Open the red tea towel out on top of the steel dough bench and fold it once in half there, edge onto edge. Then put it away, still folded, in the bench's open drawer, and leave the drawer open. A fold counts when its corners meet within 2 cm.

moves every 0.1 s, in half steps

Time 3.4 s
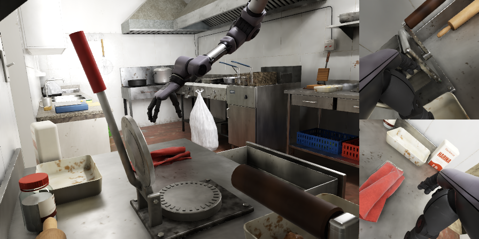C512 R484549505500600500410500455096t515488623i526605624m505606625r484606622l460602603e573463543 L551543285500600500590500544096t515512623i526394624m505394625r484394622l460398603e639496342

Li500499500
R500500500 Li500501500
Lr501511501l500502501
Lr504542494l505524507
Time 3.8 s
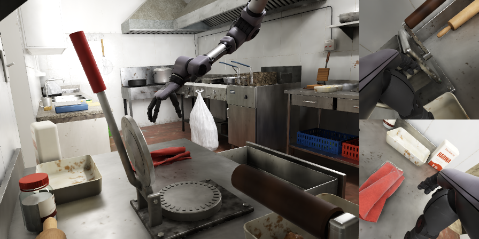C512 R484549505500600500410500455096t515488623i526605624m505606625r484606622l460602603e573463543 L551543285500600500590500544096t515512623i526395624m505394625r485401623l461400604e639496342

Li500499500r505563467l511553495
Lr503550448l512560467
Lr501521458l507537454
Lr500503480l501509466
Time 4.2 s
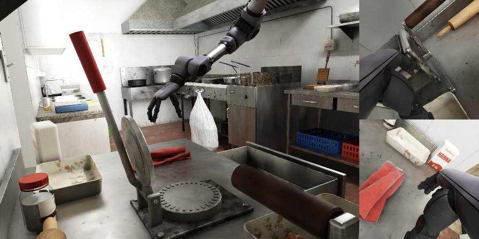C512 R484549505500600500410500455096t515488623i526605624m505606625r484606622l460602603e573463543 L551543285500600500590500545096t515512623i526394624m505394625r489460572l473464569e639496342

Lr500501493l499498485
Lr500500495l500499494
hold
Rr501490501l500498501
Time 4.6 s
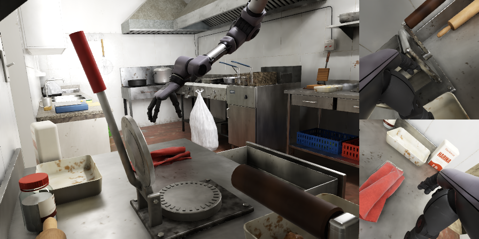C512 R484549505500600500410500455096t515488623i526605624m505606625r484606622l460602603e573463543 L551543285500600500590500544096t515512623i526394624m505394625r489460567l473462560e639496342

Rr504458494l505476507
Rr505437467l511447495
Rr503450447l512440467
Rr501479458l507463454
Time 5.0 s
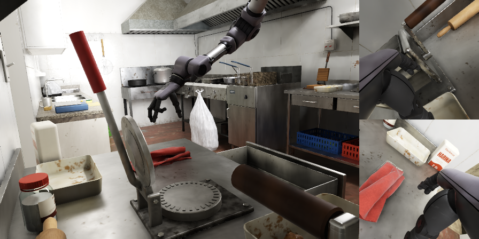C512 R484549505500600500410500455096t515488623i526605624m505606625r489540580l473539586e573463543 L551543285500600500590500545096t515512623i526394624m505394625r489460566l473462560e639496342

Rr500497480l501491466
Rr500499493l499502485
Rr500500495l500501494
Rt500503501i500497501m500496500 L515500509t500497501i500503501m500504500
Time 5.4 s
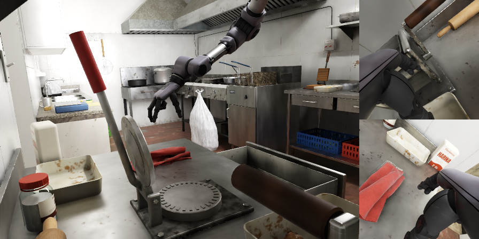C512 R484549505500600500410500455096t515488623i526605624m505606625r489540567l473538561e573463543 L551543286500600500590500544096t515512623i526394624m505394625r489460566l473462560e639496342

Rt500507501i499493501m500493500 L541500521t500493501i499507501m500507500
Rt500510501i499490501m500490500 L567500534t500490501i499510501m500510500
Rt500511500i499490500m500490500 L582500541t500489500i499510500m500511500
Rt500510500i499491500m500489500 L582500541t500490500i499509500m500511500
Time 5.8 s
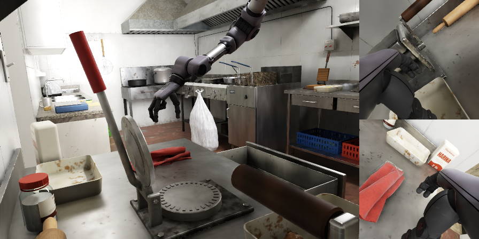C512 R484549505500600500410500455079t515500624i525593626m505594625r489540566l473538560e573463543 L566543293500600500590500545078t515500624i525407626m505406625r489460566l473462560e655494344

Rt500510500i499490500m500489500 L573502535t500490500i499510500m500511500
Rt500511500i499490500m500489500 L549500525t500489500i499510500m500510500
Rt500511500i499490500m500489500 L519500509t500489500i499510500m500510500
Rt500511500i499490500m500489500 Lt500489500i499510500m500511500
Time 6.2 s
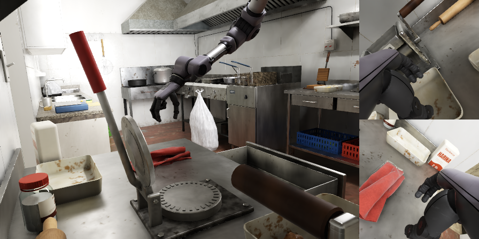C512 R484549505500600500410500455052t515513624i523580626m505580625r489540566l473538560e573463543 L574543297500600500590500545052t515487624i524420626m505420625r489460566l473462560e668489345

Rt500510500i499490500m500489500 Lt500490500i499511500m500511500
Rt500508500i500495500m500495500 Lt500492500i500505500m500505500
Rt500502500i500496500m500496500 Lt500498500i500504500m500504500
Rt500499500m500499500 L500500500t500501500m500501500
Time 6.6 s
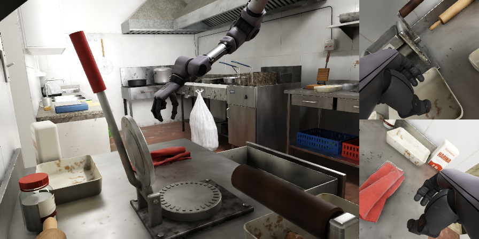C512 R484549505500600500410500455036t515521624i523572626m505572625r489540566l473538560e573463543 L574543297500600500590500545036t515479624i523428626m505428625r489460566l473462560e668489345

Rt500505499i500495499m500496499r500500499l500500499 Lt500495499i500505499m500504499r500500499l500500499
Rt500502500i500499500m500499500r500500499 Lt500498500i500501500m500501500 B499495499
Rt500505499i500497499m500497499 Lt500494499i500503499m500503499 B498486497
Rt500499500i500501500m500501500r500500501 Lt500501500i500498500m500499500 B496476496
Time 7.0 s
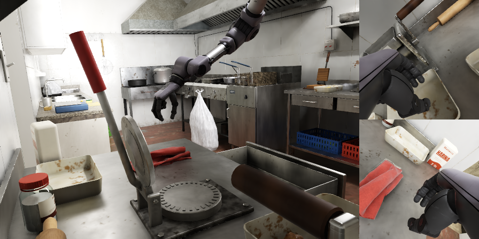C512 R484549509500600500410500456030t515524624i522569625m505569625r489540565l473538559e573463545 L572543301500600500590500544029t515475624i522431625m505431625r489460566l473462559e667489347

Ri500501500l500500501 Lr500500501l500500501 B495468494
Rt500498501 Lm500498501 B493459492
B492452491
B491446490
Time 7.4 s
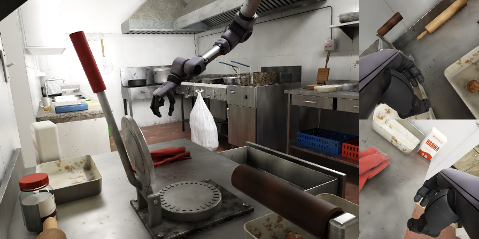C512 R480549530500600500409500458033t515522625i523571625m505570625r489540567l473538560e571463562 L564543320500600500591500542034t515477624i523429625m505429625r489460566l473462560e661489362

B490440489
B489436488
B489435488
B488433487
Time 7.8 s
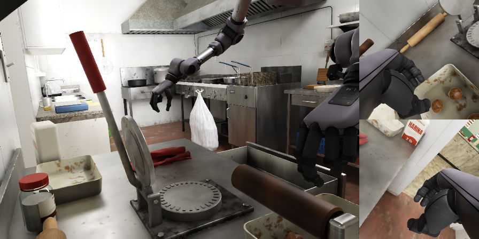C512 R476549562500600500408500461033t515522625i523571625m505570625r489540567l473538560e568463591 L552543349500600500592500539034t515477624i523429625m505429626r489460566l473462560e650489387

B488432487
B488432487
B489435488
B490438488
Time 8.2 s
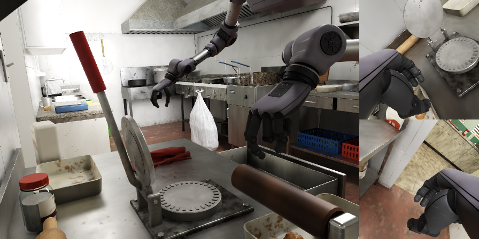C512 R473549596500600500406500465033t515522625i523571625m505570625r489540567l473538560e566463621 L541543380500600500594500535034t515477624i523429625m505429626r489460566l473462560e641489414

B490442489
B491447490
B492454492
B494461493
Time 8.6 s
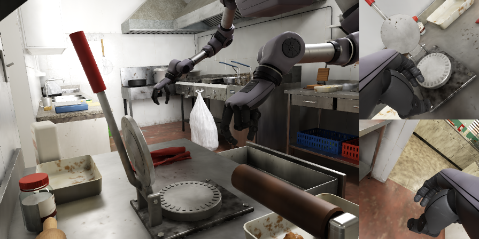C512 R472549622500600500405500468033t515522625i523571625m505570625r489540567l473538560e565463645 L534543404500600500595500532034t515477624i523429625m505429626r489460566l473462560e634489436

B495470494
B496479496
B498488498
hold
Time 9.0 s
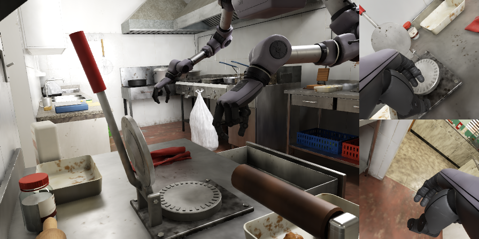C512 R471549631500600500405500469033t515522625i523571625m505570625r489540567l473538560e565463655 L531543412500600500595500531034t515477624i523429625m505429626r489460566l473462560e631489446

hold
hold
hold
hold
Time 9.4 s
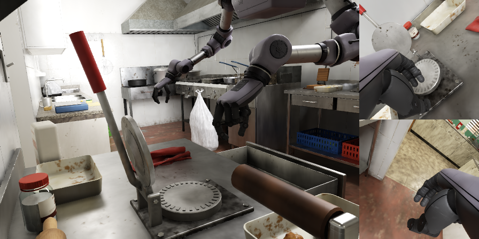C512 R471549630500600500405500469033t515522625i523571625m505570625r489540567l473538560e565463655 L531543412500600500595500531034t515477624i523429625m505429626r489460566l473462560e631489445

hold
hold
R498498500500500502500
R492496497499500506500
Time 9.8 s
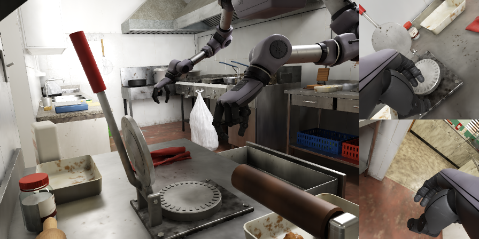C512 R471548630499600500405499469033t515522625i523571625m505570625r489540567l473538560e565463655 L531543412500600500595500531034t515477624i523429625m505429626r489460566l473462560e631489445

R485492493501502508500
R479488490500502512500
R474484485497500518500
R471478481496500522500
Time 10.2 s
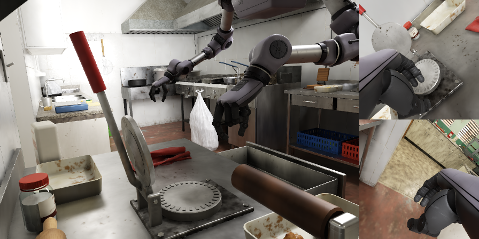C512 R466545628488599499406488469033t515522625i523571625m505570625r489540567l473538560e566466653 L531543412500600500595500531034t515477624i523429625m505429626r489460566l473462560e631489445

R468474474498500524500
R467470468495498528500
R466466460493496529500
R470460450493494529500
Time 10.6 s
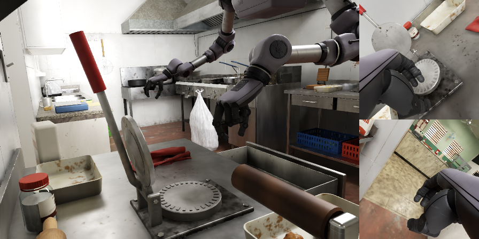C512 R458538620469595495410469468033t515522625i523571625m505570625r489540567l473538560e568471649 L531543412500600500595500531034t515477624i523429625m505429626r489460566l473462560e631489445

R474458439493490531500
R480458430493486531500
R487460421491484529500
R497462412489480527500e509536459
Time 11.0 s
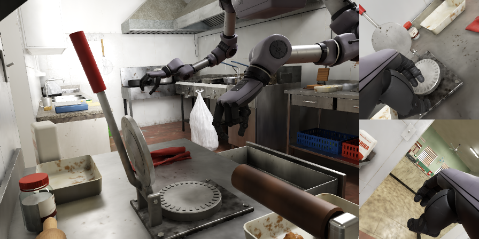C512 R453529604450585486423449462033t515522625i523571625m505570625r489540567l473538560e570478642 L531543412500600500595500531034t515477624i523429625m505429626r489460566l473462560e631489445

R505464399490474525500e507536459
R516472393492472521500e502532456
R525482391497470516500e498532451
R533492388498466510500e493532448
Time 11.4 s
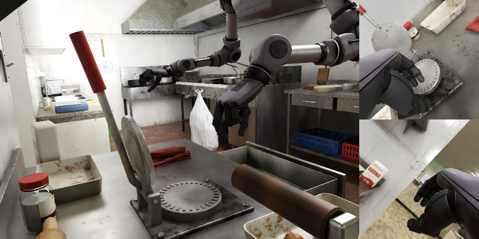C512 R457523580442577471440437450033t515522625i523571625m505570625r489540567l473538560e573485633 L531543412500600500595500531034t515477624i523429625m505429626r489460566l473462560e631489446

R542500385499462506500e489534443
R547510392502464500500e488532441
R552522397505464495500e484530438
R555532402510466490500e479528444
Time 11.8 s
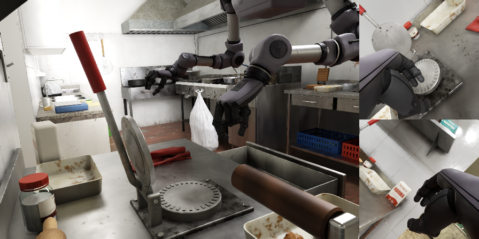C512 R467526556451577460455438436033t515522625i523571625m505570625r489540567l473538560e575492621 L531543412500600500595500531034t515477624i523429625m505429626r489460566l473462560e631489446

R554542410513470486500e476526453
R553548416517474485500e470522462
R551550428519480483500e519528390
R550554435524484480500e520522382
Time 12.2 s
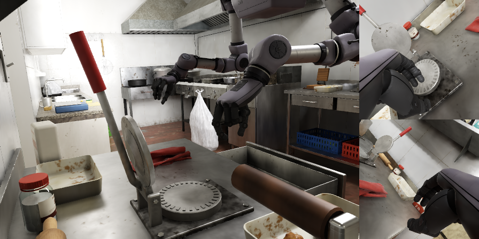C512 R478536539468586461462451422033t515522625i523571625m505570625r489540567l473538560e577499601 L531543412500600500595500531034t515477624i523429625m505429626r489460566l473462560e631489446

R546554443522486479500e511514398
R536548457521486481500e502506415
R532542469519490481500e432496588
R529536475519494483500
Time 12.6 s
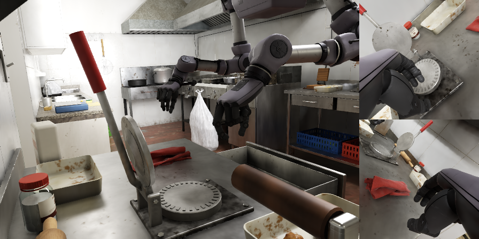C512 R485546532483594470465466413033t515522625i523571625m505570625r489540567l473538560e578501585 L531543412500600500595500531034t515477624i523429625m505429626r489460566l473462560e631489446

R528538476523498484500
R525530474517498487500
R512520492514498490500
R509516495510498492500
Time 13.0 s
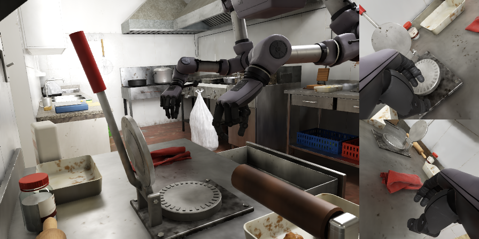C512 R490552528492598482464480409033t515522625i523571625m505570625r489540567l473538560e579500572 L531543412500600500595500531034t515477624i523429625m505429626r489460566l473462560e631489445

R507510493505500495500
hold
hold
hold
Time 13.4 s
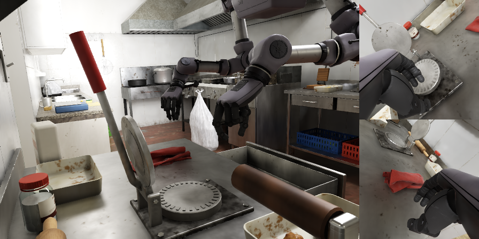C512 R491553527494598484463482409033t515522625i523571625m505570625r489540567l473538560e579500570 L531543412500600500595500531034t515477624i523429625m505429626r489460566l473462560e631489445

hold
L503502494496502499500
L505506485488504500500
L510510475482506501500
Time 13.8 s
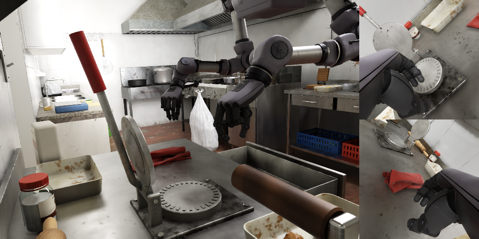C512 R491553527493598484463482409033t515522625i523571625m505570625r489540567l473538560e579500570 L532544409500600494596502529034t515477624i523429625m505429626r489460566l473462560e631489446

L514514468473508502500
L519514463465512500500
L519514461460518499500
L517508460455520500500
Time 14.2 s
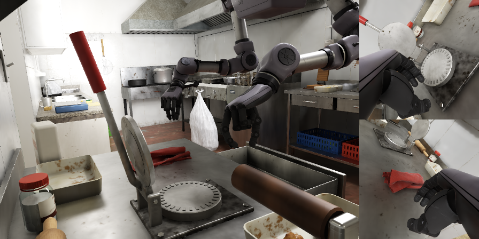C512 R491553527494598483463482409033t515522625i523571625m505570625r489540567l473538560e579500570 L535546400498595469598508518034t515477624i523429625m505429626r489460567l473462560e634489447

L510500465453520502500
L496488477456520509500
R500500500 L477474494465518516500
L458460511477514527500
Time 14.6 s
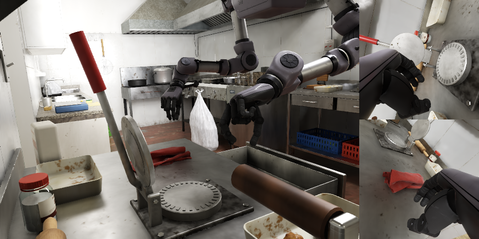C512 R491553527494598483463482409033t515522625i523571625m505570625r489540567l473538560e579500570 L532542396484581444598519500034t515477624i523429625m505429626r489460567l473462560e636489451

L440448528488514536500
L429440547497516540500
L428444567506520538500e485512514
L431452585513526533500e483512513
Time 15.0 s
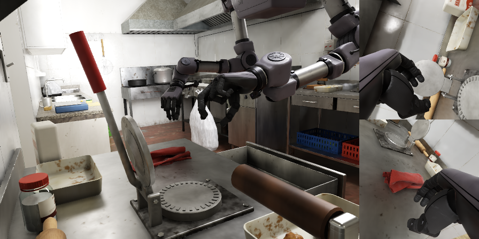C512 R491553527493598484463482409033t515522625i523571625m505570625r489540567l473538560e579500570 L517530408456572447588545488034t515477624i523429625m505429626r489460567l473462560e634491454

L438466599516532525500
L448482605520534516500
L459500609521536506500
L475516609523536496500
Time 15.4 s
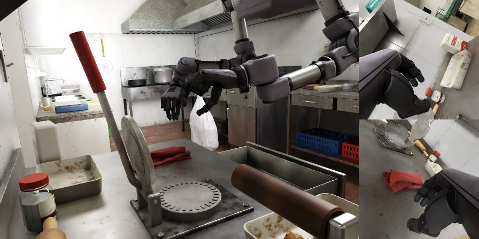C512 R491553527493598484463482409033t515522625i523571625m505570625r489540567l473538560e579500570 L506528431440574470580555474034t515477624i523429625m505429626r489460567l473462560e631493457

L486530605525532486500
L498542595526528480500
L508550585523524473500
L516554572522518469500
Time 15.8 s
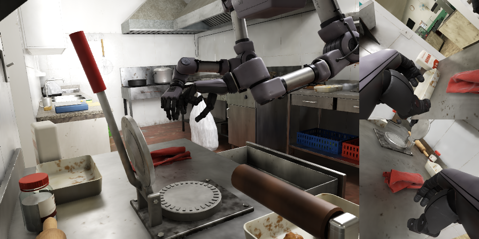C512 R491553527493598484463482409033t515522625i523571625m505570625r489540567l473538560e579500570 L507538452450586493583546467034t515477624i523429625m505429626r489460567l473462560e628495460

L519556556518512467500
L521552544514508468500
L524548537511504469500
L524542524509500473500
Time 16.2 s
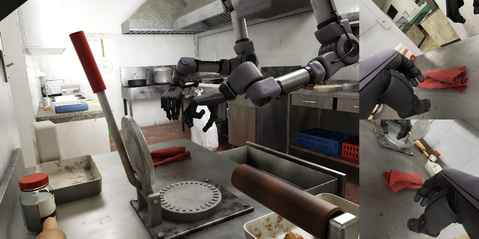C512 R491553527493598484463482409033t515522625i523571625m505570625r489540567l473538560e579500570 L513550462471596503590529467034t515477624i523429625m505429626r489460567l473462560e625496462

L520534516506498477500
L514526511505498481500
L511518508504498487500
L508510503501500492500
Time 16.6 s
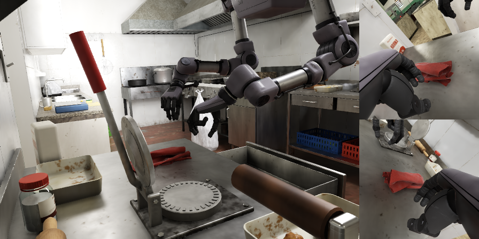C512 R491553527493598484463482409033t515522625i523571625m505570625r489540567l473538560e579500570 L517556464483598506593518469034t515477624i523429625m505429626r489460567l473462560e624497462

hold
hold
hold
hold
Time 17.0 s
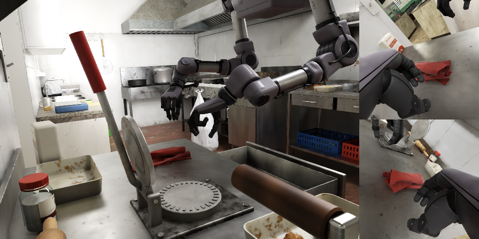C512 R491553527493598484463482409033t515522625i523571625m505570625r489540567l473538560e579500570 L517556464484599506593517468034t515477624i523429625m505429626r489460567l473462560e623497462

hold
L500504502
Re501508496 L500508502e500508500
hold
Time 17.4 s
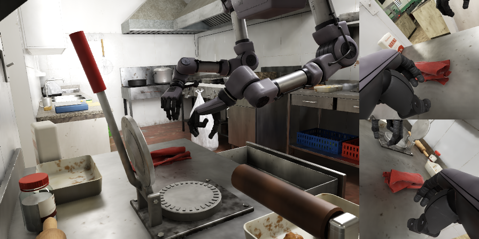C512 R491553527494598484463482409033t515522625i523571625m505570625r489540567l473538560e579500570 L517557465484598506593517468034t515477624i523429625m505429626r489460567l473462560e623498462

hold
hold
hold
hold
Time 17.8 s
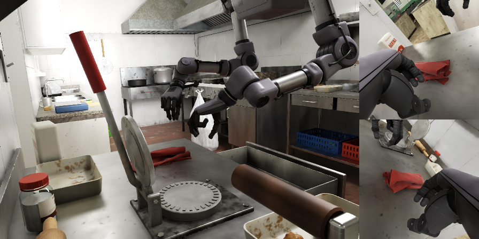C512 R491553527494598484463482409033t515522625i523571625m505570625r489540567l473538560e579501570 L517557464484598506593517468034t515477624i523429625m505429626r489460567l473462560e623498462

R500500502
R499502506502504498500
R496506510502510498500
R493508515501516496500
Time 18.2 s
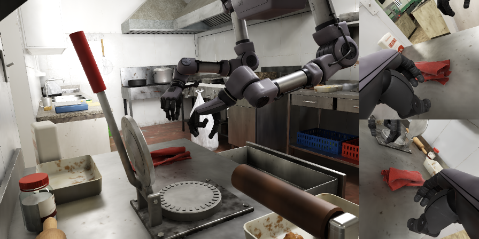C512 R491554529494599485459484410033t515522625i523571625m505570625r489540567l473538560e579501570 L517557464484598506593517468034t515477624i523429625m505429626r489460567l473462560e623498462

R492510523503522494500
R491512527503526494500 L500500500
R491512531503530496500
R487512538503536496500
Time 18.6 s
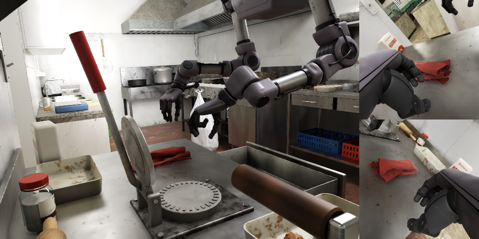C512 R488556535495599488440487421033t515522625i523571625m505570625r489540567l473538560e581500573 L517557464484598506593517468034t515477624i523429625m505429626r489460567l473462560e623498462

R484510544500540498500
R484510548498542500500
R483506550498544502500
R483502552495546503500
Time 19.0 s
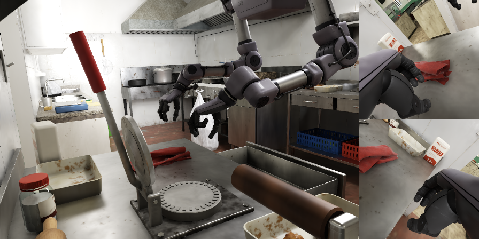C512 R485558546492599488418486444033t515522625i523571625m505570625r489540567l473538560e585500577 L517557464484598506593517468034t515477624i523429625m505429626r489460567l473462560e623498462

R483498554493548507500
R483492554490546510500
R483484552485546514500
R486476548481542517500
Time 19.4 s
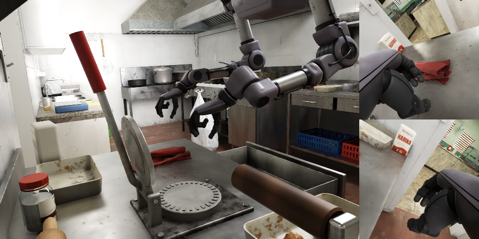C512 R481555557480596483406476476033t515522625i523571625m505570625r489540567l473538560e590499581 L517557464484598506593517468034t515477624i523429625m505429626r489460567l473462560e623498462

R489468543476538520500
R492460535472532524500
R496454524467524525500
R500446512465518526500
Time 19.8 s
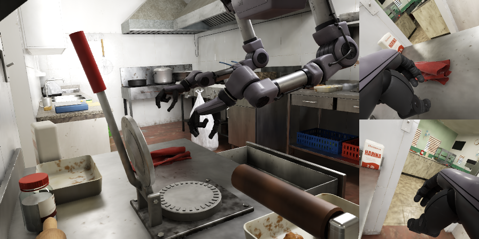C512 R478546563459586469409458504033t515522625i523571625m505570625r489540567l473538560e597497588 L517557464484598506593517468034t515477624i523429625m505429626r489460567l473462560e623498462

R500436498465508526500
R497422479471496527500e513492518
R488410463481488529500e500498514
R485404445491482529500e489506506
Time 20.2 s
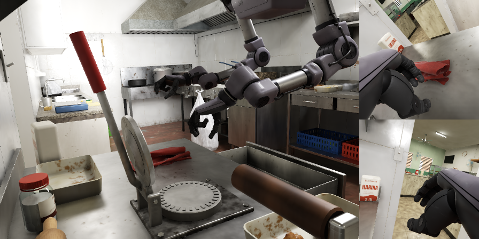C512 R477528557445569453419442509033t515522625i523571625m505570625r489540567l473538560e600495592 L517557465484598506593517468034t515477624i523429625m505429626r489460567l473462560e623498462

R487410435497476528500e484508501
R496422428500472524500
R505436426503470519500
R515456425506470513500
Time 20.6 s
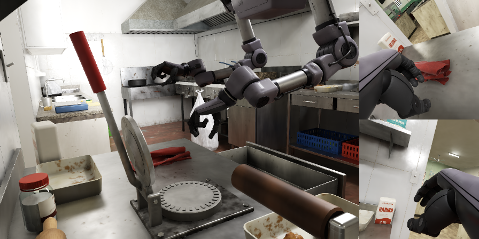C512 R477513541445562444429430493033t515522625i523571625m505570625r489540567l473538560e596496592 L517557464484599506593517468034t515477624i523429625m505429626r489460567l473462560e623498462

R521468426509468508500
R524484431510470502500
R525498437513472498500
R526512446515476494500
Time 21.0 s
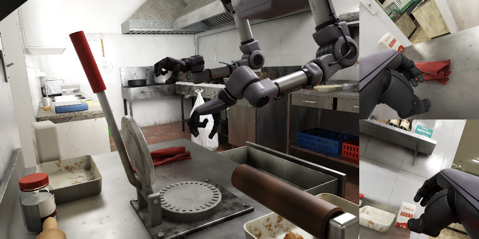C512 R483511527457567439432432473033t515522625i523571625m505570625r489540567l473538560e593498592 L517557464484599505593517468034t515477624i523429625m505429626r489460567l473462560e623498462

R526522456518478491500
R522528465518482487500
R517534474518488487500
R513538484520492487500
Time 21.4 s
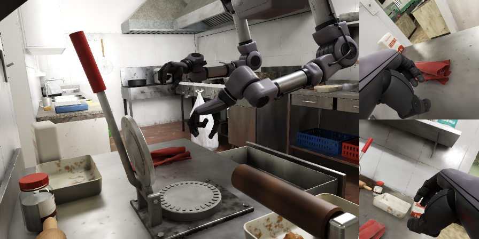C512 R488518520470578446430443456033t515522625i523571625m505570625r489540567l473538560e589499592 L517557464484598506593517468034t515477624i523429625m505429626r489460567l473462560e623498462

R512540490521494485500
R507540497523496486500
R502542502524492490500
R499544504530486493500
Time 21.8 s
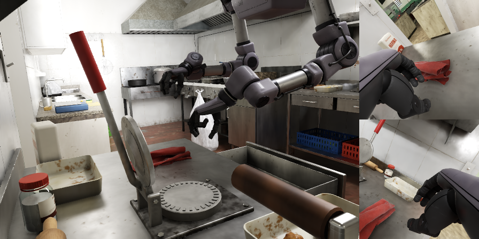C512 R490528520480589459429458444033t515522625i523571625m505570625r489540567l473538560e586500593 L517557464484598506593517468034t515477624i523429625m505429626r489460567l473462560e623498462

R495540505533480498500
R493530505528476501500
R493522507524478502500
R495516507518482501500
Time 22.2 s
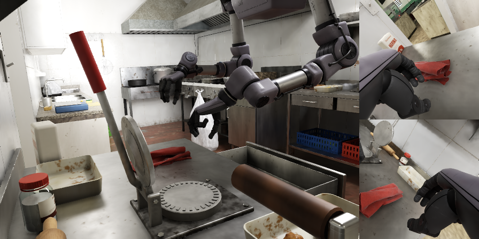C512 R488535522484596475439471426033t515522625i523571625m505570625r489540567l473538560e578501593 L517557464484598506593517468034t515477624i523429625m505429626r489460567l473462560e624498462

R497512506514486500500
R497508504510490500500
hold
hold
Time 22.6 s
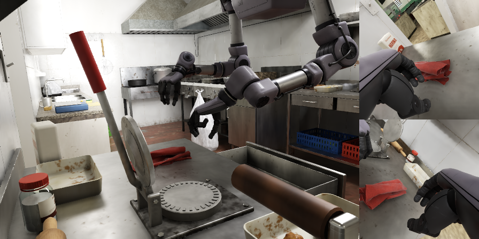C512 R488536523486597480444476421033t515522625i523571625m505570625r489540567l473538560e575502593 L517557464484598506593517468034t515477624i523429625m505429626r489460567l473462560e623498462

hold
R500508500e500508500 L500508500e500508500
R500522500e500524500 L500522500e500524500
R500538500e500538500 L500538500e500538500
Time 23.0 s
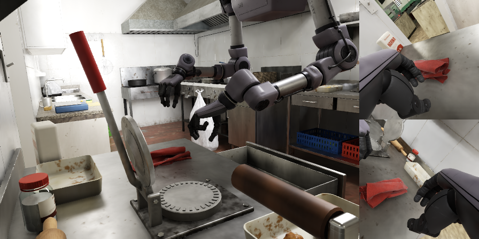C512 R488540523486597480443476421033t515522625i523571625m505570625r489540567l473538560e575504593 L517560464484599506593517468034t515477624i523429625m505429626r489460567l473462560e623500462

R500548500e500542498 L500548500e500544502
R500550500e502542498 L500550500e497542504
R500546500e502540498 L500546500e500542502
R500542500e500542500 L500542500e500542502
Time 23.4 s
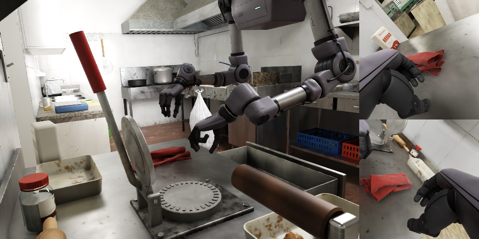C512 R488550523486597480443476421033t515522625i523571625m505570625r489540567l473538560e575513592 L517571464484598506593517468034t515477624i523429625m505429626r489460567l473462560e623509463

R500534500e500542500 L500534500e502540498
R500518500e498534502 L500520500e505532497
hold
hold
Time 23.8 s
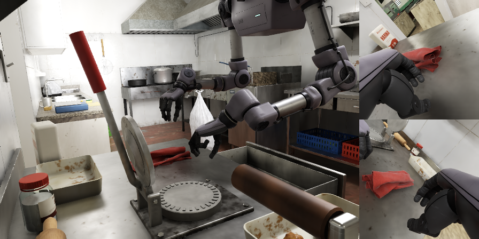C512 R488553523486597480443476421033t515522625i523571625m505570625r489540567l473538560e575520593 L517574464483598505593517468034t515477624i523429625m505429626r489460567l473462560e624516462

hold
hold
L485498495500504498500
L465496490499508496500
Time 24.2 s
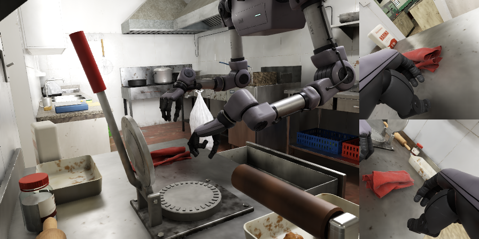C512 R488554523486597480443476421033t515522625i523571625m505570625r489540567l473538560e575519593 L515574464485599506593516466034t515477624i523429625m505429626r489460567l473462560e622516462

L438492481499514496500
L421492476499522494500
L405490472499526492500
L400490469498526489500
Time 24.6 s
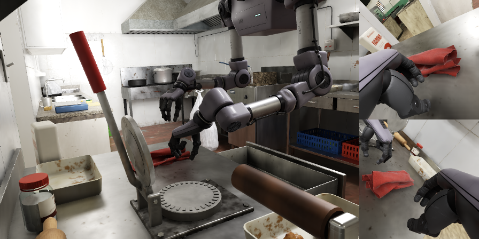C512 R488554523486597480443476421033t515522625i523571625m505570625r489540567l473538560e575519593 L497572459491599507587511452034t515477624i523429625m505429626r489460567l473462560e602518457

L398492470498524489500
L395494474497524491500
L396498480497522493500
L399504485495518495500
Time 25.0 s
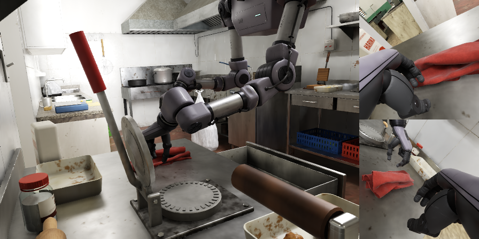C512 R488553523486597480443476421033t515522625i523571625m505570625r489540567l473538560e575519593 L475572453498600506578505437034t515477624i523429625m505429626r489460567l473462560e572512452

L416516492495514495500
L435526499496510497500
L459534503
L479534506
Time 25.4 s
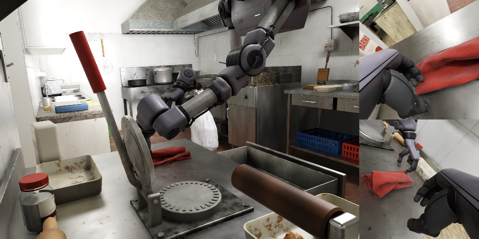C512 R488553523486597480443476421033t515522625i523571625m505570625r489540567l473538560e575519593 L463577453500600505574503432034t515477624i523429625m505429626r489460567l473462560e549499450

L495528505
L500518502
hold
hold
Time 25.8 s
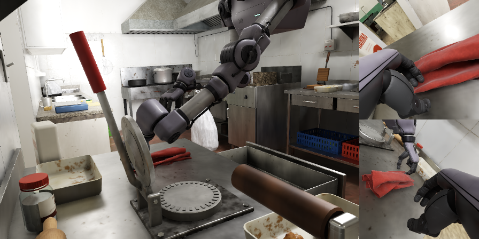C512 R488554523486597480443476421033t515522625i523571625m505570625r489540567l473538560e575519593 L462580454500600505574503433033t515477624i523429625m505429625r489460567l473462560e545495450

hold
Lt500499501i500500501m500502500
Lt500496501i500503501m500505500
Lt500495500i500504500m500505500
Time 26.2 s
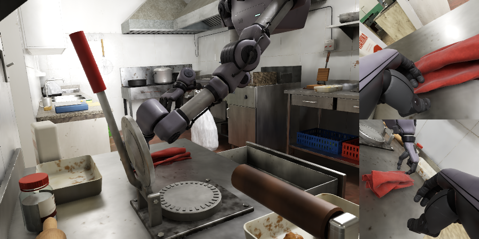C512 R488554523486597480443476421033t515522625i523571625m505570625r489540567l473538560e575519593 L462580454500600505574503433029t515475625i522431626m505432626r489460567l473462560e545495450

L504508501t500494500i499505500m500506500
Lt500494500i499506500m500506500
Lm500506500
Lt500495500i500505500m500506500
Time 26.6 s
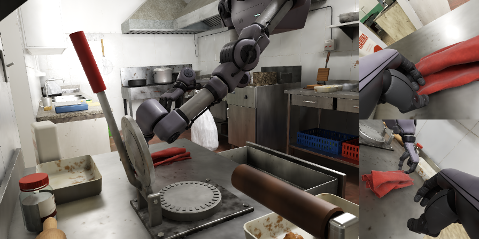C512 R488554523486597480443476421033t515522625i523571625m505570625r489540567l473538560e575519593 L461580454499600505574503433016t515469625i522437625m505439626r489460567l473462560e544495450

Lt500495500i499505500m500506500
Lt500495500i500505500m500506500
Lt500495500i500505500m500506500
Lt500494500i500505500m500506500
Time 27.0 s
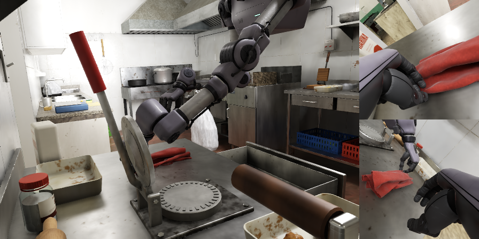C512 R488554523486597480443476421033t515522625i523571625m505570625r489540567l473538560e575519593 L461580454500600505574503433003t515463625i521443625m505447626r489460567l473462560e544495450

Lt500494500i500505500m500506500
Lt500494499i500505500m500506499
Lt500492499i499505500m500505499
Lt500493499i499506499
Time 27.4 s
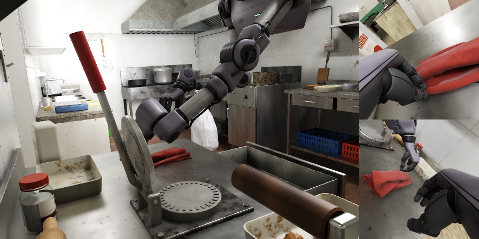C512 R488554523486597480443476421033t515522625i523571625m505570625r489540567l473538560e575519593 L461579454500600504574503433000t515461626i521447626m505450627r489460567l473462560e544495450

Lt501492498i500504499m500505498r500500499l500500499
Lt501484495i499508497m500508496r500500497l500500498
Lt502477491i499512495m500511494l500500497
Lm500511494r500500497
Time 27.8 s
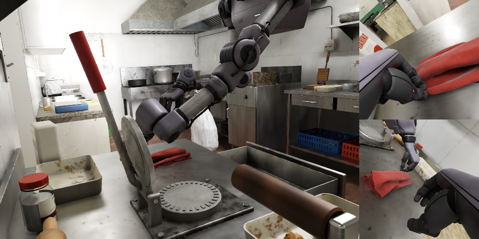C512 R488554523486597480443476421033t515522625i523571625m505570625r489540567l473538560e575519593 L461579454500600504574503433000t515460626i521448626m505451626r489460564l473462557e544495450

Lr500500497l500500498
Lr500500497l500500498
Lr500500497l500500498
Lr500500497l500500498
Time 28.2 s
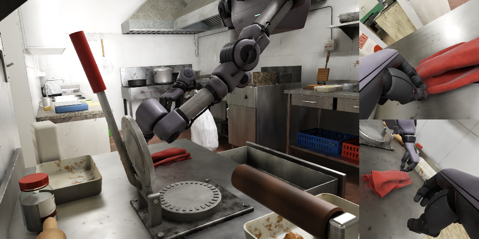C512 R488553523486597480443476421033t515522625i523571625m505570625r489540567l473538560e575519593 L461579454500600504574503433000t515460626i521448626m505451626r489460560l473462555e544495450

Ll500499498
Lr500499498l500499498
Lr500499498l500499498
Ll500499498
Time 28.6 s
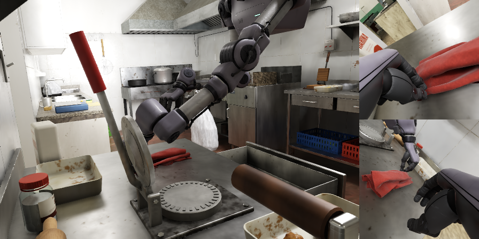C512 R488553523486597480443476421033t515522625i523571625m505570625r489540567l473538560e575519593 L461579454500600504574503433000t515460626i521448626m505451626r488459557l473461552e544495450

Lr500499499
Ll500499499
Lr500498499
L508508499
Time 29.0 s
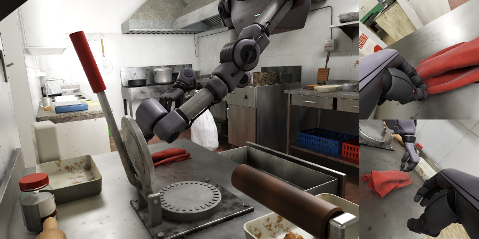C512 R488553523486597480443476421033t515522625i523571625m505570625r489540567l473538560e575519593 L461579454500600504574503433000t515460626i521448626m505451626r488457556l472460551e544495450

L511504498
L513500494500498498500
L522496488500492498500
L532492479502484498500
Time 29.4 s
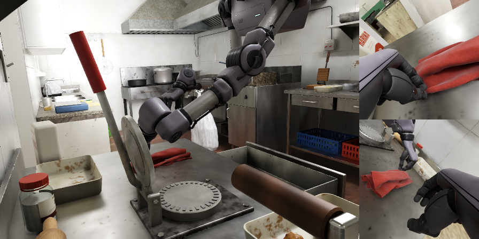C512 R488553523486597480443476421033t515522625i523571625m505570625r489540567l473538560e575519593 L465579452500600504577503436000t515460626i521448626m505451626r488457556l472460551e549499450

L549496472502476498500
L560498468502470498500
L570500473502466498500
L572502480502466500500
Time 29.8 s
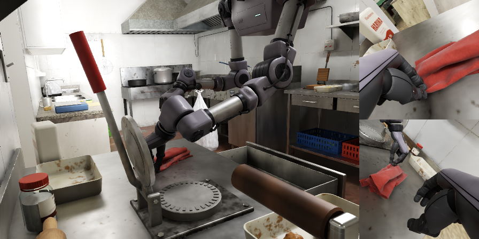C512 R488553523486597480443476421033t515522625i523571625m505570625r489540567l473538560e575519593 L478578446500600506589503455000t515460626i521448626m505452626r488457556l472460551e569510450

L575502489500466500500
L576500497500466500500
L574500507500466500500
L573502513500468500500
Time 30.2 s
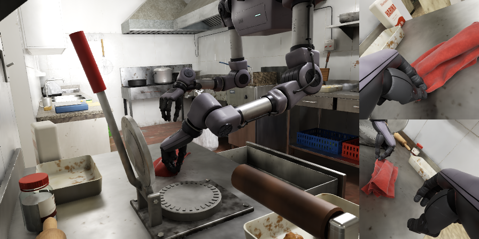C512 R488554523486597480443476421033t515522625i523571625m505570625r489540567l473538560e575519593 L494578446498600505598503479000t515460626i521448626m505452626r488457556l472460551e591516451

L566500519500470500500
L559500522500472500500
L543500520500480500500
L528500515502486500500
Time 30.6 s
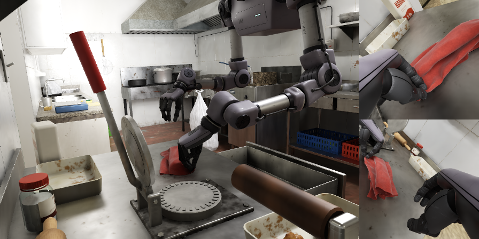C512 R488554523486597480443476421033t515522625i523571625m505570625r489540567l473538560e575519593 L505578450497600505600503497000t515460626i521448626m505452626r488457556l472460551e608517455

L511500506
hold
L500500500
hold
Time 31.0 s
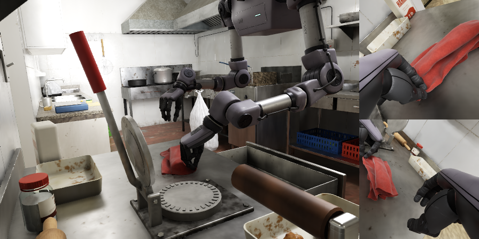C512 R488554523486597480443476421033t515522625i523571625m505570625r489540567l473538560e575519593 L506578450497600506600503499000t515460626i521448626m505452626r488457556l472460551e610517456

hold
hold
hold
hold
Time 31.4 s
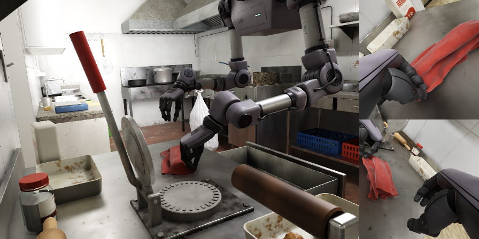C512 R488554523486597480443476421033t515522625i523571625m505570625r489540567l473538560e575519593 L506578450497600506600503498000t515460626i521448626m505452626r488457556l472460551e610517456

hold
hold
L500500502 B500501500
L496502510 B500502503
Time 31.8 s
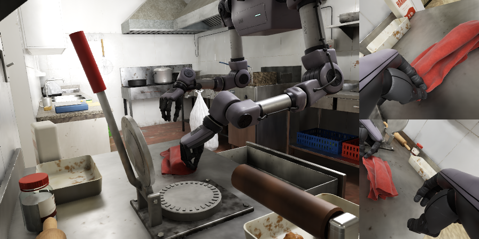C512 R488554523486597480444476421033t515522625i523571625m505570625r489540567l473538560e575519592 L506578451497600506600503498000t515460626i521448626m505452626r488457556l472460551e610517456

L491502519498502500500 B501505506
L485500528498504500500 B502508510
L480498533500506500500 B502510513
L479500541500506500500 B502512516
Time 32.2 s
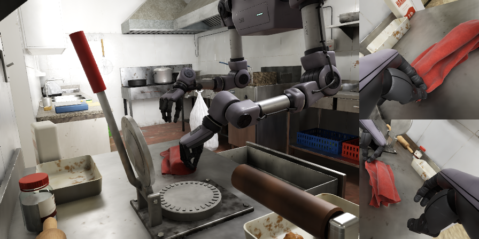C512 R489554515487597480446476419033t515522625i523571625m505570625r489540567l473538560e574519589 L506578451497600505600503498000t515460626i521448626m505452626r488457556l472460551e609519458

L477500551500506500500 B502513518
L475500551500508500500 B502514519
L475500551500508500500 B502514520
L475500549500508500500 B502514519
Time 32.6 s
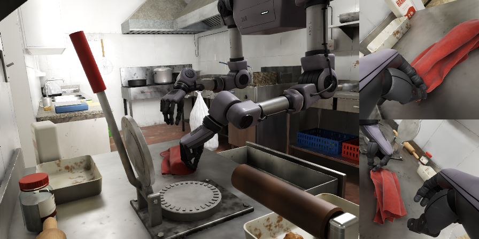C512 R491554503488597479451476416033t515522625i523571625m505570625r489540567l473538560e572519582 L506578450497600505600503499000t515460626i521448626m505452626r488457556l472460551e609520462

L478500547502508500500 B502513518
L481500541502506500500 B502511515
L484500534500504500500 B502509512
L487500526 B502507509
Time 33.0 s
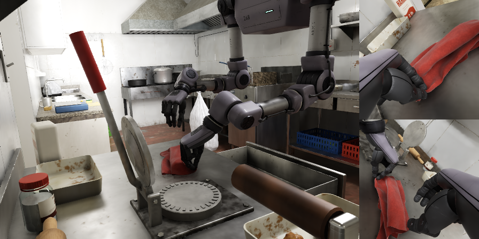C512 R493554494489597479455476414033t515522625i523571625m505570625r489540567l473538560e570519576 L506578450497600505600503499000t515460626i521448626m505452626r488457556l472460551e609520464

L492500513500502500500 B501504506
L497500506
hold
hold
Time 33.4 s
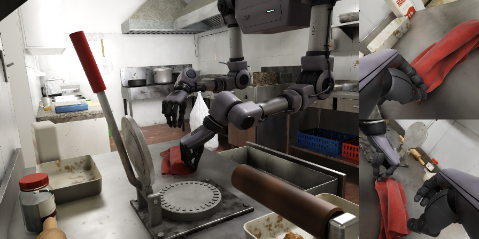C512 R494554493489597478455476414033t515522625i523571625m505570625r489540567l473538560e570519575 L506578450497600505600503499000t515460626i521448626m505452626r488457556l472460551e609520465

hold
hold
hold
R508510503503504496500t500502500i500498500m500498501
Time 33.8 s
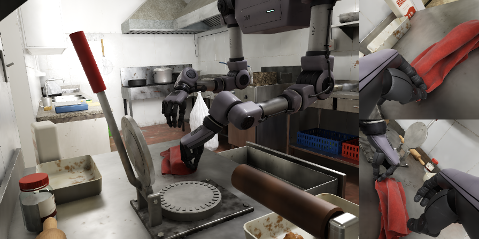C512 R494554493489597479455476414033t515522625i523571625m505570625r489540567l473538560e570519575 L506578450497600505600503499000t515460626i521448626m505452626r488457556l472460551e609520465

R515524509507508493500t500505499m500499500r500500499l500500499
R526540515513514486500t500502500i500499500
R535554520515518482500
R535564518518520481500
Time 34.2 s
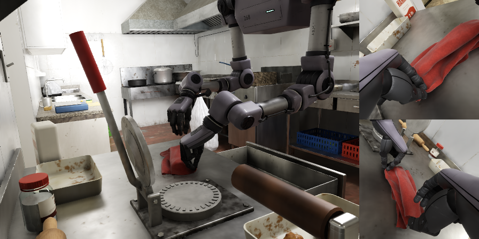C512 R500564497498599489444489418029t515525625i522569625m505569625r489540566l473538559e575519574 L506578450497600505600503499000t515460626i521448626m505452626r488457556l472460551e609520465

R528564513517518483500l500500501
R512560500512514488500
R498552487505508493500
R487540480
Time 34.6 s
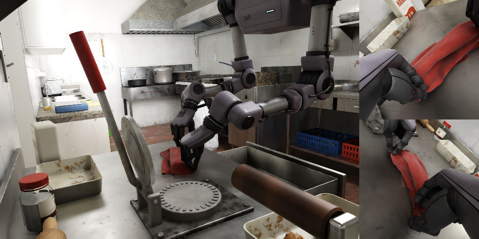C512 R502576497506600496436500423030t515525625i522569625m505569625r489540566l473538560e576519569 L506578450497600505600503499000t515460626i521448626m505452626r488457556l472460551e609520465

R485530481
R488522486
R493516493
R496508497
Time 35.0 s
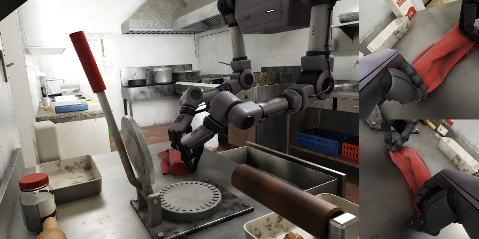C512 R500580494506600495436500423029t515525625i522569625m505568624r489540566l473538560e573520566 L506578450497600505600503499000t515460626i521448626m505452626r488457556l472460551e609520465

Rm500501501
Rm500501502
Rm500502502
hold
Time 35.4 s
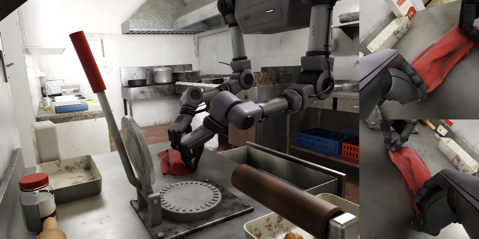C512 R500580494505600495436500423028t515525625i522569625m505567625r489540566l473538560e573520565 L506578450497600505600503499000t515460626i521448626m505452626r488457556l472460551e609520465

Rm500503502
R502504502502500498500t500502499i500499500m500501501 Lt503476491i499512495m500511494
Rt500506500i500496500m500497501 Lt503475490i499513495
R502506502i500496500m500496501
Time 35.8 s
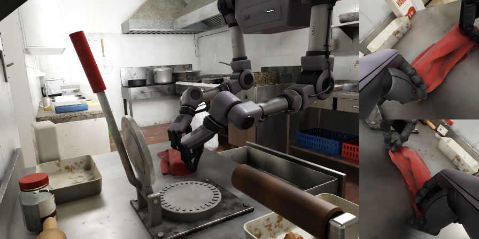C512 R500580494505600496436500423023t515528624i522566625m505565625r489540566l473538560e573520565 L506578450497600505600503499000t515460626i521448626m505452626r488457556l472460551e609520465

Ri500496500m500496500
Rt500505500i500496500m500496501
Rt500505500i500496500m500496501
Rt500505500i500496500m500497501
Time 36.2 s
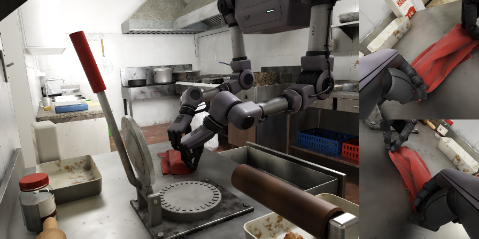C512 R500580494505600496436500423011t515534625i522561625m505559625r489540566l473538560e573520565 L506578450497600505600503499000t515460626i521448626m505452626r488457556l472460551e609520465

Rt500505500i500496500m500496501
Rt500505500i500496500m500496501
Rt500505500i500496500m500496501
Rt500505500i500496501m500496501
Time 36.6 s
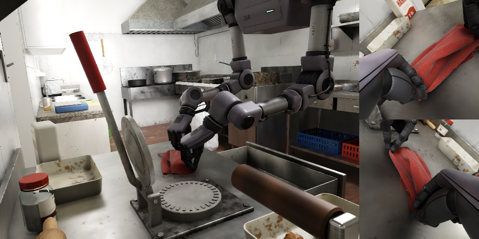C512 R500580494505600496436500423000t515539625i521556625m505553625r489540566l473538560e573520565 L506578450497600505600503499000t515460626i521448626m505452626r488457556l472460551e609520465

Rt500506499i500496500m500496500
Rt500507500i499494500m500496501
Ri499494499m500496500
Rt500506499i499494498m500501500
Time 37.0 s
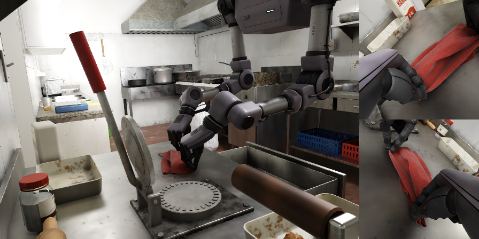C512 R500580494505600496436500423000t515542626i521552626m505549625r489540566l473538560e573520565 L506578450497600505600503499000t515460626i521449626m505453626r488457556l472460551e609520465

Rt501512496i499494498m500497498l500500499
Rt502520493i499490497m500493497r500500497l500500497
Rt503525490i499487495m500490495
Rr500500497l500500497
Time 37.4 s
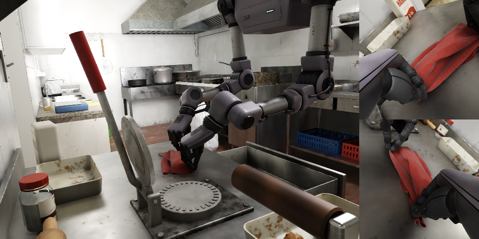C512 R500580494506600496436500423000t514544625i521550626m505548624r489540563l473538557e573520565 L506578450497600505600503499000t515460626i521449626m505453626r488457556l472460551e609520465

Rr500500497l500500498
Rl500500498
Rr500500497l500500498
Rr500501497l500500498
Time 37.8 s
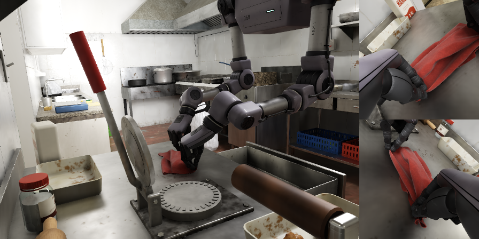C512 R500580494506600496436500423000t514543625i521550625m505547624r489540560l473538554e573520565 L506578450497600505600503499000t515460626i521449626m505453626r488457556l472460551e609520465

Rl500501498
Rm500492496r500501498l500501498
Rr500501498l500501498
hold
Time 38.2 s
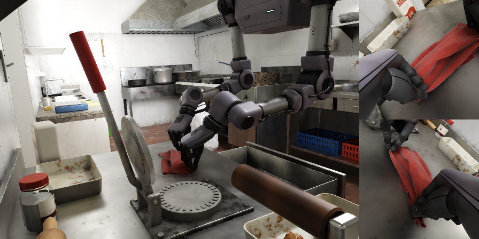C512 R500580494506600496436501423000t514543625i521550625m505547624r488542557l473539552e573520565 L506578450497600505600503499000t515460626i521448626m505453626r488457556l472460551e609520465

Rr500501499l500501499
Rt503525490r500501499
Rl500501499
R504504503
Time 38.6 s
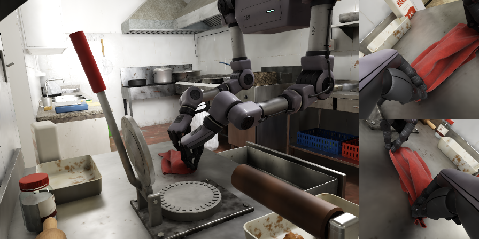C512 R500580494506600496436501423000t514543625i521550625m505547624r488543556l472540551e573520565 L506578450497600505600503499000t515460626i521448626m505453626r488457556l472460551e609520465

R506494503 L502490502
R505482505 L504476503
R505462505498500502500 L510458504500502502500
R505444505495498503500m500493496 L513440506502506502500
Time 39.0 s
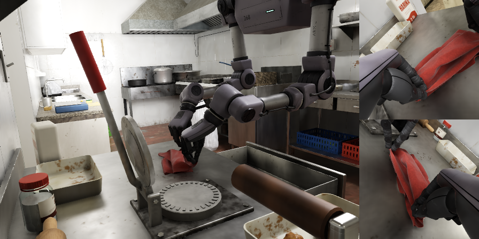C512 R501574494505600495436499423000t514544625i521550625m505546624r488543555l472540551e574519566 L507571451496600505600504498000t515460626i521448626m505453626r488457556l472460551e610521465

R509432506491496503500 L523422510505510507500
R507428505487496506500 L526412513506514511500
R505430505483494507500t501502500i500499500m500504502r500500501l500500501 L533410518508518514500
R507432507481494507500t501500499i500501500r500499505l500499504 L535408518509522516500
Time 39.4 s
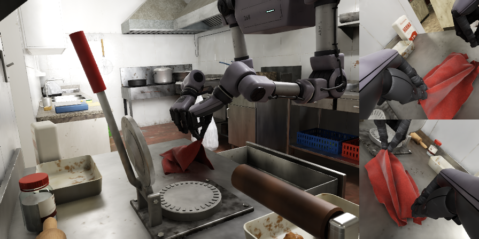C512 R502559495501599485440488421000t515542626i521551626m505547624r488543556l472540551e577519572 L513552454488599511598514487000t515460626i521448626m505453626r488457556l472460551e618520463

R511432508481492507500m500504501r500498507l501498506 L537408519509520516500
R516432511481488507500i500499499r500498507l500498506 L539410519509516516500
R524428514481484507500t500502499r500499505 L543410522511512516500
R530428517483482505500l500500502 L543410522511510516500
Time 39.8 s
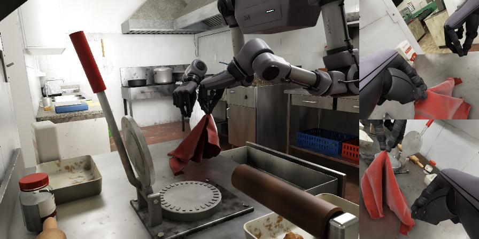C512 R506543498498596471448474419000t514540625i521549625m505550625r489540564l473538558e578517582 L522532459477596519594527478000t515460626i521448626m505453626r488457556l472460551e627518456

R531428518483482505500r500500502 L545412520509506516500
R533428518483480505500l500500501 L545412520509506518500
R533432518483480503500i500502500 L545418520507506515500
R530436517483482503500 L541424519508504514500
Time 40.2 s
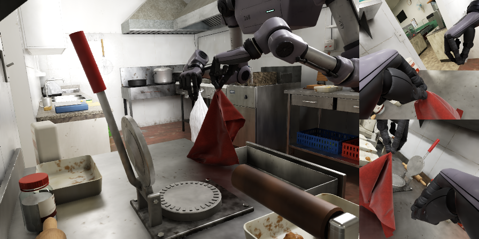C512 R514527501499591459461462416000t514540625i521549625m505550625r489540566l473538559e576513595 L531513463467591525589539476000t515460626i521448626m505453626r488457556l472460551e638514445

R520452514487486504500 L530440515506504511500
R515468509491490503500 L521460510505502507500
R508484503 L508480503503502505500
Ri500502500
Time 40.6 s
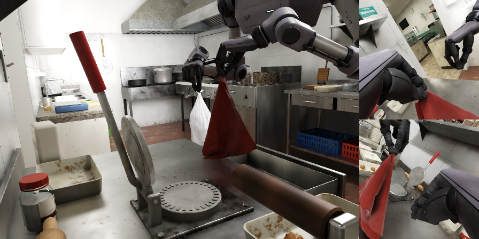C512 R517521502500589454467457416000t514540625i521549625m505550625r489540566l473538559e573511602 L535506465463589528586544475000t515460626i521448626m505453626r488457556l472460551e644509436

L500500500
hold
hold
Ri500503500
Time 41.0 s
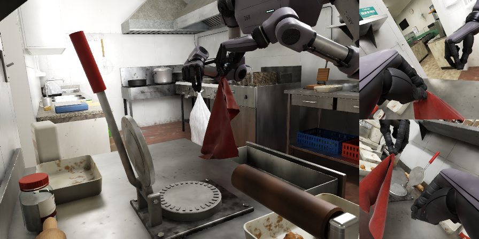C512 R516521502500589454467457416000t514540625i521549625m505550625r489540566l473538559e573511602 L535506465463588529586544475000t515460626i521448626m505453626r488457556l472460551e644509436

Rt501503498
hold
Ri500502500m500499500
Rt501505499r500500499
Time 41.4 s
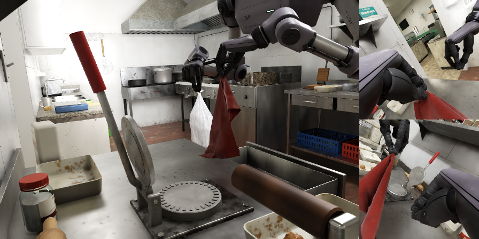C512 R516521502500589454467457416000t514539624i521549625m505550625r489540566l473538559e573511602 L535506465463588529586544475000t515460626i521448626m505453626r488457556l472460551e644509436

Rt501506498i500501499m500498499r500500498l500500499
Ri500502500r500500498l500500498
Rt501505499m500499500
Rt501505499i500502500m500499500r500500499
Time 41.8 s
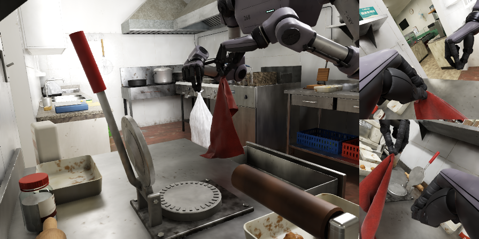C512 R516521502500589454467457416000t514539625i521549625m505549625r489540564l473538557e573511602 L535506465463588529586544475000t515460626i521448626m505453626r488457556l472460551e644509436

Ri500502500
Rt501504499i500503500m500500499
Rr500500501l500500501
hold
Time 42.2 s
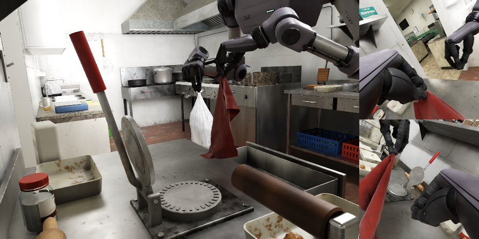C512 R516521502500589454467457416000t514539625i521549625m505550625r489540564l473538557e573511602 L535506465463588529586544475000t515460626i521448626m505453626r488457556l472460551e644509436

Rm500499500
Rt501504498
hold
hold
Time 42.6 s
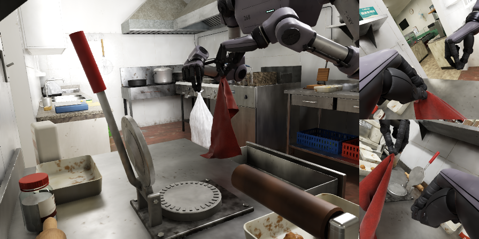C512 R516521502500589454467457416000t514539624i521549625m505549625r489540564l473538558e573511602 L535506465463588529586544475000t515460626i521448626m505453626r488457556l472460551e644509436

Rt501506499i500502500r500500499l500500499
Ri500502500r500500498l500500498
Ri500502500r500500497
Rt501504499i500503500r500500499
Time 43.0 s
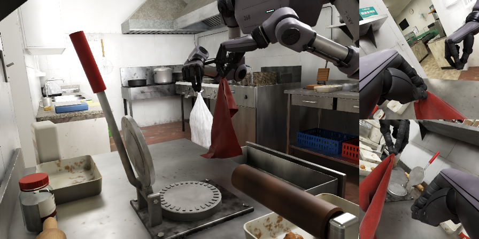C512 R516521502500589454467457416000t513540625i521549625m505550625r489540562l473538556e573511602 L535506465463588529586544475000t515460626i521448626m505453626r488457556l472460551e644509436

Rt501503499r500500501l500500501
Ri500503500r500500502
Rr500500502l500500502
Ri500503500
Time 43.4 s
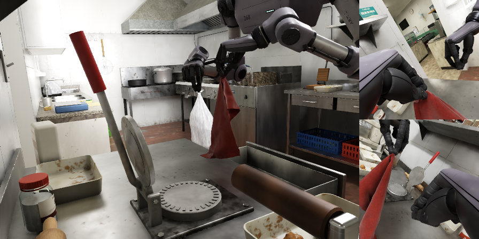C512 R516521502500589454467457416000t513539625i521549625m505550625r489540564l473538558e573511602 L535506465463588529586544475000t515460626i521448626m505453626r488457556l472460551e644509436

Ri500503500
Ri500503500
Ri500503500
Ri500503500
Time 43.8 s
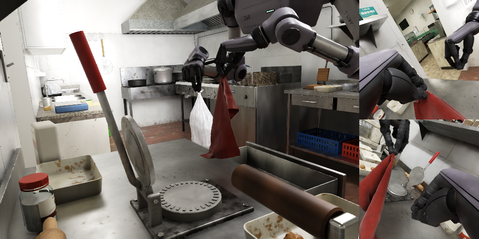C512 R516521502500589454467457416000t513539625i521549625m505550625r489540564l473538558e573511602 L535506465463588529586544475000t515460626i521448626m505453626r488457556l472460551e644509436

Ri500503500
Ri500503500
Ri500503500
Ri500503500
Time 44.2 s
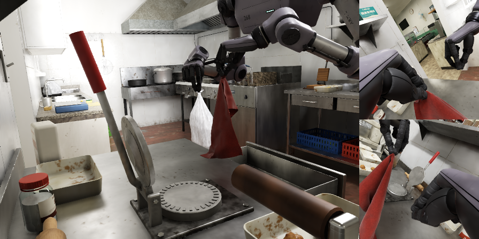C512 R516521502500589454467457416000t513539625i521549625m505550625r489540564l473538558e573511602 L535506465463588529586544475000t515460626i521448626m505453626r488457556l472460551e644509436

Ri500503500
Ri500503500
Ri500503500
Ri500503500
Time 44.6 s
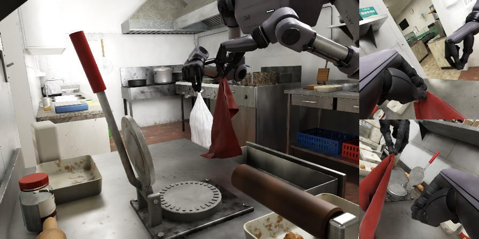C512 R516521502500589454467457416000t513539625i521549625m505550625r489540564l473538558e573511602 L535506465463588529586544475000t515460626i521448626m505453626r488457556l472460551e644509436

Ri500503500
Ri500503500
Ri500503500
Ri500503500
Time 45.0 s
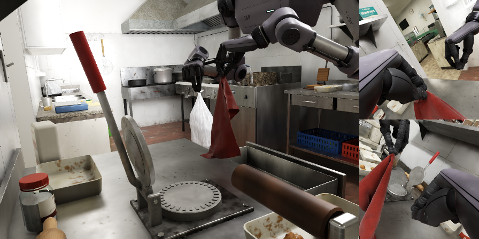C512 R516521502500589454467457416000t513539625i521549625m505550625r489540564l473538558e573511602 L535506465463588529586544475000t515460626i521448626m505453626r488457556l472460551e644509436

Ri500503500
Ri500503500
Ri500503500
Ri500503500
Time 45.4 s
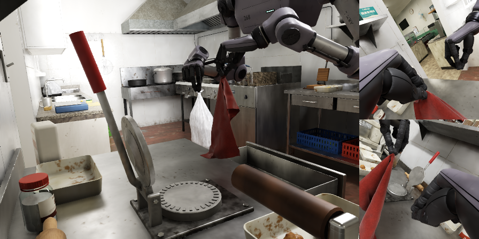C512 R516521502500589454467457416000t513539625i521549625m505550625r489540564l473538558e573511602 L535506465463588529586544475000t515460626i521448626m505453626r488457556l472460551e644509436

Ri500503500
Ri500503500
Ri500503500
Ri500503500
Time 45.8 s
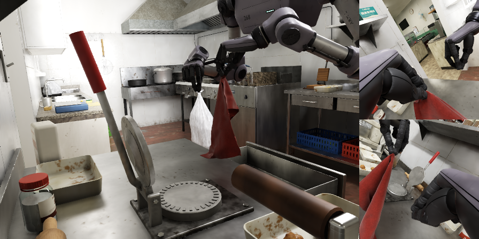C512 R516521502500589454467457416000t513539625i521549625m505550625r489540564l473538558e573511602 L535506465463588529586544475000t515460626i521448626m505453626r488457556l472460551e644509436

Ri500503500
Ri500503500
Ri500503500
Ri500503500
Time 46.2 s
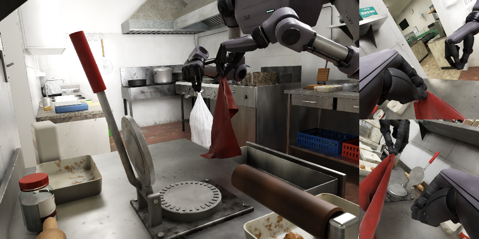C512 R516521502500589454467457416000t513539625i521549625m505550625r489540564l473538558e573511602 L535506465463588529586544475000t515460626i521448626m505453626r488457556l472460551e644509436

Ri500503500
Ri500503500
Ri500503500
Ri500503500
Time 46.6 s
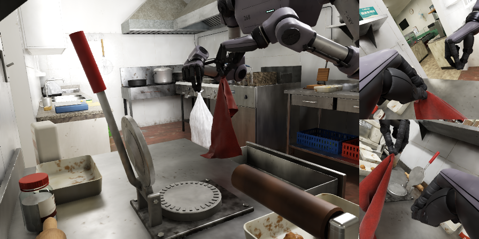C512 R516521502500589454467457416000t513539625i521549625m505550625r489540564l473538558e573511602 L535506465463588529586544475000t515460626i521448626m505453626r488457556l472460551e644509436

Ri500503500
Ri500503500
Ri500503500
R498502500i500504501m500500499 L504500503
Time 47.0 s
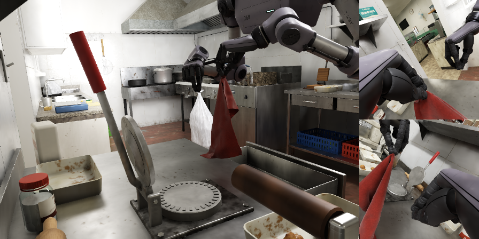C512 R516521502500589454467457416000t513539625i521549625m505550625r489540564l473538558e573511602 L535506465463588529586544475000t515460626i521448626m505453626r488457556l472460551e644509436

R496506501t500497500i501510502m500506501 L515502509502500502500
R493510505502502500500t500487500i502518502m500514501r500500501l500500501 L531506518503502507500
R490518508506504501500t500480500i502522501m500518501r500500502 L552512527504504513500
R486526510508504501500t501484499i502517499m500516499l500500501 L561520533504506515500
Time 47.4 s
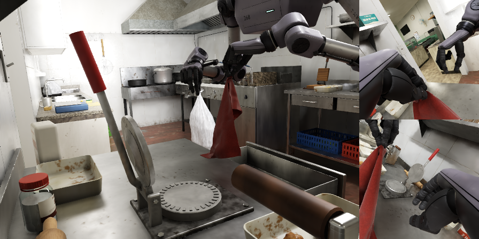C512 R514524504499590457465459416026t514525625i522568627m505565626r489540565l473538559e572510603 L543507470458585531583550475000t515460626i521448626m505453626r488457556l472460551e655504438

R484532511508506501500i501510498m500510499 L546536526502504511500
R482536513510506502500t501498500i500503499m500504500 L514552511502502502500
R482536511510506502500 L473558489499500494500
R481534507510506502500 L442560472498498489500
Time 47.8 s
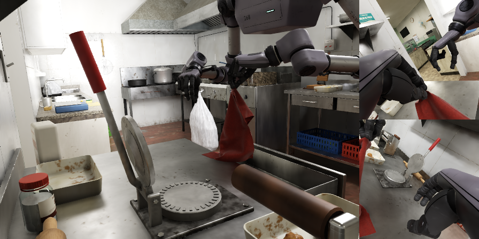C512 R511532506497593463462464415037t515520624i523573626m505572625r489540566l473538559e572510603 L543518470458585532582550474000t515460626i521448626m505453626r488457556l472460551e661503452

R481532505510506500500 L423554462496496487500
R483534505510506500500t500501500i500499500 L418550459496496485500
R486534502508506501500 L414548457496496487500
R487532502508506501500 L416548457494496487500
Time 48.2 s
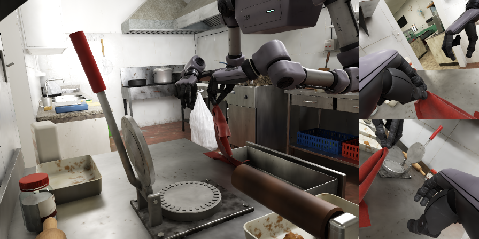C512 R507540507495595469458470414036t515521624i523572626m505572625r489540566l473538559e572512600 L525530462466590529588541475000t515460626i521448626m505453626r488457556l472460551e640515455

R488530500508506501500 L418552459494494487500
R488530498508506501500 L419554462496494489500
R493530495508506501500 L422556460495494491500
R493530493510504500500 L424558460495492493500
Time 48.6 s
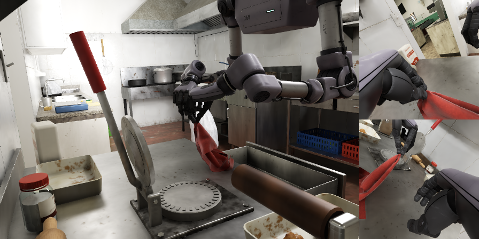C512 R505546507493597476455475414036t515521624i523572626m505572625r489540566l473538559e574513596 L508542453472593525592533478000t515460626i521448626m505453626r488457556l472460551e620519454

R493530491508504499500 L424560460495492493500
R492528490508506501500 L423562462493492493500
R493528493508506501500 L423562462493492493500
R493526493508504501500 L423560462495492493500
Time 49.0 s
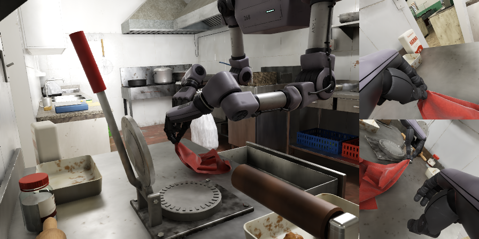C512 R503553505492598482452480415036t515521624i523572626m505572625r489540566l473538559e576515589 L491556445477595521594527481000t515460626i521448626m505453626r488457556l472460551e602519452

R493524493506504501500 L424556460495492495500
R495518493504504501500 L427550463494492497500
R498510498 L433544464494494499500
L437540465493494503500
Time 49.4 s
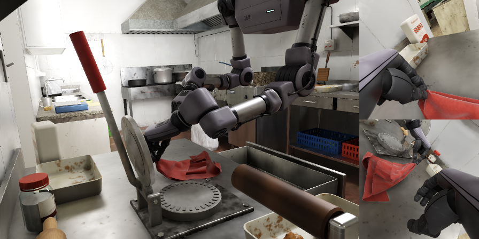C512 R502556504491598485450482415036t515521624i523572626m505572625r489540566l473538559e577516585 L476566437478596517596524484000t515460626i521448626m505453626r488457556l472460551e585515448

L435538466
L437536467495494503500
L437532465495494505500
L444532470
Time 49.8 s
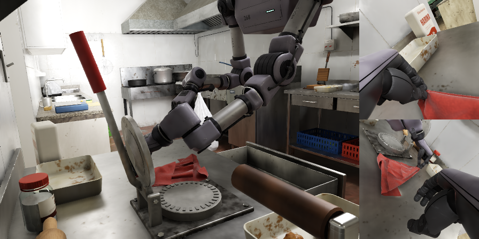C512 R502556504491598485450482415036t515521624i523572626m505572625r489540566l473538559e577516586 L462574430475596515595527487000t515460626i521448626m505453626r488457556l472460551e568506442

L457524476495496503500
L476516484
L493512491
hold
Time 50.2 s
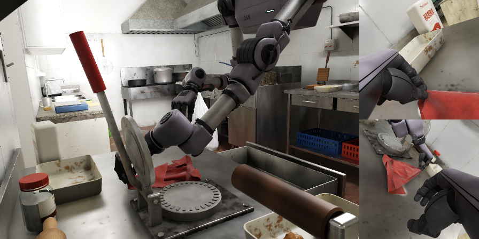C512 R502556504491598485450482415036t515521624i523572626m505572625r489540566l473538559e577516586 L457577428474596513595528487000t515460626i521448626m505453626r488457556l472460551e554495439

hold
hold
hold
hold
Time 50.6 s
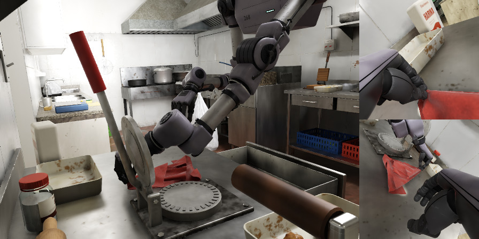C512 R502556504491598485450482415036t515521624i523572626m505572625r489540566l473538559e577516586 L457577428474596512595528488000t515460626i521448626m505453626r488457556l472460551e554495439

L506484503
L513468508
L526454513502502500500
L530440515504504503500
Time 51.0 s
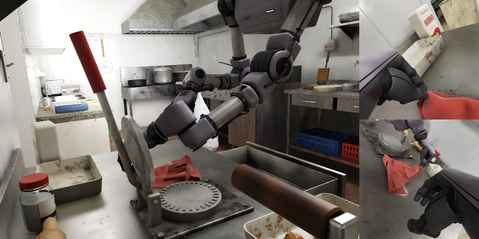C512 R502556505491598484450482415036t515521624i523572626m505572625r489540566l473538559e577516586 L461569430474596513595528487000t515460626i521448626m505453626r488457556l472460551e565504441

L537424519504504503500
L544412526504506503500
L548408527504506503500
L548408527504506503500
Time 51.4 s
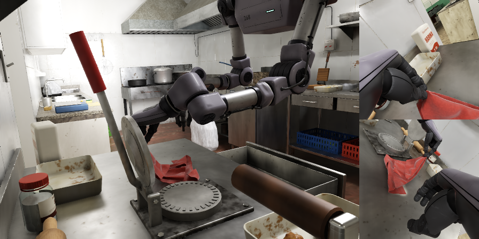C512 R502556505491598484450482415036t515521624i523572626m505572625r489540566l473538559e577516586 L470551435472595515594530484000t515460626i521448626m505453626r488457556l472460551e580513445

L551408531505508505500
L557414534507508509500
L563416535506508511500
L565420536508508514500
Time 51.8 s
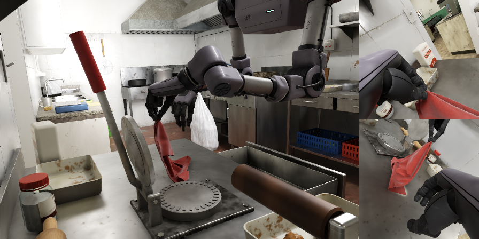C512 R502556505491598484450482415036t515521624i523572626m505572625r489540566l473538559e577516586 L482532442466592519591537481000t515460626i521448626m505453626r488457556l472460551e592517447

L567418538508510514500
L567420538508510514500
L565422537508510514500
L569422538507510515500
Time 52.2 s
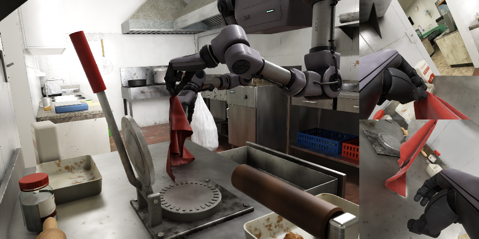C512 R502556505491598484450482415036t515521624i523572626m505572625r489540566l473538559e577516586 L496515450458587526585547477000t515460626i521448626m505453626r488457556l472460551e604519447

L572428539507508515500
L578438540507508515500
L586448543507510515500
L588460544507512515500
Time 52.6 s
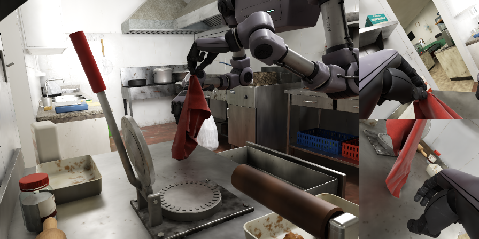C512 R502556504491598484450482415036t515521624i523572626m505572625r489540566l473538559e577516586 L514502459450581532578558475000t515460626i521448626m505453626r488457556l472460551e620518445

L590466544509510518500
L586474543509508518500
L582482541507508515500
L577492538506508513500
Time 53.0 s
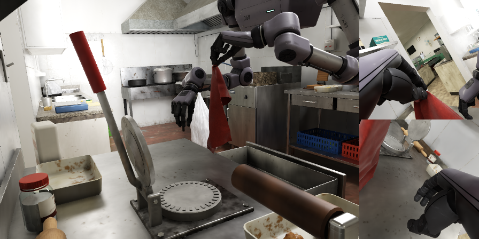C512 R502556505491598484450482415036t515521624i523572626m505572625r489540566l473538559e577516586 L532496469443572539568568474000t515460626i521448626m505453626r488457556l472460551e644512446

L575500535506506513500
L571504535506504513500
L567506534506504513500
L566504532506504511500
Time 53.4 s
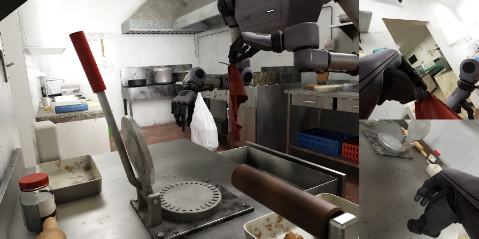C512 R502556505491598484450482415036t515521624i523572626m505572625r489540566l473538559e577516586 L547497476438565544561575475000t515460626i521448626m505453626r488457556l472460551e664501458

L554504528505504509500
L539504519503504507500
L520502512501502504500
L509502506
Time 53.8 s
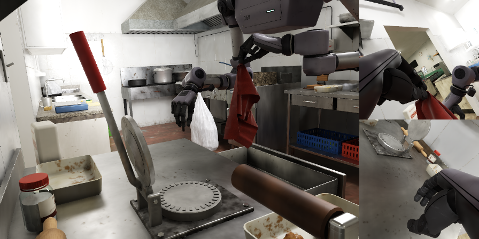C512 R502556504491598484450482415036t515521624i523572626m505572625r489540566l473538559e577516586 L554497480436561546557578475000t515460626i521448626m505453626r488457556l472460551e673493469

hold
hold
hold
hold
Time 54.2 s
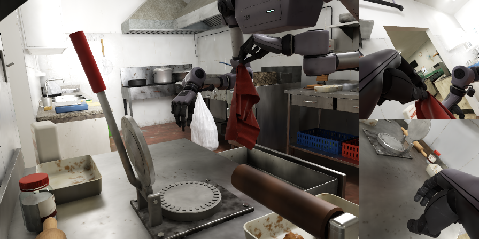C512 R502556504491598485450482415036t515521624i523572626m505572625r489540566l473538559e577516586 L555497480436561546557578475000t515460626i521448626m505453626r488457556l472460551e673493469

hold
hold
hold
hold
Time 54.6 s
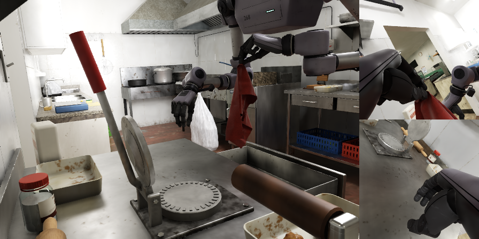C512 R502556504491598485450482415036t515521624i523572626m505572625r489540566l473538559e577516586 L555497480436561546557578475000t515460626i521448626m505453626r488457556l472460551e673493469

hold
hold
hold
hold
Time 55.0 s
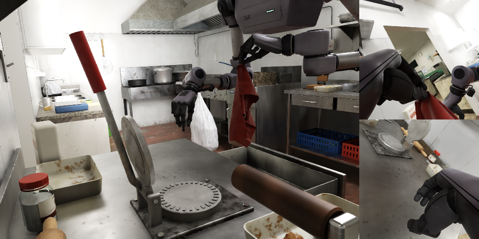C512 R502556504491598485450482415036t515521624i523572626m505572625r489540566l473538559e577516586 L555497480436561546557578475000t515460626i521448626m505453626r488457556l472460551e673493469

hold
hold
hold
hold
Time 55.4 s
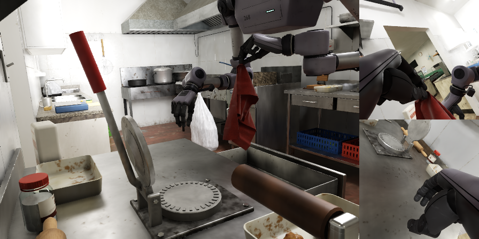C512 R502556504491598485450482415036t515521624i523572626m505572625r489540566l473538559e577516586 L555497480436561546557578475000t515460626i521448626m505453626r488457556l472460551e673493469

hold
hold
hold
hold
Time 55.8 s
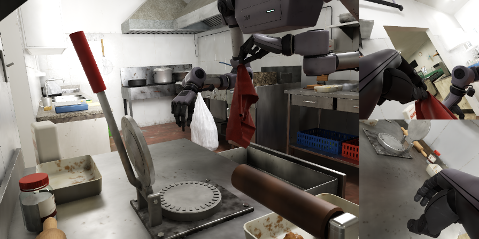C512 R502556504491598485450482415036t515521624i523572626m505572625r489540566l473538559e577516586 L555497480436561546557578475000t515460626i521448626m505453626r488457556l472460551e673493469

hold
hold
L500512498499498496500
L499526496498496489500
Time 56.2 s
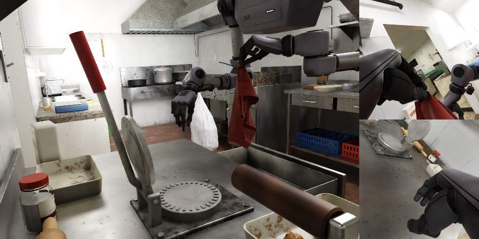C512 R502556504491598485450482415036t515521624i523572626m505572625r489540566l473538559e577516586 L555499480437563545559577475000t515460626i521448626m505453626r488457556l472460551e674493469

L499546494493494481500
L499564494490492474500
L495572493491488472500
L489574492491486470500
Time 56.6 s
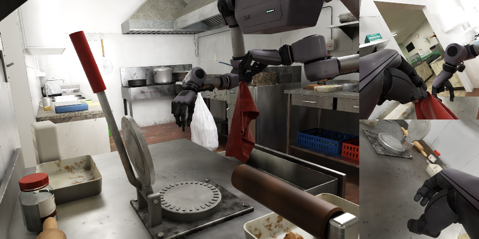C512 R502556504491598485450482415036t515521624i523572626m505572625r489540566l473538559e577516586 L554514478447577536574562476000t515460626i521448626m505453626r488457556l472460551e674493468

L476572488491486472500
L463562481492486476500
L448552475494488479500
L434542468493490483500
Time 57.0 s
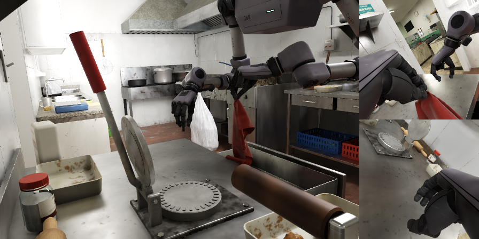C512 R502556505491598485450482415036t515521624i523572626m505572625r489540566l473538559e577516586 L545527473458587528586547480000t515460626i521448626m505453626r488457556l472460551e665501468

L425532465494492485500
L419530462494494485500
L419530462494494487500
L419530462494494487500
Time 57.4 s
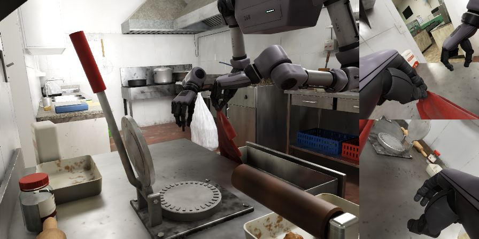C512 R502556504491598485450482415036t515521624i523572626m505572625r489540566l473538559e577516586 L528534465467592522591537483000t515460626i521448626m505453626r488457556l472460551e644514465

L421532464496494489500
L419536462496494489500
L419544462495496491500
L417550461495498493500
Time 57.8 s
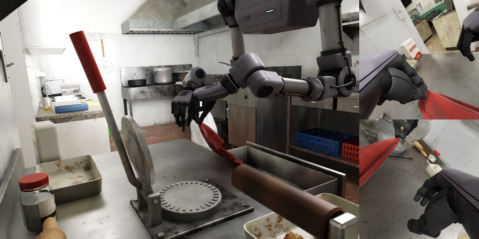C512 R502556504491598485450482415036t515521624i523572626m505572625r489540566l473538559e577516586 L511543457473594519594530485000t515460626i521448626m505453626r488457556l472460551e624519462

L417554461
L413556461496500497500
L415556461497498495500
L415558461497498495500
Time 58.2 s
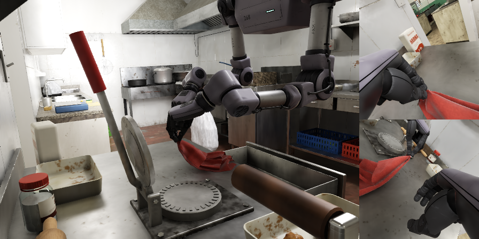C512 R502556505491598485450482415036t515521624i523572626m505572625r489540566l473538559e577516586 L492556448477596517595526485000t515460626i521448626m505453626r488457556l472460551e605520457

L417554461
L421550464
L425546463496500501500
L429540463495500503500
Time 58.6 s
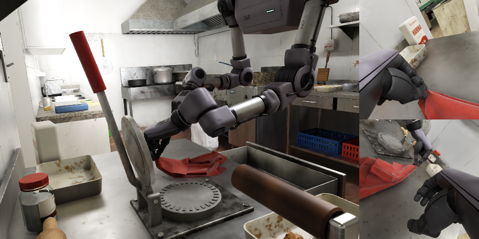C512 R502556504491598485450482415036t515521624i523572626m505572625r489540566l473538559e577516586 L475566441477596516595525484000t515460626i521448626m505453626r488457556l472460551e586516451

L433536466
L435536466497498506500
L438530469
L446528472497500506500
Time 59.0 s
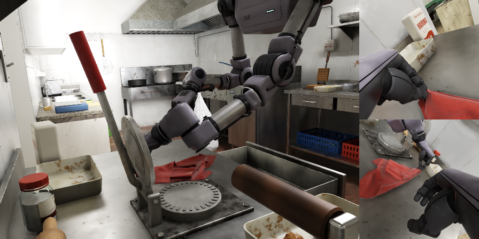C512 R502556505491598485450482415036t515521624i523572626m505572625r489540566l473538559e577516586 L461573434474595516595528484000t515460626i521448626m505453626r488457556l472460551e568506444

L457524476
L469518482495498503500
L484510489
hold
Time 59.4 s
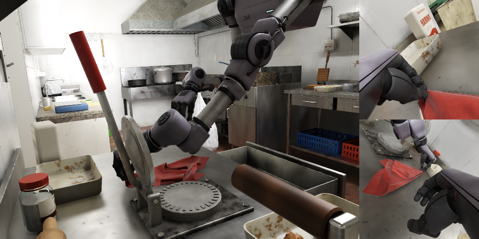C512 R502556505491598485450482415036t515521624i523572626m505572625r489540566l473538559e577516586 L455576431472595514594530484000t515460626i521448626m505453626r488457556l472460551e551492440

hold
hold
hold
hold
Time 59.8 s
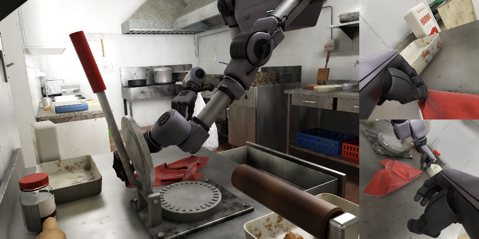C512 R502556504491598485450482415036t515521624i523572626m505572625r489540566l473538559e577516586 L456576431472595514594530484000t515460626i521448626m505453626r488457556l472460551e550491440

Li499512495m500510494
Lt501485494i500504498m500502497r500501503l500501502
Lt500503498i501490501m500488500r500501505l500501504
Lt500514499i501485500m500485499r500503509l501503506
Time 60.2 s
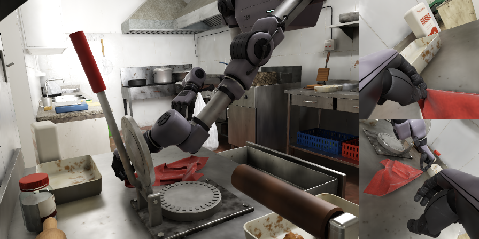C512 R502556504491598485450482415036t515521624i523572626m505572625r489540566l473538559e577516586 L456576431472595514594530484000t516459624i521444626m505446625r488458560l473461554e550491440

Lt500517500i501487499m500481500l501502506
Lt500513500i501491499m500488500r500501505l500501504
Lt500505500m500494500
Li500499500m500499500
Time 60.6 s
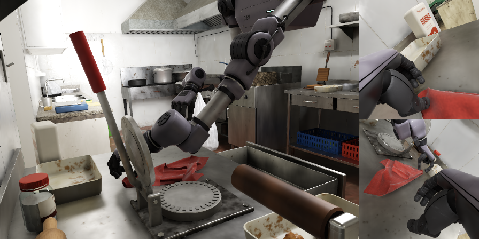C512 R502556504491598485450482415036t515521624i523572626m505572625r489540566l473538559e577516586 L456576431472595514594530484028t515475624i522432625m505432625r489460566l473463559e550491440

hold
hold
hold
Lt500499500
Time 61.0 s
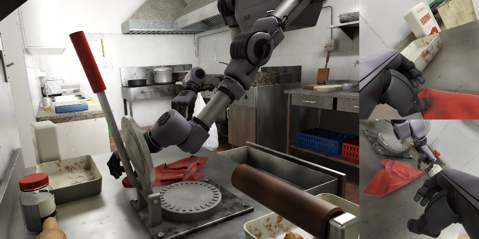C512 R502556504491598485450482415036t515521624i523572626m505572625r489540566l473538559e577516586 L456576431472595514594530484028t515475624i522432625m505432625r489460566l473463559e550491440

L500498500
L500490502
L504480501
L516470503
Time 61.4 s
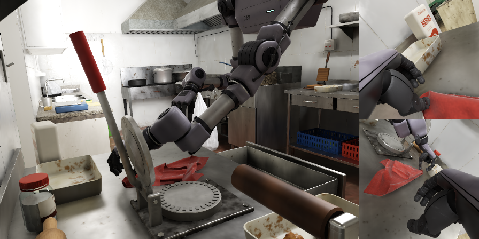C512 R502556505491598485450482415036t515521624i523572626m505572625r489540566l473538559e577516586 L456573431472595514594530484027t515474624i522432625m505432625r489460566l473463559e556497441

L524460504500500498500
L543456511501498496500
L562456515499494496500
L582464518497492493500
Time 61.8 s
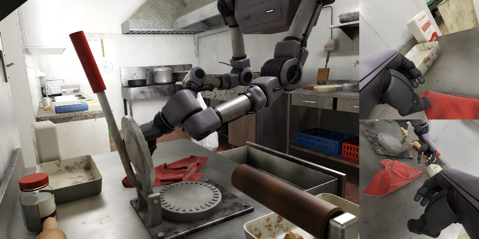C512 R502556504491598484450482415036t515521624i523572626m505572625r489540566l473538559e577516586 L467564433475596511595526486027t515474624i522432625m505432625r489460566l473463559e574510445

L592468520495492491500
L598476519496492489500
L602488518498490487500
L602502511500488488500
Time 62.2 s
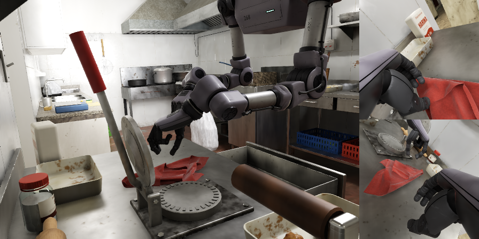C512 R502556505491598484450482415036t515521624i523572626m505572625r489540566l473538559e577516586 L489560437482598506598518493027t515474624i522432625m505432625r489460566l473463559e595518451

L602512507500488488500
L596516506500488488500
L592518506498488487500
L570516504499492492500
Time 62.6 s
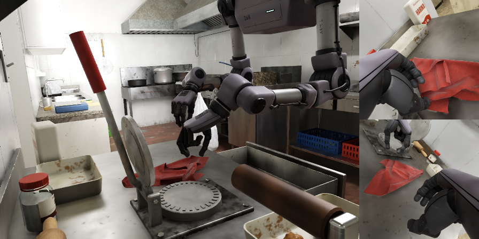C512 R502556505491598484450482415036t515521624i523572626m505572625r489540566l473538559e577516586 L509564438490599503599510502027t515474624i522432625m505432625r489460566l473463559e614520454

L550512503499494494500
L526504500
hold
hold
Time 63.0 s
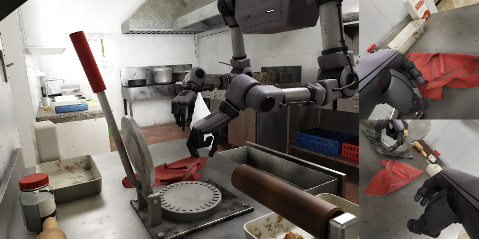C512 R502556504491598484450482415036t515521624i523572626m505572625r489540566l473538559e577516586 L514565438491600503600508504027t515474624i522432625m505432625r489460566l473463559e621519454

hold
hold
B500503500
B500514500
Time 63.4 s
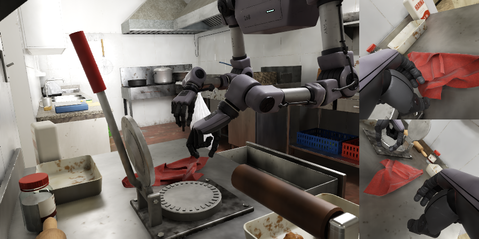C512 R503556504491598485450482415036t515521624i523572626m505572625r489540566l473538559e577516585 L514565438491600503600508504027t515474624i522432625m505432625r489460566l473463559e621519454

B500529500
L503500492 B500538500
B500537500
B500526500
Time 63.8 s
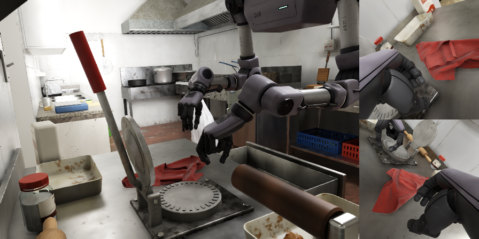C512 R510556490491598484450482415036t515521624i523572626m505572625r489540566l473538559e583516573 L522565423492600503600508504027t515474624i522432625m505432625r489460566l473463559e627519441

hold
R497500506
hold
hold
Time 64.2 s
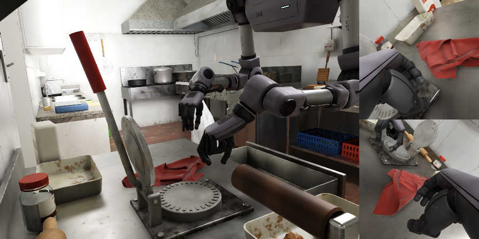C512 R510556490491598485450482415036t515521624i523572626m505572625r489540566l473538559e584516571 L522565423492600503600508504027t515474624i522432625m505432625r489460566l473463559e628519439

hold
hold
R505510493503502496500t500501500i500498500m500499500 L498506514t500499500i500501500
R512524480505502493500 L497516530500502498500t500498500
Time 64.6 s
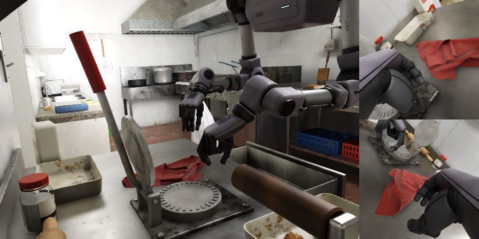C512 R511558488493599486449484415035t515522624i523571626m505571625r489540566l473538559e585516569 L521566425492600503600508504026t515473624i522433625m505432625r489460566l473463559e628519440

R520542467508504489500t501507499i500496499m500497499r500500499 L495528550503504496500t500493498i500503499m500503499r500500499l500500499
R524554457509506485500t500502500i500498500m500499500r500499500 L491536563503504494500t499500500i500501500m500499500r500501500l500500501
R524560453509504485500t500502500i500498500m500499500 L486540560t500501500m500501500l500500501
R520560455508504489500t500508498i500495499m500496499r500500499l500500499 L479540551502502498500t500503501
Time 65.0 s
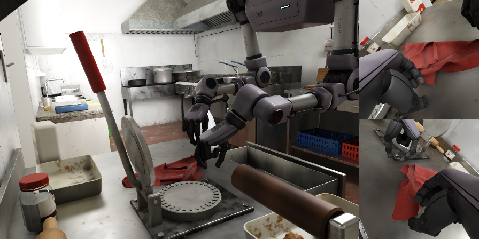C512 R516569480502600492445495416029t515525624i522568625m505569625r489540566l473538559e589518555 L519574437495600505600505502024t515472624i522434625m505432625r489461566l473463560e624520452

R516554464505502493500t500501500i500499500m500499500r500501500l500499500 L474534532502502498500
R510544475t500498500i500501500 L471528515r500499500
R502532486r500500501l500500501 L475520504
R501526494 L482516501
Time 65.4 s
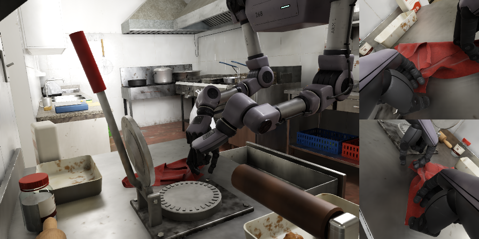C512 R518578475504600494445497417028t515525624i522568625m505568625r489540566l473537560e589518548 L514579440496600506600504501024t515473624i522434625m505433625r489460566l473463560e617520455

R503518496 L490512500
R500512500 L494508501
hold
hold
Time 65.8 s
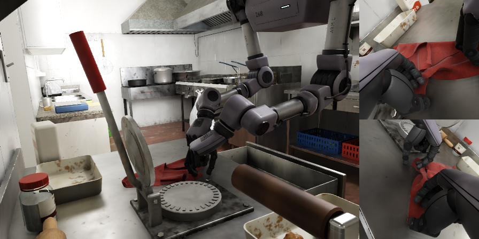C512 R518580475504600494445497417028t515525624i522568625m505568625r489540566l473538560e589518547 L512580440496600506600504501026t515475625i522434625m505433625r489460566l473463560e616520455

Rt500502500i500499500m500499500 L502506500t500497500
Rt500507499i500497499m500497499r500500498l500500498
Rt500509499i500496499m500496499r500500497
R500504500502500498500t500506499r500500497l500500497 L502508500499500496500t500496499
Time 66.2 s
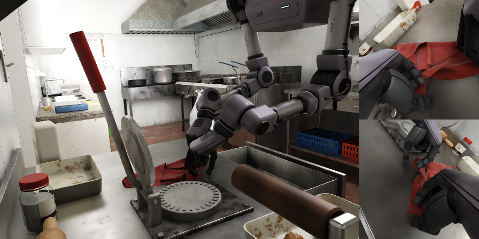C512 R518580475504600494445497417018t515532623i522565624m505565624r489540564l473538558e589518547 L512580440496600506600504501026t515474625i522434625m505433625r489460566l473463560e615520455

R500504500505500497500t500502500r500500497 L500508500499502492500
Rt500498501m500500501r500500497l500500498
Rt500497501i500500501l500500498 L502506500500500498500
Rr500501499l500501498 Li500499500m500499501
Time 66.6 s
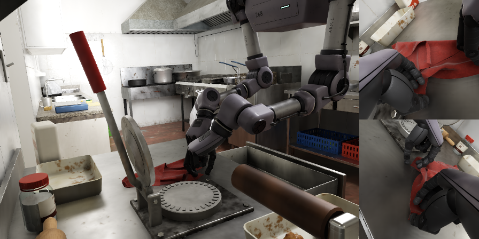C512 R517580474506600496445499417017t516532623i522564625m505564624r489540561l473538555e588518547 L512580440500600505600500500022t515471624i522435625m505434624r489460566l473463560e614520454

Rr500501500l500501500 Li500499500
Rt499500500i500499500m500500501r500500502l500500501 Li500501500m500500501
Rt500506499i500496499m500497500r500500501 Lt500497500i500503500m500503501
Rt501513496i499493498m500494498r500500499l500500499
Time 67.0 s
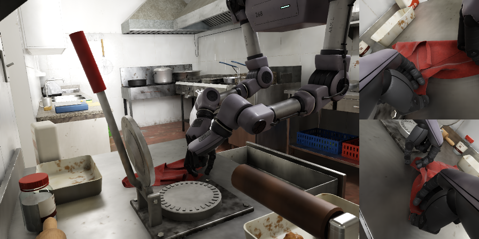C512 R517580474506600495445499417012t515534623i522561624m505562624r489541562l473538556e588518547 L512580440499600505600501500018t515469624i522436625m505437624r489460566l473463560e614520454

Rt502516495i499492498m500492498r500500497l500501498 Lt500497501i500504501m500503501
Rt501512496i499494498m500494498r500500497 Lt500497501i500504501m500503501
Ri500495499m500496499r500501497l500501498 L504506501t500496500i500505500m500504501
Rt501506498i500495499m500497499l500501498 Lt500494499i499507499m500504500
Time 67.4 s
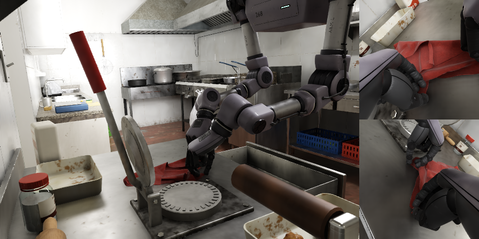C512 R518581474506600496445500417000t516544620i521557624m505556622r488541558l472539553e588518547 L512580440499600505600501500010t515466625i521442625m505442625r489460566l473463560e614520454

Rt501507498i500494499m500496499r500501498l500501498 Lt500494499i499506499m500504500
Ri499494498m500496499r500501498l500501498 Lt500495500i500505500m500504501
Rt501508497i499493498m500496499 Lt500496500i500504500m500503501
Rt501509497m500495499 Lt500496500i500504500m500503501
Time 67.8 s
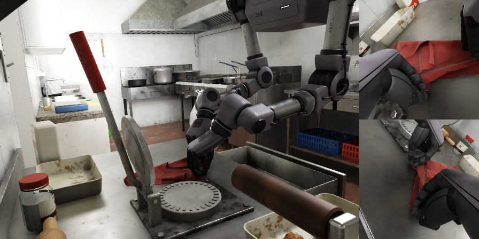C512 R517581474506600496445499417000t516544621i521556624m505555623r488543556l472540551e588518547 L512580440499600505600501500000t515462625i521448625m505448625r489460566l473463560e614520454

Lt500495500i500505500m500504501
Ri499492497m500495498 Lt500493500i500505499m500504501
Rt501510496m500495498 Lt500492499m500504500
Lm500502499
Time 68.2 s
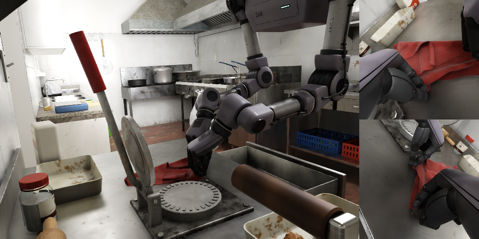C512 R517581474506600496445499417000t515544621i521556624m505554623r488543556l472540551e588518547 L512580440499600506600501500000t515461626i521450625m505452626r489460566l473463560e614520454

Lt501483494i499508497m500506497r500500498l500499498
Lt502476491i499511496m500509495r500500497l500500497
Lt503475490i499511495m500510495r500500497
Lr500500497l500500498
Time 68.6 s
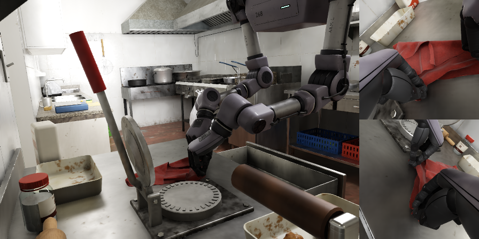C512 R518581474506600496445499417000t515544621i521556624m505554623r488543556l472540551e588518547 L512580441500600506600500500000t514458625i521451625m505455624r489460563l473463557e614520454

Lr500500497l500500498
Lr500500497l500500498
Lr500500497l500500498
Lr500499497l500500498
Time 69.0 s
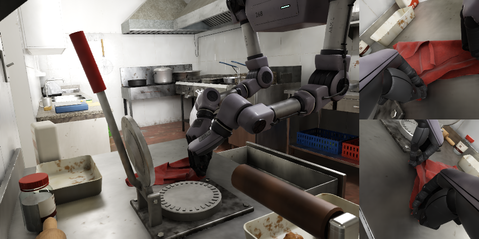C512 R518581474506600496445499417000t515544621i521556624m505554623r488543556l472540551e588518547 L512580440500600506600500500000t514458625i521451625m505456624r489460559l473462555e614520454

Lr500499497l500499498
Ll500499498
Lr500499498l500499498
hold
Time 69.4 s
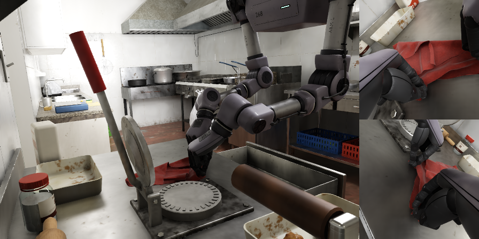C512 R518581474506600496445499417000t515544621i521556624m505554623r488543556l472540551e588518547 L512580440500600506600500500000t514458625i521451625m505456624r488458556l473461552e614520454

Lr500499499l500499499
hold
Lr500499500l500499499
R502500500 L502504500
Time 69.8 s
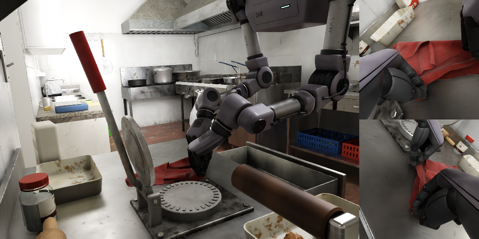C512 R518580474506600496445499417000t515544621i521556624m505554623r488543556l472540551e588518547 L512580440500600506600500500000t514458625i521451625m505456624r488457556l472460551e614520454

R502492500 L502496500
R500478502498498502500 L502482500500502502500
R496460501495500503500 L500462498501506504500
R492446501495502503500 L502446498503512507500
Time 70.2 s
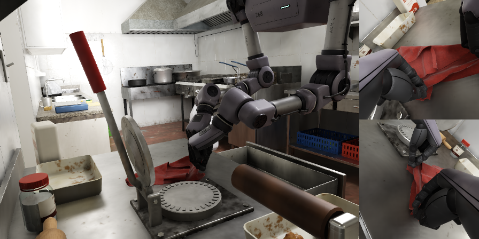C512 R517574475504600494445497417000t515544621i521556624m505554623r488543556l472540551e589518547 L512574440498600506600502497000t514458625i521451625m505456624r488457556l472460551e615520454

R484444499493508503500 L502444498505520507500
R473444502491512503500 L502446498507526507500
R467450502491516503500 L503450496507530507500t501499499i500499500m500494501r500501502l500500502
R463450502489518504500 L501450494505534509500r500502505l500501504
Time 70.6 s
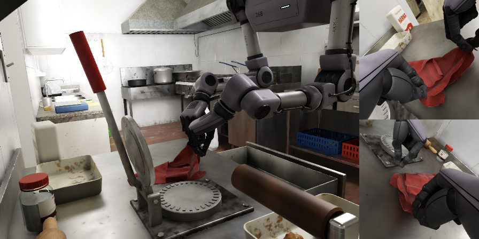C512 R511563475501599487437491423000t515544621i521556624m505554623r488543556l472540551e589518549 L513563440494599511597508477000t515458625i521449626m505453624r488457557l472460552e616520449

R460446499489512504500 L499448496507528509500t500499499r500502507l500502506
R456440498489502502500 L496442497507518509500t501488496i500506498m500502499r500501503l500501502
R452432498491488503500 L492432499507504509500t501491497i500505498m500501499r500499497l500499498
R452426496491476503500 L488426500507492507500t501495499i500503499m500500501r500500497l500500498
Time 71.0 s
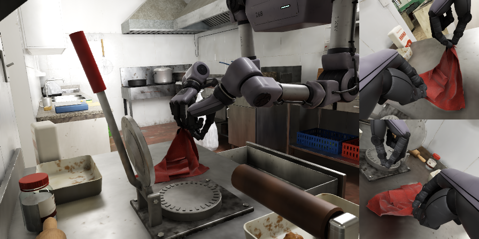C512 R502549474499598480439484422000t515544621i521556624m505554623r488543556l472540551e579520552 L512549440488598516594516469000t515457624i521448626m505451624r488458559l473461554e614520443

R452424494491470503500 L486426500507486507500r500500499
R454428494491468503500 L486430498505484507500t500496498i500502499r500501502l500501502
R464444496492476501500 L488444498503486505500t500497499i500502499m500499500r500501503l500500503
R476464498494484499500 L492462501504490503500r500501504l500500503
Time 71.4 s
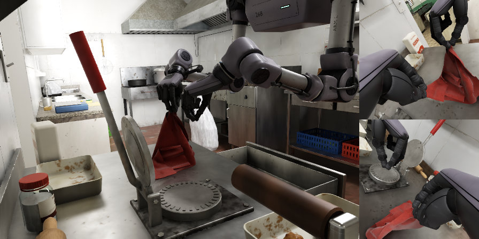C512 R493535473502597474456478413000t515544621i521556624m505554623r488543556l472540551e559520555 L509535440482597517595521479000t515458625i521448626m505451625r489460561l473462556e613520442

R490484498498492500500t502511496 L498484500t500496498m500500499
L500496500m500501500r500500501
Ri499492498 Lt500495498i500503499m500501500r500499499l500500499
Rm500494498 Lr500499498
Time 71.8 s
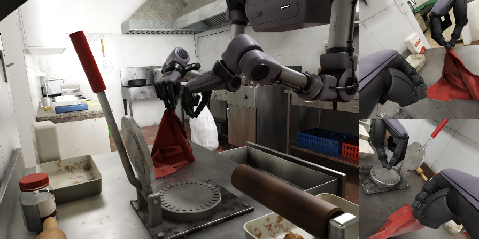C512 R492534473503597474458478412000t515544622i521556625m505554624r488543556l472540551e556519555 L508534440482597518596522481000t515458624i521448626m505451625r489459562l473462556e612520442

R500500500i499491497m500494497
Rt502512495m500494497 Ll500500499
Rt502513495i499491497m500494497 Lr500500499
hold
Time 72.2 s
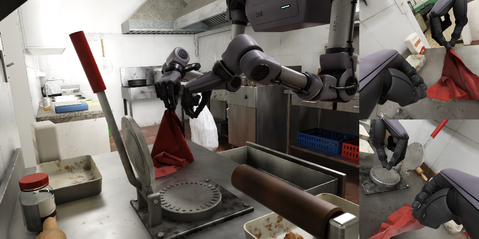C512 R492534473503597474458478412000t515543622i521555625m505553624r488543556l472540551e556519555 L508534440482597518596522481000t515458624i521448626m505451625r488459561l473462555e612520442

hold
Rm500493497
hold
Ri499490496
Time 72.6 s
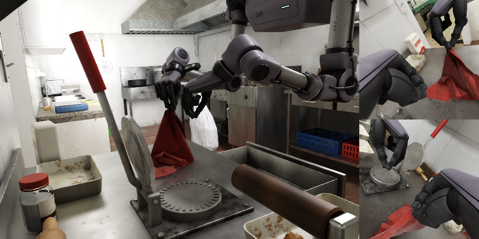C512 R492534473503597474458478412000t515543622i521555625m505553624r488543556l472540551e556519555 L508534440482597518596522481000t515458624i521448626m505451625r488459561l473462555e612520442

Rt502514494
Lt501496498i500502499
hold
hold
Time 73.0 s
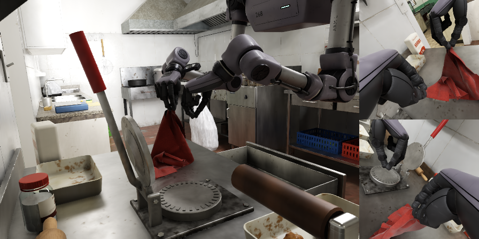C512 R492534473503597474458478412000t515543622i521555625m505553624r488543556l472540551e556519555 L508534440482597518596522481000t515458624i521448625m505451625r488459561l473462555e612520442

hold
hold
hold
hold
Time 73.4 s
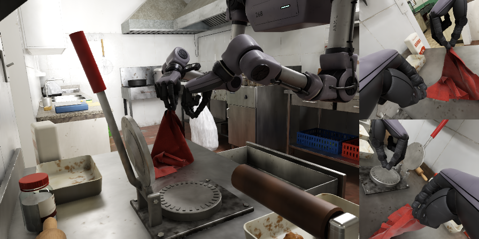C512 R492534473503597474458478412000t515543622i521555625m505553624r488543556l472540551e556519555 L508534440482597518596522481000t515458624i521448625m505451625r488459561l473462555e612520442

R490504498 L508510501498498500500t500497499i500501500m500498500
R478512496 L518522501498496498500t500505500i501493501m500491501r500501502l500500501
R464520496 L530538505496494497500t500515501i502483502m500486501r500501504l500501503
R452528494 L538550504493494495500t500519501i502482501m500483501r500501505l500501504
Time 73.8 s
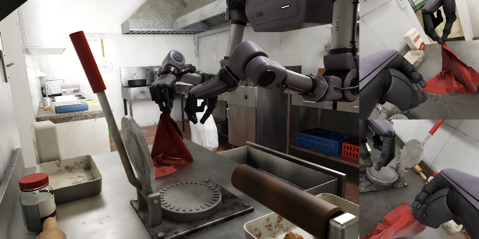C512 R487537472503597474458478412000t515543622i521555625m505553624r488543556l472540551e553519554 L513540440483597515597520483014t515467624i522437627m505440625r489460563l473462557e617520445

R446536497500500502500 L537554506493492495500t500514500i501488499m500487500
R443542498 L534552504493490495500m500492500
R449546501502502502500 L530546503493490495500i500499499
R451550504504502503500 L526542502493492493500
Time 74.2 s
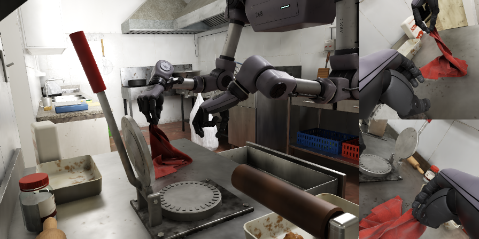C512 R475546472502597475458478412000t515543622i521555625m505553624r488543556l472540551e546517553 L520551441486599509598515489032t515477624i523429625m505430625r489460566l473463559e626520450

R457548505 L520538501495492493500t500499501i500501500
R459544505503500505500 L518536501495492495500
R469534503 L514526500496494497500t500499500
R479522503502502502500 L510518502496496497500
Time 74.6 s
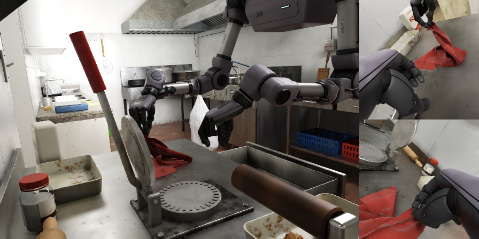C512 R467555473501597476458479412000t515543622i521555625m505553624r488543556l472540551e541516551 L524558441489599505599511494031t515476624i523430625m505430625r489460566l473463559e630519454

R489512502 L504508501
hold
hold
hold
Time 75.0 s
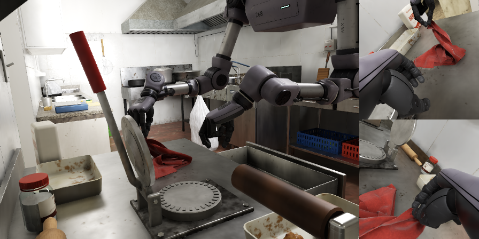C512 R466556473500597477458479412000t515543622i521555625m505553624r488543556l472540551e540516550 L524558441490599504599511494031t515476624i523430625m505430625r489460566l473463559e630519455

L500500500
hold
hold
R497502506500502500500
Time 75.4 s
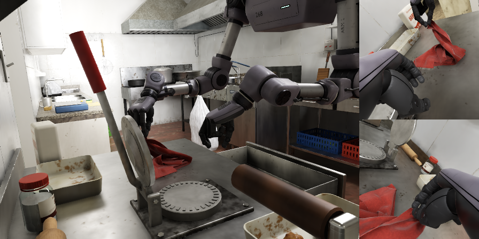C512 R466556473500597477457479412000t515543622i521555625m505553624r488543556l472540551e540516550 L524558441490599504599511494031t515476624i523430625m505430625r489460566l473463559e630519455

R493504515502506500500
R487510530504512499500
R478516545504516499500
R479520553506520499500
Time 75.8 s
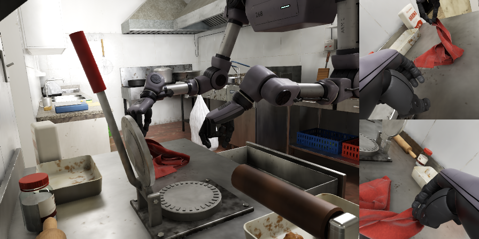C512 R463559481499598479449482416000t515543622i521555625m505553624r488543556l472540551e540515555 L524558441490599504599511494031t515476624i523430625m505430625r489460566l473463559e630519455

R486520556506522499500
R494520556506524499500
R498524557507524497500
R501524553507524497500
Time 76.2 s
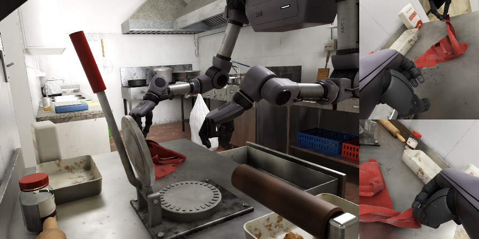C512 R462563493497599484435486425000t515543622i521555625m505553624r488543556l472540551e542515563 L524558441490599504599511494031t515476624i523430625m505430625r489460566l473463559e630519455

R503522551507524497500
R505518541504518499500
R503512529502512498500
R500506514502508500500
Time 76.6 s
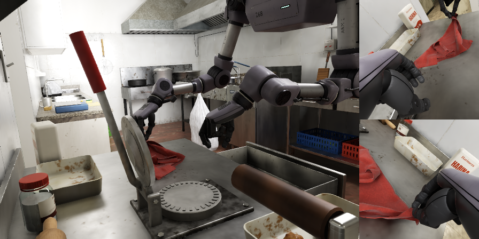C512 R462567501497599487426489434000t515543622i521555625m505553624r488543556l472540551e546515569 L524558441490599504599511494031t515476624i523430625m505430625r489460566l473463559e630519455

hold
R500502500
hold
hold
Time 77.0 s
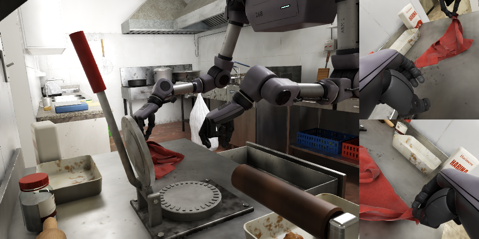C512 R462567501496599488425489434000t515543622i521555625m505553624r488543556l472540551e546515570 L524558441490599504599511494031t515476624i523430625m505430625r489460566l473463559e630519455

hold
hold
R502500502500494500500 L498504502501504504500t500499500i500501500m500501500
R505500505500486500500 L495508503502508511500t500496499i500502499m500502499
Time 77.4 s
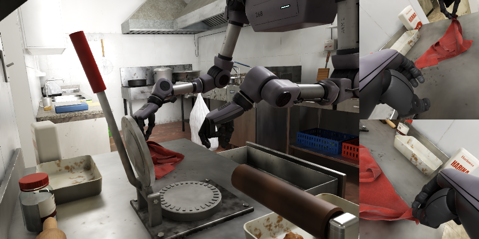C512 R462567501497599488428489432000t515543622i521555625m505553624r488543556l472540551e546515570 L524559441488599505599513492030t515476624i522431625m505430625r489460566l473463559e631519455

R507500509500478498500 L493516507503510517500t500499500i500501500m500501500
R508500514500470498500 L492520509504514523500
R507500515500466500500 L490522510504516525500
R508500514500466500500 L490522508504516525500
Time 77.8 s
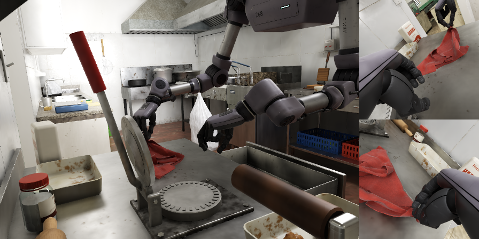C512 R465567504500599488445490417000t515543622i521555625m505553624r488543556l472540551e543513572 L521563443472596510594529482029t515475624i522431625m505431625r489460566l473463559e633519454

R507502509500474500500 L493516507503512521500
R505502507498482500500 L495510503502506514500
L498506502
R500500500500498498500
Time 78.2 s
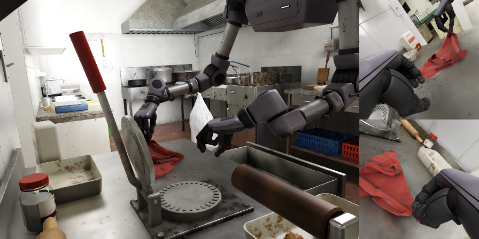C512 R465567505502599487454489412000t515543622i521555625m505553624r488543556l472540551e542513573 L520565444465593512590537479029t515475624i522431625m505431625r489460566l473463559e633519455

hold
hold
L500500500500502500500
hold
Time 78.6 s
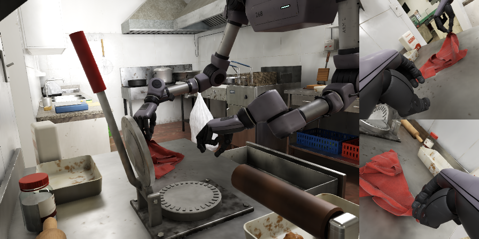C512 R465567505502599487454490412000t515543622i521555625m505553624r488543556l472540551e541513572 L520565444465593513590537478029t515475624i522431625m505431625r489460566l473463559e632519455

R502500498 L500500500500500500500 B500499500
R503500496 B500498500
R503500496 B500497500
R503500492 B500496500
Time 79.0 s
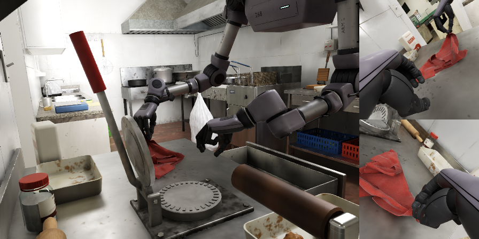C512 R465567505502599487454490412000t515543622i521555625m505553624r488543556l472540551e541513573 L520565445465593512590537478029t515475624i522431625m505431625r489460566l473463559e632519456

R506500489 B500494500
R506500489 B500493500
R506500487 B500492500
R509500483 B500491500
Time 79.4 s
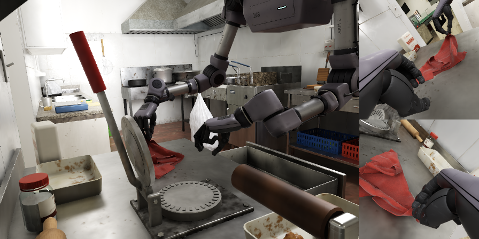C512 R465567505502599487454490412000t515543622i521555625m505553624r488543556l472540551e541514574 L518565448465593512590537478029t515475624i522431625m505431625r489460566l473463559e631519458

R509500481 B500490500
R509500481 B500489500
R510500477 B500488500
R512500478 B500487500
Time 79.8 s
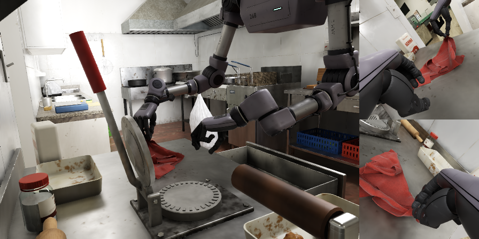C512 R465567505502599487454490412000t515543622i521555625m505553624r488543556l472540551e540515575 L516565452465593512590537478029t515475624i522431625m505431625r489460566l473463559e629519463

R512500476 B500486500
R512500476 B500486500
R513500474 B500485500
R515498472 B500484500
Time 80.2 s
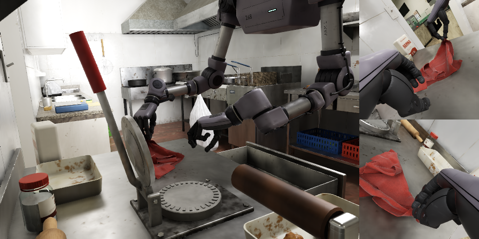C512 R465567505502599487454490412000t515543622i521555625m505553624r488543556l472540551e539516577 L513565458465593512590537478029t515475624i522431625m505431625r489460566l473463559e626519468

R515500472 B500484500
R515500472 B500484500
R516500468 B500483500
R513500470 B500483500
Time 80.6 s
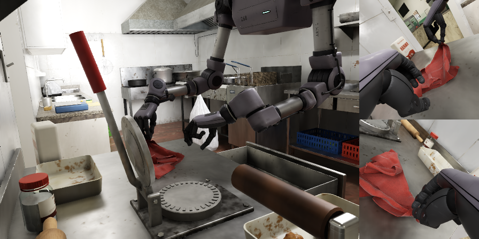C512 R466567505502599487454490412000t515543622i521555625m505553624r488543556l472540551e538517578 L510565464465593512590537478029t515475624i522431625m505431625r489460566l473463559e623519474

R513498470 B500483500
R515498470 B500483500
R516500468 B500483500
R515502470 B500483500
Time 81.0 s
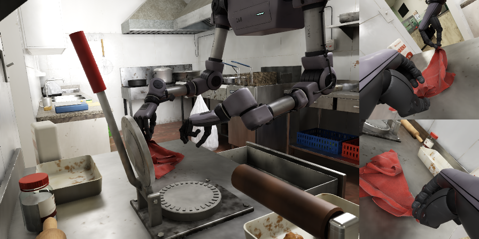C512 R465567505502599487454490412000t515543622i521555625m505553624r488543556l472540551e538518580 L507565471465593512590537478029t515475624i522431625m505431625r489460566l473463559e620519481

R515500472 B500484499
R515500472 B500484499
R513500474 B500485500
R513500472 B500485500
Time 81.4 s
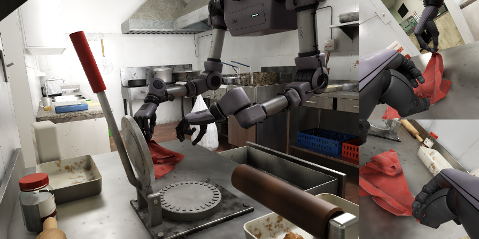C512 R465567505502599487454490412000t515543622i521555625m505553624r488543556l472540551e537519581 L504565477465593513590537478029t515475624i522431625m505431625r489460566l473463559e616519487

R513498474 B500485500
R512498476 B500486500
R512500478 B500487500
R512500478 B500488500
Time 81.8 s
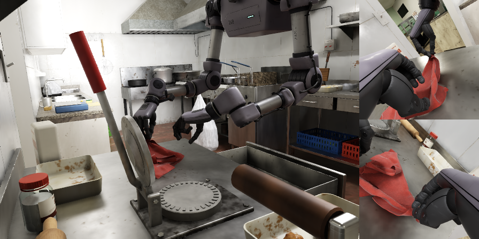C512 R465567506502599487454490412000t515543622i521555625m505553624r488543556l472540551e536519582 L501565482465593513590537478029t515475624i522431625m505431625r489460566l473463559e614519493

R512500478 B500489500
R507500483 B500490500
R507500485 B500491500
R507500485 B500492500
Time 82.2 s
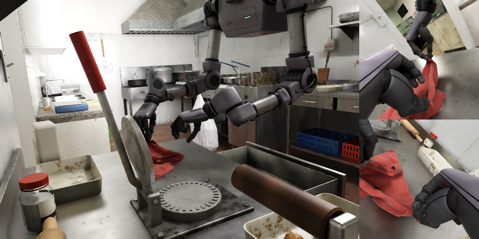C512 R465567506502599487454490412000t515543622i521555625m505553624r488543556l472540551e536519583 L499565486465593513590537478029t515475624i522431625m505431625r489460566l473463559e612519497

R506500489 B500493500
R506500491 B500494500
R503500492 B500496500
R503500494 B500497500
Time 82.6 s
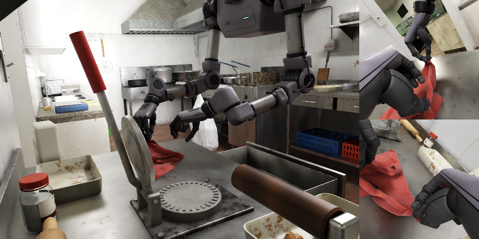C512 R465567506502599487454490412000t515543622i521555625m505553624r488543556l472540551e536519583 L498565488465593513590537478029t515475624i522431625m505431625r489460566l473463559e611519499

hold
R500500498
hold
hold
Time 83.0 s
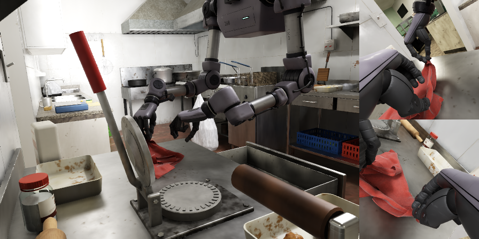C512 R465567505502599487454490412000t515543622i521555625m505553624r488543556l472540551e536519583 L498565488465593513590537478029t515475624i522431625m505431625r489460566l473463559e610519499

hold
L487512504
L474526508498500498500
L461538512499500496500
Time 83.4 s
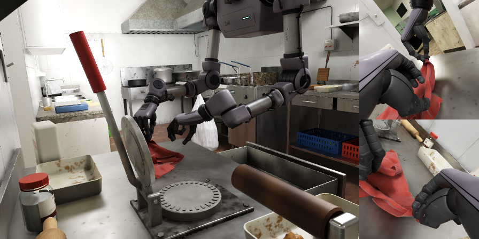C512 R465567505502599487454490412000t515543622i521555625m505553624r488543556l472540551e536519583 L495568490466593512591536478029t515475624i522431625m505431625r489460566l473463559e607519500

L459546511499500496500
L468544509
L481536505
L491526503498498498500
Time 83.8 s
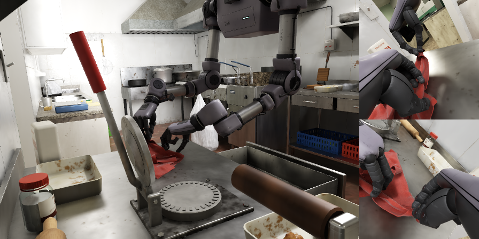C512 R465567505502599487454490412000t515543622i521555625m505553624r488543556l472540551e536519583 L489577491467594512591535478029t515475624i522431625m505431625r489460566l473463559e599520501

L496516501
L498506500500500500500
hold
Lt500502501
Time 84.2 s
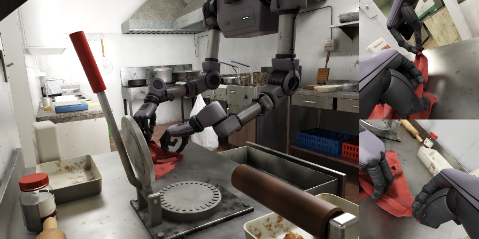C512 R465567505502599487454490412000t515543622i521555625m505553624r488543556l472540551e536519583 L488578491468594512591534478028t515474624i522431625m505431625r489460566l473463559e597520501

L502502500
Lt500503501
R504502503 L510504502
R507502505 L518504503500498500500
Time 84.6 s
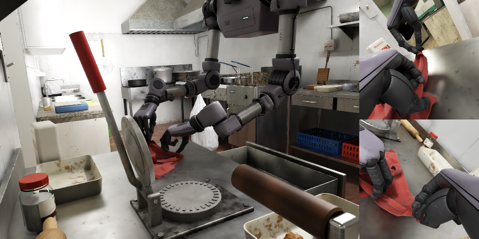C512 R465567506502599487454490412000t515543622i521555625m505553624r488543556l472540551e536519583 L489578491468594512591534478027t515473624i522431625m505431625r489460566l473463559e598520501

R516506513 L530504505498494500500t500504501
R525508519502502502500 L540504505498492500500
R536512525 L548504504500490498500t499505501
R544512526500502500500 L553506499500488498500t499506500
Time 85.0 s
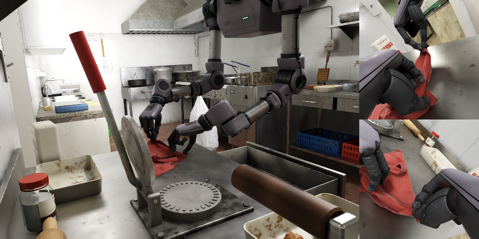C512 R471569510501599488453490412000t515543622i521555625m505553624r488543556l472540551e542520586 L497578492468594509593534484027t515473624i522431625m505431625r489460566l473463559e605519504

R550514529 L553506497500486498500
R554514528500502500500 L552504495501486496500
R557512524500504500500 L548504492499486496500t500507501
R553510519 L544504489498488498500t500507501
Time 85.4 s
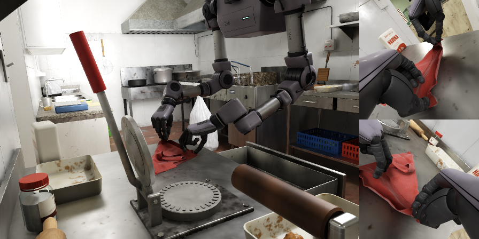C512 R483572515501599488451490413000t515543622i521555625m505553624r488543556l472540551e554520591 L507579490469595505595532494028t515474624i522431625m505431625r489460566l473463559e615517507

R540508515 L534504494500490500500t500507501
R527506511 L523504496500494500500
Lt499508502
R504502501
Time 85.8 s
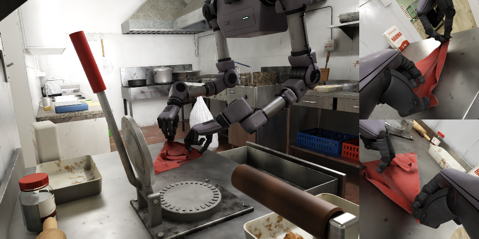C512 R488573517501599488451489413000t515543622i521555625m505553624r488543556l472540551e560519594 L511578489469595504595532497028t516474624i522431625m505431625r489460566l473463559e620516508

L502504500
hold
L504506501t498508501
hold
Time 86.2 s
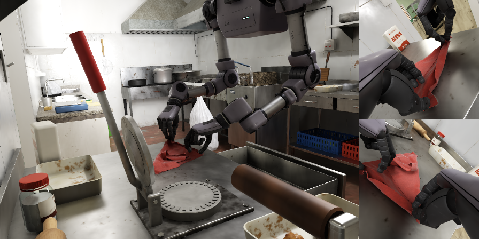C512 R488573517501599488451490413000t515543622i521555625m505553624r488543556l472540551e560519593 L511578489469595504595532497028t516474624i522431625m505431625r489460566l473463559e620516508

L502506500501498496500t498509501
R502500498 L502506500501498492500
R505502497500498500500 L500508500501498484500t498509501
R507502493500496500500 L498508500502494476500
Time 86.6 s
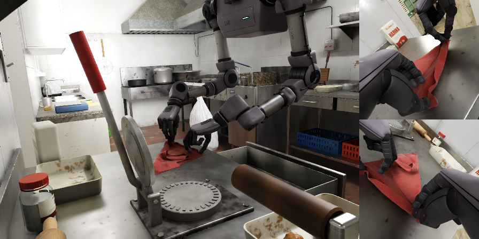C512 R488573517501599488452490413000t515543622i521555625m505553624r488543556l472540551e560519593 L510579489477597504597523499029t515475624i522431625m505431625r489460566l473463559e619516506

R508502491500494500500 L498510498503492470500t498510501
R510502492500494500500 L499512496503492468500
R507502493500494498500 L501512496501494472500
R507502497 L503512496501496480500
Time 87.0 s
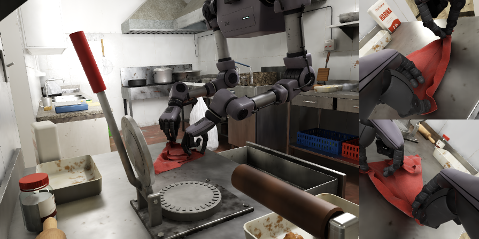C512 R490573515502599488456490411000t515543622i521555625m505553624r488543556l472540551e560519591 L510580488496600505600503505033t514479625i522431625m505431625r489460566l473463559e613518504

R504502499500498500500 L504510499502496486500t499505500
R504502499500498500500 Lt500504500
Lt500502500
Lt501495500i500502500m500501500
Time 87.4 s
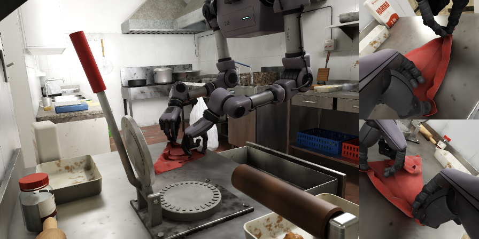C512 R490574515502599488457490410000t515543622i521555625m505553624r488543556l472540551e560519591 L510580488500600506600499507035t514481625i522431625m505431625r489460566l473463559e611518504

Lt502489498i500504499m500503499r500499498l500499498
Lt502484497i500506499m500505499r500500497l500500497
Lm500505499r500500497
Lt500495499m500502500r500500497l500500498
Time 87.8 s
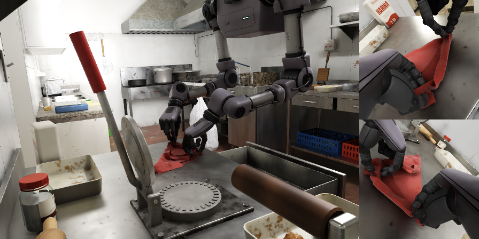C512 R490574515502599488457490410000t515543622i521555625m505553624r488543556l472540551e560519591 L510580488500600506600499506014t516466622i522437624m505437624r489460563l473463557e611518504

Lt500501500r500500497l500500498
Lt500503501r500500497l500500498
Lt500504502i500499501m500499501r500499498l500499498
Ll500499499
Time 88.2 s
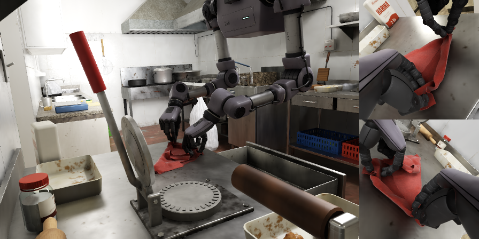C512 R490574515502599488457490410000t515543622i521555625m505553624r488543556l472540551e560519591 L510580488500600506600499506017t516469623i522438625m505437624r488459559l473462554e611518504

Lr500499501l500499501
Lm500500501r500500502l500500502
Lt500496499i500503500m500503500r500501502
Lt501489497i500506499m500506499
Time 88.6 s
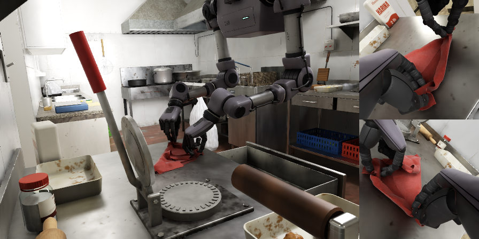C512 R490574515502599488457490410000t515543622i521555625m505553624r488543556l472540551e560519591 L510580488500600506600499506013t516467623i522439625m505438624r489459561l473462556e611518504

Lt501483494i499509497m500509497r500499498l500499498
Lt501486495i499508497r500500497
Lm500505498r500499497
Lr500499497l500499498
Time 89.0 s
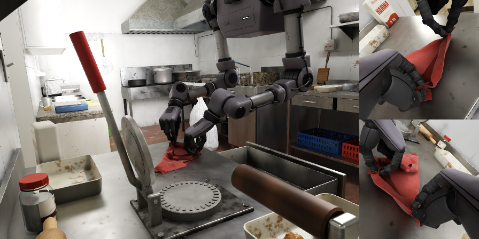C512 R490574515502599488457490410000t515543622i521555625m505553624r488543556l472540551e560519591 L511581488500600506600499506000t516458621i521444623m505444623r488459558l472461554e611518504

Lt501492498i500506499m500504499
Lr500499498l500499498
Lt501490497i499507498m500505498
Lt501489496i499507498m500506498l500500499
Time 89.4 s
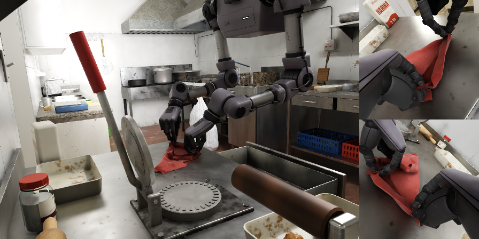C512 R490574515502599488457490410000t515543622i521555625m505553624r488543556l472540551e560519591 L511580488500600506600499506000t516458622i521444624m505444623r488457556l472459551e611518504

Li499508498
Lm500506498
Lt501488496i499508497m500506498
Li499508497
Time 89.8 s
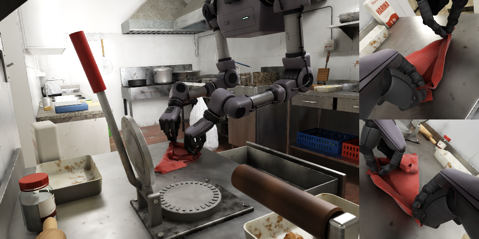C512 R490574515502599488457490410000t515543622i521555625m505553624r488543556l472540551e560519591 L511580488500600506600499506000t516459622i521445625m505445624r488457556l472460551e612518504

Lt501487495m500507497
Lt501486495i499509497
R500498502 L502500500500502500500
R500494502 L502490500
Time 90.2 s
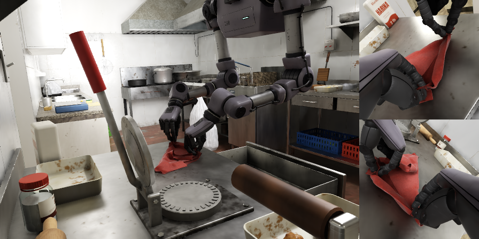C512 R490573515502599488457490410000t515543622i521555625m505553624r488543556l472540551e560519591 L511580488500600506600499506000t516459623i521444625m505446624r488457556l472460551e612518504

R500484502498502500500 L498472500500506502500m500507497
R495474503498504500500 L492454499501510506500i499510496
R489462502498506500500 L481440495503514509500t501486494
R484450501498508500500 L469432491504520511500m500508496
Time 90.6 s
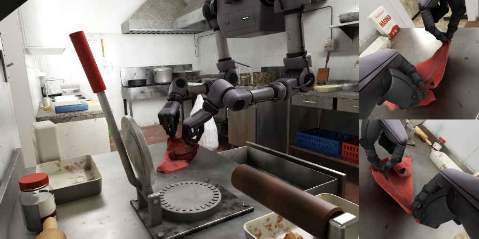C512 R489567515502599486453489412000t515543622i521555625m505553624r488543556l472540551e561519592 L508569487496600507600504497000t516459623i521444625m505446624r488457556l472460551e612519502

R476440500496508499500 L456428484506524511500
R470434499494508499500 L447424479506526511500
R465430494492506499500 L445424476506522511500
R459426491492502501500 L447424479506516511500
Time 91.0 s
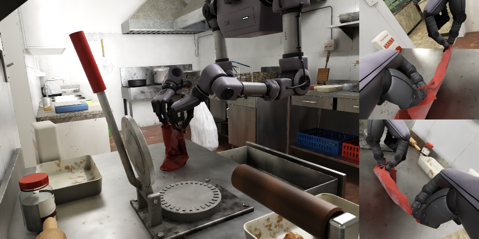C512 R482552514501598481449485415000t515543622i521555625m505553624r488543556l472540551e556520593 L497553483489599512597513481000t516458622i521444625m505446624r488457556l472460551e603520491

R452424486490494500500 L449424477506510511500
R446424483489490502500 L451422477506504511500
R446426483489488502500 L455426478506502511500
R452432484489488502500 L461432481507500509500
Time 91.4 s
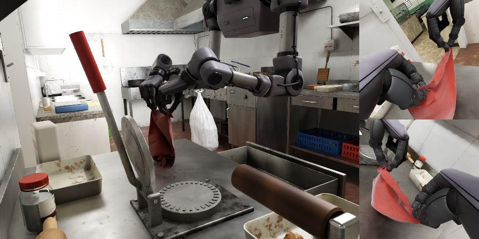C512 R471536511501597474456478413000t515543622i521555625m505553624r488543556l472540551e540520592 L487537479482597517595522478000t516458622i521444625m505447624r488457556l472460551e592520482

R460444487492490501500 L466444484505500507500
R471462491494494501500 L475462490503500505500
R487480496 L491480494502500502500
R496492499498498500500 L498492498
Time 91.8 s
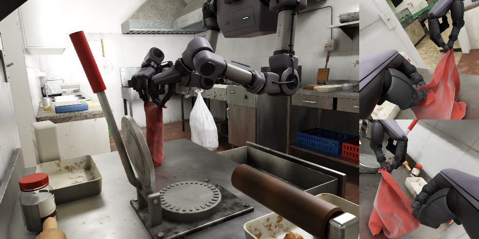C512 R466528509502596471459474412000t515543622i521555625m505553624r488543556l472540551e530519591 L482529477479596519594525478000t516458622i521444625m505447624r488457556l472460551e586519478

hold
hold
hold
hold
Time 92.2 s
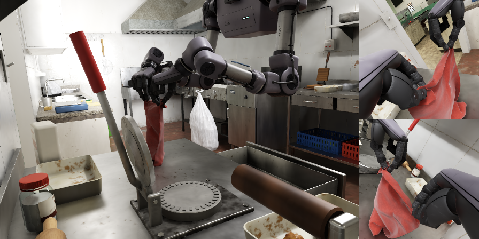C512 R466529509502596470460474412000t515543622i521555625m505553624r488543556l472540551e530519591 L482529477479596519594525479000t516458622i521444625m505447624r488457556l472460551e586518477

hold
hold
hold
hold
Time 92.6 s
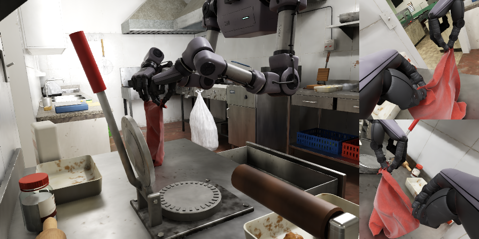C512 R466529509502596470460474412000t515543622i521555625m505553624r488543556l472540551e530519591 L482529477479596519594525479000t516458622i521444625m505447624r488457556l472460551e586519477

hold
hold
hold
hold
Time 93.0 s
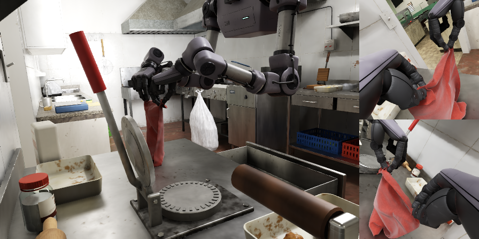C512 R466529509502596470460474412000t515543622i521555625m505553624r488543556l472540551e530519591 L482529477479596519594525479000t516458622i521444625m505447624r488457556l472460551e586519477

hold
hold
R494486497500500502500 L494486497500500502500
R487470494498500502500 L487470494501500504500
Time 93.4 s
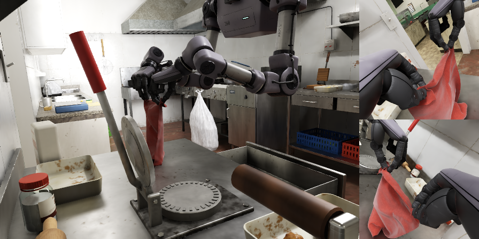C512 R465527509502595470460473412000t515543622i521555625m505553624r488543556l472540551e529519591 L481527477478596519594526479000t516458622i521444625m505447624r488457556l472460551e586518477

R477446490493498503500 L478446488503502507500
R470428487491498503500 L470426483503502509500
R464416484489498502500 L465414480504502511500
R461412481489498504500 L463410477504502513500
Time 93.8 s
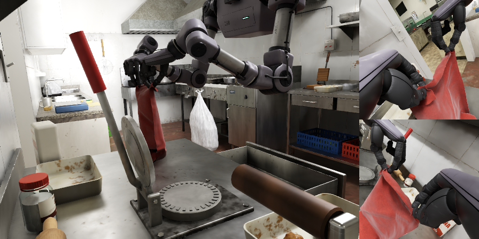C512 R458511505500593464462467414000t515543622i521555625m505553624r488543556l472540551e519516588 L474511473471593522592533478000t516458622i521444625m505447624r488457556l472460551e578515471

R457414480489498504500 L460414475504502511500m500507497
R453418478487498502500 L454416474504502511500
R444420474487498504500 L444418470506500513500
R440428473489498504500 L441428467506500513500i499511496
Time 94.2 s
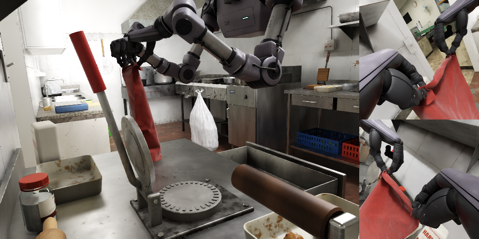C512 R447493500498590456464458417000t515543622i521555625m505553624r488543556l472540551e505509583 L464493467464589526588542479000t516458622i521444625m505447624r488457556l472460551e565509462

R438438471489500504500 L439438467504500511500
R436452471489500502500 L438450469503500509500
R438470471491500503500 L440468469503500509500
R442484472493500503500 L442484470t501486495
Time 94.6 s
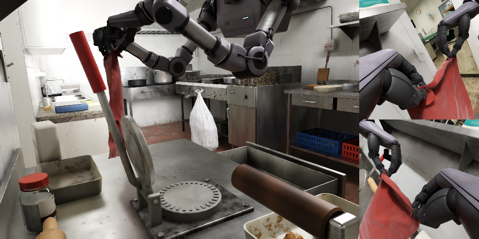C512 R434484493497587450465452419000t515543622i521555625m505553624r488543556l472540551e494500577 L450484460458586528585548479000t516458622i521445625m505448624r488457556l472460551e553500458

R446494472 L446496472501500504500
R449498475498502502500 L449498475
R463500481498502502500 L463500481499498504500t501485494
R476502488 L476500486i499512496m500507496
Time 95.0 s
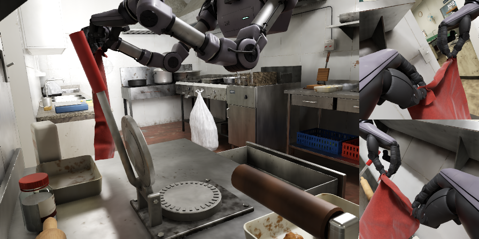C512 R424483488497586448465451420000t515543622i521555625m505553624r488543556l472540551e488494573 L440483455456585528584550479000t516458623i521444625m505447624r488457556l472460551e546494456

R489502494 L489502494
hold
hold
hold
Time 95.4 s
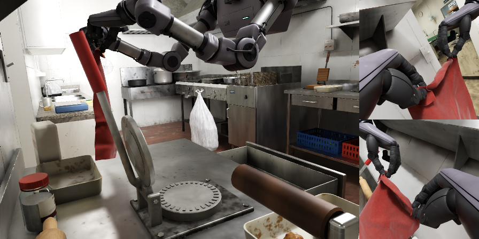C512 R423484488496586448465450420000t515543622i521555625m505553624r488543556l472540551e487494572 L439483455456585528584550480000t516458623i521445626m505448624r488457556l472460551e545494456

R500500500500500502500
hold
hold
hold
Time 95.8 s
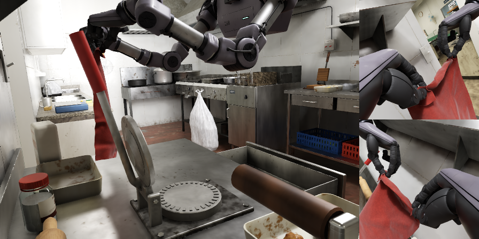C512 R423483488496585448466450420000t515543622i521555625m505553624r488543556l472540551e487494572 L439483455456585528584550480000t516458623i521445626m505448624r488457556l472460551e545494456

hold
hold
hold
hold
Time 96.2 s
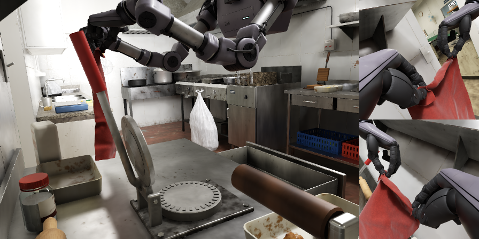C512 R423483488496585448466450420000t515543622i521555625m505553624r488543556l472540551e488494572 L439483455456585528584550480000t516458623i521445626m505448624r488457556l472460551e545494456

hold
hold
hold
hold
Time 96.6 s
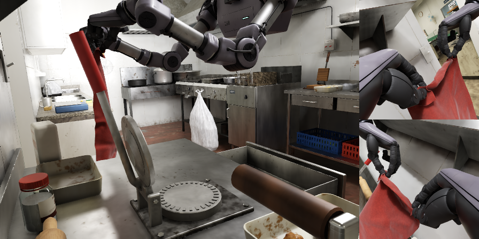C512 R423483488496585448466450420000t515543622i521555625m505553624r488543556l472540551e488494572 L439483455456585528584550480000t516458623i521445626m505448624r488457556l472460551e545494456

hold
hold
hold
hold
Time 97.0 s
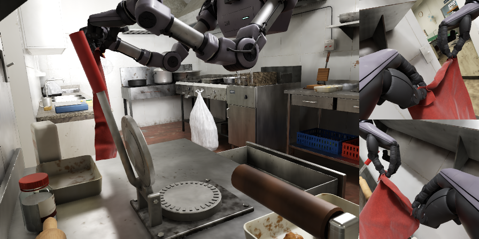C512 R423483488496585448466450420000t515543622i521555625m505553624r488543556l472540551e488494572 L439483455456585528584550480000t516458623i521445626m505448624r488457556l472460551e545494456

hold
R494504499 L496502497
R489508496 L489506494
R481514491 L482510489
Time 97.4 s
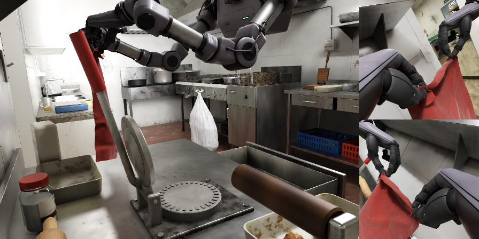C512 R421485487496585448466450420000t515543622i521555625m505553624r488543556l472540551e487493572 L438484454456585528584550480000t516458623i521445626m505448624r488457556l472460551e545493456

R476520488498500500500 L476514486
R474526487 L474520485
R477532490 L478526488
R485542493 L487536492500500500500
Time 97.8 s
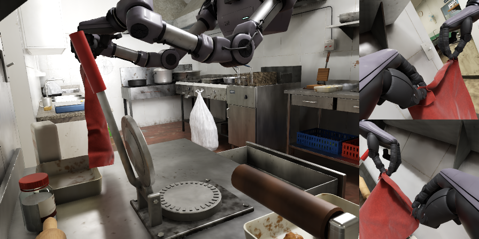C512 R416491485496585448466450421000t515543622i521555625m505553624r488543556l472540551e486491570 L433489451456585528584550480000t516458623i521445626m505448624r488457556l472460551e542490456

R496548499 L498540498
R517550509502500498500 L519544509500500498500
R535548518504500499500 L537544519499500496500
R556550528509500497500 L558548528497500493500
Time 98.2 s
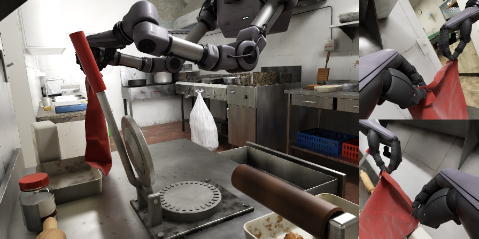C512 R421501487497586449465452420000t515543622i521555625m505553624r488543556l472540551e490496572 L438499454458586528585548479000t516458623i521445626m505448624r488457556l472460551e546495458

R567548534509502497500 L571548537497500491500
R573548535511502496500 L576550540498498489500
R573550535511502496500 L574550539496498487500
R573552535513502496500 L574554539496498485500
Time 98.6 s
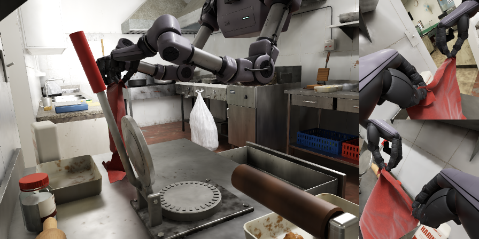C512 R437512495498590456462459417000t515543622i521555625m505553624r488543556l472540551e503507579 L455509462465590525589541479000t516458623i521445626m505448624r488457556l472460551e560507463

R575556535515502496500 L576558540496498485500
R575556535515502494500 L576558540494498485500
R573558535515504494500 L574558539494496487500
R569560534515504496500 L570560539494496487500
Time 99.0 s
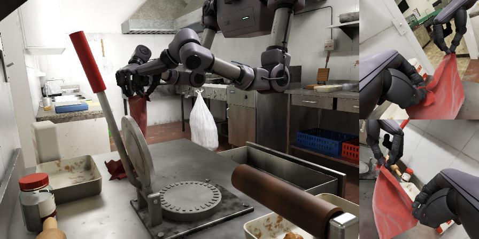C512 R453525503499594467459469414000t515543622i521555625m505553624r488543556l472540551e518515585 L471523470473594520593531481000t516458623i521445626m505448624r488457556l472460551e575515471

R570562532513502496500 L571564537496498487500
R568564530511502496500 L567566534496498487500
R568568532511502496500 L567572534496498489500
R566570532513502496500 L567574536496498489500
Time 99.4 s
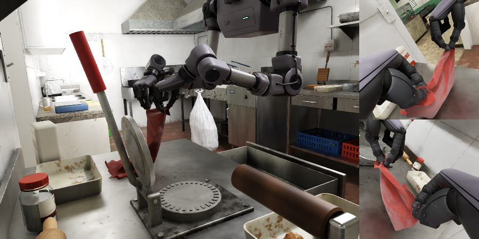C512 R468539510501597475457478413000t515543622i521555625m505553624r488543556l472540551e534520591 L487538478481597516596522482000t516458623i521445626m505448624r488457556l472460551e590519480

R564570531513502498500 L565572536496498489500
R564570529511502498500 L565572534496498489500
R562566529511502498500 L563568533496498489500
R560566529511502498500 L560568531496498489500
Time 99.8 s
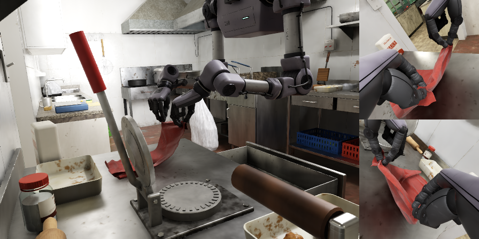C512 R482554517503598483455486412000t515543622i521555625m505553624r488543556l472540551e550520595 L501553485488598513598514483000t516458623i521445626m505448624r488457556l472460551e604520490

R554560528511504498500 L554562528495498491500
R549554525509502497500 L551558525495498491500
R543548522508502499500 L545550524495498491500
R541548521508502499500 L541548521495498493500
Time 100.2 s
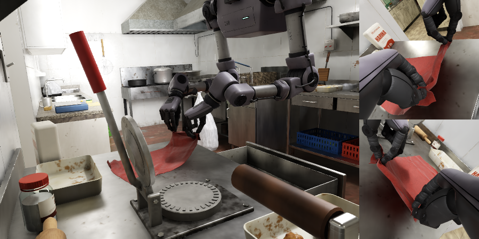C512 R492566522503599489453492412000t515543622i521555625m505553624r488543556l472540551e562519598 L511565490495599509598507484000t516458623i521445626m505448624r488457556l472460551e614518499

R537542519508502499500 L537544519497498493500
R528530513506502499500 L528534513497500495500
R519520507 L517520509498500498500
R507510505502500500500 L508508503
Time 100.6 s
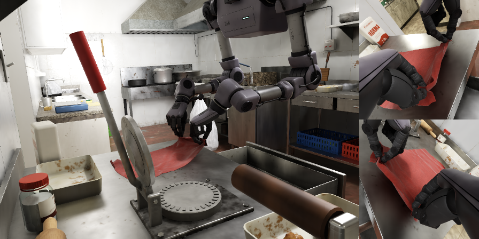C512 R498572525504600493452496412000t515543622i521554625m505553624r488543556l472540551e568518599 L517571493497600508599504485000t516458623i521445626m505448624r488457556l472460551e618517503

L504502501
hold
L500500500
R500500500
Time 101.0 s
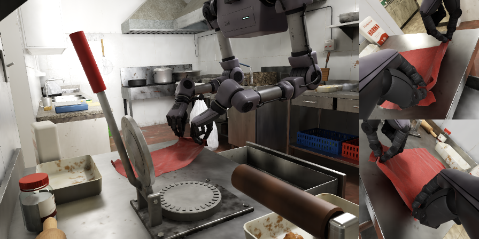C512 R498572525504600493452496412000t515543622i521554625m505553624r488543556l472540551e568517599 L517571493497600508599504485000t516458623i521445626m505448624r488457556l472460551e619517503

hold
R500504498502500500500 L500506500498498500500
R500510498 L500512500496496497500
R500520498504500499500 L500520502
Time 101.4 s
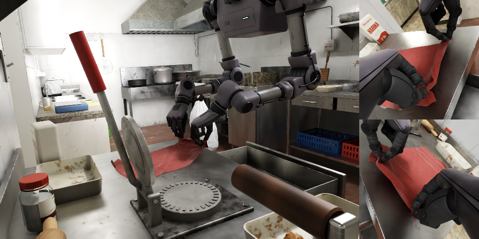C512 R498573525504600494452497412000t515543622i521554625m505553624r488543556l472540551e568517599 L517573493498600506599503486000t516458623i521445626m505448624r488457556l472460551e618517504

R500528500504500499500 L496526501498496498500
R496526497504500501500 L494528499496496497500
R494524497 L494526497
R493518495 L494520497498498500500
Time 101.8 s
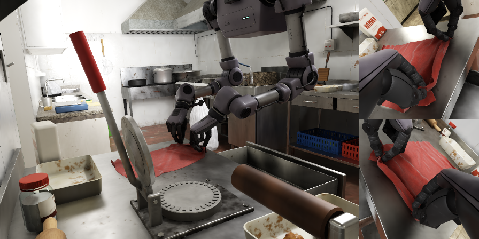C512 R497579525504600497452499412000t515543622i521554625m505553624r488543556l472540551e567518597 L516579493500600505599501488000t516458623i521445626m505448624r488457556l472460551e616517505

R494512497 L496512497
R498506500 L498506500
L498502500
hold
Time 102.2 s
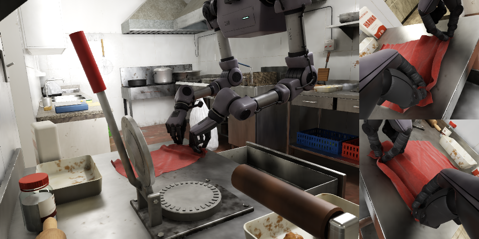C512 R496580524504600497452499412000t515543622i521554625m505553624r488543556l472540551e566518597 L516580493500600505599501489000t516458623i521445626m505448624r488457556l472460551e615517505

hold
Rt502512495i499492497m500494497 Lt501486495i499510496m500506497
Rt501501499i500500499m500502499r500499504l500499503 Lt500497498i500501498m500497499r500501503l500501503
Rt500486502i501512501m500513501r500497507l500499505 Lt499513501i501489500m500486501r500501506l501503506
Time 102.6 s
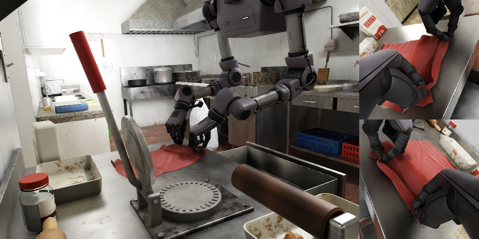C512 R496580524504600497452499412000t515543622i521555625m505555624r488542558l472540552e566518597 L516580493500600505599501489000t516458622i521444625m505446624r488458558l472461553e615517505

Rt500479502i502517501m500518501r500499506l501498507 Lt499521502i501485500m500481502r500502509l500501506
Rt500479502i502517501m500516501r500499506l501498506 Lt499521502i502483500r500502507l500501505
Rt500489501i501514500m500508501r500500504 Lt499515501i501487500m500491501r500501504
Ri501509499m500502500 Lt500510500i500496500m500494500l500501502
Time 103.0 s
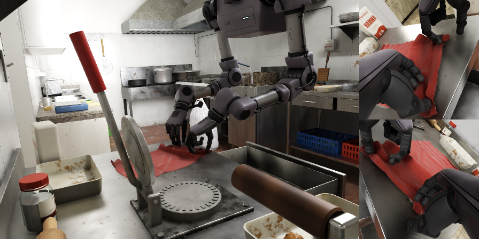C512 R496580524504600497452499412037t515521625i523574625m505572625r489540565l473537559e566518597 L515580492499600504599501489037t515479624i523425625m505429625r489460566l473462559e615517505

Lt500507500i500501500
Rr500500501
Ri500500501 L502502500t500502500i500499500m500498500
R504502503i500499501 L504502501t500492500i500502500m500503500r500500499l500500499
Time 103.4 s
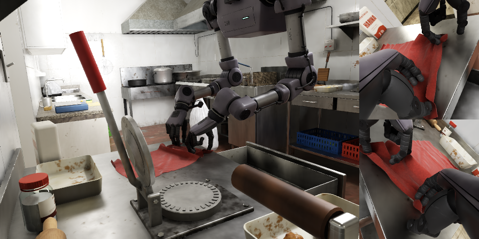C512 R497580524504600497452499412039t515521625i523577625m505572625r489540566l473537559e566518597 L516580492500600504599501489041t515482624i523427625m505426625r489460566l473463560e615517505

R505502505i500498501 L508502499t501484498i500506499m500507499r500500497l500500498
R507502507i500497500 L510502500t501478495i499509498m500510497l500500497
R507502507i500496500 L508502501t501484497i499507499m500508498r500500497
R507502509i500496500 L508502501t500496500i500503500m500503500r500500497l500500498
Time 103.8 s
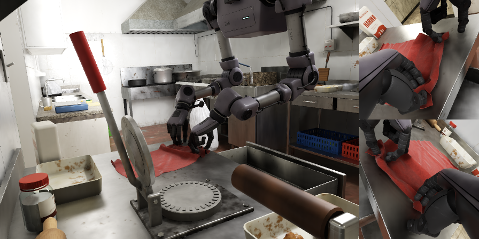C512 R498580526504600496452499412037t515521625i523574625m505572625r489540566l473537559e567518598 L517580492500600504599501489011t516461621i522435624m505436623r489460562l473463557e617517505

R507502509 L508500501t499504502l500500498
R509502508i500498500 L510500502m500500501r500500497l500500498
R509502508i500498500 L510500502t500505502i500500501m500500501l500500498
R509502508 L508500499t500504501r500499499l500499499
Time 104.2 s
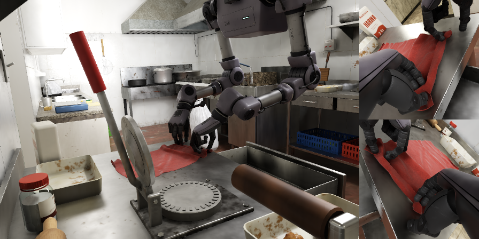C512 R499580527504600496452499412036t515521625i523572625m505572625r489540566l473537559e569517599 L519580493500600504599501489016t516466623i522435625m505435624r489460559l473463554e619517505

R507502507 L508502501
R507500507 L508500501r500499502l500499501
R507496507 L510496502t499503501r500500503l500500502
R505488507 L506486499l500500502
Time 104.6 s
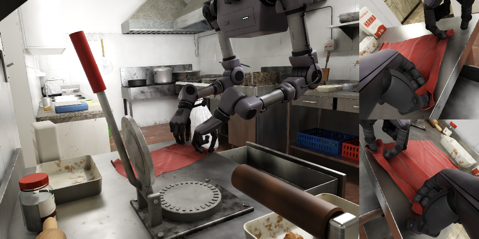C512 R501579529504600497452499412036t515521625i523571625m505572625r489540566l473537559e570517601 L521580493500600505599501489019t515469624i522435625m505435625r489459561l473462555e620516505

R497470504500498500500 L501470494r500501502l500500502
R484452499498496502500i500501500 L495454483502500502500t500503501i500498500m500499501r500501505l500501504
R466440494495494503500 L490440464501498506500t500506500i500495500m500495500
R451434490493492505500 L483434444501498508500t500508500i501493500m500493500r500500503
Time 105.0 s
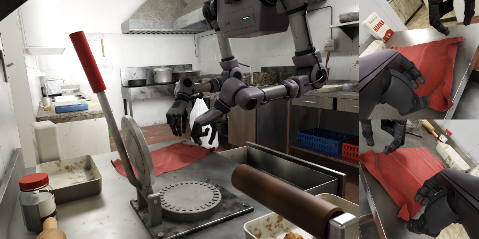C512 R496569528502600494455496411036t515521625i523572625m505572625r489540566l473537559e568517602 L519569487496600505599504490026t515474624i522432625m505432625r489460566l473463559e622516500

R438432485491490505500 L475432433500498510500m500494500
R428436480491488505500 L468434426498498510500
R422440470493486507500 L464438425498500510500
R421444462495484507500 L460444426497500508500
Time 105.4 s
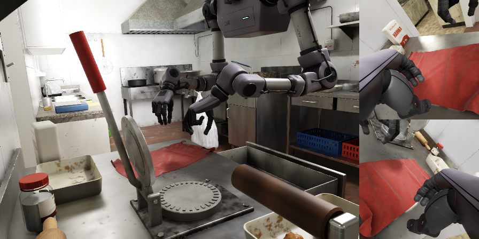C512 R480555523498599489464489407036t515521625i523572625m505572625r489540566l473537559e551520602 L512555472489599504599511490035t515478624i523428625m505428625r489460566l473463560e620516481

R424450457497484506500 L461450430497500506500
R433458462499488504500 L465458441497498504500
R452468471498492502500 L475472455
R470482483498494502500 L484482473498500502500
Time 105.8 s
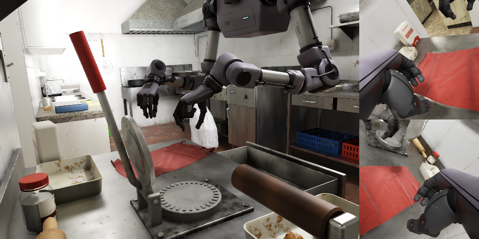C512 R468547516497599487473486405036t515521625i523572625m505572625r489540566l473537559e535520594 L505547460487599502599513491035t515478624i523428625m505428625r489460566l473463560e613515467

R487494494 L493492491
hold
hold
B500500503
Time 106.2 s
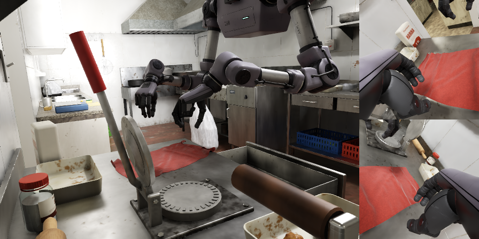C512 R467546515497599487473486405036t515521625i523572625m505572625r489540566l473537559e533519593 L505546459487599502599513490035t515478624i523428625m505428625r489460566l473463560e613514466

B500501516
B500502533
B500502544
L500500498 B500502543
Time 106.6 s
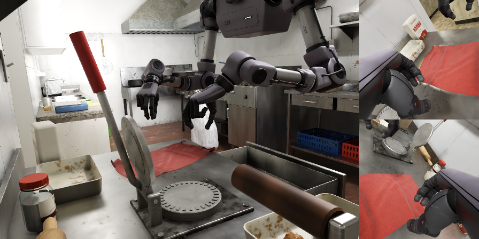C512 R471546503498599486483486402036t515521625i523572625m505572625r489540566l473537559e530519588 L515546452487599500599513500035t515478624i523428625m505428625r489460566l473463560e620514468

B500501531
hold
hold
hold
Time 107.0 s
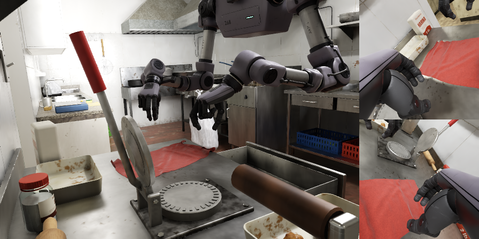C512 R473546499498599486487486402036t515521625i523572625m505572625r489540566l473537559e528519585 L518546449486599500599514504035t515478624i523428625m505428625r489460566l473463560e624514470

hold
hold
R512508502498502500500 L491512507500498498500
R526518502494504501500 L477526514503494496500
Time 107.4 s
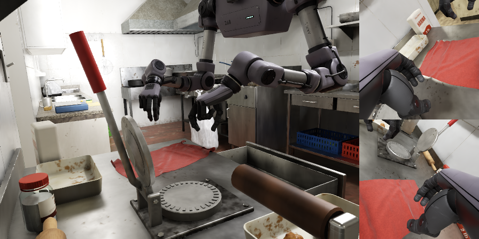C512 R474548499498599485486485402036t515521625i523572625m505572625r489540566l473537559e529520586 L516548450487599500599513505035t515478624i523428625m505428625r489460566l473463560e623515472

R546534504490508500500 L463546526505488493500
R562546505486510500500 L450560532506484489500
R574554507484512501500 L441570537504482489500
R574558507484512501500 L441572538504482489500
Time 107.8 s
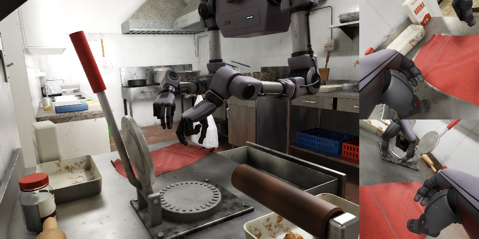C512 R488557500496597475478475406036t515521625i523572625m505572625r489540566l473537559e546520590 L506561457495600503598505517035t515478624i523428625m505428625r489460566l473463560e609520485

R571566502486510500500 L447574538504486490500
R563574501490506500500 L450572532503490494500
R549570500 L465562524
R535560498498502500500 L479550517
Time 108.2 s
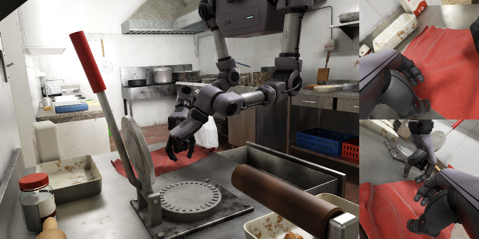C512 R500572500495595470475469408036t515521625i523572625m505572625r489540566l473537559e562518590 L497576464499600505597500523035t515478624i523428625m505428625r489460566l473463560e596520494

R524542500 L488536508
R517528505 L496524501
R518514511 L498512500500500500500
R521506518 L500504500
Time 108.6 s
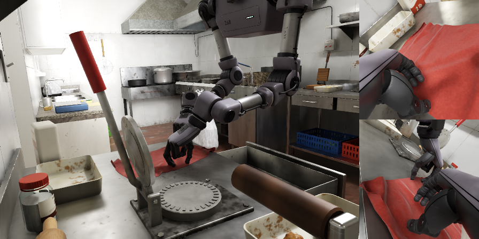C512 R504577501495595469474469409036t515521625i523572625m505572625r489540566l473537559e565517590 L495580464499600505597500523035t515479624i523428625m505428625r489460566l473463560e594520494

R523500520 L502504500
R523500520
R525500521
R521500522 Lm500499501
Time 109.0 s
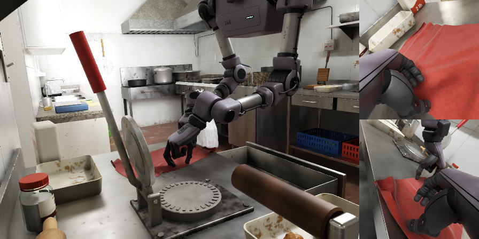C512 R509577506495595469474469409036t515521625i523572625m505572625r489540566l473537559e571515593 L495580464499600505597500523035t515479624i523428625m505428625r489460566l473463560e594520494

R512500522 Lt500500501
R504500525
R494500525
R487500526
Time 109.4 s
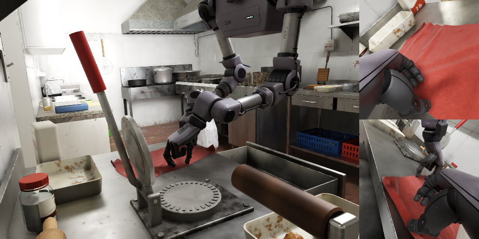C512 R509577511495595469474469409036t515521625i523572625m505572625r489540566l473537559e572514598 L495580464499600505597500523035t515478625i523428625m505428625r489460566l473463560e594520494

R483500528
R481500527
R481502525
R484502522
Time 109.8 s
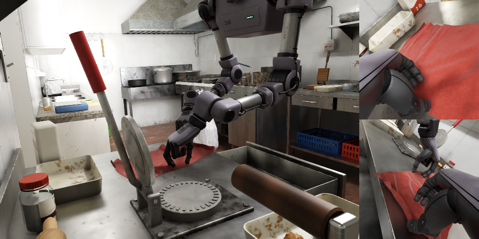C512 R506578517495595469474469409036t515521625i523572625m505572625r489540566l473537559e568515603 L495580464499600505597500523035t515479625i523428625m505428625r489460566l473463560e594520494

R487500516 Lt500500499
R492500513
Lm500499500
R500500502 Lm500498501
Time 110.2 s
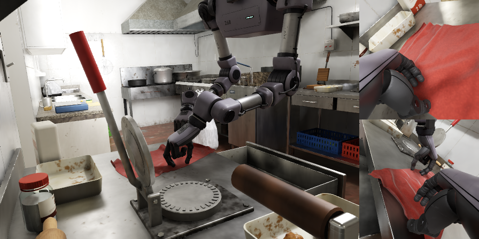C512 R504578519495595469474469409036t515521625i523572625m505572625r489540566l473537559e566515606 L495580464498600505597500523035t515479624i523428625m505428625r489460566l473463560e594520494

hold
Lt501499500
L504502501
R502496500 L508494503500502502500
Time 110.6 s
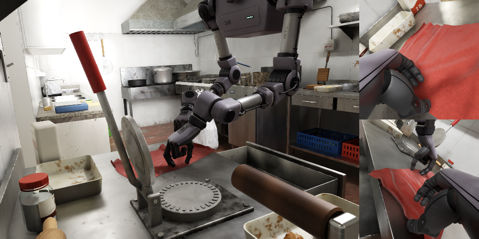C512 R504577519495595469474469408036t515521625i523572625m505572625r489540566l473537559e566515606 L496580464498600505597501523035t516478624i523428625m505427626r489460566l473463560e594520494

R502490502 L511482508499506504500
R499484504 L519470519498512510500t499500500m500500499
R493480507500504500500 L530466536498518514500m500501499
R486482510502506500500 L547474555499520518500
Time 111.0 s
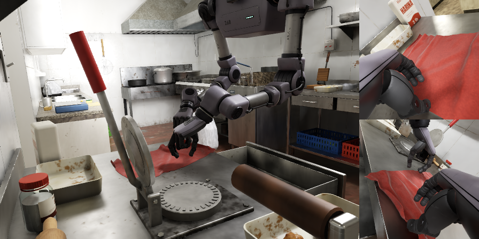C512 R503574520495595470472469409036t515521625i523572625m505572625r489540566l473537559e566514607 L500574470490599504599509513035t515478624i523428625m505427625r489460566l473463560e601520498

R482484511502508500500 L557482571499520520500
R478486510502508500500 L562488578498520522500
R478488510500508500500 L561492580499518520500
R476496510500508500500 L553502570499514516500
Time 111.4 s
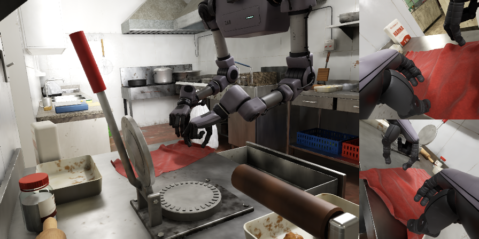C512 R498571522493595471467470410036t515521625i523572625m505572625r489540566l473537559e564514611 L513571486477597504597523499035t515478624i523428625m505427625r489460566l473463560e617518512

R476504510502506500500 L544510560500512514500
R480516509 L533520544501508508500
R485526506 L523528530499504504500
R489528504 L513528517
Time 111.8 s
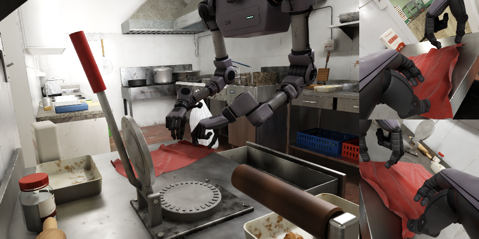C512 R494575524493596472465471411036t515521625i523572625m505572625r489540566l473537559e560515611 L519576495471596505596529494035t515478624i523428625m505428625r489460566l473463560e623514521

R495526503 L507526507
R500520500 L504520503
R500512498 L502512500
R500506500
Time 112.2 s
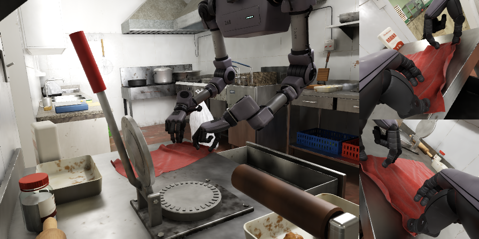C512 R494578524492596472465471411035t515523625i523572625m505572625r489540566l473537559e560515610 L520579495471596505596529494033t515476624i523428625m505428625r489460566l473463560e623514522

Lt500503501
Rt499499500
Rt499498500 Lt500504501
Rt499497500
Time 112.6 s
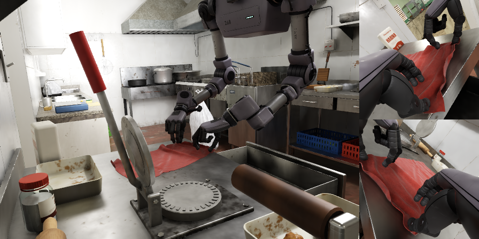C512 R494578524492596472465471411033t515524624i523572625m505572625r489540566l473537559e560515610 L520579495472596505596529494033t515476624i523428625m505428625r489460566l473463560e623514522

R504504503 L502506498t500505501
R505504507t499496500 L503506496
R508502512 L506506491t500506501
R511502516t499495501 L506504487t499507501
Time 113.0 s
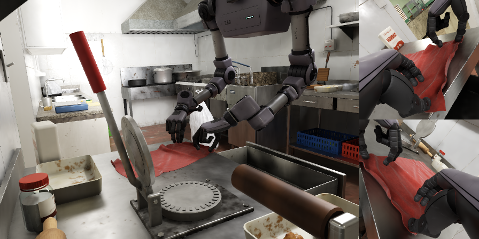C512 R495578526492596472465471411034t515523624i523572625m505572625r489540566l473537559e560515611 L520579494472596505596529494033t517475624i523428625m505428625r489460566l473463560e624514521

R515502517t499495501 L509504483t498508501
R513502517t500495501 L509504483
R510504514t500495501 L508506489t497508501
R507504509 L505506493t497509501
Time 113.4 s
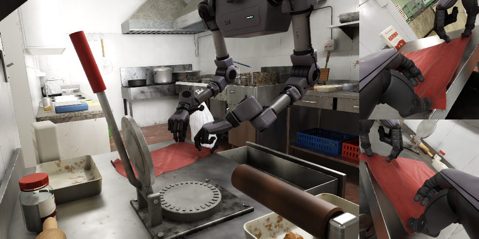C512 R497578528492596472465471411033t516524624i523572625m505572625r489540566l473537559e562514614 L521579491471596506596529494033t517476624i523428625m505428625r489460566l473463560e625515518

R505502507500500500500t498493501 Lt496510501
hold
Rt498492501 Lt495511501
Lt494512501
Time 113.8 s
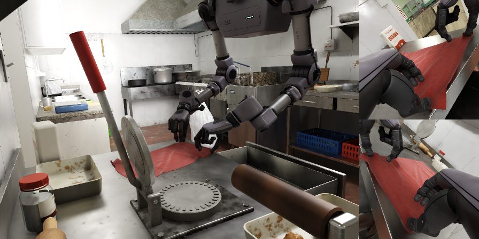C512 R497578529492596471465471411034t516523624i523572625m505572625r489540566l473537559e563513614 L521579491471596506596529494033t517476624i523428625m505428625r489460566l473463560e625515517

Rt497492500 L505504497
R502496500 L502498498t494512501
R502488500t497492500 L502490498t494513501
R496476497 L499478494
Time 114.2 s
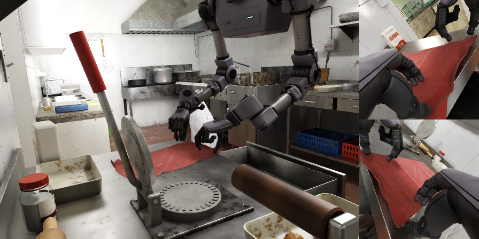C512 R497577529492596472465471411041t514516624i523572625m505572625r489540566l473537559e563513615 L522577490472596505596529494044t511487625i523428625m505428625r489460566l473463560e626515517

R489462494502500498500t500503500 L494464485500500498500t500501500
R473454489504498499500t501505500 L490454466499502496500t503493500
R460450487506496499500t501505500 L487448447499502494500t504491499
R450448483509494497500t501503500 L484448430497502491500
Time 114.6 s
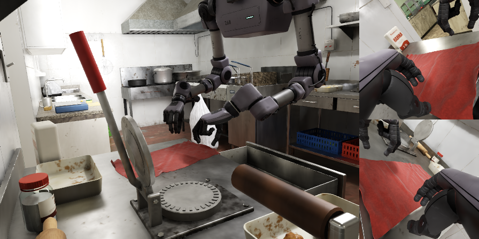C512 R491567527494597475467475409037t514520624i523572625m505572625r489540566l473537559e556514617 L520567482475597505597525493038t514481625i523428625m505428625r489460566l473463560e627516510

R444448482511494498500 L483448422498504489500
R444452484511496498500 L485450424498504489500
R452458486509496497500 L487456433497502491500
R465468490506496499500 L490468452499502494500
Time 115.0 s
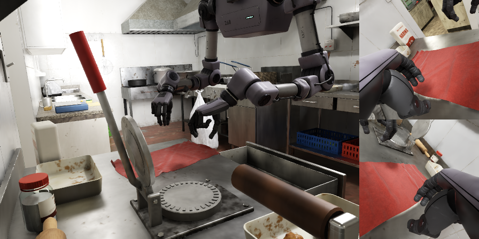C512 R480557524496598482470482407036t515521624i523572625m505572625r489540566l473537559e541516616 L517557466482598503598518491036t515479624i523428625m505428625r489460566l473463560e623518490

R477478494504498499500 L493480468
R490490498 L498492486
L501498496
L500500500
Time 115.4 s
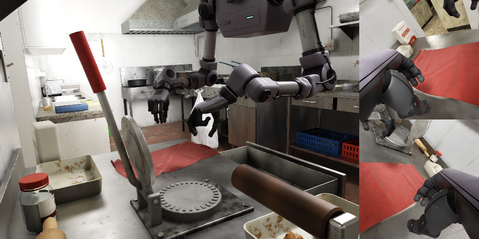C512 R478555523497599483470483406036t515521624i523572625m505572625r489540566l473537559e537516615 L516555463483598504598517490036t515479624i523428625m505428625r489460566l473463560e622518485

hold
B501500500
B509498500
B523496500
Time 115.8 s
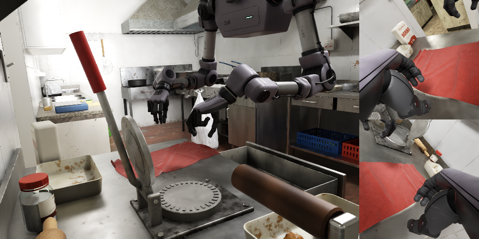C512 R477555523497599483470483406036t515521624i523572625m505572625r489540566l473537559e535516614 L515555463483599504598517490036t515479624i523428625m505428625r489460566l473463560e621518484

B533494500
B533494500
B522496500
hold
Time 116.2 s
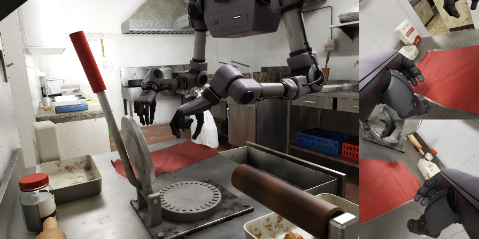C512 R464555517496599483470483406036t515521624i523572625m505572625r489540566l473537559e524516609 L502555457483598503598518490036t515479624i523428625m505428625r489460566l473463560e609518479

hold
hold
hold
hold
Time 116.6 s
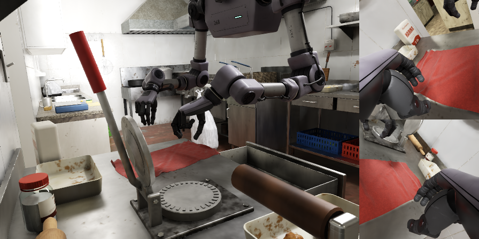C512 R465555518497599483470483406036t515521624i523572625m505572625r489540566l473537559e524516609 L503555458483598503598517490036t515479624i523428625m505428625r489460566l473463560e609518479

hold
R494504489498504500500t500502500i500498500m500499500 L498506510500502498500
R486510473496508501500t500505500i500495500m500495500 L497514520501502496500
R476518453493512503500 L492522535501504492500
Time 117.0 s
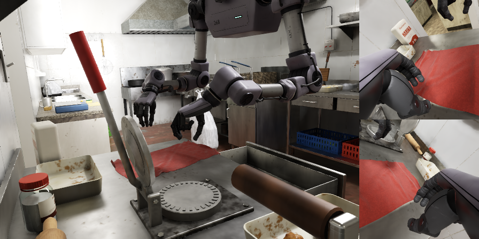C512 R463557514495598481466481408030t515524624i522569625m505569625r489540566l473537559e525517606 L503557461485599504598515489036t515479624i523428625m505428625r489460566l473463560e608518481

R466526437491518503500t500505500i500495500m500495500 L492530549500506490500
R458530426491522503500t500504500i500495500m500495500 L488536559500508488500
R456532423489522502500t500504500i500495500m500495500 L489540561500508486500
R455534417489522504500t500504500i499495500m500495500 L488544561502508486500
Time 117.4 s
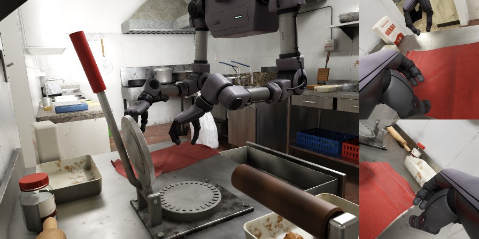C512 R454563498491597475453474416019t515529624i522563625m505563625r489540566l473537559e524520589 L501566473495600504598506483036t515479624i523428625m505428625r489460566l473463560e601520494

R457534422491522505500t500504500i499495500m500495500 L488544559502508488500
R458536424493518503500t500504500i499494500m500495500 L490546549502506490500
R459538432495510503500t500505500i499494500m500495500 L489546539501504494500
R463536443496506501500t500505500i499494500m500495500 L492544525
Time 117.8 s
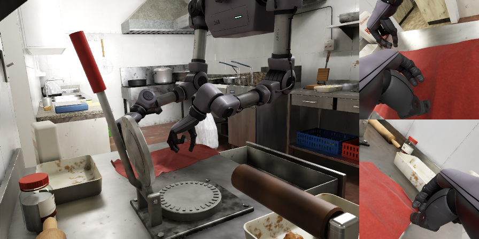C512 R445571482487595472445470422007t515535624i521556626m505557625r489540566l473537559e519520573 L499576483501600505598500479036t515479624i523428625m505428625r489460566l473463560e595519504

R470530460t500505500i499494500m500495500 L496538513
R480522476t500505500m500495500 L499526506500500500500
R486512487t500505500i500497499m500496500 L498514502
Rt500505500 L500506500
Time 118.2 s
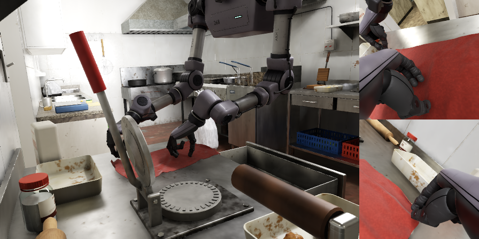C512 R441575477487595472444469423000t515540625i521551626m505551625r489540566l473537559e513518566 L498580484501600505598500479036t515479624i523428625m505429625r489460566l473463560e593519504

R498502500t501505498i500497498m500497498r500500499
Rt501511495i499493497m500495497r500500497l500500498 Lt500499500
Rt501504498i500497499m500498499l500500497 Lm500499501
Rr500500497
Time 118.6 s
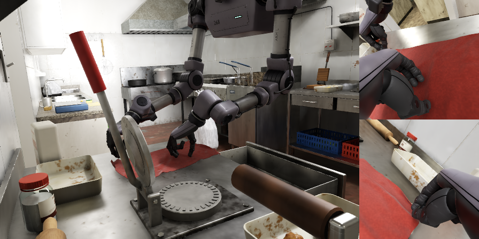C512 R441575477486595472444469423000t515541624i521552625m505550625r489540563l473537557e513518566 L498580484501600505598500479036t515479624i523428625m505428625r489460566l473463560e594519504

R498502500i500497499r500500497l500500498 L502506500
R494506499l500501498
R489510496502500502500r500501498 L502508500t501499500
R483514493 L502510500t501499501m500498502
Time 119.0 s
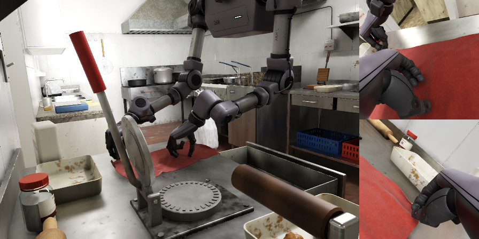C512 R439577476486595472444469423000t515541624i521551625m505550625r488541560l473538555e511517565 L498580484501600505598500479035t515479624i523428625m505429625r489460566l473463560e593519504

R483514493
R483512495
R489510496t501510497i499490497m500496498 Lt500498500
R492506497t502517493i499487495m500492496r500500499l500501499 Lm500497501
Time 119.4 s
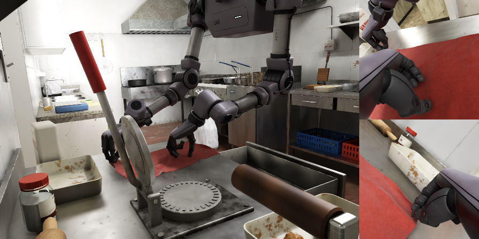C512 R436579475486595472444469423000t515542624i521550626m505549624r488541560l473538555e507516562 L498580484501600505598500479035t516479625i523428625m505429625r489460566l473463560e593519504

Rt502519492i499486494r500501498l500501498 Lm500496501
Ri499487495m500493496r500501497
Rl500501498
Rr500501498l500501498 Lt499498500
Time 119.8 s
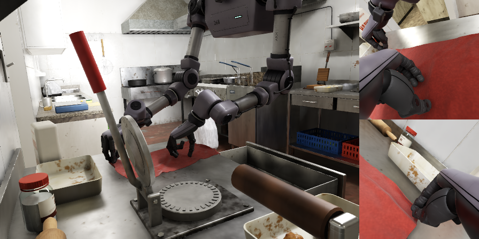C512 R435579475486595472444469423000t514542624i521549625m505548624r488542557l472540552e507515562 L498580484501600505598500479035t515479625i523428625m505429625r489460566l473463560e593519504

Lm500496502
R498502500
R496504499
R492504499
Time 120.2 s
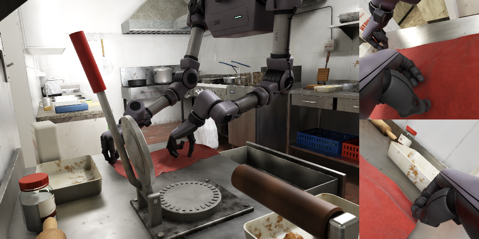C512 R435580475486595472444469423000t514542624i521549625m505548624r488543556l472540551e506515561 L498580484501600505598500479035t515478625i523428625m505429625r489460566l473463560e593519504

R490502498 Lt500499499
R486502498 Lm500495502
R485502495
R485502495
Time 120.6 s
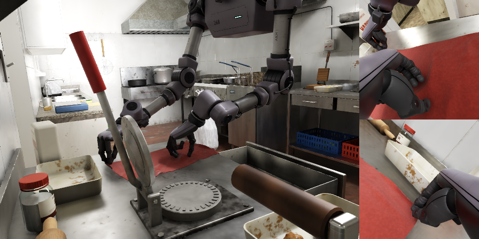C512 R432580474486595472444469423000t514542623i521549625m505548624r488543556l472540551e503514560 L498580484500600505598501479034t515477624i523428625m505429625r489460566l473463560e593519504

R485502495
R485502495 Lm500494502
R484502497 Lt499501500
R486502498
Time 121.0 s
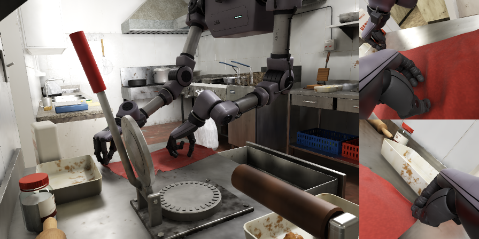C512 R428580472486595472444469423000t514543623i521549625m505548624r488543556l472540551e500512557 L498580484500600505598501479034t515477624i523428625m505428625r489460566l473463560e593519504

R490502498 Lt499501501
R494502499 Lt500501501
hold
hold
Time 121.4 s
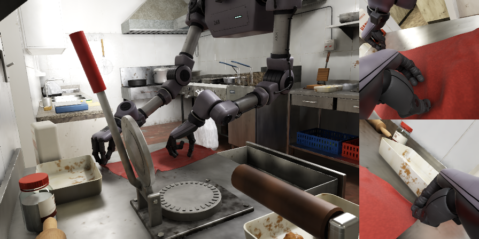C512 R427580472486595472444469423000t514542623i521549625m505548624r488543556l472540551e498511556 L498580484500600505598501479035t515477624i523428625m505426625r489460566l473463560e593519504

Lt500502500m500497502
hold
Rt503517493i499488495 Lm500498502
R504500503t502507497i500499500m500502499r500499502l500499502
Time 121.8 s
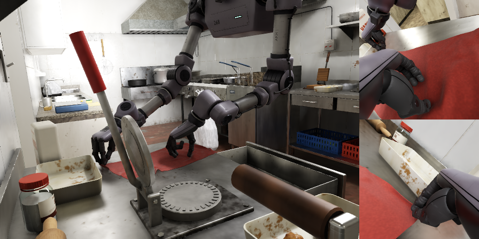C512 R427580472486595472444469423000t514542624i521550625m505548624r488543556l472540551e498511556 L498580484500600505598501479036t515478624i523428625m505427625r489460566l473463560e593519504

R506498503t501491500i501511501m500514501r500497506l500499504 Lt500502501
R508494503t501480501i502519501m500519502r500499507l501497506 Lm500498502
R510484504t500480501i502519499m500520501r500499506l501498506
R513472508t500484501i501514499m500512501r500499505 L506508501
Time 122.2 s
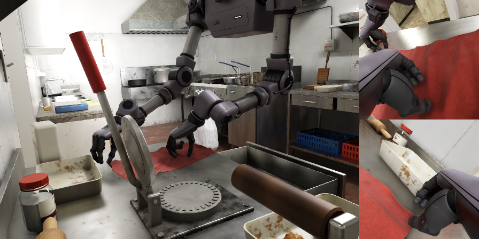C512 R429577473485595473444469423029t515524624i522568626m505569625r489541564l473537558e500512558 L498580484500600505598501479036t515478625i523428625m505427626r489460566l473463560e593519504

R518462515t500493500m500506500r500499503 L508502501t500502500
R526452527t500498500i500502500 L506488499m500498501
R536446539t500501500 L505470497500498498500t500499499
R546446553500498498500 L505454493m500501499
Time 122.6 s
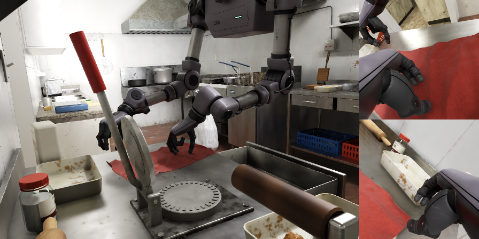C512 R435567480485595473444469423036t515521624i523572625m505572625r489540566l473537559e508517567 L499575484501600505598500480037t515479624i523428625m505425627r489460566l473463560e594519505

R553450560502496498500 L510450488500496500500m500502498
R560462563504492499500 L516454476499492504500
R564476566507488497500 L524462468497490506500m500501499
R568486566509486495500 L531470461497488506500
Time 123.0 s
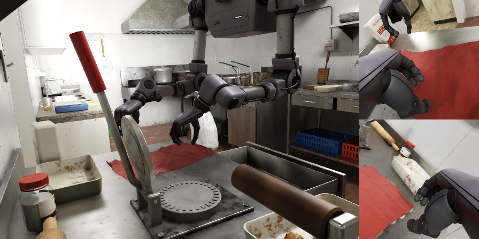C512 R448559494487596476449473419036t515522624i523572625m505572625r489540566l473537559e520520581 L503566478498600504599503486036t515478624i523428625m505427625r489460566l473463560e599519503

R571490571511484496500 L534474457497484508500
R571492571511484496500 L536476455498484510500
R569492571511484496500 L536476455499484508500
R566494566511484496500 L532476457497484508500
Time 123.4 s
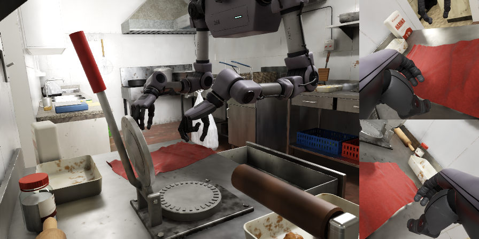C512 R463557509492598482457481412035t515522624i523572625m505572625r489540566l473537559e528519597 L510560468491600502600509498036t515478624i523428625m505428625r489460566l473463560e611518494

R561494559511486496500 L529480460497486508500
R547496545509490497500 L521486471497490506500
R530498527505492497500 L513490482497494504500
R512500514 L505494493
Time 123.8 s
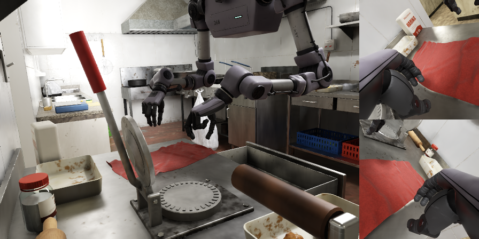C512 R472556518495599487463486408035t515522624i523572625m505572625r489540566l473537559e533516607 L514557463487599500599513504036t515478624i523428625m505428625r489460566l473463560e620516487

R501500504
hold
hold
R498510486502502498500 L488510500503496496500
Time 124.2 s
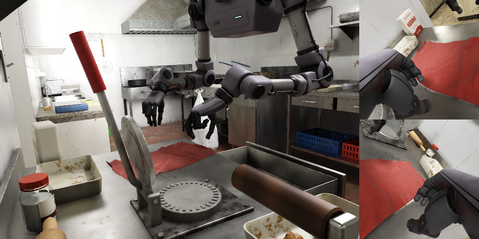C512 R472557518495599487463486408035t515522624i523572625m505572625r489540566l473537559e533516608 L514558463488599500599512504036t515478624i523428625m505428625r489460566l473463560e620515487

R495522469505504497500 L472522499503492494500
R487538445507506493500 L450536495504486490500
R484552430510508490500 L440548498506480487500
R485562424512508490500 L433558499506480489500
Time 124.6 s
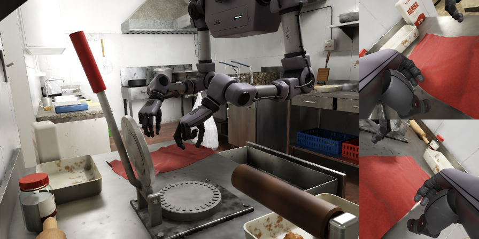C512 R470566506501600494458494409035t515522624i523572625m505572625r489540566l473537559e533520592 L503566463495600503599504517036t515478624i523428625m505428625r489460566l473463560e607519492

R486566431510508492500 L439564500506484491500
R490564450505506495500 L455564500503490492500
R495556471503502496500 L474556500501494496500
R500538488 L490538500
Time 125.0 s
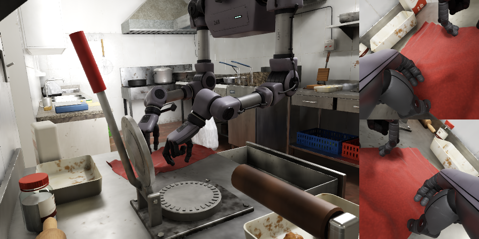C512 R468579496505600498456501410035t515522624i523572625m505572625r489540566l473537559e529520578 L495579463500600505597499523036t515478624i523428625m505428625r489460566l473463560e594520493

R499520496 L498520502
R500508500 L500508500
hold
Lm500499501
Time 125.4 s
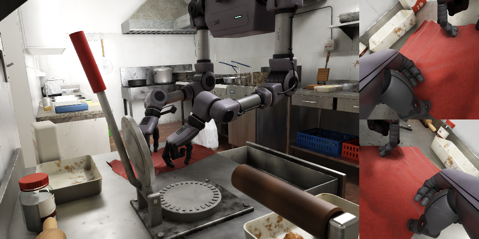C512 R468580496505600498456500410035t515522624i523572625m505571625r489540566l473537559e529520577 L494580463499600505597500523036t515479624i523428625m505428625r489460566l473463560e593520493

hold
Rt500501500i500498500m500500501
R501506504t500505500i500495500m500496501
Lt500498500
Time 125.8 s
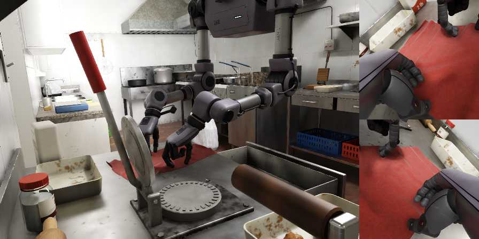C512 R468580495505600497455500410030t515524624i522569625m505569625r489540566l473537559e529520577 L494580463499600504597500523036t515479624i523428625m505429625r489460566l473463560e593520493

Ri499495500m500495500
Rt500504500i499495500m500495500 Lt500498501m500498502
Rt500504500i499495500m500496500
Rt500504500i499494500m500496500
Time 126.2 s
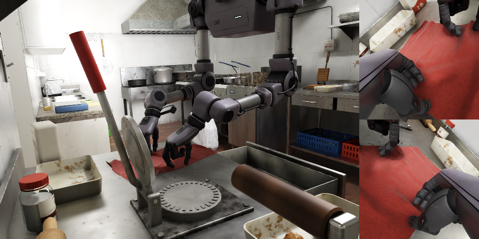C512 R468580496505600498455500410020t515528624i522563626m505563625r489540566l473537559e529520577 L494580463499600504597500523035t515479625i523428625m505429625r489460566l473463560e593520493

Rt500504500i499494500m500496501
Rt500504500i499494500m500496501 Lm500497501
Rt500504500i499494500m500496500
Rt500505500i499494500m500495500
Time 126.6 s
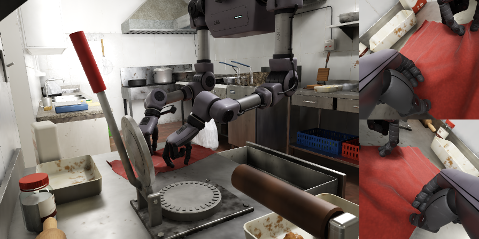C512 R468580496505600497455500410009t515532624i521555626m505557625r489540566l473537559e529520577 L494580463499600504597500523035t515478625i523428625m505429625r489460566l473463560e593520494

Rt500505500i499493499m500496500 Lm500497501
Rt500505500i499493499m500496500 Lt500499499
Rt500505500m500496500
Rt500505500i500496499m500496500 Lm500496501
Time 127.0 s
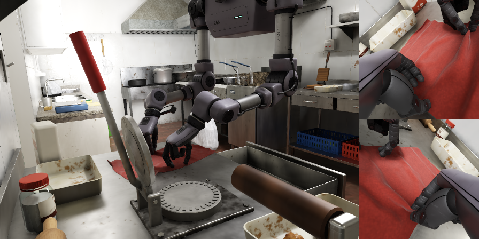C512 R468580496505600497455500410001t516536625i521550626m505553625r489540566l473537559e529520577 L494580463499600504597500523034t515478624i523428625m505429625r489460566l473463560e593520494

Rt500501500m500495500
Rm500495500
Rt500508498m500498499
R503508505t501516495i499493497m500496497r500500498l500501498
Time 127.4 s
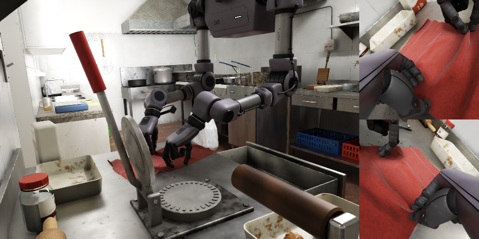C512 R468580495505600497455500410000t516536625i521550626m505550625r489540566l473537559e529520577 L494580463499600504597500523034t515478624i523428625m505428625r489460566l473463560e593520494

Rt501523492i499489496m500493495r500500497l500500497
Rt502524491i499488495m500492495r500500497
Ri499487495r500500497l500500498 Lt500501500
Rr500500497l500500498
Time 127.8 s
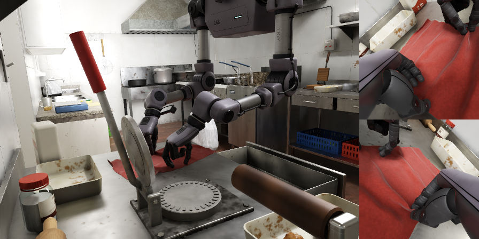C512 R468580496505600498455500410000t516538625i521551626m505549625r489540562l473537556e529520577 L494580463499600504597500523035t515478624i523428625m505428625r489460566l473463560e593520494

Rr500500497l500500498
Rr500500497l500500498
Rr500501497l500501498
Rr500501497l500501498 Lt500501501m500496502
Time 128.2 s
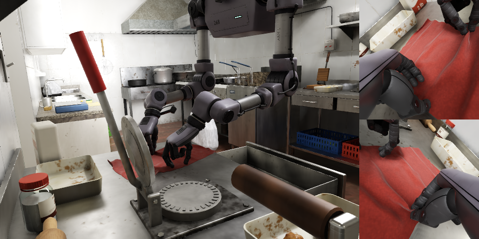C512 R468580496505600498455500410000t516538625i521551626m505549624r488541558l473538553e529520577 L494580463499600504597500523035t515478624i523428625m505428625r489460566l473463560e593520494

Rl500501498
Rr500501498
Rl500501499
Rr500501499l500501499 Lm500496501
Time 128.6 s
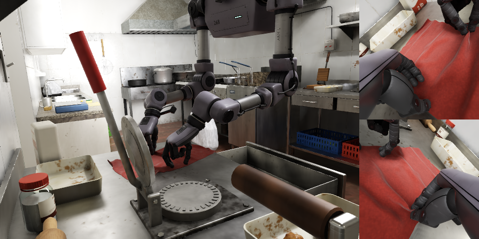C512 R468580496505600498455500410000t516538625i521551626m505549624r488542556l472539551e529520577 L494580462499600504597500523035t515478625i523428625m505428625r489460566l473463560e593520494

Rl500501499 Lt500502500
Rr500501500
Rl500501500
Lm500497501
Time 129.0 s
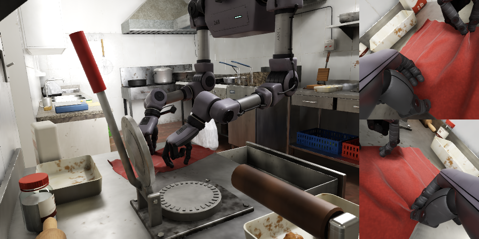C512 R468580496505600498455500410000t516538625i521551626m505549624r488543556l472540551e529520577 L494580462499600504597500523036t515478624i523428625m505427625r489460566l473463560e593520494

hold
hold
Lm500498501
hold
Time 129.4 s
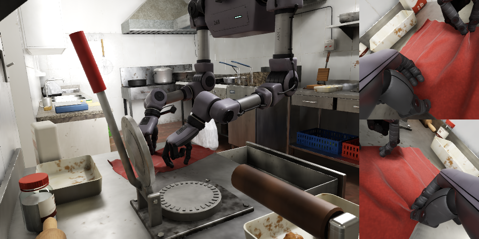C512 R468580495505600498455500410000t516538625i521551626m505549624r488543556l472540551e529520577 L494580462499600504597500523035t515478624i523428625m505427625r489460566l473463560e593520494

Lt500502500
hold
hold
hold
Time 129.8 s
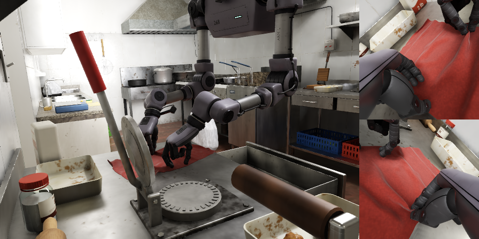C512 R468580496505600498455500410000t516538625i521551626m505549624r488543556l472540551e529520577 L494580462499600504597500523036t515479624i523428625m505427625r489460566l473463560e593520494

hold
Lm500498501
hold
Lm500499501
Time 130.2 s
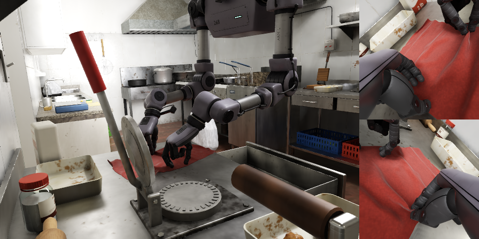C512 R468580496505600498455500410000t516538625i521551626m505549624r488543556l472540551e529520577 L494580462499600504597500523036t515479624i523428625m505427625r489460566l473463560e593520494

hold
hold
hold
Lt499501501
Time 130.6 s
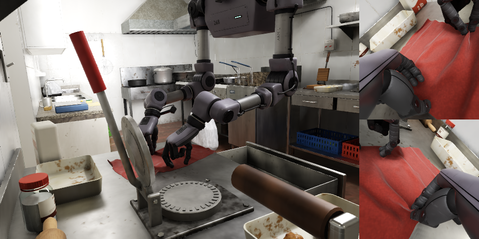C512 R468580495505600498455500410000t516538625i521551626m505549624r488543556l472540551e529520577 L494580462499600504597500523036t515479624i523428625m505428625r489460566l473463560e593520494

hold
hold
Lm500499501
hold
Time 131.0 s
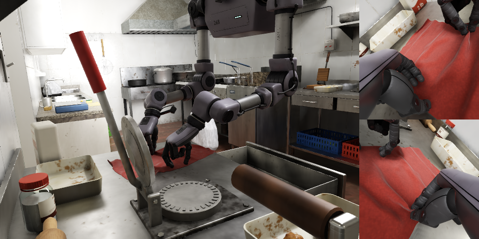C512 R468580496505600498455500410000t516538625i521551626m505549624r488543556l472540551e529520577 L494580462499600504597500524035t515478625i523428625m505428626r489460566l473463560e593520493

hold
hold
hold
hold
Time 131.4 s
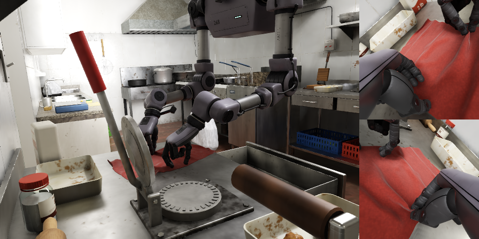C512 R468580496505600498455500410000t516538625i521551626m505549624r488543556l472540551e529520577 L494580462499600504597500524036t515478625i523428625m505428626r489460566l473463560e593520493

Lt500502499
hold
hold
Lm500499501
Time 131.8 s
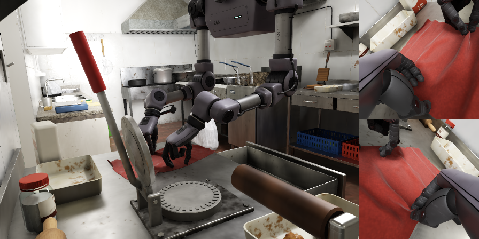C512 R468580495505600498455500410000t516538625i521551626m505549624r488543556l472540551e529520577 L494580462498600504597501523037t515480624i523428625m505428625r489460566l473463560e593520494

L506508503
L506506503
R503496505 L506498503t500500501
R503486505 L506486503502500498500t500499501
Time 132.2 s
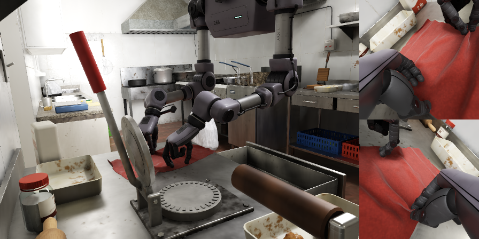C512 R468579496505600498455500410000t516538625i521551626m505549624r488543556l472540551e529520577 L495579463499600504597500523038t515480624i523428625m505427626r489460566l473463560e593520494

R502478502 L502478500
R500476500 L498476498m500501499
R498484500 L500484500
R500496500
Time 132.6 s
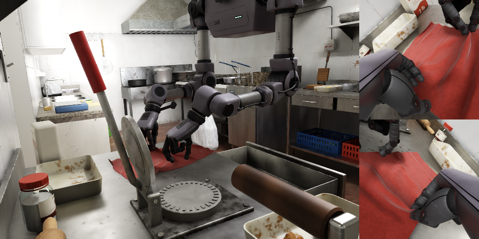C512 R468576496505600498456500410000t516538625i521551626m505549624r488543556l472540551e529520578 L495575463499600505597500523036t515479625i523428625m505428625r489460566l473463560e594520494

hold
hold
hold
hold
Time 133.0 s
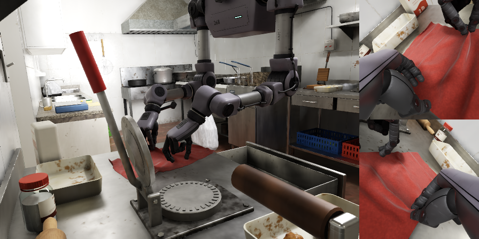C512 R468576496505600498456500410000t516538625i521551626m505549624r488543556l472540551e529520578 L495575463499600505597500523036t515479625i523428625m505428625r489460566l473463560e594520494

hold
hold
hold
hold
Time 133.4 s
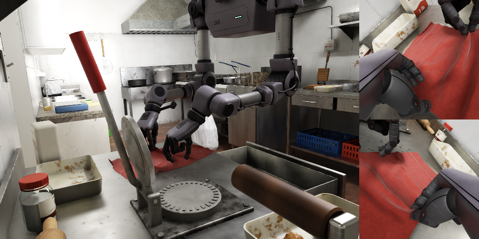C512 R468576496505600498456500410000t516538625i521551626m505549624r488543556l472540551e529520578 L495575463499600505597500523036t515479625i523428625m505428625r489460566l473463560e594520494

hold
hold
hold
hold
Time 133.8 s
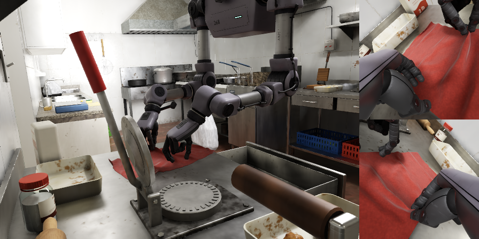C512 R468576496505600498456500410000t516538625i521551626m505549624r488543556l472540551e529520578 L495575463499600505597500523036t515479625i523428625m505428625r489460566l473463560e594520494

hold
hold
hold
hold
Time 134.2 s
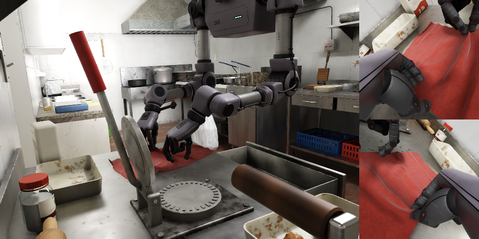C512 R468576496505600498456500410000t516538625i521551626m505549624r488543556l472540551e529520578 L495575463499600505597500523036t515479625i523428625m505428625r489460566l473463560e594520494

hold
hold
hold
hold
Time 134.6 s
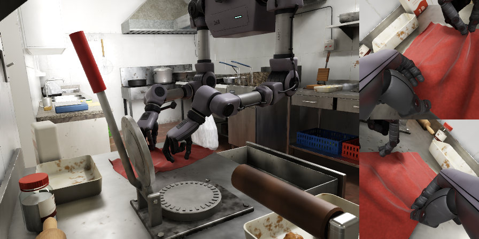C512 R468576496505600498456500410000t516538625i521551626m505549624r488543556l472540551e529520578 L495575463499600505597500523036t515479625i523428625m505428625r489460566l473463560e594520494

hold
hold
hold
hold
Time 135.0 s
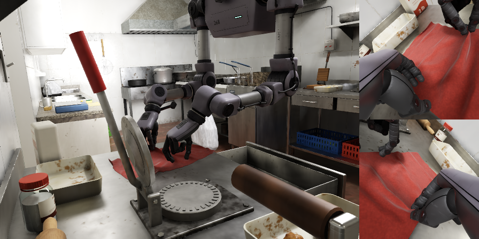C512 R468576496505600498456500410000t516538625i521551626m505549624r488543556l472540551e529520578 L495575463499600505597500523036t515479625i523428625m505428625r489460566l473463560e594520494

hold
hold
hold
hold
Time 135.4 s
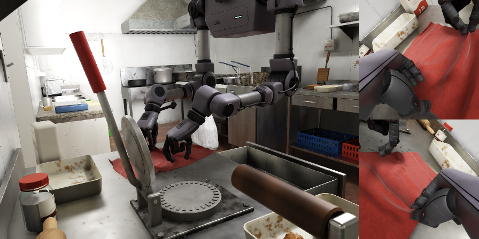C512 R468576496505600498456500410000t516538625i521551626m505549624r488543556l472540551e529520578 L495575463499600505597500523036t515479625i523428625m505428625r489460566l473463560e594520494

hold
hold
hold
hold
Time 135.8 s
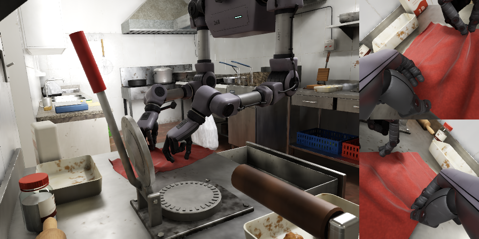C512 R468576496505600498456500410000t516538625i521551626m505549624r488543556l472540551e529520578 L495575463499600505597500523036t515479625i523428625m505428625r489460566l473463560e594520494

hold
hold
hold
hold
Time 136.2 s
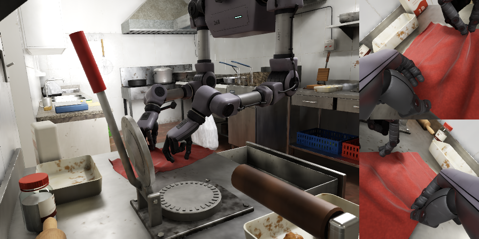C512 R468576496505600498456500410000t516538625i521551626m505549624r488543556l472540551e529520578 L495575463499600505597500523036t515479625i523428625m505428625r489460566l473463560e594520494

hold
hold
hold
hold
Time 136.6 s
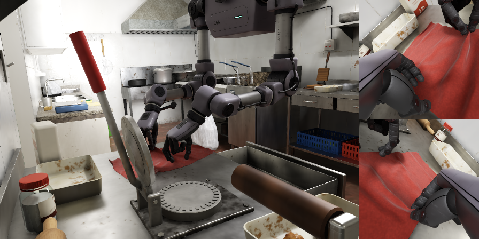C512 R468576496505600498456500410000t516538625i521551626m505549624r488543556l472540551e529520578 L495575463499600505597500523036t515479625i523428625m505428625r489460566l473463560e594520494

hold
hold
hold
hold
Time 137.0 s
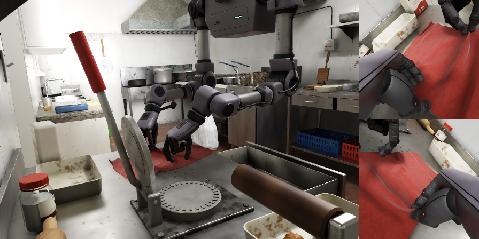C512 R468576496505600498456500410000t516538625i521551626m505549624r488543556l472540551e529520578 L495575463499600505597500523036t515479625i523428625m505428625r489460566l473463560e594520494

hold
hold
L500506500
L498512502
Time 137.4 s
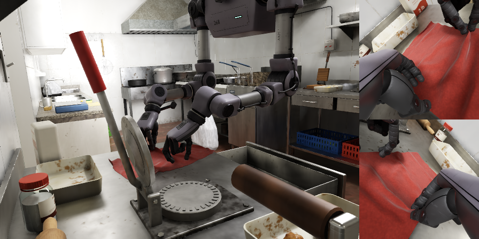C512 R468576496505600498456500410000t516538625i521551626m505549624r488543556l472540551e529520578 L495576463499600505597500523036t515479625i523428625m505428625r489460566l473463560e594520494

L497520504
L497522506
L497518504
L498512500
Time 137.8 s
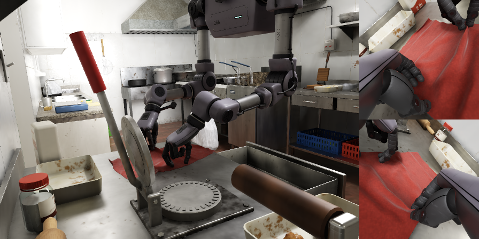C512 R468576496505600498456500410000t516538625i521551626m505549624r488543556l472540551e529520578 L494580464499600505597500523036t515479625i523428625m505428625r489460566l473463560e593520494

hold
L502506500500502500500t500499499
Lt500498499
hold
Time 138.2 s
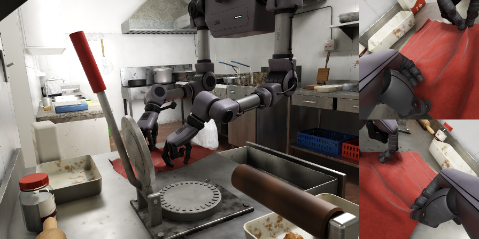C512 R468576496505600498456500410000t516538625i521551626m505549624r488543556l472540551e529520578 L494580463499600505597500523035t515479624i523428625m505429625r489460566l473463560e592520494

hold
Lm500499501
Li500501500m500500501
Lt500496500i500504500m500504500
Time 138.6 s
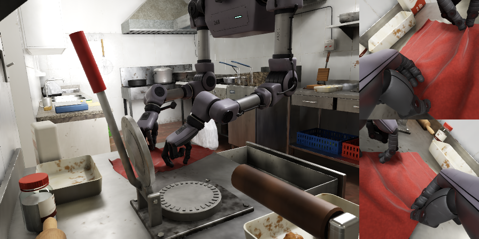C512 R468576496505600498456500410000t516538625i521551626m505549624r488543556l472540551e529520578 L494580463498600505597500523034t515478624i523429625m505429625r489460566l473463560e592520494

hold
Li500504500m500504500
Lt500497500i500504500m500504500
Li500504500
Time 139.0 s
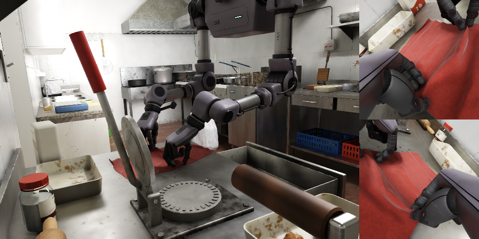C512 R468576496505600498456500410000t516538625i521551626m505549624r488543556l472540551e529520578 L494580464499600505597500523025t515474624i522434625m505435625r489460566l473463560e592520494

Lt500497500i500504500m500504500
Lt500497500i500504500
Lt500497500i500504500m500504500
Lt500497501i500505500m500504501
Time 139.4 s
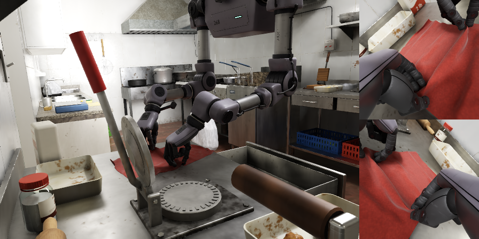C512 R468576496505600498456500410000t516538625i521551626m505549624r488543556l472540551e529520578 L494580464499600505597500523018t515472624i522439625m505439625r489460566l473463560e592520494

Lt500497501i500505500
Lt500496500i500505500m500504500
Lt500494500i500505500m500505500
Lt500494500i500505500m500505500
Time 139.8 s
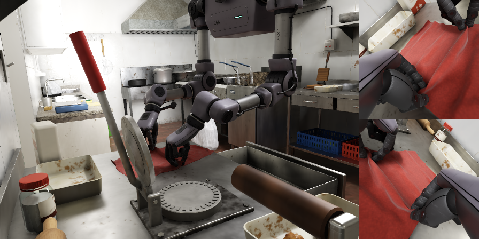C512 R468576496505600498456500410000t516538625i521551626m505549624r488543556l472540551e529520578 L494580464499600505597500523007t515467625i521445626m505445625r489460566l473463560e592520494

Lt500495500i499506500m500505500
Lt500494500i499506500m500505500
Lt500494500i499506499m500505500
Lt500494500m500505500
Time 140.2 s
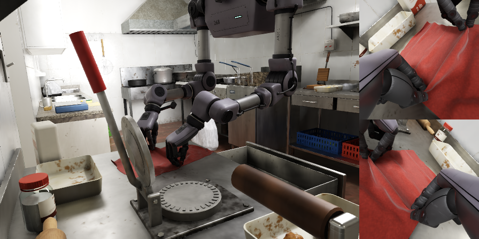C512 R468576496505600498456500410000t516538625i521551626m505549624r488543556l472540551e529520578 L494580464499600505597500523000t515464626i521449626m505449626r489460566l473463560e592520494

Lt500492498i500506498m500503499r500500499
Lt501484494i499511496m500507496r500500497l500500498
Lt502476490i499514494m500510494
L504508501t502475490i499514494m500511494r500500497l500500497
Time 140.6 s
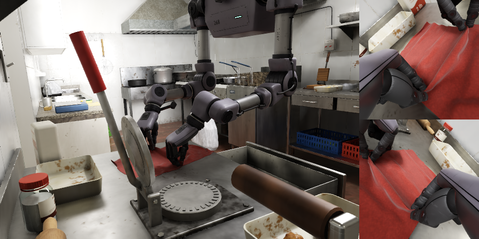C512 R468576496505600498456500410000t516538625i521551626m505549624r488543556l472540551e529520578 L494580464499600505597500523000t515463625i521449626m505451625r489460564l473463558e592520494

Lr500500497
Lr500500497l500500498
Lr500500497l500500498
Lr500499497l500500498
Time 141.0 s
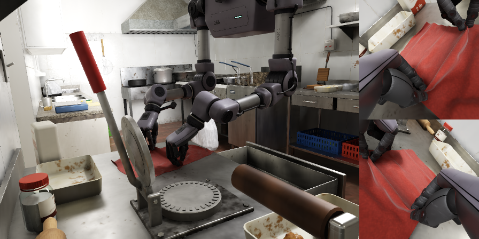C512 R468576496505600498456500410000t516538625i521551626m505549624r488543556l472540551e529520578 L494580464499600505597500523000t515463625i521449626m505451625r489460560l473463555e592520494

Ll500500498
Lr500499497l500499498
Lr500499498l500499498
hold
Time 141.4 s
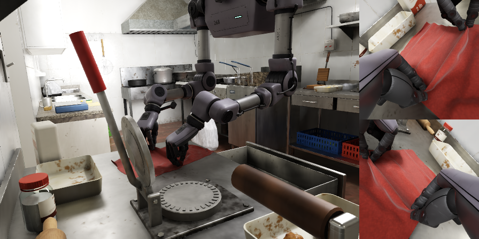C512 R468576496505600498456500410000t516538625i521551626m505549624r488543556l472540551e529520578 L494580464499600505597500523000t515463625i521449626m505451625r488458557l473462553e592520494

Lr500499499l500499499
Lr500499499l500499499
hold
Ll500499499
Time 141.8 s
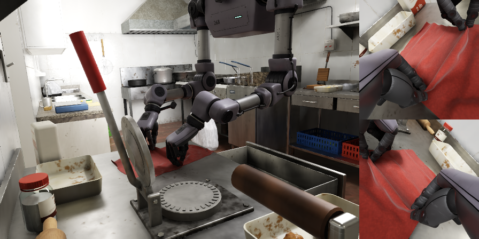C512 R468576496505600498456500410000t516538625i521551626m505549624r488543556l472540551e529520578 L494580464499600505597500523000t515463625i521449626m505451625r488457556l472461551e592520494

hold
hold
hold
L504502501
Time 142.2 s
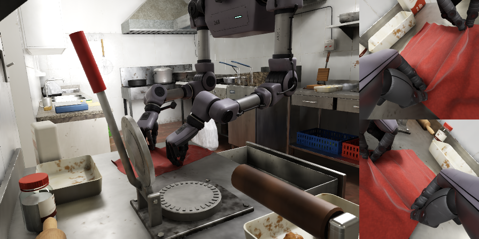C512 R468576496505600498456500410000t516538625i521551626m505549624r488543556l472540551e529520578 L494580464499600505597500523000t515463625i521449626m505451625r488457556l472460551e592520494

L504496501
L502488500
L500482500
L498482500
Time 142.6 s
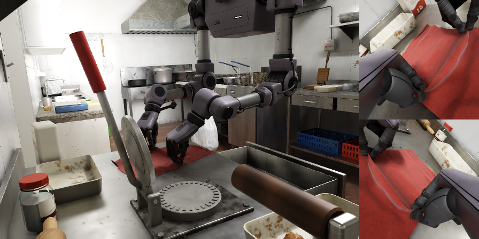C512 R468576496505600498456500410000t516538625i521551626m505549624r488543556l472540551e529520578 L494577464499600505597500523000t515463625i521449626m505451625r488457556l472460551e593520494

L500486502
hold
L500498500
hold
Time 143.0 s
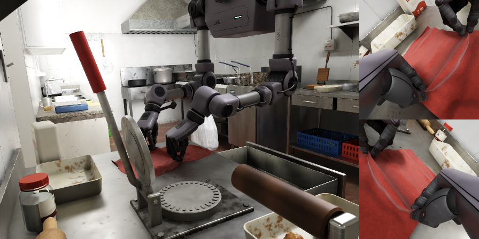C512 R468576496505600498456500410000t516538625i521551626m505549624r488543556l472540551e529520578 L494576464499600505597500523000t515463625i521449626m505451625r488457556l472460551e593520495

hold
hold
hold
hold
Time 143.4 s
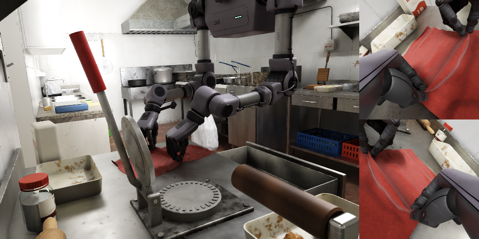C512 R468576496505600498456500410000t516538625i521551626m505549624r488543556l472540551e529520578 L494576464499600505597500523000t515463625i521449626m505451625r488457556l472460551e593520495

hold
hold
hold
R500486502498500502500 L502486500500500502500
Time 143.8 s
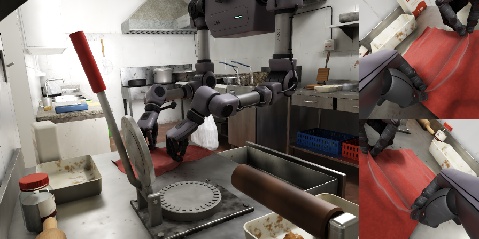C512 R468575496505600497456500410000t516538625i521551626m505549624r488543556l472540551e529520578 L494575464499600505597500523000t515463625i521449626m505451625r488457556l472460551e593520495

R501470504493498503500 L504470503501502506500
R507450507489496502500 L507448505500504512500
R510430512486494502500 L509430506501508516500
R515416517482492501500 L513416508503512519500
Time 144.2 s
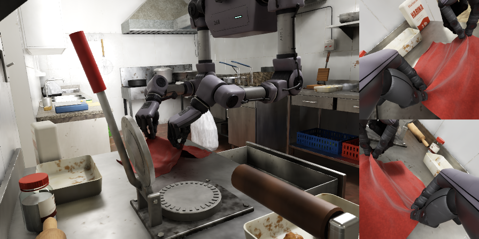C512 R470563498503599489459491409000t516538625i521551626m505549624r488543556l472540551e531520582 L495563465489599506598509518000t515463625i521449626m505451625r488457556l472460551e598520495

R519412519480490501500 L518412511505514519500
R522412524478490500500 L522410516505518519500
R526416527478488500500 L524416516506520521500
R526426527478488500500 L524426516506520521500
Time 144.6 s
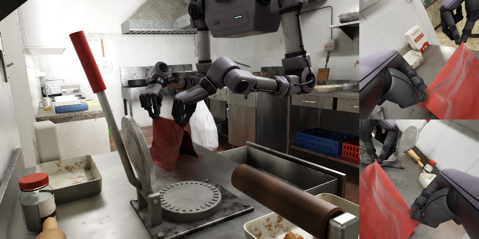C512 R475544502503596473466476409000t516538625i521551626m505549624r488543556l472540551e532520593 L499544468475596512597524506000t515463625i521449626m505451625r488457556l472460551e607519490

R528434525478488500500 L528434517506522523500
R528450525477488502500 L525448519506520523500
R526458525479490503500 L524458516504518521500
R521470520484492501500 L518470511504514515500
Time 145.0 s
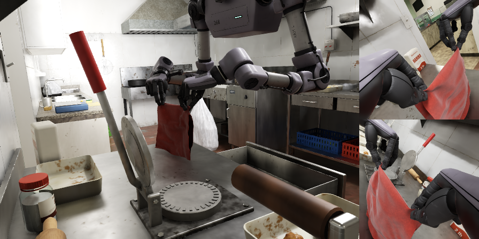C512 R481533507504591459473461412000t516538625i521551626m505549624r488543556l472540551e533517606 L504533473463591519592539494000t515463625i521449626m505451625r488457556l472460551e616517485

R512480512488494500500 L511482506502510511500
R505490505 L506490503
R502498502
hold
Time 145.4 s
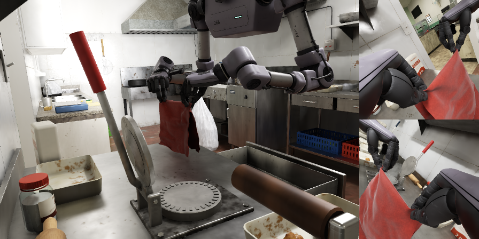C512 R482531508505589455475458413000t516538625i521551626m505549624r488543556l472540551e533516609 L505531473460589521590542491000t515463625i521449626m505451625r488457556l472460551e619516484

hold
hold
hold
hold
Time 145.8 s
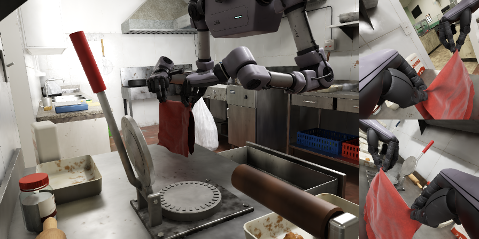C512 R482531508505589455475458413000t516538625i521551626m505549624r488543556l472540551e533516609 L505531473461589521590542491000t515463625i521449626m505451625r488457556l472460551e619516484

hold
hold
hold
hold
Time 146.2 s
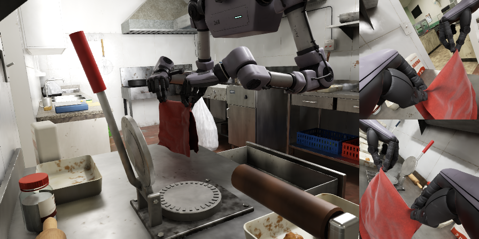C512 R482531508505589455475458413000t516538625i521551626m505549624r488543556l472540551e533516609 L505531473461589521590542491000t515463625i521449626m505451625r488457556l472460551e619516484

hold
B498504498
B495516492
B491531484
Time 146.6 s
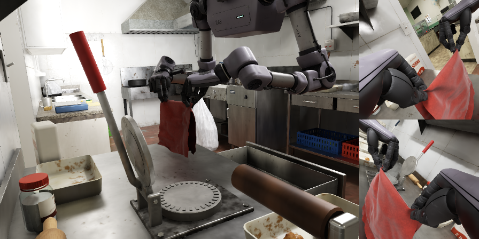C512 R484531507505589455474458413000t516538625i521551626m505549624r488543556l472540551e536516608 L507531472461589522590542490000t515463625i521449626m505451625r488457556l472460551e620516482

B488543478
B486551474
B485554472
B485551473
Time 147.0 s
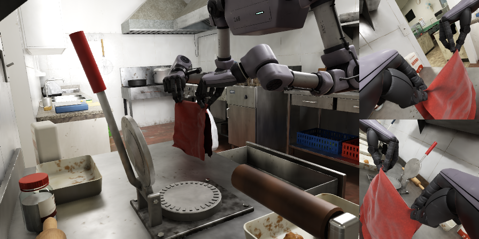C512 R499531498501589455467458416000t516538625i521551626m505549624r488543556l472540551e557516596 L520531461463589525589542483000t515463625i521449626m505451625r488457556l472460551e632516464

B487543477
B491530484
B496514493
hold
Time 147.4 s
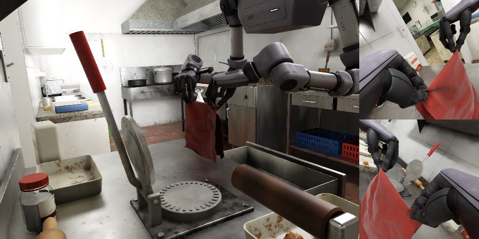C512 R507531493499589455464458417000t516538625i521551626m505549624r488543556l472540551e572516587 L526531456464589526588542479000t515463625i521449626m505451625r488457556l472460551e639516451

hold
hold
hold
hold
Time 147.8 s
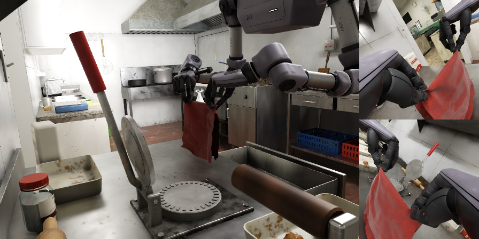C512 R506531494499589455464458417000t516538625i521551626m505549624r488543556l472540551e571516587 L525531456464589526588542479000t515463625i521449626m505451625r488457556l472460551e639516452

hold
hold
hold
hold
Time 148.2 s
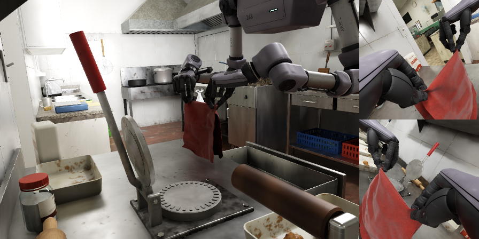C512 R507531494499589455464458417000t516538625i521551626m505549624r488543556l472540551e571516587 L525531456464589526588542479000t515463625i521449626m505451625r488457556l472460551e639516452

hold
hold
hold
hold
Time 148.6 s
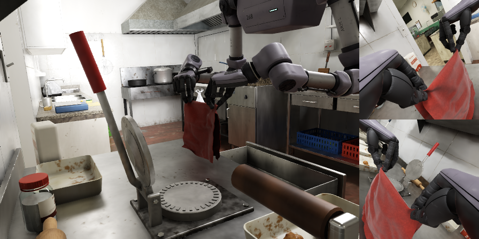C512 R507531494499589455464458417000t516538625i521551626m505549624r488543556l472540551e571516587 L525531456464589526588542479000t515463625i521449626m505451625r488457556l472460551e639516452

hold
hold
hold
hold
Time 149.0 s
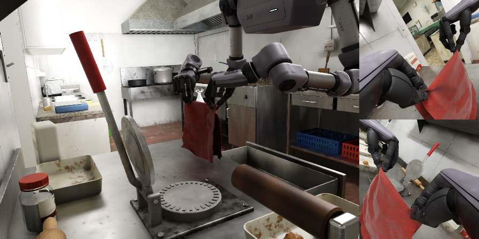C512 R507531494499589455464458417000t516538625i521551626m505549624r488543556l472540551e571516587 L525531456464589526588542479000t515463625i521449626m505451625r488457556l472460551e639516452

hold
hold
hold
hold
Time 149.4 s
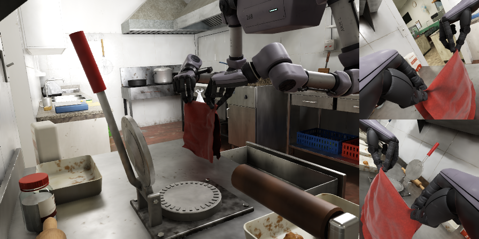C512 R507531494499589455464458417000t516538625i521551626m505549624r488543556l472540551e571516587 L525531456464589526588542479000t515463625i521449626m505451625r488457556l472460551e639516452

hold
hold
R513500506498498502500 L513500506502502502500
R530502515496496501500 L530502513501504504500
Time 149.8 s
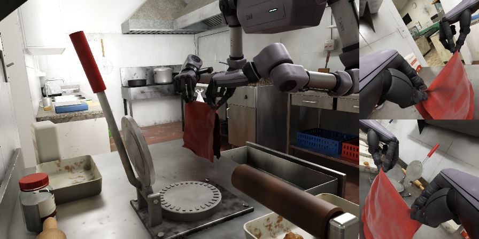C512 R508531494499589454465457417000t516538625i521551626m505549624r488543556l472540551e572515588 L527531457463589527588543479000t515463625i521449626m505451625r488457556l472460551e640515452

R556506530491494503500 L556506526503508509500
R572508539489492504500 L573508535504510513500
R582516543489492504500 L582516541504508513500
R580526540489492504500 L582526541502508511500
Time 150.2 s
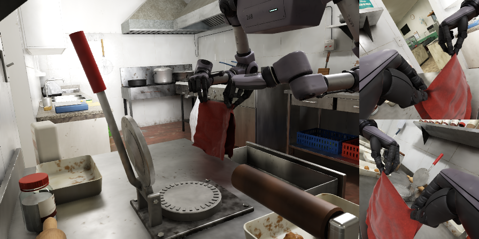C512 R524533502500585447471450419000t516538625i521551626m505549624r488543556l472540551e586509597 L542533465457585531582551474000t515463625i521449626m505451625r488457556l472460551e656508458

R567546534 L570546532501506506500
R547562524498498500500 L547562522
R517570509504498499500 L517570509501500496500
R487570494509500497500 L487570496499498492500
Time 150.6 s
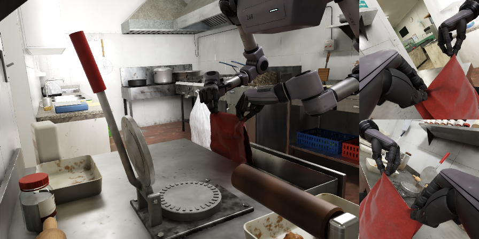C512 R532547506501585447472450418000t516538625i521551626m505549624r488543556l472540551e599504596 L551547469458585533582551474000t515463625i521449626m505451625r488457556l472460551e663504469

R456560474511504496500 L453560478496496489500
R435546464513508494500 L432546468494494485500
R420532458517510495500 L420534460495490483500
R414528457517512495500 L414528457495488483500
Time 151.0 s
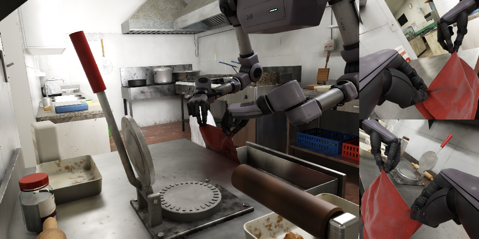C512 R517556499501590456465460415000t516538625i521551626m505549624r488543556l472540551e589512587 L536557462466590527588541477000t515463625i521449626m505451625r488457556l472460551e649512466

R412532456519514495500 L412532458493486483500
R416538457519514495500 L416536459493486483500
R420544458519516495500 L419544462493484481500
R422546458519516495500 L419546462493484481500
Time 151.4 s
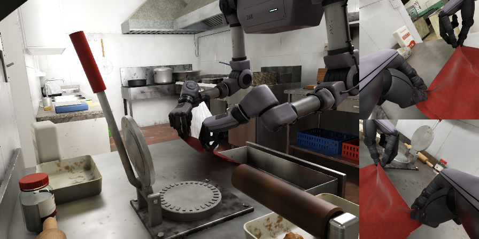C512 R499566490501595469454473415000t516538625i521551626m505549624r488543556l472540551e573519574 L518566453476595520595527486000t515463625i521449626m505451625r488457556l472460551e630519461

R426540461517516495500 L423542464493486483500
R429538463517516497500 L427538465491486484500
R435532464519514497500 L432532468491486484500
R441528467519512497500 L440526471493488485500
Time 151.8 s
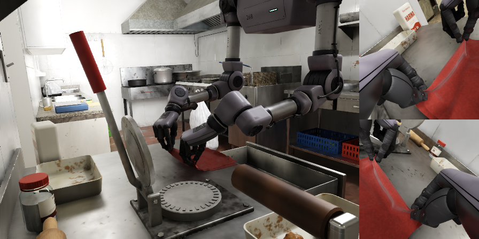C512 R485574483502598482445486418000t516538625i521551626m505549624r488543556l472540551e560520562 L503574445486598513599515494000t515463625i521449626m505451625r488457556l472460551e611520458

R445524468516510499500 L444524474493490485500
R450520473514508498500 L449520475492490486500
R463516481511508498500 L462516483493492491500
R476508488506506499500 L473508489495496495500
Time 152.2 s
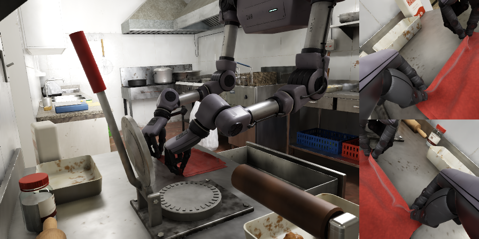C512 R475578478503600490439494421000t516538625i521551626m505549624r488543556l472540551e549519553 L493578441494600508600506500000t515463625i521449626m505451625r488457556l472460551e598519455

R491504494504502501500 L491506494498498498500
L498502498
hold
hold
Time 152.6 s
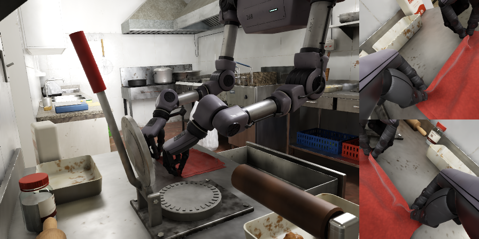C512 R474578477503600492439495421000t516538625i521551626m505549624r488543556l472540551e547519551 L493578440495600507600505501000t515463625i521449626m505451625r488457556l472460551e596519454

hold
hold
Rt501519492i499489496m500495497r500500501 Lt502480492i499511495m500507495r500500501
R500502500t500505497i500502500m500506500r500498504l500498503 Lt501494497i500498500m500495499r500501504l500501504
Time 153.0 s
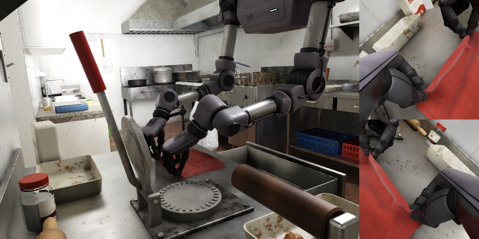C512 R474578477502600492439495421000t516538625i521551626m505549624r488543556l472540551e547519551 L493578440494600507600505500000t515462625i521449626m505450625r488457556l472460551e596519454

Rt500490499i501515501m500518501r500499505l501497506 Lt500510499i502484500m500483500r500503507l500501506
Rt499484500i502520500m500518501r500497507l500498506 Lt500516500i502480500m500479501r500501506l501502507
Rt499483501i502519499m500517501r500498507l500499505 Lt500518501i502482500m500482501r500501506l500501505
Rt500491500i501510498m500508500r500499505l500500503 Lt500509500m500492500l500501503
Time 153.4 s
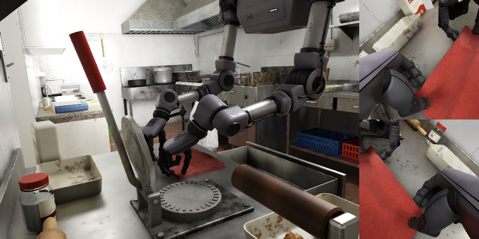C512 R474578477503600492439495421033t515523624i523571626m505570625r489540565l473538558e547519551 L493578440494600507600505500034t515477625i523429626m505428626r489460564l473462559e596519454

Rt500497500i500503499m500504500l500500502 Lt500503500i500497500
Lr500500501
hold
hold
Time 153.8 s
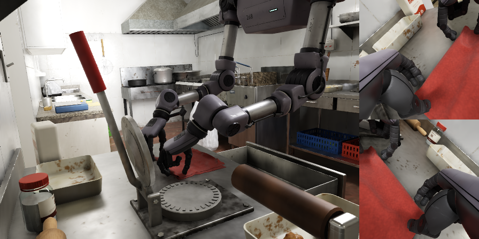C512 R474578477503600492439495421036t515521624i523572625m505572625r489540566l473538559e547519551 L493578440494600507600505500036t515479624i523427626m505428625r489460566l473463560e596519454

hold
hold
hold
hold
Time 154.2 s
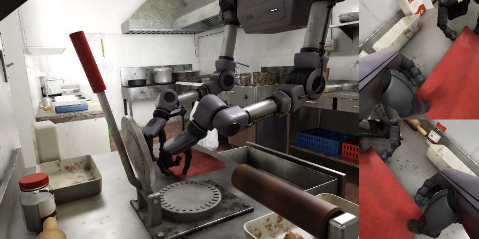C512 R474578477503600492439495421036t515521624i523572625m505572625r489540566l473538559e547519551 L493578440494600507600505500036t515479624i523427626m505428625r489460566l473463560e596519454

hold
hold
R500494500 L500494500
R500484502 L500484500
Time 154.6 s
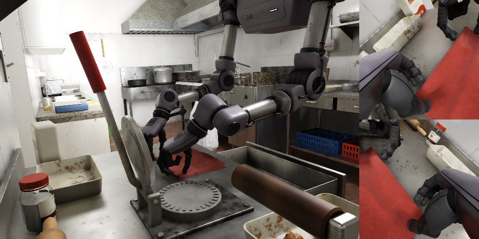C512 R474577477502600492439495421036t515521624i523572625m505572625r489540566l473538559e547519551 L493577440494600507600506500036t515479624i523427626m505428625r489460566l473463560e596519454

R503468505 L504470501
R508452510500498502500 L512454502500502500500
R520446524500494502500 L532446505498506502500
R537450545499488504500 L556448508497512504500
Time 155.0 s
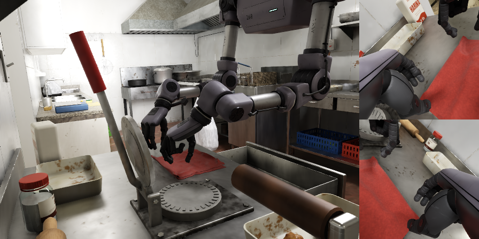C512 R477567481501600491442493419036t515521624i523572625m505572625r489540566l473538559e551519555 L497567441493600506600507497036t515478624i523427626m505428625r489460566l473463560e600519455

R550452561497484504500 L575452513497516504500
R557456569497482504500 L585456515497518504500
R550464561497484506500 L575464513497516504500
R539474545497488504500 L557474508499512504500
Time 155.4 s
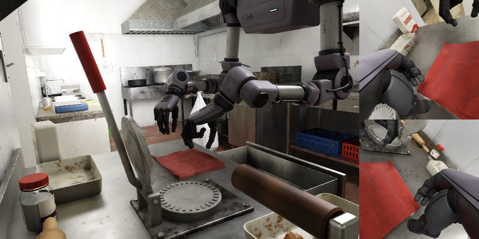C512 R488558494498599489452489413036t515521624i523572625m505572625r489540566l473538559e559520570 L514558443491599505598510486036t515478624i523427626m505428625r489460566l473463560e617520455

R520486524 L532486503500506502500
R507494509500496500500 L512494500
hold
hold
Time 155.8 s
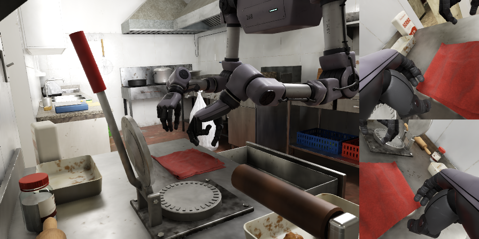C512 R490557496498599489454489412036t515521624i523572625m505572625r489540566l473538559e561519575 L516557444490599505598510484036t515478624i523427626m505428625r489460566l473463560e621520454

hold
R511504496496498499500t500505500i500497500m500497500 L495504505500502498500
R524510492492494501500t500506500i499494500m500493500 L492510511501506496500
R543518487487488502500t500506500i499491500m500495500 L489516516501508496500
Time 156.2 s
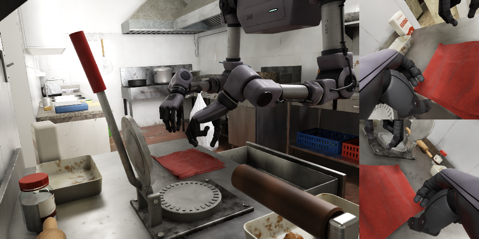C512 R493559495498599485457485411027t515526624i522568625m505568625r489540566l473538559e563519575 L515559445492600505598509481036t515478624i523427626m505428625r489460566l473463560e620520455

R560522480481484503500t500505500i500496500m500495500 L486522522499510494500
R571526476477480502500t500504500i500496500m500495500 L483526530499512492500
R575530474475478502500i500499500m500499500 L480530531500514490500
R570532473479482503500t501508498i500495499m500496499r500500498l500500498 L481532529499512492500
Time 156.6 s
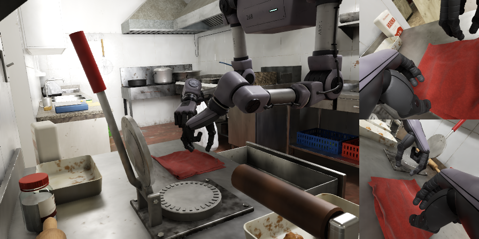C512 R509564489500595469471470409018t515531624i522563625m505564625r489540566l473538559e576519573 L511565451499600505596503472036t515478624i523427626m505428625r489460566l473463560e612520459

R566536471482484501500t500501500i500501500m500499500r500500499l500499500 L483534526501510494500
R554540471488488500500t500505498i500498499m500496499r500500499l500500499 L488540522501508496500
R538540470494494501500t499497501i500501501m500500501r500500501l500500501 L491542517
R527538474 L491540515
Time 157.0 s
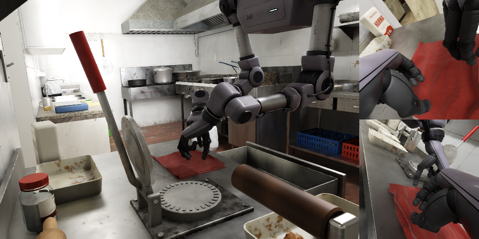C512 R519573482501592462477463410013t515534624i522562625m505561625r489540566l473537559e584518566 L509573456502600505595500468036t515478624i523427626m505428625r489460566l473463560e607520463

R518532481t500497501 L496536510
R508522487 L497526506500500500500
R503512492 L498514502
L498506500
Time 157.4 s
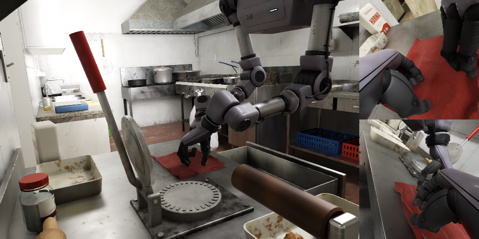C512 R521577480501592462478463410015t515532624i522562626m505562626r489540566l473537559e585517562 L509578457502600505595500468036t515478624i523427626m505428625r489460566l473463560e606520464

L500502500
hold
hold
R498504498 L500502500
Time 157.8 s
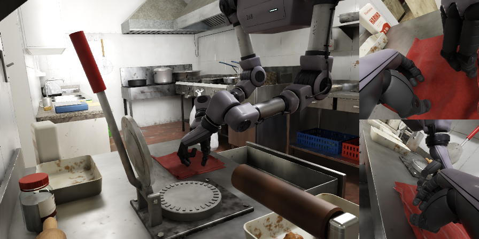C512 R521577480501592462477463410015t515532624i522562626m505562626r489540566l473537559e585517562 L509578457502600505595500468036t515478624i523427626m505428625r489460566l473463560e606520464

R496506497 L500504500
R494508497 L500504500
R494508497 L500504500
R496508497 L500504500
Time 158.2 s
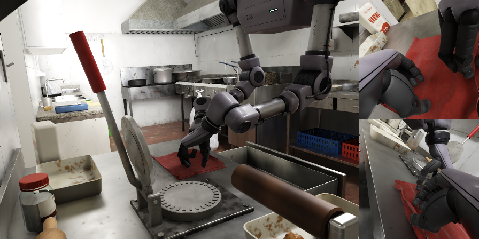C512 R520579479501592462478463410015t515532624i522562626m505562626r489540566l473537559e584518561 L509579457502600505595500468036t515478624i523427626m505428625r489460566l473463560e606520464

R498506498 L500504500
hold
hold
R500502500t500498501
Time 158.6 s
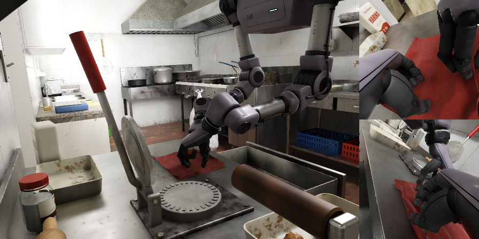C512 R520579479501592462477463410014t515533624i522562626m505562626r489540566l473537559e583518561 L509580457502600505595500468036t515478624i523427626m505428625r489460566l473463560e606520464

hold
hold
Rt499497501
R500504500
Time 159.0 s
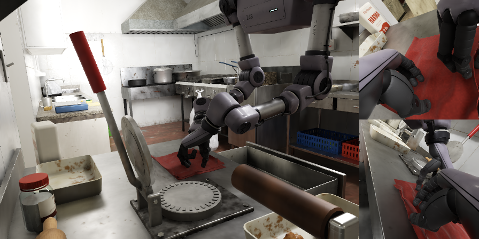C512 R520579479501592462477463410014t516533624i522562626m505562626r489540566l473537559e583518561 L509580457502600505595500468036t515478624i523427626m505428625r489460566l473463560e606520464

L499502496500502500500
Rt499496501 L497502493500504500500
L496500489500504500500
R502504500t498495501 L496500489500504500500
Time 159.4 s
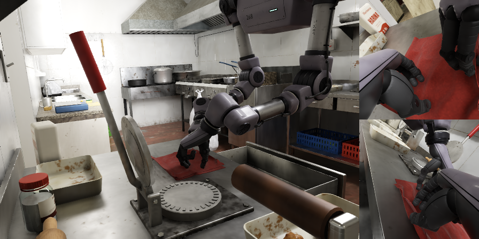C512 R519579479501592462477463410014t516534624i522562626m505562626r489540566l473537559e583518561 L508580455502600505594500466036t515478624i523427626m505428625r489460566l473463560e605520462

Rt498495500 L494500487500506500500
Rt498494500 L494500487500506500500
L494500489500504500500
Rt499494501 L497502493500504500500
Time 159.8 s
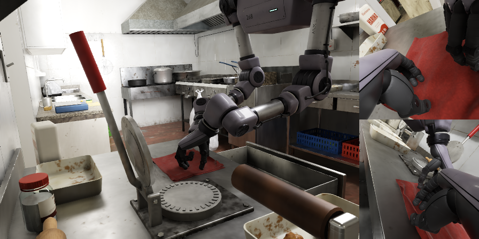C512 R520579479501592462477463410014t515533623i522562626m505562626r489540566l473537559e583518561 L507580453502600505593500462036t515478624i523427626m505428625r489460566l473463560e603520459

Rt499494502 L499502496
L498500498
Rt499493502
hold
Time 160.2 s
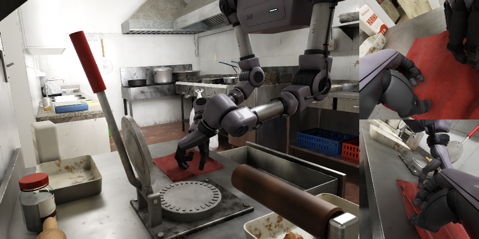C512 R520579479501592462477463410015t515532624i522562626m505562626r489540566l473537559e583518561 L506580452502600505592500461036t515478624i523427626m505428625r489460566l473463560e602520458

hold
hold
hold
Rt499493501 L500502502
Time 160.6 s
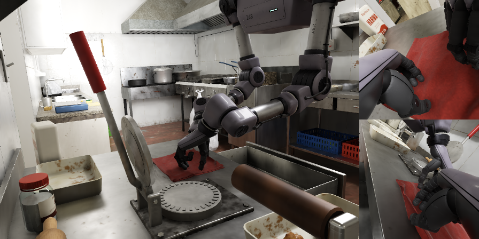C512 R520579479501592462477463410015t515532624i522562626m505562626r489540566l473537559e583518561 L506580452502600505592500461036t515478624i523427626m505428625r489460566l473463560e602520458

hold
Rt499492501
hold
Lm500499501
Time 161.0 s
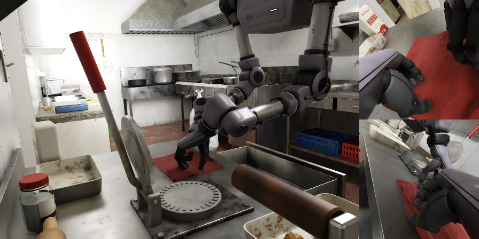C512 R520579479501592462477463410015t515532624i522562626m505562626r489540566l473537559e583518561 L506580452502600505592500461036t515478624i523428626m505428625r489460566l473463560e602520458

L502502500
L503502496500504500500
L501502492
L502502488500504498500
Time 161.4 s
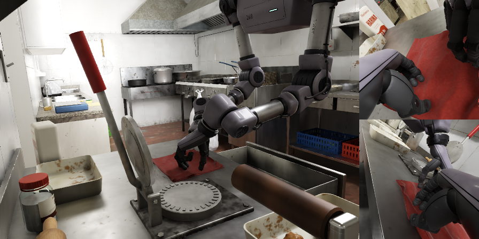C512 R519579479501592462477463410016t515532624i522562626m505562626r489540566l473537559e583518561 L506580451502600505591501460036t515478624i523427626m505428626r489460566l473463560e602520457

L504502490498504498500m500499500
hold
L500502500500500500500
Rt498493502
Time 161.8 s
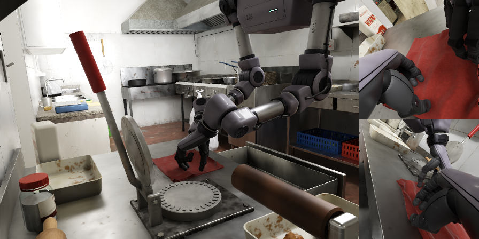C512 R519579479501592462477463410016t515531624i522562626m505562626r489540566l473537559e583518561 L506580450502600505591500458036t515478624i523427626m505428625r489460566l473463560e602520456

hold
hold
R500500500
hold
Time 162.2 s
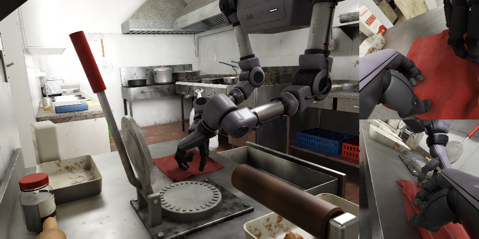C512 R519578479501592462477463410017t514530625i522562626m505562626r489540566l473537559e583518561 L506580450502600505591500458036t515478624i523427626m505428625r489460566l473463560e602520456

Rt499493501
hold
R500500500t500494501
Rt500495501
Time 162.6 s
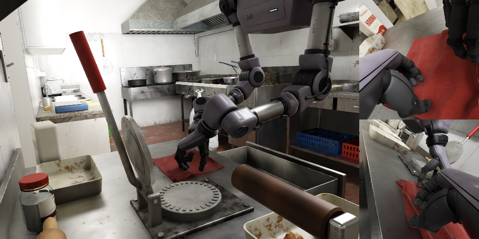C512 R519578479501592462477463410018t514529625i522562626m505562626r489540566l473537559e583518561 L506580450502600505591500458036t515478624i523427626m505428625r489460566l473463560e602520456

Rt500496500
Rt500497500
hold
R500500500t500498500
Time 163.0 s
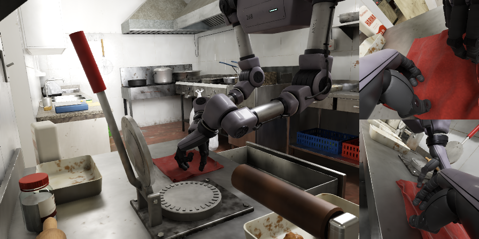C512 R519578479501592462477463410018t515529625i522562626m505562626r489540566l473537559e583518561 L506580450502600505591500458036t515478624i523427626m505428625r489460566l473463560e602520456

Rt500499500
hold
Rt501500500
R500502500t500498500i500503500m500503500
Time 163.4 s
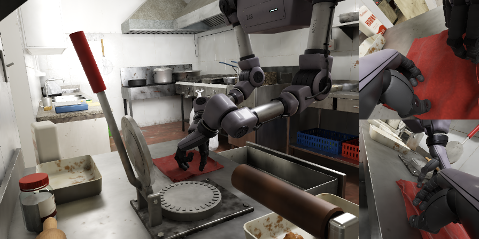C512 R519578479501592462477463410018t515529625i522562626m505562626r489540566l473537559e583518561 L506580450502600505591500458036t515478624i523427626m505428625r489460566l473463560e602520456

R502506502t500494500i501506500m500507500 L502500500
R503504505t500489500i501509500m500510500 L504496503
R505496507t500487500 L504486503
R500480510t500487500 L504472501
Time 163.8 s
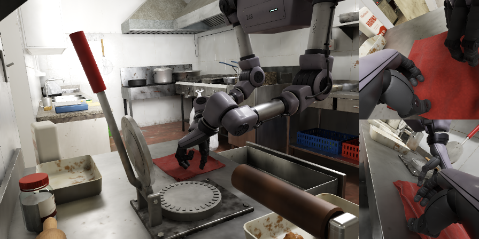C512 R520578480501592462477463410036t515520624i523571626m505572626r489540566l473537559e584518561 L507578451502600505591500458036t515478624i523427626m505427625r489460566l473463560e602520457

R489460514t500491500 L510454492
R474444522t499500500 L515444484500498500500m500501500
R454440529504506499500t500505500 L520444479500494502500
R438446532513512498500t500506500 L522450477501488504500
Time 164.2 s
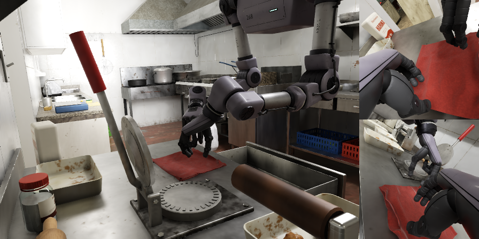C512 R513566485500593464475466410038t515519624i523572626m505572626r489540566l473537559e581518567 L511566447501600505592501461036t515478624i523427626m505428625r489460566l473463560e607520455

R428460530521518497500 L524462480501482508500
R424472530525522496500 L524470480500478510500
R424478528525522496500 L523478486503476509500
R431482523525520498500 L518482487503478509500
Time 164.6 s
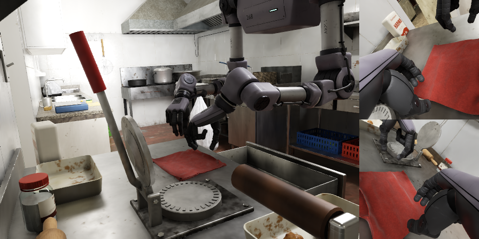C512 R496560492499598482460483410036t515521624i523572626m505572626r489540566l473537559e569520572 L515560444493600506597508477036t515478624i523427626m505428625r489460566l473463560e617520453

R448488517518516499500 L514488490501484506500
R472494511510510500500 L509492493499490504500
hold
R498498502502502500500
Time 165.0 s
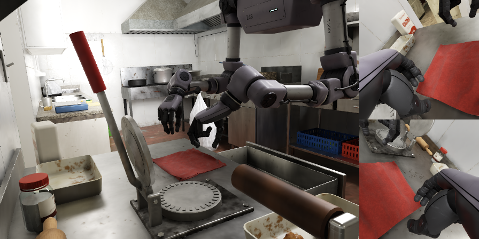C512 R491559494498599488454489412036t515521624i523572626m505572626r489540566l473537559e562520572 L517558442490599505598510483036t515478624i523427626m505428625r489460566l473463560e622520452

hold
hold
R493508491500502498500 L490508498500498500500
R483516479502504498500 L478518496502494498500
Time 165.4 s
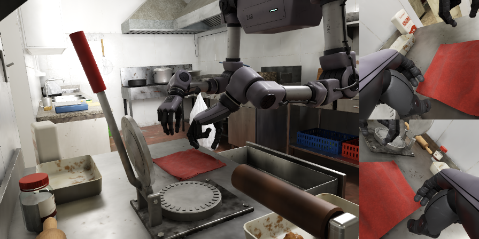C512 R490560493499599489453490412036t515521624i523572626m505572626r489540566l473537559e562520571 L515560442491599505598510485036t515478624i523427626m505428625r489460566l473463560e621520453

R470526464503510496500 L459528493503490496500
R459536454503514496500 L445538489503486496500
R450544447503516496500 L435546487503484496500
R447548442505518495500 L431550488501482496500
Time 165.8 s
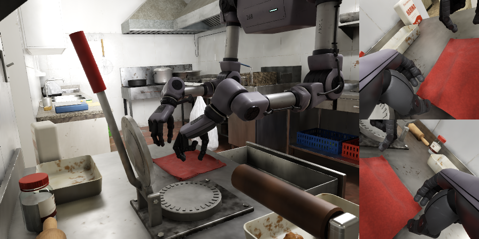C512 R481569483502600492444494417036t515521624i523572626m505572626r489540566l473537559e556520560 L503569440493600507600507495036t515478624i523427626m505428625r489460566l473463560e610520454

R452546447505516495500 L435548489501484496500
R462542459503512496500 L449544491500488498500
R478538476500508498500 L470540495500492500500
R490532488500506500500 L486532498500494500500
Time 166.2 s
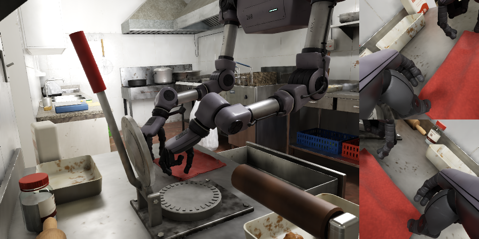C512 R474578475504600493437497422036t515521624i523572626m505572626r489540566l473537559e547518549 L494578438494600507600505503036t515478624i523427626m505428625r489460566l473463560e598519454

R497522495 L494522499
R498514498 L498514500
hold
hold
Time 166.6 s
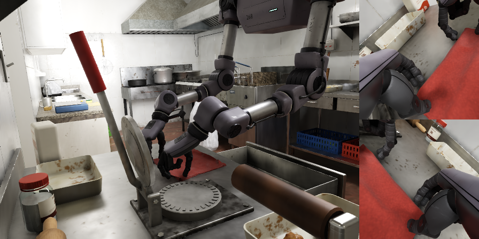C512 R473580475504600493437497423036t515521624i523572626m505572626r489540566l473537559e546518548 L493580438494600507600505504036t515479624i523427626m505428625r489460566l473463560e596519453

hold
R500504502504500499500t500502500i500495499m500496499 L502508502501502494500t500496500i500505500m500504500
R500506500507500495500t500504500i499494499m500494499 L500510502502502488500t500495500i499507500m500505500
L500508500i499507500m500505500
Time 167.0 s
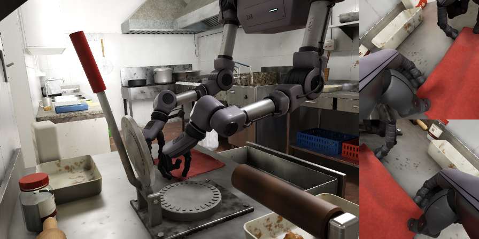C512 R473580474506600496436501423029t515523624i522567625m505568625r489540566l473537559e545518547 L492580438500600508600500504029t515476624i522433626m505432625r489460566l473463560e594518453

Rt500504500i500496500m500496500 Lt500496500i499507500m500505500
Rt500504500m500496500 Lt500496500i499507499m500505500
Ri500497500m500496500 Lt500496500i499507499m500505500
Rt500504500i500496500m500496500 Lt500495500i499506500m500505500
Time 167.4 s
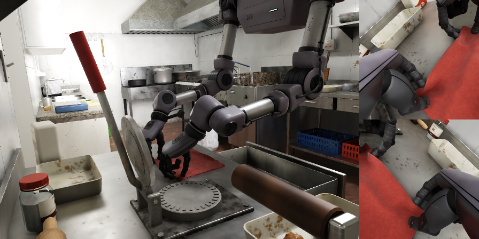C512 R473580474506600496436501423022t515527624i522563625m505563625r489540566l473537559e545518547 L493580438500600508600500504018t515473624i521441625m505438625r489460566l473463560e594518453

Rt500504500m500496500 Lt500495500i500505500m500505500
Rt500504500i500496500m500496500 Lt500495500i500505500m500505500
Rt500504500i500496500m500496500 Lt500495500i499506500m500505500
Rt500504500i500496500m500496500 Lt500495500i499506500m500505500
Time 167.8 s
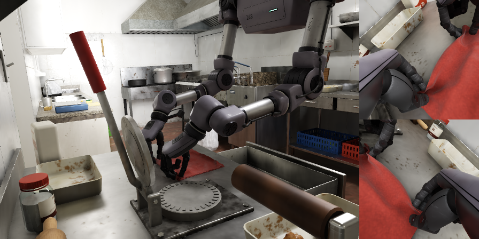C512 R473580474506600496436501423013t515531624i521559625m505558625r489540566l473537559e545518547 L493580438500600508600500504007t515467625i521447626m505445626r489460566l473463560e594518453

Rt500504500i500496500m500496500 Lt500495500i499507499m500506500
Rt500504500i500496500m500496500 Lt500494500m500506500
Rt500504500i500496500m500495500 Lt500498500m500506500
Rt500504500i500495500m500495500 Lt500494498i500502499m500502498
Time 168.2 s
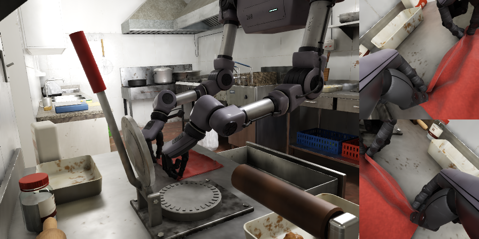C512 R473580474506600496436501423004t515535624i521554625m505553625r489540566l473537559e545518547 L492580438500600508600500504000t515465625i521451625m505451626r489460566l473463560e594518453

Rt500505500i500495500m500495500 L504506501t501486495i499507497m500506496r500500498l500500498
R504494503t500505500i500495500m500495500 L504496501t502478493i499511496m500508495r500500497
R504484503t500506500i499494499m500495500 L504486501t502478492i499512495m500509495l500500497
R502478502t500507499 L502478500498500500500r500500497
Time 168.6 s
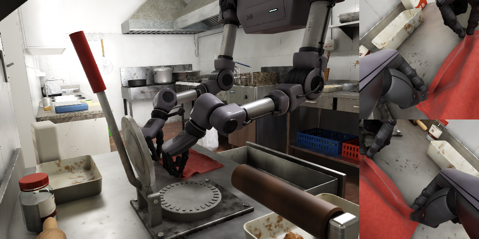C512 R474578475506600496436501423000t515536626i521551626m505550627r489540566l473537559e545518547 L493578438500600507600500504000t515462624i521451625m505452624r489460563l473462557e594518453

R500476502t500508498m500496498 L502476498r500500497l500500498
R500484502t501516495i499491497m500492495r500500498l500500498 L500484500l500500498
Rt502523491i499487495m500488493r500500497 Lr500500497l500500498
Rt502525490i499486494m500487493r500500497l500500497 Ll500500498
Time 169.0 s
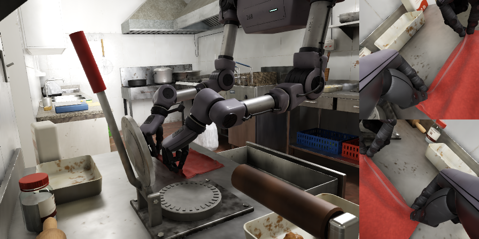C512 R474575475506600496436501423000t515537626i521551626m505550627r489540564l473538558e546518548 L493575438500600507600500504000t515462624i521451625m505452624r489460559l473462554e595518453

Rr500500497 Lr500499497l500499498
Rr500500497l500500498 Ll500499498
Rr500500497l500500498 Lr500499498l500499498
Rr500500497l500500498 L500500498r500499499
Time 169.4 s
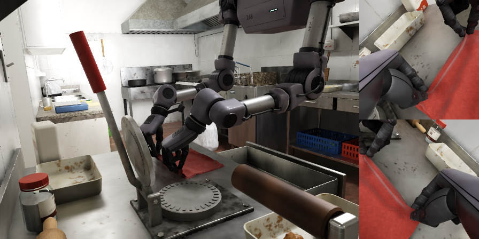C512 R474575475506600496436501423000t515537625i521551626m505549627r489540560l473538555e546518548 L493575438500600507600500504000t515462624i521451625m505452624r488458557l473461552e595518453

Rr500501497l500501498 Lr500499499l500499499
Rl500501498 Lr500499499
Rr500501498l500501498 Ll500499499
Rr500501498l500501498
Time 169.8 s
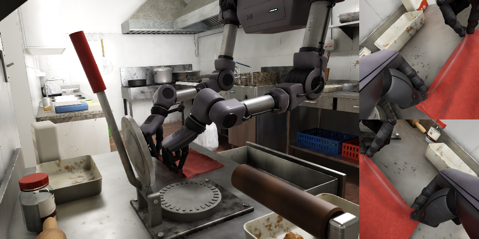C512 R474575475506600496436501423000t515537625i521551626m505549627r488541557l473539552e546518548 L493575438500600507600500504000t515462624i521451625m505452624r488457556l472460551e595518453

hold
R502492500500498500500r500501499l500501499 L502492500
R506478501498498502500l500501499 L504478501502502502500
R513456504491496503500r500501500 L510456504503504509500
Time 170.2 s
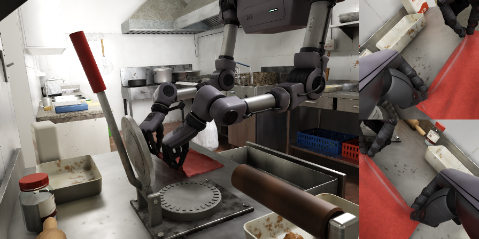C512 R475572475505600495437499422000t515537625i521551626m505549627r488543556l472540551e547518548 L494572438498600507600501503000t515462624i521451625m505452624r488457556l472460551e595518453

R523432510485492504500 L519432509506508513500
R531418518483488507500 L528416515507510517500
R539410521478486508500 L537410519506512521500
R548414527477486506500 L549414523508514524500
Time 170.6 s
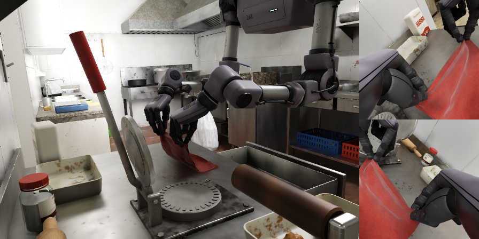C512 R482553478500598481445484418000t515537625i521551626m505550627r488543556l472540551e554520556 L500553442485598512599516495000t515462624i521451625m505452624r488457556l472460551e605520453

R557422532479486506500 L560422529508516522500
R569438536483484505500 L570438532507516517500
R580454540485484504500 L579452538504514513500
R588464546487486504500 L588462544504514511500m500508496
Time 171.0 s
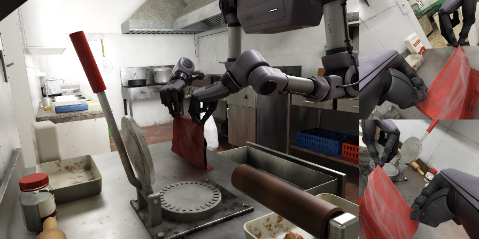C512 R497541486499595469455472415000t515537625i521551626m505549627r488543556l472540551e565520569 L515540449475595518595528486000t515462624i521451625m505452624r488457556l472460551e623519452

R589468548489488504500 L591468546504514511500
R591468546491486503500 L592470544502514511500
R588472544491486503500 L588472542503512509500
R569478536491490503500 L569476534503510509500
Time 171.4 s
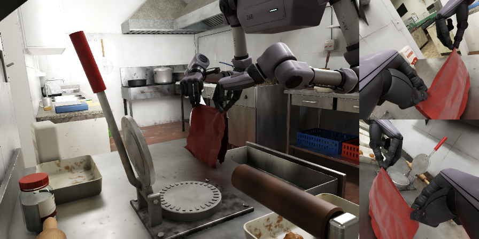C512 R516534495499593462464465414000t515537625i521551626m505549627r488543556l472540551e579515585 L534534459470593522591535478000t514462624i521451625m505452624r488457556l472460551e644514452

R548484527494492501500 L551482525503508507500
R528490515 L528490515
hold
L502500500
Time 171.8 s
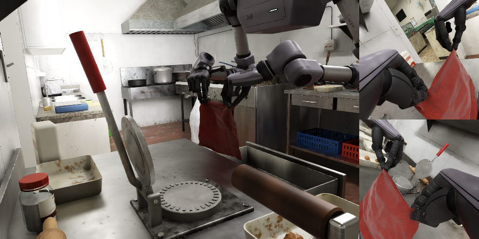C512 R521532498500592461466463414000t515537625i521551626m505549627r488543556l472540551e584512591 L539532461468592524590537476000t514462624i521451625m505452624r488457556l472460551e653510452

hold
hold
hold
hold
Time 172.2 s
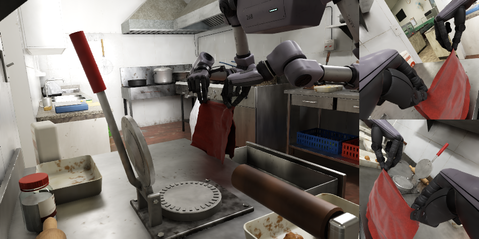C512 R521532498500592461466463414000t515537625i521551626m505549627r488543556l472540551e584512591 L539532462468592524590537476000t514462624i521451625m505452624r488457556l472460551e653510452

hold
hold
B499500500
B492500500
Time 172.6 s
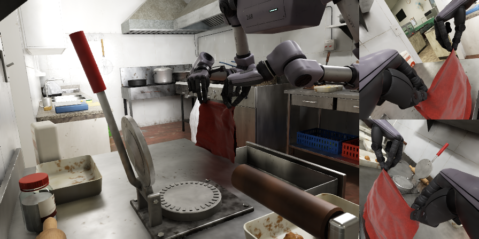C512 R521532498500592461466463414000t515537625i521551626m505549627r488543556l472540551e584512591 L539532462468592524590537476000t514462624i521451625m505452624r488457556l472460551e653510452

B480501500
B466501500
L506502501 B455502500
R504500503 B445502499
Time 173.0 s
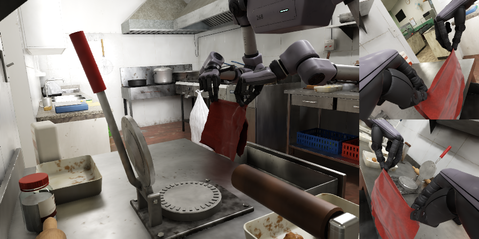C512 R535532504500592461466463414000t515537625i521551626m505549627r488543556l472540551e596512596 L553532468468592524590537476000t514462624i521451625m505452624r488457556l472460551e664510457

B440502499
B438502500
R498500500500500502500 B438503500
B442503500
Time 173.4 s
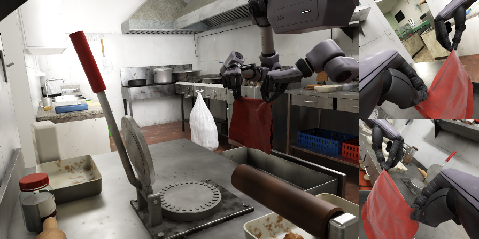C512 R560532516499592461466463414000t515537625i521551626m505549627r488543556l472540551e621512607 L579532479469592524590537475000t514462624i521451625m505452624r488457556l472460551e689510468

B449502499
B457501500
B468501500
B482501500
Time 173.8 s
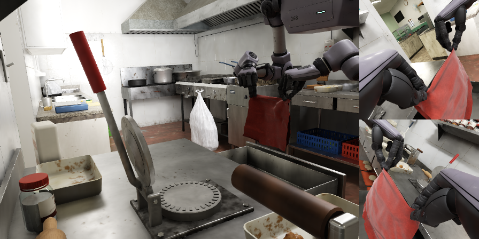C512 R576532523499592461466463414000t515537625i521551626m505549627r488543556l472540551e638512615 L594532486469592524590537475000t514462624i521451625m505452624r488457556l472460551e706510476

hold
hold
B500500500
hold
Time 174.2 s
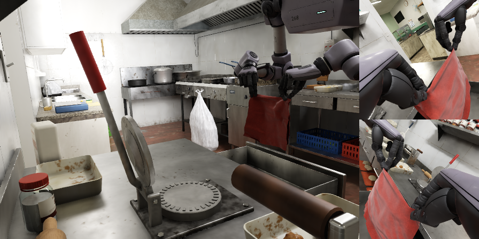C512 R576532523499592461466463414000t515537625i521551626m505549627r488543556l472540551e640512616 L594532486468592524589537475000t514462624i521451625m505452624r488457556l472460551e708510477

hold
hold
hold
hold
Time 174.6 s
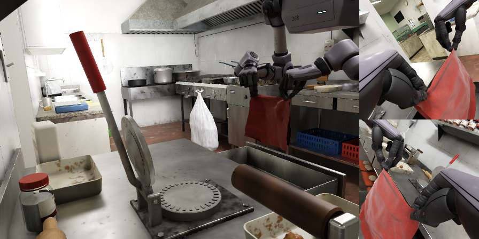C512 R576532523499592461466463414000t515537625i521551626m505549627r488543556l472540551e640512616 L594532486468592524590537475000t514462624i521451625m505452624r488457556l472460551e708510477

hold
hold
hold
hold
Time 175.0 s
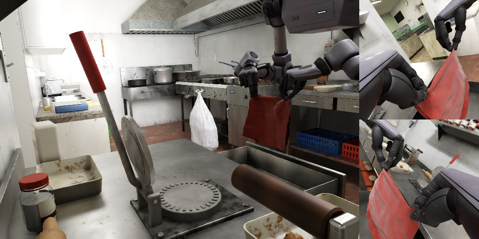C512 R576532523499592461466463414000t515537625i521551626m505549627r488543556l472540551e640512616 L594532486468592524590537475000t514462624i521451625m505452624r488457556l472460551e708510477

hold
hold
hold
hold
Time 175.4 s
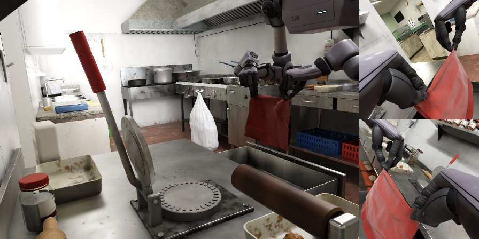C512 R576532523499592461466463414000t515537625i521551626m505549627r488543556l472540551e640512616 L594532486468592524590537475000t514462624i521451625m505452624r488457556l472460551e708510477

hold
hold
hold
hold
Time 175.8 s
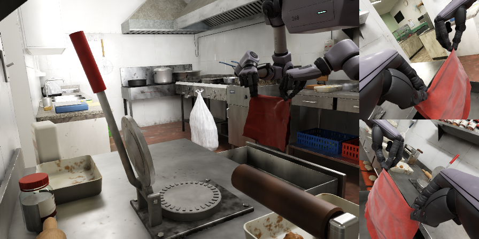C512 R576532523499592461466463414000t515537625i521551626m505549627r488543556l472540551e640512616 L594532486468592524590537475000t514462624i521451625m505452624r488457556l472460551e708510477

hold
hold
hold
hold
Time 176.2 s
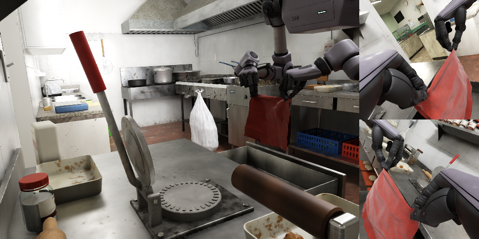C512 R576532523499592461466463414000t515537625i521551626m505549627r488543556l472540551e640512616 L594532486468592524590537475000t514462624i521451625m505452624r488457556l472460551e708510477

hold
hold
hold
hold
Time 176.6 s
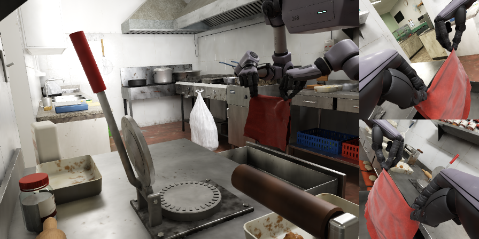C512 R576532523499592461466463414000t515537625i521551626m505549627r488543556l472540551e640512616 L594532486468592524590537475000t514462624i521451625m505452624r488457556l472460551e708510477

R511508506498498502500 L513508506500502502500
R526520515496496501500 L528520513501504504500
R551534525496494501500 L549534525501506506500
R563546533494494501500 L564546531501506506500
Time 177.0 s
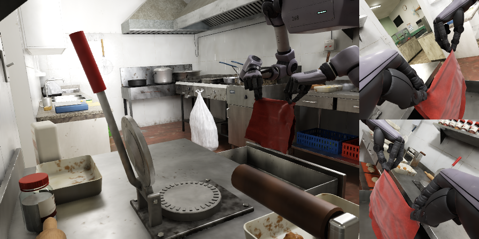C512 R583537526499591458469460414000t515537625i521551626m505549627r488543556l472540551e647509619 L602537490466591525587540472000t514462624i521451625m505452624r488457556l472460551e714507481

R569556536496496501500 L569556534501504504500
R562562531498498502500 L562564531501504504500
R532570516 L532570516500502502500
R500576500502500500500 L498576500498500498500
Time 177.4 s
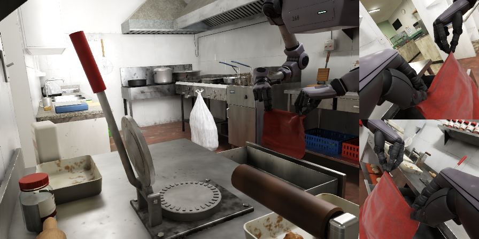C512 R594551532500590456471458414000t515537625i521551626m505549627r488543556l472540551e661501618 L612551495465590527586542471000t514462624i521451625m505452624r488457556l472460551e722500494

R463574479506502499500 L461574481497498493500
R439570467509504497500 L438570469497496491500
R424562460511504496500 L425562463496496489500
R419560462513506496500 L419560462496494489500
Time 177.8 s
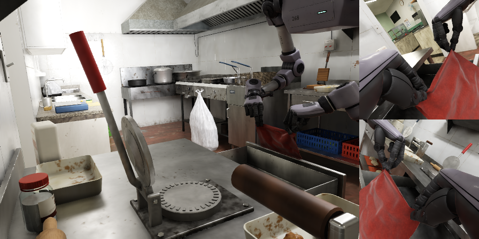C512 R581566525501592462468464412000t515537625i521551626m505549627r488543556l472540551e651511609 L599566489470592524589536473000t514462624i521451625m505452624r488457556l472460551e708510494

R421560462511508496500 L419560462496492489500
R426564461511508498500 L425566463496492489500
R429570463510510500500 L429570463493490491500
R433574466508512499500 L433574466493488493500
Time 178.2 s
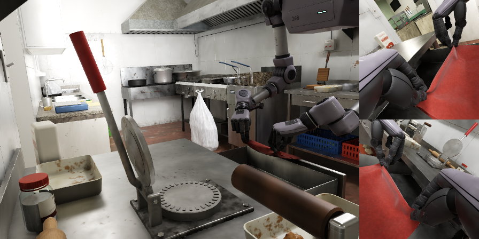C512 R564581517500595468461471413000t515537625i521551626m505549627r488543556l472540551e635518597 L582581481475595519593529478000t514462624i521451625m505452624r488457556l472460551e689518489

R438576469508514501500 L436576469495486495500
R439578467508514501500 L438578469495486495500
R442570470508514501500 L442570472495486495500
R448566473506514501500 L448566475495486495500
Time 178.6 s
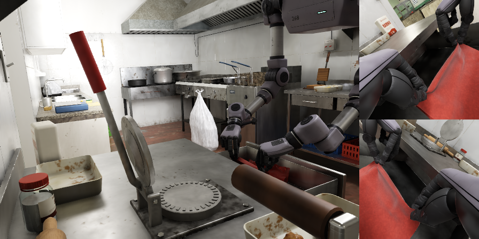C512 R551598510498596473452475416000t515537625i521551626m505549627r488543556l472540551e621520585 L569598474477596514596525487000t514462624i521451625m505452624r488457556l472460551e671520486

R455564478506512501500 L455562478495488495500
R461556479506512501500 L461556481497490495500
R465550482506510501500 L465552482496488497500
R468546484504510501500 L466546484496490497500
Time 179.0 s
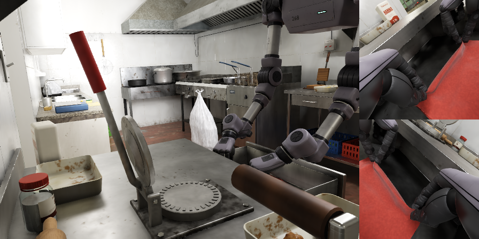C512 R543609506496597476446478419000t515537625i521551626m505549627r488543556l472540551e608519574 L561609470478597511597522494000t514462624i521451625m505452624r488457556l472460551e654519483

R476536488504508501500 L475536490496492497500
R485526491504506501500 L485524491498494498500
R494514497 L494514497
hold
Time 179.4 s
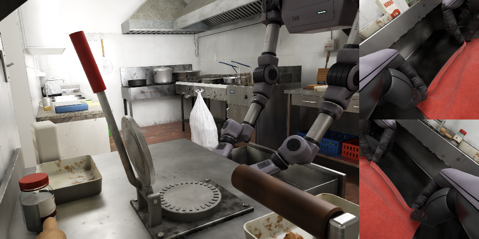C512 R540614505495597478443479421000t515537625i521551626m505549627r488543556l472540551e601516566 L558614468479597510598521497000t514462624i521451625m505452624r488457556l472460551e643517482

L500500502498500500500
L502500500
hold
Rt502524491m500488493
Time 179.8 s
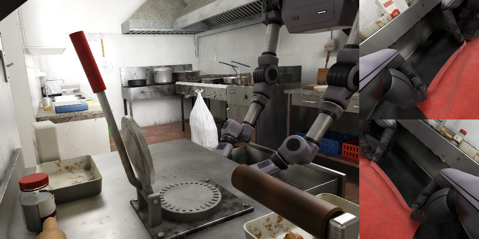C512 R540614505495597478443479421000t515537625i521551626m505549627r488543556l472540551e601516566 L558614469479597509598521497000t514462624i521451625m505452624r488457556l472460551e643517482

Rt501515494i499494497m500495495r500499502l500499502 Lt502488495i500504498m500500498r500501502l500500502
Rt500499498i501508500m500510499r500497506l500499504 Lt501503499i501488502m500487500r500501505l501502505
Rt500488499i501512499m500519499r500499507l501497506 Lt501514500i502481500m500480501r500500507l501503506
Rt500484500i502516501m500519500r500499506l501498506 Lt501516501i502481500m500480501r500500507l501502506
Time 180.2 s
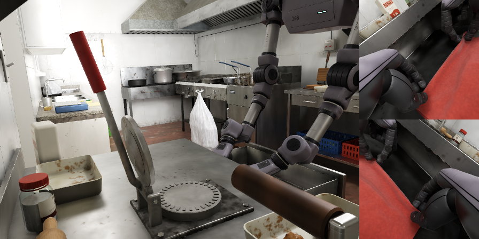C512 R540614505495597478443479421015t515532624i522560625m505563626r489541562l473538556e601516566 L558614468479597509598521497016t515469624i522438626m505437625r488458562l473463556e643517482

Rt500487501i501514500m500512500r500499505l500499505 Lm500489501r500501505l500500504
Rt500495500i501507500m500504500 Lt500505500r500502503
Lt500501500i500499500
hold
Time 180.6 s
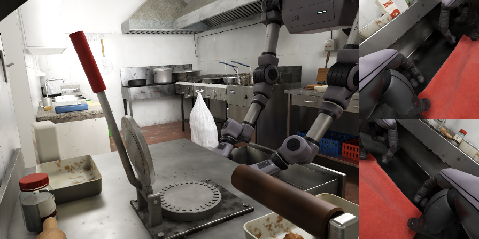C512 R540614505495597478443479421031t515524624i523570625m505570626r489540566l473537559e601516566 L558614468479597509598521497032t515477624i523430626m505430625r489460566l473462559e643517482

hold
hold
hold
hold
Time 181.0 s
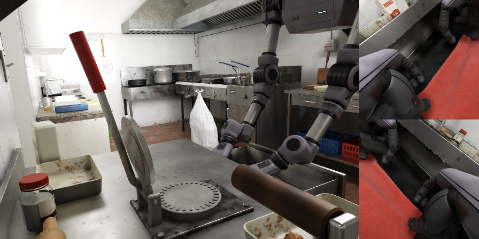C512 R540614505495597478443479421032t515524624i523570625m505570626r489540566l473537559e601516566 L558614468479597509598521497032t515476624i523430626m505430625r489460566l473462559e643517482

hold
hold
hold
R498498500 L500498500
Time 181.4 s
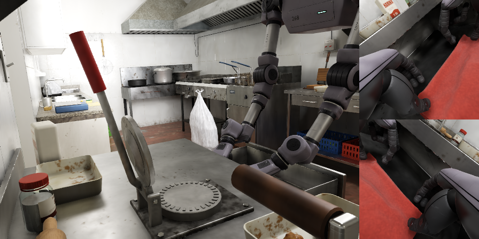C512 R540614505495597478443479421032t515524624i523570625m505570626r489540566l473537559e601516566 L558614469479597509598521497032t515476624i523430626m505430625r489460566l473462559e643517482

R498488500 L498490500
R500476500 L500478500
R504460503500498500500 L504458501500502500500
R507440507500496500500 L512440500500504500500
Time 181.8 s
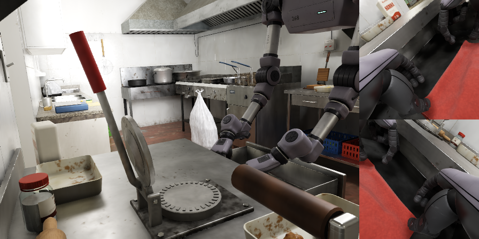C512 R540607505495598479444479420032t515524624i523570625m505570626r489540566l473537559e605518571 L558607469480598509598521496032t515476624i523430626m505430625r489460566l473462559e649519482

R513424517500492502500 L522424500498508500500
R522416528502486502500 L536416500498514500500
R532412538502482502500 L550414503498516500500
R539412545502482502500 L559412502496518499500
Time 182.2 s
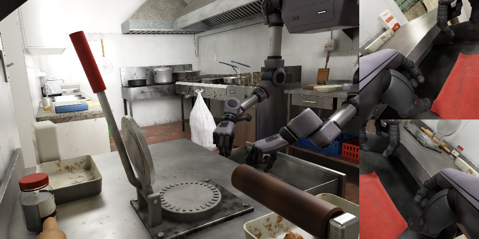C512 R545589512494598480452480414032t515524624i523570625m505570626r489540566l473537559e617520585 L567589468481598507597520487032t515476624i523430626m505430625r489460566l473462559e668520483

R544416552504482503500 L568416504496520499500
R545420554504482503500 L572420504496518497500
R546424553504482501500 L570424506496518497500
R544430550504484501500 L566428505496516497500
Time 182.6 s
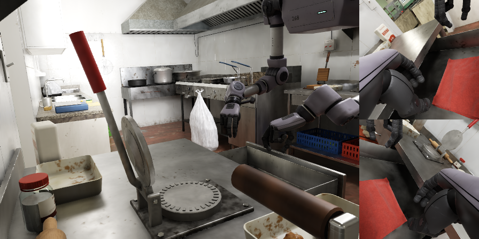C512 R555572523494598483464482409032t515524624i523570625m505570626r489540566l473537559e626519600 L582572469483598505595518473032t515476624i523430626m505430625r489460566l473462559e685518480

R534446538502486500500 L552446503498512500500
R522466524500490500500 L532466501500508500500
R508482512 L514482502
hold
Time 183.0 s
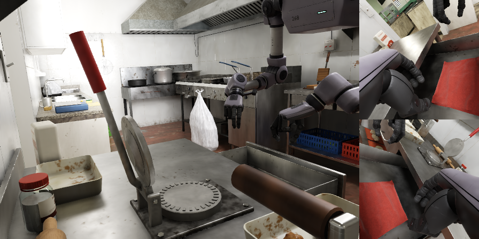C512 R559566528494598483469482407032t515524624i523570625m505570626r489540566l473537559e629517608 L588566470483598505593517469032t515476624i523430626m505430625r489460566l473462559e694516477

R500498500
hold
R500500498t500501500i500498500m500498500 L500502500t500502500i500499500m500499500
R505506497503498496500t500505500i500495500m500494500 L500508502500498498500i500498500m500498500
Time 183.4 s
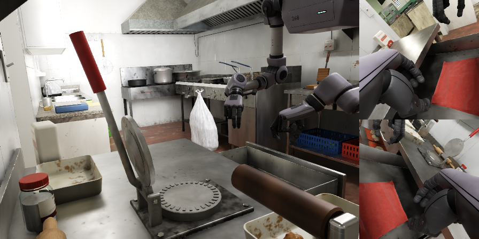C512 R559566528495598483469483407030t515524624i522569625m505569626r489540566l473537559e629517608 L588566470484598506594517469033t515477624i523429626m505429625r489460566l473462559e694516476

R514514492506496491500i500495500 L497516508501496496500
R523526486509492483500t500504500i499495500m500494500 L491530515499492492500
R530536481512490478500t500504500i499495500m500494500 L489540518500488490500
R534540477513488474500i499494500m500494500 L488548520502484488500
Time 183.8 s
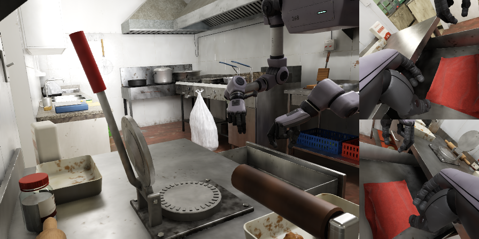C512 R565572525509599490473493404017t515530624i522562626m505561626r489540566l473537559e627518602 L587573473489599505596511476035t515478624i523428626m505428625r489460566l473462559e691517482

R539544474515486472500t500504500i499494500m500494500 L488552522502484488500
R539548474515486472500t500504500i499494500m500494500 L487554526500484488500
R537548474513488474500t500504500i499494499m500494499 L488552524500484488500
R539552476512488476500t500504500i499494499m500494499 L490556525500486490500
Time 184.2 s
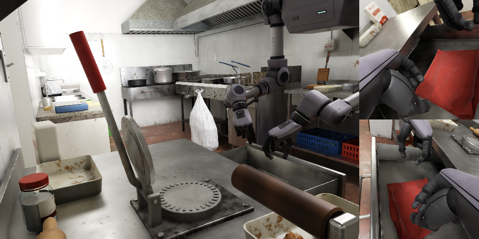C512 R574583520529596502483508402005t515535624i521554625m505554625r489540566l473537559e624520591 L584585478498600505599502488035t515478624i523428626m505428625r489460566l473462559e684519490

R534556477509492481500t500504500i500495500m500496500 L492558521501490494500
R532562479506496491500t500504500 L494562521501494496500
R527566482503498496500t500504500 L496564522
R525566484t500504500 L497562520
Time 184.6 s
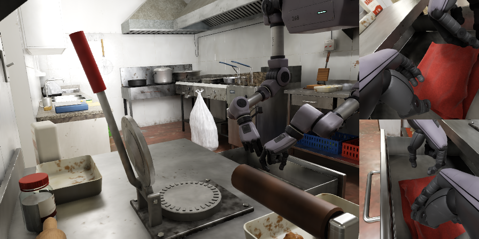C512 R581597516536593507487513402000t515539624i521551626m505551626r489540566l473537559e622520583 L583599483501600505600500492035t515478624i523428626m505428625r489460566l473462559e678519493

R523562486t500505500 L499558518
R518556487t500504499i500497499m500498499 L500552514
R514548492t501507497i500495498m500496498r500501498l500500498 L498546510
R507540495t500503499i500497499m500498499r500500497l500500497 L497536506
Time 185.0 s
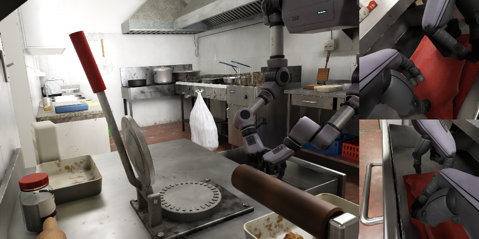C512 R585608513536593507487513402000t515541624i521551626m505549625r489540565l473537558e619520579 L583610485500600505600500492035t515478624i523428626m505428625r489460566l473462559e673520494

R503530496t500504499i500497499r500500497 L497526504
R502520498r500500497l500501498 L500518502
R502514498r500501498 L500514500
Rl500501499 L500506500
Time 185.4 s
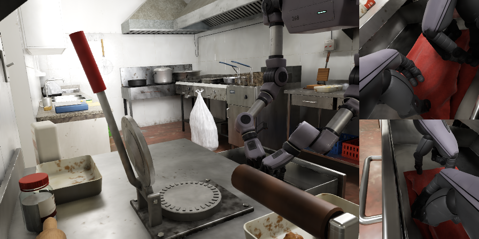C512 R585612513536593507487513402000t515541624i521551626m505549625r489541561l473538556e617520577 L583614486500600505600500492035t515478624i523428626m505428625r489460566l473462559e670520493

R500502500
hold
hold
hold
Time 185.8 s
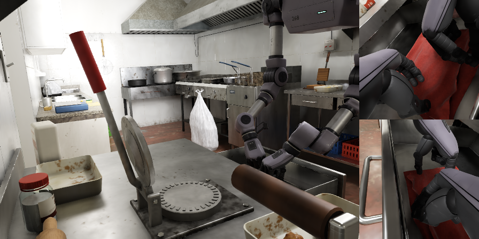C512 R586612513535593507487513402000t515541624i521551626m505549625r489541561l473539555e617520577 L583614486500600505600500492035t515478624i523428626m505428625r489460566l473462559e670520493

hold
hold
hold
hold
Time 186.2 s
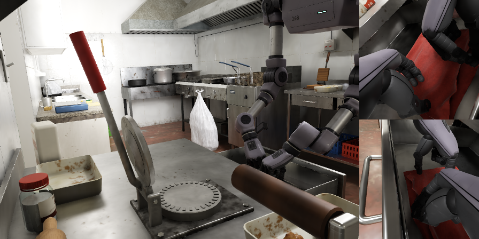C512 R585612513535593507487513402000t515541624i521551626m505549625r489541561l473539555e617520577 L583614486500600505600500492035t515478624i523428626m505428625r489460566l473462559e670520493

hold
hold
hold
hold
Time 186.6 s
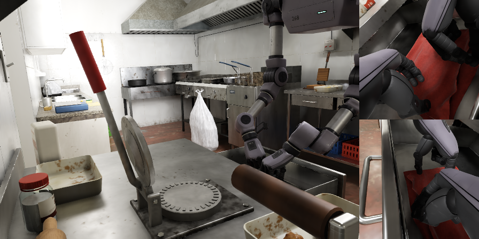C512 R585612513535593507487513402000t515541624i521551626m505549625r489541561l473539555e617520577 L583614486500600505600500492035t515478624i523428626m505428625r489460566l473462559e670520493

hold
hold
hold
hold
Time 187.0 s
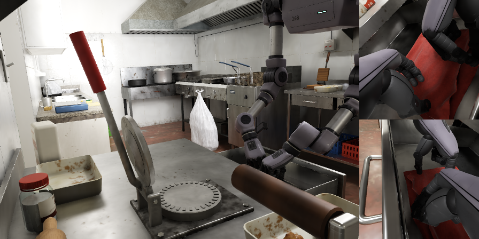C512 R585612513535593507487513402000t515541624i521551626m505549625r489541561l473539555e617520577 L583614486500600505600500492035t515478624i523428626m505428625r489460566l473462559e670520493

hold
hold
hold
hold
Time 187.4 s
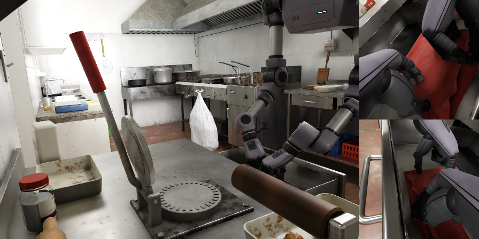C512 R585612513535593507487513402000t515541624i521551626m505549625r489541561l473539555e617520577 L583614486500600505600500492035t515478624i523428626m505428625r489460566l473462559e670520493

hold
hold
hold
hold
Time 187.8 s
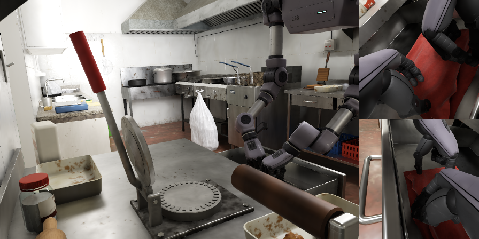C512 R585612513535593507487513402000t515541624i521551626m505549625r489541561l473539555e617520577 L583614486500600505600500492035t515478624i523428626m505428625r489460566l473462559e670520493

hold
hold
hold
hold
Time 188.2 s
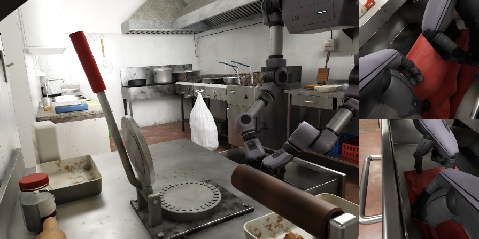C512 R585612513535593507487513402000t515541624i521551626m505549625r489541561l473539555e617520577 L583614486500600505600500492035t515478624i523428626m505428625r489460566l473462559e670520493

hold
hold
hold
hold
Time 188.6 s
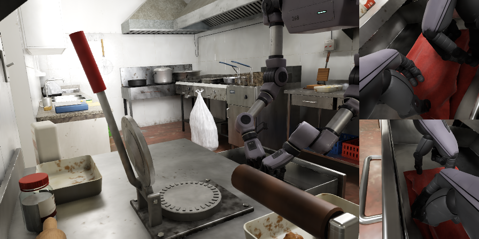C512 R585612513535593507487513402000t515541624i521551626m505549625r489541561l473539555e617520577 L583614486500600505600500492035t515478624i523428626m505428625r489460566l473462559e670520493

hold
hold
hold
hold
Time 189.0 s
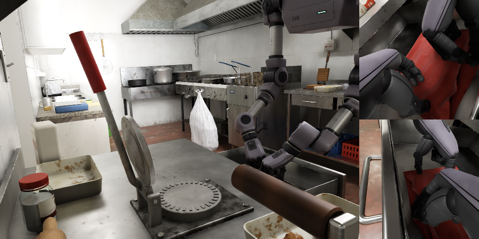C512 R585612513535593507487513402000t515541624i521551626m505549625r489541561l473539555e617520577 L583614486500600505600500492035t515478624i523428626m505428625r489460566l473462559e670520493

hold
hold
hold
R500502500 L500502500
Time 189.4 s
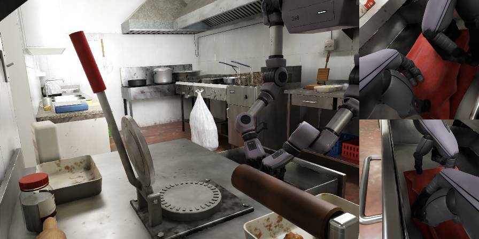C512 R585612513535593507487513402000t515541624i521551626m505549625r489541561l473539555e617520577 L583614486500600505600500492035t515478624i523428626m505428625r489460566l473462559e670520493

R500506500 L500504500
R500510500 L500506500
R502512500 L500508500
R502510500t501508497i499493498m500495498 L500508500
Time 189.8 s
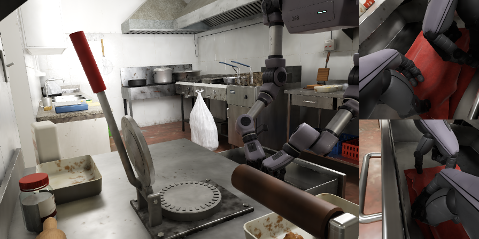C512 R586615513536593507487513402000t515541624i521551626m505549625r489541561l473539555e615520577 L583615486500600505600500492035t515478624i523428626m505428625r489460566l473462559e669520493

R502506500t501511496i499491497m500494498r500501498l500500498 L500506500
R500502498r500500497
Rm500495498r500501497l500501498
Rt502511496r500501497l500501498
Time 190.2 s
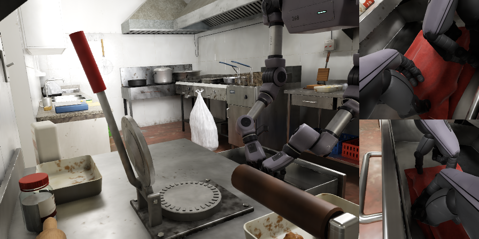C512 R586615513535593507487513402000t515541624i521549625m505547625r488542558l472539553e615520576 L583616486500600505600500492035t515478624i523428626m505428625r489460566l473462559e669520492

Rl500501498
Rr500501498l500501498
hold
hold
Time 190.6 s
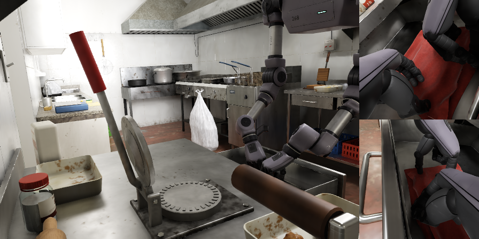C512 R586615513535593507487513402000t515541624i521549625m505547625r488543556l472540551e615520576 L583616486500600505600500492035t515478624i523428626m505428625r489460566l473462559e669520492

hold
hold
hold
hold
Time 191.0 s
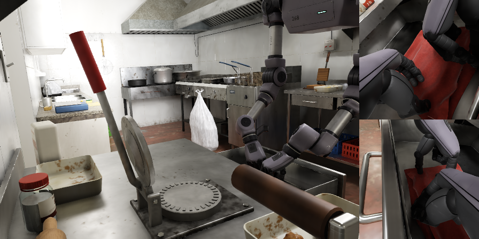C512 R586615513535593507487513402000t515541624i521549625m505547625r488543556l472540551e615520576 L583616486500600505600500492035t515478624i523428626m505428625r489460566l473462559e669520493

hold
hold
hold
hold
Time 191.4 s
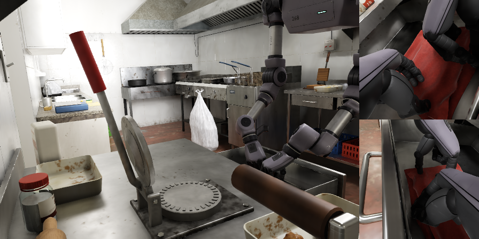C512 R586615513535593507487513402000t515541624i521549625m505547625r488543556l472540551e615520576 L583616486500600505600500492035t515478624i523428626m505428625r489460566l473462559e669520493

hold
hold
hold
hold
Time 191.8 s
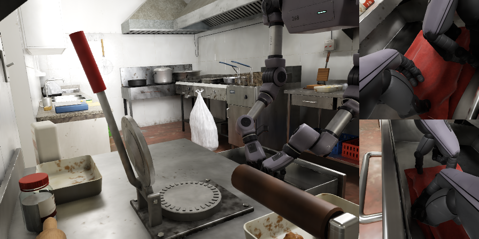C512 R586615513535593507487513402000t515541624i521549625m505547625r488543556l472540551e615520576 L583616486500600505600500492035t515478624i523428626m505428625r489460566l473462559e669520492

hold
hold
hold
hold
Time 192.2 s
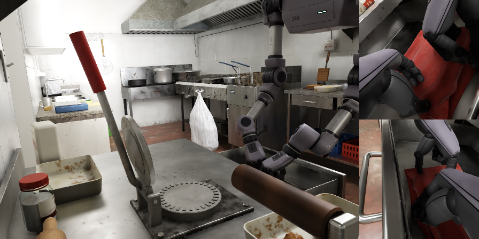C512 R586615513535593507487513402000t515541624i521549625m505547625r488543556l472540551e615520576 L583616486500600505600500492035t515478624i523428626m505428625r489460566l473462559e669520492

hold
hold
hold
hold
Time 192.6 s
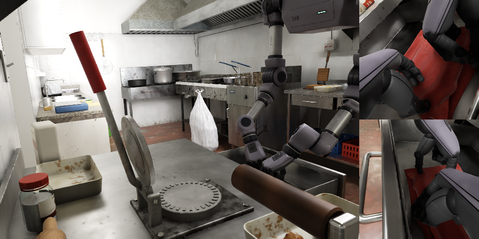C512 R586615513535593507487513402000t515541624i521549625m505547625r488543556l472540551e615520576 L583616486500600505600500492035t515478624i523428626m505428625r489460566l473462559e669520492

hold
hold
hold
hold
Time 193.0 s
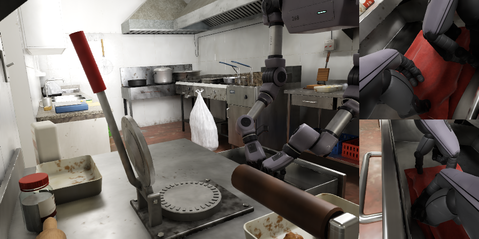C512 R586615513535593507487513402000t515541624i521549625m505547625r488543556l472540551e615520576 L583616486500600505600500492035t515478624i523428626m505428625r489460566l473462559e669520493

hold
hold
hold
hold
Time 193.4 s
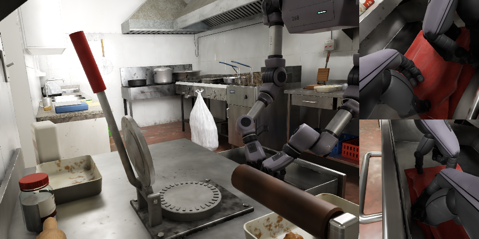C512 R586615513535593507487513402000t515541624i521549625m505547625r488543556l472540551e615520576 L583616486500600505600500492035t515478624i523428626m505428625r489460566l473462559e669520492

hold
hold
R500502500
R500504500 L500502500
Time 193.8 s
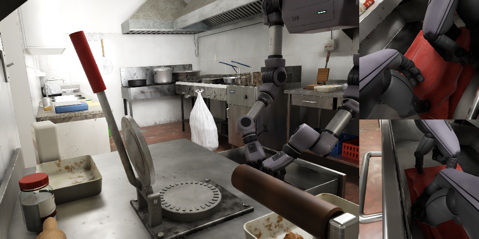C512 R586615513535593507487513402000t515541624i521549625m505547625r488543556l472540551e615520576 L583616486500600505600500492035t515478624i523428626m505428625r489460566l473462559e669520492

R500504500
hold
hold
hold
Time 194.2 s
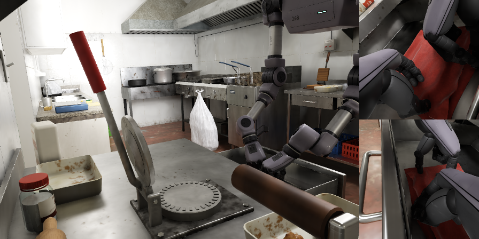C512 R586616513535593507487513402000t515541624i521549625m505547625r488543556l472540551e614520576 L583616486500600505600500492035t515478624i523428626m505428625r489460566l473462559e668520492

hold
hold
hold
hold
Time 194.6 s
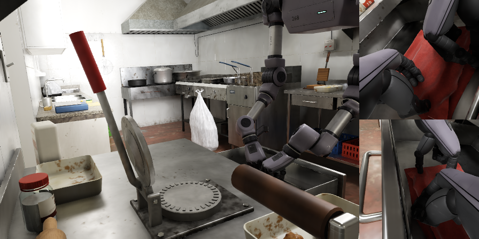C512 R586616513535593507487513402000t515541624i521549625m505547625r488543556l472540551e615520576 L583616486500600505600500492035t515478624i523428626m505428625r489460566l473462559e668520492

hold
hold
hold
hold
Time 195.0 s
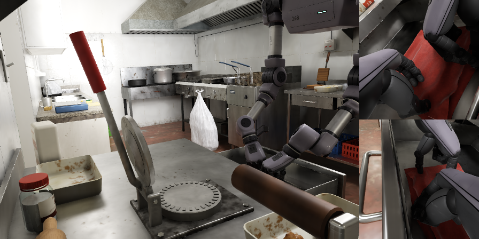C512 R586616513535593507487513402000t515541624i521549625m505547625r488543556l472540551e615520576 L583616486500600505600500492035t515478624i523428626m505428625r489460566l473462559e668520492

hold
hold
hold
hold
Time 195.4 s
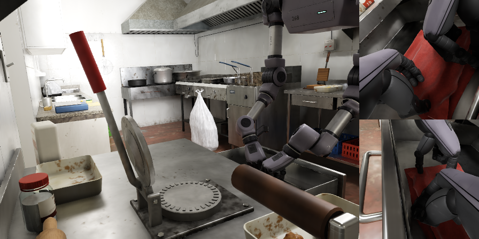C512 R586616513535593507487513402000t515541624i521549625m505547625r488543556l472540551e615520576 L583616486500600505600500492035t515478624i523428626m505428625r489460566l473462559e668520492

hold
hold
hold
hold
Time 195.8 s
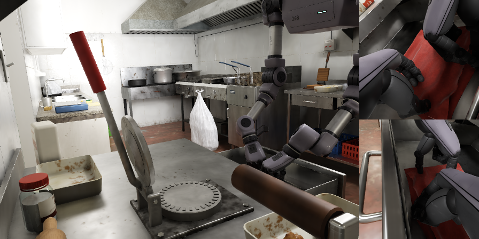C512 R586616513535593507487513402000t515541624i521549625m505547625r488543556l472540551e615520576 L583616486500600505600500492035t515478624i523428626m505428625r489460566l473462559e668520492

hold
hold
hold
hold
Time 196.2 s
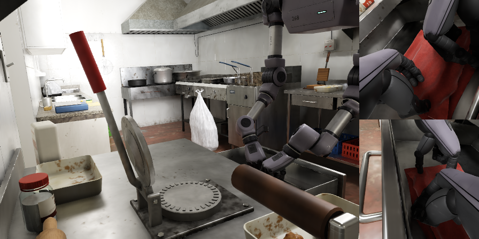C512 R586616513535593507487513402000t515541624i521549625m505547625r488543556l472540551e615520576 L583616486500600505600500492035t515478624i523428626m505428625r489460566l473462559e668520492

hold
hold
hold
hold
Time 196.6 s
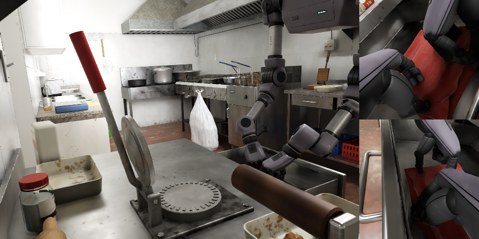C512 R586616513535593507487513402000t515541624i521549625m505547625r488543556l472540551e615520576 L583616486500600505600500492035t515478624i523428626m505428625r489460566l473462559e668520492

hold
hold
hold
hold
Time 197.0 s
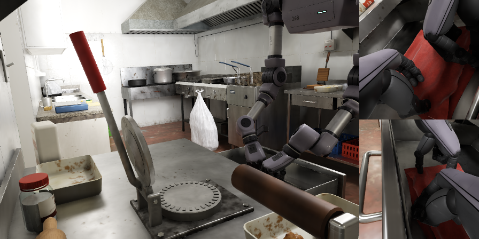C512 R586616513535593507487513402000t515541624i521549625m505547625r488543556l472540551e615520576 L583616486500600505600500492035t515478624i523428626m505428625r489460566l473462559e668520492

hold
hold
hold
hold
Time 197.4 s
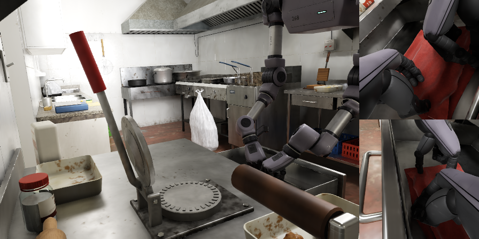C512 R586616513535593507487513402000t515541624i521549625m505547625r488543556l472540551e615520576 L583616486500600505600500492035t515478624i523428626m505428625r489460566l473462559e668520492

hold
hold
hold
hold
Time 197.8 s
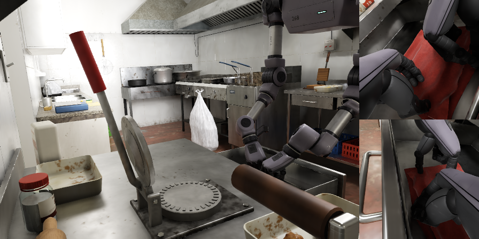C512 R586616513535593507487513402000t515541624i521549625m505547625r488543556l472540551e615520576 L583616486500600505600500492035t515478624i523428626m505428625r489460566l473462559e668520492

hold
hold
hold
hold
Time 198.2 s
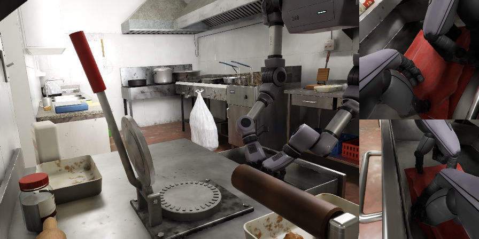C512 R586616513535593507487513402000t515541624i521549625m505547625r488543556l472540551e615520576 L583616486500600505600500492035t515478624i523428626m505428625r489460566l473462559e668520492

R500502500 L498502500
R500504500
R500504500 L500502500
Rm500496498
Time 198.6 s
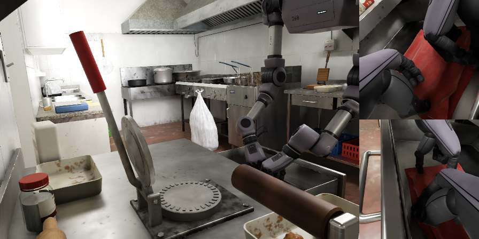C512 R586616512535593507487513402000t515540624i521549625m505546624r488543556l472540551e614520576 L582616486500600505600500492035t515478624i523428626m505428625r489460566l473462559e668520492

hold
hold
hold
hold
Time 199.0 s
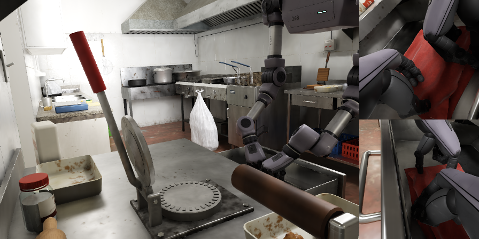C512 R586616512535593507487513402000t515540624i521549625m505546624r488543556l472540551e614520576 L583616486500600505600500492035t515478624i523428626m505428625r489460566l473462559e668520492

R500504502
L500500498
L503500494500502500500
L504502489500504500500
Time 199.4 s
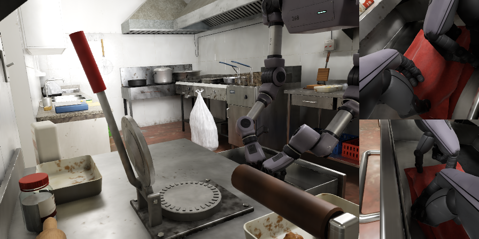C512 R586616512535593507487513402000t515540624i521549625m505545624r488543556l472540551e614520576 L583616485500600505600500491035t515478624i523428626m505428625r489460566l473462559e668520492

L504502487500506500500
L504500487500506500500
L506500489500504500500
L504502490
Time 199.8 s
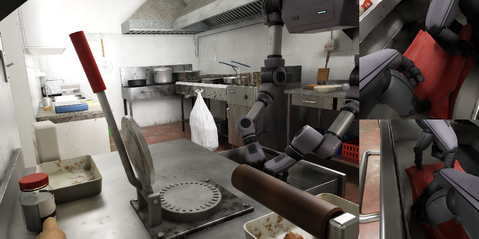C512 R586616512535593507487513402000t515540624i521549625m505545624r488543556l472540551e614520576 L584616482500600505599500487035t515478624i523428626m505428625r489460566l473462559e668520490

L503502496500502498500
L502500498
hold
Lt499501500
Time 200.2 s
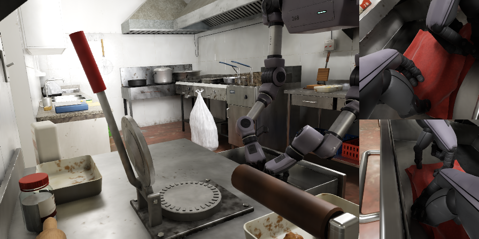C512 R586616512535593507487513402000t515540624i521549625m505545624r488543556l472540551e614520576 L584616482501600505599500486035t515478624i523428626m505428625r489460566l473462559e668520489

hold
hold
hold
hold
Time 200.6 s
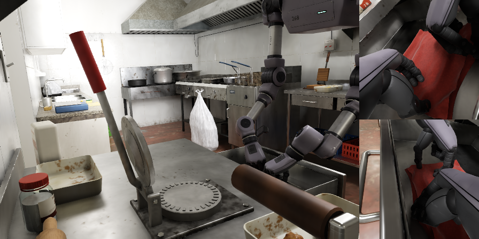C512 R586616512535593507487513402000t515540624i521549625m505545624r488543556l472540551e614520576 L584616482501600505599500486036t515478624i523428626m505428625r489460566l473462559e668520489

hold
hold
hold
hold
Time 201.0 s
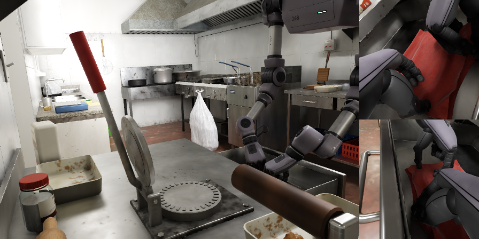C512 R586616512535593507487513402000t515540624i521549625m505545624r488543556l472540551e614520576 L584616482501600505599500486036t515478624i523428626m505428625r489460566l473462559e669520489

Lt500501501
hold
hold
L500502500
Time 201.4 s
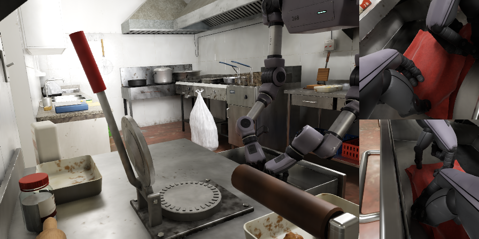C512 R586616512535593507487513402000t515540624i521549625m505545624r488543556l472540551e614520576 L584616482501600505599500486036t515479625i523428626m505428625r489460566l473462559e668520489

hold
hold
Lt500500499
hold
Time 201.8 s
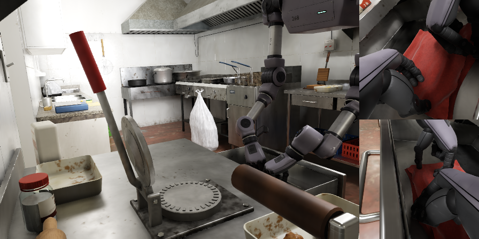C512 R586616512535593507487513402000t515540624i521549625m505545624r488543556l472540551e614520576 L584616482501600505599499486036t515479625i523428626m505428625r489460566l473462559e668520489

hold
hold
hold
hold
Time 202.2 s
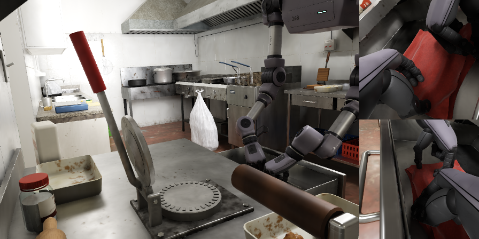C512 R586616512535593507487513402000t515540624i521549625m505545624r488543556l472540551e614520576 L584616482501600505599500486036t515479624i523428626m505428625r489460566l473462559e668520489

hold
hold
hold
hold
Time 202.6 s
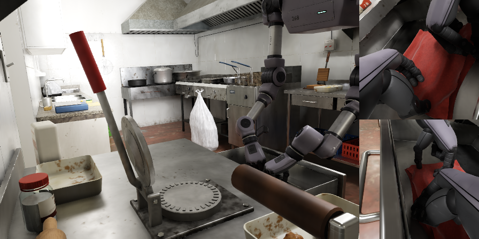C512 R586616512535593507487513402000t515540624i521549625m505545624r488543556l472540551e614520576 L584616482501600505599500486036t515479624i523428626m505428625r489460566l473462559e668520489

hold
hold
hold
R502498502 L500494500t500499501
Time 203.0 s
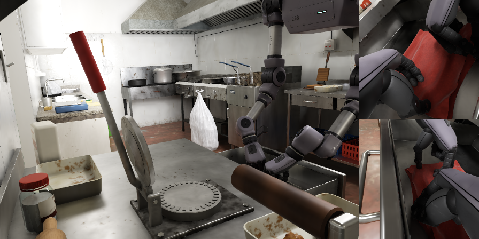C512 R586616512535593507487513402000t515540624i521549625m505546624r488543556l472540551e614520576 L584616482501600505599500486036t515479624i523428626m505428625r489460566l473462559e668520489

R502490502 L500484500
R500468502 L500466498
R494450501 L499450496
R494448501 L497448495t500500499
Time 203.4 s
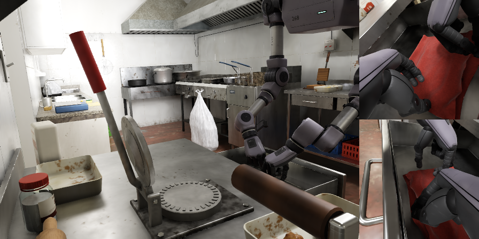C512 R585609513535593507487513402000t515540624i521549625m505546625r488543556l472540551e618520578 L584608481501600505599500486035t515478625i523428626m505428625r489460566l473462559e673520490

R496458501 L499458496
R498476502 L500478498
R500492500t500503499i500500499m500503500r500499502l500499501 L500494498t500501500
Rt500502499i500501500r500498504l500498503
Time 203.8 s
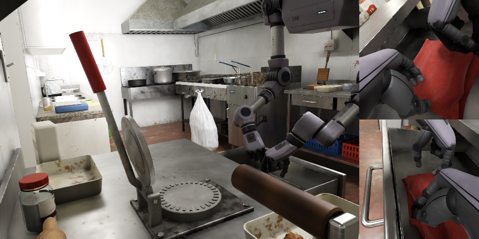C512 R585604513535593507487513402000t515540624i521549625m505548625r488542557l472540552e621520580 L584604481501600505599499486035t515478624i523428626m505428625r489460566l473462559e676520491

Rr500498505l500498504
Rt500504499r500499504l500499504
Ri500500499m500499500
Rl500500501
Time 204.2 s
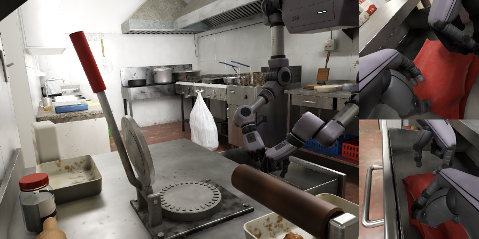C512 R585604513535593507487513402000t514539625i521549625m505549625r489541562l473538556e621520580 L584604481501600505599499486036t515478624i523428626m505428625r489460566l473462559e676520490

R496494501t501503499i500505502m500501500 L500492500
R489480502t501495500i501510502m500509501r500500502l500500501 L501480496
R479460506t500485500i502519501m500516501r500499504l500499503 L501462492
R468438511t500482500i502519500m500521501r500499504l500499503 L502438488
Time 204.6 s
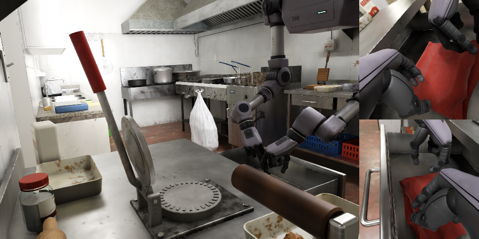C512 R581598514535593507487513402015t515531625i522561627m505561626r489540565l473538558e621520581 L584598480501600505599500486036t515478624i523428626m505428625r489460566l473462559e678520490

R459422515498502502500i501515499m500515500 L503420484500502502500
R458420517495504507500i501508499l500500501 L505420481499504504500
R460424521494506513500 L509426481501506506500
R461432526490510521500i500501499 L512434480501510508500
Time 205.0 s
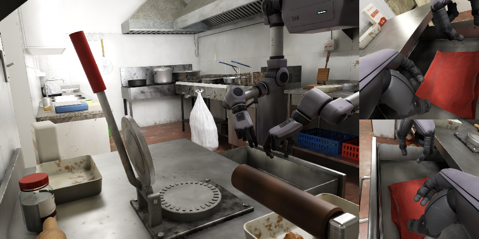C512 R572581518528596502482508402036t515521624i523572626m505572626r489540566l473537559e622520587 L585581476497600505598504483036t515478624i523428626m505428625r489460566l473462559e684519488

R462440530485512526500 L512442480500512512500
R466446531485514528500 L512448478500512514500
R467448529485514530500 L514450478500514514500
R467450527485514528500 L514452478500514512500
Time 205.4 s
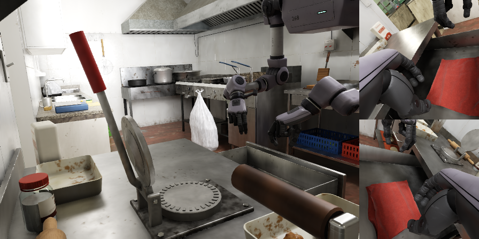C512 R564569524507599490473492404036t515521624i523572625m505572626r489540566l473537559e627519599 L588569471488599505595513473036t515478624i523428626m505428625r489460566l473462559e691517480

R472458524488512524500 L511458482500512510500
R481470517491508519500 L506470489501508508500
R488482510494504511500 L503484492499504504500
R495492505497502506500
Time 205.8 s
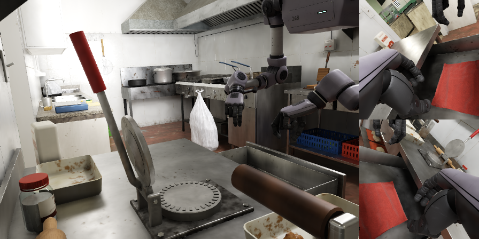C512 R560563527495599484469483406036t515521624i523572625m505572626r489540566l473537559e629517607 L589563469483598506593517468036t515478624i523428626m505428625r489460566l473462559e695515475

L500498498
hold
L500500500
hold
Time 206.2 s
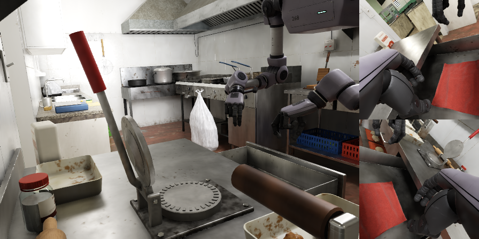C512 R560563527494598483469482407036t515521624i523572625m505572626r489540566l473537559e629517608 L589563469484598506593517468036t515478624i523428626m505428625r489460566l473462559e695515474

hold
hold
hold
hold
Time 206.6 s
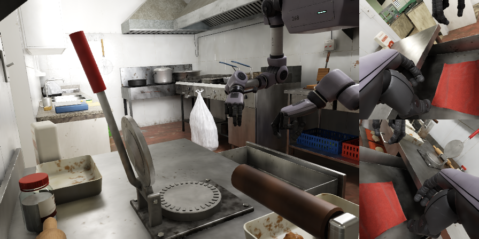C512 R560563527494598483469482407036t515521624i523572625m505572626r489540566l473537559e629517608 L589563469484598506593517468036t515478624i523428626m505428625r489460566l473462559e695515474

hold
hold
hold
hold
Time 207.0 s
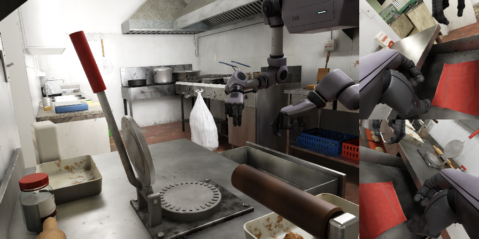C512 R560563527494598483469482407036t515521624i523572625m505572626r489540566l473537559e629517608 L589563469484598506593517469036t515478624i523428626m505428625r489460566l473462559e695515474

hold
hold
hold
hold
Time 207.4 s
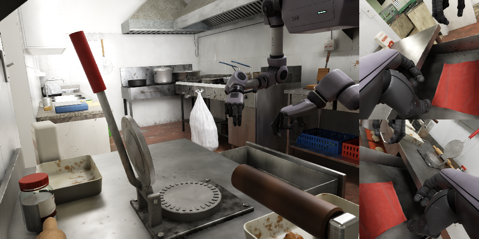C512 R560563527494598483469482407036t515521624i523572625m505572626r489540566l473537559e629517608 L589563469484598506593517469036t515478624i523428626m505428625r489460566l473462559e695515474

done
